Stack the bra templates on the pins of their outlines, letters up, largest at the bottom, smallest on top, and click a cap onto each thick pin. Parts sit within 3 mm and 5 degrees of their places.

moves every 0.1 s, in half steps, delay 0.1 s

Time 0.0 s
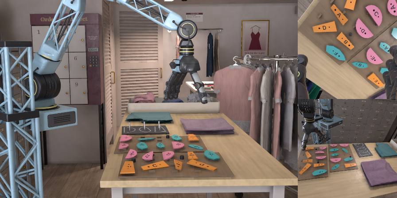C508 R541551622500600500431500572152t500408676i530590678m500590678r470590678e436433628

hold
R500504500
R500516500e500516500
R500532500e500534500
R498548501e500546500
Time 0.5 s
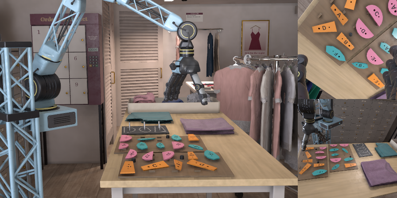C508 R541553622500600500431500572152t500408676i530590678m500590678r470590678e436434628

R500554500e503548498
R500550500e502546499
R500546500e500544500
R498542501e498542501
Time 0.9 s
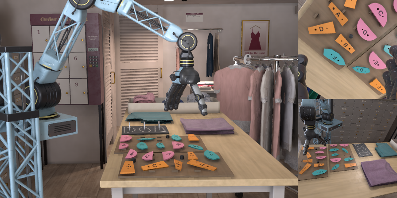C508 R541564622500600500431500572152t500408676i530590678m500590678r470590678e437444627

R498542501e500542500
R500540500e500542500
R500538500e498542501
R500530500e497540502
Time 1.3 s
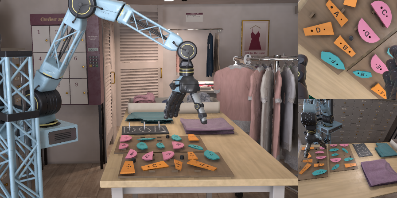C508 R541574622500600500431500572152t500408676i530590678m500590678r470590678e437455627

R500516500e497526502
hold
hold
hold
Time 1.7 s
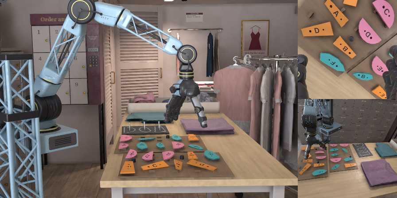C508 R541576622500600500431500572152t500408676i530590678m500590678r470590678e436458628

hold
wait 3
Re503494498
hold
Re506490499
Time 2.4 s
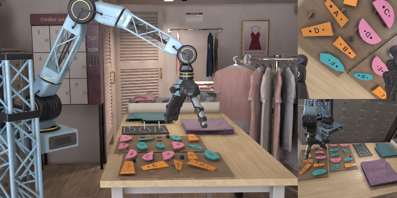C508 R541576622500600500431500572152t500408676i530590678m500590678r470590678e436457627

Re506488499
R501500502e508484497
Re508486497
R500502500e510484496
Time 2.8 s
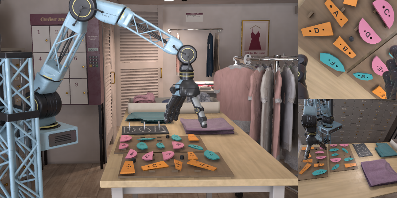C508 R541576623500600500431500572152t500408676i530590678m500590678r470590678e437455627

Re508482495
Re511478495
Re511478495
Re513476494
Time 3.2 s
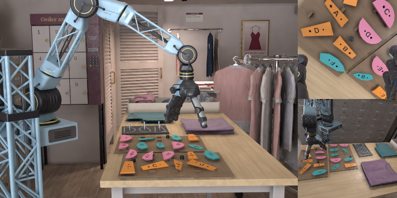C508 R541576622500600500431500572152t500408676i530590678m500590678r470590678e440450626

Re513476494
Re516474495
Re516474495
Re516472495
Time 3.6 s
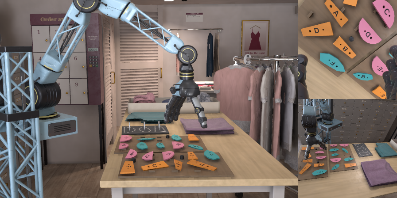C508 R541576623500600500431500572152t500408676i530590678m500590678r470590678e443445625

Re517472494
Re519472493
Re519472493
Re518472496
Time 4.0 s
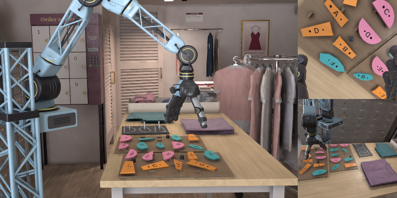C508 R541576623500600500431500572152t500408676i530590678m500590678r470590678e446441624

Re518472496
Re520474494
Re520474494
Re520474494
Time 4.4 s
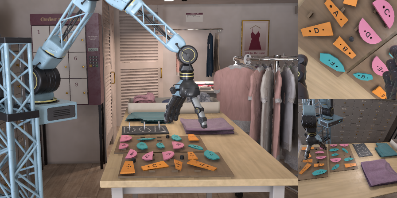C508 R541576622500600500431500572152t500408676i530590678m500590678r470590678e451434623

Re520474494
Re520474494
Re521476496
Re521476496
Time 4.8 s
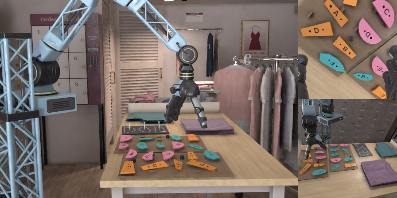C508 R541576623500600500431500572152t500408676i530590678m500590678r470590678e455430622

Re521476496
Re521476496
Re521478496
Re521478496
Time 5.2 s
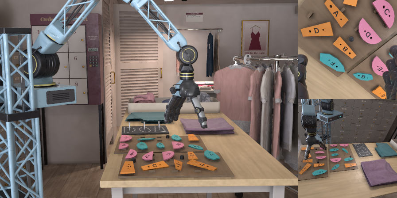C508 R541576622500600500431500572152t500408676i530590678m500590678r470590678e459425621

Re521478496
Re522478498
Re522478498
R500498500e522478498
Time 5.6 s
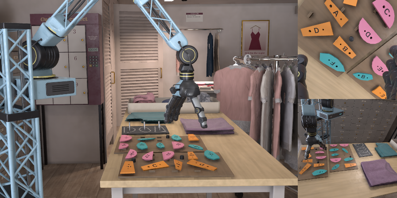C508 R541576623500600500431500572152t500408676i530590678m500590678r470590678e465420620

Re522480498
Re521480499
Re521482499
Re521482499
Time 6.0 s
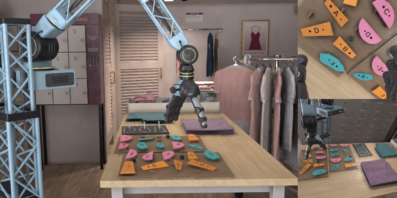C508 R541576623500600500431500572152t500408676i530590678m500590678r470590678e470416619

Re518484498
Re516486499
Re512488500
Re512488500
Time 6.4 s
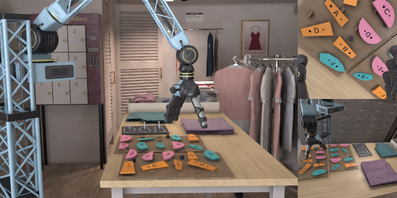C508 R541576622500600500431500572152t500408676i530590678m500590678r470590678e473414619

R500498500e510490501
R500496500e510490501
Re509492499
hold
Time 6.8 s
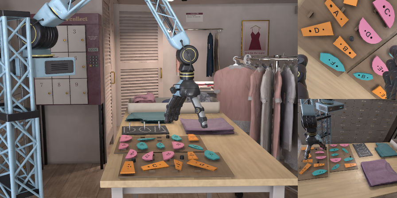C508 R541576623500600500431500572152t500408676i530590678m500590678r470590678e475411619

Re506496501
hold
Re504494500
hold
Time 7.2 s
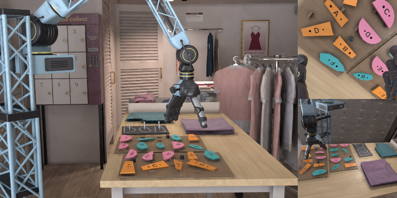C508 R541576623500600500431500572152t500408676i530590678m500590678r470590678e476411619

hold
hold
hold
R487502513500496500500t500501500i500499500m500499500r500499500
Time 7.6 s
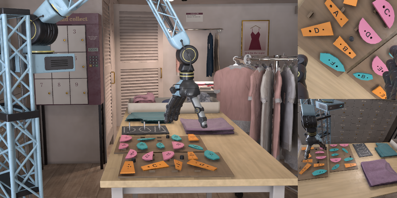C508 R541576623500600500431500572152t500408676i530590678m500590678r470590678e477411619

R473506529500492500500t500504500i500495500m500495500r500495500
R458510550500486500500t500508500i500492500m500492500r500492500
R446512564500482500500t500510500i500490500m500490500r500490500
R435516574500480500500t500510499i500490499m500490499r500490499
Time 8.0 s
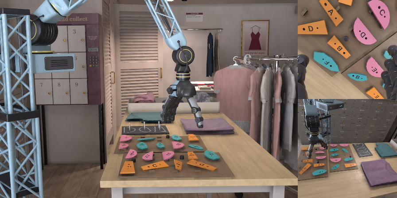C508 R537577628500600500427500568150t500412676i530585679m500585679r470585679e476409622

R429516580500478500500t500509499i500490499m500490499r500490499
R428516581500476500500t500507500i500490500m500490500r500490500
R429516580500476500500t500506500i500490500m500490500r500490500
R429518580501478502500t500507500i500489500m500489500r500489500
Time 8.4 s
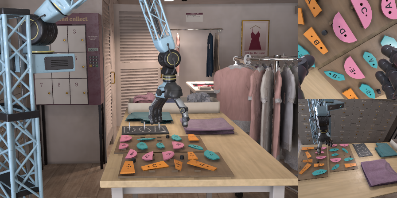C508 R521581646501600500416501554124t500424676i530571678m500571678r470571678e477405636

R429518580499478503500t500507500i500488500m500488500r500488500
R429518580498478501500t500508499i500488500m500488500r500488500
R429518582500476500500t500508499i500488500m500488500r500488500
R428518581500476500500t500509500i500488500m500488500r500488500
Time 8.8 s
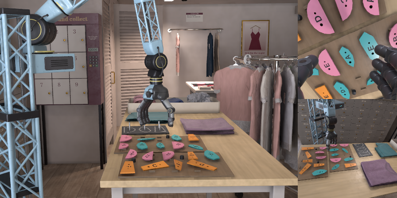C508 R508585660500600500409501542105t500430676i530559678m500559678r470559678e478404649

R428518578501478502500t500510500i500488500m500488500r500488500
R429518580501478502500t500511500i500488500m500488500r500488500
R429518580500478500500t500511500i500495500m500495500r500495500
R429518580498476501500t500510500i500495500m500495500r500495500
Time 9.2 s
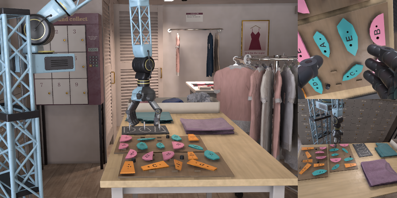C508 R491589679500600500403500524077t500442676i530543678m500543678r470543678e477405677

R429518580498476501500t500510500i500496500m500496500r500496500
R433520575500478500500t500511500
R440522570500480500500t500502500i500499500m500499500r500499500
R451526554500484500500t500508499i500494499m500494499r500494499e479528584
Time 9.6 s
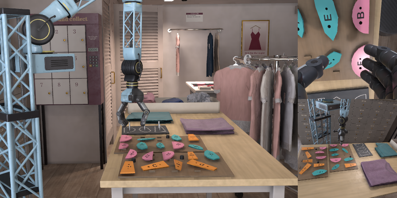C508 R477593695500600500400500508062t500453676i530539678m500539678r470539678e470409702

R465530538500488500500t500502500i500499500m500499500r500499500
R483526518500492500500t500505500
R495520508t500506499i500499500m500499500r500499500
R501510502t500503500i500501500m500501500r500501500
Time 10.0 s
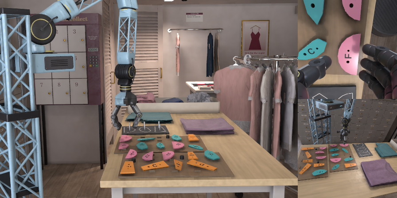C508 R471599702500600500400500500057t500457676i530537678m500537678r470537678e469414712

Ri500501500m500501500r500501500
R499500498
hold
R498502501
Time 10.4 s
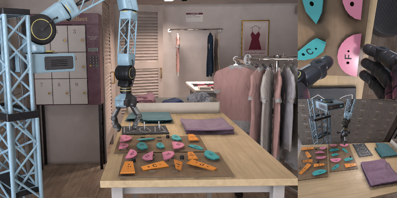C508 R471600702500600500400500500055t500460676i530538678m500538678r470538678e469415712

R498512508
R495524515
R496538519
R494544518501500502500
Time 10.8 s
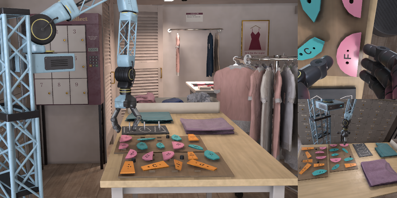C508 R471602704500600500400500500055t500459676i530538678m500538678r470538678e470418714

R496538509
R499526503
R500512500
R498504501
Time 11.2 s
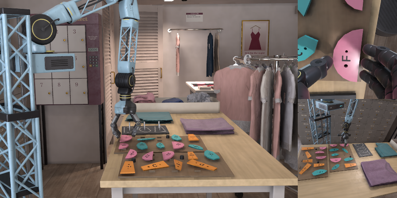C508 R470610706499600500400499500055t500460676i530538678m500538678r470538678e472425718

hold
hold
R500502500t500501500i500499500m500499500r500499500
Rt500505500i500495500m500495500r500495500
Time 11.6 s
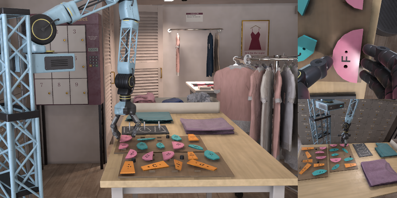C508 R470610706499600500400499500055t500460676i530538678m500538678r470538678e472426719

R502502499
Rt500505500i500495500m500495500r500495500
Rt500505500i500495500m500495500r500495500
Rt500505500i500495500m500495500r500495500
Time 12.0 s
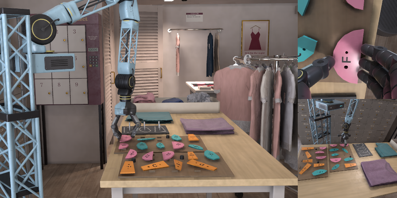C508 R470611706499600500400499500045t500464676i530533678m500533678r470533678e472426719

Rt500505500i500495500m500495500r500495500
Rt500505500i500496500m500496500r500496500
Rt500505500i500496500m500495500r500495500
Rt500504500i500495500m500495500r500495500
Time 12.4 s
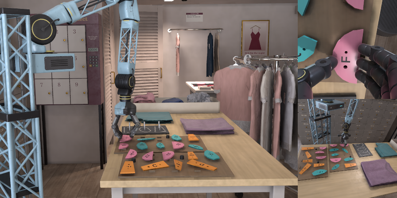C508 R470611706499600500400499500035t500469676i530528678m500528678r470528678e472426719

Rt500502500i500499500m500499500r500499500
Rt500508498i500497499m500497499r500497499
Rt500513496i500494498m500494498r500494498
R500498500t500515495i500493498m500493498r500493498
R500492500
R500478500
R498466501
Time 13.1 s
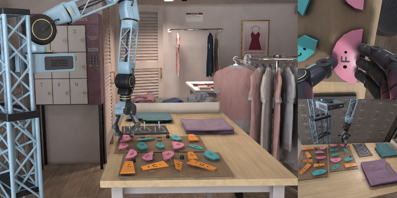C508 R470610706499600500400499500034t500469676i530527678m500527678r470527678e471424718

R499454506
R501448516
R502448541498498501500
R502454567498496501500
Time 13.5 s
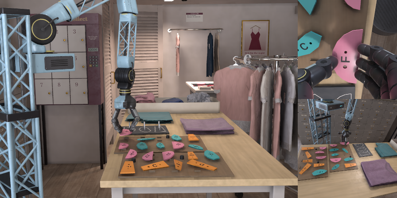C508 R470600709500600500400500500034t500469676i530527678m500527678r470527678e467414715

R501468589
R503484599500496500500
R503496602500496500500
R503500602500496500500
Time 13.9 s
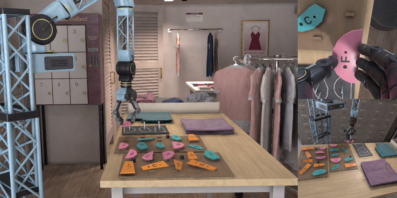C508 R471594727500600500400500497034t500469676i530527678m500527678r470527678e461410719

R503500602500496500500
R503498602
R503500595503496501500
R501500589e488516529
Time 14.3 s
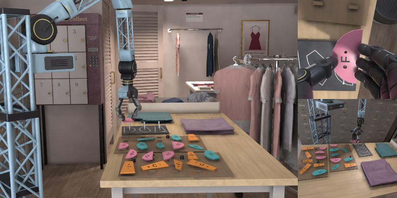C508 R471594746499600499400499495034t500469676i530527678m500527678r470527678e458412724

R502500574e485514528
R501500558502498499500e489512521
R500506531
R503510508
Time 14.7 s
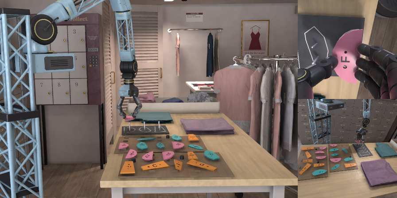C508 R471594762499600500400499493034t500469676i530527678m500527678r470527678e456415729

R502510499500500500500
hold
hold
hold
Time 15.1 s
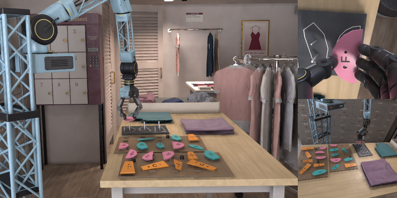C508 R472596763499600500400499492034t500469676i530527678m500527678r470527678e456417730

R496502500
R494508501501500497500
R494518501
R497524502
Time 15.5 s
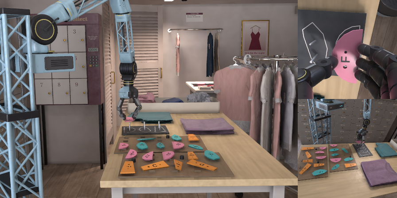C508 R471597763500600500400500492034t500469676i530527678m500527678r470527678e456417732

R500522500
R502516499
R500510500
R500512500
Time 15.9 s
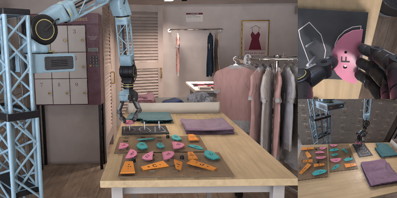C508 R471602763500600500400500492034t500469676i530527678m500527678r470527678e456421734

R500514500
R500514500
R500516500
R500518500
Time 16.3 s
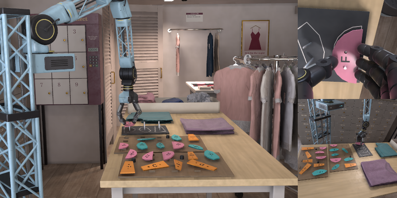C508 R471604764500600500400500492034t500469676i530527678m500527678r470527678e456423735

R500520500
R500522500
R499522498
R500520500
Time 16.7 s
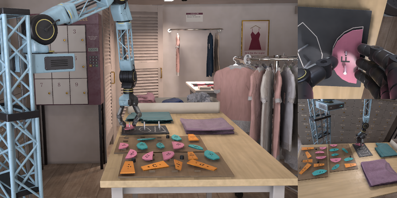C508 R471609763500600500400500492034t500470676i530527678m500527678r470527678e457427737

R500514500
R500508500
R500504500
hold
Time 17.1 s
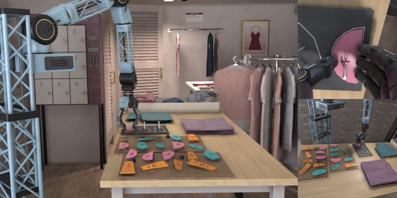C508 R471611763500600500400500492034t500470676i530527678m500527678r470527678e457430738

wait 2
R500498500t500513496i500494498m500494498r500494498
R500496500t500505498i500499499m500499499r500499499
Rt500497500i500505500m500505500r500505500
R499494498t500494500i500507500m500507500r500507500
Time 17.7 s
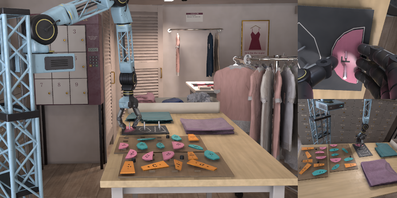C508 R471611764500600500400501492034t500470676i530528678m500528678r470528678e457430739

R499482498t500492500i500507500m500507500r500507500
R500468500t500494500i500504500m500504500r500504500
R500452500498500501500t500497500
R502442496
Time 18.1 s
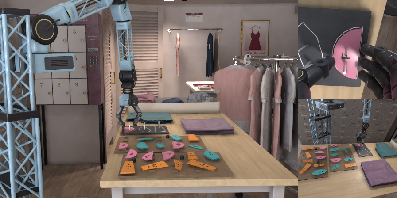C508 R471605763500600500400500492048t500463676i530534678m500534678r470534678e456424736

R516442476
R532452454
R551470430
R560486418
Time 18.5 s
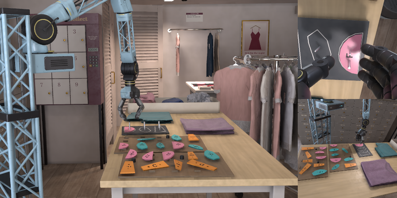C508 R475596757500600500400500492048t500463676i530534678m500534678r470534678e458417729

R562496411
R564500410
R563500409500502500500e545500429
R561500410e541500430
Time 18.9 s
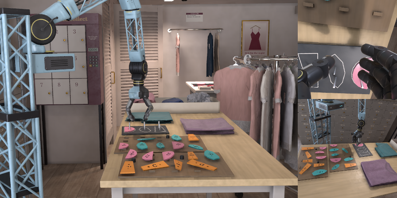C508 R490595736500600500400500493048t500463676i530534678m500534678r470534678e470414710

R562500411e540502425
R562500411
R564500410
R562500411
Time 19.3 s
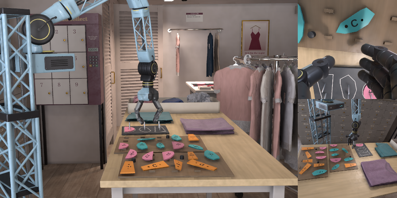C508 R501595720500600500400500493048t500463676i530534678m500534678r470534678e477415698

R562500411
R562500411
R564500410500502500500
R564500410
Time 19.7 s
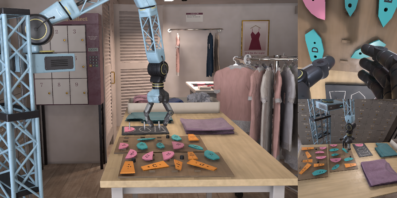C508 R516595699500600500400500494048t500463676i530534678m500534678r470534678e485417674

R561500410
R562500411e514514416
R562500411
R564498413
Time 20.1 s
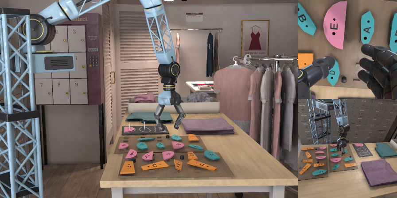C508 R527595683500600500400500494048t500463676i530534678m500534678r470534678e488419660

R564498410
R563500409502502499500
R562502411
R562500411
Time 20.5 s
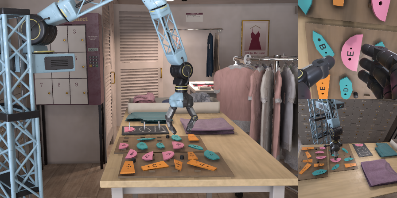C508 R541595664500600500400500495048t500463676i530534678m500534678r470534678e490424641

R562500411
R562498411
R562500411e497540427
R564502413e496544429
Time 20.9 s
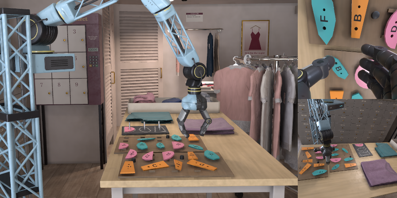C508 R555595643499600500400500495048t500463676i530534678m500534678r470534678e489433621

R560508415499502498500e495554428
R554514424e496560434
R541526441
R528532461
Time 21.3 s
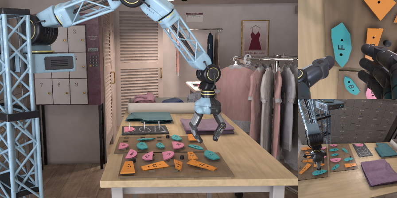C508 R566597629499600500400499495048t500463676i530534678m500534678r470534678e489442610

R514530484
R504522495
hold
R498504501
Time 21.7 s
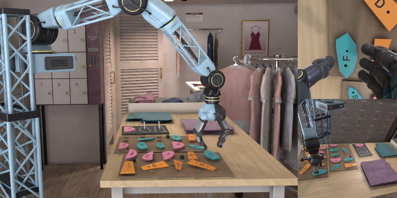C508 R568603625500600500400500496048t500463676i530534678m500534678r470534678e490450608

hold
hold
R497522511
R497540521
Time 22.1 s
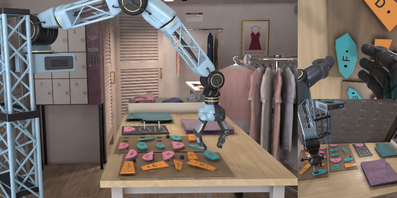C508 R568603625500600500400500496048t500463676i530534678m500534678r470534678e490450608

R496542519
R500526507500500500500
hold
R500504500
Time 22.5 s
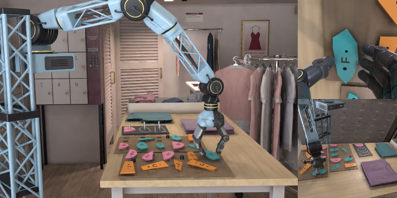C508 R568610628500600500400500496048t500463676i530534678m500534678r470534678e492455610

hold
hold
R498500501t500502500i500498500m500498500r500498500
R498502501t500505500i500495500m500495500r500495500
hold
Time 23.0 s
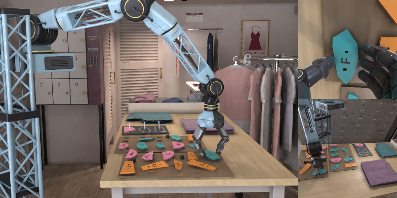C508 R568611628500600500400500496048t500463676i530534678m500534678r470534678e492456610

Rt500505500i500495500m500495500r500495500
Rt500505500i500495500m500495500r500495500
Rt500505500i500495500m500495500r500495500
Rt500505500i500495500m500495500r500495500
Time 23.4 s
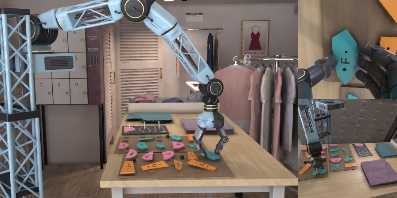C508 R568611628500600500400500495035t500469676i530528678m500528678r470528678e492456610

Rt500505500i500495500m500495500r500495500
Rt500505500i500495500m500495500r500495500
Rt500499500i500495500m500499500r500495500
Rt500499500i500495500r500495500
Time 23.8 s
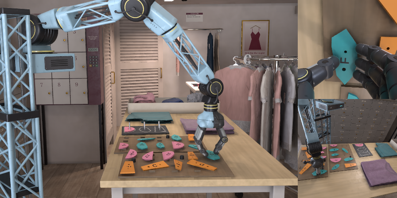C508 R568611628500600500400500495029t500473676i530523678m500525679r470523678e492456610

Ri500495500r500495500
Ri500495500r500500499
Rt500505499i500499499m500497499r500498499
R500500500t500510497i500496498m500494498r500496498
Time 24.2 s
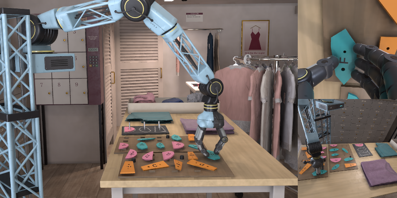C508 R568611628500600500400500496030t500471676i530518679m500524678r470519678e492456610

R500496500t500516495i500494497m500492498r500493498
R500490500t500516494i500493497
R500478500
R498466501m500492497r500492497
R494452506
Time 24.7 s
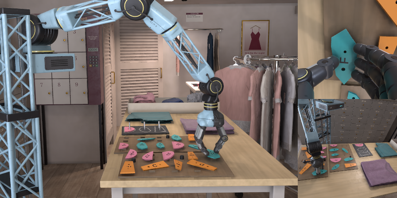C508 R568609628500600500400500495028t500472676i530520678m500524679r470520678e492454610

R490444518
R475446544
R462456571
R450474590499498503500
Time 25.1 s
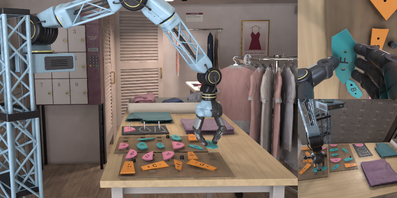C508 R565598632500600500400500496028t500472676i530520678m500524678r470519678e490444611

R447488597499496503500
R446498598
R445498596
R443500597500498500500
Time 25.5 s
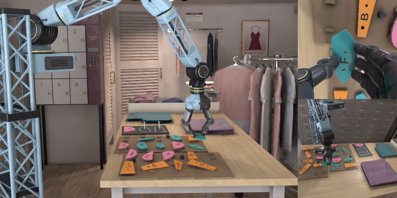C508 R553595654500600500400500494028t500472676i530520678m500524678r470519678e490432627

R446498598
R446500598
R447498597
R446500598499498503500
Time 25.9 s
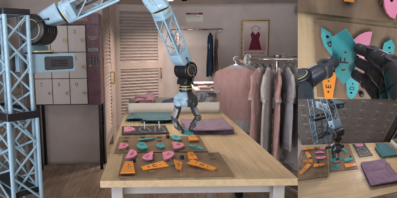C508 R542595674500600500400500493028t500472676i530520678m500524678r470519678e491427642

R446500598
R446500598501498502500
R446498598500498500500
R445498596500498500500
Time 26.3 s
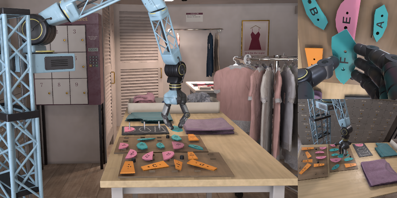C508 R531595695499600500400499492028t500472676i530520678m500524678r470519678e490424659

R447500597500498500500
R447500597
R447498597500498500500
R446498598
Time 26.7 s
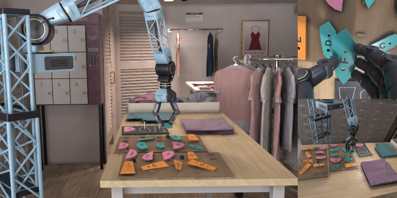C508 R521595712500600500400500491028t500472676i530520678m500524678r470519678e488422673

R443500597500498500500
R445500596501498502500
R446500595
R447500597500498500500
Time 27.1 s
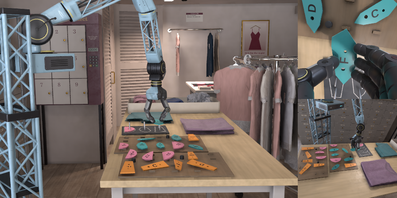C508 R509595733500600500401500490028t500472676i530520678m500524678r470519678e483421690

R446500598
R446502595500498500500
R451504585
R461508569
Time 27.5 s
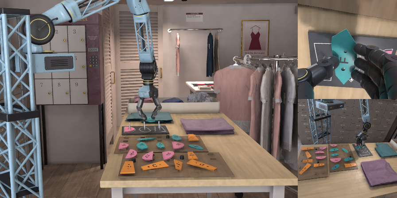C508 R498595753500600500401499489028t500472676i530520678m500524678r470519678e478422705

R472512553
R484514531
R495514510
R499510498
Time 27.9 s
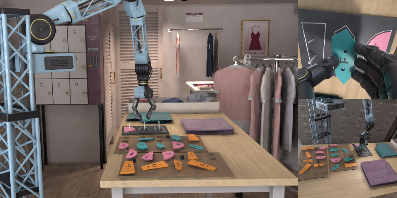C508 R492598765499600499401499488028t500472676i530520678m500524678r470519678e474426715

hold
hold
hold
R502506499502496499500
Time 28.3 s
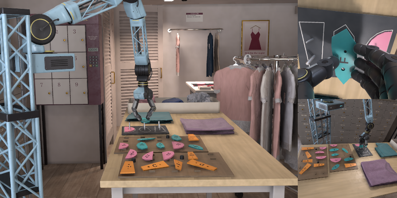C508 R492599764499600500401499488028t500472676i530520678m500524678r470519678e474426715

R502512499502494499500
R501514497
R502512499
R500512500
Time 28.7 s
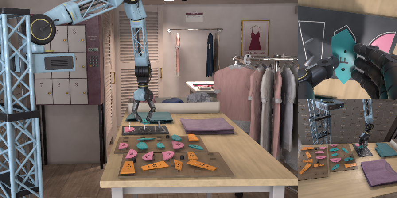C508 R492601764500600500401500486028t500472676i530520678m500524678r470519678e475428715

R500512500
R500512500
R500514500
R500516500
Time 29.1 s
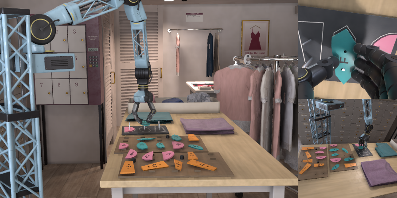C508 R492604764500600500401500486028t500472676i530520678m500524678r470519678e476430716

R500518500
R500520500
R500522500
R500522500
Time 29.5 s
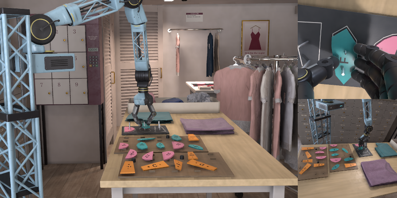C508 R492608764500600500401500486028t500472676i530520678m500524678r470519678e476433717

R500520500
R500514500
R500510500
hold
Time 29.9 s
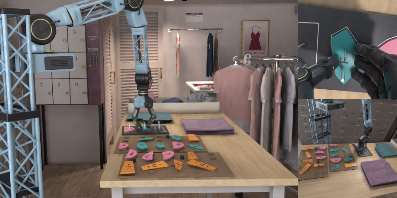C508 R492611764500600500401500486028t500472676i530520678m500524678r470519678e477436719

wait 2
R500498500t500514496i500494498m500493498r500494498
Rt500505498i500501499m500499499r500502499
R500496500t500496500i500510500m500506500r500510500
R500494500t500493500i500511500m500509500r500511500
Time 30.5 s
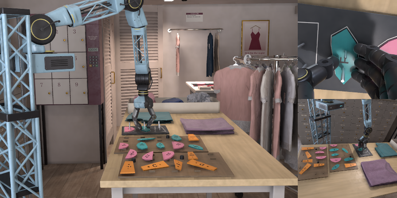C508 R492611764500600500401500486029t500473675i530522678m500525678r470522678e477437719

R500482500t500491500i500512500m500509500r500512500
R500468500t500494500i500506500m500505500r500507500
R500452500r500503500
R499442494
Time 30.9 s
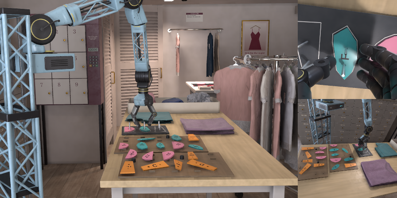C508 R492605764500600501401500486044t500465676i530532678m500533678r470533678e476431717

R499444472
R499452446500502500500
R501470419
R499486404500502500500
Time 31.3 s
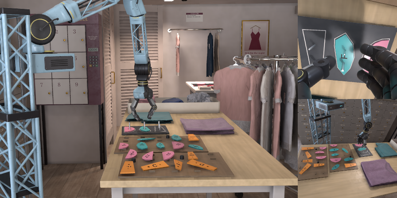C508 R492595754501600501401501487045t500465676i530532678m500533678r470533678e474421710

R500496394498504501500
R500498394
R499500392498504501500
R499500392
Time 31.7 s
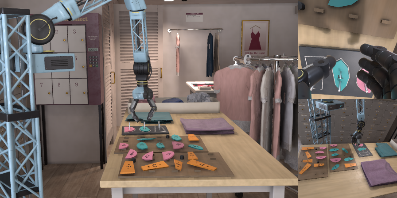C508 R492595732500600500401500489045t500465676i530532678m500533678r470533678e476415701

R500500394500502500500
R498500395500502500500
R498500395498504501500
R500500394498504501500
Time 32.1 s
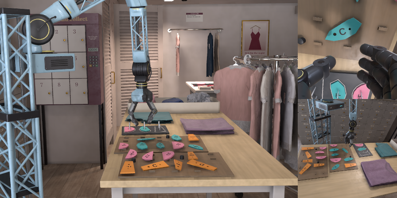C508 R492595713500600501400501490045t500465676i530532678m500533678r470533678e477413694

R500500394498504501500
R499500392500504500500
R499500392
R498502395500502500500
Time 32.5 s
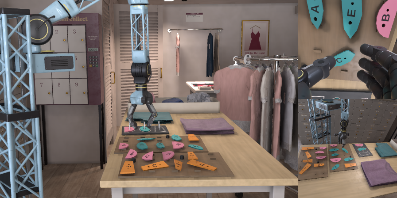C508 R492595691500600501400500493045t500465676i530532678m500533678r470533678e479411684

R498502400498504501500
R501506407
R500512425
R498516444500502500500
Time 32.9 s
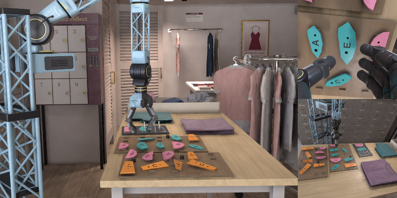C508 R492596670500600500400500495045t500465676i530532678m500533678r470533678e482411673

R499518472
R501518490
hold
R500504500
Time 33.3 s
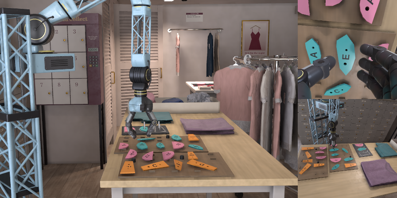C508 R491600665500600501400500496045t500465676i530532678m500533678r470533678e484415670

hold
hold
R500512507
R500524514e508524532
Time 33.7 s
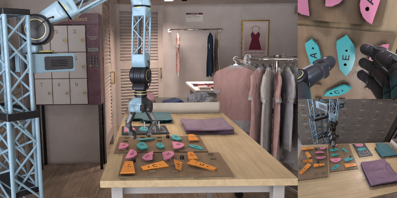C508 R491600665500600500400500496045t500465676i530532678m500533678r470533678e484415671

R498538520498500501500e513540546
R499544517e514546548
R499540510e513542539
R500526504499500498500e509528525
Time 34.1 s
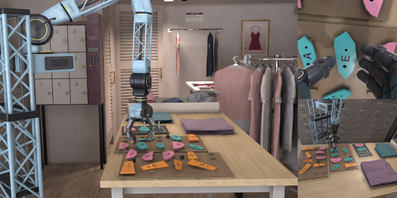C508 R491608668499600500400499496045t500465676i530532678m500533678r470533678e487422679

R500512500e504512514
Re500506507
hold
hold
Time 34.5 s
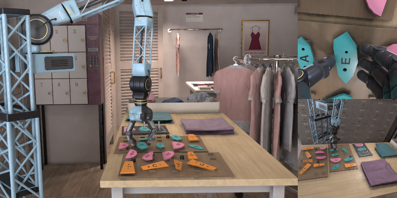C508 R491611669500600499400500496045t500465676i530532678m500533678r470533678e488426682

R500500500t500501500i500498500m500498500r500499500
Rt500504500i500495500m500495500r500495500
Rm500495500
Rt500504500i500495500m500495500
Rt500504500i500495500m500495500r500496500
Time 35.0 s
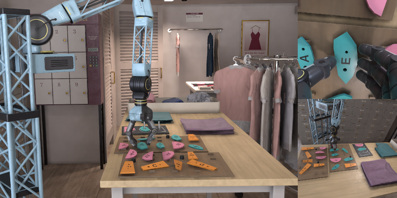C508 R491611669500600499400500496038t500468676i530528678m500529678r470529678e488426682

Rt500504500i500495500m500495500r500496500
Rt500504500i500495500m500495500r500496500
Rt500504500i500495500m500495500r500496500
Rt500504500i500495500m500495500r500496500
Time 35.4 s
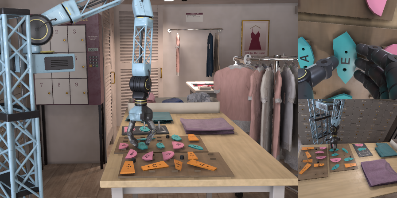C508 R491611669500600499400500496028t500472675i530523678m500523678r470525678e488426682

Rt500504500i500495500m500495500r500496500
Rt500499500i500495500m500499499r500496500
Ri500495500m500500499r500496500
Ri500500499r500496500
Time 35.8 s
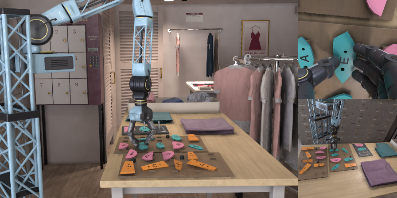C508 R491611669500600499400500496024t500473676i530519678m500521679r470521678e488426682

Ri500501500r500496500
Rr500496500
R498496501r500496500
R498490501r500495500
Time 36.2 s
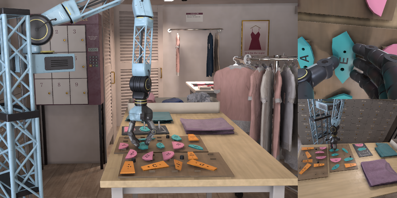C508 R491611669500600499400500496026t500472676i530518678m500521678r470516678e488426682

R500478500r500495500
R500468500r500495500
R500454507r500495500
R501448521500498500500t500502500i500498500r500499500
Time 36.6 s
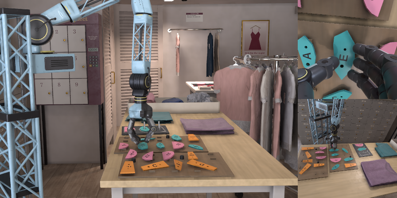C508 R491605669500600499400500496026t500472676i530518678m500521678r470510678e485419679

R500448549500496500500t500508498i500495498m500496499r500498498
R500458580501496502500t500503500i500496500m500498500r500498500
R502474600501496502500t500504500i500495500m500496500
R501490608500496500500t500503501m500497501
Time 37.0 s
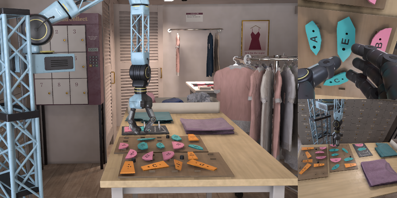C508 R491596678500600499400500494020t500476675i530515677m500519677r470508677e481412678

R501498610500496500500i500495500m500496500
R498500610498496501500t500504500i500495500m500496500
R500500606500496500500t500504500i500495500m500495500
R500500606500496500500t500505500i500496500m500496500
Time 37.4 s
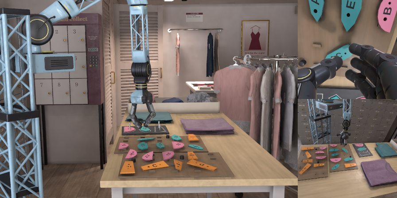C508 R491595703500600498400500490012t500480676i530510678m500515678r470507678e477412691

R501500610501496502500t500504500m500495500
R501500610500496500500t500504500m500495500
R500500606500496500500t500504500m500495500
R500500609t500504500m500496500
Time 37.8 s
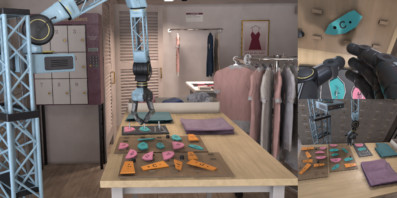C508 R492595723499600498401499488003t500484676i530507678m500511678r470507678e476414697

R500500609502496499500t500504500
R501500608502496499500t500504500
R500500602500496500500t500502500m500499500
R499504597501496502500t500505498i500497499m500496499r500497499
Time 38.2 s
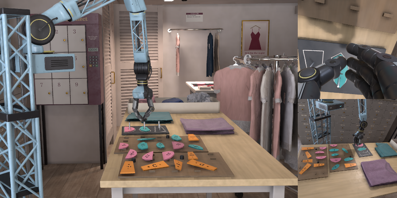C508 R491595749500600498401499485000t500487676i530506678m500508679r470507678e475420708

R502508579t500503499i500499500m500497499r500498500
R501512558502498499500
R500514533
R499514510
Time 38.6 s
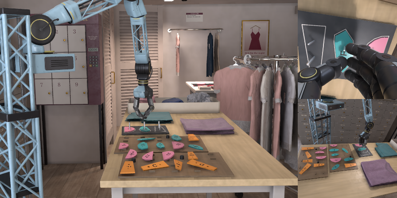C508 R492597764499600498401499483000t500488676i530505678m500508679r470505678e475426714

R499510498
hold
hold
hold
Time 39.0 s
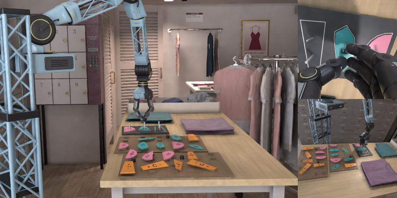C508 R492599764499600499401499483000t500488676i530505678m500508679r470505678e475427714

R500490486r500501500e495486496
R500480467t500496499i500506500m500504499r500507500
R500480436500502500500t500485500i500515500m500508499r500519501
R500488410500504500500t500482500i500520500m500523500r500526500
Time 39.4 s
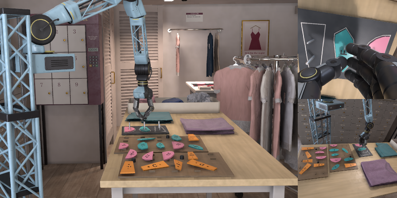C508 R491596760500600499401500483000t500487676i530508678m500509678r470508678e474422711

R501494396500504500500t500480500m500521500
R499498392500504500500t500487500i500516500m500517500r500513500
R499498390500504500500
R500500387500504500500
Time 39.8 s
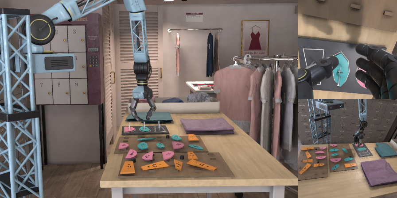C508 R491595741500600499401500486038t500468676i530526678m500530678r470530678e475417705

R500500387500504500500r500501500
R498500388500504500500
R499500390500504500500
R499500390500504500500
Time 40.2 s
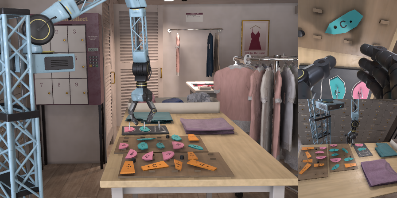C508 R491595718500600500401500489044t500465676i530533678m500533678r470532678e476413696

R498500388500504500500
R498500388500506500500
R499500390
R499502390500504500500
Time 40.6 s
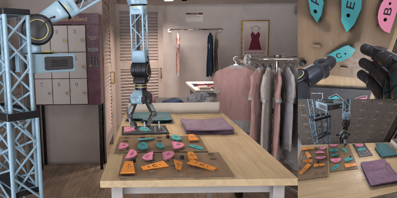C508 R491595695500600501400500492044t500465676i530533678m500533678r470533678e478411686

R499508392500504500500
R501514403500504500500
R499526427499504498500
R498534452
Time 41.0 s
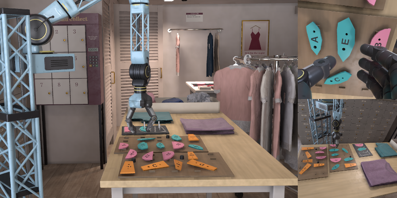C508 R491596673501600501400501495044t500465676i530533678m500533678r470533678e482412675

R499530479
R500522493
R501510497
R500504500
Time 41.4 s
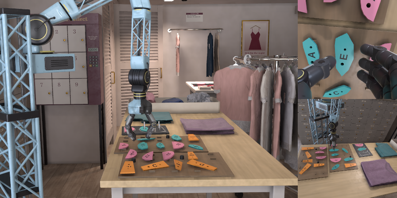C508 R491602666501600501400501496044t500465676i530533678m500533678r470533678e485418678

hold
hold
R506520510499512503500
R510538520499522503500
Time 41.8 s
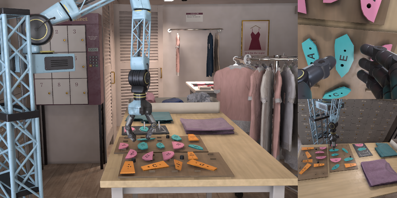C508 R491603666501600500400501496044t500465676i530533678m500533678r470533678e485419679

R510540515499516503500
R504526507
R499510498
R499504498
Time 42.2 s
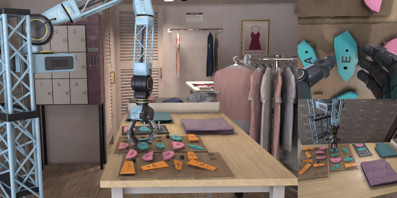C508 R493610669499600500400499506044t500465676i530533678m500533678r470533678e488425678

hold
hold
Rt500502500i500498500m500498500r500498500
R497502499t500505500i500495500m500495500r500494500
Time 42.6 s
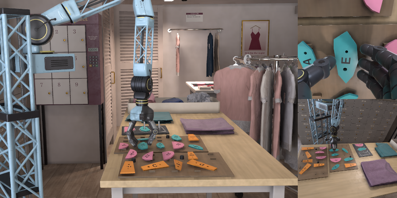C508 R492611669500600500400500505044t500465676i530533678m500533678r470533678e489426679

hold
Rt500505500i500495500m500495500r500494500
Rt500505500i500495500m500495500r500494500
Rt500505500i500495500m500495500r500494500
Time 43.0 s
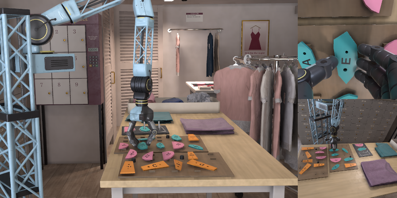C508 R492611668500600500400500505034t500470676i530527678m500528678r470526678e489426680

Rt500505500i500495500m500495500r500494500
Rt500505500i500495500m500495500r500494500
Rt500505500i500495500m500500499r500494500
Rt500501500i500495500m500501500r500494500
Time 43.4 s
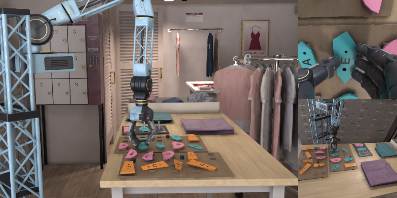C508 R492611668500600500400500505026t500475676i530521678m500524678r470520679e489426680

Rt500500499i500495500r500499499
Rt500502499i500500499r500497499
Rt500507498i500498499m500497499r500495498
Rt500513496i500495498m500494498r500492497
R500500500t500517495i500493498m500492498r500490497
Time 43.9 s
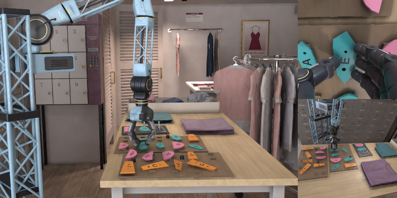C508 R492611668500600500400500505027t500475676i530519678m500525678r470519679e489426679

R500498500
R500492500
R500478500t500516494
R501466502
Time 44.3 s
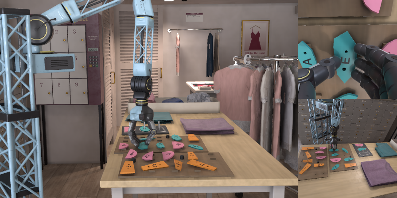C508 R492610669500600500400500505025t500476676i530520678m500524678r470519679e488424678

R500454507
R500446519500498500500
R500448549500496500500
R498456579500494500500
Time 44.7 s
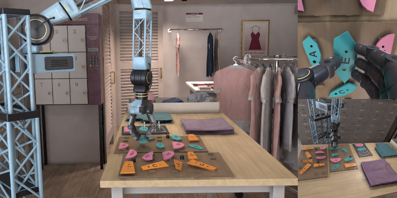C508 R492601670500600500400500505025t500476676i530520678m500524678r470519679e484416675

R499474600498494501500
R501488608498494501500
R500498609501494502500e491504550
R500500609e491508553
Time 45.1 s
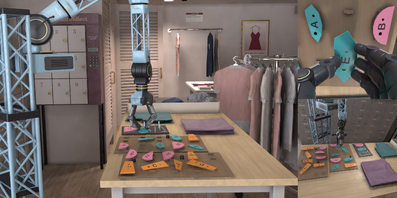C508 R492595692500600499400500500025t500476676i530520678m500524678r470519679e479411684

R498500610500494500500e491510553
R500500609500494500500e490512549
R501500608502494499500e489512547
R500500609502494499500e491514546
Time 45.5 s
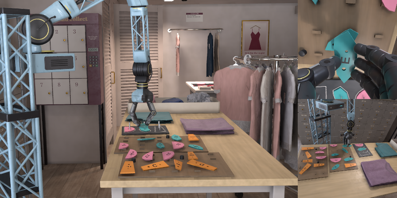C508 R492595715499600499400499497025t500476676i530520678m500524678r470519679e477413694

R500498609502494499500e491516546
R500500609500494500500
R500500609500494500500
R500500609502494499500
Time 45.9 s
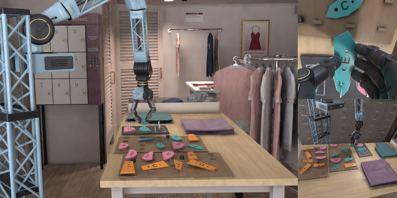C508 R492595735500600500400500493025t500476676i530520678m500524678r470519679e476416702

R501500603502494499500
R499504597
R502508579500496500500
R499512559
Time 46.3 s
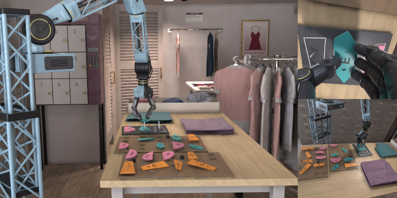C508 R492595759500600499401500489025t500476676i530520678m500524678r470519679e475423712

R500514531502498499500
R500514512
R500510500
hold
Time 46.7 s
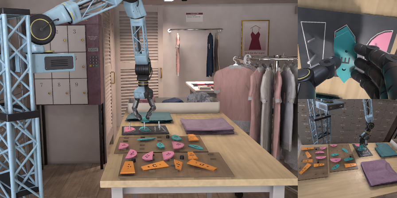C508 R492599765500600500401500487025t500476676i530520678m500524678r470519679e475427714

hold
hold
hold
R500506500498496501500
R502512499498492501500
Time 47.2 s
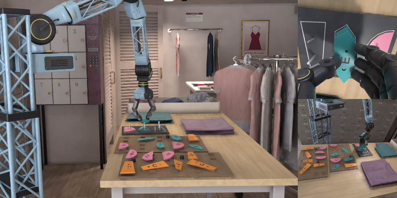C508 R492599764500600500401500487025t500476676i530520678m500524678r470519679e475426714

R502516499
R500514500
R498512501
R500510500
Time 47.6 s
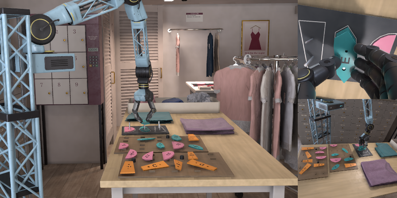C508 R492602764499600499401499484025t500476676i530520678m500524678r470519679e476429715

R500512500
R500514500
R500520500
R500524500
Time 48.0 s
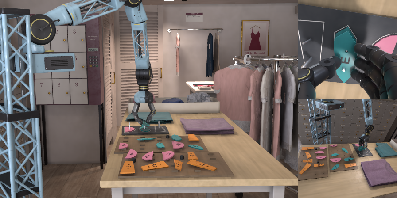C508 R492605764499600499401499484025t500476676i530520678m500524678r470519679e477432716

R499526498
R500524500
R500516500
R500510500
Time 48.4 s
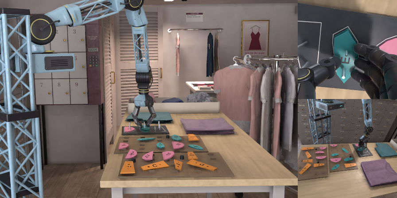C508 R492610764499600499401499484025t500476676i530520678m500524678r470519679e477436718

R500504500
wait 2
Rt500513495i500494497m500495498r500493497
R500498500t500502498i500503499m500502499r500503499
R500496500t500490500i500510500m500510500r500509499
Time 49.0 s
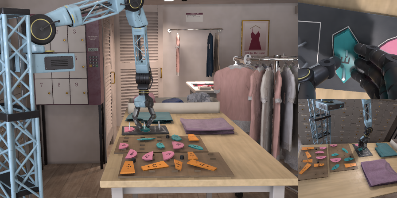C508 R493611764499600499401499484025t500476676i530521678m500524678r470519679e477437718

R500494500t500485500i500511500m500512500r500510499
R500484500t500484500i500514500r500516500
R500472500t500490500i500509500
R500456500t500496500r500508500
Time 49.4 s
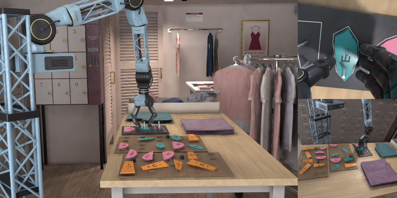C508 R493608764499600499401499484048t500463676i530533678m500535678r470532678e477435718

R502446496
R512446474
R524456447500502500500
R536472421501504502500
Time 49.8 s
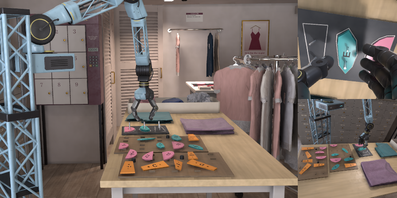C508 R495597759500600499401500484052t500461676i530536678m500536678r470537678e476425710

R543486402501506502500
R546496393498506501500
R549498394500506500500
R547500395500506500500
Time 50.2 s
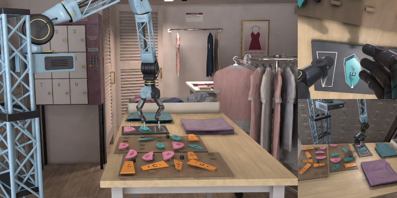C508 R504595738499600500401499488052t500461676i530536678m500536678r470537678e482421694

R549500394
R547500395500504500500
R547500395500506500500
R546500393500506500500
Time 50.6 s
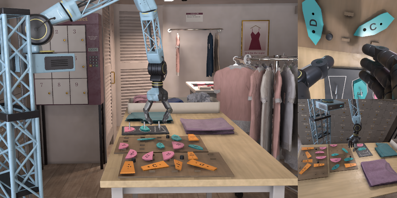C508 R513595719500600500400500491052t500461676i530536678m500536678r470537678e485421682

R547500395500506500500
R547500395
R546500396499504498500
R546500396499506498500
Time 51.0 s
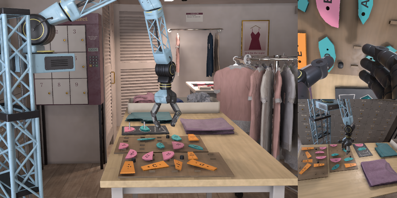C508 R524595694500600500400500495052t500461676i530536678m500536678r470537678e489422658

R548502397500506500500
R547506398500506500500
R541510404e501518431
R533520428499504498500
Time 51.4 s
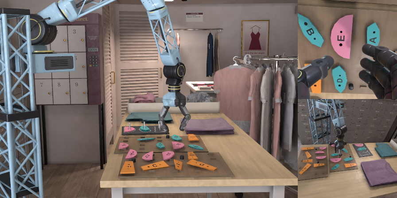C508 R534596673500600500400500499052t500461676i530536678m500536678r470537678e490425641

R522530453
R513530475500502500500
R504520491
R499510498
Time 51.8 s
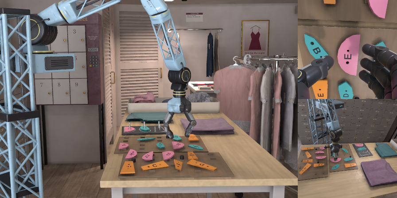C508 R537601666499600500400499500052t500461676i530536678m500536678r470537678e491429637

hold
hold
hold
R498508508
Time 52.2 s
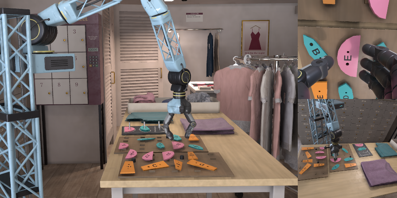C508 R537602666500600500400500500052t500461676i530536678m500536678r470537678e492430637

R496518517
R496528519
R496532517
R497530511
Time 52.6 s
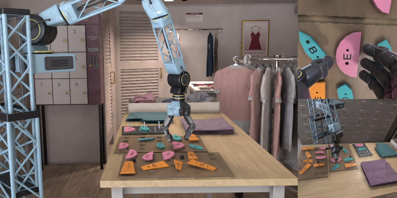C508 R536606669500600500400500500052t500461676i530536678m500536678r470537678e493433639

R500524504
R500514500
hold
hold
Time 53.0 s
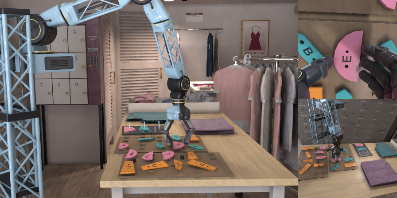C508 R536611670500600500400500500052t500461676i530536678m500536678r470537678e495437642

hold
Rt500503500i500496500m500497500r500497500
R498502501t500505500i500495500m500495500r500495500
Ri500495500
Rt500505500i500495500m500495500r500495500
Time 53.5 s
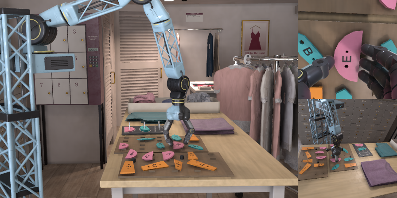C508 R536611670500600500400500500045t500465676i530532678m500533678r470533678e495437642

Rt500505500i500495500m500495500r500495500
Rt500505500i500495500m500495500
Rt500505500i500495500m500495500r500495500
Rt500505500i500495500m500495500r500496500
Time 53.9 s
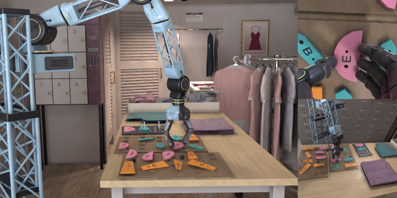C508 R536611670500600500400500500036t500469676i530528678m500528678r470529678e495437642

Rt500505500i500495500m500501500r500495500
Rt500505500i500501500m500502500r500501500
Rt500503499i500498499m500498499r500499499
Rt500508497i500495498m500494499r500496499
Rt500513495i500492498m500491498r500492498
R500496500t500514495i500491498
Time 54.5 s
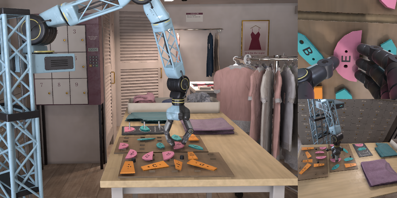C508 R536611670500600500400500500031t500472676i530526678m500526678r470527678e495437642

R500492500
R500478500
R498466501
R495450508
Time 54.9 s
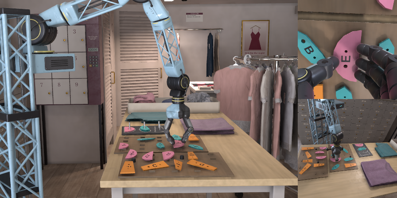C508 R536608670500600500400500500031t500472676i530526678m500526678r470527678e494435641

R486444518500498500500
R468448546
R450458571500498500500
R440474589
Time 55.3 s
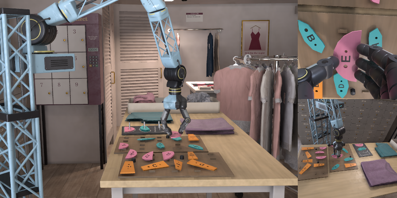C508 R531597677500600500400500500031t500472676i530526678m500526678r470527678e491426644

R436490594498498501500
R433498594
R435500595501498502500
R433498594501498502500
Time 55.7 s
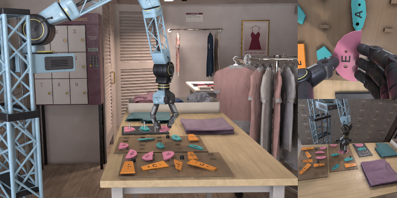C508 R518595696500600500400500499031t500472676i530526678m500526678r470527678e488419662

R435500592
R435500595498498501500
R435500595
R433500594500498500500
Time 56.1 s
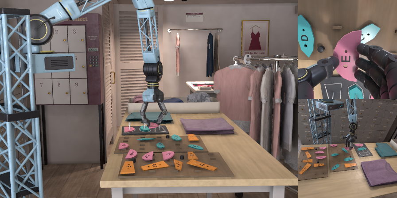C508 R503595718500600499400500497031t500472676i530526678m500526678r470527678e482416687

R433498594500498500500
R435498595e458496595
R435500595500498500500
R435500592500496500500
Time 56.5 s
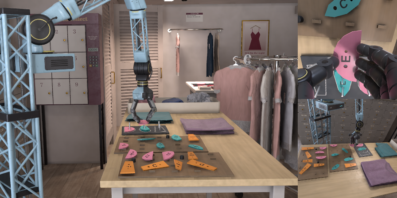C508 R491595735500600499400500496031t500472676i530526678m500526678r470527678e475416702

R435500592
R436500590
R440502585
R450506571501498502500
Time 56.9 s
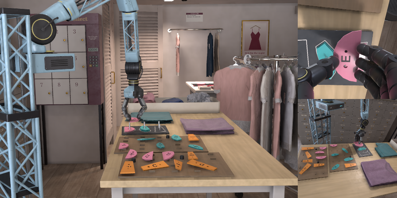C508 R477595754500600499400500495031t500472676i530526679m500526678r470527678e466416718

R465508553
R482512528
R492514510
R499510498
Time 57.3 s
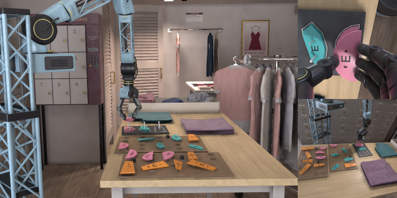C508 R471597764499600499400499494031t500472676i530526679m500526678r470527678e461419726

hold
R502500499
hold
hold
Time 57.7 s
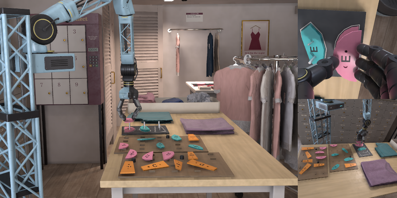C508 R471598764499600500400499494031t500472676i530526679m500526678r470527678e462420727

R500508500501500497500
R500516500
R498518501
R500514500
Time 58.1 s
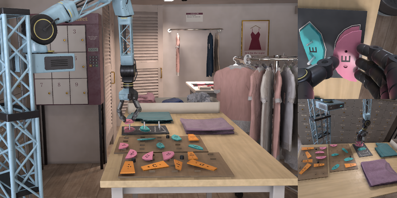C508 R471601764500600500400500494031t500472676i530526679m500526678r470527678e461422730

R501510497
R500510500
R501512502
R500514500
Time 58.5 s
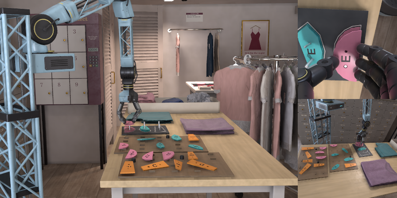C508 R471603764500600500400500494031t500472676i530526678m500526678r470527678e461423730

R500518500
R500524500
R500528500
R500526500
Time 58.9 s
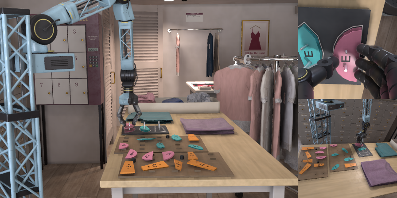C508 R471607764500600500400500494031t500472676i530526679m500526678r470527678e461426732

R500516500
R500510500
hold
hold
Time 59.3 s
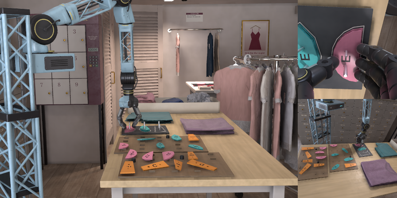C508 R471611764500600500400500494031t500472676i530526678m500526678r470527678e462430734

R500500500
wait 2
Rt500509497i500495498m500495499r500495499
R500498500t500501499i500501499m500501499r500501499
R500496500t500495500i500506500m500505500r500505500
R500494500t500494500i500506500m500506500r500506500
R500484500t500493500i500506500
R500470500t500496500i500502500r500502500
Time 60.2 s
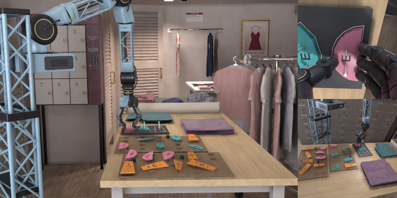C508 R471610764500600500400500494037t500469676i530530678m500530678r470530678e461429734

R499456498m500501500
R499446494500504500500
R502446473500518500500
R504454446500536500500
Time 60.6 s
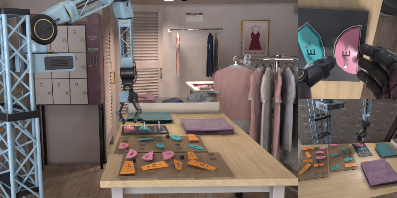C508 R471602764501600500400501495043t500466676i530532678m500532678r470532678e460422730

R507470409498552501500
R507486383498560501500
R508496373498564501500
R507500371500566500500
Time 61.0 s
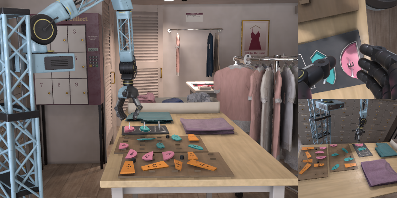C508 R472595743500600500406501534043t500465676i530532678m500532678r470532678e460412722

R507500371500566500500
R507500371500564500500
R508500370498564501500
R508500370498566501500
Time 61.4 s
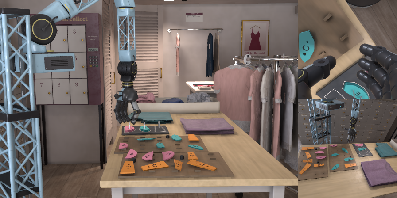C508 R473595717501600500432500573043t500465676i530532678m500532678r470532678e466410711

R509500372498566501500
R508500373500564500500
R508500373500564500500
R507500375500562500500
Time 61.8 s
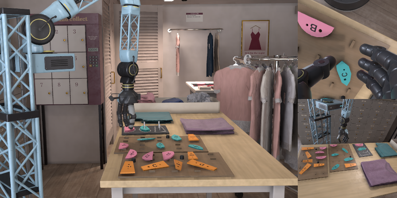C508 R475595690500600500473500596043t500465676i530532678m500532678r470532678e476410692

R507500380500560500500
R507500383498560501500
R506498385498560501500
R507498387500558500500
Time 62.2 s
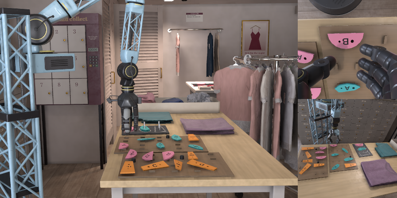C508 R476595667500600500512500599043t500465676i530532678m500532678r470532678e481410673

R507500387500556500500
R508500384500558500500
R508500384500558500500
R505500384500558500500
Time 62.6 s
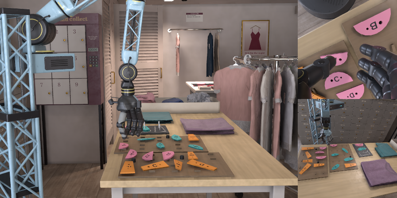C508 R478595644500600500552500585043t500465676i530532678m500532678r470532678e482410646

R507500383500560500500
R507500380500562500500
R507500375500564500500
R506502381500560500500
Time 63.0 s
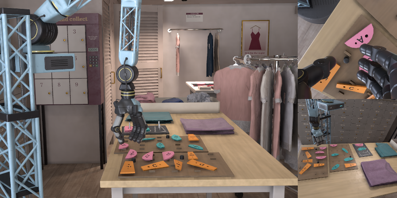C508 R479595619500600500583500555043t500465676i530532678m500532678r470532678e477410621

R507506394500554500500
R506512419497542499500
R504518443497532499500
R501522471500518500500
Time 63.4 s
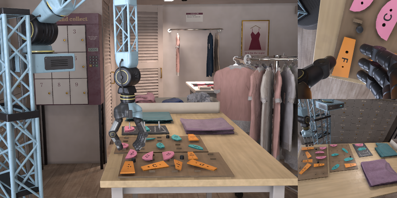C508 R481596597500600500598500519043t500465676i530532678m500532678r470532678e470412603

R501518490500506500500
R499510498
R499504503
hold
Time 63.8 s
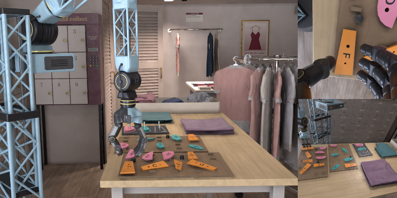C508 R481600593500600500599500511043t500465676i530532678m500532678r470532678e470415599

hold
R500510493
R500522486499500498500
R501538478
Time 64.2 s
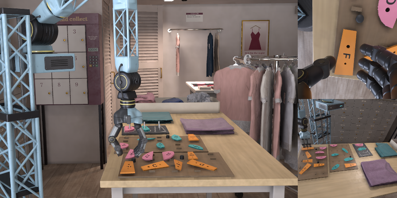C508 R481601592500600500599500511043t500465676i530532678m500532678r470532678e471416599

R501544478
R500538488
R501526497
hold
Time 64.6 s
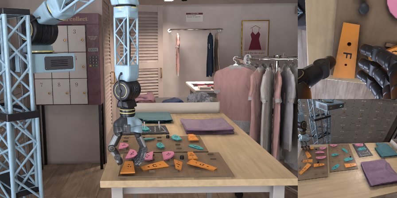C508 R481609588500600500599500511043t500465676i530532678m500532678r470532678e473424594

R498504501
hold
hold
R500502500t500503500i500496500m500497500r500497500
Rt500505500i500495500m500495500r500495500
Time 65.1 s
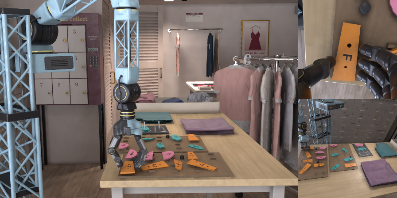C508 R481610589500600500599500511042t500466676i530531678m500532678r470532678e473426594

R500502500i500495500
Rt500504500i500495500m500495500r500496500
Rt500504500i500495500m500495500r500496500
Rt500504500i500495500m500495500r500496500
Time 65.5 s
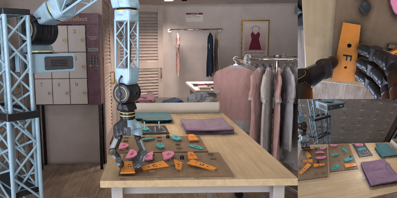C508 R481611588500600500599500511033t500470676i530526678m500526678r470527678e473426594

Rt500504500i500495500m500495500r500496500
Rt500504500i500495500m500495500r500496500
Rt500504500i500495500m500495500r500496500
Rt500504500i500495500m500495500r500496500
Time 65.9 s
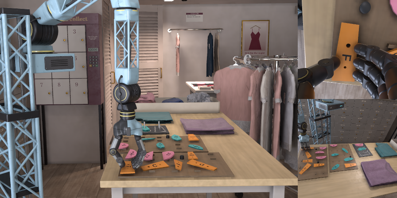C508 R481611588500600500599500511023t500475676i530520678m500521678r470522678e473426594

Rt500499500i500499500m500499500r500496500
Rt500503499i500498499m500498499r500499500
Rt500508497i500496498m500496498r500497498
R498498501t500514495i500493497m500493497r500494497
R498492501t500516494i500492497m500492497
R500478500r500493498
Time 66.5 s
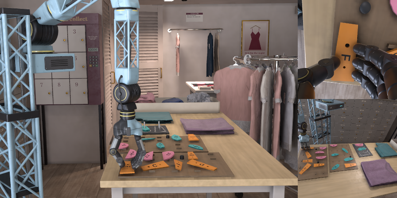C508 R481611589500600500599500511022t500474676i530519678m500520678r470521678e473426594

R501466502
R501452509
R504444521
R510446550
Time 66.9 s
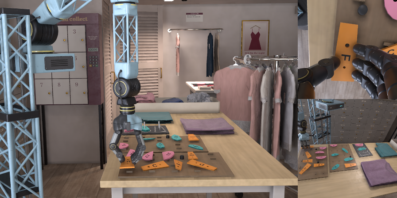C508 R481604589501600500599499511022t500474676i530519678m500520678r470521678e471420596

R516456582
R520474603
R523488608
R521498609
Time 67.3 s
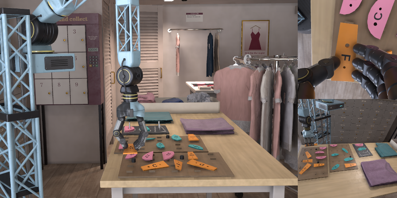C508 R484595604501600500599499511022t500474676i530519678m500520678r470521678e473411610

R522500611
R521500612500498500500
R521500612
R521500609
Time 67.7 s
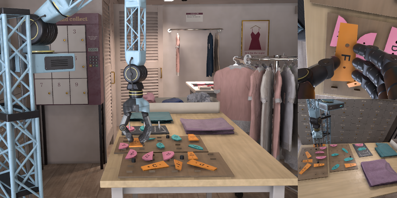C508 R489595630501600499599499512022t500474676i530519678m500520678r470521678e481410635

R521500609
R522498611501498502500
R522498611
R522500611
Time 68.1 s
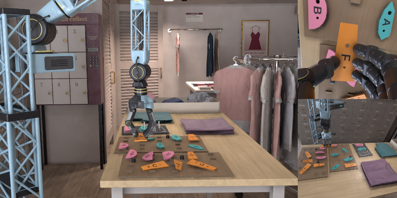C508 R494595653500600500599500512022t500474676i530519678m500520678r470521678e483410657

R521500609
R521500609
R520500610502498499500
R521500612e478508608
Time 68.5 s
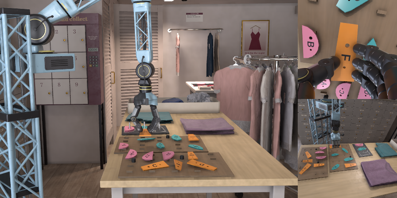C508 R498595676500600500599500513022t500474676i530519678m500520678r470521678e481411678

R521500609e473508611
R523500616e468510612
R524500617e466512604
R522500611499498498500e465514595
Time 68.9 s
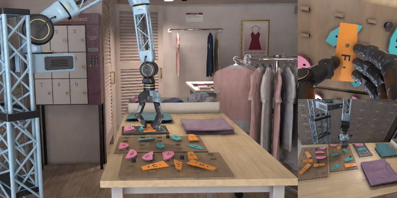C508 R502595696500600500599500513022t500474676i530519678m500520678r470521678e476413695

R523498608e464516589
R521498609
R521500609
R522500611
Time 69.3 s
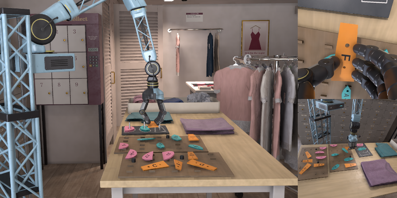C508 R507595719500600500599500514022t500474676i530519678m500520678r470521678e469416715

R522500611
R520500610
R521500609502498499500
R521502605
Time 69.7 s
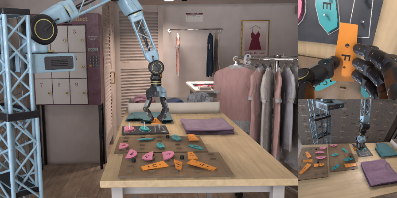C508 R511595743500600500599500514022t500474676i530519678m500520678r470521678e460422730

R521502598
R516508582
R512512561
R506516532
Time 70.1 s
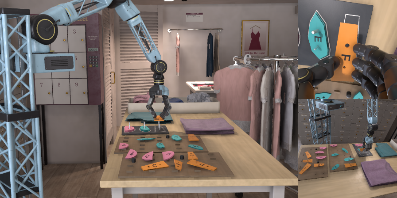C508 R515595763500600500599500515022t500474676i530519678m500520678r470521678e455430741

R504514510
hold
R502502499
hold
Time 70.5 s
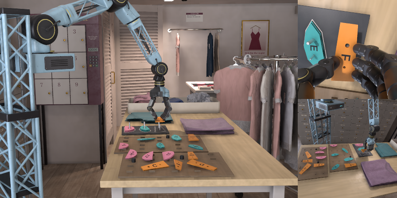C508 R516598767501600500599499515022t500474676i530519678m500520678r470521678e455434743

R500500500
R499500498
R500502493498500501500
R501506487
R503508489
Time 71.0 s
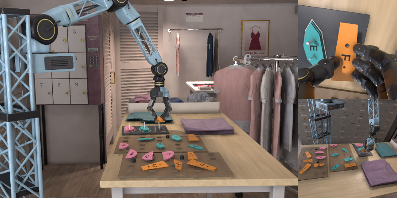C508 R516599767500600500599499515022t500474676i530519678m500520678r470521678e455434743

R501508494
R500508500
R498512501
R500512500
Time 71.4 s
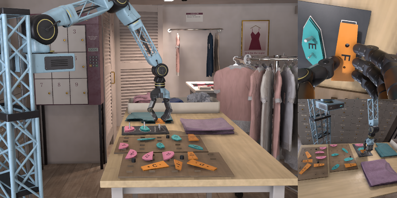C508 R517601765500600500599500515022t500474676i530519678m500520678r470521678e456436743

R502512499
R500512500
R500514500
R500516500
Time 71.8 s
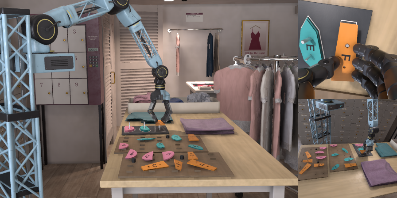C508 R517603765500600500599500515022t500474676i530519678m500520678r470521678e457437743

R500520500
R499522498
R499522498
R500520500
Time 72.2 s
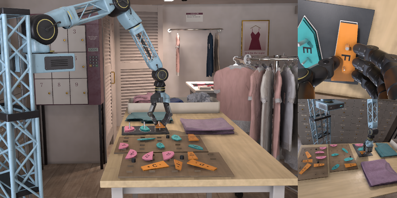C508 R517608765500600500599500515022t500474676i530519678m500520678r470521678e458441743

R500518500
R500514500
R500510500
hold
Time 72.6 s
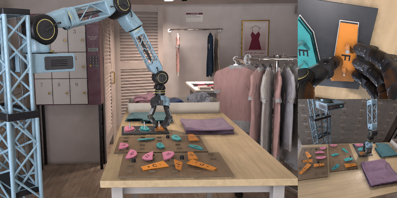C508 R517611765500600500599500515022t500474676i530519678m500520678r470521678e459444744

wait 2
Rt500514495i500494498m500494498r500495498
R500498500t500506498i500500499m500500499r500500499
R500496500t500497500i500508500m500507500r500507500
R500494500t500494500i500510500m500509500r500509500
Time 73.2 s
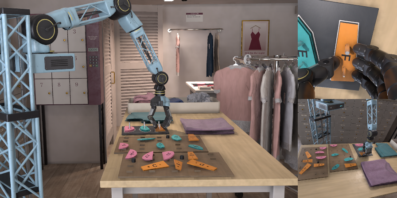C508 R517611765500600500599500515022t500475676i530520678m500521678r470521678e459444744

R500482500t500492500i500510500m500509500
R500468500t500495500i500505500
R500450500m500502500
R502442496
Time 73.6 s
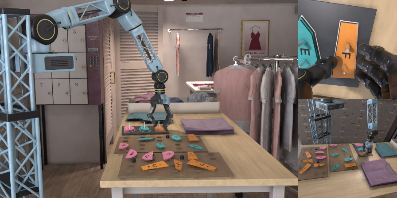C508 R517607765500600500599500515038t500468676i530529678m500530678r470530678e457439743

R516444476
R536452452498502501500e509466473
R553470427e528480461
R562486414e545494451
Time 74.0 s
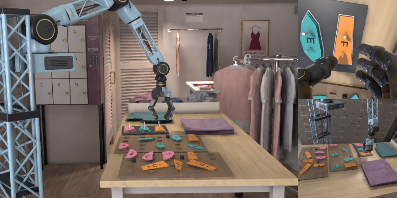C508 R520597761501600500599499515038t500468676i530529678m500530678r470530678e458432740

R565496408501502502500e552500444
R567498406e551504442
R567500406500504500500e550506440
R567500406e548508441
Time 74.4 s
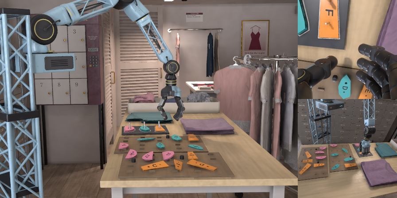C508 R533595742500600500599500513038t500468676i530529678m500530678r470530678e467431729

R568500408e546510441
R565502408500502500500e544514442
R562508411e542520443
R560512418502502499500e540524447
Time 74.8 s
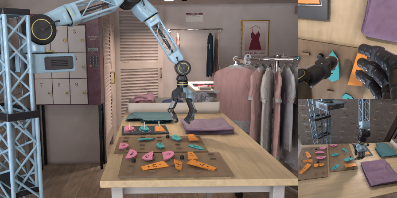C508 R549595720499600500599501511038t500468676i530529678m500530678r470530678e480435713

R545522436502502499500e535530457
R529530456e527532471
R514530482e516528488
R504522495e510520496
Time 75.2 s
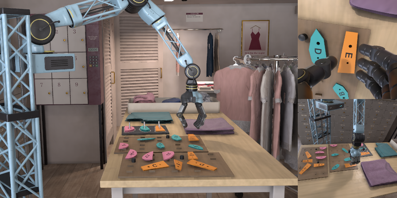C508 R557599709499600500599501510038t500468676i530529678m500530678r470530678e485440707

R500510500e503508501
Re501502502
hold
hold
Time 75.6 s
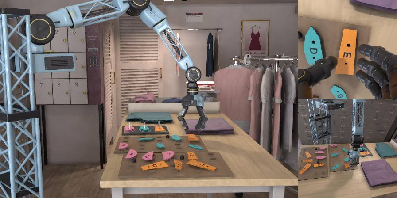C508 R557602708500600500599500510038t500468676i530529678m500530678r470530678e486442707

R501522494
R503542489497500499500
R501544490
R501528497
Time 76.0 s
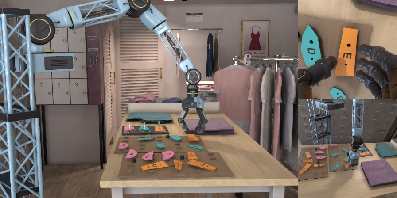C508 R558607707500600500599500510038t500468676i530529678m500530678r470530678e487446707

hold
hold
hold
R500500500
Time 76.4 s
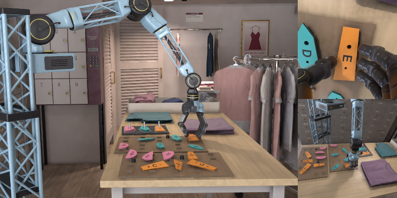C508 R558610707500600499599500510038t500468676i530529678m500530678r470530678e488449707

Rt500501500i500499500m500499500r500499500
R500502500t500505500i500495500m500495500r500496500
R500504500
R500502500i500495500m500495500r500496500
Rt500505500i500495500m500495500r500496500
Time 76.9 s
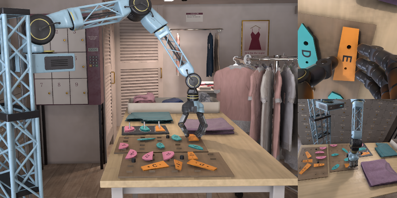C508 R558611707500600499599500510032t500471676i530526678m500526678r470527678e488449707

Ri500495500m500495500r500496500
Rt500504500i500495500m500495500r500496500
Rt500504500i500495500m500495500r500496500
Rt500504500i500495500m500495500r500496500
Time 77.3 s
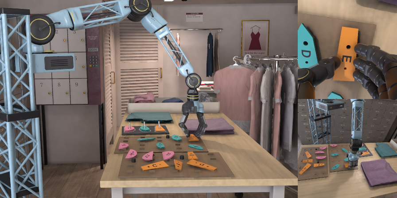C508 R558611707500600499599500510021t500476676i530520678m500520678r470522678e488449707

Rt500504500i500495500m500495500r500496500
Rt500499500i500495500m500500499r500496500
Rt500504499i500498499m500498499r500499500
Rt500509496i500496498m500496498r500497498
Rt500515494i500494497m500493498r500494497
R500498500t500516494i500493497
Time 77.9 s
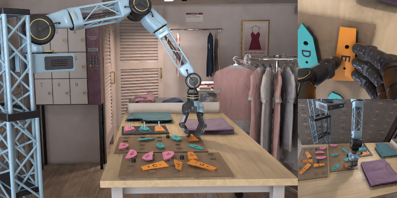C508 R558611707500600499599500510019t500476676i530517678m500519678r470520678e488449707

R500492500
R500478500m500492497
R498466501
R497452507
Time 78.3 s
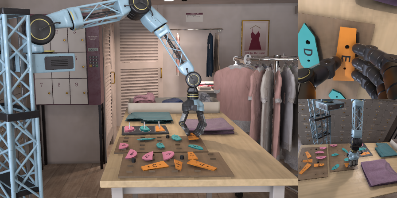C508 R558608707500600499599500510019t500477676i530517678m500519678r470520678e487447707

R489446516
R472448541
R454456566500498500500
R443474585
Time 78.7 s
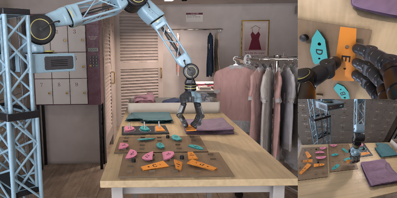C508 R552596714501600500599499511019t500477676i530517678m500519678r470520678e481436711

R440488589
R438498589499498503500
R439498590
R437500591
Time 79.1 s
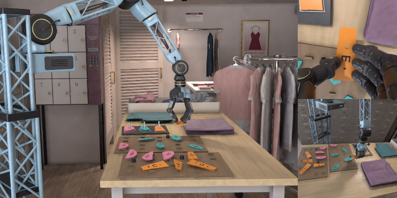C508 R540595733500600499599500512019t500477676i530517678m500519678r470520678e472432723

R437500591
R439500590500498500500
R438500589
R440502585501498502500e450504555
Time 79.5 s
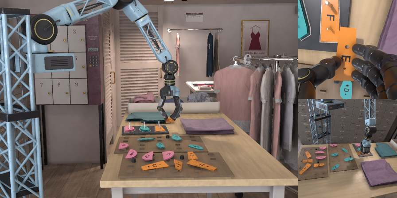C508 R527595752500600499599500513019t500477676i530517678m500519678r470520678e462431734

R444504580e452508551
R454508566e463510539
R467512549e475510528
R483514525e491512515
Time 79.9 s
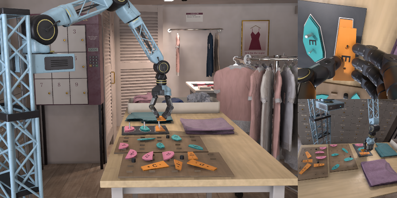C508 R518596765499600500599501513019t500477676i530517678m500519678r470520678e455432742

R494514509e501512506
R501508502e504506500
Re503502498
hold
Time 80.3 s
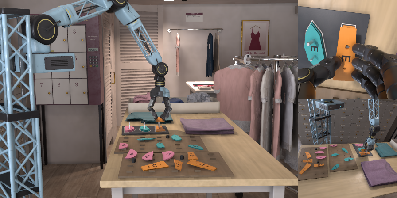C508 R516599767499600500599501513019t500477676i530517678m500519678r470520678e454435744

hold
R500504496499500498500
R501506490
R500508493499500498500
R500508496
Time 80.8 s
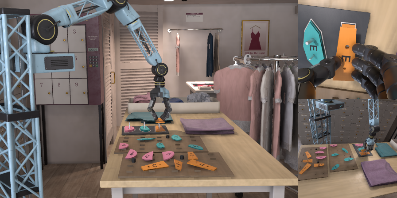C508 R516600766500600499599500513019t500477676i530517678m500519678r470520678e454435744

R499510498
R500510500
R500512500
R500512500
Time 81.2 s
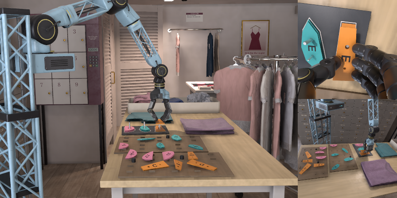C508 R516602766500600499599500513019t500477676i530517678m500519678r470520678e455437744

R500512500
R500514500
R500518500
R500524500
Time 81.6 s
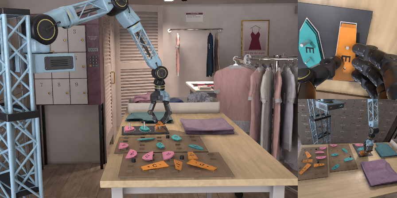C508 R516605766500600499599500513019t500477676i530517678m500519678r470520678e456439745

R499526498
R499526498
R500516500
R500510500
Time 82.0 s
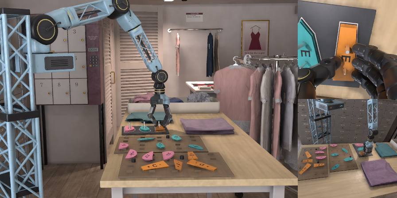C508 R516610766500600499599500513019t500477676i530517678m500519678r470520678e457443745

hold
hold
hold
Rt500513495i500494498m500494498r500494498
R500498500t500504497i500502499m500501499r500501499
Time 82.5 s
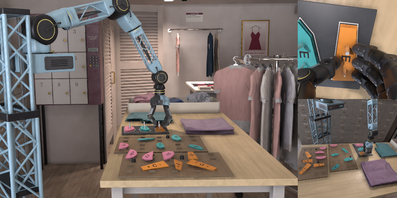C508 R516610766500600499599500513019t500477676i530517678m500519678r470520678e457444745

R500496500t500494500i500510500m500509500r500508500
R500494500t500490500i500510500m500511500r500510500
R500484500t500488501i500512501m500511501r500510501
R500472500t500493500i500507500m500506500r500505500
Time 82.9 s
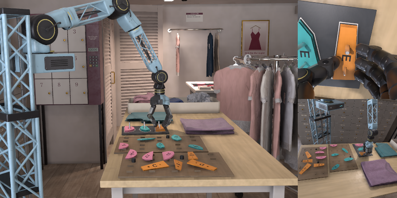C508 R516610766500600499599500513032t500472676i530526678m500527678r470528678e457443745

R500456500t500497500r500502500
R501448497
R505448478
R516456457
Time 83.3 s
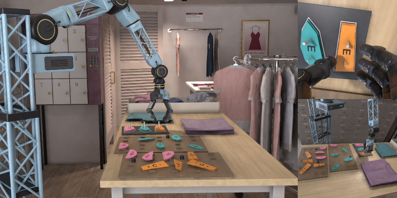C508 R517599765501600499599499513040t500467676i530531678m500531678r470531678e455434743

R526470429
R532484412501498502500
R532494404
R532498404
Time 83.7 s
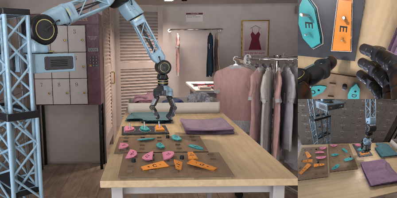C508 R522595750500600500599500514041t500467676i530531678m500531678r470531678e460429736

R533500402
R533500402
R533500402500498500500
R533502406
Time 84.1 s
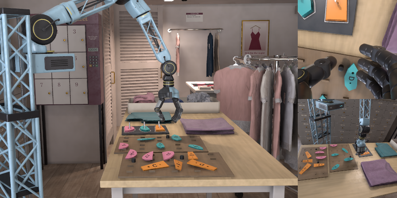C508 R528595730500600500599500514041t500467676i530531678m500531678r470531678e469426723

R531508410
R526516418
R520526438501500502500
R513530461
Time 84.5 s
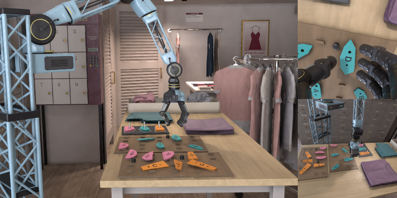C508 R535598711500600500599500515041t500467676i530531678m500531678r470531678e479428708

R507528481
R501522494
hold
R500502500
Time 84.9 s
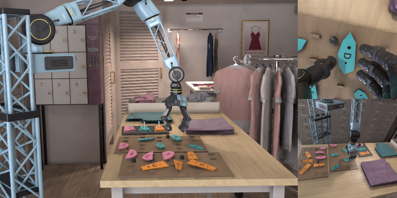C508 R536603708499600500599501515041t500467676i530531678m500531678r470531678e482431706

hold
R500500500
R500504500
R502520492499498498500
R501538483
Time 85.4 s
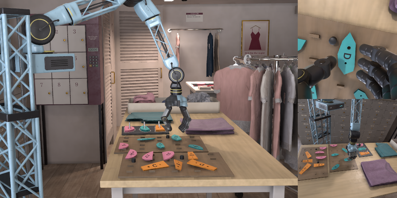C508 R536603708500600500599500515041t500467676i530531678m500531678r470531678e482432706

R500540486
R501528494
R500512500
hold
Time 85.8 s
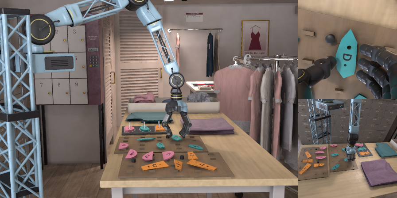C508 R536610706500600500599500516041t500467676i530531678m500531678r470531678e485437705

hold
R500500500t500501500i500498500m500499500r500498500
Rt500504500i500495500m500495500r500495500
R498502501
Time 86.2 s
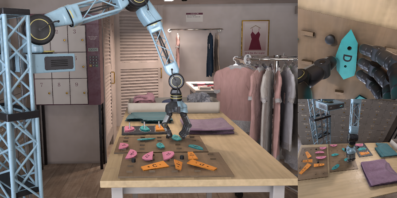C508 R536611706500600500599500516040t500467676i530530678m500531678r470530678e485437704

Rt500504500i500495500m500495500r500495500
R500500500t500504500i500495500m500495500r500495500
Rt500504500i500495500m500495500r500495500
Rt500504500i500495500m500495500r500495500
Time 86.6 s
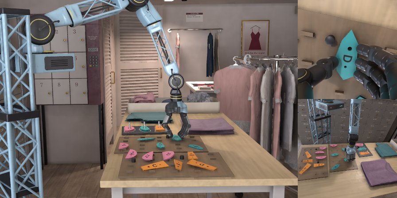C508 R536611706500600500599500516029t500472676i530524678m500525678r470524678e485438705

Rt500504500i500495500m500495500r500495500
Rt500504500i500495500m500495500r500495500
Rt500504500i500495500m500495500r500495500
Rt500499500i500495500m500495500r500499500
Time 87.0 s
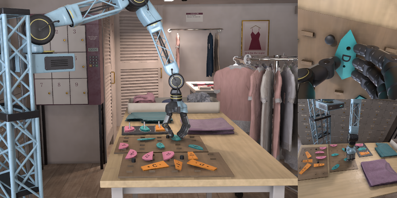C508 R536611706500600500599500516021t500475676i530519678m500519678r470519678e485437704

Rt500502499i500499499m500499499r500498499
Rt500508497i500496498m500497498r500496498e496504512
R498498501t500514495i500494497m500494497r500494497
R498492501t500516495m500493498r500493498
R502478499i500493498
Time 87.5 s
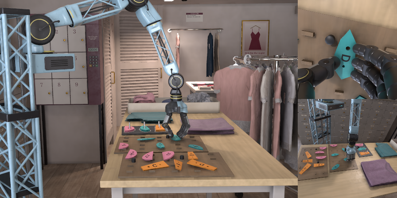C508 R536611706500600500599500516020t500474676i530518678m500518678r470518678e484438706

R502466499
R496454505r500492497
R486448516500498500500i500492497
R471448540
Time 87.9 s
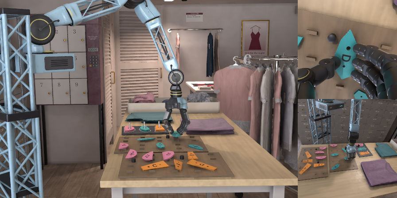C508 R536604706500600500599500516020t500475676i530519678m500519678r470519678e482432706

R455456564498496501500
R444472580498496501500
R438488586
R437498584501496502500
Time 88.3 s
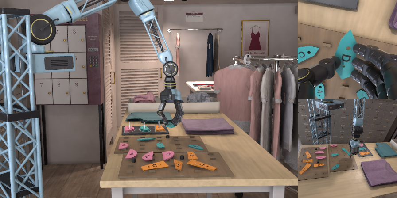C508 R528595718501600500598499518020t500475676i530519678m500519678r470519678e474424714

R438500586
R436500587500496500500
R435500588500496500500
R435500585501496502500
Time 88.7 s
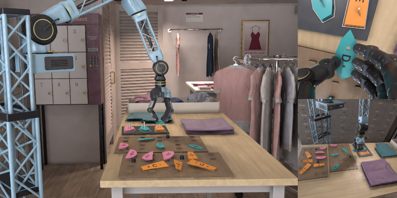C508 R513595738500600500598500521020t500475676i530519678m500519678r470519678e462422728

R439500583
R442502581501498502500
R444504577500496500500
R455508564
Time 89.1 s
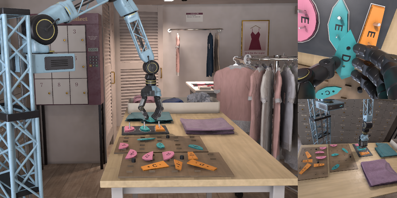C508 R502595754500600501597500523020t500475676i530519678m500519678r470519678e454422736

R465510546500498500500
R480514524
R494514509
hold
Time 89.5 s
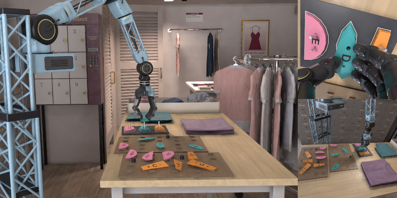C508 R494598764500600500597500524020t500475676i530519678m500519678r470519678e448425743

R502502499
hold
hold
R503508501
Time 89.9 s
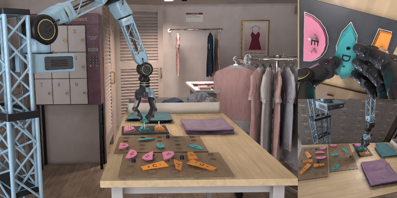C508 R494598764500600500597500524020t500475676i530519678m500519678r470519678e449425743

R503514501499500498500
R503516501
R501512502
R500512500
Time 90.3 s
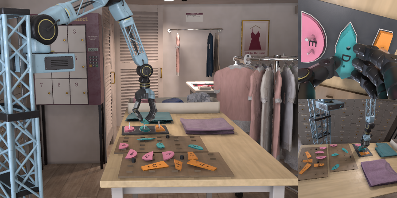C508 R495601764500600500597500524020t500475676i530519678m500519678r470519678e449427744

R499512498
R499512498
R500514500
R502516499
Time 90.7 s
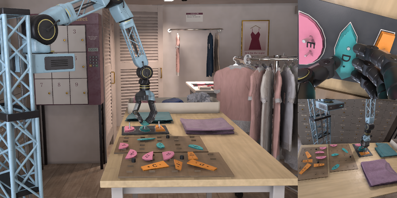C508 R495603764500600500597500524020t500475676i530519678m500519678r470519678e450429745

R502520499
R500520500
R500518500
R500514500
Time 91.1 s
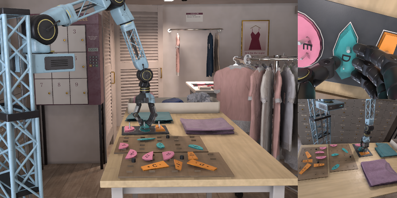C508 R495608764500600500597500524020t500475676i530519678m500519678r470519678e452433745

R500510500
hold
hold
R500500500
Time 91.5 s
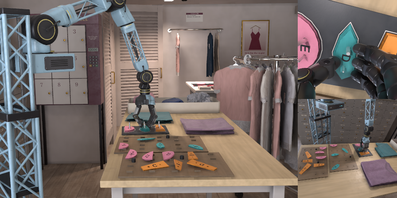C508 R495609764500600500597500524020t500475676i530519678m500519678r470519678e452434745

R500498500t500508496i500498498m500498498r500498498
Rt500497499i500508500m500508500r500508500
R500494500t500489500i500515500m500515500r500515500
R500486500t500487500i500515500m500515500r500513500
R500474500i500510500m500510500r500510500
R499462498
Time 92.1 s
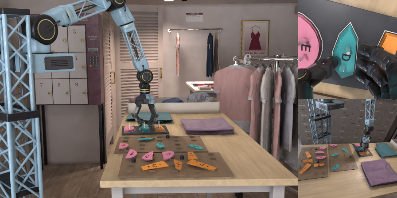C508 R495608764500600500597500524038t500469676i530530678m500530678r470530678e452433745

R500454496t500498500
R505452478499502498500
R508458453501502497500
R514470425501504494500
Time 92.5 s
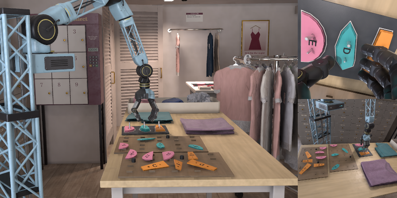C508 R495599763501600500597499524048t500463675i530534678m500534678r470534678e449425743

R519484403501506494500
R520494393501506494500
R520498393501504494500
R519500391501504494500
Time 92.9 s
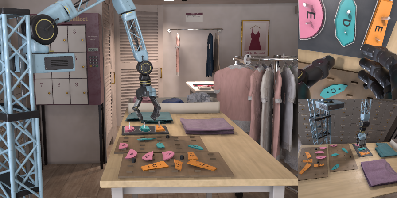C508 R499595744505600501598495521048t500463675i530534678m500534678r470535678e456417731

R519500394501506494500
R519500394501506494500
R519500391500506493500
R520500393500506493500
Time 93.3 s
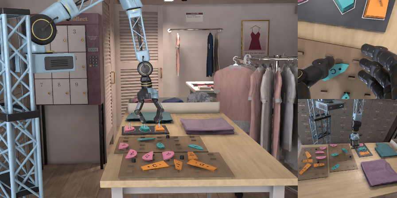C508 R503595719510599502598489517048t500463675i530534678m500534678r470535678e471413708

R520500393501504494500
R520500393501504494500
R519500391500506493500
R520500393500506493500
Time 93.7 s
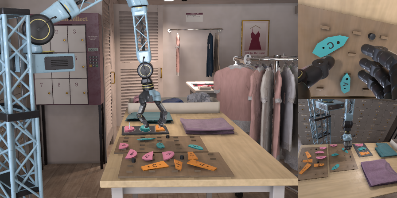C508 R508595697515599502598485513048t500463675i530534678m500534678r470535678e479412687

R519500394501506494500
R520500393501506494500
R519500391500506493500e515502389
R520500393500504493500e511502389
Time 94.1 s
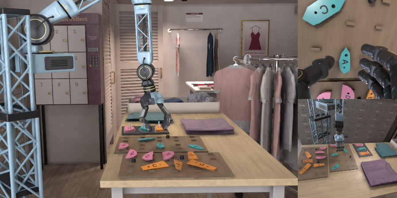C508 R511595677519598502598481509048t500463676i530534678m500534678r470535678e483412670

R520500393500504493500e505504391
R520500393500506493500e499504392
R519502394500506493500e495508394
R519508398500504493500e496512399
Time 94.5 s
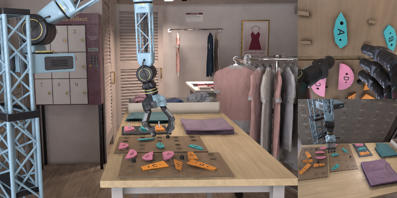C508 R516595655524597501597476506048t500463675i530534678m500534678r470535678e484413648

R517516407500504496500e497522408
R513528430500504496500e502530428
R507534455500504496500e509536450
R503530482e510532475
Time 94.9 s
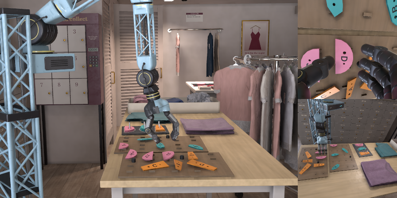C508 R519599636527596500596473503048t500463675i530534678m500534678r470535678e484417629

R501522494e508522490
R500512500e506512499
Re503504501
hold
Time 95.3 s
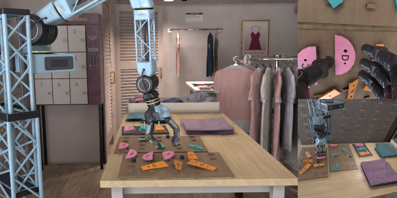C508 R520603633529596500596471502048t500463676i530534678m500534678r470535678e486422625

hold
R502518492
R506536482
R508538483
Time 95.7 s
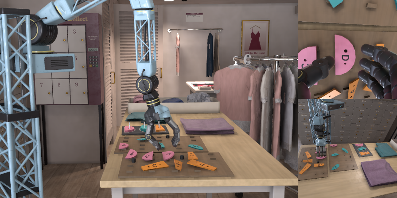C508 R520605633529596499596471502048t500463675i530534678m500534678r470535678e486424625

R507526493
R503512501
hold
hold
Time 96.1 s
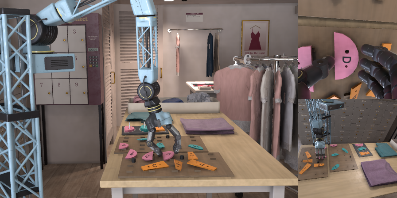C508 R521611631529596500596471502048t500463675i530534678m500534678r470535678e488430623

hold
R500500500t500501500i500499500m500499500r500498500
R500502500t500504500i500495500m500495500r500495500
hold
Rt500504500i500495500m500495500r500495500
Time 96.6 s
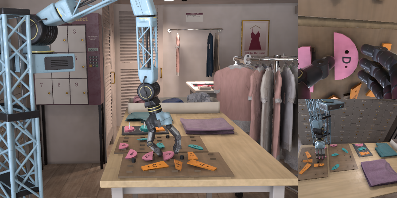C508 R521611630529596499596471502044t500464675i530532678m500532678r470532678e488430623

Rt500504500i500495500m500495500r500495500
Rt500504500i500496500m500495500r500495500
Rt500504500i500496500m500495500r500495500
Rt500504500i500496500m500495500r500495500
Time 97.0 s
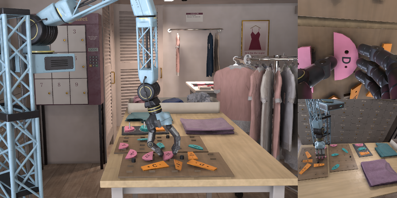C508 R521611630529596499596471502034t500469675i530527678m500527678r470526678e488430623

Rt500504500i500496500m500495500r500495500
Rt500504500i500496500m500501500r500495500
Rt500504500i500496500m500501500r500495500
Rt500504500i500496500r500495500
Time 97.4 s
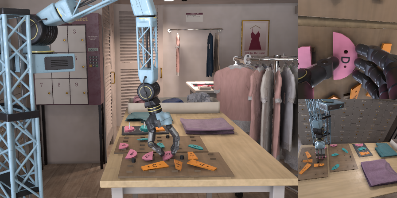C508 R521611630529596499596471502028t500472675i530523678m500524678r470521678e488430623

Rt500501500i500496500r500495500
Rt500499500i500496500r500500499
Rt500502500i500499500m500499500r500498499
Rt500508498i500497499m500496499r500495498
Rt500511496i500496498m500494498r500494498
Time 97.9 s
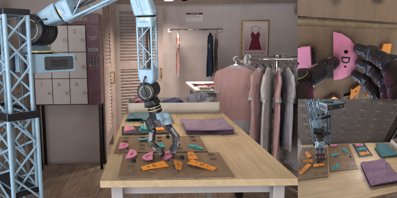C508 R521611630529596499596471502028t500473676i530519678m500525678r470519678e488430623

R500498500t500512496i500495498m500494498r500493498
R500492500
R500478500
R498466501
R498452508501500502500
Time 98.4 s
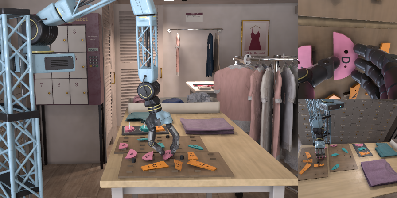C508 R521608630529596499596471502027t500474676i530520678m500525678r470519678e487426623

R493446519
R484448546500500504500t500513496i500494498
R473456574500498507500
R468472596500498507500m500493498r500492498
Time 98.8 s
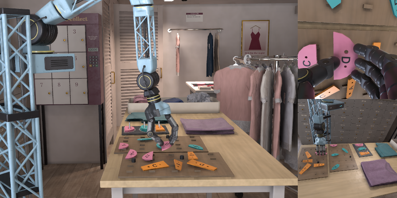C508 R519599635527596500596473502027t500474676i530520678m500525678r470519678e484418628

R463488603500498507500t500515495i500493497m500492498r500491497
R463498603500498507500t500513496i500494498m500493498r500492498
R463500603500498507500t500515495i500493498r500492497
R463500603499498506500
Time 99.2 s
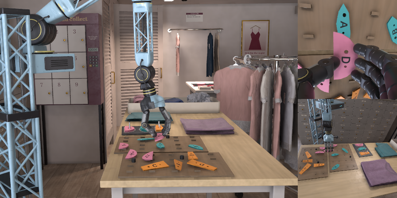C508 R512595655523597500597477503027t500474676i530519678m500524678r470519678e484413648

R460500603500500507500
R462498602500498507500i500493497
R463498603500498507500
R463500603500498507500
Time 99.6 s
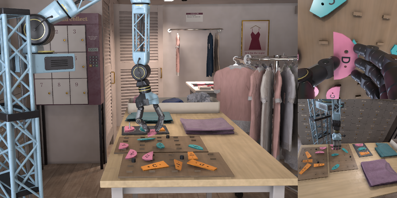C508 R503595679518598500598482505027t500474676i530519678m500524678r470519678e481411675

R463500603500498507500
R462500602499498506500
R462500602499498506500
R462500602499498506500
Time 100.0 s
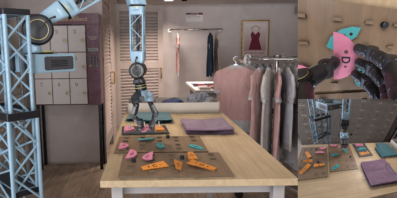C508 R495595701514599500599486506027t500474676i530520678m500524678r470519678e474411698

R462500602500500507500
R462500602501500506500
R463500603501498506500
R462500602499498506500
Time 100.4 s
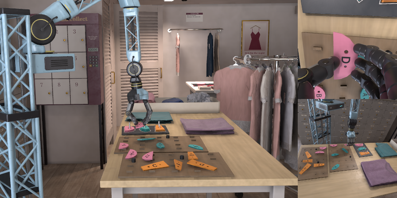C508 R489595719510600500599490506027t500474676i530520678m500524678r470519678e466412713

R463498603499498506500
R461498604499498506500
R464500601501498506500
R466502597500498504500e427516576
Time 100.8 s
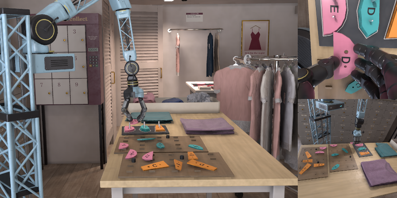C508 R480595744505600500600495508027t500474676i530520678m500524678r470519678e448414736

R469504590500498504500e429520571
R471506577500498504500e444522554
R480510555e466520536
R491514527501500502500e488518519
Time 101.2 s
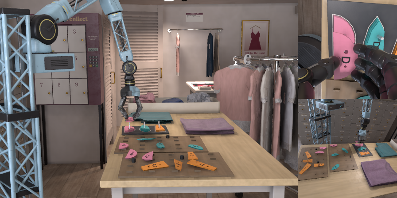C508 R474596760502600500600498509027t500474676i530520678m500524678r470519678e437417747

R496516509e506514506
R500510500500500500500e509508499
Re505502497
hold
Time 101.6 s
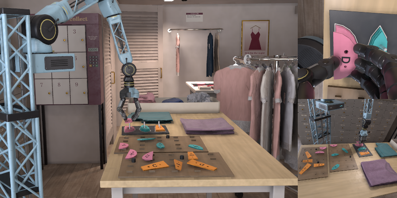C508 R472599763501600500600499508027t500474676i530520678m500524678r470519678e436420750

hold
R501506502
R501512502499498503500
R500516500
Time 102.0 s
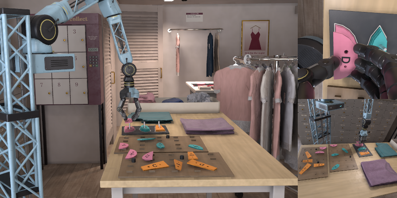C508 R473599764501600500600499509027t500474676i530520678m500524678r470519678e436421750

R500514500
R500512500
R502510499
R502512499
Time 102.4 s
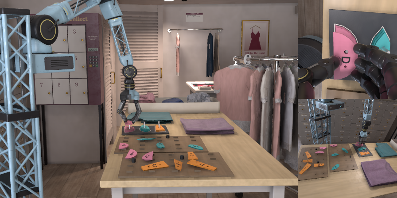C508 R472602764500600500600500509027t500474676i530520678m500524678r470519678e438423750

R500514500
R500516500
R499518498
R499520498
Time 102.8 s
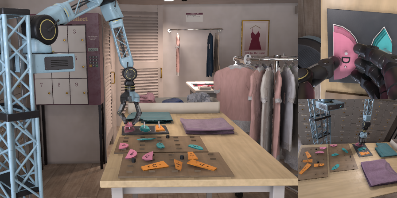C508 R473605764500600500600500509027t500474676i530520678m500524678r470519678e439426750

R500520500
R500514500t500513496i500494498r500493497
R500508500t500510497i500495499m500495499r500494498
hold
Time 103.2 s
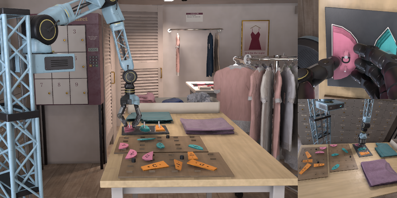C508 R473609764500600500600500509027t500474676i530520678m500524678r470519678e441429751

hold
R500500500m500495498
hold
Ri500496498
Rt500507498i500499499m500497499r500498499
R500498500t500500499i500505499m500501499r500505499
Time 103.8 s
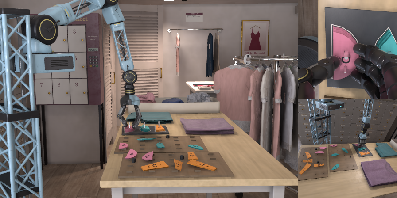C508 R473609764500600500600500509027t500474676i530519678m500524678r470519678e441429751

Rt500496500i500509500m500504500r500510500
R500494500t500494500i500509500m500504500r500510500
R500486500
R500474500t500497500
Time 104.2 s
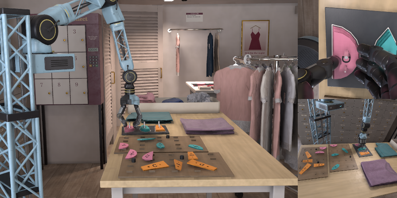C508 R473608764500600500600500509035t500470676i530528678m500528678r470529678e441428751

R500462500r500501500
R502454496500502500500
R508454476499514498500
R521458454498530497500
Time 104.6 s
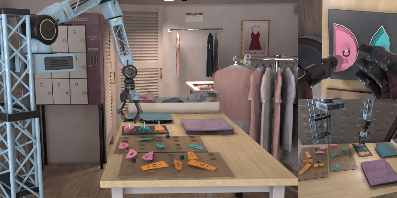C508 R473599762501600500600499506037t500469676i530529678m500529678r470529678e437420749

R536470421495544496500
R548484397494552494500
R554496383492556495500
R557500380492558495500
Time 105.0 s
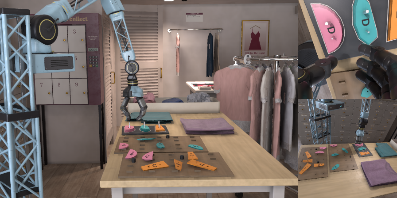C508 R481595745503600497597496475037t500469676i530529678m500529678r470529678e440417745

R553500382492558495500
R553502382491556496500e526520493
R551508390491552496500
R545518406492548498500
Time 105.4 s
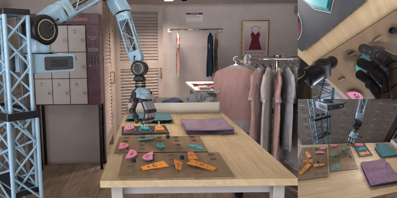C508 R492595720503599490579491439037t500469676i530529678m500529678r470529678e448418740

R534530429492538498500
R521538454494528499500
R509534480497516499500
R503524493
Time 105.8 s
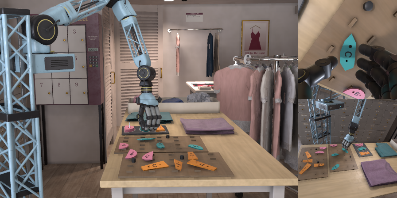C508 R499602707500599486560488421037t500469676i530529678m500529678r470529678e455429740

R499512498
hold
hold
hold
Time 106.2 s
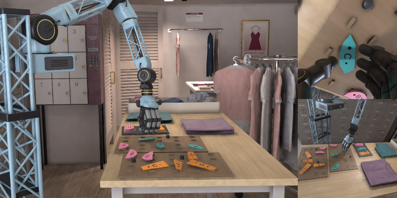C508 R498604707500599485559488420037t500469676i530529678m500529678r470529678e456430740

R495518492497500499500
R488536484496500500500
R489538486
R496526493
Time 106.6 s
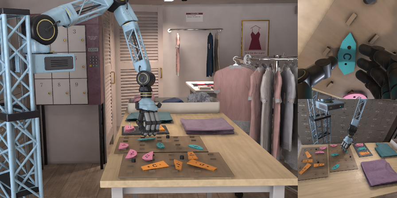C508 R497609705500599483560487421037t500469676i530529678m500529678r470529678e457433741

R501512497
hold
hold
R499500498
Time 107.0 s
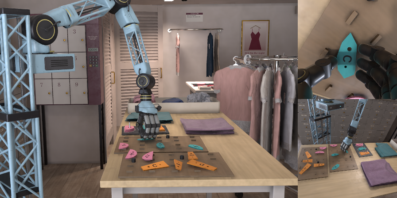C508 R497611704500599483560486421037t500469676i530529678m500529678r470529678e459436740

hold
hold
R500502500t500503500i500497500m500497500r500496500
R500504500t500504500i500495500m500495500r500495500
Rt500504500r500495500
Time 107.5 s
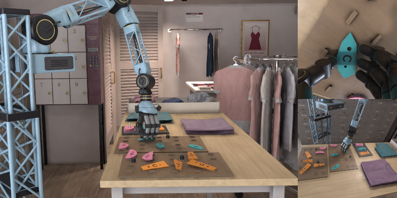C508 R497611704500599483560487421035t500470676i530528678m500528678r470528678e460436740

Rt500504500i500495500m500495500r500495500
Rt500504500i500495500m500495500r500495500
Rt500504500i500495500m500495500r500495500
Rt500504500i500495500m500495500r500495500
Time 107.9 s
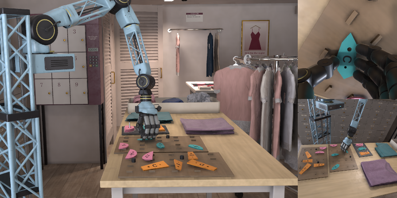C508 R497612704500599483560487421026t500473676i530523678m500523678r470523678e460436740

Rt500504500i500495500m500495500r500494500
Rt500504500i500495500m500495500r500494500
Rt500504500i500495500m500495500r500494500
Rt500501500i500499500m500499500r500498499
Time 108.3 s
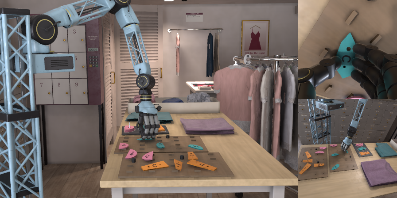C508 R497611704500599483560486421017t500477676i530518679m500518679r470518679e459436740

Rt500505498i500497499m500497499r500496498
Rt500511496i500495497m500494497r500493497
R499500498t500514495i500492497m500492497r500491497
R500494500
R500480500t500514494
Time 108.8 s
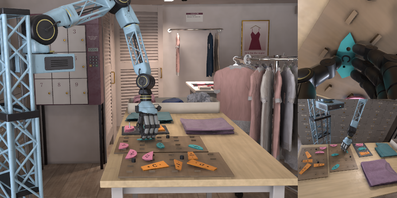C508 R497611704500599483560486421017t500477676i530518678m500518678r470518679e459436739

R498466501500498500500
R499454506502488499500
R500448514503476501500
R498448539506464501500
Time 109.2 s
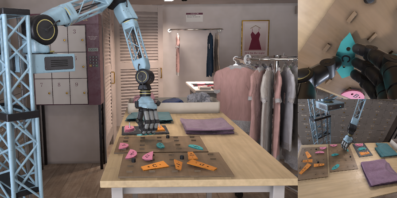C508 R497604705501599484564487424017t500477676i530518678m500518678r470518679e457430739

R496452569506454501500
R496468595506446501500
R495484609507442503500e467484518
R496496614508442505500e476494518
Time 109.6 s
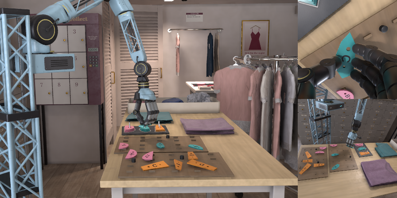C508 R496595720505599489586490450017t500477676i530518678m500518678r470518679e451420738

R496498614508442505500e482500516
R495500612508444505500e486504516
R495500612508444505500e490508514
R497502601506450506500e494514513
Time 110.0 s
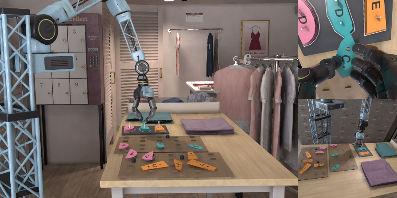C508 R495595744505600496599495489017t500477676i530518678m500518678r470518679e446420742

R497502589506456506500e497514511
R497506570505464504500
R499510550504472502500
R501514528502484503500
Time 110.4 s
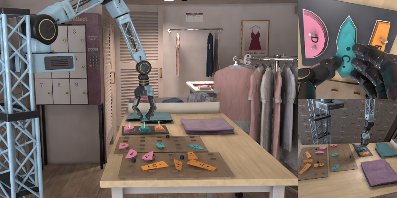C508 R494596762502600499598498520017t500477676i530518678m500518678r470518679e444423746

R502514511
R500510500
hold
hold
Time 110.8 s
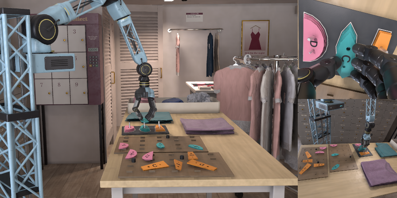C508 R494599764500600500597500524017t500477676i530518678m500518678r470518679e445426746

R502506499
R503514501499500498500
R501516502
R499512503
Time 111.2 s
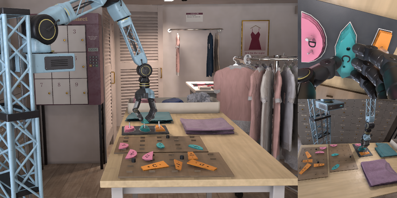C508 R495600764501600500597499524017t500477676i530518678m500518678r470518679e446427747

R500512500
R501512497
R499514498
R500514500
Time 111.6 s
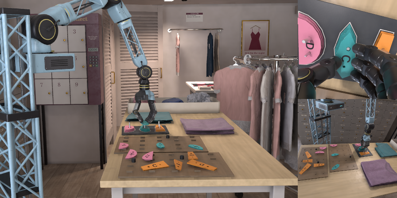C508 R495603764501600500597499524017t500477676i530518678m500518678r470518679e446429748

R500520500
R500524500
R500520500
R500510500
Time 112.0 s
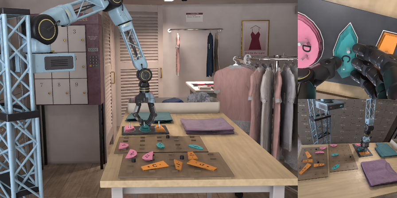C508 R495608764501600500597499524017t500477676i530518678m500518678r470518679e448433748

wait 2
Rt500514495i500493497
R500498500t500509496i500497498m500497498r500496498
Rt500500499i500505499m500504499r500504499
R500494500498500501500t500493500i500510500m500510500r500510500
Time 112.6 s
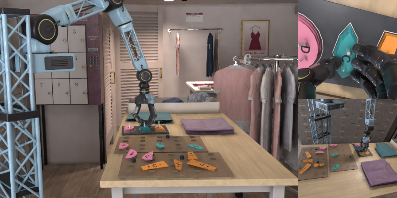C508 R495608764501600500597499524017t500477676i530518678m500518678r470518679e448433748

R502488499t500492500i500511500m500510500r500510499
R500478500t500492501i500507501r500508500
R499468498t500496500r500503500
R501460497m500501500
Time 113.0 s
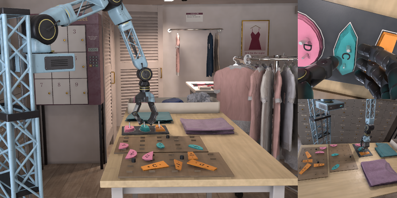C508 R495605764501600499597499524034t500470676i530528678m500528678r470528678e447432748

R507458481500496500500
R515462455500494500500
R527472426503492501500
R532484404503490501500
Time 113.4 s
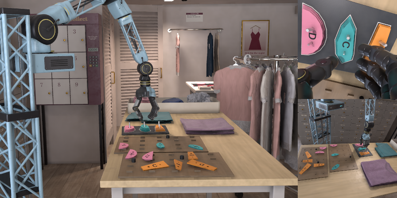C508 R497596759501600499596499527035t500469675i530528678m500528678r470528678e447424744

R537492394503490501500
R538496391501488502500
R538498391501488502500
R536500392503490501500
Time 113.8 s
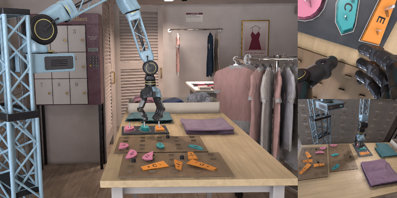C508 R504595737501600501594499535035t500469675i530528678m500528678r470528678e460418728

R538500391503490501500
R537500390503490501500
R536500392501488502500e547498409
R536500392501490502500e541498411
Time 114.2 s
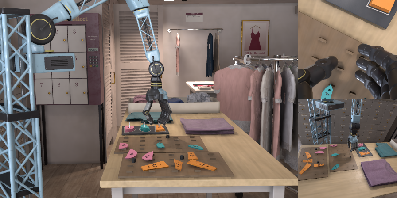C508 R512595714500600503591498542035t500469675i530528678m500528678r470528678e473417707

R537500394503490501500e539500407
R538500391503490501500e536502402
R538500391503488501500
R538498391501488502500
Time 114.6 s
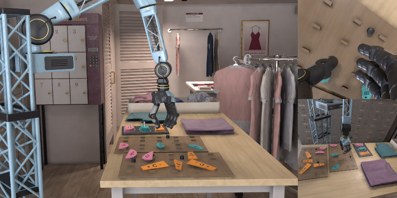C508 R521595689499600504587499550035t500469675i530528678m500528678r470528678e483417683

R538498391501490502500
R536500392503490501500
R536500392503490501500
R537500390503490501500
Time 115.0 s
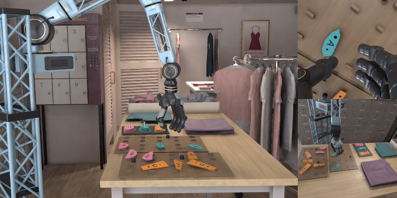C508 R528595669498600506583498556035t500469675i530528678m500528678r470528678e486418668

R538500391502488499500
R536500392500488500500
R537500394501490502500
R537500394501490502500e505522429
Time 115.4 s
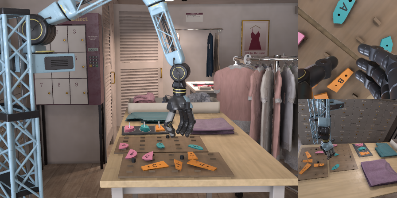C508 R535595646497600506578498563035t500469675i530528678m500528678r470528678e488421650

R538500391503490501500e503524430
R538500391502490499500e500526429
R536500392502490499500
R535500393501488502500
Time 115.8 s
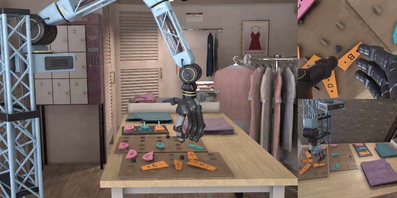C508 R544595621495600508572498569035t500469675i530528678m500528678r470528678e489427630

R536500395501490502500
R536504402500490500500
R527512419500492500500
R519516441500494500500
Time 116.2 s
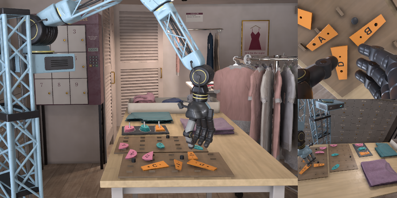C508 R550596603494599508567498574035t500469675i530528678m500528678r470528678e489433620

R510518470
R504516491
R501510502
hold
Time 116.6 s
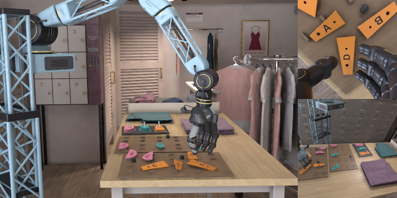C508 R552599597493599508566498575035t500469675i530528678m500528678r470528678e489439615

hold
hold
R503512498
R508526495498498501500
R510542494497498502500
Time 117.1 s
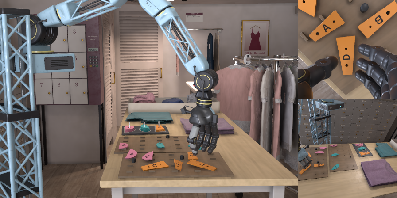C508 R553600597494599508566498575035t500469675i530528678m500528678r470528678e490440615

R511548495
R503542498
R499526498497500499500
R497512499
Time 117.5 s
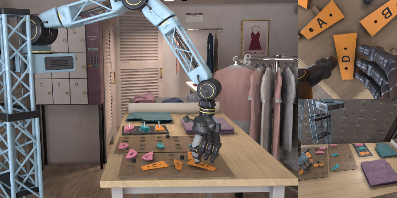C508 R554610596492599507566500576035t500469675i530528678m500528678r470528678e493450616

hold
R500500500
hold
Rt500501500i500498500m500499500r500498500
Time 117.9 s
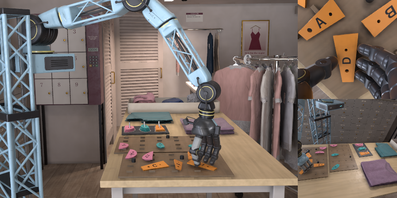C508 R554611596492600506566501576035t500469675i530528678m500528678r470528678e493450616

Rt500504500i500494500m500495500r500495500
R500502500
Rt500504500i500494500m500495500r500495500
Rt500504500i500494500m500495500r500495500
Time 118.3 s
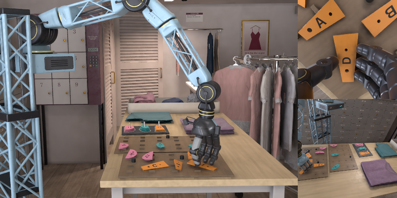C508 R554611596492600506565501576029t500472675i530524678m500525678r470525678e493450616

Rt500504500i500494500m500495500r500495500
Rt500504501i500494500m500495500r500495500
Rt500504501i500494500m500495500r500495500
Rt500504500i500494500m500495500r500495500
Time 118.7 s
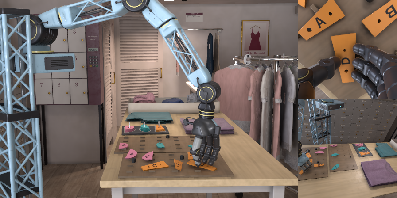C508 R554611596492600506565501576020t500476676i530518678m500519678r470519678e493451616

Rt500500499i500494500m500495500r500499500
R498502501t500502499i500498499m500499500r500499499
Rt500508498i500496498m500498499r500497499
Rt500514496i500493497m500496498r500494498
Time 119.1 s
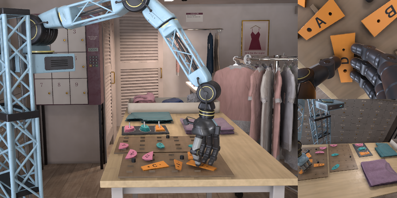C508 R554611596492600506565501576017t500476676i530515679m500516678r470517678e493450616

Rt500517494i500491496m500493497r500492497
R498498501
R500492500
R500478500
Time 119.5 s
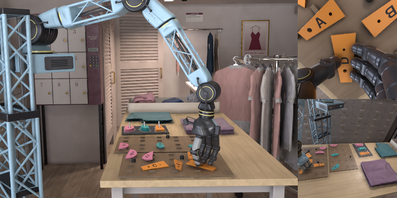C508 R554611596492600506565501576016t500476676i530515679m500516678r470516678e493450616

R499464503500498500500
R498454508500492500500
R497448518500482500500
R492448543500474500500
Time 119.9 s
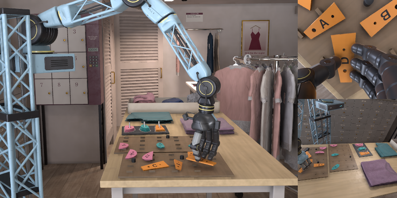C508 R554605596492600505564501577016t500476677i530515679m500516678r470516678e492445617

R482454570500468500500
R476470590500464500500
R477484599500464500500
R477496599500464500500
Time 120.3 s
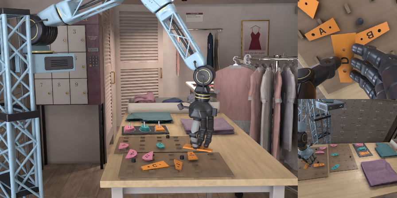C508 R551595609492600504545500589016t500476676i530515679m500516678r470516678e490433623

R477500599500464500500e505478561
R475500600500464500500
R477500602500464500500
R475500600500464500500
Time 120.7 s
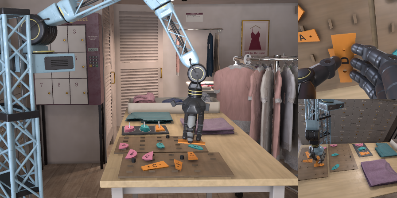C508 R546595632492600501517500598016t500476676i530515679m500516678r470516678e491427638

R477498599501462497500
R475498600501464497500
R475498600500464500500
R475500600500464500500
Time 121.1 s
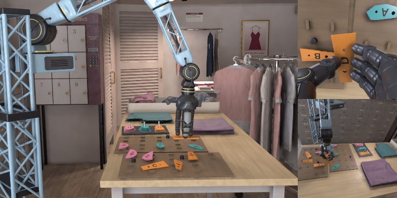C508 R541595650493600499494500600016t500476676i530515679m500516678r470516678e490424647

R475500600500464500500
R477498599502464499500
R477498599502464499500
R476500598502464499500
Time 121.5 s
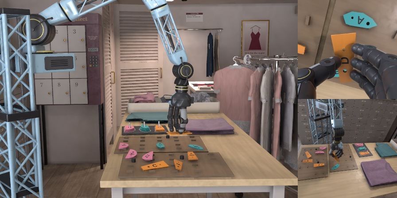C508 R536595674494600498465500594016t500476676i530515679m500516678r470516678e489422663

R475500600502462499500
R475500600502464499500
R475500600502464499500
R474500599502464499500
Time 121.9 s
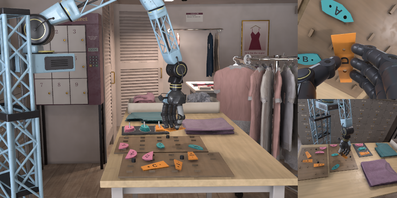C508 R531595695496600497441500581016t500476676i530515679m500516678r470516678e488422675

R474500599502464499500
R477500599501464497500e484504569
R477500599501464497500
R475498600500464500500
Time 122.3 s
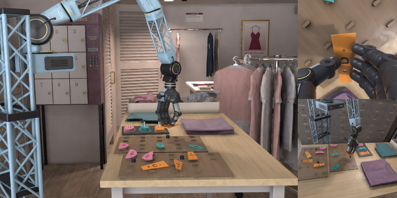C508 R527595713497600497424500565016t500476676i530515679m500516678r470516678e486423685

R476498598500464500500
R479500598502462499500
R477500602502462499500
R475500600502464499500
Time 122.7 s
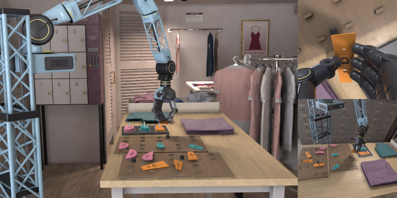C508 R522595734499600497410500543016t500476676i530516679m500516678r470516678e483425696

R476500598503464501500
R477500595503466501500
R479502587502468499500
R482506573502474499500
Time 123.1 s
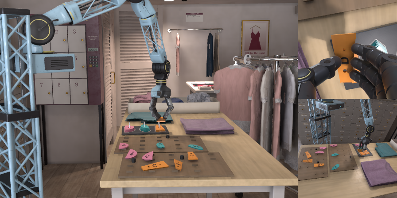C508 R516595757499600498401500515016t500476676i530516679m500516678r470516678e480430707

R487510555502480499500
R495512529502488499500
R498514508
R498510501
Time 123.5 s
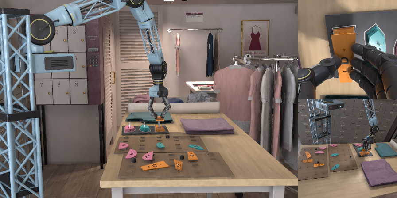C508 R514598766500600498400500502016t500476676i530516679m500516678r470516678e480433711

hold
hold
hold
R501506497503496501500
R500514496504494500500
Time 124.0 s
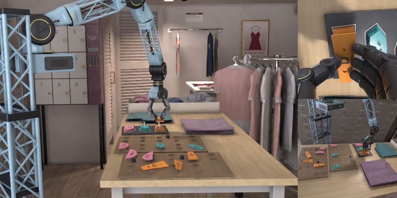C508 R514598766500600498400500502016t500476676i530516679m500516678r470516678e480434712

R500516496
R500514500
R501512502
R502512499
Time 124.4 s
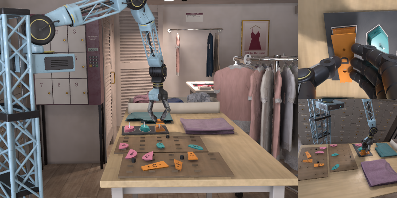C508 R514601766500600500400500500016t500476676i530516679m500516678r470516678e481436711

R501512497
R499514498
R500516500
R500518500
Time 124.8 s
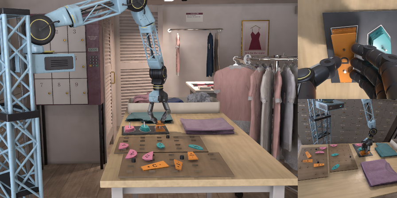C508 R514604766500600500400500500016t500476676i530516679m500516678r470516678e482438711

R500520500
R500520500
R500516500
R500508500
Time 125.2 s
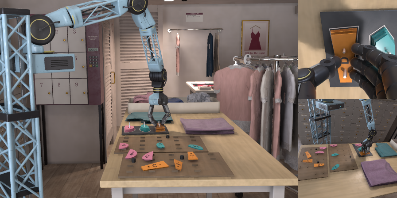C508 R514609766500600500400500500016t500476676i530516679m500516678r470516678e482442713

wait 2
Rt500515495i500492497m500495498r500494498
Rt500507497i500500498m500501499r500501499
R500498500t500498499i500508499m500508500r500508500
R500494500t500494499i500510499m500510500r500510500
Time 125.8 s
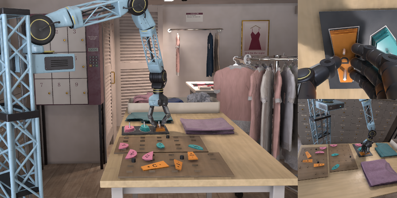C508 R514609766500600500400500500016t500477676i530516679m500516678r470516678e482442713

R498486501t500493500i500510500m500509500r500509500
R498476501i500506500m500505500r500505500
R500464500t500498500
R500456496
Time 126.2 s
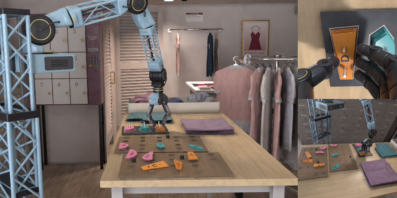C508 R514606766500600500400500500031t500472676i530526678m500526678r470526678e482440712

R499452475499504503500
R499456449500510504500
R498470418500514504500
R496486399500516504500
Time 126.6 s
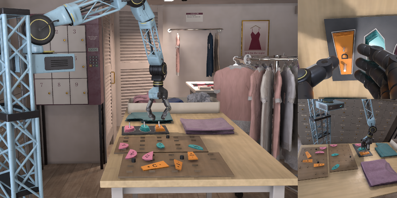C508 R514597761499600500400499503032t500471676i530527678m500526678r470527678e481431707

R494496388501518506500
R496498384501518506500
R496498384501518506500e513476430
R494500386500518504500e511480432
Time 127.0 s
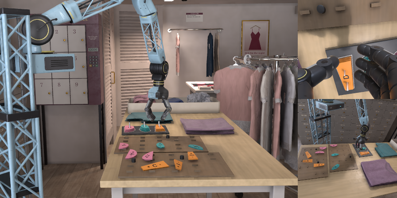C508 R513595739496600502401496515032t500471676i530527678m500526678r470527678e484424693

R494500388500518504500e512484424
R494502386501518506500e514488416
R496500384501518506500e511488413
R495500387503518505500
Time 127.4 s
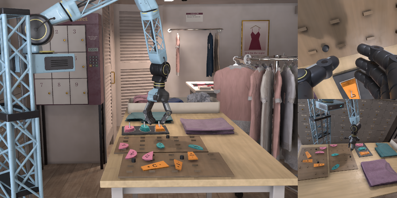C508 R511595712493600504405492530032t500471676i530527678m500526678r470527678e487420673

R495500387502518503500
R494500386502520503500
R494500386501520506500
R494500386501518506500
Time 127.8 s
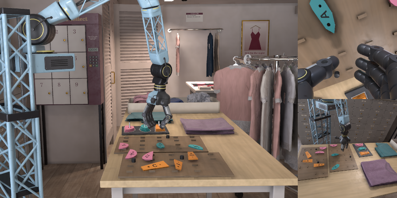C508 R510595689491599507410489542032t500471676i530527678m500526678r470527678e487418652

R494500386502518503500
R494500386502518503500
R494500386502518503500
R494500386505518504500
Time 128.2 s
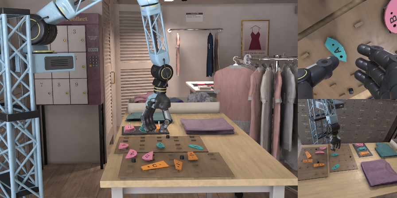C508 R509595665489599509417486554032t500471676i530527678m500526678r470527678e485418631

R495500387505518504500
R494500386502518503500
R495500387502518503500
R495500387504518502500
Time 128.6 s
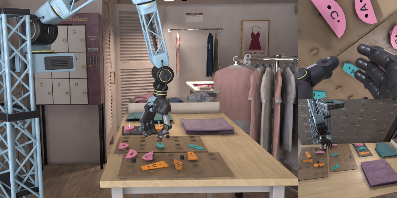C508 R508595641488598513425482564032t500471676i530527678m500526678r470527678e478420608

R493500384504518502500
R493500384504518502500
R495500387504518502500e451514418
R495502387504518502500
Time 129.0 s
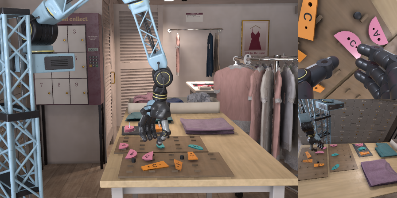C508 R507595620488598517433480571032t500471676i530527678m500526678r470527678e470422592

R495510390504518502500
R494518400504518502500
R496530425503514501500
R499538453503510501500
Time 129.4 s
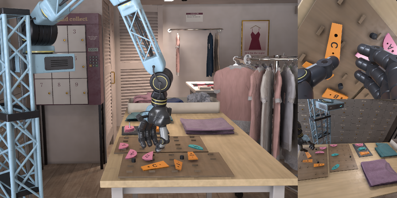C508 R506597597489597522443476579032t500471676i530527678m500526678r470527678e461427577

R498534482500506500500
R500524496
R500510500
hold
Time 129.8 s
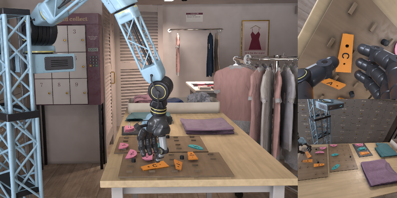C508 R506604591490597523447475581032t500471676i530527678m500526678r470527678e460434572

R500500500500500500500
hold
R501502502
R510518508
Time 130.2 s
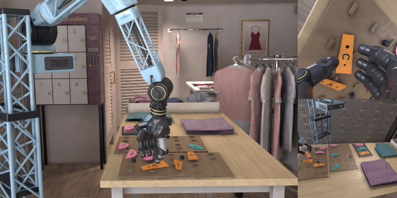C508 R506604591490597523447475581032t500471676i530527678m500526678r470527678e460434572

R514536515
R511538517
R504526510
R499510503
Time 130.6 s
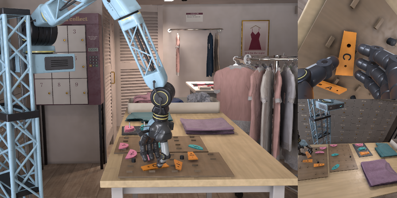C508 R508610594490597523447475581032t500471676i530527678m500526678r470527678e463439573

R498502501
hold
hold
R498502501t500503500i500497500m500497500r500497500
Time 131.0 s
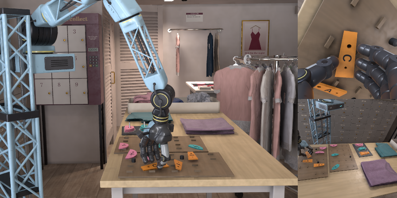C508 R508612594490597523447475581032t500471676i530527678m500526678r470527678e464441573

Rt500504500i500496500m500496500r500496500
Rt500504500m500496500
Rt500504500i500496500m500496500r500496500
Rt500504500i500496500m500496500r500496500
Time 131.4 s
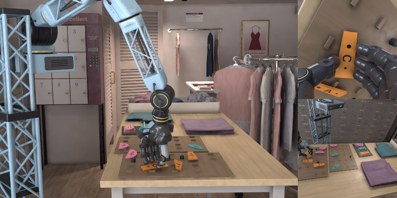C508 R508612594490597523447475581025t500475676i530524678m500523678r470523678e464441573

Rt500504500i500496500m500496500r500496500
Rt500504500i500496500m500496500r500496500
Rt500504500i500496500m500496500r500496500
Rt500504500i500496500m500496500r500496500
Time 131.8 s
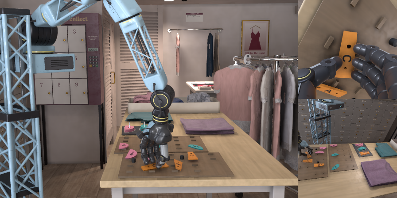C508 R508612594490597523447475581016t500479675i530519678m500519678r470519678e464441573

Rt500504500i500496500m500495500r500496500
Rt500499500i500501500m500499500r500501500
Rt500505498i500498499m500497499r500498499
Rt500510496i500495498m500495498r500495498
R500498500t500514494i500493497m500493497r500493497
R500492500
R500478500
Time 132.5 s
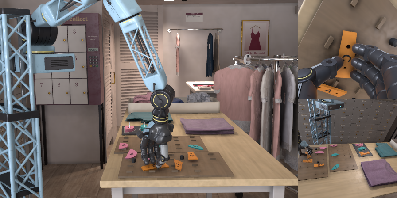C508 R508612594490597523447475581014t500480676i530517678m500517678r470517678e464441573

R499466503498502501500
R499452510498508501500
R500442523497516499500
R501444551497526499500
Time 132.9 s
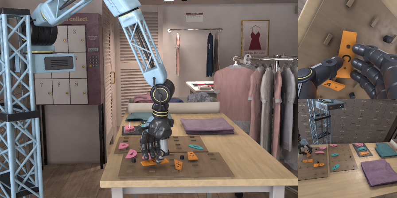C508 R508604595491597523451476583014t500480676i530517678m500517678r470517678e462431576

R501454584497532499500
R503472607497534499500
R505486613496536500500
R503496614496536500500
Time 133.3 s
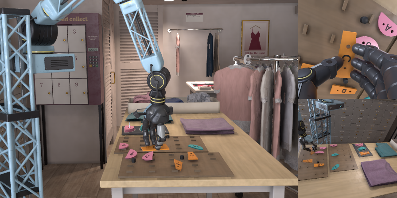C508 R508595613497598522471479593013t500480676i530517678m500517678r470517678e468420591

R505500617496536500500
R504500616496536500500
R504500616496534500500
R505498613496534500500
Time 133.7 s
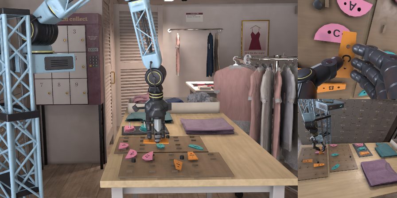C508 R510595637502598518497482598013t500480676i530517678m500517678r470517678e478416613

R503498611497534502500
R503498611497534502500
R502500609494534501500
R504500608494532501500
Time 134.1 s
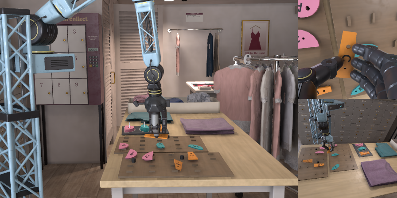C508 R510595657505599515518484597013t500480676i530517678m500517678r470517678e483415632

R503500607497532502500
R505500606497532502500
R506498607497532502500e493500629
R505498613495534503500e487500631
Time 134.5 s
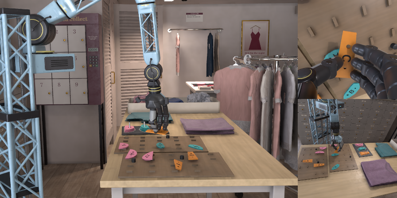C508 R511595679506599511541487590013t500480676i530517678m500517678r470517678e485414659

R505500613495534503500e481504628
R506500619495538503500e473508635
R506500626495538503500
R505500617497536502500
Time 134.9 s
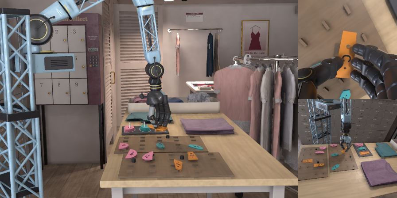C508 R513595702506600507562491578013t500480676i530517678m500517678r470517678e481415685

R505500613498536504500
R506500614498536504500
R505500617498536504500
R504500616498536504500
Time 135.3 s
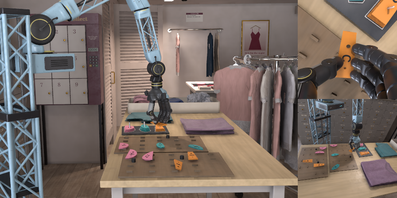C508 R514595726505600503581495559013t500480676i530517678m500517678r470517678e473418709

R506500612498536504500
R506500612499534503500
R505502610499532503500
R506504596499530503500
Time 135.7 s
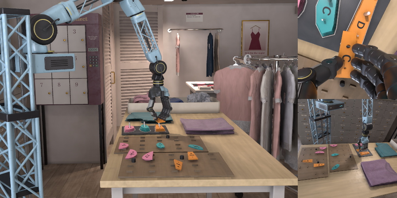C508 R515595753502600501594498533013t500480676i530517678m500517678r470517678e461426733

R504508575499524503500
R502512548500516500500
R501514521
R500512504
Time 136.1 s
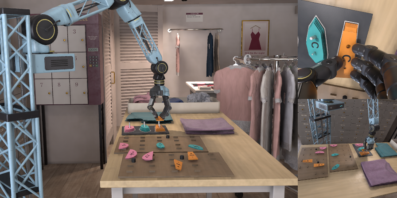C508 R516597767500600500598500518013t500480676i530517678m500517678r470517678e457432740

hold
hold
hold
R500502493500502500500
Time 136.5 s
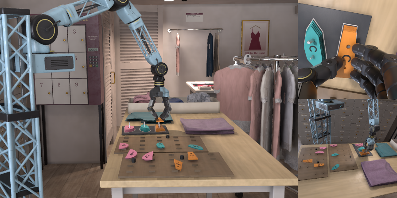C508 R516599767501600500598499518013t500480676i530517678m500517678r470517678e457433740

R503506489
R503508489
R501508494
R500508500
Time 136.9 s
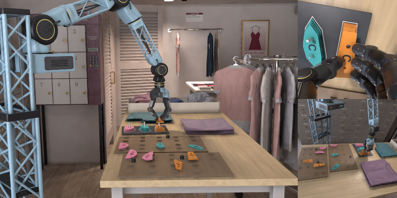C508 R516600766500600500599500517013t500480676i530517678m500517678r470517678e458434740

R499510503
R500512500
R500512500
R500512500
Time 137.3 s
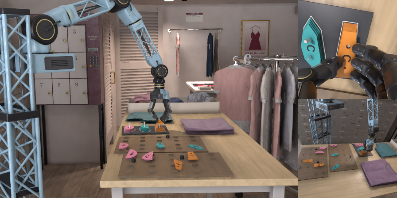C508 R516602766500600500599500517013t500480676i530517677m500517678r470517678e459436740

R500514500
R500520500
R500524500
R500520500
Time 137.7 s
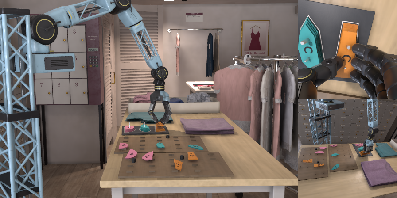C508 R516605766500600500599500517013t500480676i530517677m500517678r470517678e459438740

R500510500
R499504498
hold
hold
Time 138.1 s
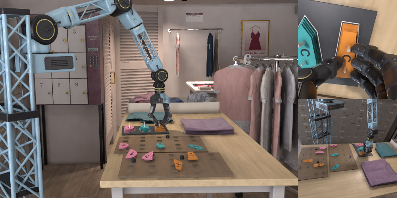C508 R516608766501600500599500517013t500480676i530517677m500517678r470517678e460440741

hold
R500498500t500512495i500495498m500494497r500494498
Rt500505498i500500499m500499499r500499499
R500496500t500496500i500506501m500505500r500505500
R500494500t500493500i500507501m500507500r500507500
R500488500t500491500i500507501m500508500r500507500
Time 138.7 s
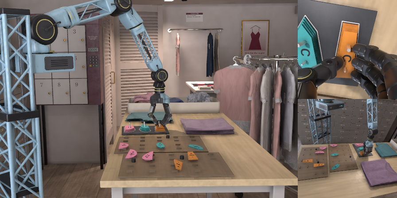C508 R516607766501600500599499517019t500478675i530521678m500521678r470521678e460440741

R499480498t500494500i500504500m500504500
R499468498t500498500r500502500
R501460497
R504458481
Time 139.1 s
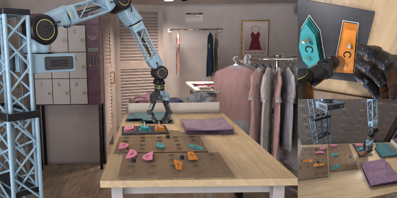C508 R516602765501600500599499517028t500473676i530525678m500525678r470525678e459436740

R510462456501502502500
R519470425
R526482401
R525494390498502501500
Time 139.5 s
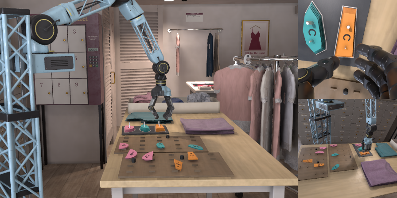C508 R519595754500600501599500516028t500473676i530525678m500525678r470525678e461428734

R527498389
R526500387500502500500
R526500387
R526500387500502500500
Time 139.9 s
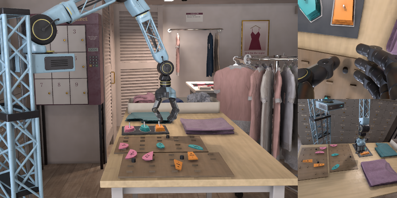C508 R524595731500600500599499515028t500473676i530525678m500525678r470525678e470424720

R526500387e536492433
R527500389
R526500387498502501500
R526498387
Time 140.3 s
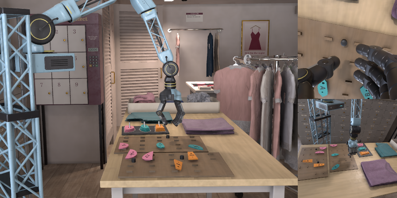C508 R530595704500600500599500514028t500473676i530525678m500525678r470525678e479422701

R526498387500502500500
R527500389
R526500387500502500500
R526500387
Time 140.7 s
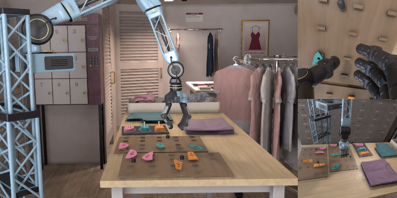C508 R536595681500600500599500513028t500473676i530525678m500525678r470525678e485422684

R526500387500502500500
R526500387500502500500
R526500387500502500500
R525500390500502500500
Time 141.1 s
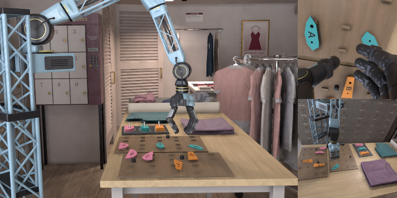C508 R541595657500600500599500512028t500473676i530525678m500525678r470525678e489423667

R527500389500502500500
R525506393500502500500
R525516400
R517528426500502500500
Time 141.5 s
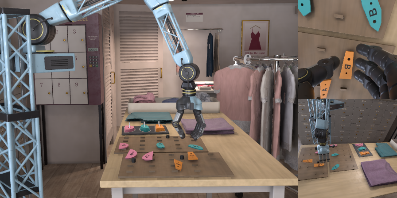C508 R547597635499600500599500511028t500473676i530525678m500525678r470525678e492427651

R511536450
R505532478
R501522494
R498510501
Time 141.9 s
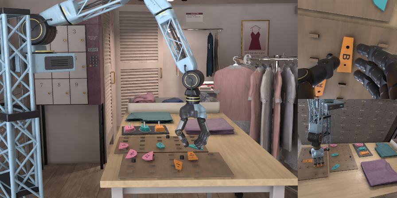C508 R548603628499600501599501510028t500473676i530525678m500525678r470525678e494432646

R498504501
hold
hold
R499516494499500498500
R500532488
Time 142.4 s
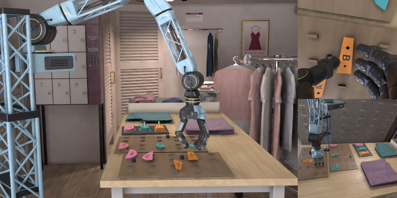C508 R548604628500600500599500510028t500473676i530525678m500525678r470525678e494434646

R498536489499502498500
R500526496
R500512500
hold
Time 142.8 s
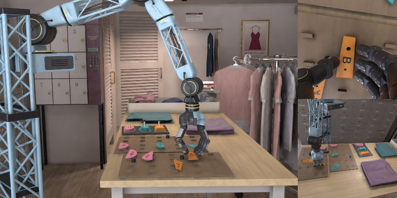C508 R548610627500600500600500509028t500473676i530525678m500525678r470525678e496438644

R500500500
hold
Rt500501500i500499500m500499500r500499500
R500502500t500504500i500495500m500495500r500496500
hold
Rt500504500i500495500m500495500r500496500
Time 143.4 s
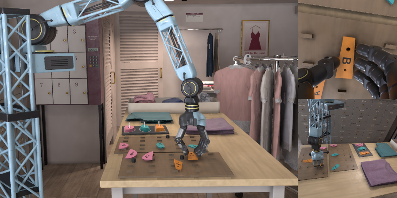C508 R548610627501600500600499509026t500474676i530524678m500524678r470524678e496439644

R498500501t500504500i500495500m500495500r500496500
Rt500504500i500495500m500495500r500496500
Rt500504500i500495500m500495500r500496500
Rt500504500i500495500m500495500r500496500
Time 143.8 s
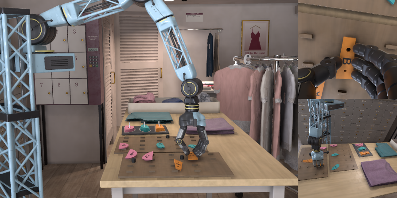C508 R548611627501600500600499509015t500479676i530518678m500517678r470519678e496439644

Rt500504500i500495500m500495500r500496500
Rt500504500i500495500m500495500r500496500
Rt500499500i500499500m500500499r500496500
R499502498i500500499m500500499r500499500
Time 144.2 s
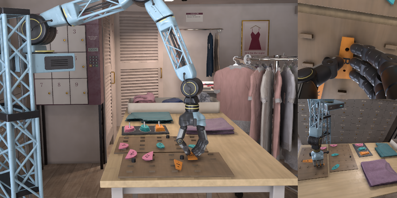C508 R548610627501600500600499509009t500481676i530513679m500514679r470515678e496439644

Rt500506498i500496498m500496498r500498499
Rt500512496i500494498m500493498r500496498
R500498500t500516494i500491497m500491497r500493497
R500492500
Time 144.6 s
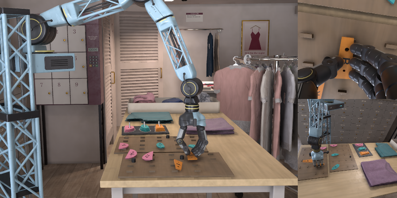C508 R548611627501600500600499509009t500481676i530513678m500514678r470514678e496439644

R500478500
R499464503
R499452510
R495446522498498501500
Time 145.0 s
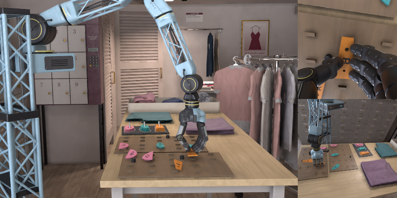C508 R548605627501600500600499509009t500481676i530513678m500514678r470514678e495436645

R489448550
R480458581
R477474599
R477488606501498502500e489482580
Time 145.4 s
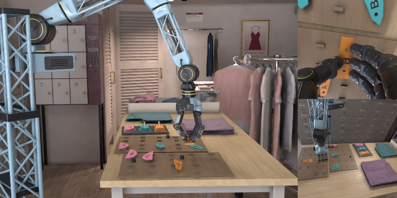C508 R545596639501600499599499510009t500481676i530513678m500514678r470514678e491426653

R475498607e490490579
R476500609
R476500609
R475500607500498500500
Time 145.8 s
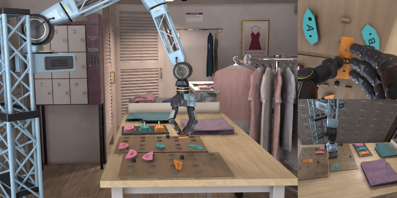C508 R540595664500600500599500511009t500481676i530513678m500514678r470514678e488422673

R475500607
R474500609501498502500
R474500609
R475500607
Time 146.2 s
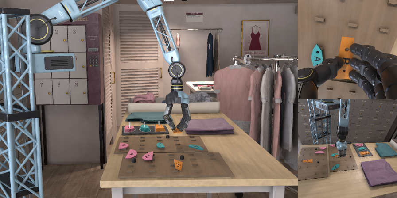C508 R534595687500600500599500512009t500481676i530513678m500514678r470514678e484421689

R475500607500498500500
R475500607
R475500607500498500500
R475500607
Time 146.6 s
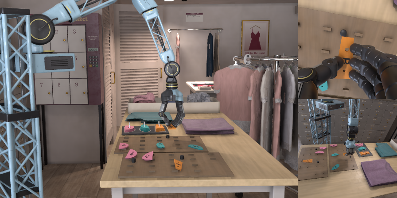C508 R530595707500600500599500513009t500481676i530513678m500514678r470514678e480422701

R476500609
R475498607500498500500
R477498606
R475500607
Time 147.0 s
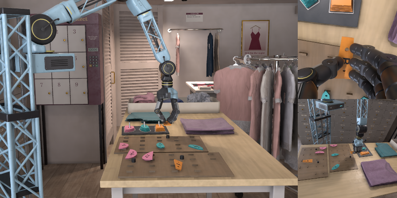C508 R525595729500600499599500514009t500481676i530513678m500514678r470514678e472424716

R475500607
R475500607500498500500
R478502604
R478504596
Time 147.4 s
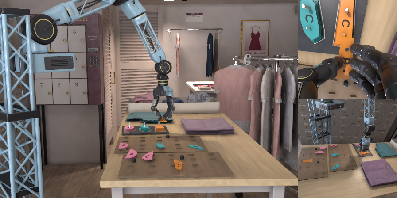C508 R520595752500600499599500515009t500481676i530513678m500514678r470514678e464427730

R483508579
R487512558503498501500
R494514532
R497514511502500499500
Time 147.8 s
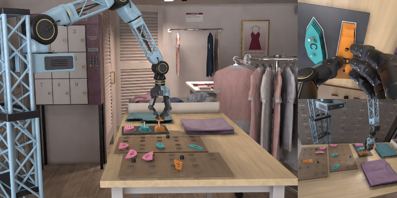C508 R516597767499600500599501516009t500481676i530513678m500514678r470514678e458432740

hold
hold
hold
R501500497
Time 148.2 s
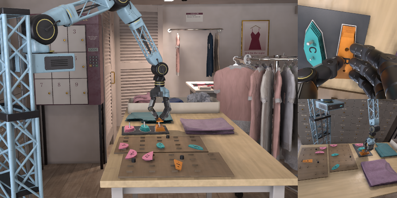C508 R516599767500600500599500516009t500481676i530513678m500514678r470514678e458433740

hold
hold
R500506500
R501512502499500498500
R499514503
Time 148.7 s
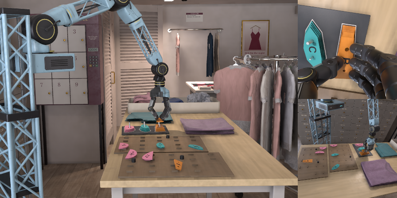C508 R516599767500600500599500516009t500481676i530513678m500514678r470514678e458434740

R499512503
R499512498
R501512497
R500512500
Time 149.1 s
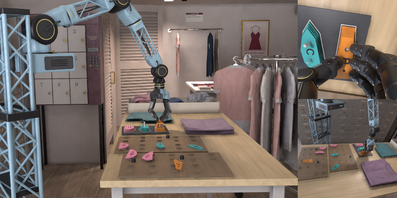C508 R516602768501600500599499516009t500481676i530513678m500514678r470514678e458436741

R500514500
R499516498e498516508
R499516498e498516508
R500512500e499510506
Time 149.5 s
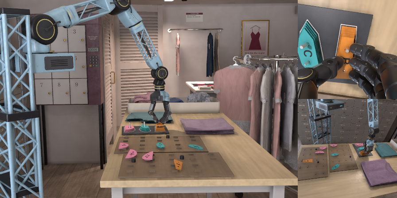C508 R516605767501600500599500516009t500481676i530513678m500514678r470514678e458438742

R500506500e502508503
R500504500e503504501
Re502502499
hold
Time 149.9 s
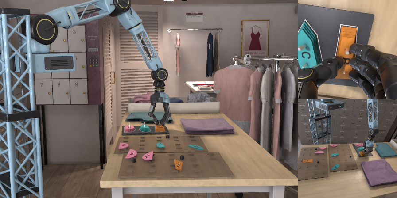C508 R516607768501600500599499516009t500481676i530513678m500514678r470514678e459440742

hold
Ri500492497r500494497
R500498500t500508496i500498498m500498498r500499498
R500496500t500494499i500509500m500510500r500510500
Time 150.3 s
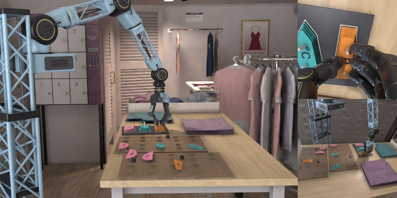C508 R516607768501600500599499516009t500481676i530513678m500514678r470515678e459440742

R500496500t500485500i500512499m500518500r500515500
R500490500t500482501i500512500r500517501
R499482498t500487500i500514500m500512500
R500474500t500494500
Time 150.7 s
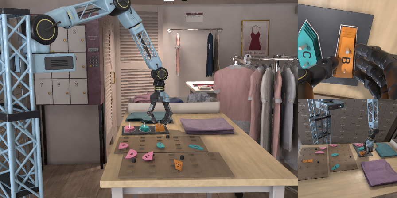C508 R516605768501600500599499516037t500469676i530524678m500529678r470529678e458439742

R500468496r500502500
R498464482500502500500
R494462461499504498500
R490470431501504497500
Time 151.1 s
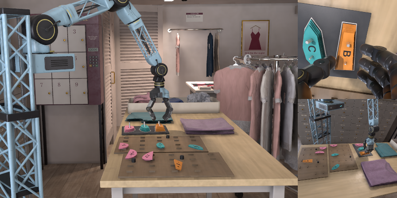C508 R516599765501600500599499515044t500465676i530532678m500533678r470533678e457434741

R484482404501504497500
R484492387500504496500
R484496387501504494500
R482500388501504494500
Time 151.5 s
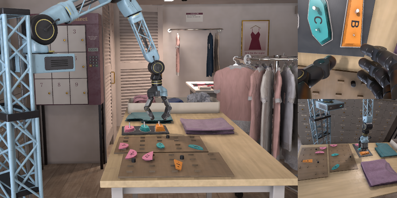C508 R513595745505600500599495512044t500465676i530533678m500533678r470533678e460423732

R483500386500506496500
R483500386500506496500
R481500387501504497500
R483500386501504497500
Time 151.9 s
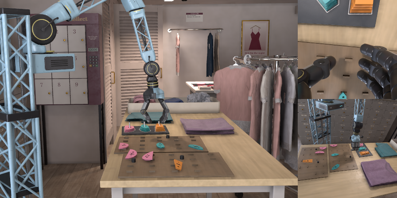C508 R509595722509600501599491508044t500465676i530533678m500533678r470533678e468417716

R484500385500504496500
R482500388501504494500
R482500388501506494500
R483500386500506496500
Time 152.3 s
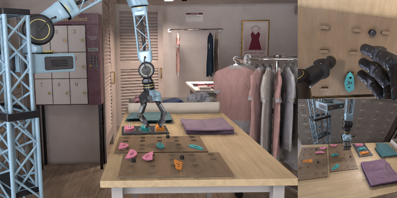C508 R506595698512599501599488505044t500465676i530533678m500533678r470533678e476413695

R484500387500504496500
R484500387501504494500
R483500386502506496500
R483500386501506497500
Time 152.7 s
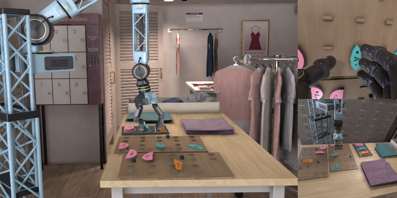C508 R503595674516599501599484502044t500465676i530533678m500533678r470533678e482411672

R482500388500504496500
R484500387500504493500
R483502386501506494500
R483504390500506496500
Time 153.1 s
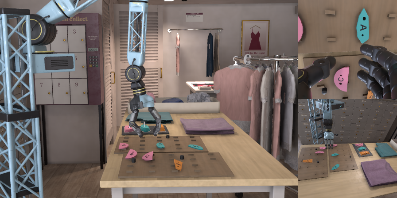C508 R499595648520598501598480498044t500465676i530533678m500533678r470533678e483412641

R484508399500504496500
R486516421
R492522441501502497500
R495524470
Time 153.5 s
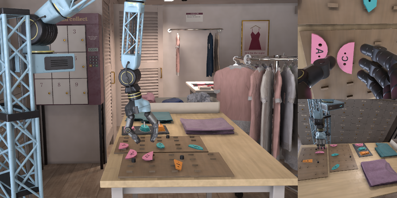C508 R496598632522597500597478496044t500465676i530533678m500533678r470533678e481414626

R498520489
R500510500
hold
hold
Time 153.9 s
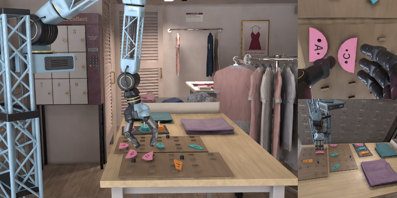C508 R496601629523597500597477495044t500465676i530533678m500533678r470533678e482418621

R503510493499502498500
R504524488500502496500
R507538484500500496500e514542473
R508542486500500496500e515546474
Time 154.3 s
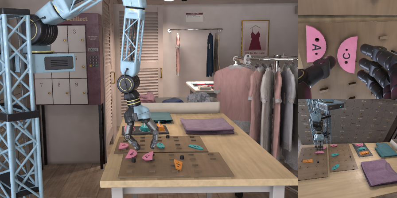C508 R497605627525597500597475495044t500465676i530533678m500533678r470533678e484423618

R505536492e514540484
R505524497e511526495
R502512499e506512499
R500504500e503506501
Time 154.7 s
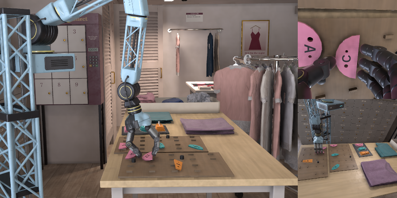C508 R498611626526597500596474495044t500465676i530533678m500533678r470533678e486428617

hold
hold
R500502500t500501500i500499500m500499500r500498500
Rt500505500i500495500m500495500r500495500
R501502502
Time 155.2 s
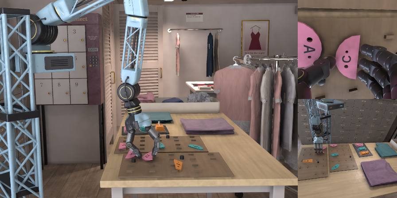C508 R498611626526597500597474495043t500466676i530532678m500533678r470532678e486429617

Rt500505500i500495500m500495500r500495500
Rt500505500i500495500m500495500r500495500
Rt500505500i500495500m500495500r500495500
Rt500505500i500495500m500495500r500495500
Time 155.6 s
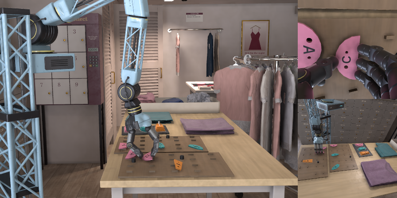C508 R498611626526597500596474495030t500472676i530526678m500526678r470526678e486429617

Rt500505500i500495500m500495500r500495500
Rt500505500i500495500m500495500r500495500
Rt500504500i500495500m500495500r500495500
Rt500501500i500499500m500499500r500499500
Rt500506498i500497499m500497499r500497499
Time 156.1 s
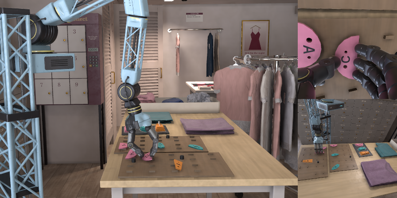C508 R498611626526597500596474495024t500475676i530522678m500522679r470522679e486429617

Rt500511496i500495498m500494498r500494498
R500500500t500515494i500492497m500492497r500492497
R500494500
R500480500
R498466501500498500500
R498454504498486501500
R497448514499470503500
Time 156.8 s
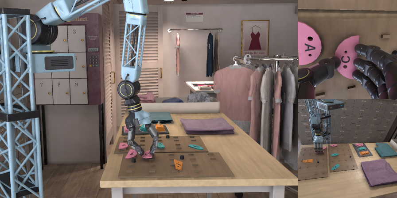C508 R498606626526597500597474496024t500475676i530522678m500522678r470522679e483423618

R492448540499454503500
R486454568500442504500
R482468592499434506500
R482484603497430507500
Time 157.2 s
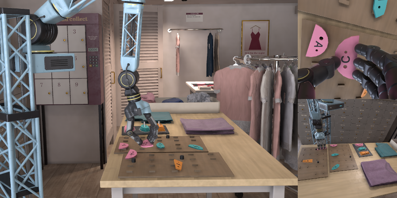C508 R496596636522597508592477530024t500475676i530522678m500522678r470522679e480413625

R481496609497428507500
R481500609498428504500
R480500607498430504500
R480500607496430505500
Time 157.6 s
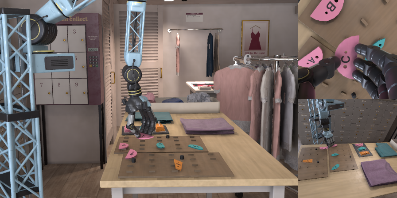C508 R492595659513598514566481573024t500475676i530522678m500522678r470522679e483412643

R479500610495430503500
R479500610495430503500
R479498610495430503500
R478498608496428500500
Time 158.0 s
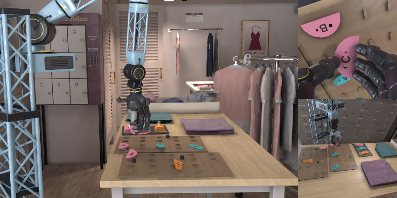C508 R488595679504599515528485595024t500475676i530522678m500522678r470522679e483411660

R479500610496428500500
R477500611494430499500
R479500610494430499500
R479500610494430499500
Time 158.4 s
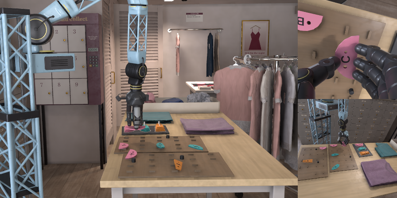C508 R483595704496599510471489595024t500475676i530522678m500522678r470522679e479412686

R479500610496430498500
R479498610497430495500
R477498611497430495500
R477498611497430495500e476512567
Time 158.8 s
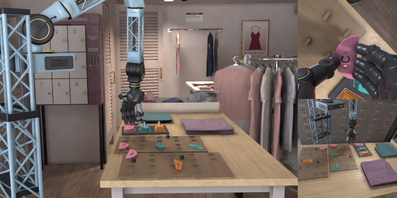C508 R479595724495600505432492573024t500475676i530522678m500522678r470522679e476413698

R478500608497430495500e479516560
R477500606499432494500e483520553
R480502600500436496500e488522545
R482502589501444494500e491522539
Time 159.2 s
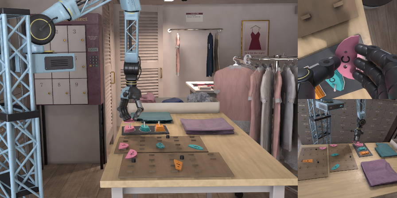C508 R474595747497600500405497531024t500475676i530522678m500522678r470522679e472416710

R485504571502454496500e493522530
R488508552501466497500
R495510529501480497500
R499514510
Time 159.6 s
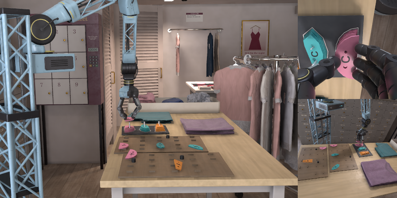C508 R471596763499600500400499496024t500475676i530522678m500522678r470522679e470421716

hold
R499504498
hold
hold
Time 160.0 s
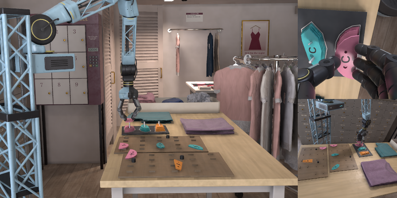C508 R471598764500600500400500493024t500475676i530522678m500522678r470522679e470423719

R500508500
R499516498501498502500
R499518498
R502512499500500500500
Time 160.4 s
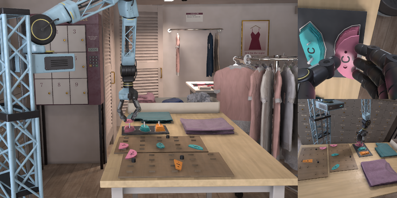C508 R470600764499600500400499492024t500475676i530522678m500522678r470522679e471425719

R500510500
R500512500
R500514500
R500516500
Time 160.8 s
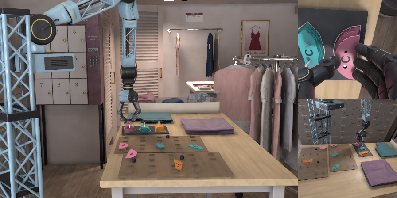C508 R470603764500600500400500493024t500475676i530522678m500522678r470522678e471427721

R500520500
R500524500
R500520500
R500510500
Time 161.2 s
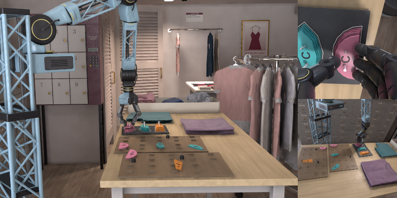C508 R470607764500600500400500493024t500475676i530522678m500522678r470522678e471429723

R500502500
hold
hold
Rt500513495i500494497m500494497r500493497
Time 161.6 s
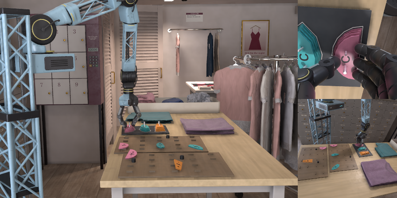C508 R470608764500600500400500493024t500475676i530522678m500522678r470522678e471430724

R500498500t500505498i500500499m500500499r500500499
R500496500t500496500i500507500m500506500r500506500
R500494500t500492500i500509500m500508500r500508500
R498488501t500490500m500508500r500508500
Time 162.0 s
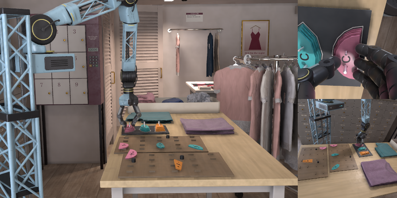C508 R471608764500600500400500493027t500475676i530525678m500525678r470525678e470430723

R500478500t500493500
R500468500t500497500m500502500r500502500
R500460496
R500458481
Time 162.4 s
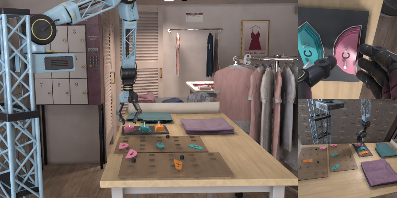C508 R470601764500600500400500493041t500467676i530531678m500531678r470531678e470425720

R500460458
R500472429498502501500
R498484407
R498494395500502500500
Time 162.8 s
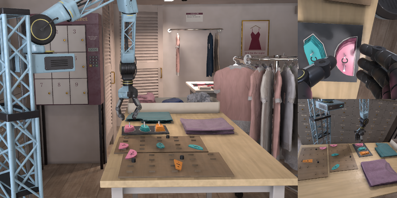C508 R470595753500600500400500493041t500467676i530531678m500531678r470531678e469418715

R499498392500502500500
R497500393
R499500392498502501500
R496502392
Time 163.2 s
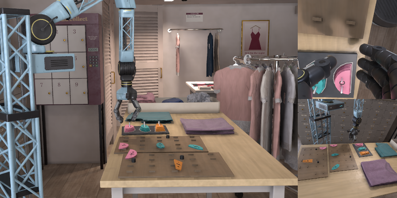C508 R470595731500600501400500494041t500467676i530531678m500531678r470531678e465412715

R496500392499504498500
R497500393
R500498394
R501500388497502499500
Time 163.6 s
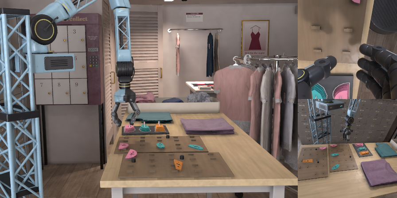C508 R469595709500600501400500496041t500467676i530531678m500531678r470531678e456412727

R500500391
R497502393497502499500
R497504393500504500500e540532482
R499510397e547540478
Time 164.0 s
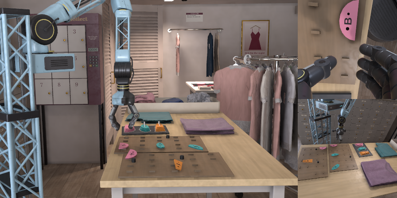C508 R469595686500600500400500498041t500467676i530531678m500531678r470531678e459417728

R500516406e547548480
R498526433497502499500e536554494
R498534456e531556500
R499532479
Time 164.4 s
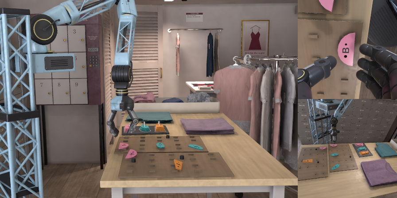C508 R469599669500600500400500500041t500467676i530531678m500531678r470531678e468427724

R500522493
R498510501
R498504501
hold
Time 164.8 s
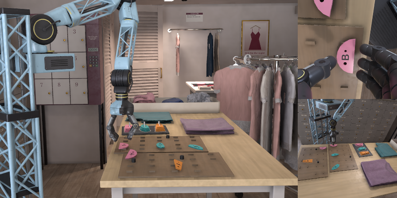C508 R469603667500600500400500500041t500467676i530531678m500531678r470531678e471433725

hold
R504518510
R507536519
R505538516
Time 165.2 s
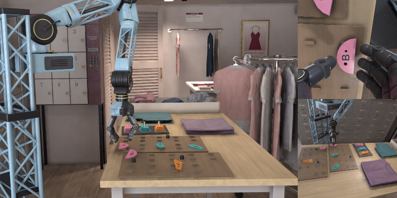C508 R469606668500600500400500500041t500467676i530531678m500531678r470531678e471435726

R503524508
R498512501
R500504500
hold
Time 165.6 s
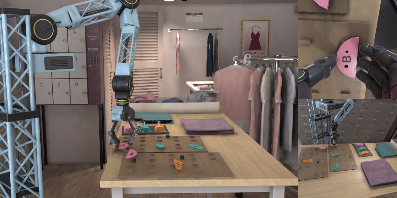C508 R470610670500600500400500500041t500467676i530531678m500531678r470531678e472441728

hold
R499502498t500502500i500499500m500499500r500498500
Rt500505500i500495500m500495500r500495500
R500502500r500495500
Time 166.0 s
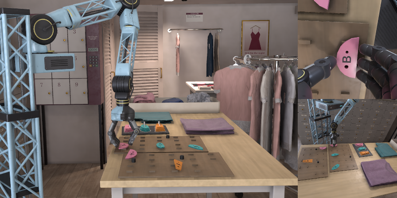C508 R470611670500600500400500500040t500467676i530531678m500531678r470530678e472441728

Rt500505500i500495500m500495500r500495500
R500500500501500502500t500505500i500495500m500495500r500495500
Rt500505500i500495500m500495500r500495500
R500500500t500505500i500495500m500495500r500495500
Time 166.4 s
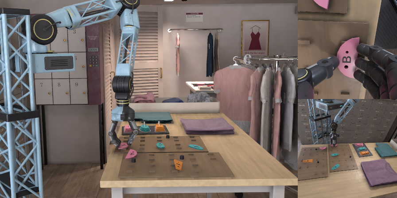C508 R470611670500600500400500500028t500473676i530525678m500524678r470524678e472441728

Rt500505500i500495500m500495500r500495500
Rt500505500i500495500m500495500r500495500
Rt500505500i500501500m500501500r500495500
Rt500502499i500499499m500499499r500498499
Rt500508497i500496498m500496498r500496498
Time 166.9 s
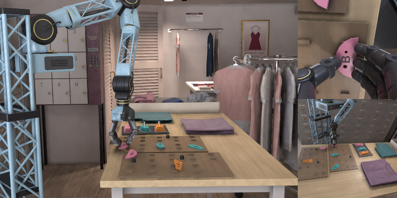C508 R470611670499600500400499500021t500477676i530521678m500521678r470521678e473441727

Rt500513495i500493498m500493498r500493497
R500498500t500515494i500492498m500492498r500492497
R500492500
R500480500
R500466500
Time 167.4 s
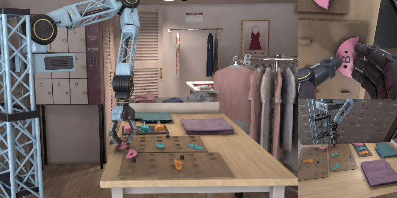C508 R470610670499600500400499500020t500477676i530521678m500521678r470521678e472440727

R500454507
R500448519500498500500
R501448547
R499456578500498500500
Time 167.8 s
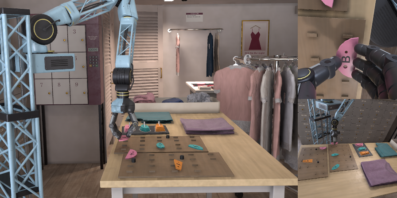C508 R470600672500600500400500499020t500477676i530521678m500521678r470521678e469429725

R499472597500496500500
R502488605
R501498608
R501500608500498500500
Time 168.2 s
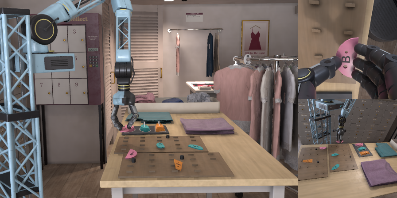C508 R470595693500600500400500497020t500477676i530521678m500521678r470521678e459417727

R500500606501496502500
R500500606
R503500599501498502500
R502500593500498500500
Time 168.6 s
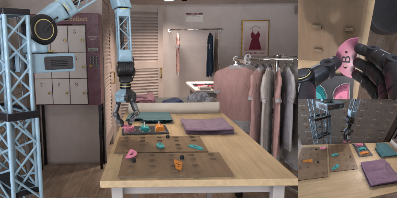C508 R470595717499600500400499495020t500477676i530521678m500521678r470521678e459411722

R502498593502498499500e550502433
R502498600503498501500e545514448
R501498608501498502500
R500500609501496502500
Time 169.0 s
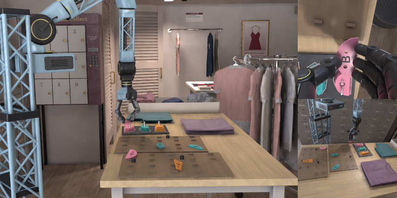C508 R470595738500600499400499494020t500477676i530521678m500521678r470521678e468413712

R501500603
R499502597503498501500
R501506584
R500510568500498500500
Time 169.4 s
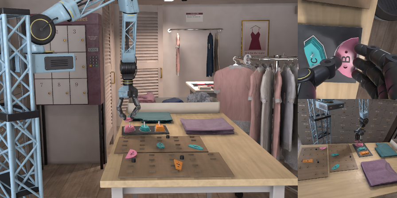C508 R470595757499600500400499492020t500477676i530521678m500521678r470521678e471418713

R500512542
R499514517
R499512503
hold
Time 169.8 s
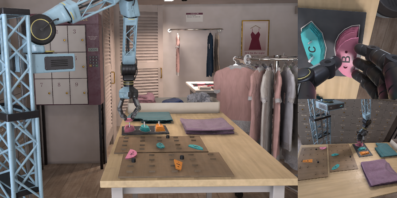C508 R470598764499600499400499492020t500477676i530521678m500521678r470521678e472423716

hold
hold
R501508497502500499500
R502516496502502499500
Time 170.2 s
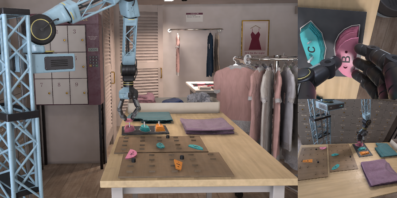C508 R470598764499600500400499492020t500477676i530521678m500521678r470521678e472424717

R502518496502502499500
R502514499
R500510500
R500510500
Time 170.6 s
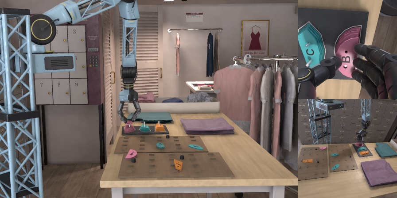C508 R471602764500600501400500492020t500477676i530521678m500521678r470521678e471425719

R500512500
R500514500
R500516500
R500516500
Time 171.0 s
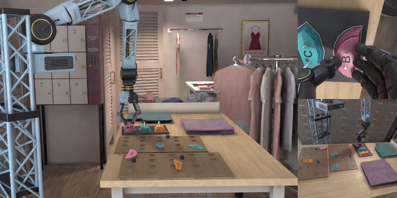C508 R471605764500600501400500492020t500477676i530521678m500521678r470521678e471427721

R500512500
R500508500
hold
hold
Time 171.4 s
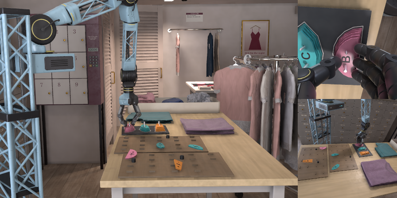C508 R471607764500600501400500492020t500477676i530521678m500521678r470521678e471429722

hold
Rt500512495i500493497m500493497r500493497
R500498500t500504498i500499499m500499499r500499499
R500496500t500495500i500506500m500506500r500506500
R500494500t500492500i500508500m500508500r500508500
R500490500t500490500i500508500m500508500r500508500
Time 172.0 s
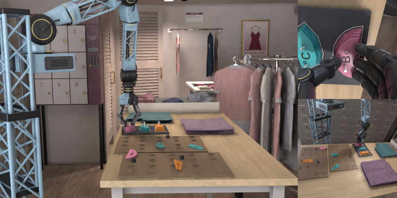C508 R471607764500600501400500492021t500477675i530522678m500522678r470521678e471429722

R500482500t500494500i500504500
R500472500m500502500r500502500
R501466497
R503462482
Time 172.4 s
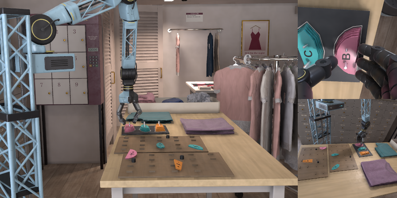C508 R471603764500600501400500492037t500469676i530529678m500529678r470529678e471426720

R502464458501502502500
R505472429503506501500
R506484404503508501500
R507492394504506502500
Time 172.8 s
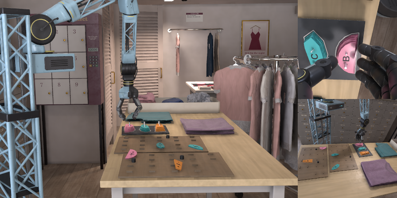C508 R471596756500600502400500494037t500469676i530529678m500529678r470529678e470418714

R508498389504506502500
R509500386504506502500
R508500389503506501500
R507500390503506501500
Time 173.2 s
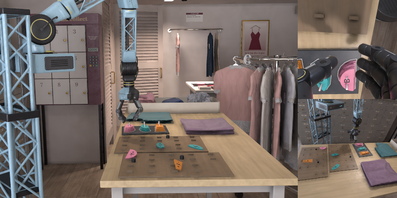C508 R473595733499600505400499499037t500469676i530529678m500529678r470529678e468412711

R508500389503508501500
R509500386503508501500
R509500386503506501500
R507502387503506501500
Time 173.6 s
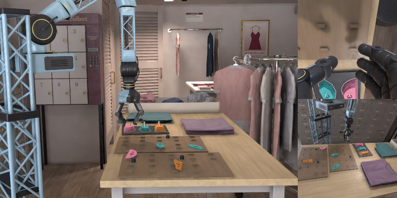C508 R475595710499600508400498504037t500469676i530529678m500529678r470529678e465411715

R508502389503506501500
R508500389503508501500
R508500389503508501500
R507500387503506501500
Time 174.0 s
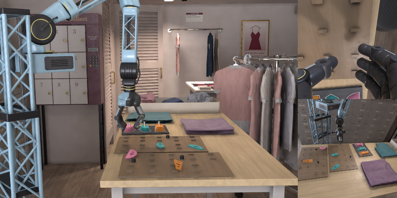C508 R476595686498599511400498509037t500469676i530529678m500529678r470529678e472414707

R510500388503506501500
R508500389503506501500
R508500389503506501500
R508502389503506501500
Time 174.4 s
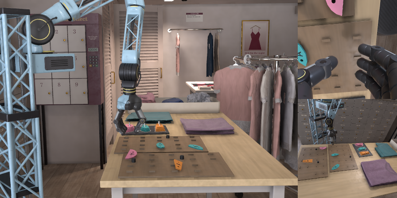C508 R478595663499599513401497513037t500469676i530529678m500529678r470529678e480417692

R508504389504508500500
R509510393504508500500
R507518401502506499500
R505530429502504499500
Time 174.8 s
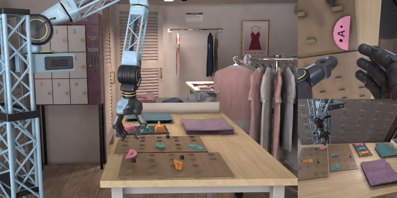C508 R480596640499599517402496518037t500469676i530529678m500529678r470529678e487421674

R503538456502504499500
R502534480
R501522494
R500510500
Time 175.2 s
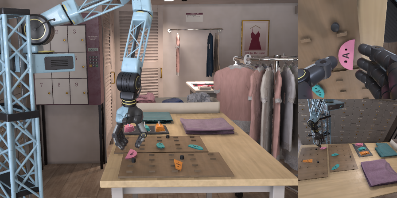C508 R481603629500598518402496520037t500469676i530529678m500529678r470529678e492430664

hold
R500500500
hold
hold
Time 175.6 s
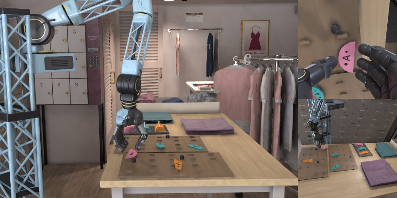C508 R481604629500598518402496520037t500469676i530529678m500529678r470529678e493431664

hold
R502516515
R505532527
R503536524
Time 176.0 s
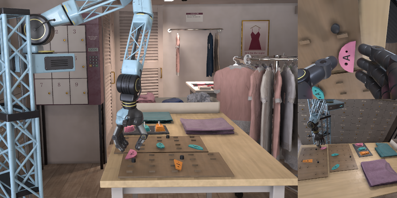C508 R481605630500598518402497520037t500469676i530529678m500529678r470529678e493432665

R502524511
R499512503
hold
hold
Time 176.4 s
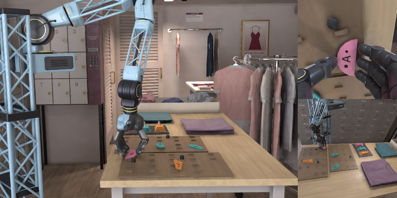C508 R481611633500598518402496520037t500469676i530529678m500529678r470529678e495437667

hold
R499500498t500501500i500498500m500499500r500498500
R500502500t500505500i500495500m500495500r500495500
hold
Rt500505500i500495500m500495500r500495500
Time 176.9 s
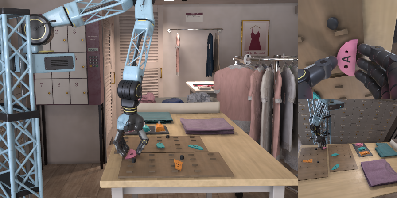C508 R481611633500598518402496520035t500470676i530527678m500528678r470527678e495437667

Rt500505500i500495500m500495500r500495500
Rt500505500i500495500m500495500r500495500
Ri500495500m500495500r500495500
Rt500505500i500495500m500495500r500495500
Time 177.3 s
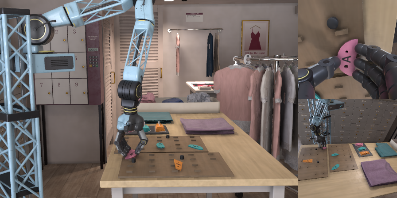C508 R481611633500598518402496520023t500475676i530522678m500522678r470522678e495437667

Rt500504500i500495500m500495500r500495500
R500502500t500504500i500495500m500495500r500495500
R500502500t500502499i500498499m500499499r500498499
Rt500508497i500496498m500496498r500496498
Rt500514494i500494497m500494497r500493497
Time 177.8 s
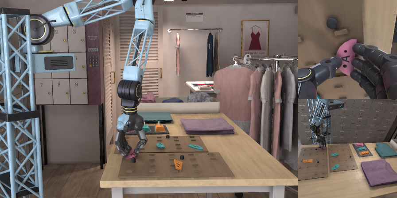C508 R481611633500598518402496520017t500478676i530518678m500518678r470518678e495437667

R500498500t500515494i500493497m500493497
R500492500
R500480500
R499466503
R498452508500498500500e479448501
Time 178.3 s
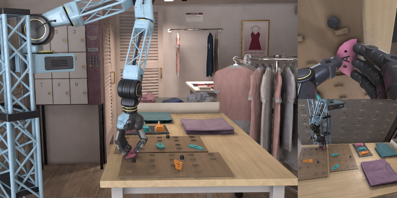C508 R481608633500598518402497520017t500478676i530518678m500518678r470518678e494433668

R498446520
R496448550497496499500
R492456581496494500500
R491472602496492500500
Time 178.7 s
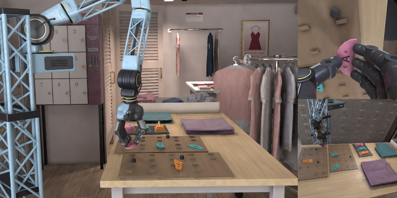C508 R481597640500599517402497518017t500478676i530518678m500518678r470518678e487421675

R490488608496494500500
R491498610496494500500
R490500612496492500500
R489500611496492500500
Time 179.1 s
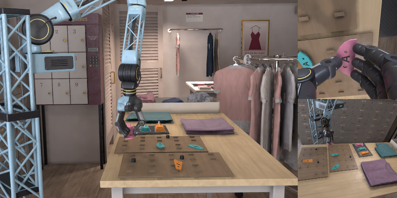C508 R479595663500599513401498514017t500478676i530518678m500518678r470518678e479416693

R490500608496494500500
R491500610497494499500
R492500611497494499500
R491500610497494499500
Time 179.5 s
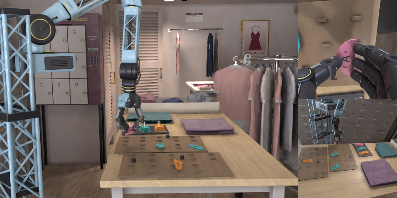C508 R477595683499599510400498509017t500478676i530518678m500518678r470518678e473414705

R491498610497492499500
R491498610497492499500
R492498611496494500500
R491500610496494500500
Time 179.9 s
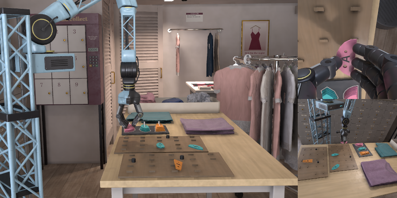C508 R475595706499600508400499504017t500478676i530518678m500518678r470518678e465412715

R492500609497494499500
R491500610497492499500
R491498610497492499500
R492498609497494499500
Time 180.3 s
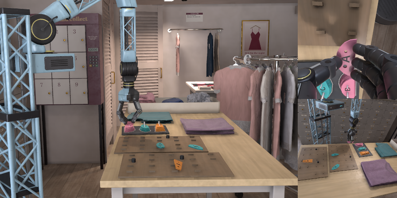C508 R473595732499600504400499499017t500478676i530518678m500518678r470518678e469412709

R491500610497494499500
R490502608497494499500
R491504598497494499500
R493506580
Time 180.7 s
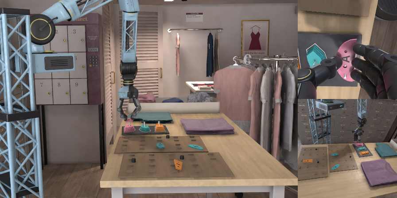C508 R471595754500600501400500495017t500478676i530518678m500518678r470518678e472419712

R493510561500496500500
R495514534
R499516510
hold
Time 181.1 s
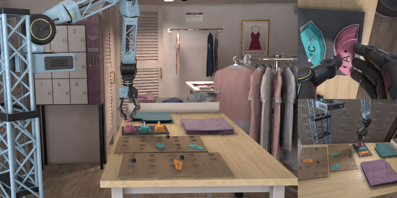C508 R470597764499600499400499492017t500478676i530518678m500518678r470518678e472423716

hold
R500500500
hold
hold
R501508497499502498500
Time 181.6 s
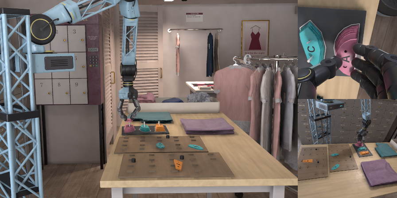C508 R470598764500600500400500493017t500478676i530518678m500518678r470518678e472424716

R502516496499504498500
R502518499
R502514499
R501510497
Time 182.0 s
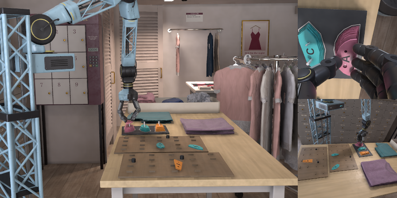C508 R470601764500600500400500494017t500478676i530518678m500518678r470518678e472426718

R500510500
R501512502
R500514500
R500512500
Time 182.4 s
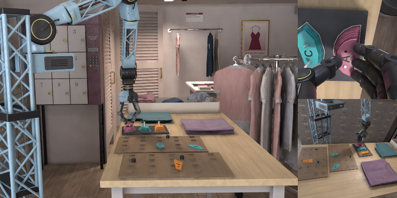C508 R470604764500600499400500494017t500478676i530518678m500518678r470518678e472427720

R500510500
R500506500
hold
hold
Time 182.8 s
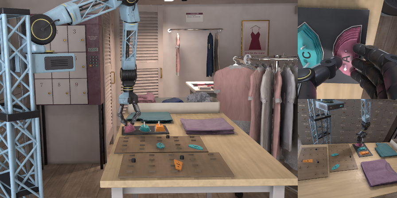C508 R470606764500600500400500494017t500478676i530518678m500518678r470518678e472429721

hold
Rt500509496i500496498m500497498r500496498
R500498500t500499498i500504499m500504499r500504499
R500494500t500493500i500509500m500509500r500509500
R500478500t500491500i500509500m500509500r500510500
R502462496500502500500t500492501i500507501m500507501r500507500
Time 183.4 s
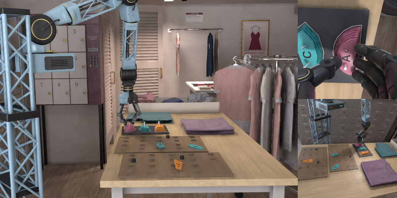C508 R470605764500600500400500494024t500476675i530523678m500523677r470523678e472429721

R515456483500518500500r500503500
R531460466500536500500i500501500m500501500
R554472440500554500500
R572484419501564502500
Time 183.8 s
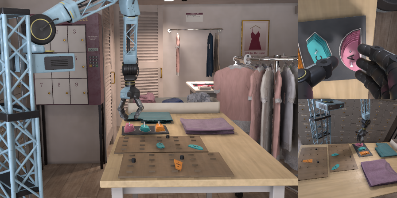C508 R475596759501600500401501512034t500470676i530528678m500528678r470528678e471422715

R585494406501572502500
R588498403500576500500
R587500405500576500500
R584500405498574501500
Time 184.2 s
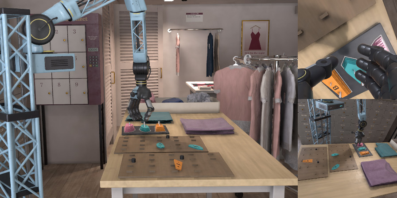C508 R494595738500600500424500565034t500470676i530528678m500528678r470528678e478418699

R588500403498574501500
R588500403500576500500
R587500405500576500500
R586500404499574498500
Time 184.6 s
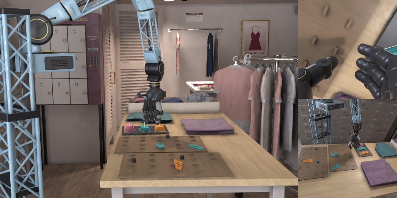C508 R510595720500600500464500593034t500470676i530528678m500528678r470528678e482418688

R587500405499574498500
R587500405500574500500
R587498405500576500500
R588500403500576500500
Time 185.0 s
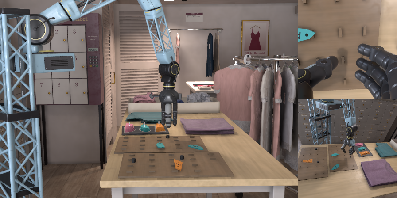C508 R529595700499600500517500599034t500470676i530528678m500528678r470528678e487421674

R587502405499574498500
R585504406499574498500
R578510413499568498500
R567520423500562500500
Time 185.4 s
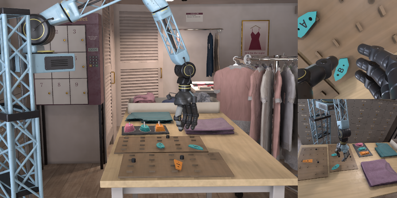C508 R547596680499600500566500575034t500470676i530528678m500528678r470528678e491426664

R549532446500550500500
R529540468499538498500
R511536488499520498500
R503524498
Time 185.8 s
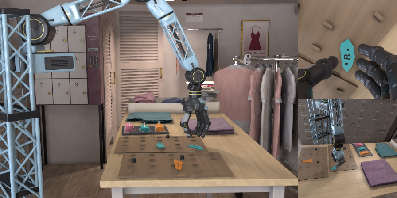C508 R556603670499600500587501549034t500470676i530528678m500528678r470528678e495435659

R501512502
hold
hold
hold
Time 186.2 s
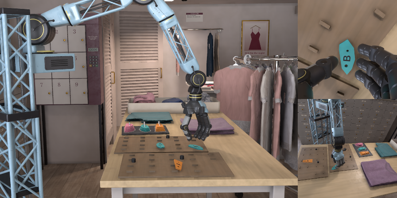C508 R556605670499600500587501548034t500470676i530528678m500528678r470528678e496438660

R506518491499500498500
R513538483
R510542486
R506528494
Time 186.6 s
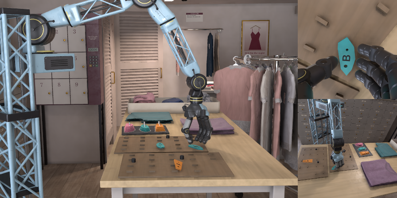C508 R558610668500600499587500549034t500470676i530528678m500528678r470528678e497441660

R500510500501500497500
hold
hold
hold
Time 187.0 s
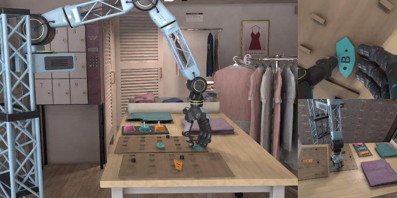C508 R558612668501600500587499549034t500470676i530528678m500528678r470528678e498444659

R498504501t500501500i500499500m500499500r500499500
R498506501t500504500i500495500m500496500r500495500
R500506500
Rt500504500i500495500m500496500r500495500
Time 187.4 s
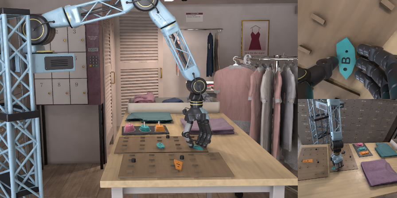C508 R558613668501600500587499549029t500472676i530525678m500525678r470525678e498445659

Rt500504500i500495500m500496500r500495500
Rt500499500i500495500m500496500r500495500
Rt500499500i500495500m500496500r500495500
Ri500495500m500496500r500495500
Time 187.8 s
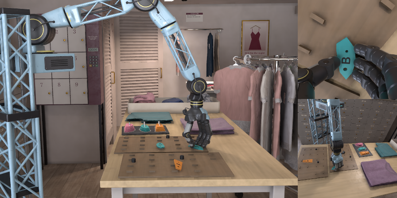C508 R558613668501600500587499549025t500474676i530520678m500522678r470520678e498445659

Ri500495500m500495500r500495500
Ri500495500r500495500
Ri500495500m500495500r500495500
Ri500495500m500494500r500495500
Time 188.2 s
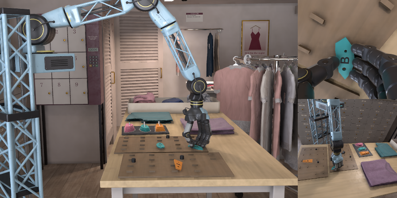C508 R558613668501600500587499549023t500473676i530514678m500519678r470514678e498445659

Ri500495500m500495500r500495500
Ri500495500m500494500r500495500
Ri500500499m500494500r500495500
R497498499i500501500m500494500r500500499
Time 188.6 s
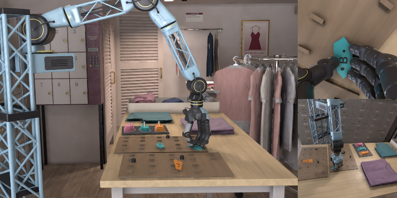C508 R558613668501600500587499549017t500473676i530510678m500514679r470509679e498444659

R497494499t500503499i500498499m500498499r500498499
R499480498t500509498i500494499m500496498r500496498
R500466500500498500500t500514496i500491498m500495497r500493498
R496452505500484500500t500513495i500492497m500494497r500493497
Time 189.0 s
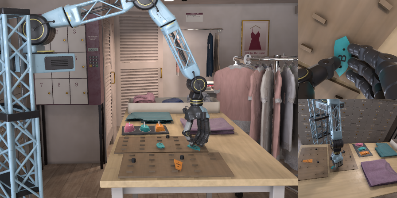C508 R558609668501600500587499549006t500479674i530506677m500509677r470505677e497441659

R492442514500466500500t500510497i500494498m500495498r500494498
R474440538500448500500t500495503i500504502m500501502r500503502
R457444563500436500500t500496504i500505503m500500502r500505503
R439462588499426503500t500497504e481456519
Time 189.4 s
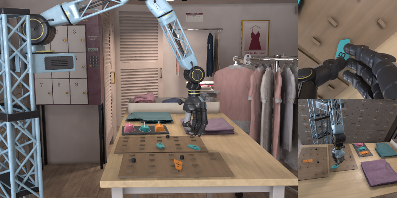C508 R553597675502600500566499575001t500483674i530504677m500507677r470504677e493430659

R434482598499422503500t500501502
R432496602501422502500t500504500
R433498603500424500500t500505500
R430500603500424500500t500505500
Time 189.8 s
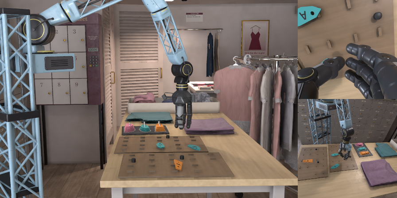C508 R541595693501600501522499598000t500484676i530506678m500507678r470506678e491425664

R428500604501422502500t500505500
R429500601501422502500t500505500
R431500600500424500500t500503499i500499500r500499500
R430500603500424500500t500503498i500499499m500497499r500499499
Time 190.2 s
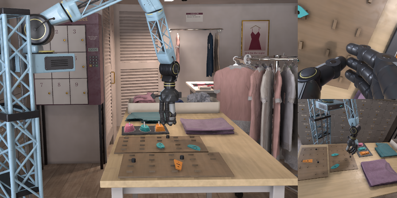C508 R526595714500600501466499594000t500488676i530506678m500508678r470506678e488423674

R430500603499422503500
R432500602499422503500
R432500602500424500500t500503499
R428500604500424500500
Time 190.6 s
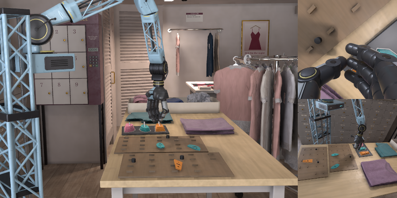C508 R512595736499600500421499561000t500488676i530505677m500508678r470505677e486424685

R429500601500424500500
R435502592501428502500e497522537
R444504584501436502500e500526533
R455508568500448500500e500526531
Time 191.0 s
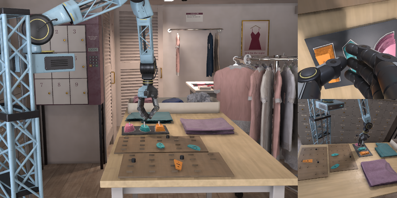C508 R496595758499600499400499507000t500488676i530505677m500508678r470505677e484429698

R465512550502462499500e498522527
R481514526503480501500e501518516
R494514509
R502510499500500500500
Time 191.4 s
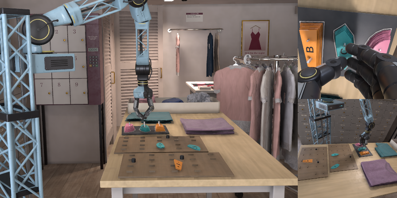C508 R491598765499600499401499489000t500488676i530505677m500508678r470505677e484432702

R502504499500500500500
hold
R500498500
Rt500502499m500498499
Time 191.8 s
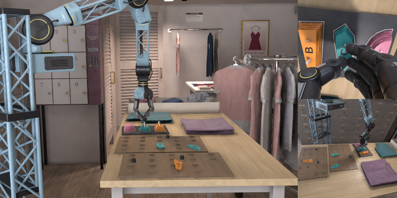C508 R492599765499600499401499489000t500488676i530505677m500508678r470505677e484433702

R501492497t500493501i500510502m500507501r500510502
R500486493t500483501i500527502m500523501r500527502
R500482493t500470500i500532501m500529501r500532501
R499484491t500474500m500531499
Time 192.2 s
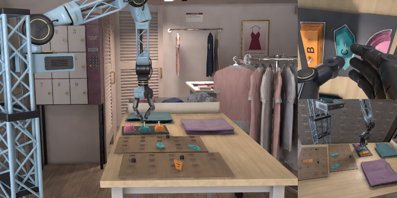C508 R492596764499600500401499489027t500475677i530525679m500525679r470525679e484431701

R500484493t500477499i500518499r500518499
R500484493501500497500t500487499i500512499r500512499
R501484494
R500484493r500504500
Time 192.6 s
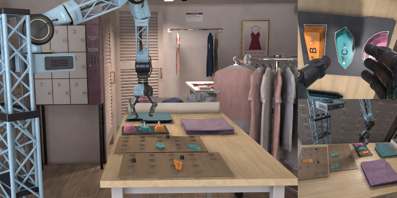C508 R492593763500600500401500489067t500454676i530543678m500544678r470543678e483428700

R502484492
R502484492
R500490496
R499496498
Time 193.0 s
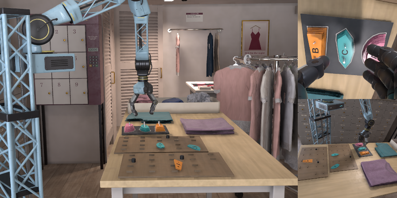C508 R492590761500600500401500489069t500452676i530545678m500545678r470545678e482425698

hold
hold
R510500486500512500500t500504500i500497500m500497500r500496500
R523502469500526500500t500507500i500493500m500493500r500493500
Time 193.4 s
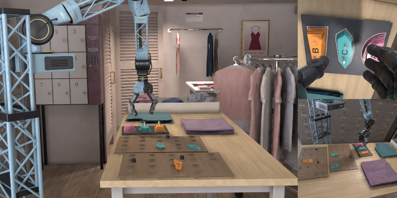C508 R492590761500600500401500489069t500452676i530545678m500545678r470545678e482424698

R539504445500544500500t500510500i500490500m500490500r500490500
R549504427500560500500t500512500i500488500m500488500r500489500
R559504413500570500500t500512500i500488500m500488500r500488500
R565504408500576500500t500502500i500499500m500499500r500498500
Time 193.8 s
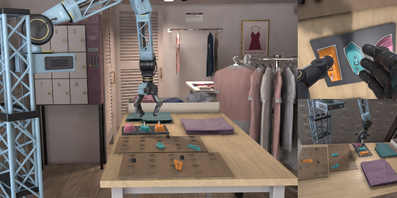C508 R501591749500600500403500525049t500462676i530535678m500535678r470535678e483422694

R567504404500578500500t500507498i500497499m500497499r500496499
R568504405500580500500t500502500i500498500m500498500r500498500
R567506404500580500500t500502500i500499500m500499500r500498500
R567506404500578500500t500506499i500497500m500497500r500497500e513502449
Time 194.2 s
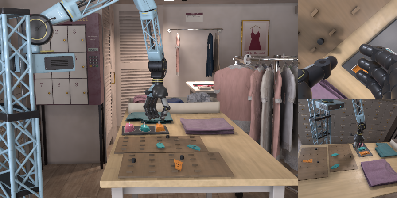C508 R515592729500600500432500574039t500468675i530530678m500530678r470530678e485420685

R568504405500578500500t500501500i500498500m500498500e513506449
R568504405498578501500t500502500i500499500e514508454
R567506404498578501500t500507498i500496499m500496499r500496499e513510457
R565506405499578498500t500499500i500500501m500500501r500499500e511510458
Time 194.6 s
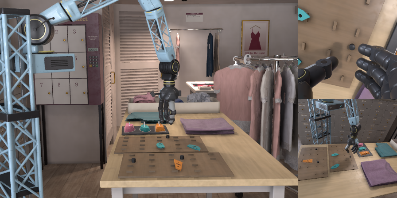C508 R531593707499600500490500600033t500471675i530529678m500528678r470527678e488422672

R565506405499580498500t500504500i500497500m500498500r500497500e511512458
R567504404500580500500t500497502i500500501m500501501r500501501e512516462
R568506405500578500500t500498501e513520464
R567510406499576498500r500502500e514524465
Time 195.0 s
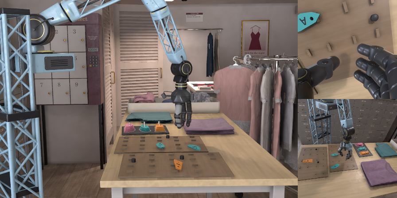C508 R543594689499600500540500592032t500472675i530527678m500527678r470526678e490424665

R560518415499572498500
R550528426500566500500
R536538449500554500500
R521542470499540498500
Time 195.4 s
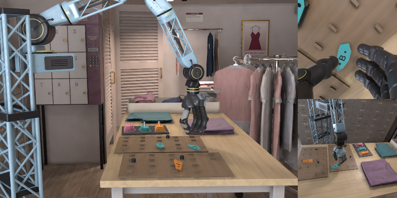C508 R555599672499600500580501560034t500470676i530528678m500528678r470528678e493431658

R507534489499522498500
R502522499
R500510500
R500504500
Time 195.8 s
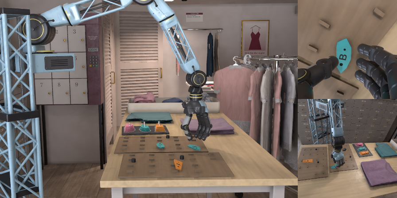C508 R557605670499600500587500548034t500470676i530528678m500528678r470528678e496438659

hold
hold
R499506494500508500500
R497514488500516500500
R496522486499520498500
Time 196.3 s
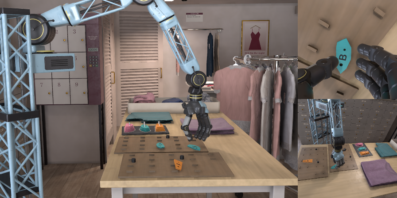C508 R556606669500600500589500545034t500470676i530528678m500528678r470528678e496439659

R497528488499518498500
R496528493500512500500
R498522497500504500500
R502510499
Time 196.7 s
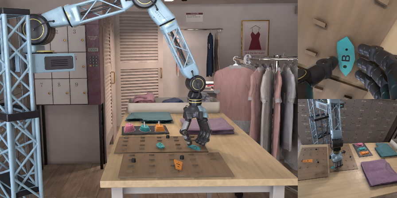C508 R556611667500600500593500536034t500470676i530528678m500528678r470528678e497442659

R500504500
hold
hold
R500502500t500501500i500497500m500497500r500499500
Rt500505500i500494500m500494500r500495500
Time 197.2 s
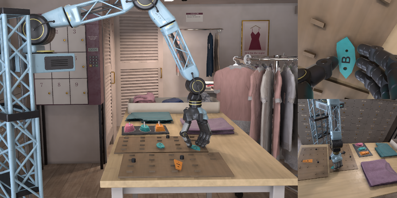C508 R556613667500600500593500536034t500470676i530528678m500528678r470528678e498443659

R501502502
Rt500505500i500494499m500494499r500495500
Rt500505500i500494499m500494499r500495500
Rt500505500i500494500m500494500r500495500
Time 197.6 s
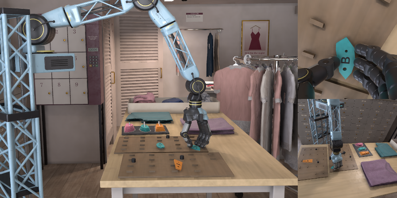C508 R556613667500600500593500536024t500475676i530522678m500522678r470523678e498444660

Rt500505500r500495500
Rt500505500i500496500m500495500r500495500
Rt500505500i500495500m500498500r500495500
Rt500499500i500495500m500499499r500495500
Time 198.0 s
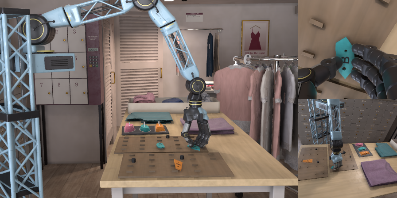C508 R556613667500600500593500536016t500479676i530516678m500518679r470518678e498444660

Rt500499500i500495500r500495500
Ri500500499r500495500
Rt500502500i500498500r500499500
Rt500507497i500496498m500497499r500498498
R497502499t500512495i500493497m500494498r500495497
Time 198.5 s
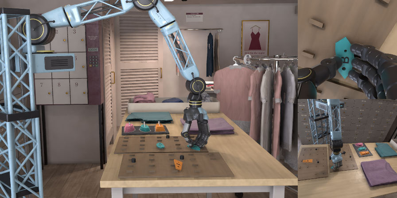C508 R556613667500600500593500536016t500479676i530514679m500518678r470514678e498444660

R497498499t500516494i500491497m500492498r500493497
R499492498i500491496m500492497
R500480500
R500466500500498500500
R498454504500486500500
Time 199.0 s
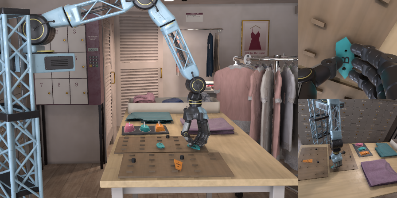C508 R556611667500600500593500536016t500479676i530514679m500518678r470514678e497442659

R493446511500468500500
R480442532500450500500
R464444556500438500500
R449460577500432500500
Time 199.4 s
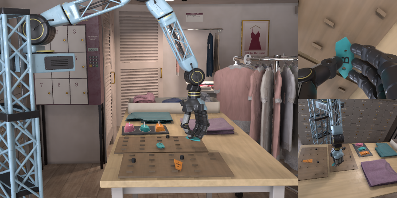C508 R553599671501600500581499559016t500479676i530514678m500518678r470514678e493429659

R443480590501428502500
R439494595499426503500
R438498593498426501500
R437500596500426500500
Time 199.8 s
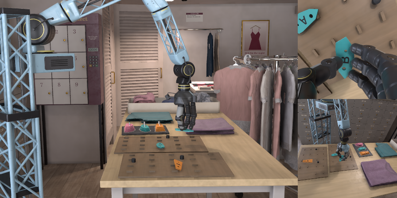C508 R543595687500600500546500589016t500479676i530514678m500518678r470514678e490425664

R439500595501426502500
R440500592501426502500
R440500592501426502500
R437500596500426500500
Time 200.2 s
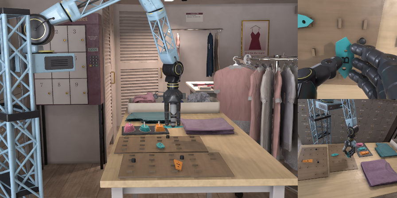C508 R530595707500600500493500600016t500479676i530514678m500518678r470513678e488423673

R439500595500426500500
R438500593500426500500
R438498593501426502500
R438498593500426500500
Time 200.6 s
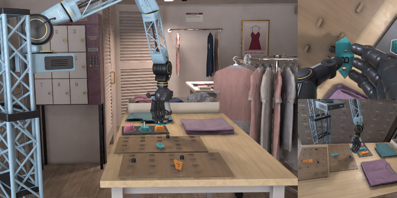C508 R517595726500600500443500582016t500479676i530514678m500518678r470513678e486423684

R441500594500426500500
R437500596500426500500e495518541
R440502592500428500500
R444502584500434500500
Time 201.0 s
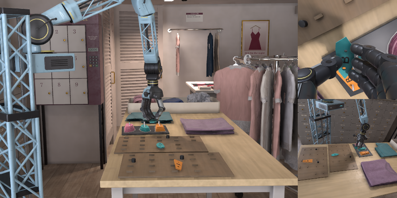C508 R504595746500600500408500540015t500479676i530514678m500518678r470513678e484425693

R451502576501440502500
R460506560501452502500
R471512544502464499500
R484514524502480499500
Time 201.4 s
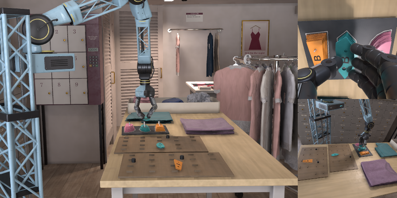C508 R494596762500600499400500498015t500479676i530514678m500518678r470513678e484430700

R494514509
R500510500
R501504497500500500500
hold
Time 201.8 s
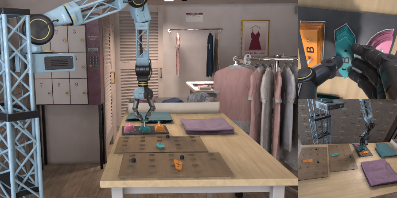C508 R492599765500600500401500489015t500479676i530514678m500518678r470513678e484432703

hold
R502506499500498500500
R503514498501498502500
R502516499
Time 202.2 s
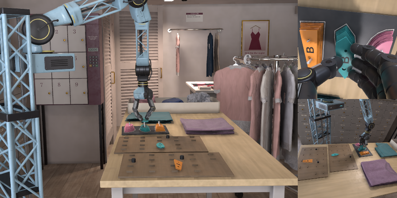C508 R492600765500600500401500487015t500479676i530514678m500518678r470513678e484434703

R502512499
R500512500
R500512500
R500514500
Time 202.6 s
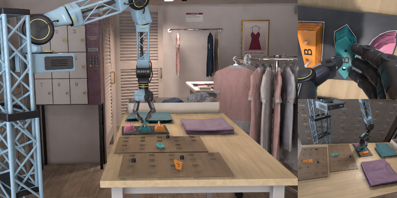C508 R492602765499600500401499487015t500479676i530514678m500518678r470513678e485435703

R500514500
R500516500
R500514500
R500512500
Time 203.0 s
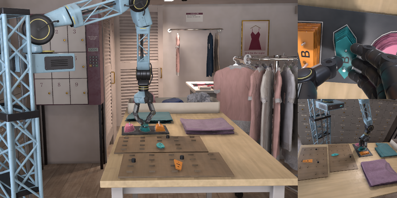C508 R492605765499600500401499487015t500479676i530514678m500518678r470513678e485438704

R500508500
hold
hold
hold
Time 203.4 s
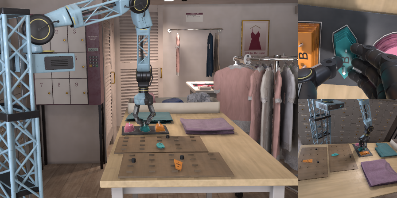C508 R492607765499600500401499487015t500479676i530514678m500518678r470513678e485439705

Rt500513495i500492497m500493498r500495498
R500498500t500505497i500500498m500499499r500502499
Rt500496499i500509499m500506500r500510500
R500496500t500493500i500509500m500508500
R499490498t500491500i500511500m500508500r500511500
R499482498m500504500r500506500
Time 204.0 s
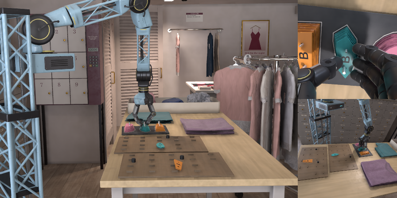C508 R492606765499600500401499488024t500476675i530521678m500524678r470521678e485438705

R500474500t500497500i500503500
R501468497
R504462483
R507462462
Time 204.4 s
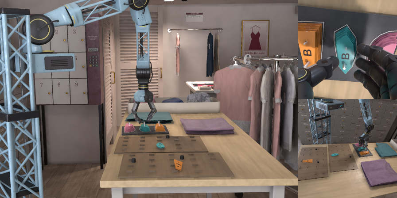C508 R492601764500600500401500488031t500472675i530526678m500526678r470526678e484433702

R515470434e505464447
R521484409500502500500e511470434
R523494394
R523498389
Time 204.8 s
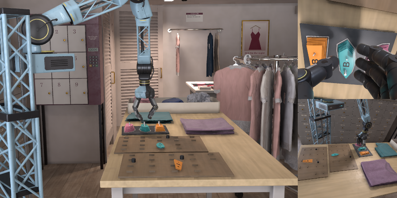C508 R496595749500600500401500488031t500472675i530526678m500526678r470526678e486426690

R524498391500502500500
R522500392
R524500391498502501500
R524500391498502501500
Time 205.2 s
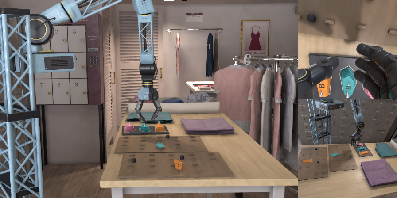C508 R500595729500600501401500489031t500472675i530526678m500526678r470526678e487422680

R524500391500502500500
R522500392500502500500
R524500391e502494421
R524500391500502500500e500496417
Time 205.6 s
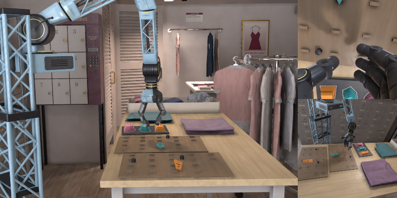C508 R505595706500600500400500491031t500472675i530526678m500526678r470526678e488419665

R524500391e498498414
R522502392499502498500e496500415
R522506396e497506419
R521514405500504500500e498512428
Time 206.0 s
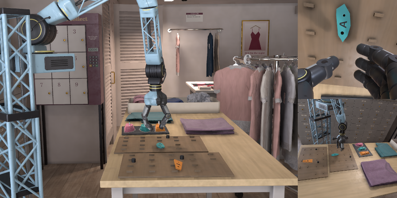C508 R510595684500600500400500492031t500472675i530526678m500526678r470526678e487419647

R515524427e503520451
R510532451e507524474
R507528477e510522494
R503520493e510516508
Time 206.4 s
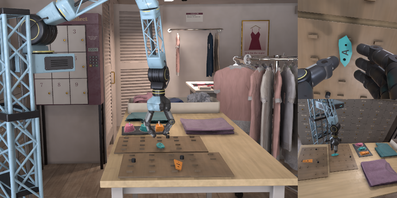C508 R513600668500600501400500493031t500472675i530526678m500526678r470526678e488423635

R500510500e506506513
Re502500511
hold
hold
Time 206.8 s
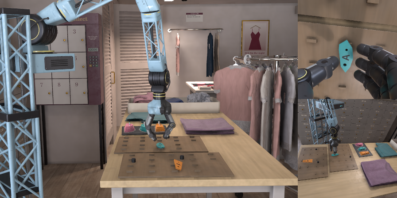C508 R513603667500600500400500493031t500472675i530526678m500526678r470526678e489425636

R499522510498500501500
R500542519
R499542517
R501526506
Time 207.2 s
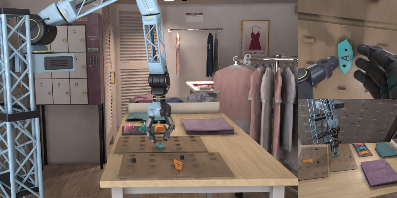C508 R513607669500600500400500493031t500472675i530526678m500526678r470526678e491428639

hold
R500502500
hold
R500500500
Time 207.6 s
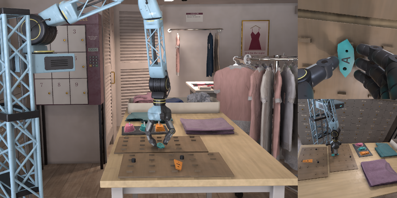C508 R513611670500600500400500493031t500472675i530526678m500526678r470526678e493431642

Rt500501500i500499500m500499500r500499500
R500502500t500504500i500496500m500495500r500496500
R500504500
Rt500504500i500496500m500495500r500496500
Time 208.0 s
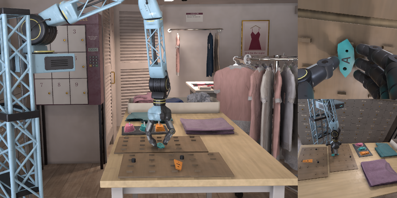C508 R513611670500600500400500493027t500473675i530524678m500524678r470524678e493431642

Rt500504500i500496500m500495500r500496500
Rt500504500i500496500m500495500r500496500
Ri500496500m500495500r500496500
Rt500504500i500495500m500495500r500496500
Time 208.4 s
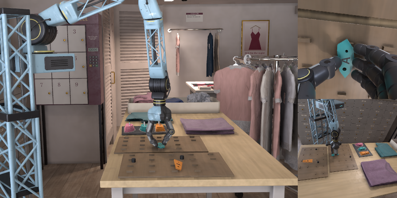C508 R513611669500600500400500493018t500478675i530519678m500519678r470519678e493431642

Rt500504500m500494499r500496500
Ri500495500r500496500
Rt500504500i500495500m500495500r500496500
Rt500499500i500495500m500499500r500496500
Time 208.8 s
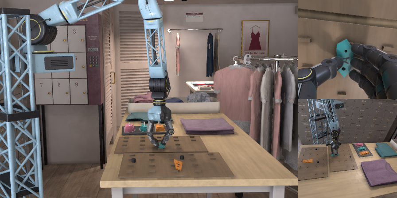C508 R513611669500600500400500493012t500480676i530513678m500516678r470514678e493431642

Ri500495500r500496500
Ri500499500r500496500
Ri500501500r500495500
Ri500498499m500499500r500501500
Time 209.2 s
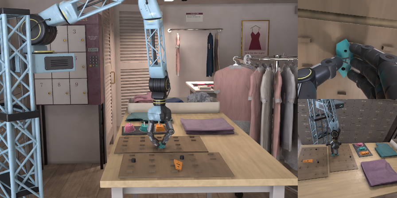C508 R513611669500600500400500493013t500479676i530512679m500515678r470510678e493431642

Rt500505499i500496499m500497499r500498499
Rt500511497i500493498m500494498r500496498
R500498500t500514495i500491497m500492497r500494497
R500492500
R500480500t500514494
R498466501
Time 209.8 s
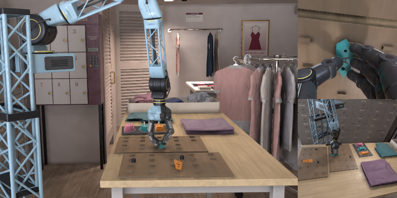C508 R513610670500600500400500493012t500480676i530511679m500515678r470510678e492431642

R498452508
R495446522498498501500
R490448551e485464510
R480458581500498500500e489472535
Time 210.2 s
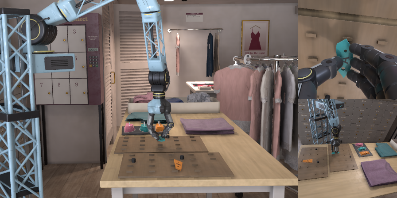C508 R513600672500600499400500493012t500480676i530511679m500515678r470510678e488421641

R477476599501498502500e497482563
R475490607501496502500e502496579
R476498609e503502581
R475500607500498500500e502506579
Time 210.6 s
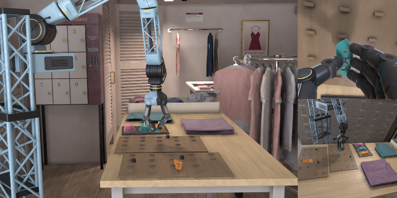C508 R509595690500600499400499491012t500480676i530511679m500515678r470510678e488419652

R475498607500498500500e501508577
R475498607500496500500e498510577
R475500607e497512575
R475500610500498500500e496516573
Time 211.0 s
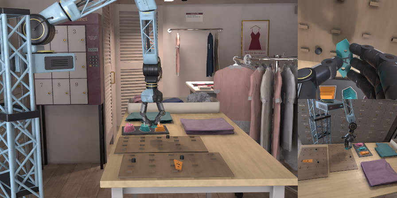C508 R504595713500600499401499489012t500480676i530511679m500515678r470510678e488420668

R476500609500498500500
R475500607500496500500
R475500607
R475500607
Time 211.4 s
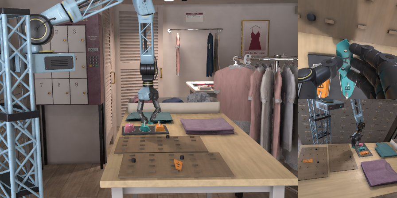C508 R499595735499600499401499487012t500480676i530511679m500515678r470510678e487424683

R476502605502498499500
R478502596502496499500
R481508578
R485512559
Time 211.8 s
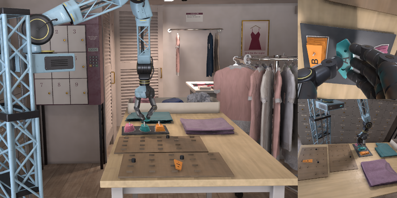C508 R493596759500600499401499485012t500480676i530511679m500515678r470510678e484430699

R494514532
R499514513
hold
hold
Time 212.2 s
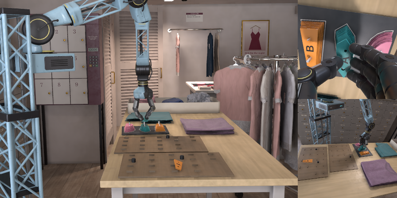C508 R492599765500600499401499485012t500480676i530511679m500515678r470510678e484433703

hold
R499500498
hold
hold
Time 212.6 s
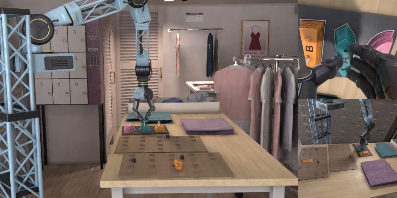C508 R492599765500600499401500485012t500480676i530511679m500515678r470510678e484433703

R501506497500498500500
R502514496
R502516496501498502500e511518491
R502512499
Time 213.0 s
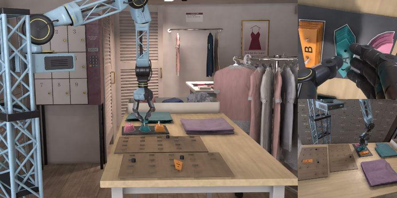C508 R492600765500600499401500484012t500480676i530511679m500515678r470510678e484434703

R501512497
R500512500
R500514500
R500512500
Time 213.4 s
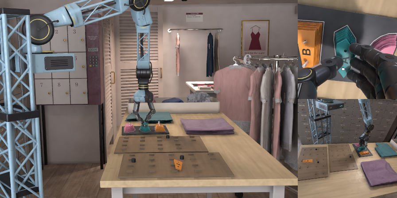C508 R492603765499600500401499484012t500480676i530511679m500515678r470510678e486437703

R499512498
R500510500
R500508500
hold
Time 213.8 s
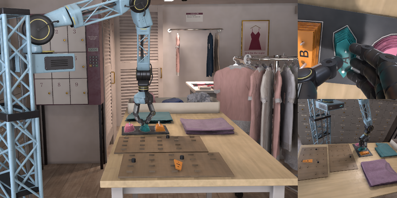C508 R492606765499600500401499484012t500480676i530512679m500515678r470510678e486439703

hold
Rt500512495i500493496m500493497r500496498
R500500500t500505497i500500498m500499498r500502499
R500498500t500498499i500508499m500505499r500510500
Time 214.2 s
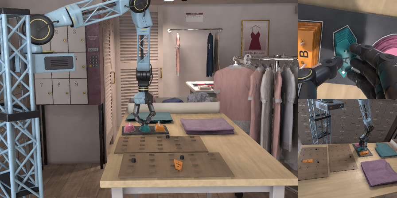C508 R492606764499600500401499484012t500480676i530512678m500515678r470510677e486438704

R500494500t500495500i500509499m500507500r500510500
R499480498t500494501i500511500m500507500r500511501
R500464496i500506501m500505501
R505456478
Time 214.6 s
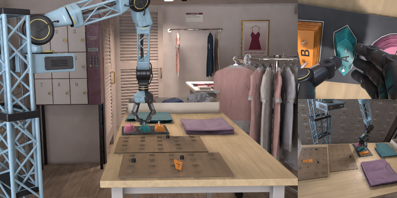C508 R492603764499600500401499484022t500476675i530522678m500522678r470521678e486437703

R512458455499502503500m500500501
R519472425500502507500
R526484401500502507500m500499500
R529494388500502507500
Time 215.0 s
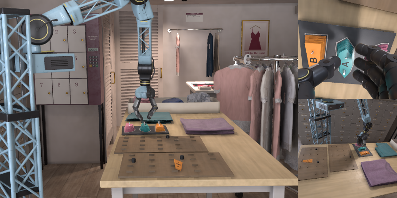C508 R495596753497600500401497485025t500475676i530523679m500523679r470523678e486430694

R529498388500502507500e525498393
R529500388501504509500e523504389
R528502386501504509500e518504392
R529500388500502507500e511504394
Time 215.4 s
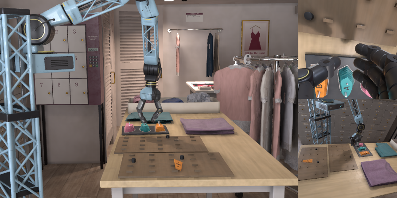C508 R502595727491600501401491487024t500475676i530523679m500523678r470523678e492428667

R527500389500502507500
R529500388500502507500
R529500388500502507500
R529500388500502507500
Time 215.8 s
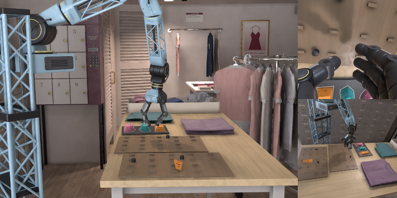C508 R507595703486599501402486488024t500475676i530523679m500523678r470523678e492430645

R527500389500504507500
R526500387500504507500
R529502388500502507500
R529502388500502507500
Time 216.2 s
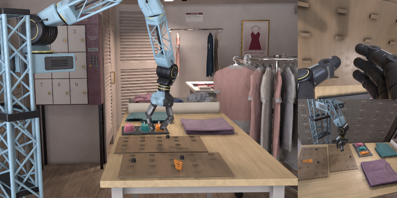C508 R512595682482598502402482490024t500475676i530523679m500523678r470523678e490431629

R529500388500502507500e478520408
R529498388500504507500e475520412
R527500389500504507500e476524421
R527502389500502507500
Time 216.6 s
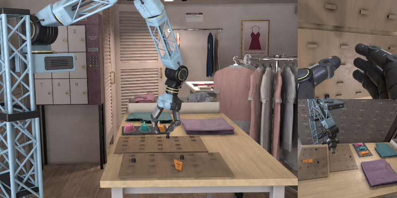C508 R519595656476597502403476492024t500475676i530523679m500523678r470523678e485436606

R530502389501502506500
R529500388501502506500
R529500388499502506500
R530500389499504506500
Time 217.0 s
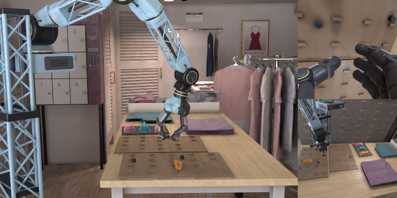C508 R525595632471596504404472494024t500475676i530523679m500523678r470523678e479441593

R528500390500504507500
R526502387500502507500
R527504389499502506500e483540458
R526512394500502504500e487544464
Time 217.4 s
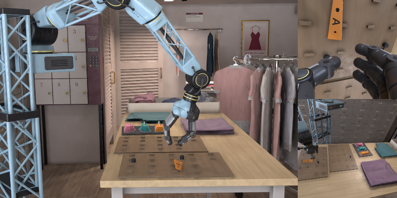C508 R530596609467594505406467495024t500475676i530523679m500523678r470523678e475448583

R524520402500502504500e491550470
R518532427500502504500e499558479
R512540455499502506500e498564482
R504536481e500550488
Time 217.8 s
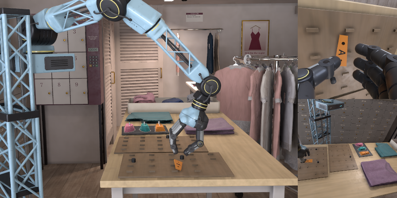C508 R534601594463593506407464497024t500475676i530523679m500523678r470523678e474457579

R502526496
hold
hold
R498500501
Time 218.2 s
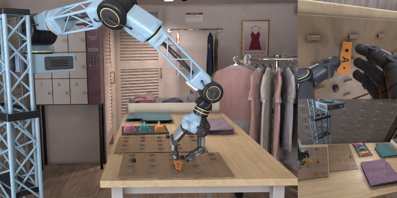C508 R534605593463593506407463497024t500475676i530523679m500523678r470523678e475464577

hold
R499502503
R494516513499498498500
R489532524498498497500
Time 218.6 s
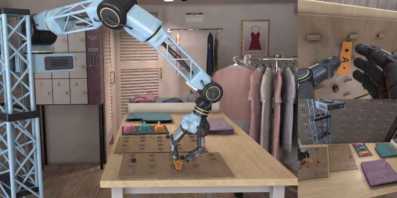C508 R534605593463593505407463497024t500475676i530523679m500523678r470523678e475464577

R489534521
R492522510
R497510502499500498500
hold
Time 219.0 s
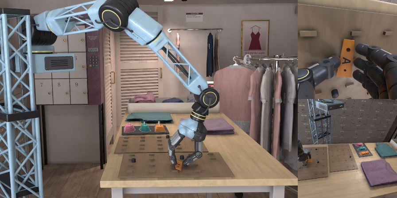C508 R532611596464593504407464496024t500475676i530523679m500523678r470523678e476466579

hold
R498504501t500501500i500497499m500498499r500499500
R497504499t500504500i500494499m500494499r500495500
R497504499i500494500m500495500
Rt500504500i500495500m500496500r500495500
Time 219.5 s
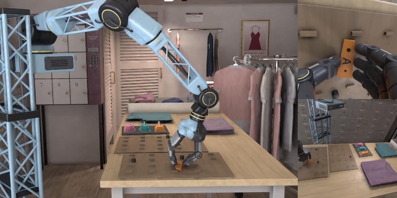C508 R532612596465594504406465497021t500476675i530521678m500521678r470522678e476466579

Rt500504500i500496500m500496500r500495500
Rt500504500i500495500m500495500r500495500
Ri500495500r500495500
Rt500504500i500495500m500496500r500495500
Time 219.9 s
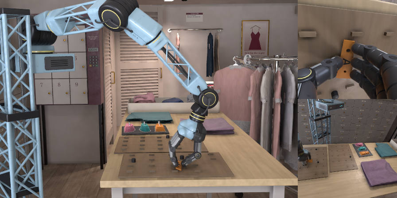C508 R532612596465593504406465497011t500481675i530515678m500515678r470516678e476466578

Ri500495500m500495500r500495500
Rt500504501i500500499m500495500r500495500
Rt500499501m500500499r500494500
Rt500502499i500497499m500498499r500498499
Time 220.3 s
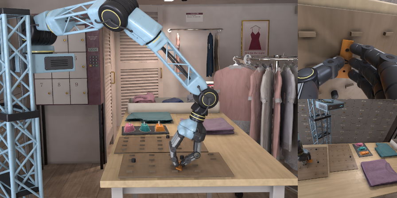C508 R532612596464593504407465497006t500483676i530513678m500512679r470512679e476466578

Rt500507497i500494499m500495498r500495498
R500500500t500513494i500491497m500492497r500493496
R500494500t500514494i500490497m500491497r500492497
R500480500r500492496
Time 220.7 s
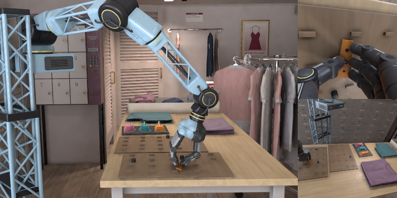C508 R532612596464593504407465497006t500483676i530512678m500512678r470512679e476466578

R499466503500502500500
R498452508499512498500i500491496
R497444518499524498500
R495442548500540496500e482448490
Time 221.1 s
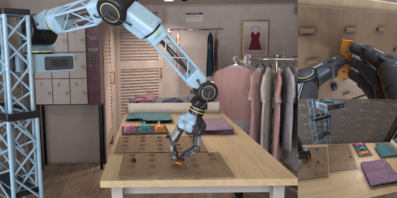C508 R532602598466594506406466505006t500482676i530511679m500512678r470512678e474457578

R492450581500550496500
R488470605499556494500
R487486619497560495500
R486496624497560495500
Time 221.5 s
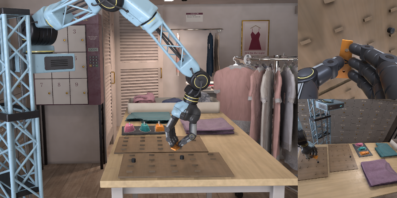C508 R530596615473595515412470536006t500482676i530511679m500512678r470512678e472448578

R486498624497560495500
R485500627497560495500
R485500627495560496500
R486500622495558496500
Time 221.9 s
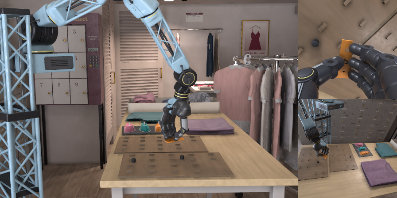C508 R527596644486597521438475575006t500482676i530511679m500512678r470512678e478435595

R488500616496556498500
R487500607496552498500
R487498600494548499500
R488498595494546499500
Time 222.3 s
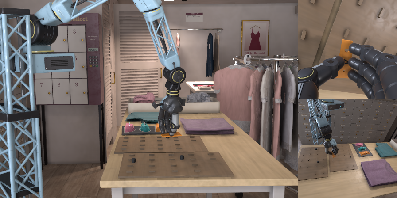C508 R525596664495598521467478592006t500482676i530511679m500512678r470512678e484428612

R491498595494546499500e519474618
R491500595494546501500e514480614
R489500596494544501500e509482620
R488500597494546501500e504484627
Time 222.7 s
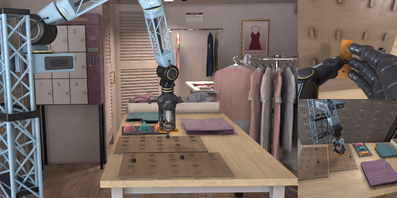C508 R523596686502598517503483598006t500482676i530511679m500512678r470512678e488421643

R489498599494546501500e498486629
R491498598494546501500e492488627
R492500600494548501500e489494625
R490500601494550501500e483496624
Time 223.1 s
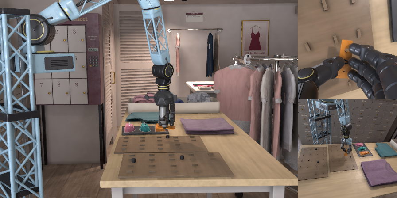C508 R521596707506599512536487592006t500482676i530511679m500512678r470512678e487419668

R489500603495550503500e475500626
R489500606495550503500e468502626
R491498614495554503500e464508627
R488498621496558505500e460512624
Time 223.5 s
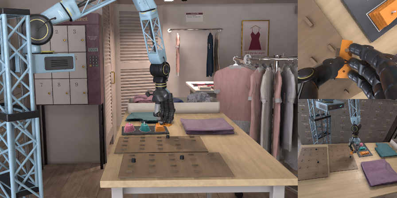C508 R520596726507600507564490576006t500482676i530511679m500512678r470512678e483420687

R489498625496560505500e459518615
R488500623497558507500e460526605
R489502615497554507500e463528592
R491504602498548504500e468530577
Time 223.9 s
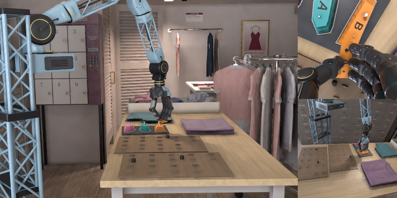C508 R517596751504600502590496543006t500482676i530511679m500512678r470512678e475423711

R492506581499538503500e476528560
R494510558499528503500
R499512532501516502500
R499516510
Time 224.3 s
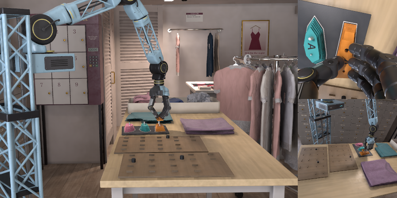C508 R516597767501600500598499518006t500482676i530511679m500512678r470512678e470429724

hold
hold
hold
R500500500
hold
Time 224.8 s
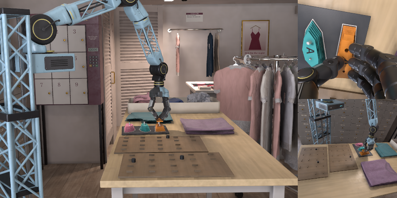C508 R516599767502600501598498518006t500482676i530511679m500512678r470512678e470431725

R501506502498502501500
R503512505498504501500
R503514505498504501500
R503512501
R499512498
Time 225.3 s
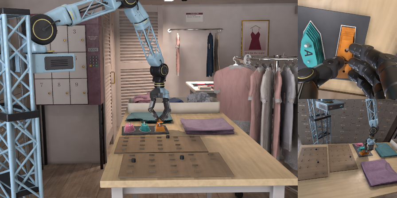C508 R516601768501600500599499516006t500482676i530511679m500512678r470512678e470434726

R499512498
R500512500
R500512500
R500514500
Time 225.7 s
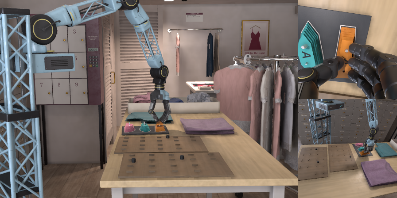C508 R516603768501600500599499515006t500482676i530511679m500512678r470512678e471436727

R500512500
R500508500
hold
hold
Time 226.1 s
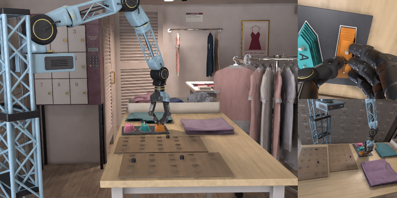C508 R516606768501600500599499515006t500482676i530511678m500512678r470512678e471438727

R500500500t500513494i500494497m500494497r500494497
R500498500t500504497i500502499m500502499r500501499
Rt500494499i500509499m500509499r500509499
R500494500t500490500i500513500m500509500r500510500
R500480500t500488501i500513501m500512501r500512501
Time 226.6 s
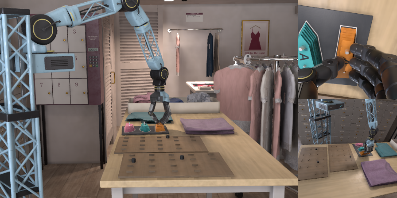C508 R516605768501600500599499515011t500481675i530515677m500516677r470516677e471437727

R500466500t500493501r500507501
R499466498i500503500m500505500
R499474498
R500486500
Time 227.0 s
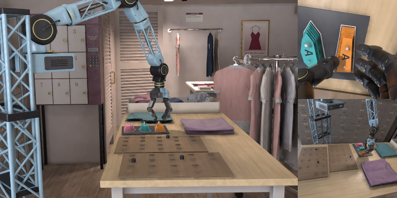C508 R516599768501600500599499515029t500473676i530525678m500525678r470525678e469432726

hold
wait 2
Rt500497501i500506502m500503501r500506501
Rt500481506i500523504m500519505r500523504
Rt500457506i500556502m500536505r500556502
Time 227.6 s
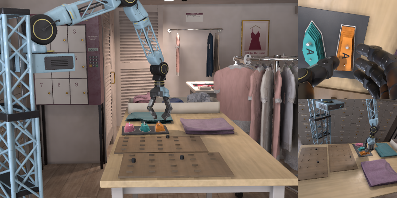C508 R516598768501600500599499515032t500471676i530528679m500527678r470528679e469432726

Rt500444500i500583485m500554500r500583485
Rt500451495i500568481m500549495r500568481
Rt500471494i500539483
Rt500486496i500516489r500516489
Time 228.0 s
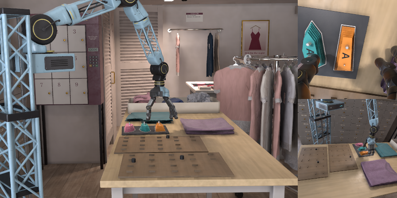C508 R516598768501600500599499515130t500423681i530603673m500577682r470602672e469432726

Rt500491497i500513490m500504499r500512491
Rt500495498
R502496492500504500500t500501499m500496500r500507495
R504488481500510500500t500507500m500492500
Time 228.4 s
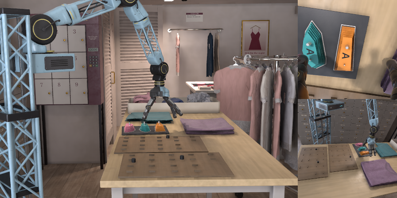C508 R516598768501600500599499515152t500408676i530624658m500591678r470623658e469431726

R509484461500518500500t500509500m500490500
R513486438501526502500t500510499m500490499
R516492419501532502500t500509499m500490499
R519496410500536500500t500508500m500489500
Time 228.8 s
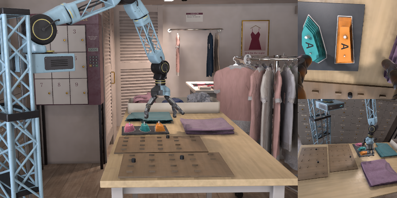C508 R518596758501600500600499500135t500419676i530625657m500578678r470625657e471427720

R521498409500538500500t500507500m500489500
R518500408499538503500t500507500m500489501
R520502407499538503500t500507499m500489500
R520502407500536500500t500507499m500489500
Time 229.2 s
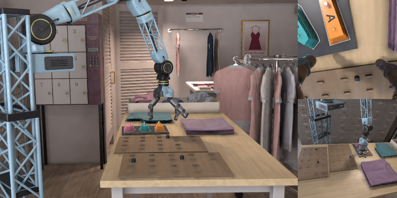C508 R522595739500600500596500473114t500427676i530625657m500565678r470625657e475424712

R518506411500536500500t500508500m500489500
R516514417500534500500t500508500m500488500
R515524429498530501500t500509500m500488500
R511532453500526500500t500509500m500488500
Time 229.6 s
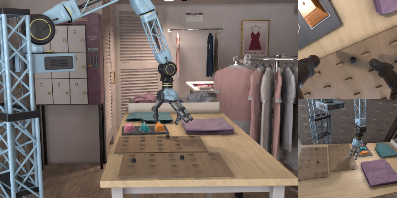C508 R526597723500600500588500452096t500434676i530625657m500553678r470625657e478424705

R507532477500518500500t500510500m500488500
R501528490t500510500m500488500
R501516497t500509500m500488500
R498508501t500509500m500488500
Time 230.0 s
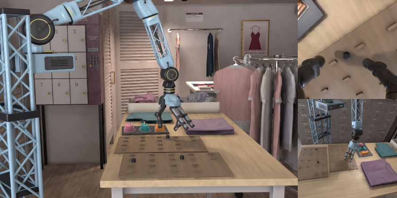C508 R527604716499600500580501441068t500446676i530625657m500537678r470625657e482429703

Rt500510500m500494500
Rt500511500m500495500
Rt500512500m500496500
Rt500512500
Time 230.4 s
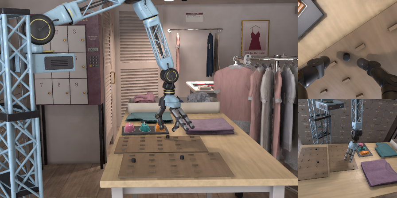C508 R527604716500600500581500441051t500455676i530625657m500529678r470625657e482429703

Rt500512500
Rt500501499m500497499
Rt500505498i500498502m500491497r500498502
R499502498500502500500t500503500i500499500m500501500r500500499
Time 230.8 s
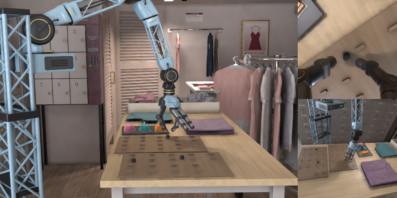C508 R527604716500600500581500441035t500466676i530625657m500525678r470625657e482429703

R498506497500506500500m500502501
R494512494499510498500t500503501i500501499r500501499
R494512494499512498500t500500501m500501500
R495512496500512500500t500505498i500503498m500492497r500502498
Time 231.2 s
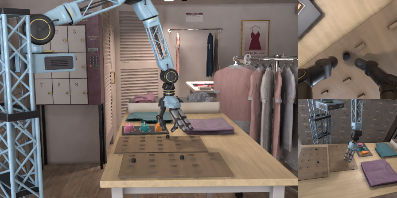C508 R527606716500600500577500437032t500469676i530620661m500525678r470621660e482430704

R497512495500512500500t500503500i500505496m500501500r500504496
R497516495500510500500i500503497
R498524497
R500526500
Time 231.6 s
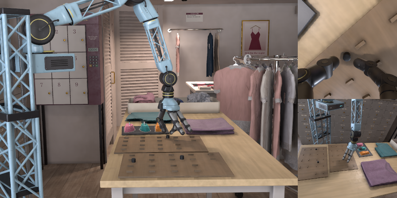C508 R526609715500600500572500431029t500472676i530624658m500524678r470621660e483433704

R500522500i500503497
R500510500
R500504500
hold
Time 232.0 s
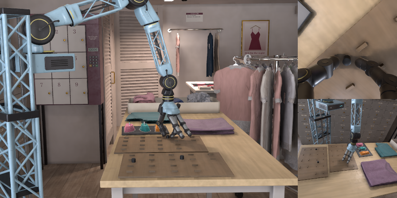C508 R526613715500600500572500431029t500472676i530622659m500525678r470621660e484436704

hold
hold
R499500498t500504500i500503498m500497500r500503497
R500502500t500505500m500495500
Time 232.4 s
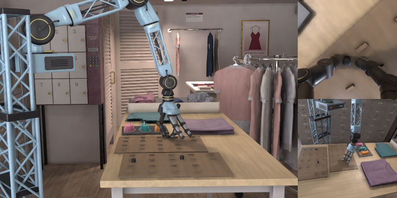C508 R526613715500600500572500431029t500472676i530622659m500525678r470621660e484436705

Rt500505500
R500502500t500505500m500495500
Rt500505500m500495500
Rt500505500m500495500
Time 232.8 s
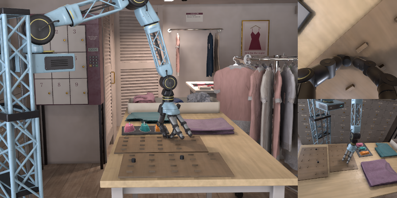C508 R526613715500600500572500431017t500478676i530624657m500519678r470620661e485436704

Rt500505500m500495500
Rt500502499m500498499
Rt500504498i500494505m500494497r500501499
Ri500493506r500498502
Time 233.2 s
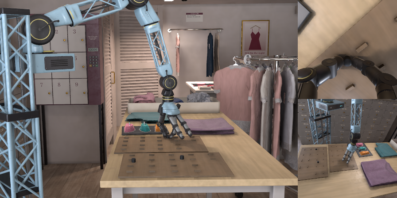C508 R526613715500600500572500431014t500480676i530624657m500518678r470620661e485436704

Rt500505499i500493506m500493498r500496503
Ri500492506r500497503
Ri500492506r500497502
R500496500i500492506r500497502
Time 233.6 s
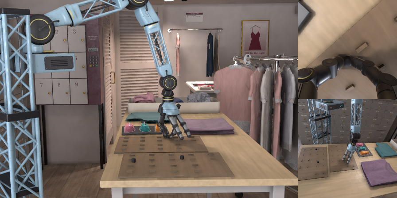C508 R526613715500600500572500431013t500481676i530614665m500518678r470616664e485436704

R500490500i500492505
R500480500
R500470500
R500458500
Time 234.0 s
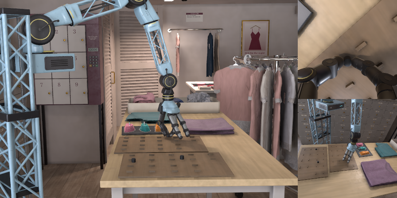C508 R526611715500600500572500431013t500481676i530606670m500518678r470609670e484435704

R499452503e483458496
R497448514498498501500e479458501
R493448530498496501500e474460514
R488458560500494500500
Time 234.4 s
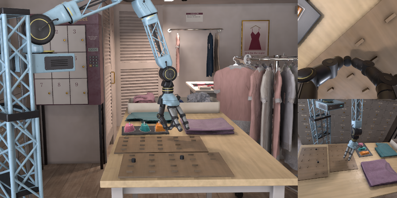C508 R526600716500600500573500432013t500481676i530606670m500518678r470609670e481427704

R484472583500492500500
R482488596500492500500
R482496599500492500500
R482500599500492500500
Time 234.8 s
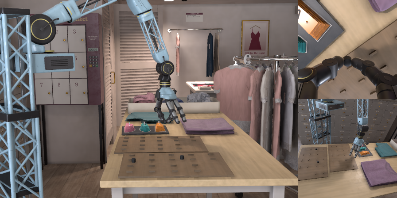C508 R522595736500600500577500436013t500481676i530606670m500518678r470609670e472423716

R482500599500492500500
R480500600501492502500
R481500597501492502500
R482502592500492500500
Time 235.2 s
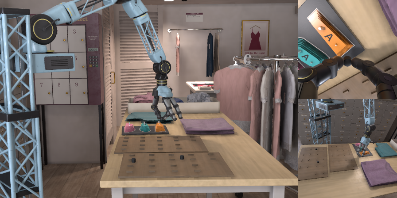C508 R518595754499600500580500440013t500481676i530606670m500518678r470609670e467426725

R485504585502492499500
R487510570502494499500
R492514547502496499500
R495516527
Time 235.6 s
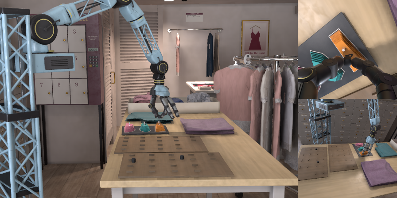C508 R515597770500600500583500444013t500481676i530606670m500518678r470609670e462431734

R498516508
hold
hold
hold
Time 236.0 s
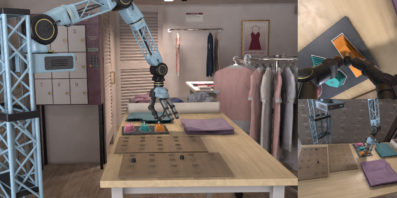C508 R515599773500600500583500444013t500481676i530606670m500518678r470609670e462434737

hold
R499506503499500498500
R499514503498500497500
R499516503498500497500
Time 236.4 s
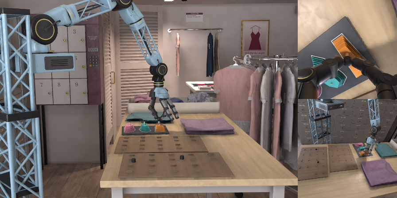C508 R515600773501600500583499444013t500481676i530606670m500518678r470609670e461434737

R499514503
R500516500
R499516498
R500510500
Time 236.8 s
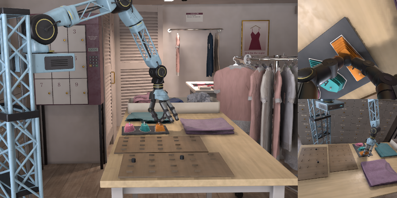C508 R515604773502600499583498444013t500481676i530606670m500518678r470609670e461437739

hold
R499500498
hold
hold
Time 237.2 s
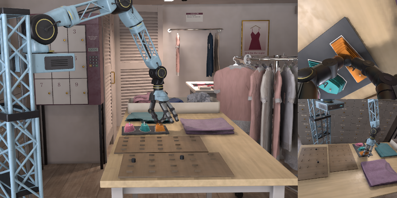C508 R515604773502600499583498444013t500481676i530606670m500518678r470609670e461438739

hold
Rt500502499m500497499r500503498
R500502500t500501500m500499500r500501500
Rt500499500m500501500
R500500500t500499500
R500488500499500503500t500498500m500501500r500499501
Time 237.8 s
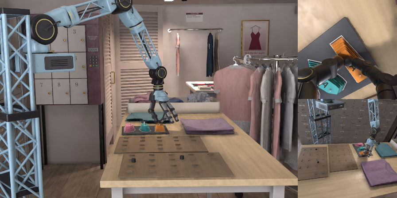C508 R515604773502600499583498444015t500480676i530606670m500518678r470609670e461438739

R500478500m500501500r500497502
R502480499499500503500t500496500m500504500r500498502
Rr500501500
R500500500i500508495m500502500r500509494
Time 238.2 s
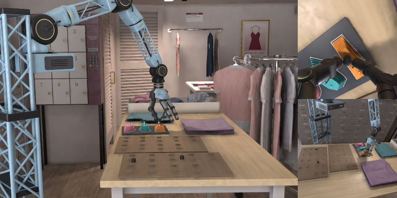C508 R515601773501600499583499444019t500478677i530606670m500520678r470607671e461436738

Ri500513491r500513490
Rt500504499i500518487m500497499r500516487
Rt500507499m500494499
R500502500i500507494m500494500
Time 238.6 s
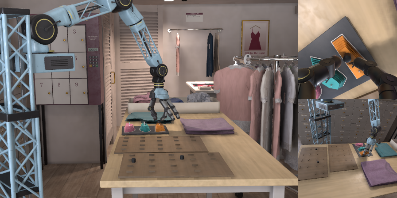C508 R515601773500600499583499444021t500477676i530621660m500521678r470621660e461436738

Rt500506500
R500502500t500505500m500496500
Rt500505500m500495500
R500502500t500505500m500495500
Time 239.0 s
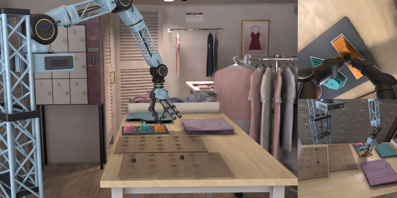C508 R515602773500600499583499444008t500484676i530624657m500516678r470625657e461436738

R500502500t500505500m500495500
R500504500t500505500m500498500
R500508500t500504498i500499501m500493497r500499501
R500512500i500496504m500492496r500496504
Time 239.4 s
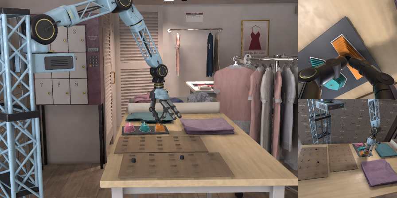C508 R515602773500600499583499444002t500487676i530625657m500513679r470625657e461437738

R500516500i500494505r500494505
R499518498i500494505
Ri500497502m500493498r500498502
Ri500497502r500497502
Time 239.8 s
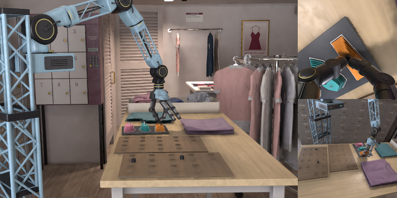C508 R515603773500600499583499444001t500487675i530619662m500512677r470619662e461437739

hold
Rt500504499r500498501
Rt500503499m500495499r500499500
R500506500t500501500i500501500m500498500r500501500
R500498500t500499500m500501500r500501500
R500498500
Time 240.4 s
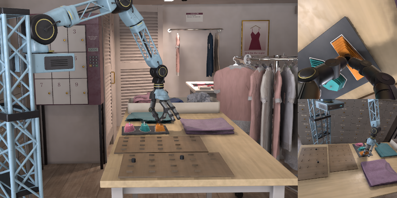C508 R515602773500600499583499444002t500487675i530618663m500512677r470618663e461437738

Rt500499500i500501499m500501500
R500504500t500498500i500499500m500501500r500501499
R500510500t500496500m500504500
R500512500t500490500m500509500r500504496
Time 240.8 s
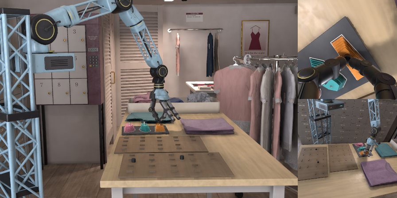C508 R515603773500600499583499444004t500486675i530614666m500513677r470617664e461437739

R500514500t500488501m500512501r500505496
Rt500487501i500506495m500512501r500507494
R500506500t500491501m500504501r500507494
Rt500499500m500499500
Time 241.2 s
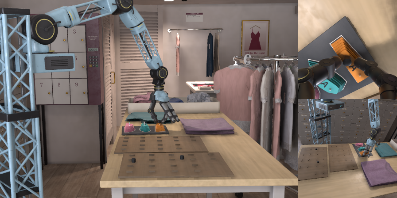C508 R515605773500600499583499444028t500473676i530613667m500525678r470621660e462439739

Rt500502500r500504496
Rt500504500m500497500
hold
Ri500512490r500503497
Rt500504500m500496500
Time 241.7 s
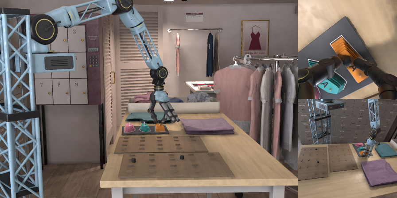C508 R515605773500600499583499444023t500475676i530613667m500522678r470621660e462439739

R500502500t500505500m500496500
Rm500496500
Rt500505500m500496500
R500498500t500501500i500502498m500499500
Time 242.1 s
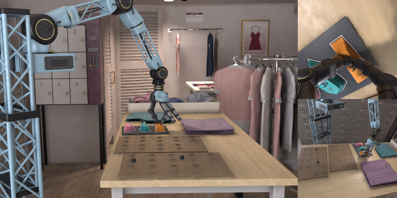C508 R515605773500600499583499444015t500480676i530623659m500518678r470621661e462439739

Rt500504499i500500499m500494498r500502498
R500496500t500506497i500496503m500489495r500498501
R500494500t500508497i500493506m500487495r500494505
Rt500509497i500493506m500487495r500493505
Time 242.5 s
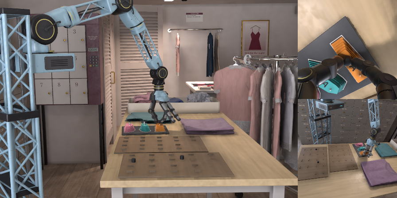C508 R515605773500600499583499444013t500480676i530617663m500517678r470617664e462439739

Ri500494504r500495504
Ri500495503r500496503
Ri500496503r500494504
Rt500505498i500499501m500493497r500497502
R500500500t500501500i500502499m500499500r500502499
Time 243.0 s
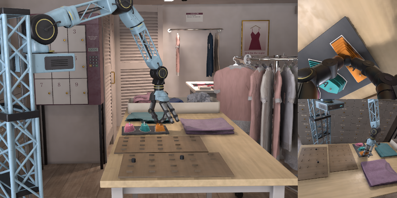C508 R515605773500600499583499444013t500481676i530610669m500517678r470608670e462439739

Rt500499500m500501500
Rt500499500
R499490498t500499500m500501500
R499474498t500499500
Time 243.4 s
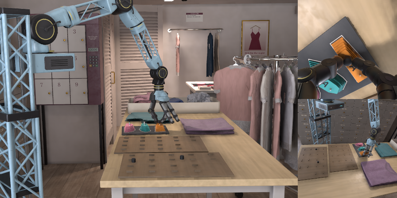C508 R515604773500600499583499444016t500479676i530611668m500519678r470610669e461438739

R503462489t500495499m500504499
R504460469500504500500t500493500i500506495m500506500r500508493
R510468440501508502500i500510492r500509493
R514478413501512502500t500496500
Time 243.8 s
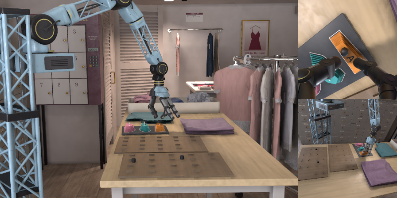C508 R516596767500600499582499442026t500474676i530613667m500524678r470612668e462430735

R518490392500514500500i500509493
R517498388500514500500i500509492m500501500
R517500388500514500500i500505496r500505496e539478431
R517500388498514501500i500504497r500505496e539482431
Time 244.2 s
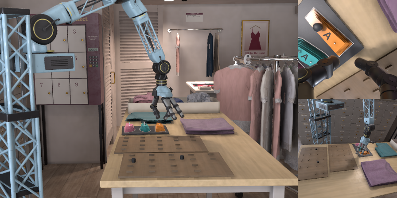C508 R519595745500600500575500434029t500472676i530623658m500525678r470616665e469424722

R518500385498514501500r500505496e536484433
R517498388500514500500r500505496e533484432
R517500388500514500500r500505496e532488430
R519500387501514502500i500501499r500505495e531490429
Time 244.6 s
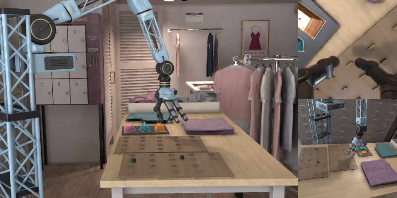C508 R523595724500600500569500428030t500472676i530624658m500525678r470620661e474422711

R519500387501514502500e530492427
R517500388500514500500e528492424
R517498388500512500500i500502498
R517500388500512500500
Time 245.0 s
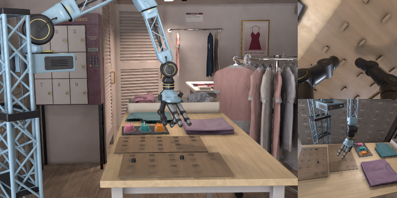C508 R527595697500600500561500421030t500472676i530623659m500525678r470624657e482419691

R519500387500514500500
R517500388500514500500
R516498386500514500500
R516500386500514500500
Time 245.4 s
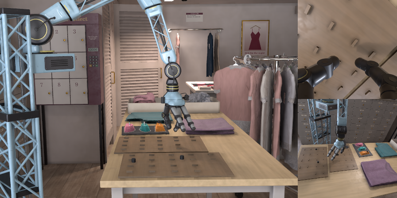C508 R530595677500600500554501416030t500472676i530623659m500525678r470625657e485419678

R519500387500514500500
R519500387498514501500
R519500387500514500500
R517500388499514498500
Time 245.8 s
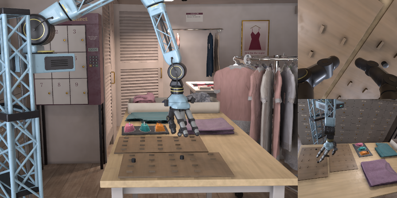C508 R534595653499600500545500411030t500472676i530623659m500525678r470625657e488420662

R516504391499514498500
R517512395500514500500
R513522412500512500500
R509534435500510500500
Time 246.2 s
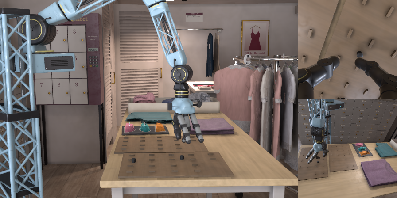C508 R538598628500600501535501406030t500472676i530623659m500525678r470625657e490424644

R504536465
R501530487
R501518497
hold
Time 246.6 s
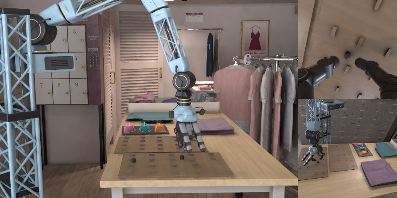C508 R538604624499600501533501406030t500472676i530623659m500525678r470625657e492429640

R501502502499502498500
R501498502
hold
R496506498
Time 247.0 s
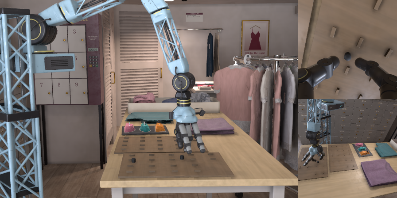C508 R538604624500600500532500405030t500472676i530623659m500525678r470625657e492430640

R492522495498498501500
R491532494
R495534496
R496528498
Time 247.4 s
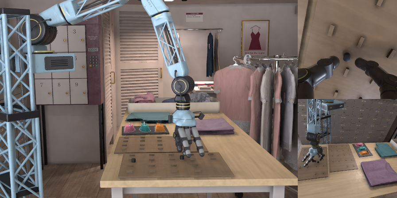C508 R537609623499600500533500406030t500472676i530623659m500525678r470625657e493433640

R498520501499500498500
R501512502
R498506501
hold
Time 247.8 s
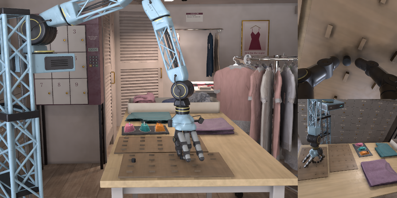C508 R537613623500600499533499406030t500472676i530623659m500525678r470625657e495437640

R500500500
hold
Rt500503500i500502498m500497500
R500502500t500505500m500495500
Rt500505500
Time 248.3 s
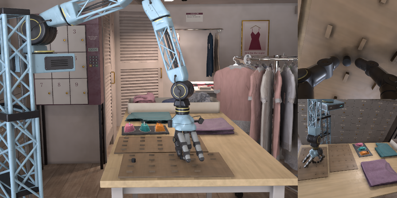C508 R537613623500600499533499406028t500473676i530622659m500524678r470625657e495437640

R500502500t500505500m500495500
Rt500505500m500495500
Rt500505500m500495500
Rt500505500m500495500
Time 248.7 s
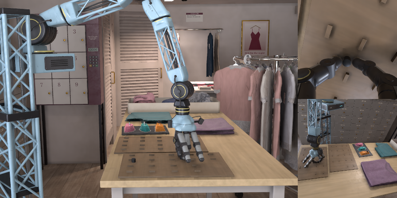C508 R537613623500600499533499406018t500478676i530622660m500519678r470625657e495437640

Rt500501499m500498499
Rt500504498i500500499m500494497r500496504
Ri500497503r500494505
Rt500505498i500495504m500494498r500493506
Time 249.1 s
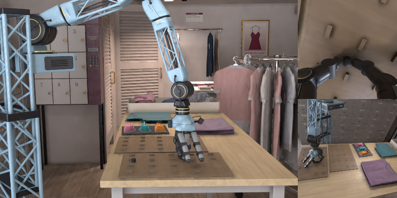C508 R537613623500600499533499406015t500479676i530621660m500517678r470624657e495437640

Rt500505499i500496503r500492506
Rr500492506
R500498500i500496503r500492506
R500494500i500495503r500492505
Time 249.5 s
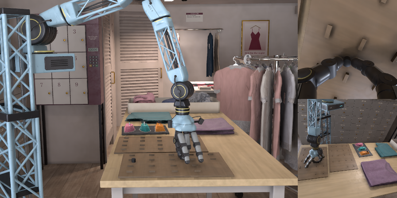C508 R537613623500600499533499406014t500480676i530615665m500517678r470614665e495437640

R500486500r500493505
R498474501i500496502r500495503
R498460504i500495503
R495448508
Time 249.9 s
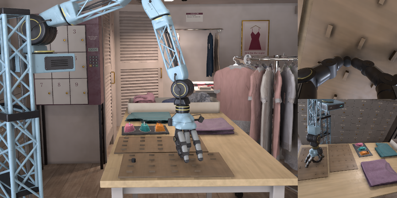C508 R537610623500600499533499406013t500480676i530610668m500517678r470607670e494435640

R493440523
R483440553e477442535
R477452580
R472472598
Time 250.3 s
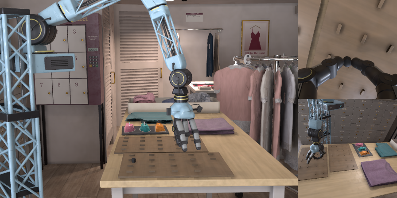C508 R535598630501600499533499406013t500480676i530606670m500517678r470606671e489421647

R469490605
R467498606
R467500606
R468500607501500502500
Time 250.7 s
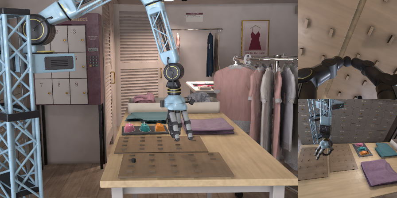C508 R529595649500600499533499406013t500480676i530606670m500517678r470606671e487418660

R468500607
R469500605
R467500606
R468500607
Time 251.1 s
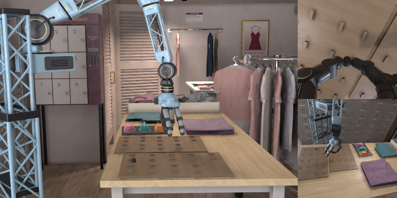C508 R522595674500600499533499406013t500480676i530606670m500517678r470606671e483416680

R468500607
R467500606
R467498606
R467500606
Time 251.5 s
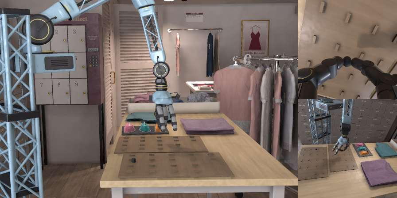C508 R516595694500600499533499406013t500480676i530606670m500517678r470606671e479416694

R470500606
R470500606
R467500606
R467500606
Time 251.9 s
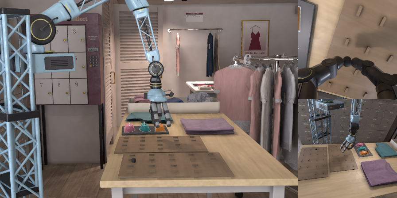C508 R509595716500600500533500405013t500480676i530606670m500517678r470606671e471417711

R468500607502500499500
R468500607e454508566
R469500605e451512566
R469500605e449514565
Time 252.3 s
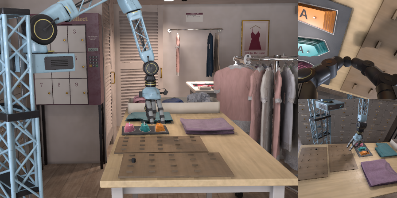C508 R502595741500600500533500405013t500480676i530606670m500517678r470606671e458419730

R468502603
R470502599
R474506587
R480512569
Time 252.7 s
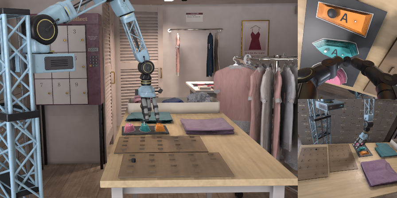C508 R495596762500600500533500405013t500480676i530606670m500517678r470606671e448423743

R485516547
R495516522
R498512504
R502506499
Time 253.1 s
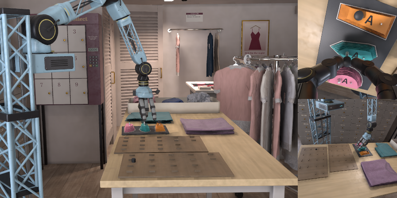C508 R493599770500600500533500405013t500480676i530606671m500517678r470606671e445426747

hold
R500500500
hold
R500502500
R504508502497500499500
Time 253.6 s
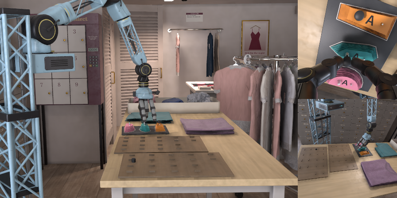C508 R493599770500600500533500406013t500480676i530606670m500517678r470606671e446427747

R504514502494500499500
R501516502
R502516499
R502516499
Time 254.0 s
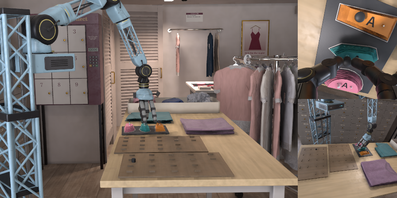C508 R493602771501600498533498406013t500480676i530606671m500517678r470606671e444430750

R502516499
hold
Rm500496499
hold
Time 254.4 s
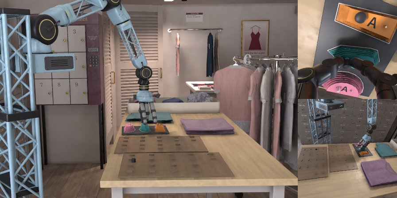C508 R494604771501600498533498406011t500481676i530606670m500516677r470606671e445432750

hold
Rt500502499m500497499
R499504498t500501500m500499500
Rt500499500m500501500
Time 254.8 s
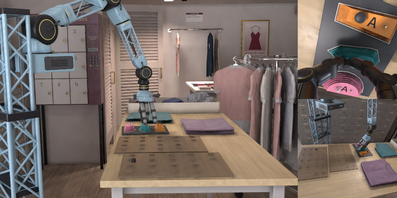C508 R494604771501600498533498406011t500481676i530606670m500516677r470606671e445432750

R499502498
R499490498501500502500t500498500m500501500
R499478498504500502500t500498500m500501500
R499480498t500496500m500504500
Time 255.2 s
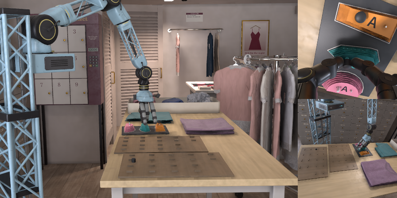C508 R493603771500600498533498406014t500480676i530606671m500517678r470606671e446430748

Rm500503500
Ri500509494m500503500r500509494
Ri500513491m500502500r500514491
Ri500514490r500514490
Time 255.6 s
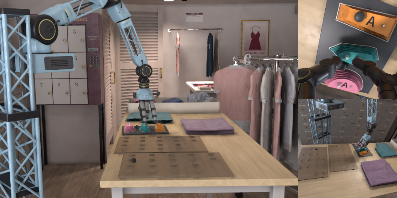C508 R493601771500600500533500406020t500477676i530607670m500520678r470607670e446429748

Ri500511492r500510492
Rr500505495
Ri500504497r500505496
Rr500508493
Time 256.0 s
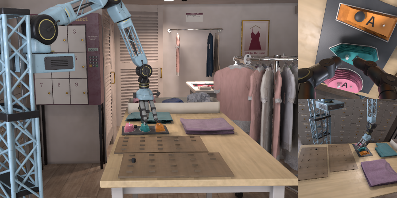C508 R493601771500600500533500406022t500476676i530623658m500522678r470618663e446429748

Ri500501499r500505496
Rr500504496
Rt500501500m500499500
Rt500505500m500496500r500501499
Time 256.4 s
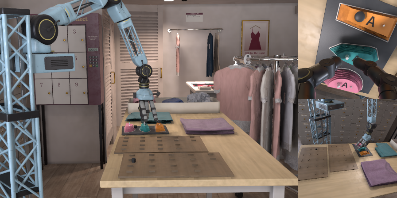C508 R493601771500600500533500406022t500476676i530623658m500522678r470624658e446429748

R500502500
Rt500505500m500496500
R500502500t500505500m500496500
Rt500505500m500496500
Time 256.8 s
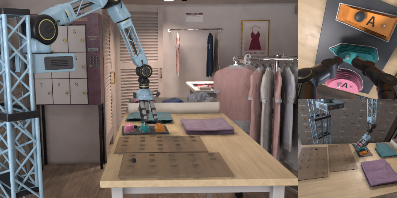C508 R493602770500600500533500406014t500480676i530623659m500518678r470625657e446429748

R500502500t500505500m500496500
R500502500t500505500m500496500
R500504500t500505500m500496500
R500506500t500505500m500496500
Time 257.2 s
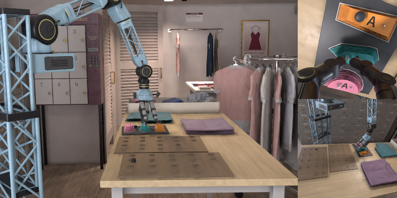C508 R493602771500600500533500406003t500486676i530623659m500513678r470625657e446430748

R500510500t500504500m500496500
R500510500m500496500
R500510500t500502499m500497499
Rt500504498i500499500m500493497r500497503
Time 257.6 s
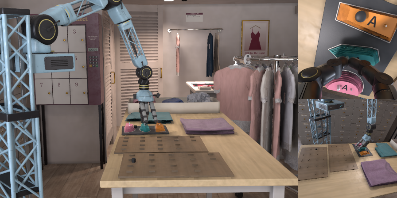C508 R493604771500600500533500406000t500490676i530623659m500510678r470625657e447431748

Ri500499501r500495504
Ri500499501m500494497
Ri500501499
Rt500502499m500496498r500498501
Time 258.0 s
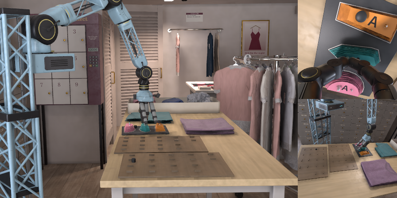C508 R493604771500600500533500406000t500491675i530620661m500509678r470620661e447431748

R501498497t500501500i500499501m500499500r500501500
R501490497t500499500m500500501r500502499
Rm500501500
R500496500t500498500m500502500
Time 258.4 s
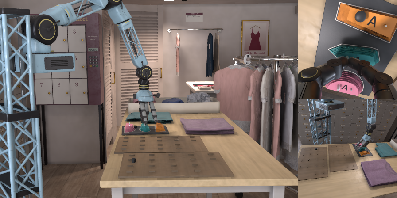C508 R493603770500600500533500406000t500490675i530620661m500509678r470621660e446430748

R500504500t500494500i500502498m500505500r500501499
R500508500t500490500i500504497m500509500r500502498
R500510500t500488501i500504496m500511501r500503497
R500510500i500504496m500508501r500504496
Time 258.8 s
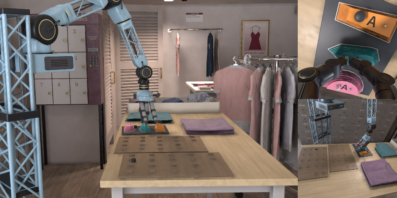C508 R493603770500600500533500406005t500486675i530620661m500514678r470621660e447431748

Ri500503497m500504500r500505496
hold
R500500500
Rr500501499
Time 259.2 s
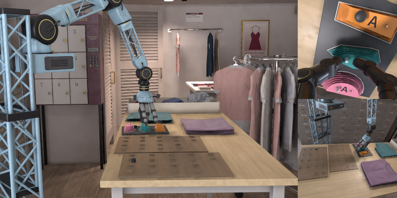C508 R493605770500600500533500406021t500477676i530624657m500521678r470624658e447432748

Rt500502500m500499500
Rt500506500m500495500
R500502500
Rt500506500m500495500
Rt500506500m500495500
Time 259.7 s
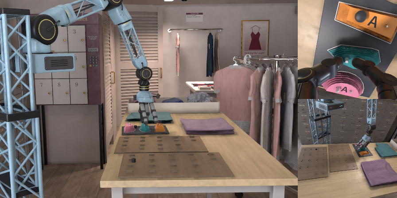C508 R493605771500600500533500406013t500481676i530624657m500517678r470625657e447432748

Rt500505500m500495500
R499498498t500505500m500495500
R499496498t500501500m500495500
R500496500m500495500
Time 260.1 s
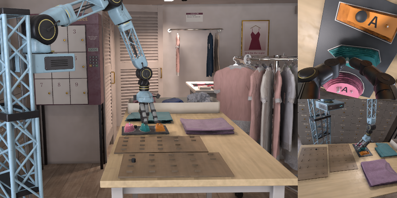C508 R493605770500600500533500406004t500485677i530624657m500513678r470625657e447432748

Rt500504498m500497498
Rt500508497i500496504m500493496r500496503
R500498500t500511496i500493506m500488494r500493506
Rr500493506
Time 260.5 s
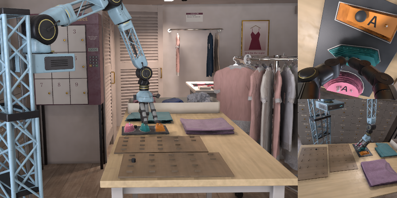C508 R493604770500600500533500406001t500486676i530624657m500511678r470624658e447431748

Rt500508497i500492506m500490496r500492506
Rt500504498i500492506m500495498r500492506
Rt500502499i500498502m500498499r500498501
R500500500t500499500i500504497m500501500r500505497
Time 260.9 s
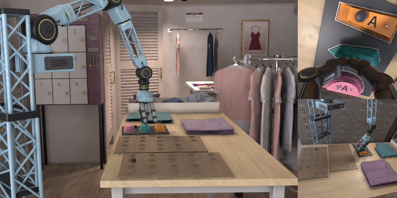C508 R493604771500600500533500406000t500488676i530614666m500509677r470614666e447431748

R500496500
R500492500t500499500m500501500
R500482500t500499500m500501500
R500474500t500496500i500502498m500503500r500501499
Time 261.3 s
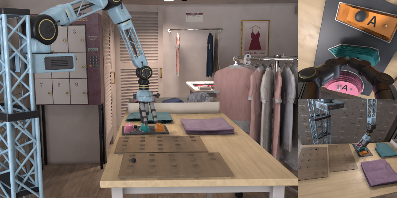C508 R493603770500600500533500406000t500487676i530618663m500510677r470619662e446431748

R489472505t500493500i500504497m500507501r500503497
R465482512t500490500i500505496m500511501r500504496
R449494520t500488500m500513501r500504496
R446506522i500502498m500509500
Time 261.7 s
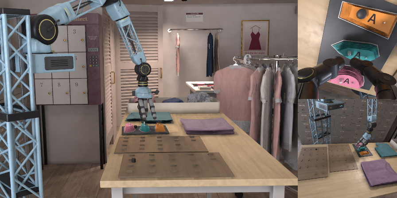C508 R490598772500600500533500405011t500482676i530622659m500516678r470621660e443426748

R458514517r500502498
R479512508
R496506500i500503497
R502502499
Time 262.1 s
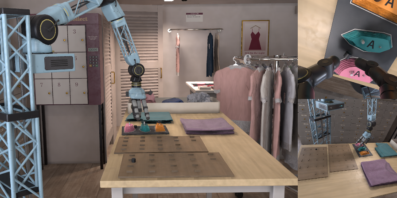C508 R482600775500600500533500405029t500473676i530622660m500525678r470624657e438426752

hold
R500500500502500499500
hold
hold
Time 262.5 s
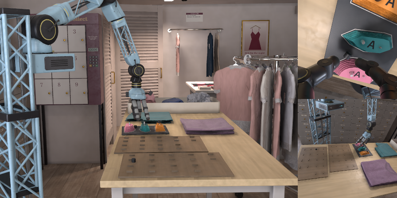C508 R482601775500600500533500405029t500473676i530622659m500525678r470624657e439426751

hold
R497506499500512500500i500503497
R496512498498526501500t500505499i500502498m500493498r500498502
R493518497498530501500t500501500i500503497m500499500r500501500
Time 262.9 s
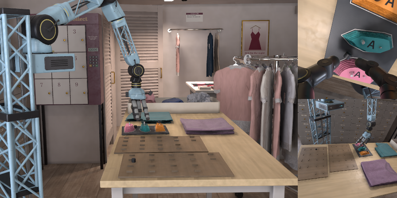C508 R482601775500600500530500405029t500473676i530622659m500525678r470624657e439427751

R493522497500530500500t500503499i500503497m500496499r500500501
R494528494500530500500t500509497i500500499m500488496r500495505
R494530494500528500500t500501500i500503497m500499500r500499501
R497520499500518500500t500505499i500502498m500493498r500498502
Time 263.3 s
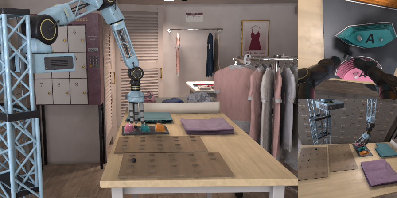C508 R480606774500600500505500400015t500478674i530619662m500517675r470622659e437432755

Rt500496502i500505496m500507503r500503497
Ri500505496
hold
R499500498t500497501i500504496m500504501r500504497
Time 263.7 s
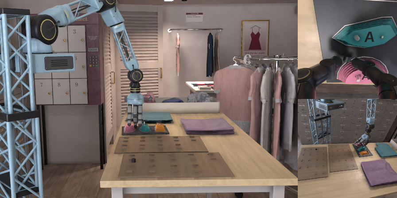C508 R480608774500600500500500400019t500477675i530621660m500520677r470622659e437433755

R499504498500498500500i500502498m500503500
R499508498t500498500r500503497
R499512498498498501500r500501499
R500514500
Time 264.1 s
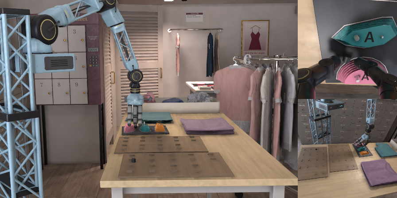C508 R480609774500600500501500400026t500474676i530624657m500524678r470625657e438434756

R500512500
R500510500
R500508500
R500506500
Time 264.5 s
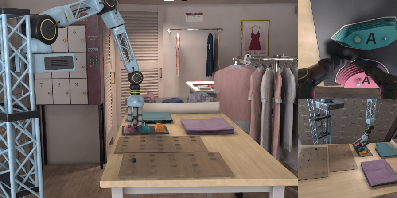C508 R480612774499600499501499400027t500474676i530624657m500524678r470625657e438436756

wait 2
Rm500501501
hold
Rt500502500m500500501
Rt500505500m500496500
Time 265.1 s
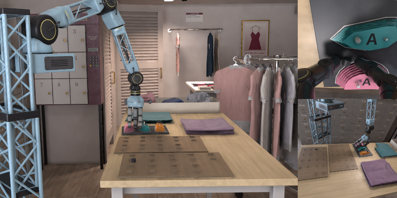C508 R480612774499600499501499400027t500474676i530624657m500524678r470625657e438437756

Rm500495500
Rt500505500m500495500
Rt500505500m500495500
R500498500t500505500m500495500
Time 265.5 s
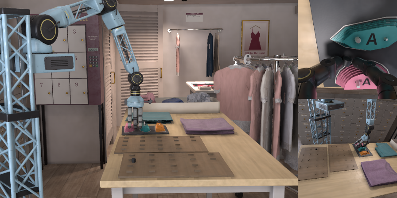C508 R480612774499600499501499400016t500479676i530624657m500519678r470625657e438437756

Rt500505500m500495500
Rt500501500m500497499r500499501
Rt500503498i500495505m500494497r500494505
Ri500493506r500493506
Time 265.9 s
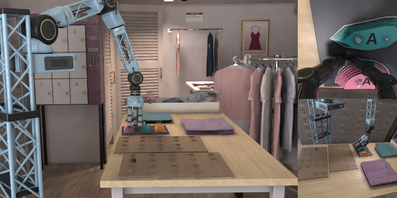C508 R480612774499600499501499400013t500481676i530624658m500517678r470624658e438436756

Rt500505498i500493506m500492497r500493506
Ri500493506m500493498r500492506
Ri500493505r500492506
Ri500495504r500493505
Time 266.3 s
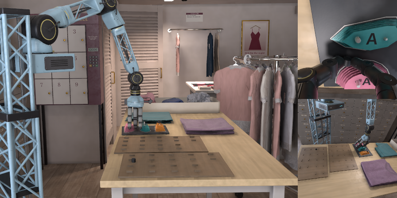C508 R480612774499600499501499400011t500482675i530616664m500517678r470615665e438436756

R499498498r500494504
R499496498i500498501r500495503
R500492500i500501499
R500488500r500497502
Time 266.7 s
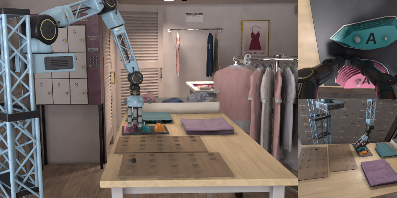C508 R480611774499600499501499400010t500482675i530611668m500516678r470608670e438436756

R500482500i500498501
R500476500
R500468500
R500466500i500496502r500499500
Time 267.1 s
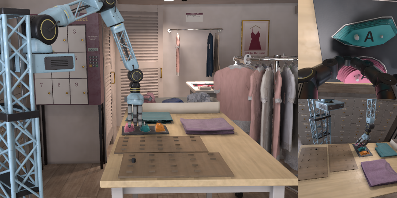C508 R480606774499600499501499400010t500482675i530610668m500516678r470606671e436432755

R500478500
Ri500496502
hold
hold
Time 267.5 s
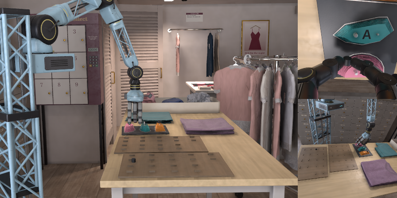C508 R480604774499600499501499400010t500482675i530606670m500516678r470605671e435429755

R499486498
R501474497
R500466486500496500500
R500468467500492500500
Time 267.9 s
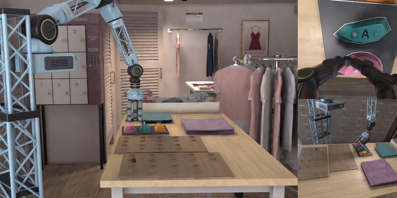C508 R480600773499600499502499400010t500482675i530605671m500516678r470605671e434426754

R502472440500488500500
R503480414500486500500e550458440
R504490396500486500500e566460428
R505496391500486500500e569470426
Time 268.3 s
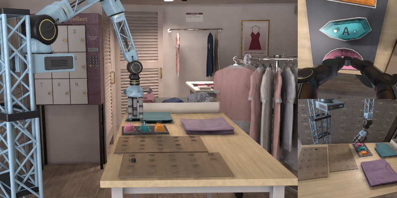C508 R480595757500600499512499401010t500482675i530605671m500516678r470605671e443417742

R503500392501484502500e567476425
R503498392501484502500e566480421
R502500390498484501500e566484416
R502502390498484501500e565488415
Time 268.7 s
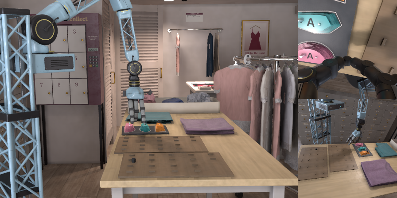C508 R481595737500600500522500402010t500482675i530605671m500516678r470605671e454414730

R503510392500484500500e566498414
R504520396501486502500
R503540411501486502500
R501558431500486500500
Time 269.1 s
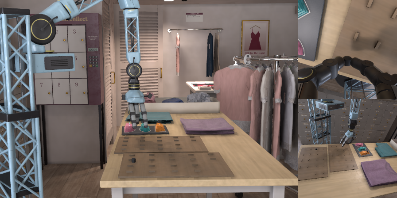C508 R482598715500600500533500405010t500482675i530605671m500516678r470605671e468413712

R500564458500488500500
R500556481500492500500
R501538494500496500500
R500522500
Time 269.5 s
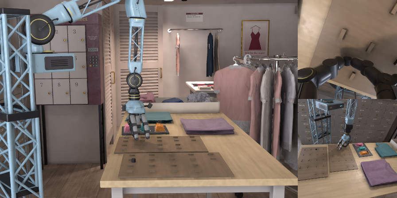C508 R482610707499600500540500408010t500482675i530605671m500516678r470605671e479424704

R500510500
hold
hold
hold
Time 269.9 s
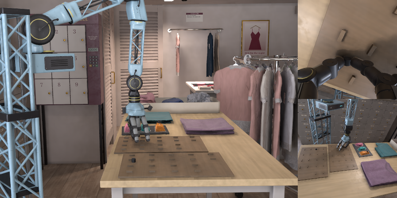C508 R482612707500600500540500408010t500482675i530605671m500516678r470605671e481427704

R498502501
R500504500
R500504500
hold
hold
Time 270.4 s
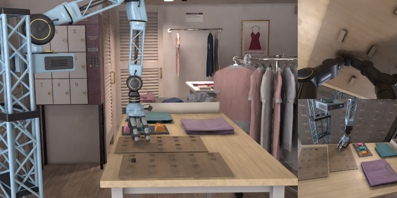C508 R482613707500600500540500408010t500482675i530605671m500516678r470605671e481428704

R500502500
R500504500
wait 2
Rt500502500m500497499
R500500500t500499500m500499500
R500498500m500501500
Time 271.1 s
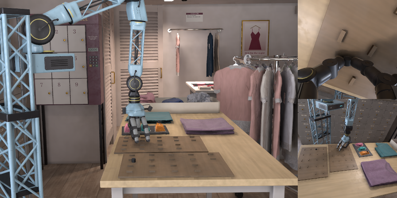C508 R482613707500600500540500408010t500482675i530605671m500516678r470605671e481428704

hold
R500498500t500499500m500501500
R500496500t500498500m500502500
R499484498t500494500i500501499m500505500r500501499
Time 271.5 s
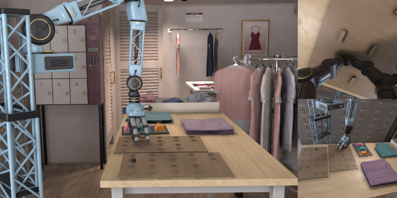C508 R482613707500600500540500408013t500481676i530605671m500517678r470605671e481428704

R500472500t500491500i500510494m500509500r500510494
R509464504i500513491r500513491
R516466507i500513491r500513491
R514478508i500510492r500511492
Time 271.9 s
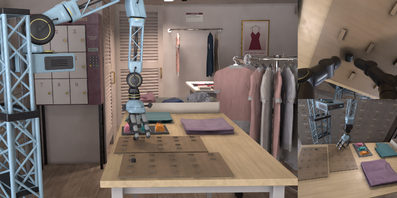C508 R483607707500600500540500408029t500473676i530615665m500525678r470615665e478421704

Ri500507494
Ri500505496r500505496
hold
R500500500498500501500
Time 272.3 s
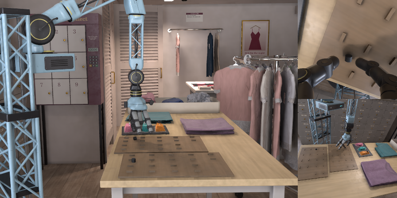C508 R484605708500600500540500408031t500472676i530623658m500526678r470624658e477420704

R499502498496500512500
R499506498490502525500
R502508496487502532500
R502506499487502532500
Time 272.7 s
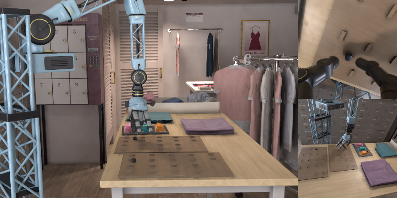C508 R484606708491600496540500408031t500472676i530625657m500527678r470625657e476422708

R502506499487502532500
R502506499486502535500
R502508499486502535500
R501508497485502533500
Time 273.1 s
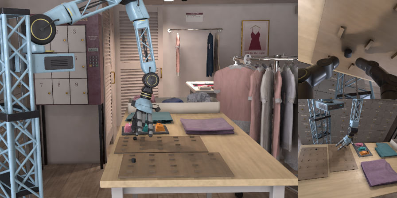C508 R483607707469594488538501407031t500472676i530624657m500527678r470625657e476430715

R499510498487502532500
R501508497489502531500
R501506497492502521500
hold
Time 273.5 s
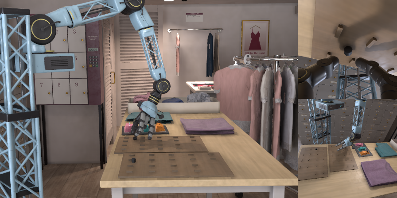C508 R483608707448583480536500407031t500472676i530624657m500527678r470625657e479442719

hold
hold
R503516501
R506528501
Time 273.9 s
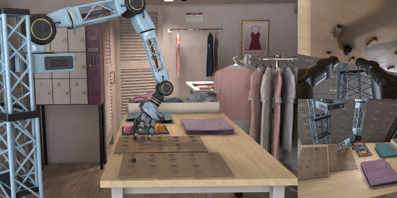C508 R483609706445581479536500407031t500472676i530624657m500527678r470625657e480445719

R504530502499498498500
R501520502
R498510501
hold
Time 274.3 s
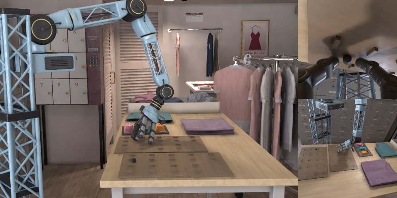C508 R484614707445581478537500407031t500472675i530624657m500527678r470625657e480449720

hold
Rt500502501m500496500
R500502500t500504501m500494500
hold
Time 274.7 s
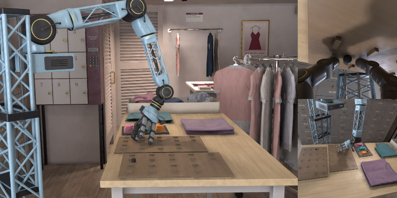C508 R484614707445581479537500407029t500472676i530624657m500525678r470625657e481449720

R501502497t500505500m500494500
Rt500506500m500494500
Rm500494500
Rt500507499m500494500
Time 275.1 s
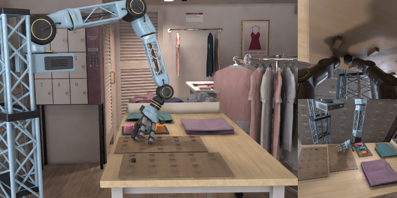C508 R484613707445581479536500407022t500474677i530624657m500519678r470625657e481449720

Rt500508499m500494500
Rt500508499m500494500
Rt500508499m500499500
Rt500504499m500498499
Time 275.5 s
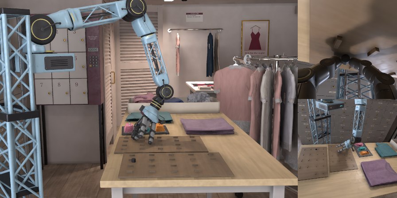C508 R484613707445581479536500407013t500477677i530624657m500513679r470625657e481449720

Rt500506497i500497502m500493497r500498502
Ri500493506r500495505
R501502497t500507497i500493506m500493497r500493506
R501500497t500507498i500492506r500493506
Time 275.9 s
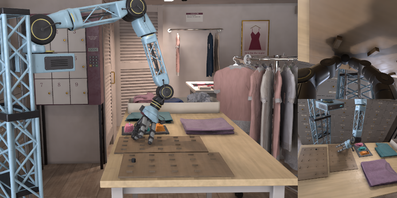C508 R484613707445581479536500407011t500477676i530620660m500511678r470622660e481449720

R501498497i500492506r500493505
R500494500500500500500i500492506r500495504
R498486501t500505499i500492505
R500478500i500493505r500496503
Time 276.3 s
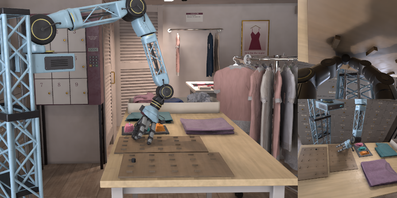C508 R484613707445581478536500407010t500479676i530613666m500512678r470614666e480448720

R499474498t500504499i500495503m500494498r500499501
R500472500i500499501r500501499
R500482500
R500492500i500502499r500503498
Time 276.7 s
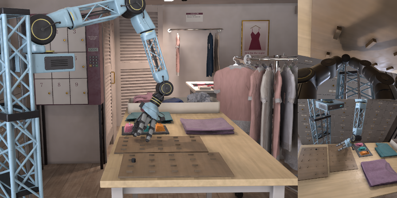C508 R484607707446581479536500407010t500479676i530608670m500512678r470613667e479443719

Rr500500499
hold
Ri500503498r500501499
Ri500503498r500503498
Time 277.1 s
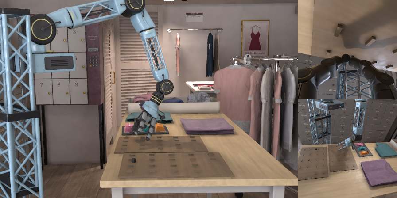C508 R484607707445581479536500407010t500479676i530610669m500512678r470613666e479443719

Ri500503498r500503498
Ri500503498r500503497
Ri500503498r500503497
Ri500503498r500503497
Ri500503497r500503497
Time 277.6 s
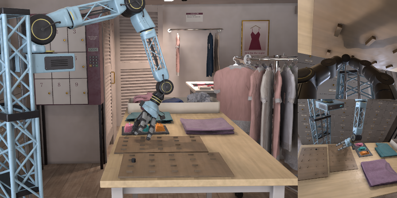C508 R484607707445581479536500407010t500479676i530615665m500512678r470618662e479443719

hold
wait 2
Ri500503497r500499501
hold
Ri500503497
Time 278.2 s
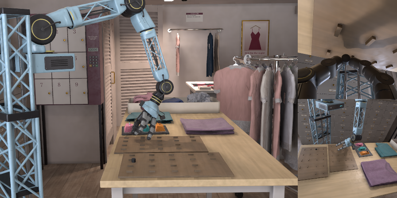C508 R484607707445581479536500407010t500479676i530617663m500512678r470620660e479443719

Ri500502499
Ri500501500
hold
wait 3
R497500499505500485500
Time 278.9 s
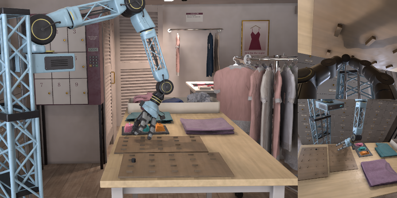C508 R484607707445581479536500407010t500479676i530620661m500512678r470619661e479443719

R493498497511500472500
R491494496514500463500
R492496495514500463500
R493498497514500463500
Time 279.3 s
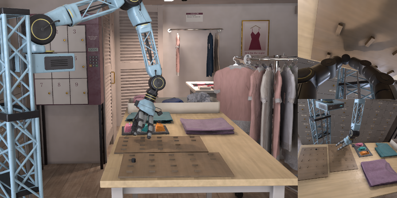C508 R483607706462591485536500407010t500479676i530620661m500512678r470619661e477435718

R492498498514500463500
R492498498514500463500
R493498497514500463500
R492500495514500463500
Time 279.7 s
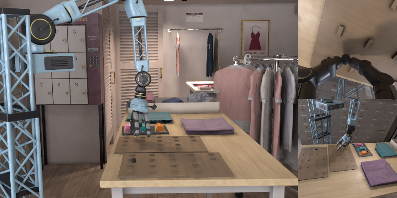C508 R482607706490599496537500407010t500479676i530620661m500512678r470619661e477423708

R492500495514500463500
R491500496515502464500
R492500498515500464500
R492502498514500463500e539538445
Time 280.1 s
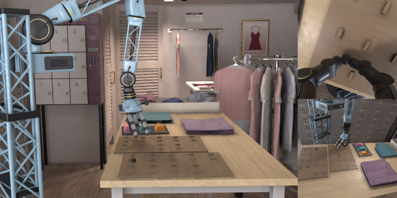C508 R481607706513599504537499407010t500479676i530620661m500512678r470619661e482423697

R492502498514500463500
R490504499517500463500
R493504497517500463500
R493506497517502463500e533590496
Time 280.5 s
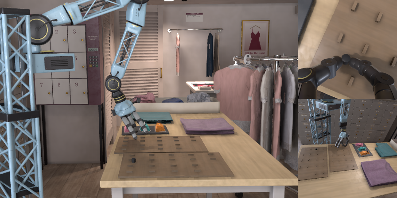C508 R480607705538591514537499407010t500479676i530620661m500512678r470619661e489432688

R493508500514502465500
R494522501508500476500
R496534500
R499536498
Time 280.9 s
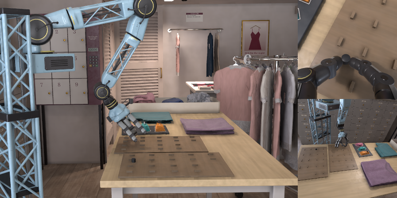C508 R479610705555581521537499407010t500479676i530620661m500512678r470619661e495451689

R499528498502500499500
R500514500
hold
Rt500502500i500503497
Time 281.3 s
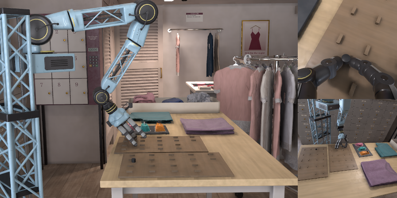C508 R479613705555580522537500407010t500479676i530620661m500512678r470619661e496456689

hold
Ri500502498m500495498
R500506500t500501500i500499501m500498500
Rt500500499i500498502m500501500
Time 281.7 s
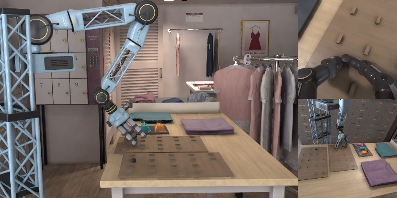C508 R479613705556580522537500407010t500479676i530622659m500512678r470619661e496456688

Rt500499500i500498502
Rt500498500m500501499
R500504500
R498502501t500495500m500503499
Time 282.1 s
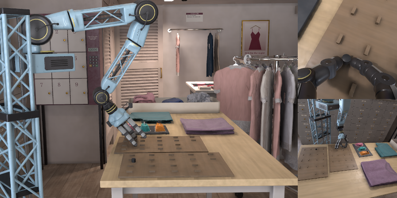C508 R479613705556580522537500407013t500479676i530620661m500515679r470619661e496456688

R498500501t500491500i500501499m500509499r500502499
R498494501t500486500i500503498m500513500r500503498
R500482500t500486500i500504497m500510500r500504497
R500474500499500503500t500495500r500503498
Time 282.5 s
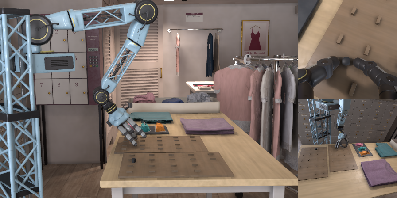C508 R479613705555581521537500407031t500470676i530622659m500524678r470622659e496455689

R504476502494500513500t500501500m500501500
R509482504490500525500t500505500i500501499r500501499
R511486507487500532500t500505500
R510488505486500535500
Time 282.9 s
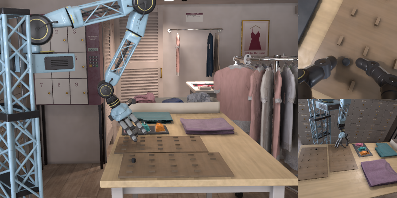C508 R480608705546587517536499407035t500468676i530624658m500527678r470624657e493444688

R509488506487500536500
R510488505487500536500
R510488505486500535500
R511488507486498535500
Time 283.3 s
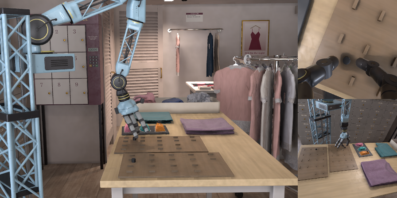C508 R482607706524597509536500407032t500471676i530624657m500527678r470624657e487428689

R511488510486498535500
R511490507488500534500
R508492505492500521500
R504496502
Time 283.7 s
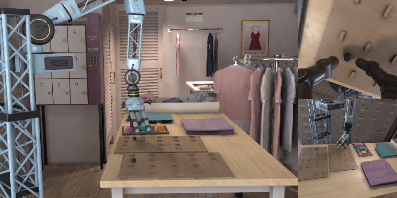C508 R483604708501600501537501407032t500471676i530624657m500527678r470624657e478420701

hold
hold
R494516494498500501500t500501500m500498500
R486530490497500502500t500503499i500496504m500494498r500496504
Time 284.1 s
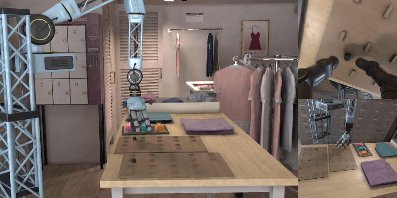C508 R483605707500600500537500407032t500471676i530624657m500526678r470624657e478421703

R489536493t500501500i500500499m500499500r500501500
R496532498i500501499
R500524500
R500518500
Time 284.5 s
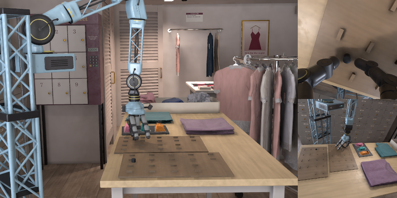C508 R481612706499600499537499407029t500472675i530625657m500525678r470624658e481427704

R500508500
hold
hold
hold
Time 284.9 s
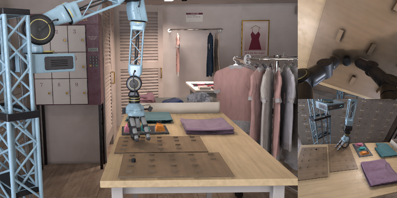C508 R482613706499600499537499407030t500472676i530625656m500525678r470623658e481428704

R500502500t500501500m500499500
R500504500t500504500m500496500
hold
Rt500504500m500496500
Rt500505500m500496500
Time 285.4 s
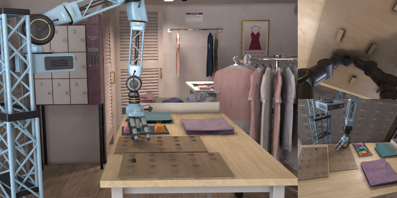C508 R482613706499600499537500407025t500474676i530625656m500522678r470623658e482428703

Rm500496500
R501502497t500505500m500496500
Rt500505500m500495500
Rt500506500
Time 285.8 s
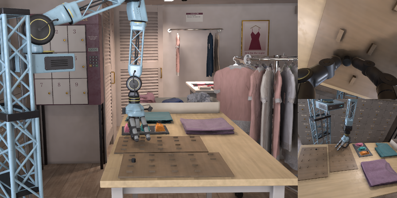C508 R482613706499600499537500407019t500475676i530625656m500518678r470623658e482428703

Rm500495500
Rt500503499m500499500
Rt500505498i500496504m500495498r500499500
Ri500493506m500495497r500496504
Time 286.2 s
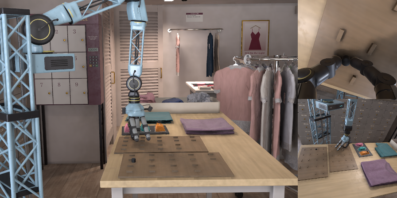C508 R482613706499600500537500407015t500476677i530625656m500515679r470623658e482428703

R501500497t500507498i500493506m500494498r500494505
R499494498i500493506r500496503
R500482500i500492506r500496503
R500470500m500493497r500496503
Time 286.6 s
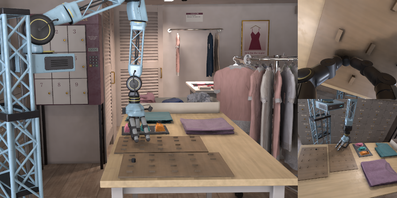C508 R482613706499600499537500407013t500478676i530618662m500515678r470617664e482428703

R500458500i500497502m500493497r500495503
R499450503i500497502r500496503
R503444517i500497502r500496502
R506444536t500504499r500496503
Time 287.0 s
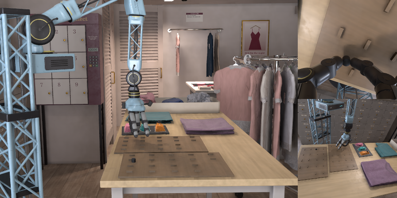C508 R482605706500600499537499407013t500479676i530612667m500515678r470612667e477420703

R513458565
R517474591i500498501r500496502
R518488604500500500500r500499500
R520494608
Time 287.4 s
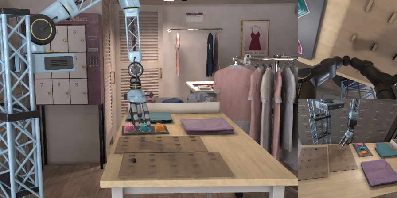C508 R484596718499600499537500407013t500478676i530609669m500515678r470608670e466412714

R519500606i500497501r500499500
R519500606
R517500607e458522562
R519500606501500497500e461526558
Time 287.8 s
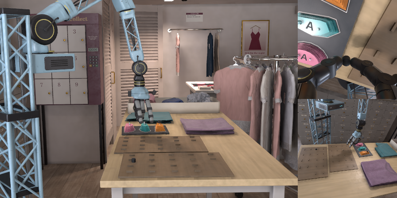C508 R488595744499600499537500407013t500478676i530605671m500515678r470605671e453417734

R520502600e460528556
R516506594502500499500e464532551
R514510579e475530539
R512512556e486528530
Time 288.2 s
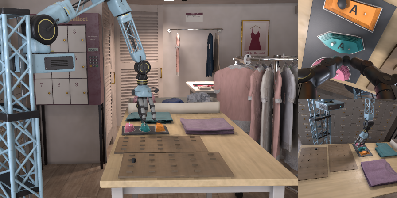C508 R492596762500600499536500407013t500478676i530605671m500515678r470605671e447422743

R506514529e498522515
R502514511e503514505
R500510500e506508499
R502502499502500499500e503502498
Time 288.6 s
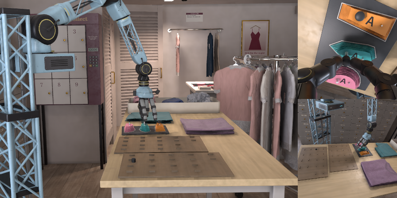C508 R493599770500600500537500407013t500478676i530605671m500515678r470605671e445427747

hold
R500500500
hold
R502506499
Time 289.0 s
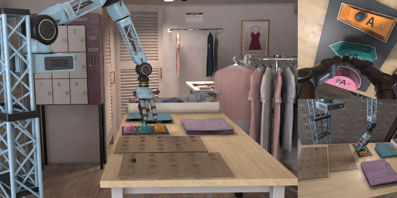C508 R493599770500600500537500407013t500478676i530605671m500515678r470605671e445427747

R503508501
R503510501498500501500
R500510500
R499508498
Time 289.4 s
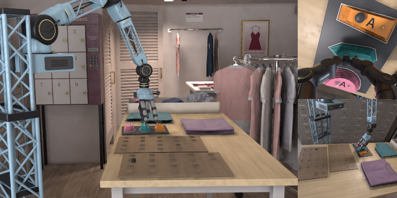C508 R494601770500600500537500407013t500478676i530605671m500515678r470605671e445428747

R499506498
R500506500
R500506500
R500504500
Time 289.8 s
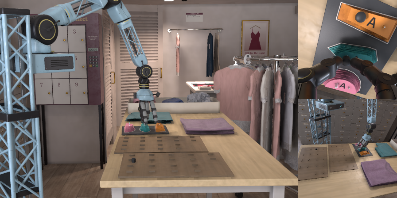C508 R493602770500600499537500407013t500478676i530605671m500515678r470605671e446430748

hold
hold
R500504500
R500506500
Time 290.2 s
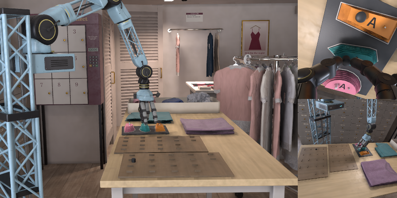C508 R493603770500600499537500407013t500478676i530605671m500515678r470605671e446430748

R500508500
R500506500
hold
hold
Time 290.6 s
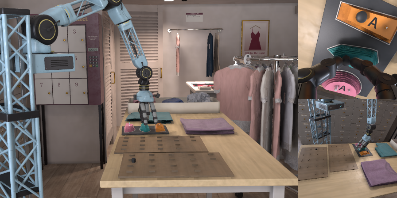C508 R493604770500600499537500407013t500478676i530605671m500515678r470605671e446431748

hold
R500502500t500502499m500496499
Rt500501500m500499500
Rt500499500m500501500
Rt500499500
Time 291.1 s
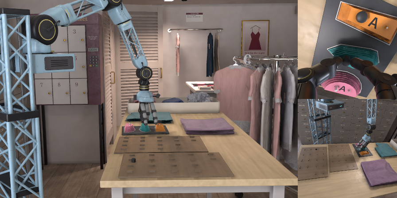C508 R493604770500600499537500407014t500478677i530605671m500516678r470605671e446432748

R500488500t500499500m500501500
R498478501t500498500m500502500
R498480501t500496500m500504500
hold
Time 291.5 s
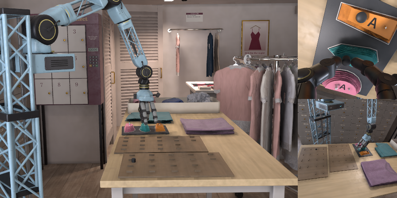C508 R493602770500600500537500407017t500476677i530605671m500517678r470605671e446430748

Rt500499500i500510494m500504500r500510494
Rt500501499i500512492r500514491
Rt500504499i500518487m500497500r500518487
Rt500507499m500495500
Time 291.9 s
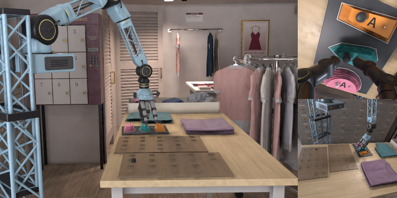C508 R493601770500600499537500407024t500474677i530612667m500521678r470613666e445429748

R500502500m500494500
Rt500505500m500494500
R500502500t500505500m500494500
Rt500505500m500494500
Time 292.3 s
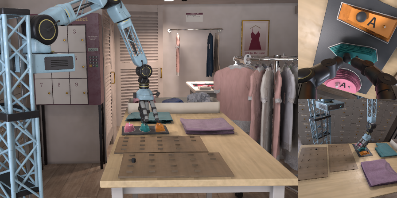C508 R493601770500600499537500407011t500480676i530624657m500515678r470624657e445429748

R502502499t500505500m500494500
R500502500t500505500m500494500
R500504500t500505500m500499499
R500508500t500504498i500499501m500492496r500499501
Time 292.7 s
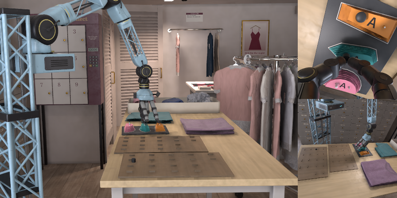C508 R493602770500600499537500407002t500485676i530624657m500510679r470624657e445430748

R500514500i500496503m500491496r500496503
R500516500i500494505r500495505
R500516500i500494505r500494505
R498516501
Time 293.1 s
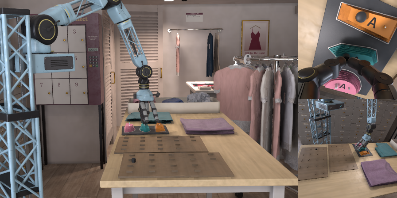C508 R493603770500600500537500407001t500485675i530620661m500510678r470621660e446430748

hold
hold
R498506501t500502500m500496499
R498500501t500500501i500501500m500499500r500501499
R498498501t500499500m500501500
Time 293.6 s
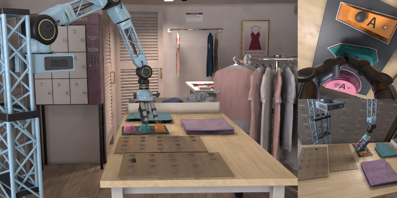C508 R493602770500600500537500407001t500485675i530617663m500510678r470617663e446430748

R500500500
R500506500t500498499m500501499
R500510500t500498500i500500499m500501500
R500512500t500494500i500501499m500506500
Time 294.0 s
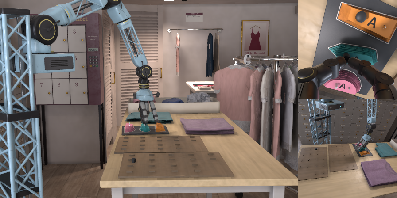C508 R493603770500600499537500407003t500484675i530618663m500511677r470618662e446430748

R500514500t500489501i500503497m500513501r500503498
R499514503t500487501i500505496m500515501r500505496
Rt500487501i500505496m500515502r500505496
R500502500t500494501m500504501
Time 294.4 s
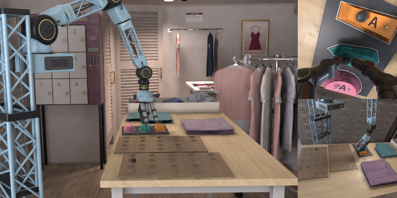C508 R493605770500600499537500407024t500475675i530622660m500522677r470622660e446432749

Rt500501501m500498501r500502498
Rt500505500m500496500
hold
hold
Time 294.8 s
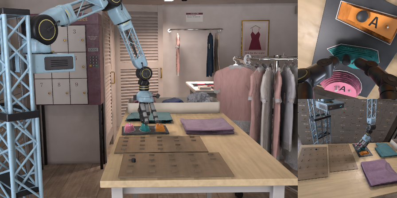C508 R493605770500600499537500407027t500473676i530624657m500523678r470624658e446432749

R500502500t500503500i500500499m500496500
Rt500505500m500495500
Rm500495500
Rt500505500m500495500
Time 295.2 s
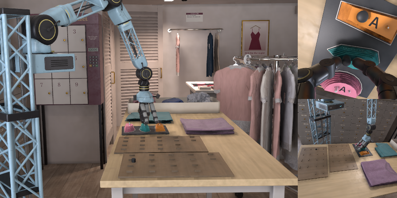C508 R493605770500600499537500407018t500477676i530621660m500519678r470624657e446432749

Rt500499500m500495500
R500498500t500499500m500499500
R500496500t500504499i500505496m500495498r500499501
R500494500t500508497i500501499m500491496r500494505
Rt500510496i500497503m500487494r500493506
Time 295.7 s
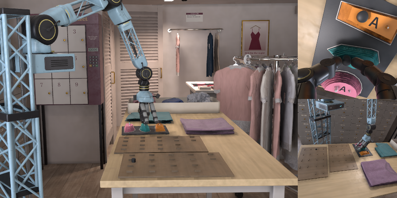C508 R493605770500600499537500407015t500478676i530620661m500516678r470624657e446432749

Rt500509497i500492506r500492506
Rt500509497i500492506m500487495r500492506
Ri500493505r500492506
Rt500507498m500490496r500495503
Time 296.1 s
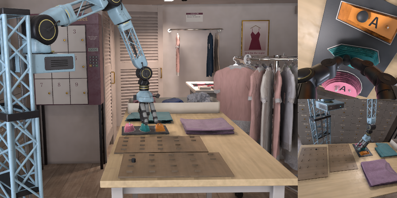C508 R493604770500600499537500407013t500479676i530612667m500516678r470614665e446432749

R502500499t500502499i500501499m500497499r500501499
Rt500499500i500504497m500501500r500505496
R500500500
R500496500t500499500m500501500
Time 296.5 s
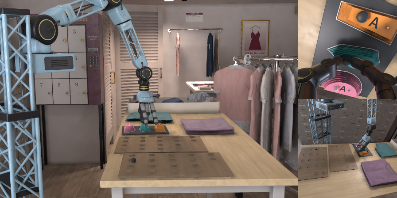C508 R493604770500600500537500407015t500478676i530612667m500517678r470614665e446432749

R500482500t500499500m500501500
R500468496t500497500m500503500
R498460478500496500500t500494500i500504497m500508500r500503498
R496464453500490500500t500495500i500507494r500506496
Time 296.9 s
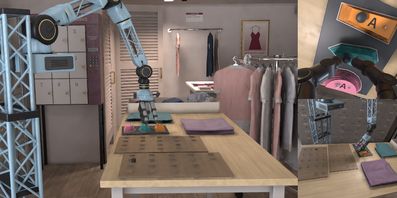C508 R493601770500600500537500407017t500477676i530614666m500518678r470616664e445429748

R498474421500484500500t500497500i500508493r500507495
R495486397500480500500i500507494r500505496
R493496387501478502500i500505496
R493498384501478502500r500501499
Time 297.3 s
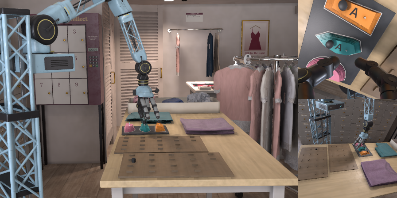C508 R493596755501600500546499411029t500473676i530621660m500525678r470623658e450420738

R495500383498478501500i500501499r500502498
R493498384500478500500
R492500385500478500500r500503497
R494500381501478502500i500501499
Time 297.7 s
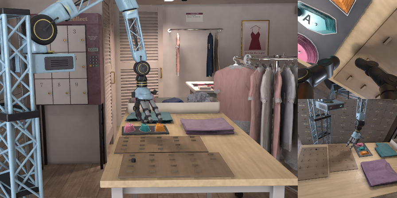C508 R491595731501600500560500420029t500473676i530624658m500525678r470622659e462414721

R495500383499478503500
R494500386498480501500
R493500387500480500500
R492500385500478500500
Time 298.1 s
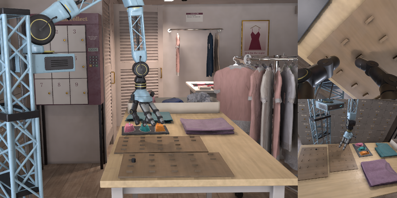C508 R490595707500600500572500431029t500473676i530624657m500525678r470622659e473412702

R494500381500478500500
R493500384500480500500
R494500386500480500500
R493500384498478501500
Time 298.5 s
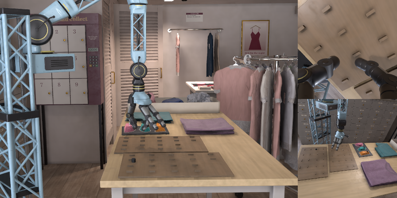C508 R489595683501600500582500443029t500473676i530625657m500525678r470622659e480411680

R493500384498478501500
R492500385500480500500
R493498384500480500500
R495498383500478500500
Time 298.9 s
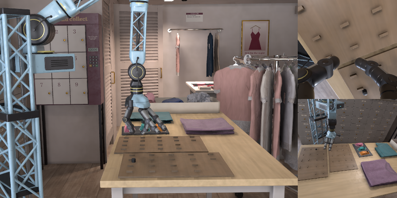C508 R487596659500600500590500457029t500473676i530625657m500525678r470622659e483411659

R494500386500478500500
R494502386500480500500
R494508388500480500500
R495516397500480500500
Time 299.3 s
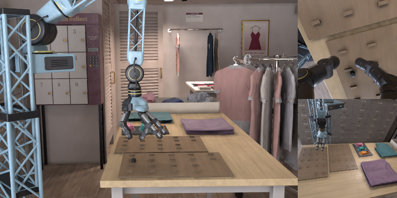C508 R486596635500600500596500472029t500473676i530625657m500525678r470622659e481411637

R494530423498484501500
R497538450498488501500
R498534478
R499522494
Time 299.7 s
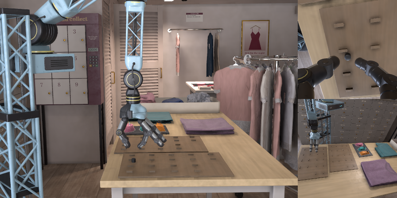C508 R485601618500600500599501484029t500473676i530625657m500525678r470622659e481416621

R500510500
hold
hold
hold
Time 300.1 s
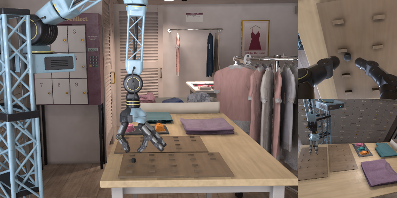C508 R485604617500600500599500485029t500473676i530625657m500525678r470622659e482419621

R501506497500492500500
R500512493500484500500
R499518491499482498500
R499520491499484498500
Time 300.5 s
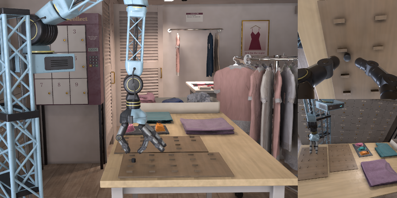C508 R485606616500600500600500492029t500473676i530625657m500525678r470622659e484421621

R499526494500490500500
R501528497500496500500
R502524499
R500516500
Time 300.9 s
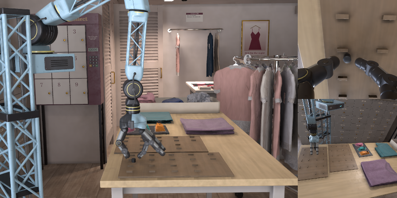C508 R485611615500600500600500498029t500473676i530625657m500525678r470622659e486426620

R498508501
hold
hold
R500500500
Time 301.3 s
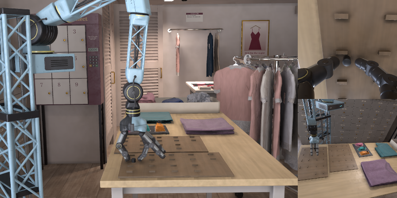C508 R485613615500600500600500498029t500473676i530625657m500525678r470622659e487428621

Rt500502500m500498500r500503498
Rt500505500m500495500
R500502500m500495500
Rt500505500m500495500
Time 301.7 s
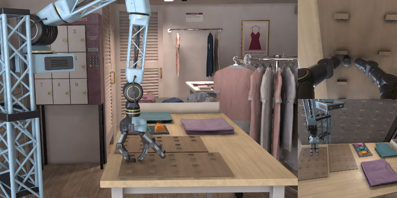C508 R485613615500600500600500498026t500474676i530625657m500524678r470623658e487428621

R500502500t500505500m500495500
Rt500505500m500495500
Rt500505500m500495500
Rt500502499m500497499
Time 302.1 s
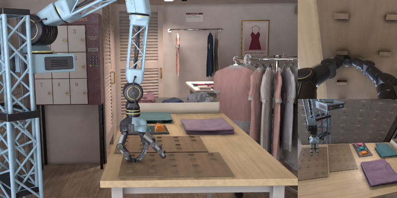C508 R485613615500600500600500498015t500480676i530625657m500518679r470625657e487428621

Rt500504498i500495504m500493497r500495504
Ri500493506r500493506
Rt500505498i500493506m500492497r500493506
Ri500492506m500493498r500492506
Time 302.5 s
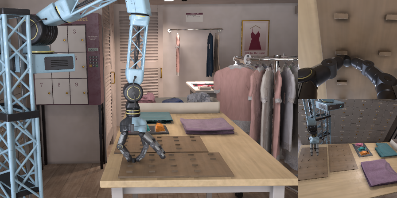C508 R485613615500600500600500498014t500480676i530621660m500517678r470621660e487428621

Ri500492506r500492506
Rt500505499i500492506r500492506
R500496500i500492505r500492505
R500490500
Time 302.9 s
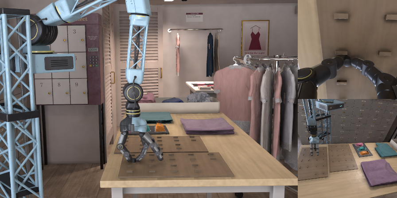C508 R485613615500600500600500498013t500480676i530611668m500517678r470611668e487428621

R500478500
R498466501i500498501r500498501
R499452506500504500500
R498444515500510500500
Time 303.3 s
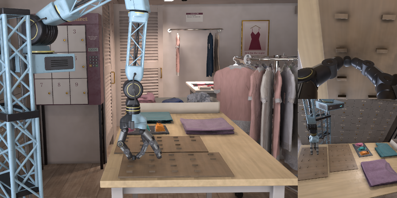C508 R485609615500600500600500498013t500481676i530606670m500517678r470606670e485424621

R497440544500514500500
R493446575500518500500
R491464598501520502500
R490484605501520502500
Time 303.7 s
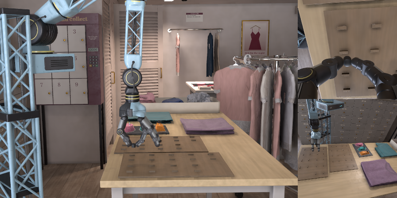C508 R484597623501600500599499488013t500481676i530606671m500517678r470606671e481412628

R490496608501520502500
R490500612500520500500
R490500612500520500500
R489500611500520500500
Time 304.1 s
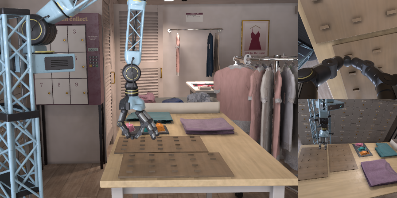C508 R482595646500600500596500473013t500481676i530606671m500517678r470605671e482410648

R491500610501520502500
R491500610501520502500
R491500610500520500500
R489500611500520500500
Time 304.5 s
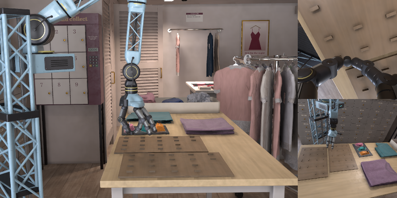C508 R480595669500600500591500459013t500481676i530605671m500517678r470605671e482410669

R490500612500520500500
R489500611502520499500
R491500610502518499500
R491500610500518500500
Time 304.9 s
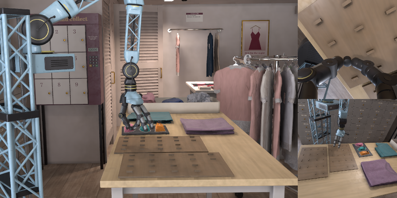C508 R478595695500600500583500444013t500481676i530605671m500517678r470605671e475411694

R491498610500520500500
R490498612500520500500
R489500611500520500500
R489500611500520500500
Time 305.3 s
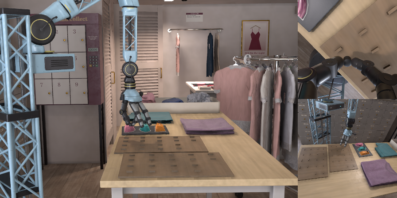C508 R476595715500600500575500434013t500481676i530605671m500517678r470605671e467411710

R491500610502520499500
R491500610502520499500e441510579
R491500607500520500500e437514580
R491500610500520500500e431516578
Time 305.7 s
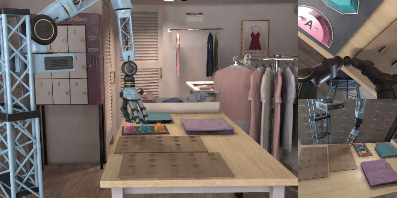C508 R474595738500600500565500424013t500481676i530605671m500517678r470605671e455412728

R491502607502518499500e432518573
R491504598501518497500e435522566
R492508581499514498500
R495512560500510500500
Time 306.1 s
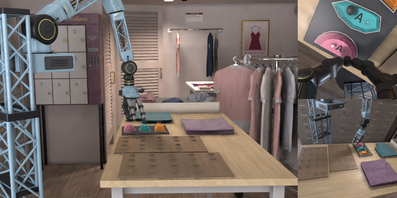C508 R472596760500600500553500415013t500481676i530605671m500517678r470605671e441416744

R499516532502506499500
R499516510
R500508500
R500502500
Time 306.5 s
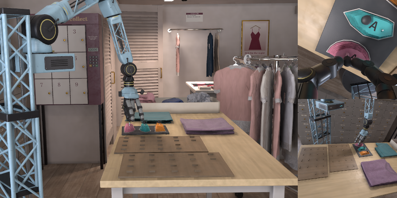C508 R471599768500600500549500413013t500481676i530605671m500517678r470605671e436421750

hold
hold
R502504499498502501500
R503508498
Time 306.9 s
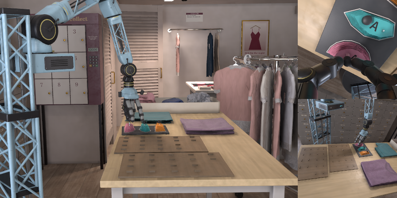C508 R471599768500600500549500413013t500481676i530605671m500517678r470605671e437421749

R502510499498502501500
R502510499
R500508500
R500506500
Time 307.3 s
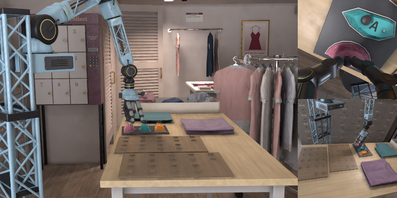C508 R472601768500600499548499412013t500481676i530605671m500517678r470605671e437423751

R500504500
R500506500
hold
hold
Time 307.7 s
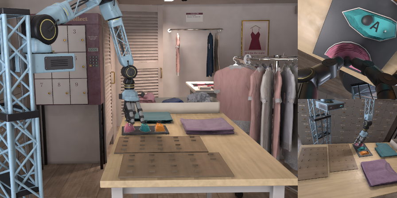C508 R472603768500600499548500412013t500481676i530605671m500517678r470605671e437424751

hold
R500502500
R500506500
R502508499
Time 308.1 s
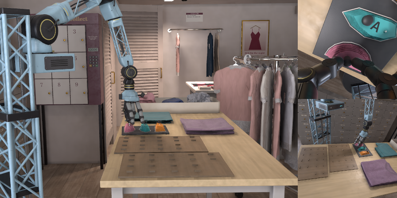C508 R472603768500600499548500412013t500481676i530605671m500517678r470605671e437424751

R501508497
hold
hold
R500500500
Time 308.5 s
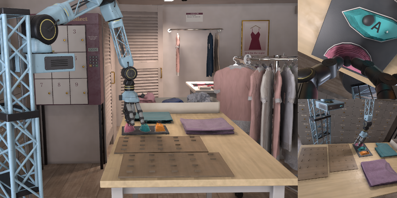C508 R472604768500600499548500412013t500480676i530605671m500517678r470605671e438425751

hold
Rt500503499m500494498
Rt500501499m500498499
R500502500t500499500m500501500
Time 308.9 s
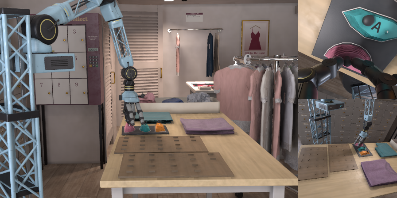C508 R472604768500600499548500412013t500480676i530605671m500517678r470605671e438426751

hold
R500498500t500499500m500501500
R499488498t500499500m500501500
R499478498t500497500m500503500
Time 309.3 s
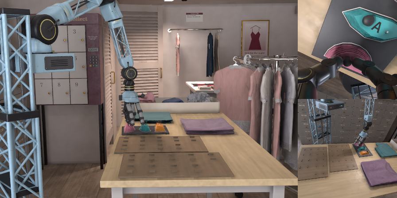C508 R472604768500600499548500412017t500479676i530605671m500519679r470605671e438426751

R499482498t500496500m500504500
R500492500i500505497r500505497
Rt500498500i500512492m500501500r500512492
Ri500513491r500515490
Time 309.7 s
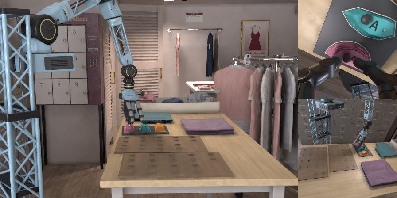C508 R472601768500600499548500412024t500475676i530610668m500523679r470610668e437423751

Rt500503499i500515489m500497499r500515489
R500500500t500506499m500494499
R500502500
R500502500t500505500m500495500
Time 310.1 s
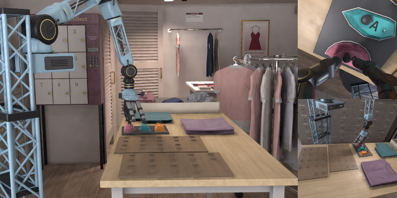C508 R472601768500600499548499412015t500479676i530625657m500518678r470624657e437423751

Rt500504500m500496500
Rt500504500m500496500
R500502500t500504500m500495500
Rt500504500m500495500
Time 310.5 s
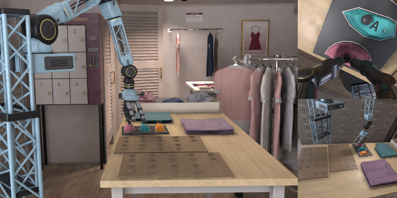C508 R472602768500600499548500412006t500484676i530625657m500513678r470625657e437423751

R500504500t500504500m500495500
R500508500t500504500m500501500
R500512500t500504498i500499501m500492496r500499501
R500514500i500497502r500497502
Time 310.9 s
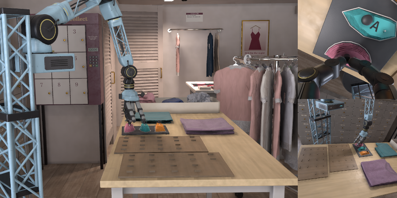C508 R472602768500600499548500412002t500486676i530625657m500512678r470624657e437424751

R502516499i500496503r500497503
R500516500m500492498r500497502
R500514500i500495504m500493498r500495504
hold
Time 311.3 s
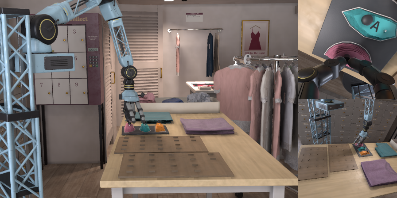C508 R472603768500600499548500412002t500486675i530621660m500511677r470621660e438425751

hold
R500506500t500502499i500499500m500496499r500499500
R500498500t500501500i500503498m500500501r500502498
R500498500t500499500m500501500
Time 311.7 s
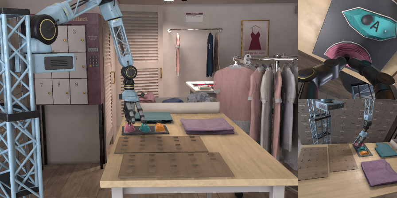C508 R472603768500600499548500412003t500486675i530617663m500512677r470617663e437424751

R500500500
R500506500t500498500m500501499
R500510500t500498500m500502500
R500512500t500493500m500506500
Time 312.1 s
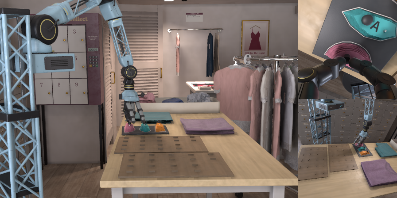C508 R472603768500600499548500412004t500485674i530621661m500513676r470619661e437424751

R500514500t500490501i500502498m500510501r500503498
R500514500t500488502i500503497m500512502r500504497
Rt500490502m500511503r500504497
Rt500496501i500503497m500503501
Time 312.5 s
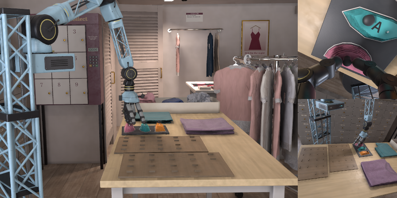C508 R472605768500600499548499412022t500476675i530622659m500522677r470622659e438426751

Rt500501500m500499500r500502498
Rt500502500
R500502500t500505500m500495500
Rt500505500m500495500
Rt500505500m500495500
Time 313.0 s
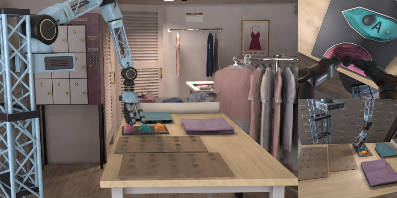C508 R472605768500600499548500412024t500475676i530624657m500522678r470624657e438426751

Rt500505500m500495500
Rt500505500m500495500
Rt500501500m500499500
R501496497t500503498i500498502m500494497r500498502
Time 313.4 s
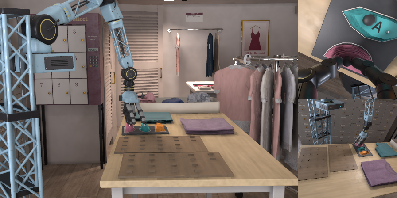C508 R472605768500600499548500412015t500480676i530624657m500518679r470624657e438426751

Rt500507497i500494505m500490495r500494505
R500496500t500509496i500493506m500487494r500493506
Ri500492506m500489496r500492506
Rt500510497i500492506m500489496r500492506
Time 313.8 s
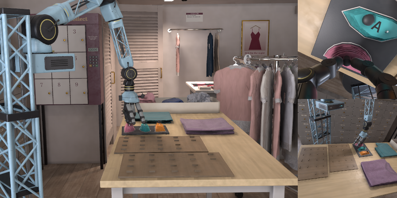C508 R472605768500600499548500412013t500480676i530619661m500516677r470619661e438426751

Rt500509497i500492506r500492506
Rt500507498i500495503m500491497r500495503
R502500499t500502499i500501499m500497499r500501499
Rt500499500i500505496m500500499r500505496
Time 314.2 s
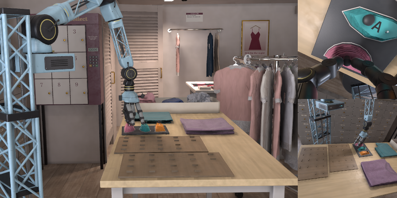C508 R472605768500600499548499412013t500480676i530611667m500517678r470611667e438426751

Rm500501500
R500496500t500499500
R499482498t500499500m500501500
R499464498t500497500m500503500
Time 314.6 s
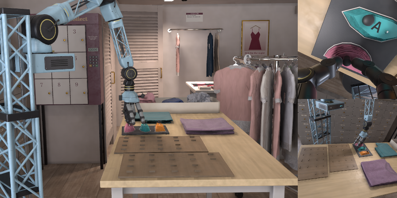C508 R472604768500600499548500412016t500478676i530616664m500518678r470616664e438426751

R498446497t500493500i500503498m500507500r500503498
R495436496t500490499i500506496m500511500r500506496
R491432489t500488499i500506495m500512500r500506495
R486430485t500488500i500505496m500513501r500505496
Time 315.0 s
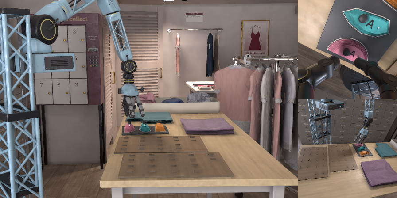C508 R471593767500600500548500412031t500471676i530620661m500526678r470620661e434417749

R482432478t500488500i500503497m500512500
R479434473t500488500m500512500
R473434468t500489500m500511500r500501499
R471438464i500501499
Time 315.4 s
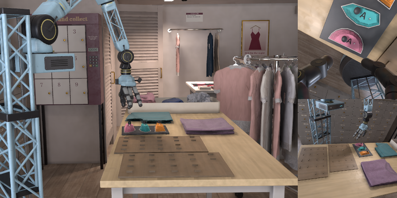C508 R466577761500600500548500412061t500457676i530624657m500542678r470624657e425401741

R480462475
hold
hold
R501502502
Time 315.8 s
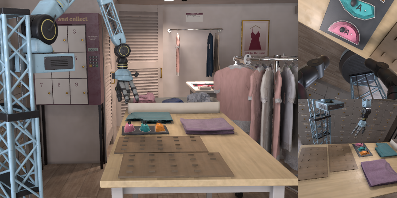C508 R464572758500600500548500412069t500453676i530624657m500545678r470624657e423396738

hold
hold
hold
hold
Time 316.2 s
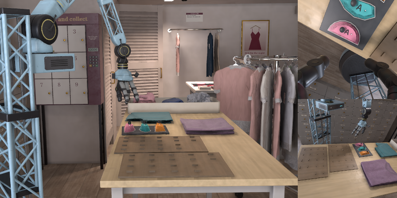C508 R464572758500600499548500412069t500453676i530624657m500545678r470624657e423396738

hold
hold
hold
hold
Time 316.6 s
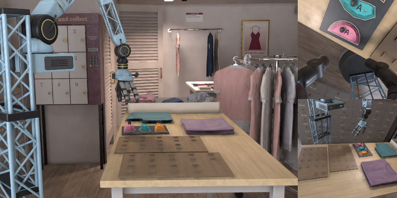C508 R464572758500600499548500412069t500453676i530624657m500545678r470624657e423396739

hold
hold
hold
hold
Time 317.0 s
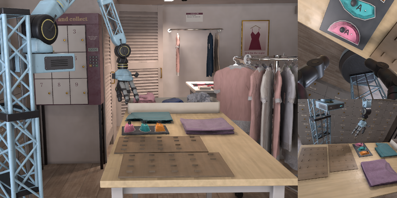C508 R464572758500600499548500412069t500453676i530624657m500545678r470624657e423396739

done
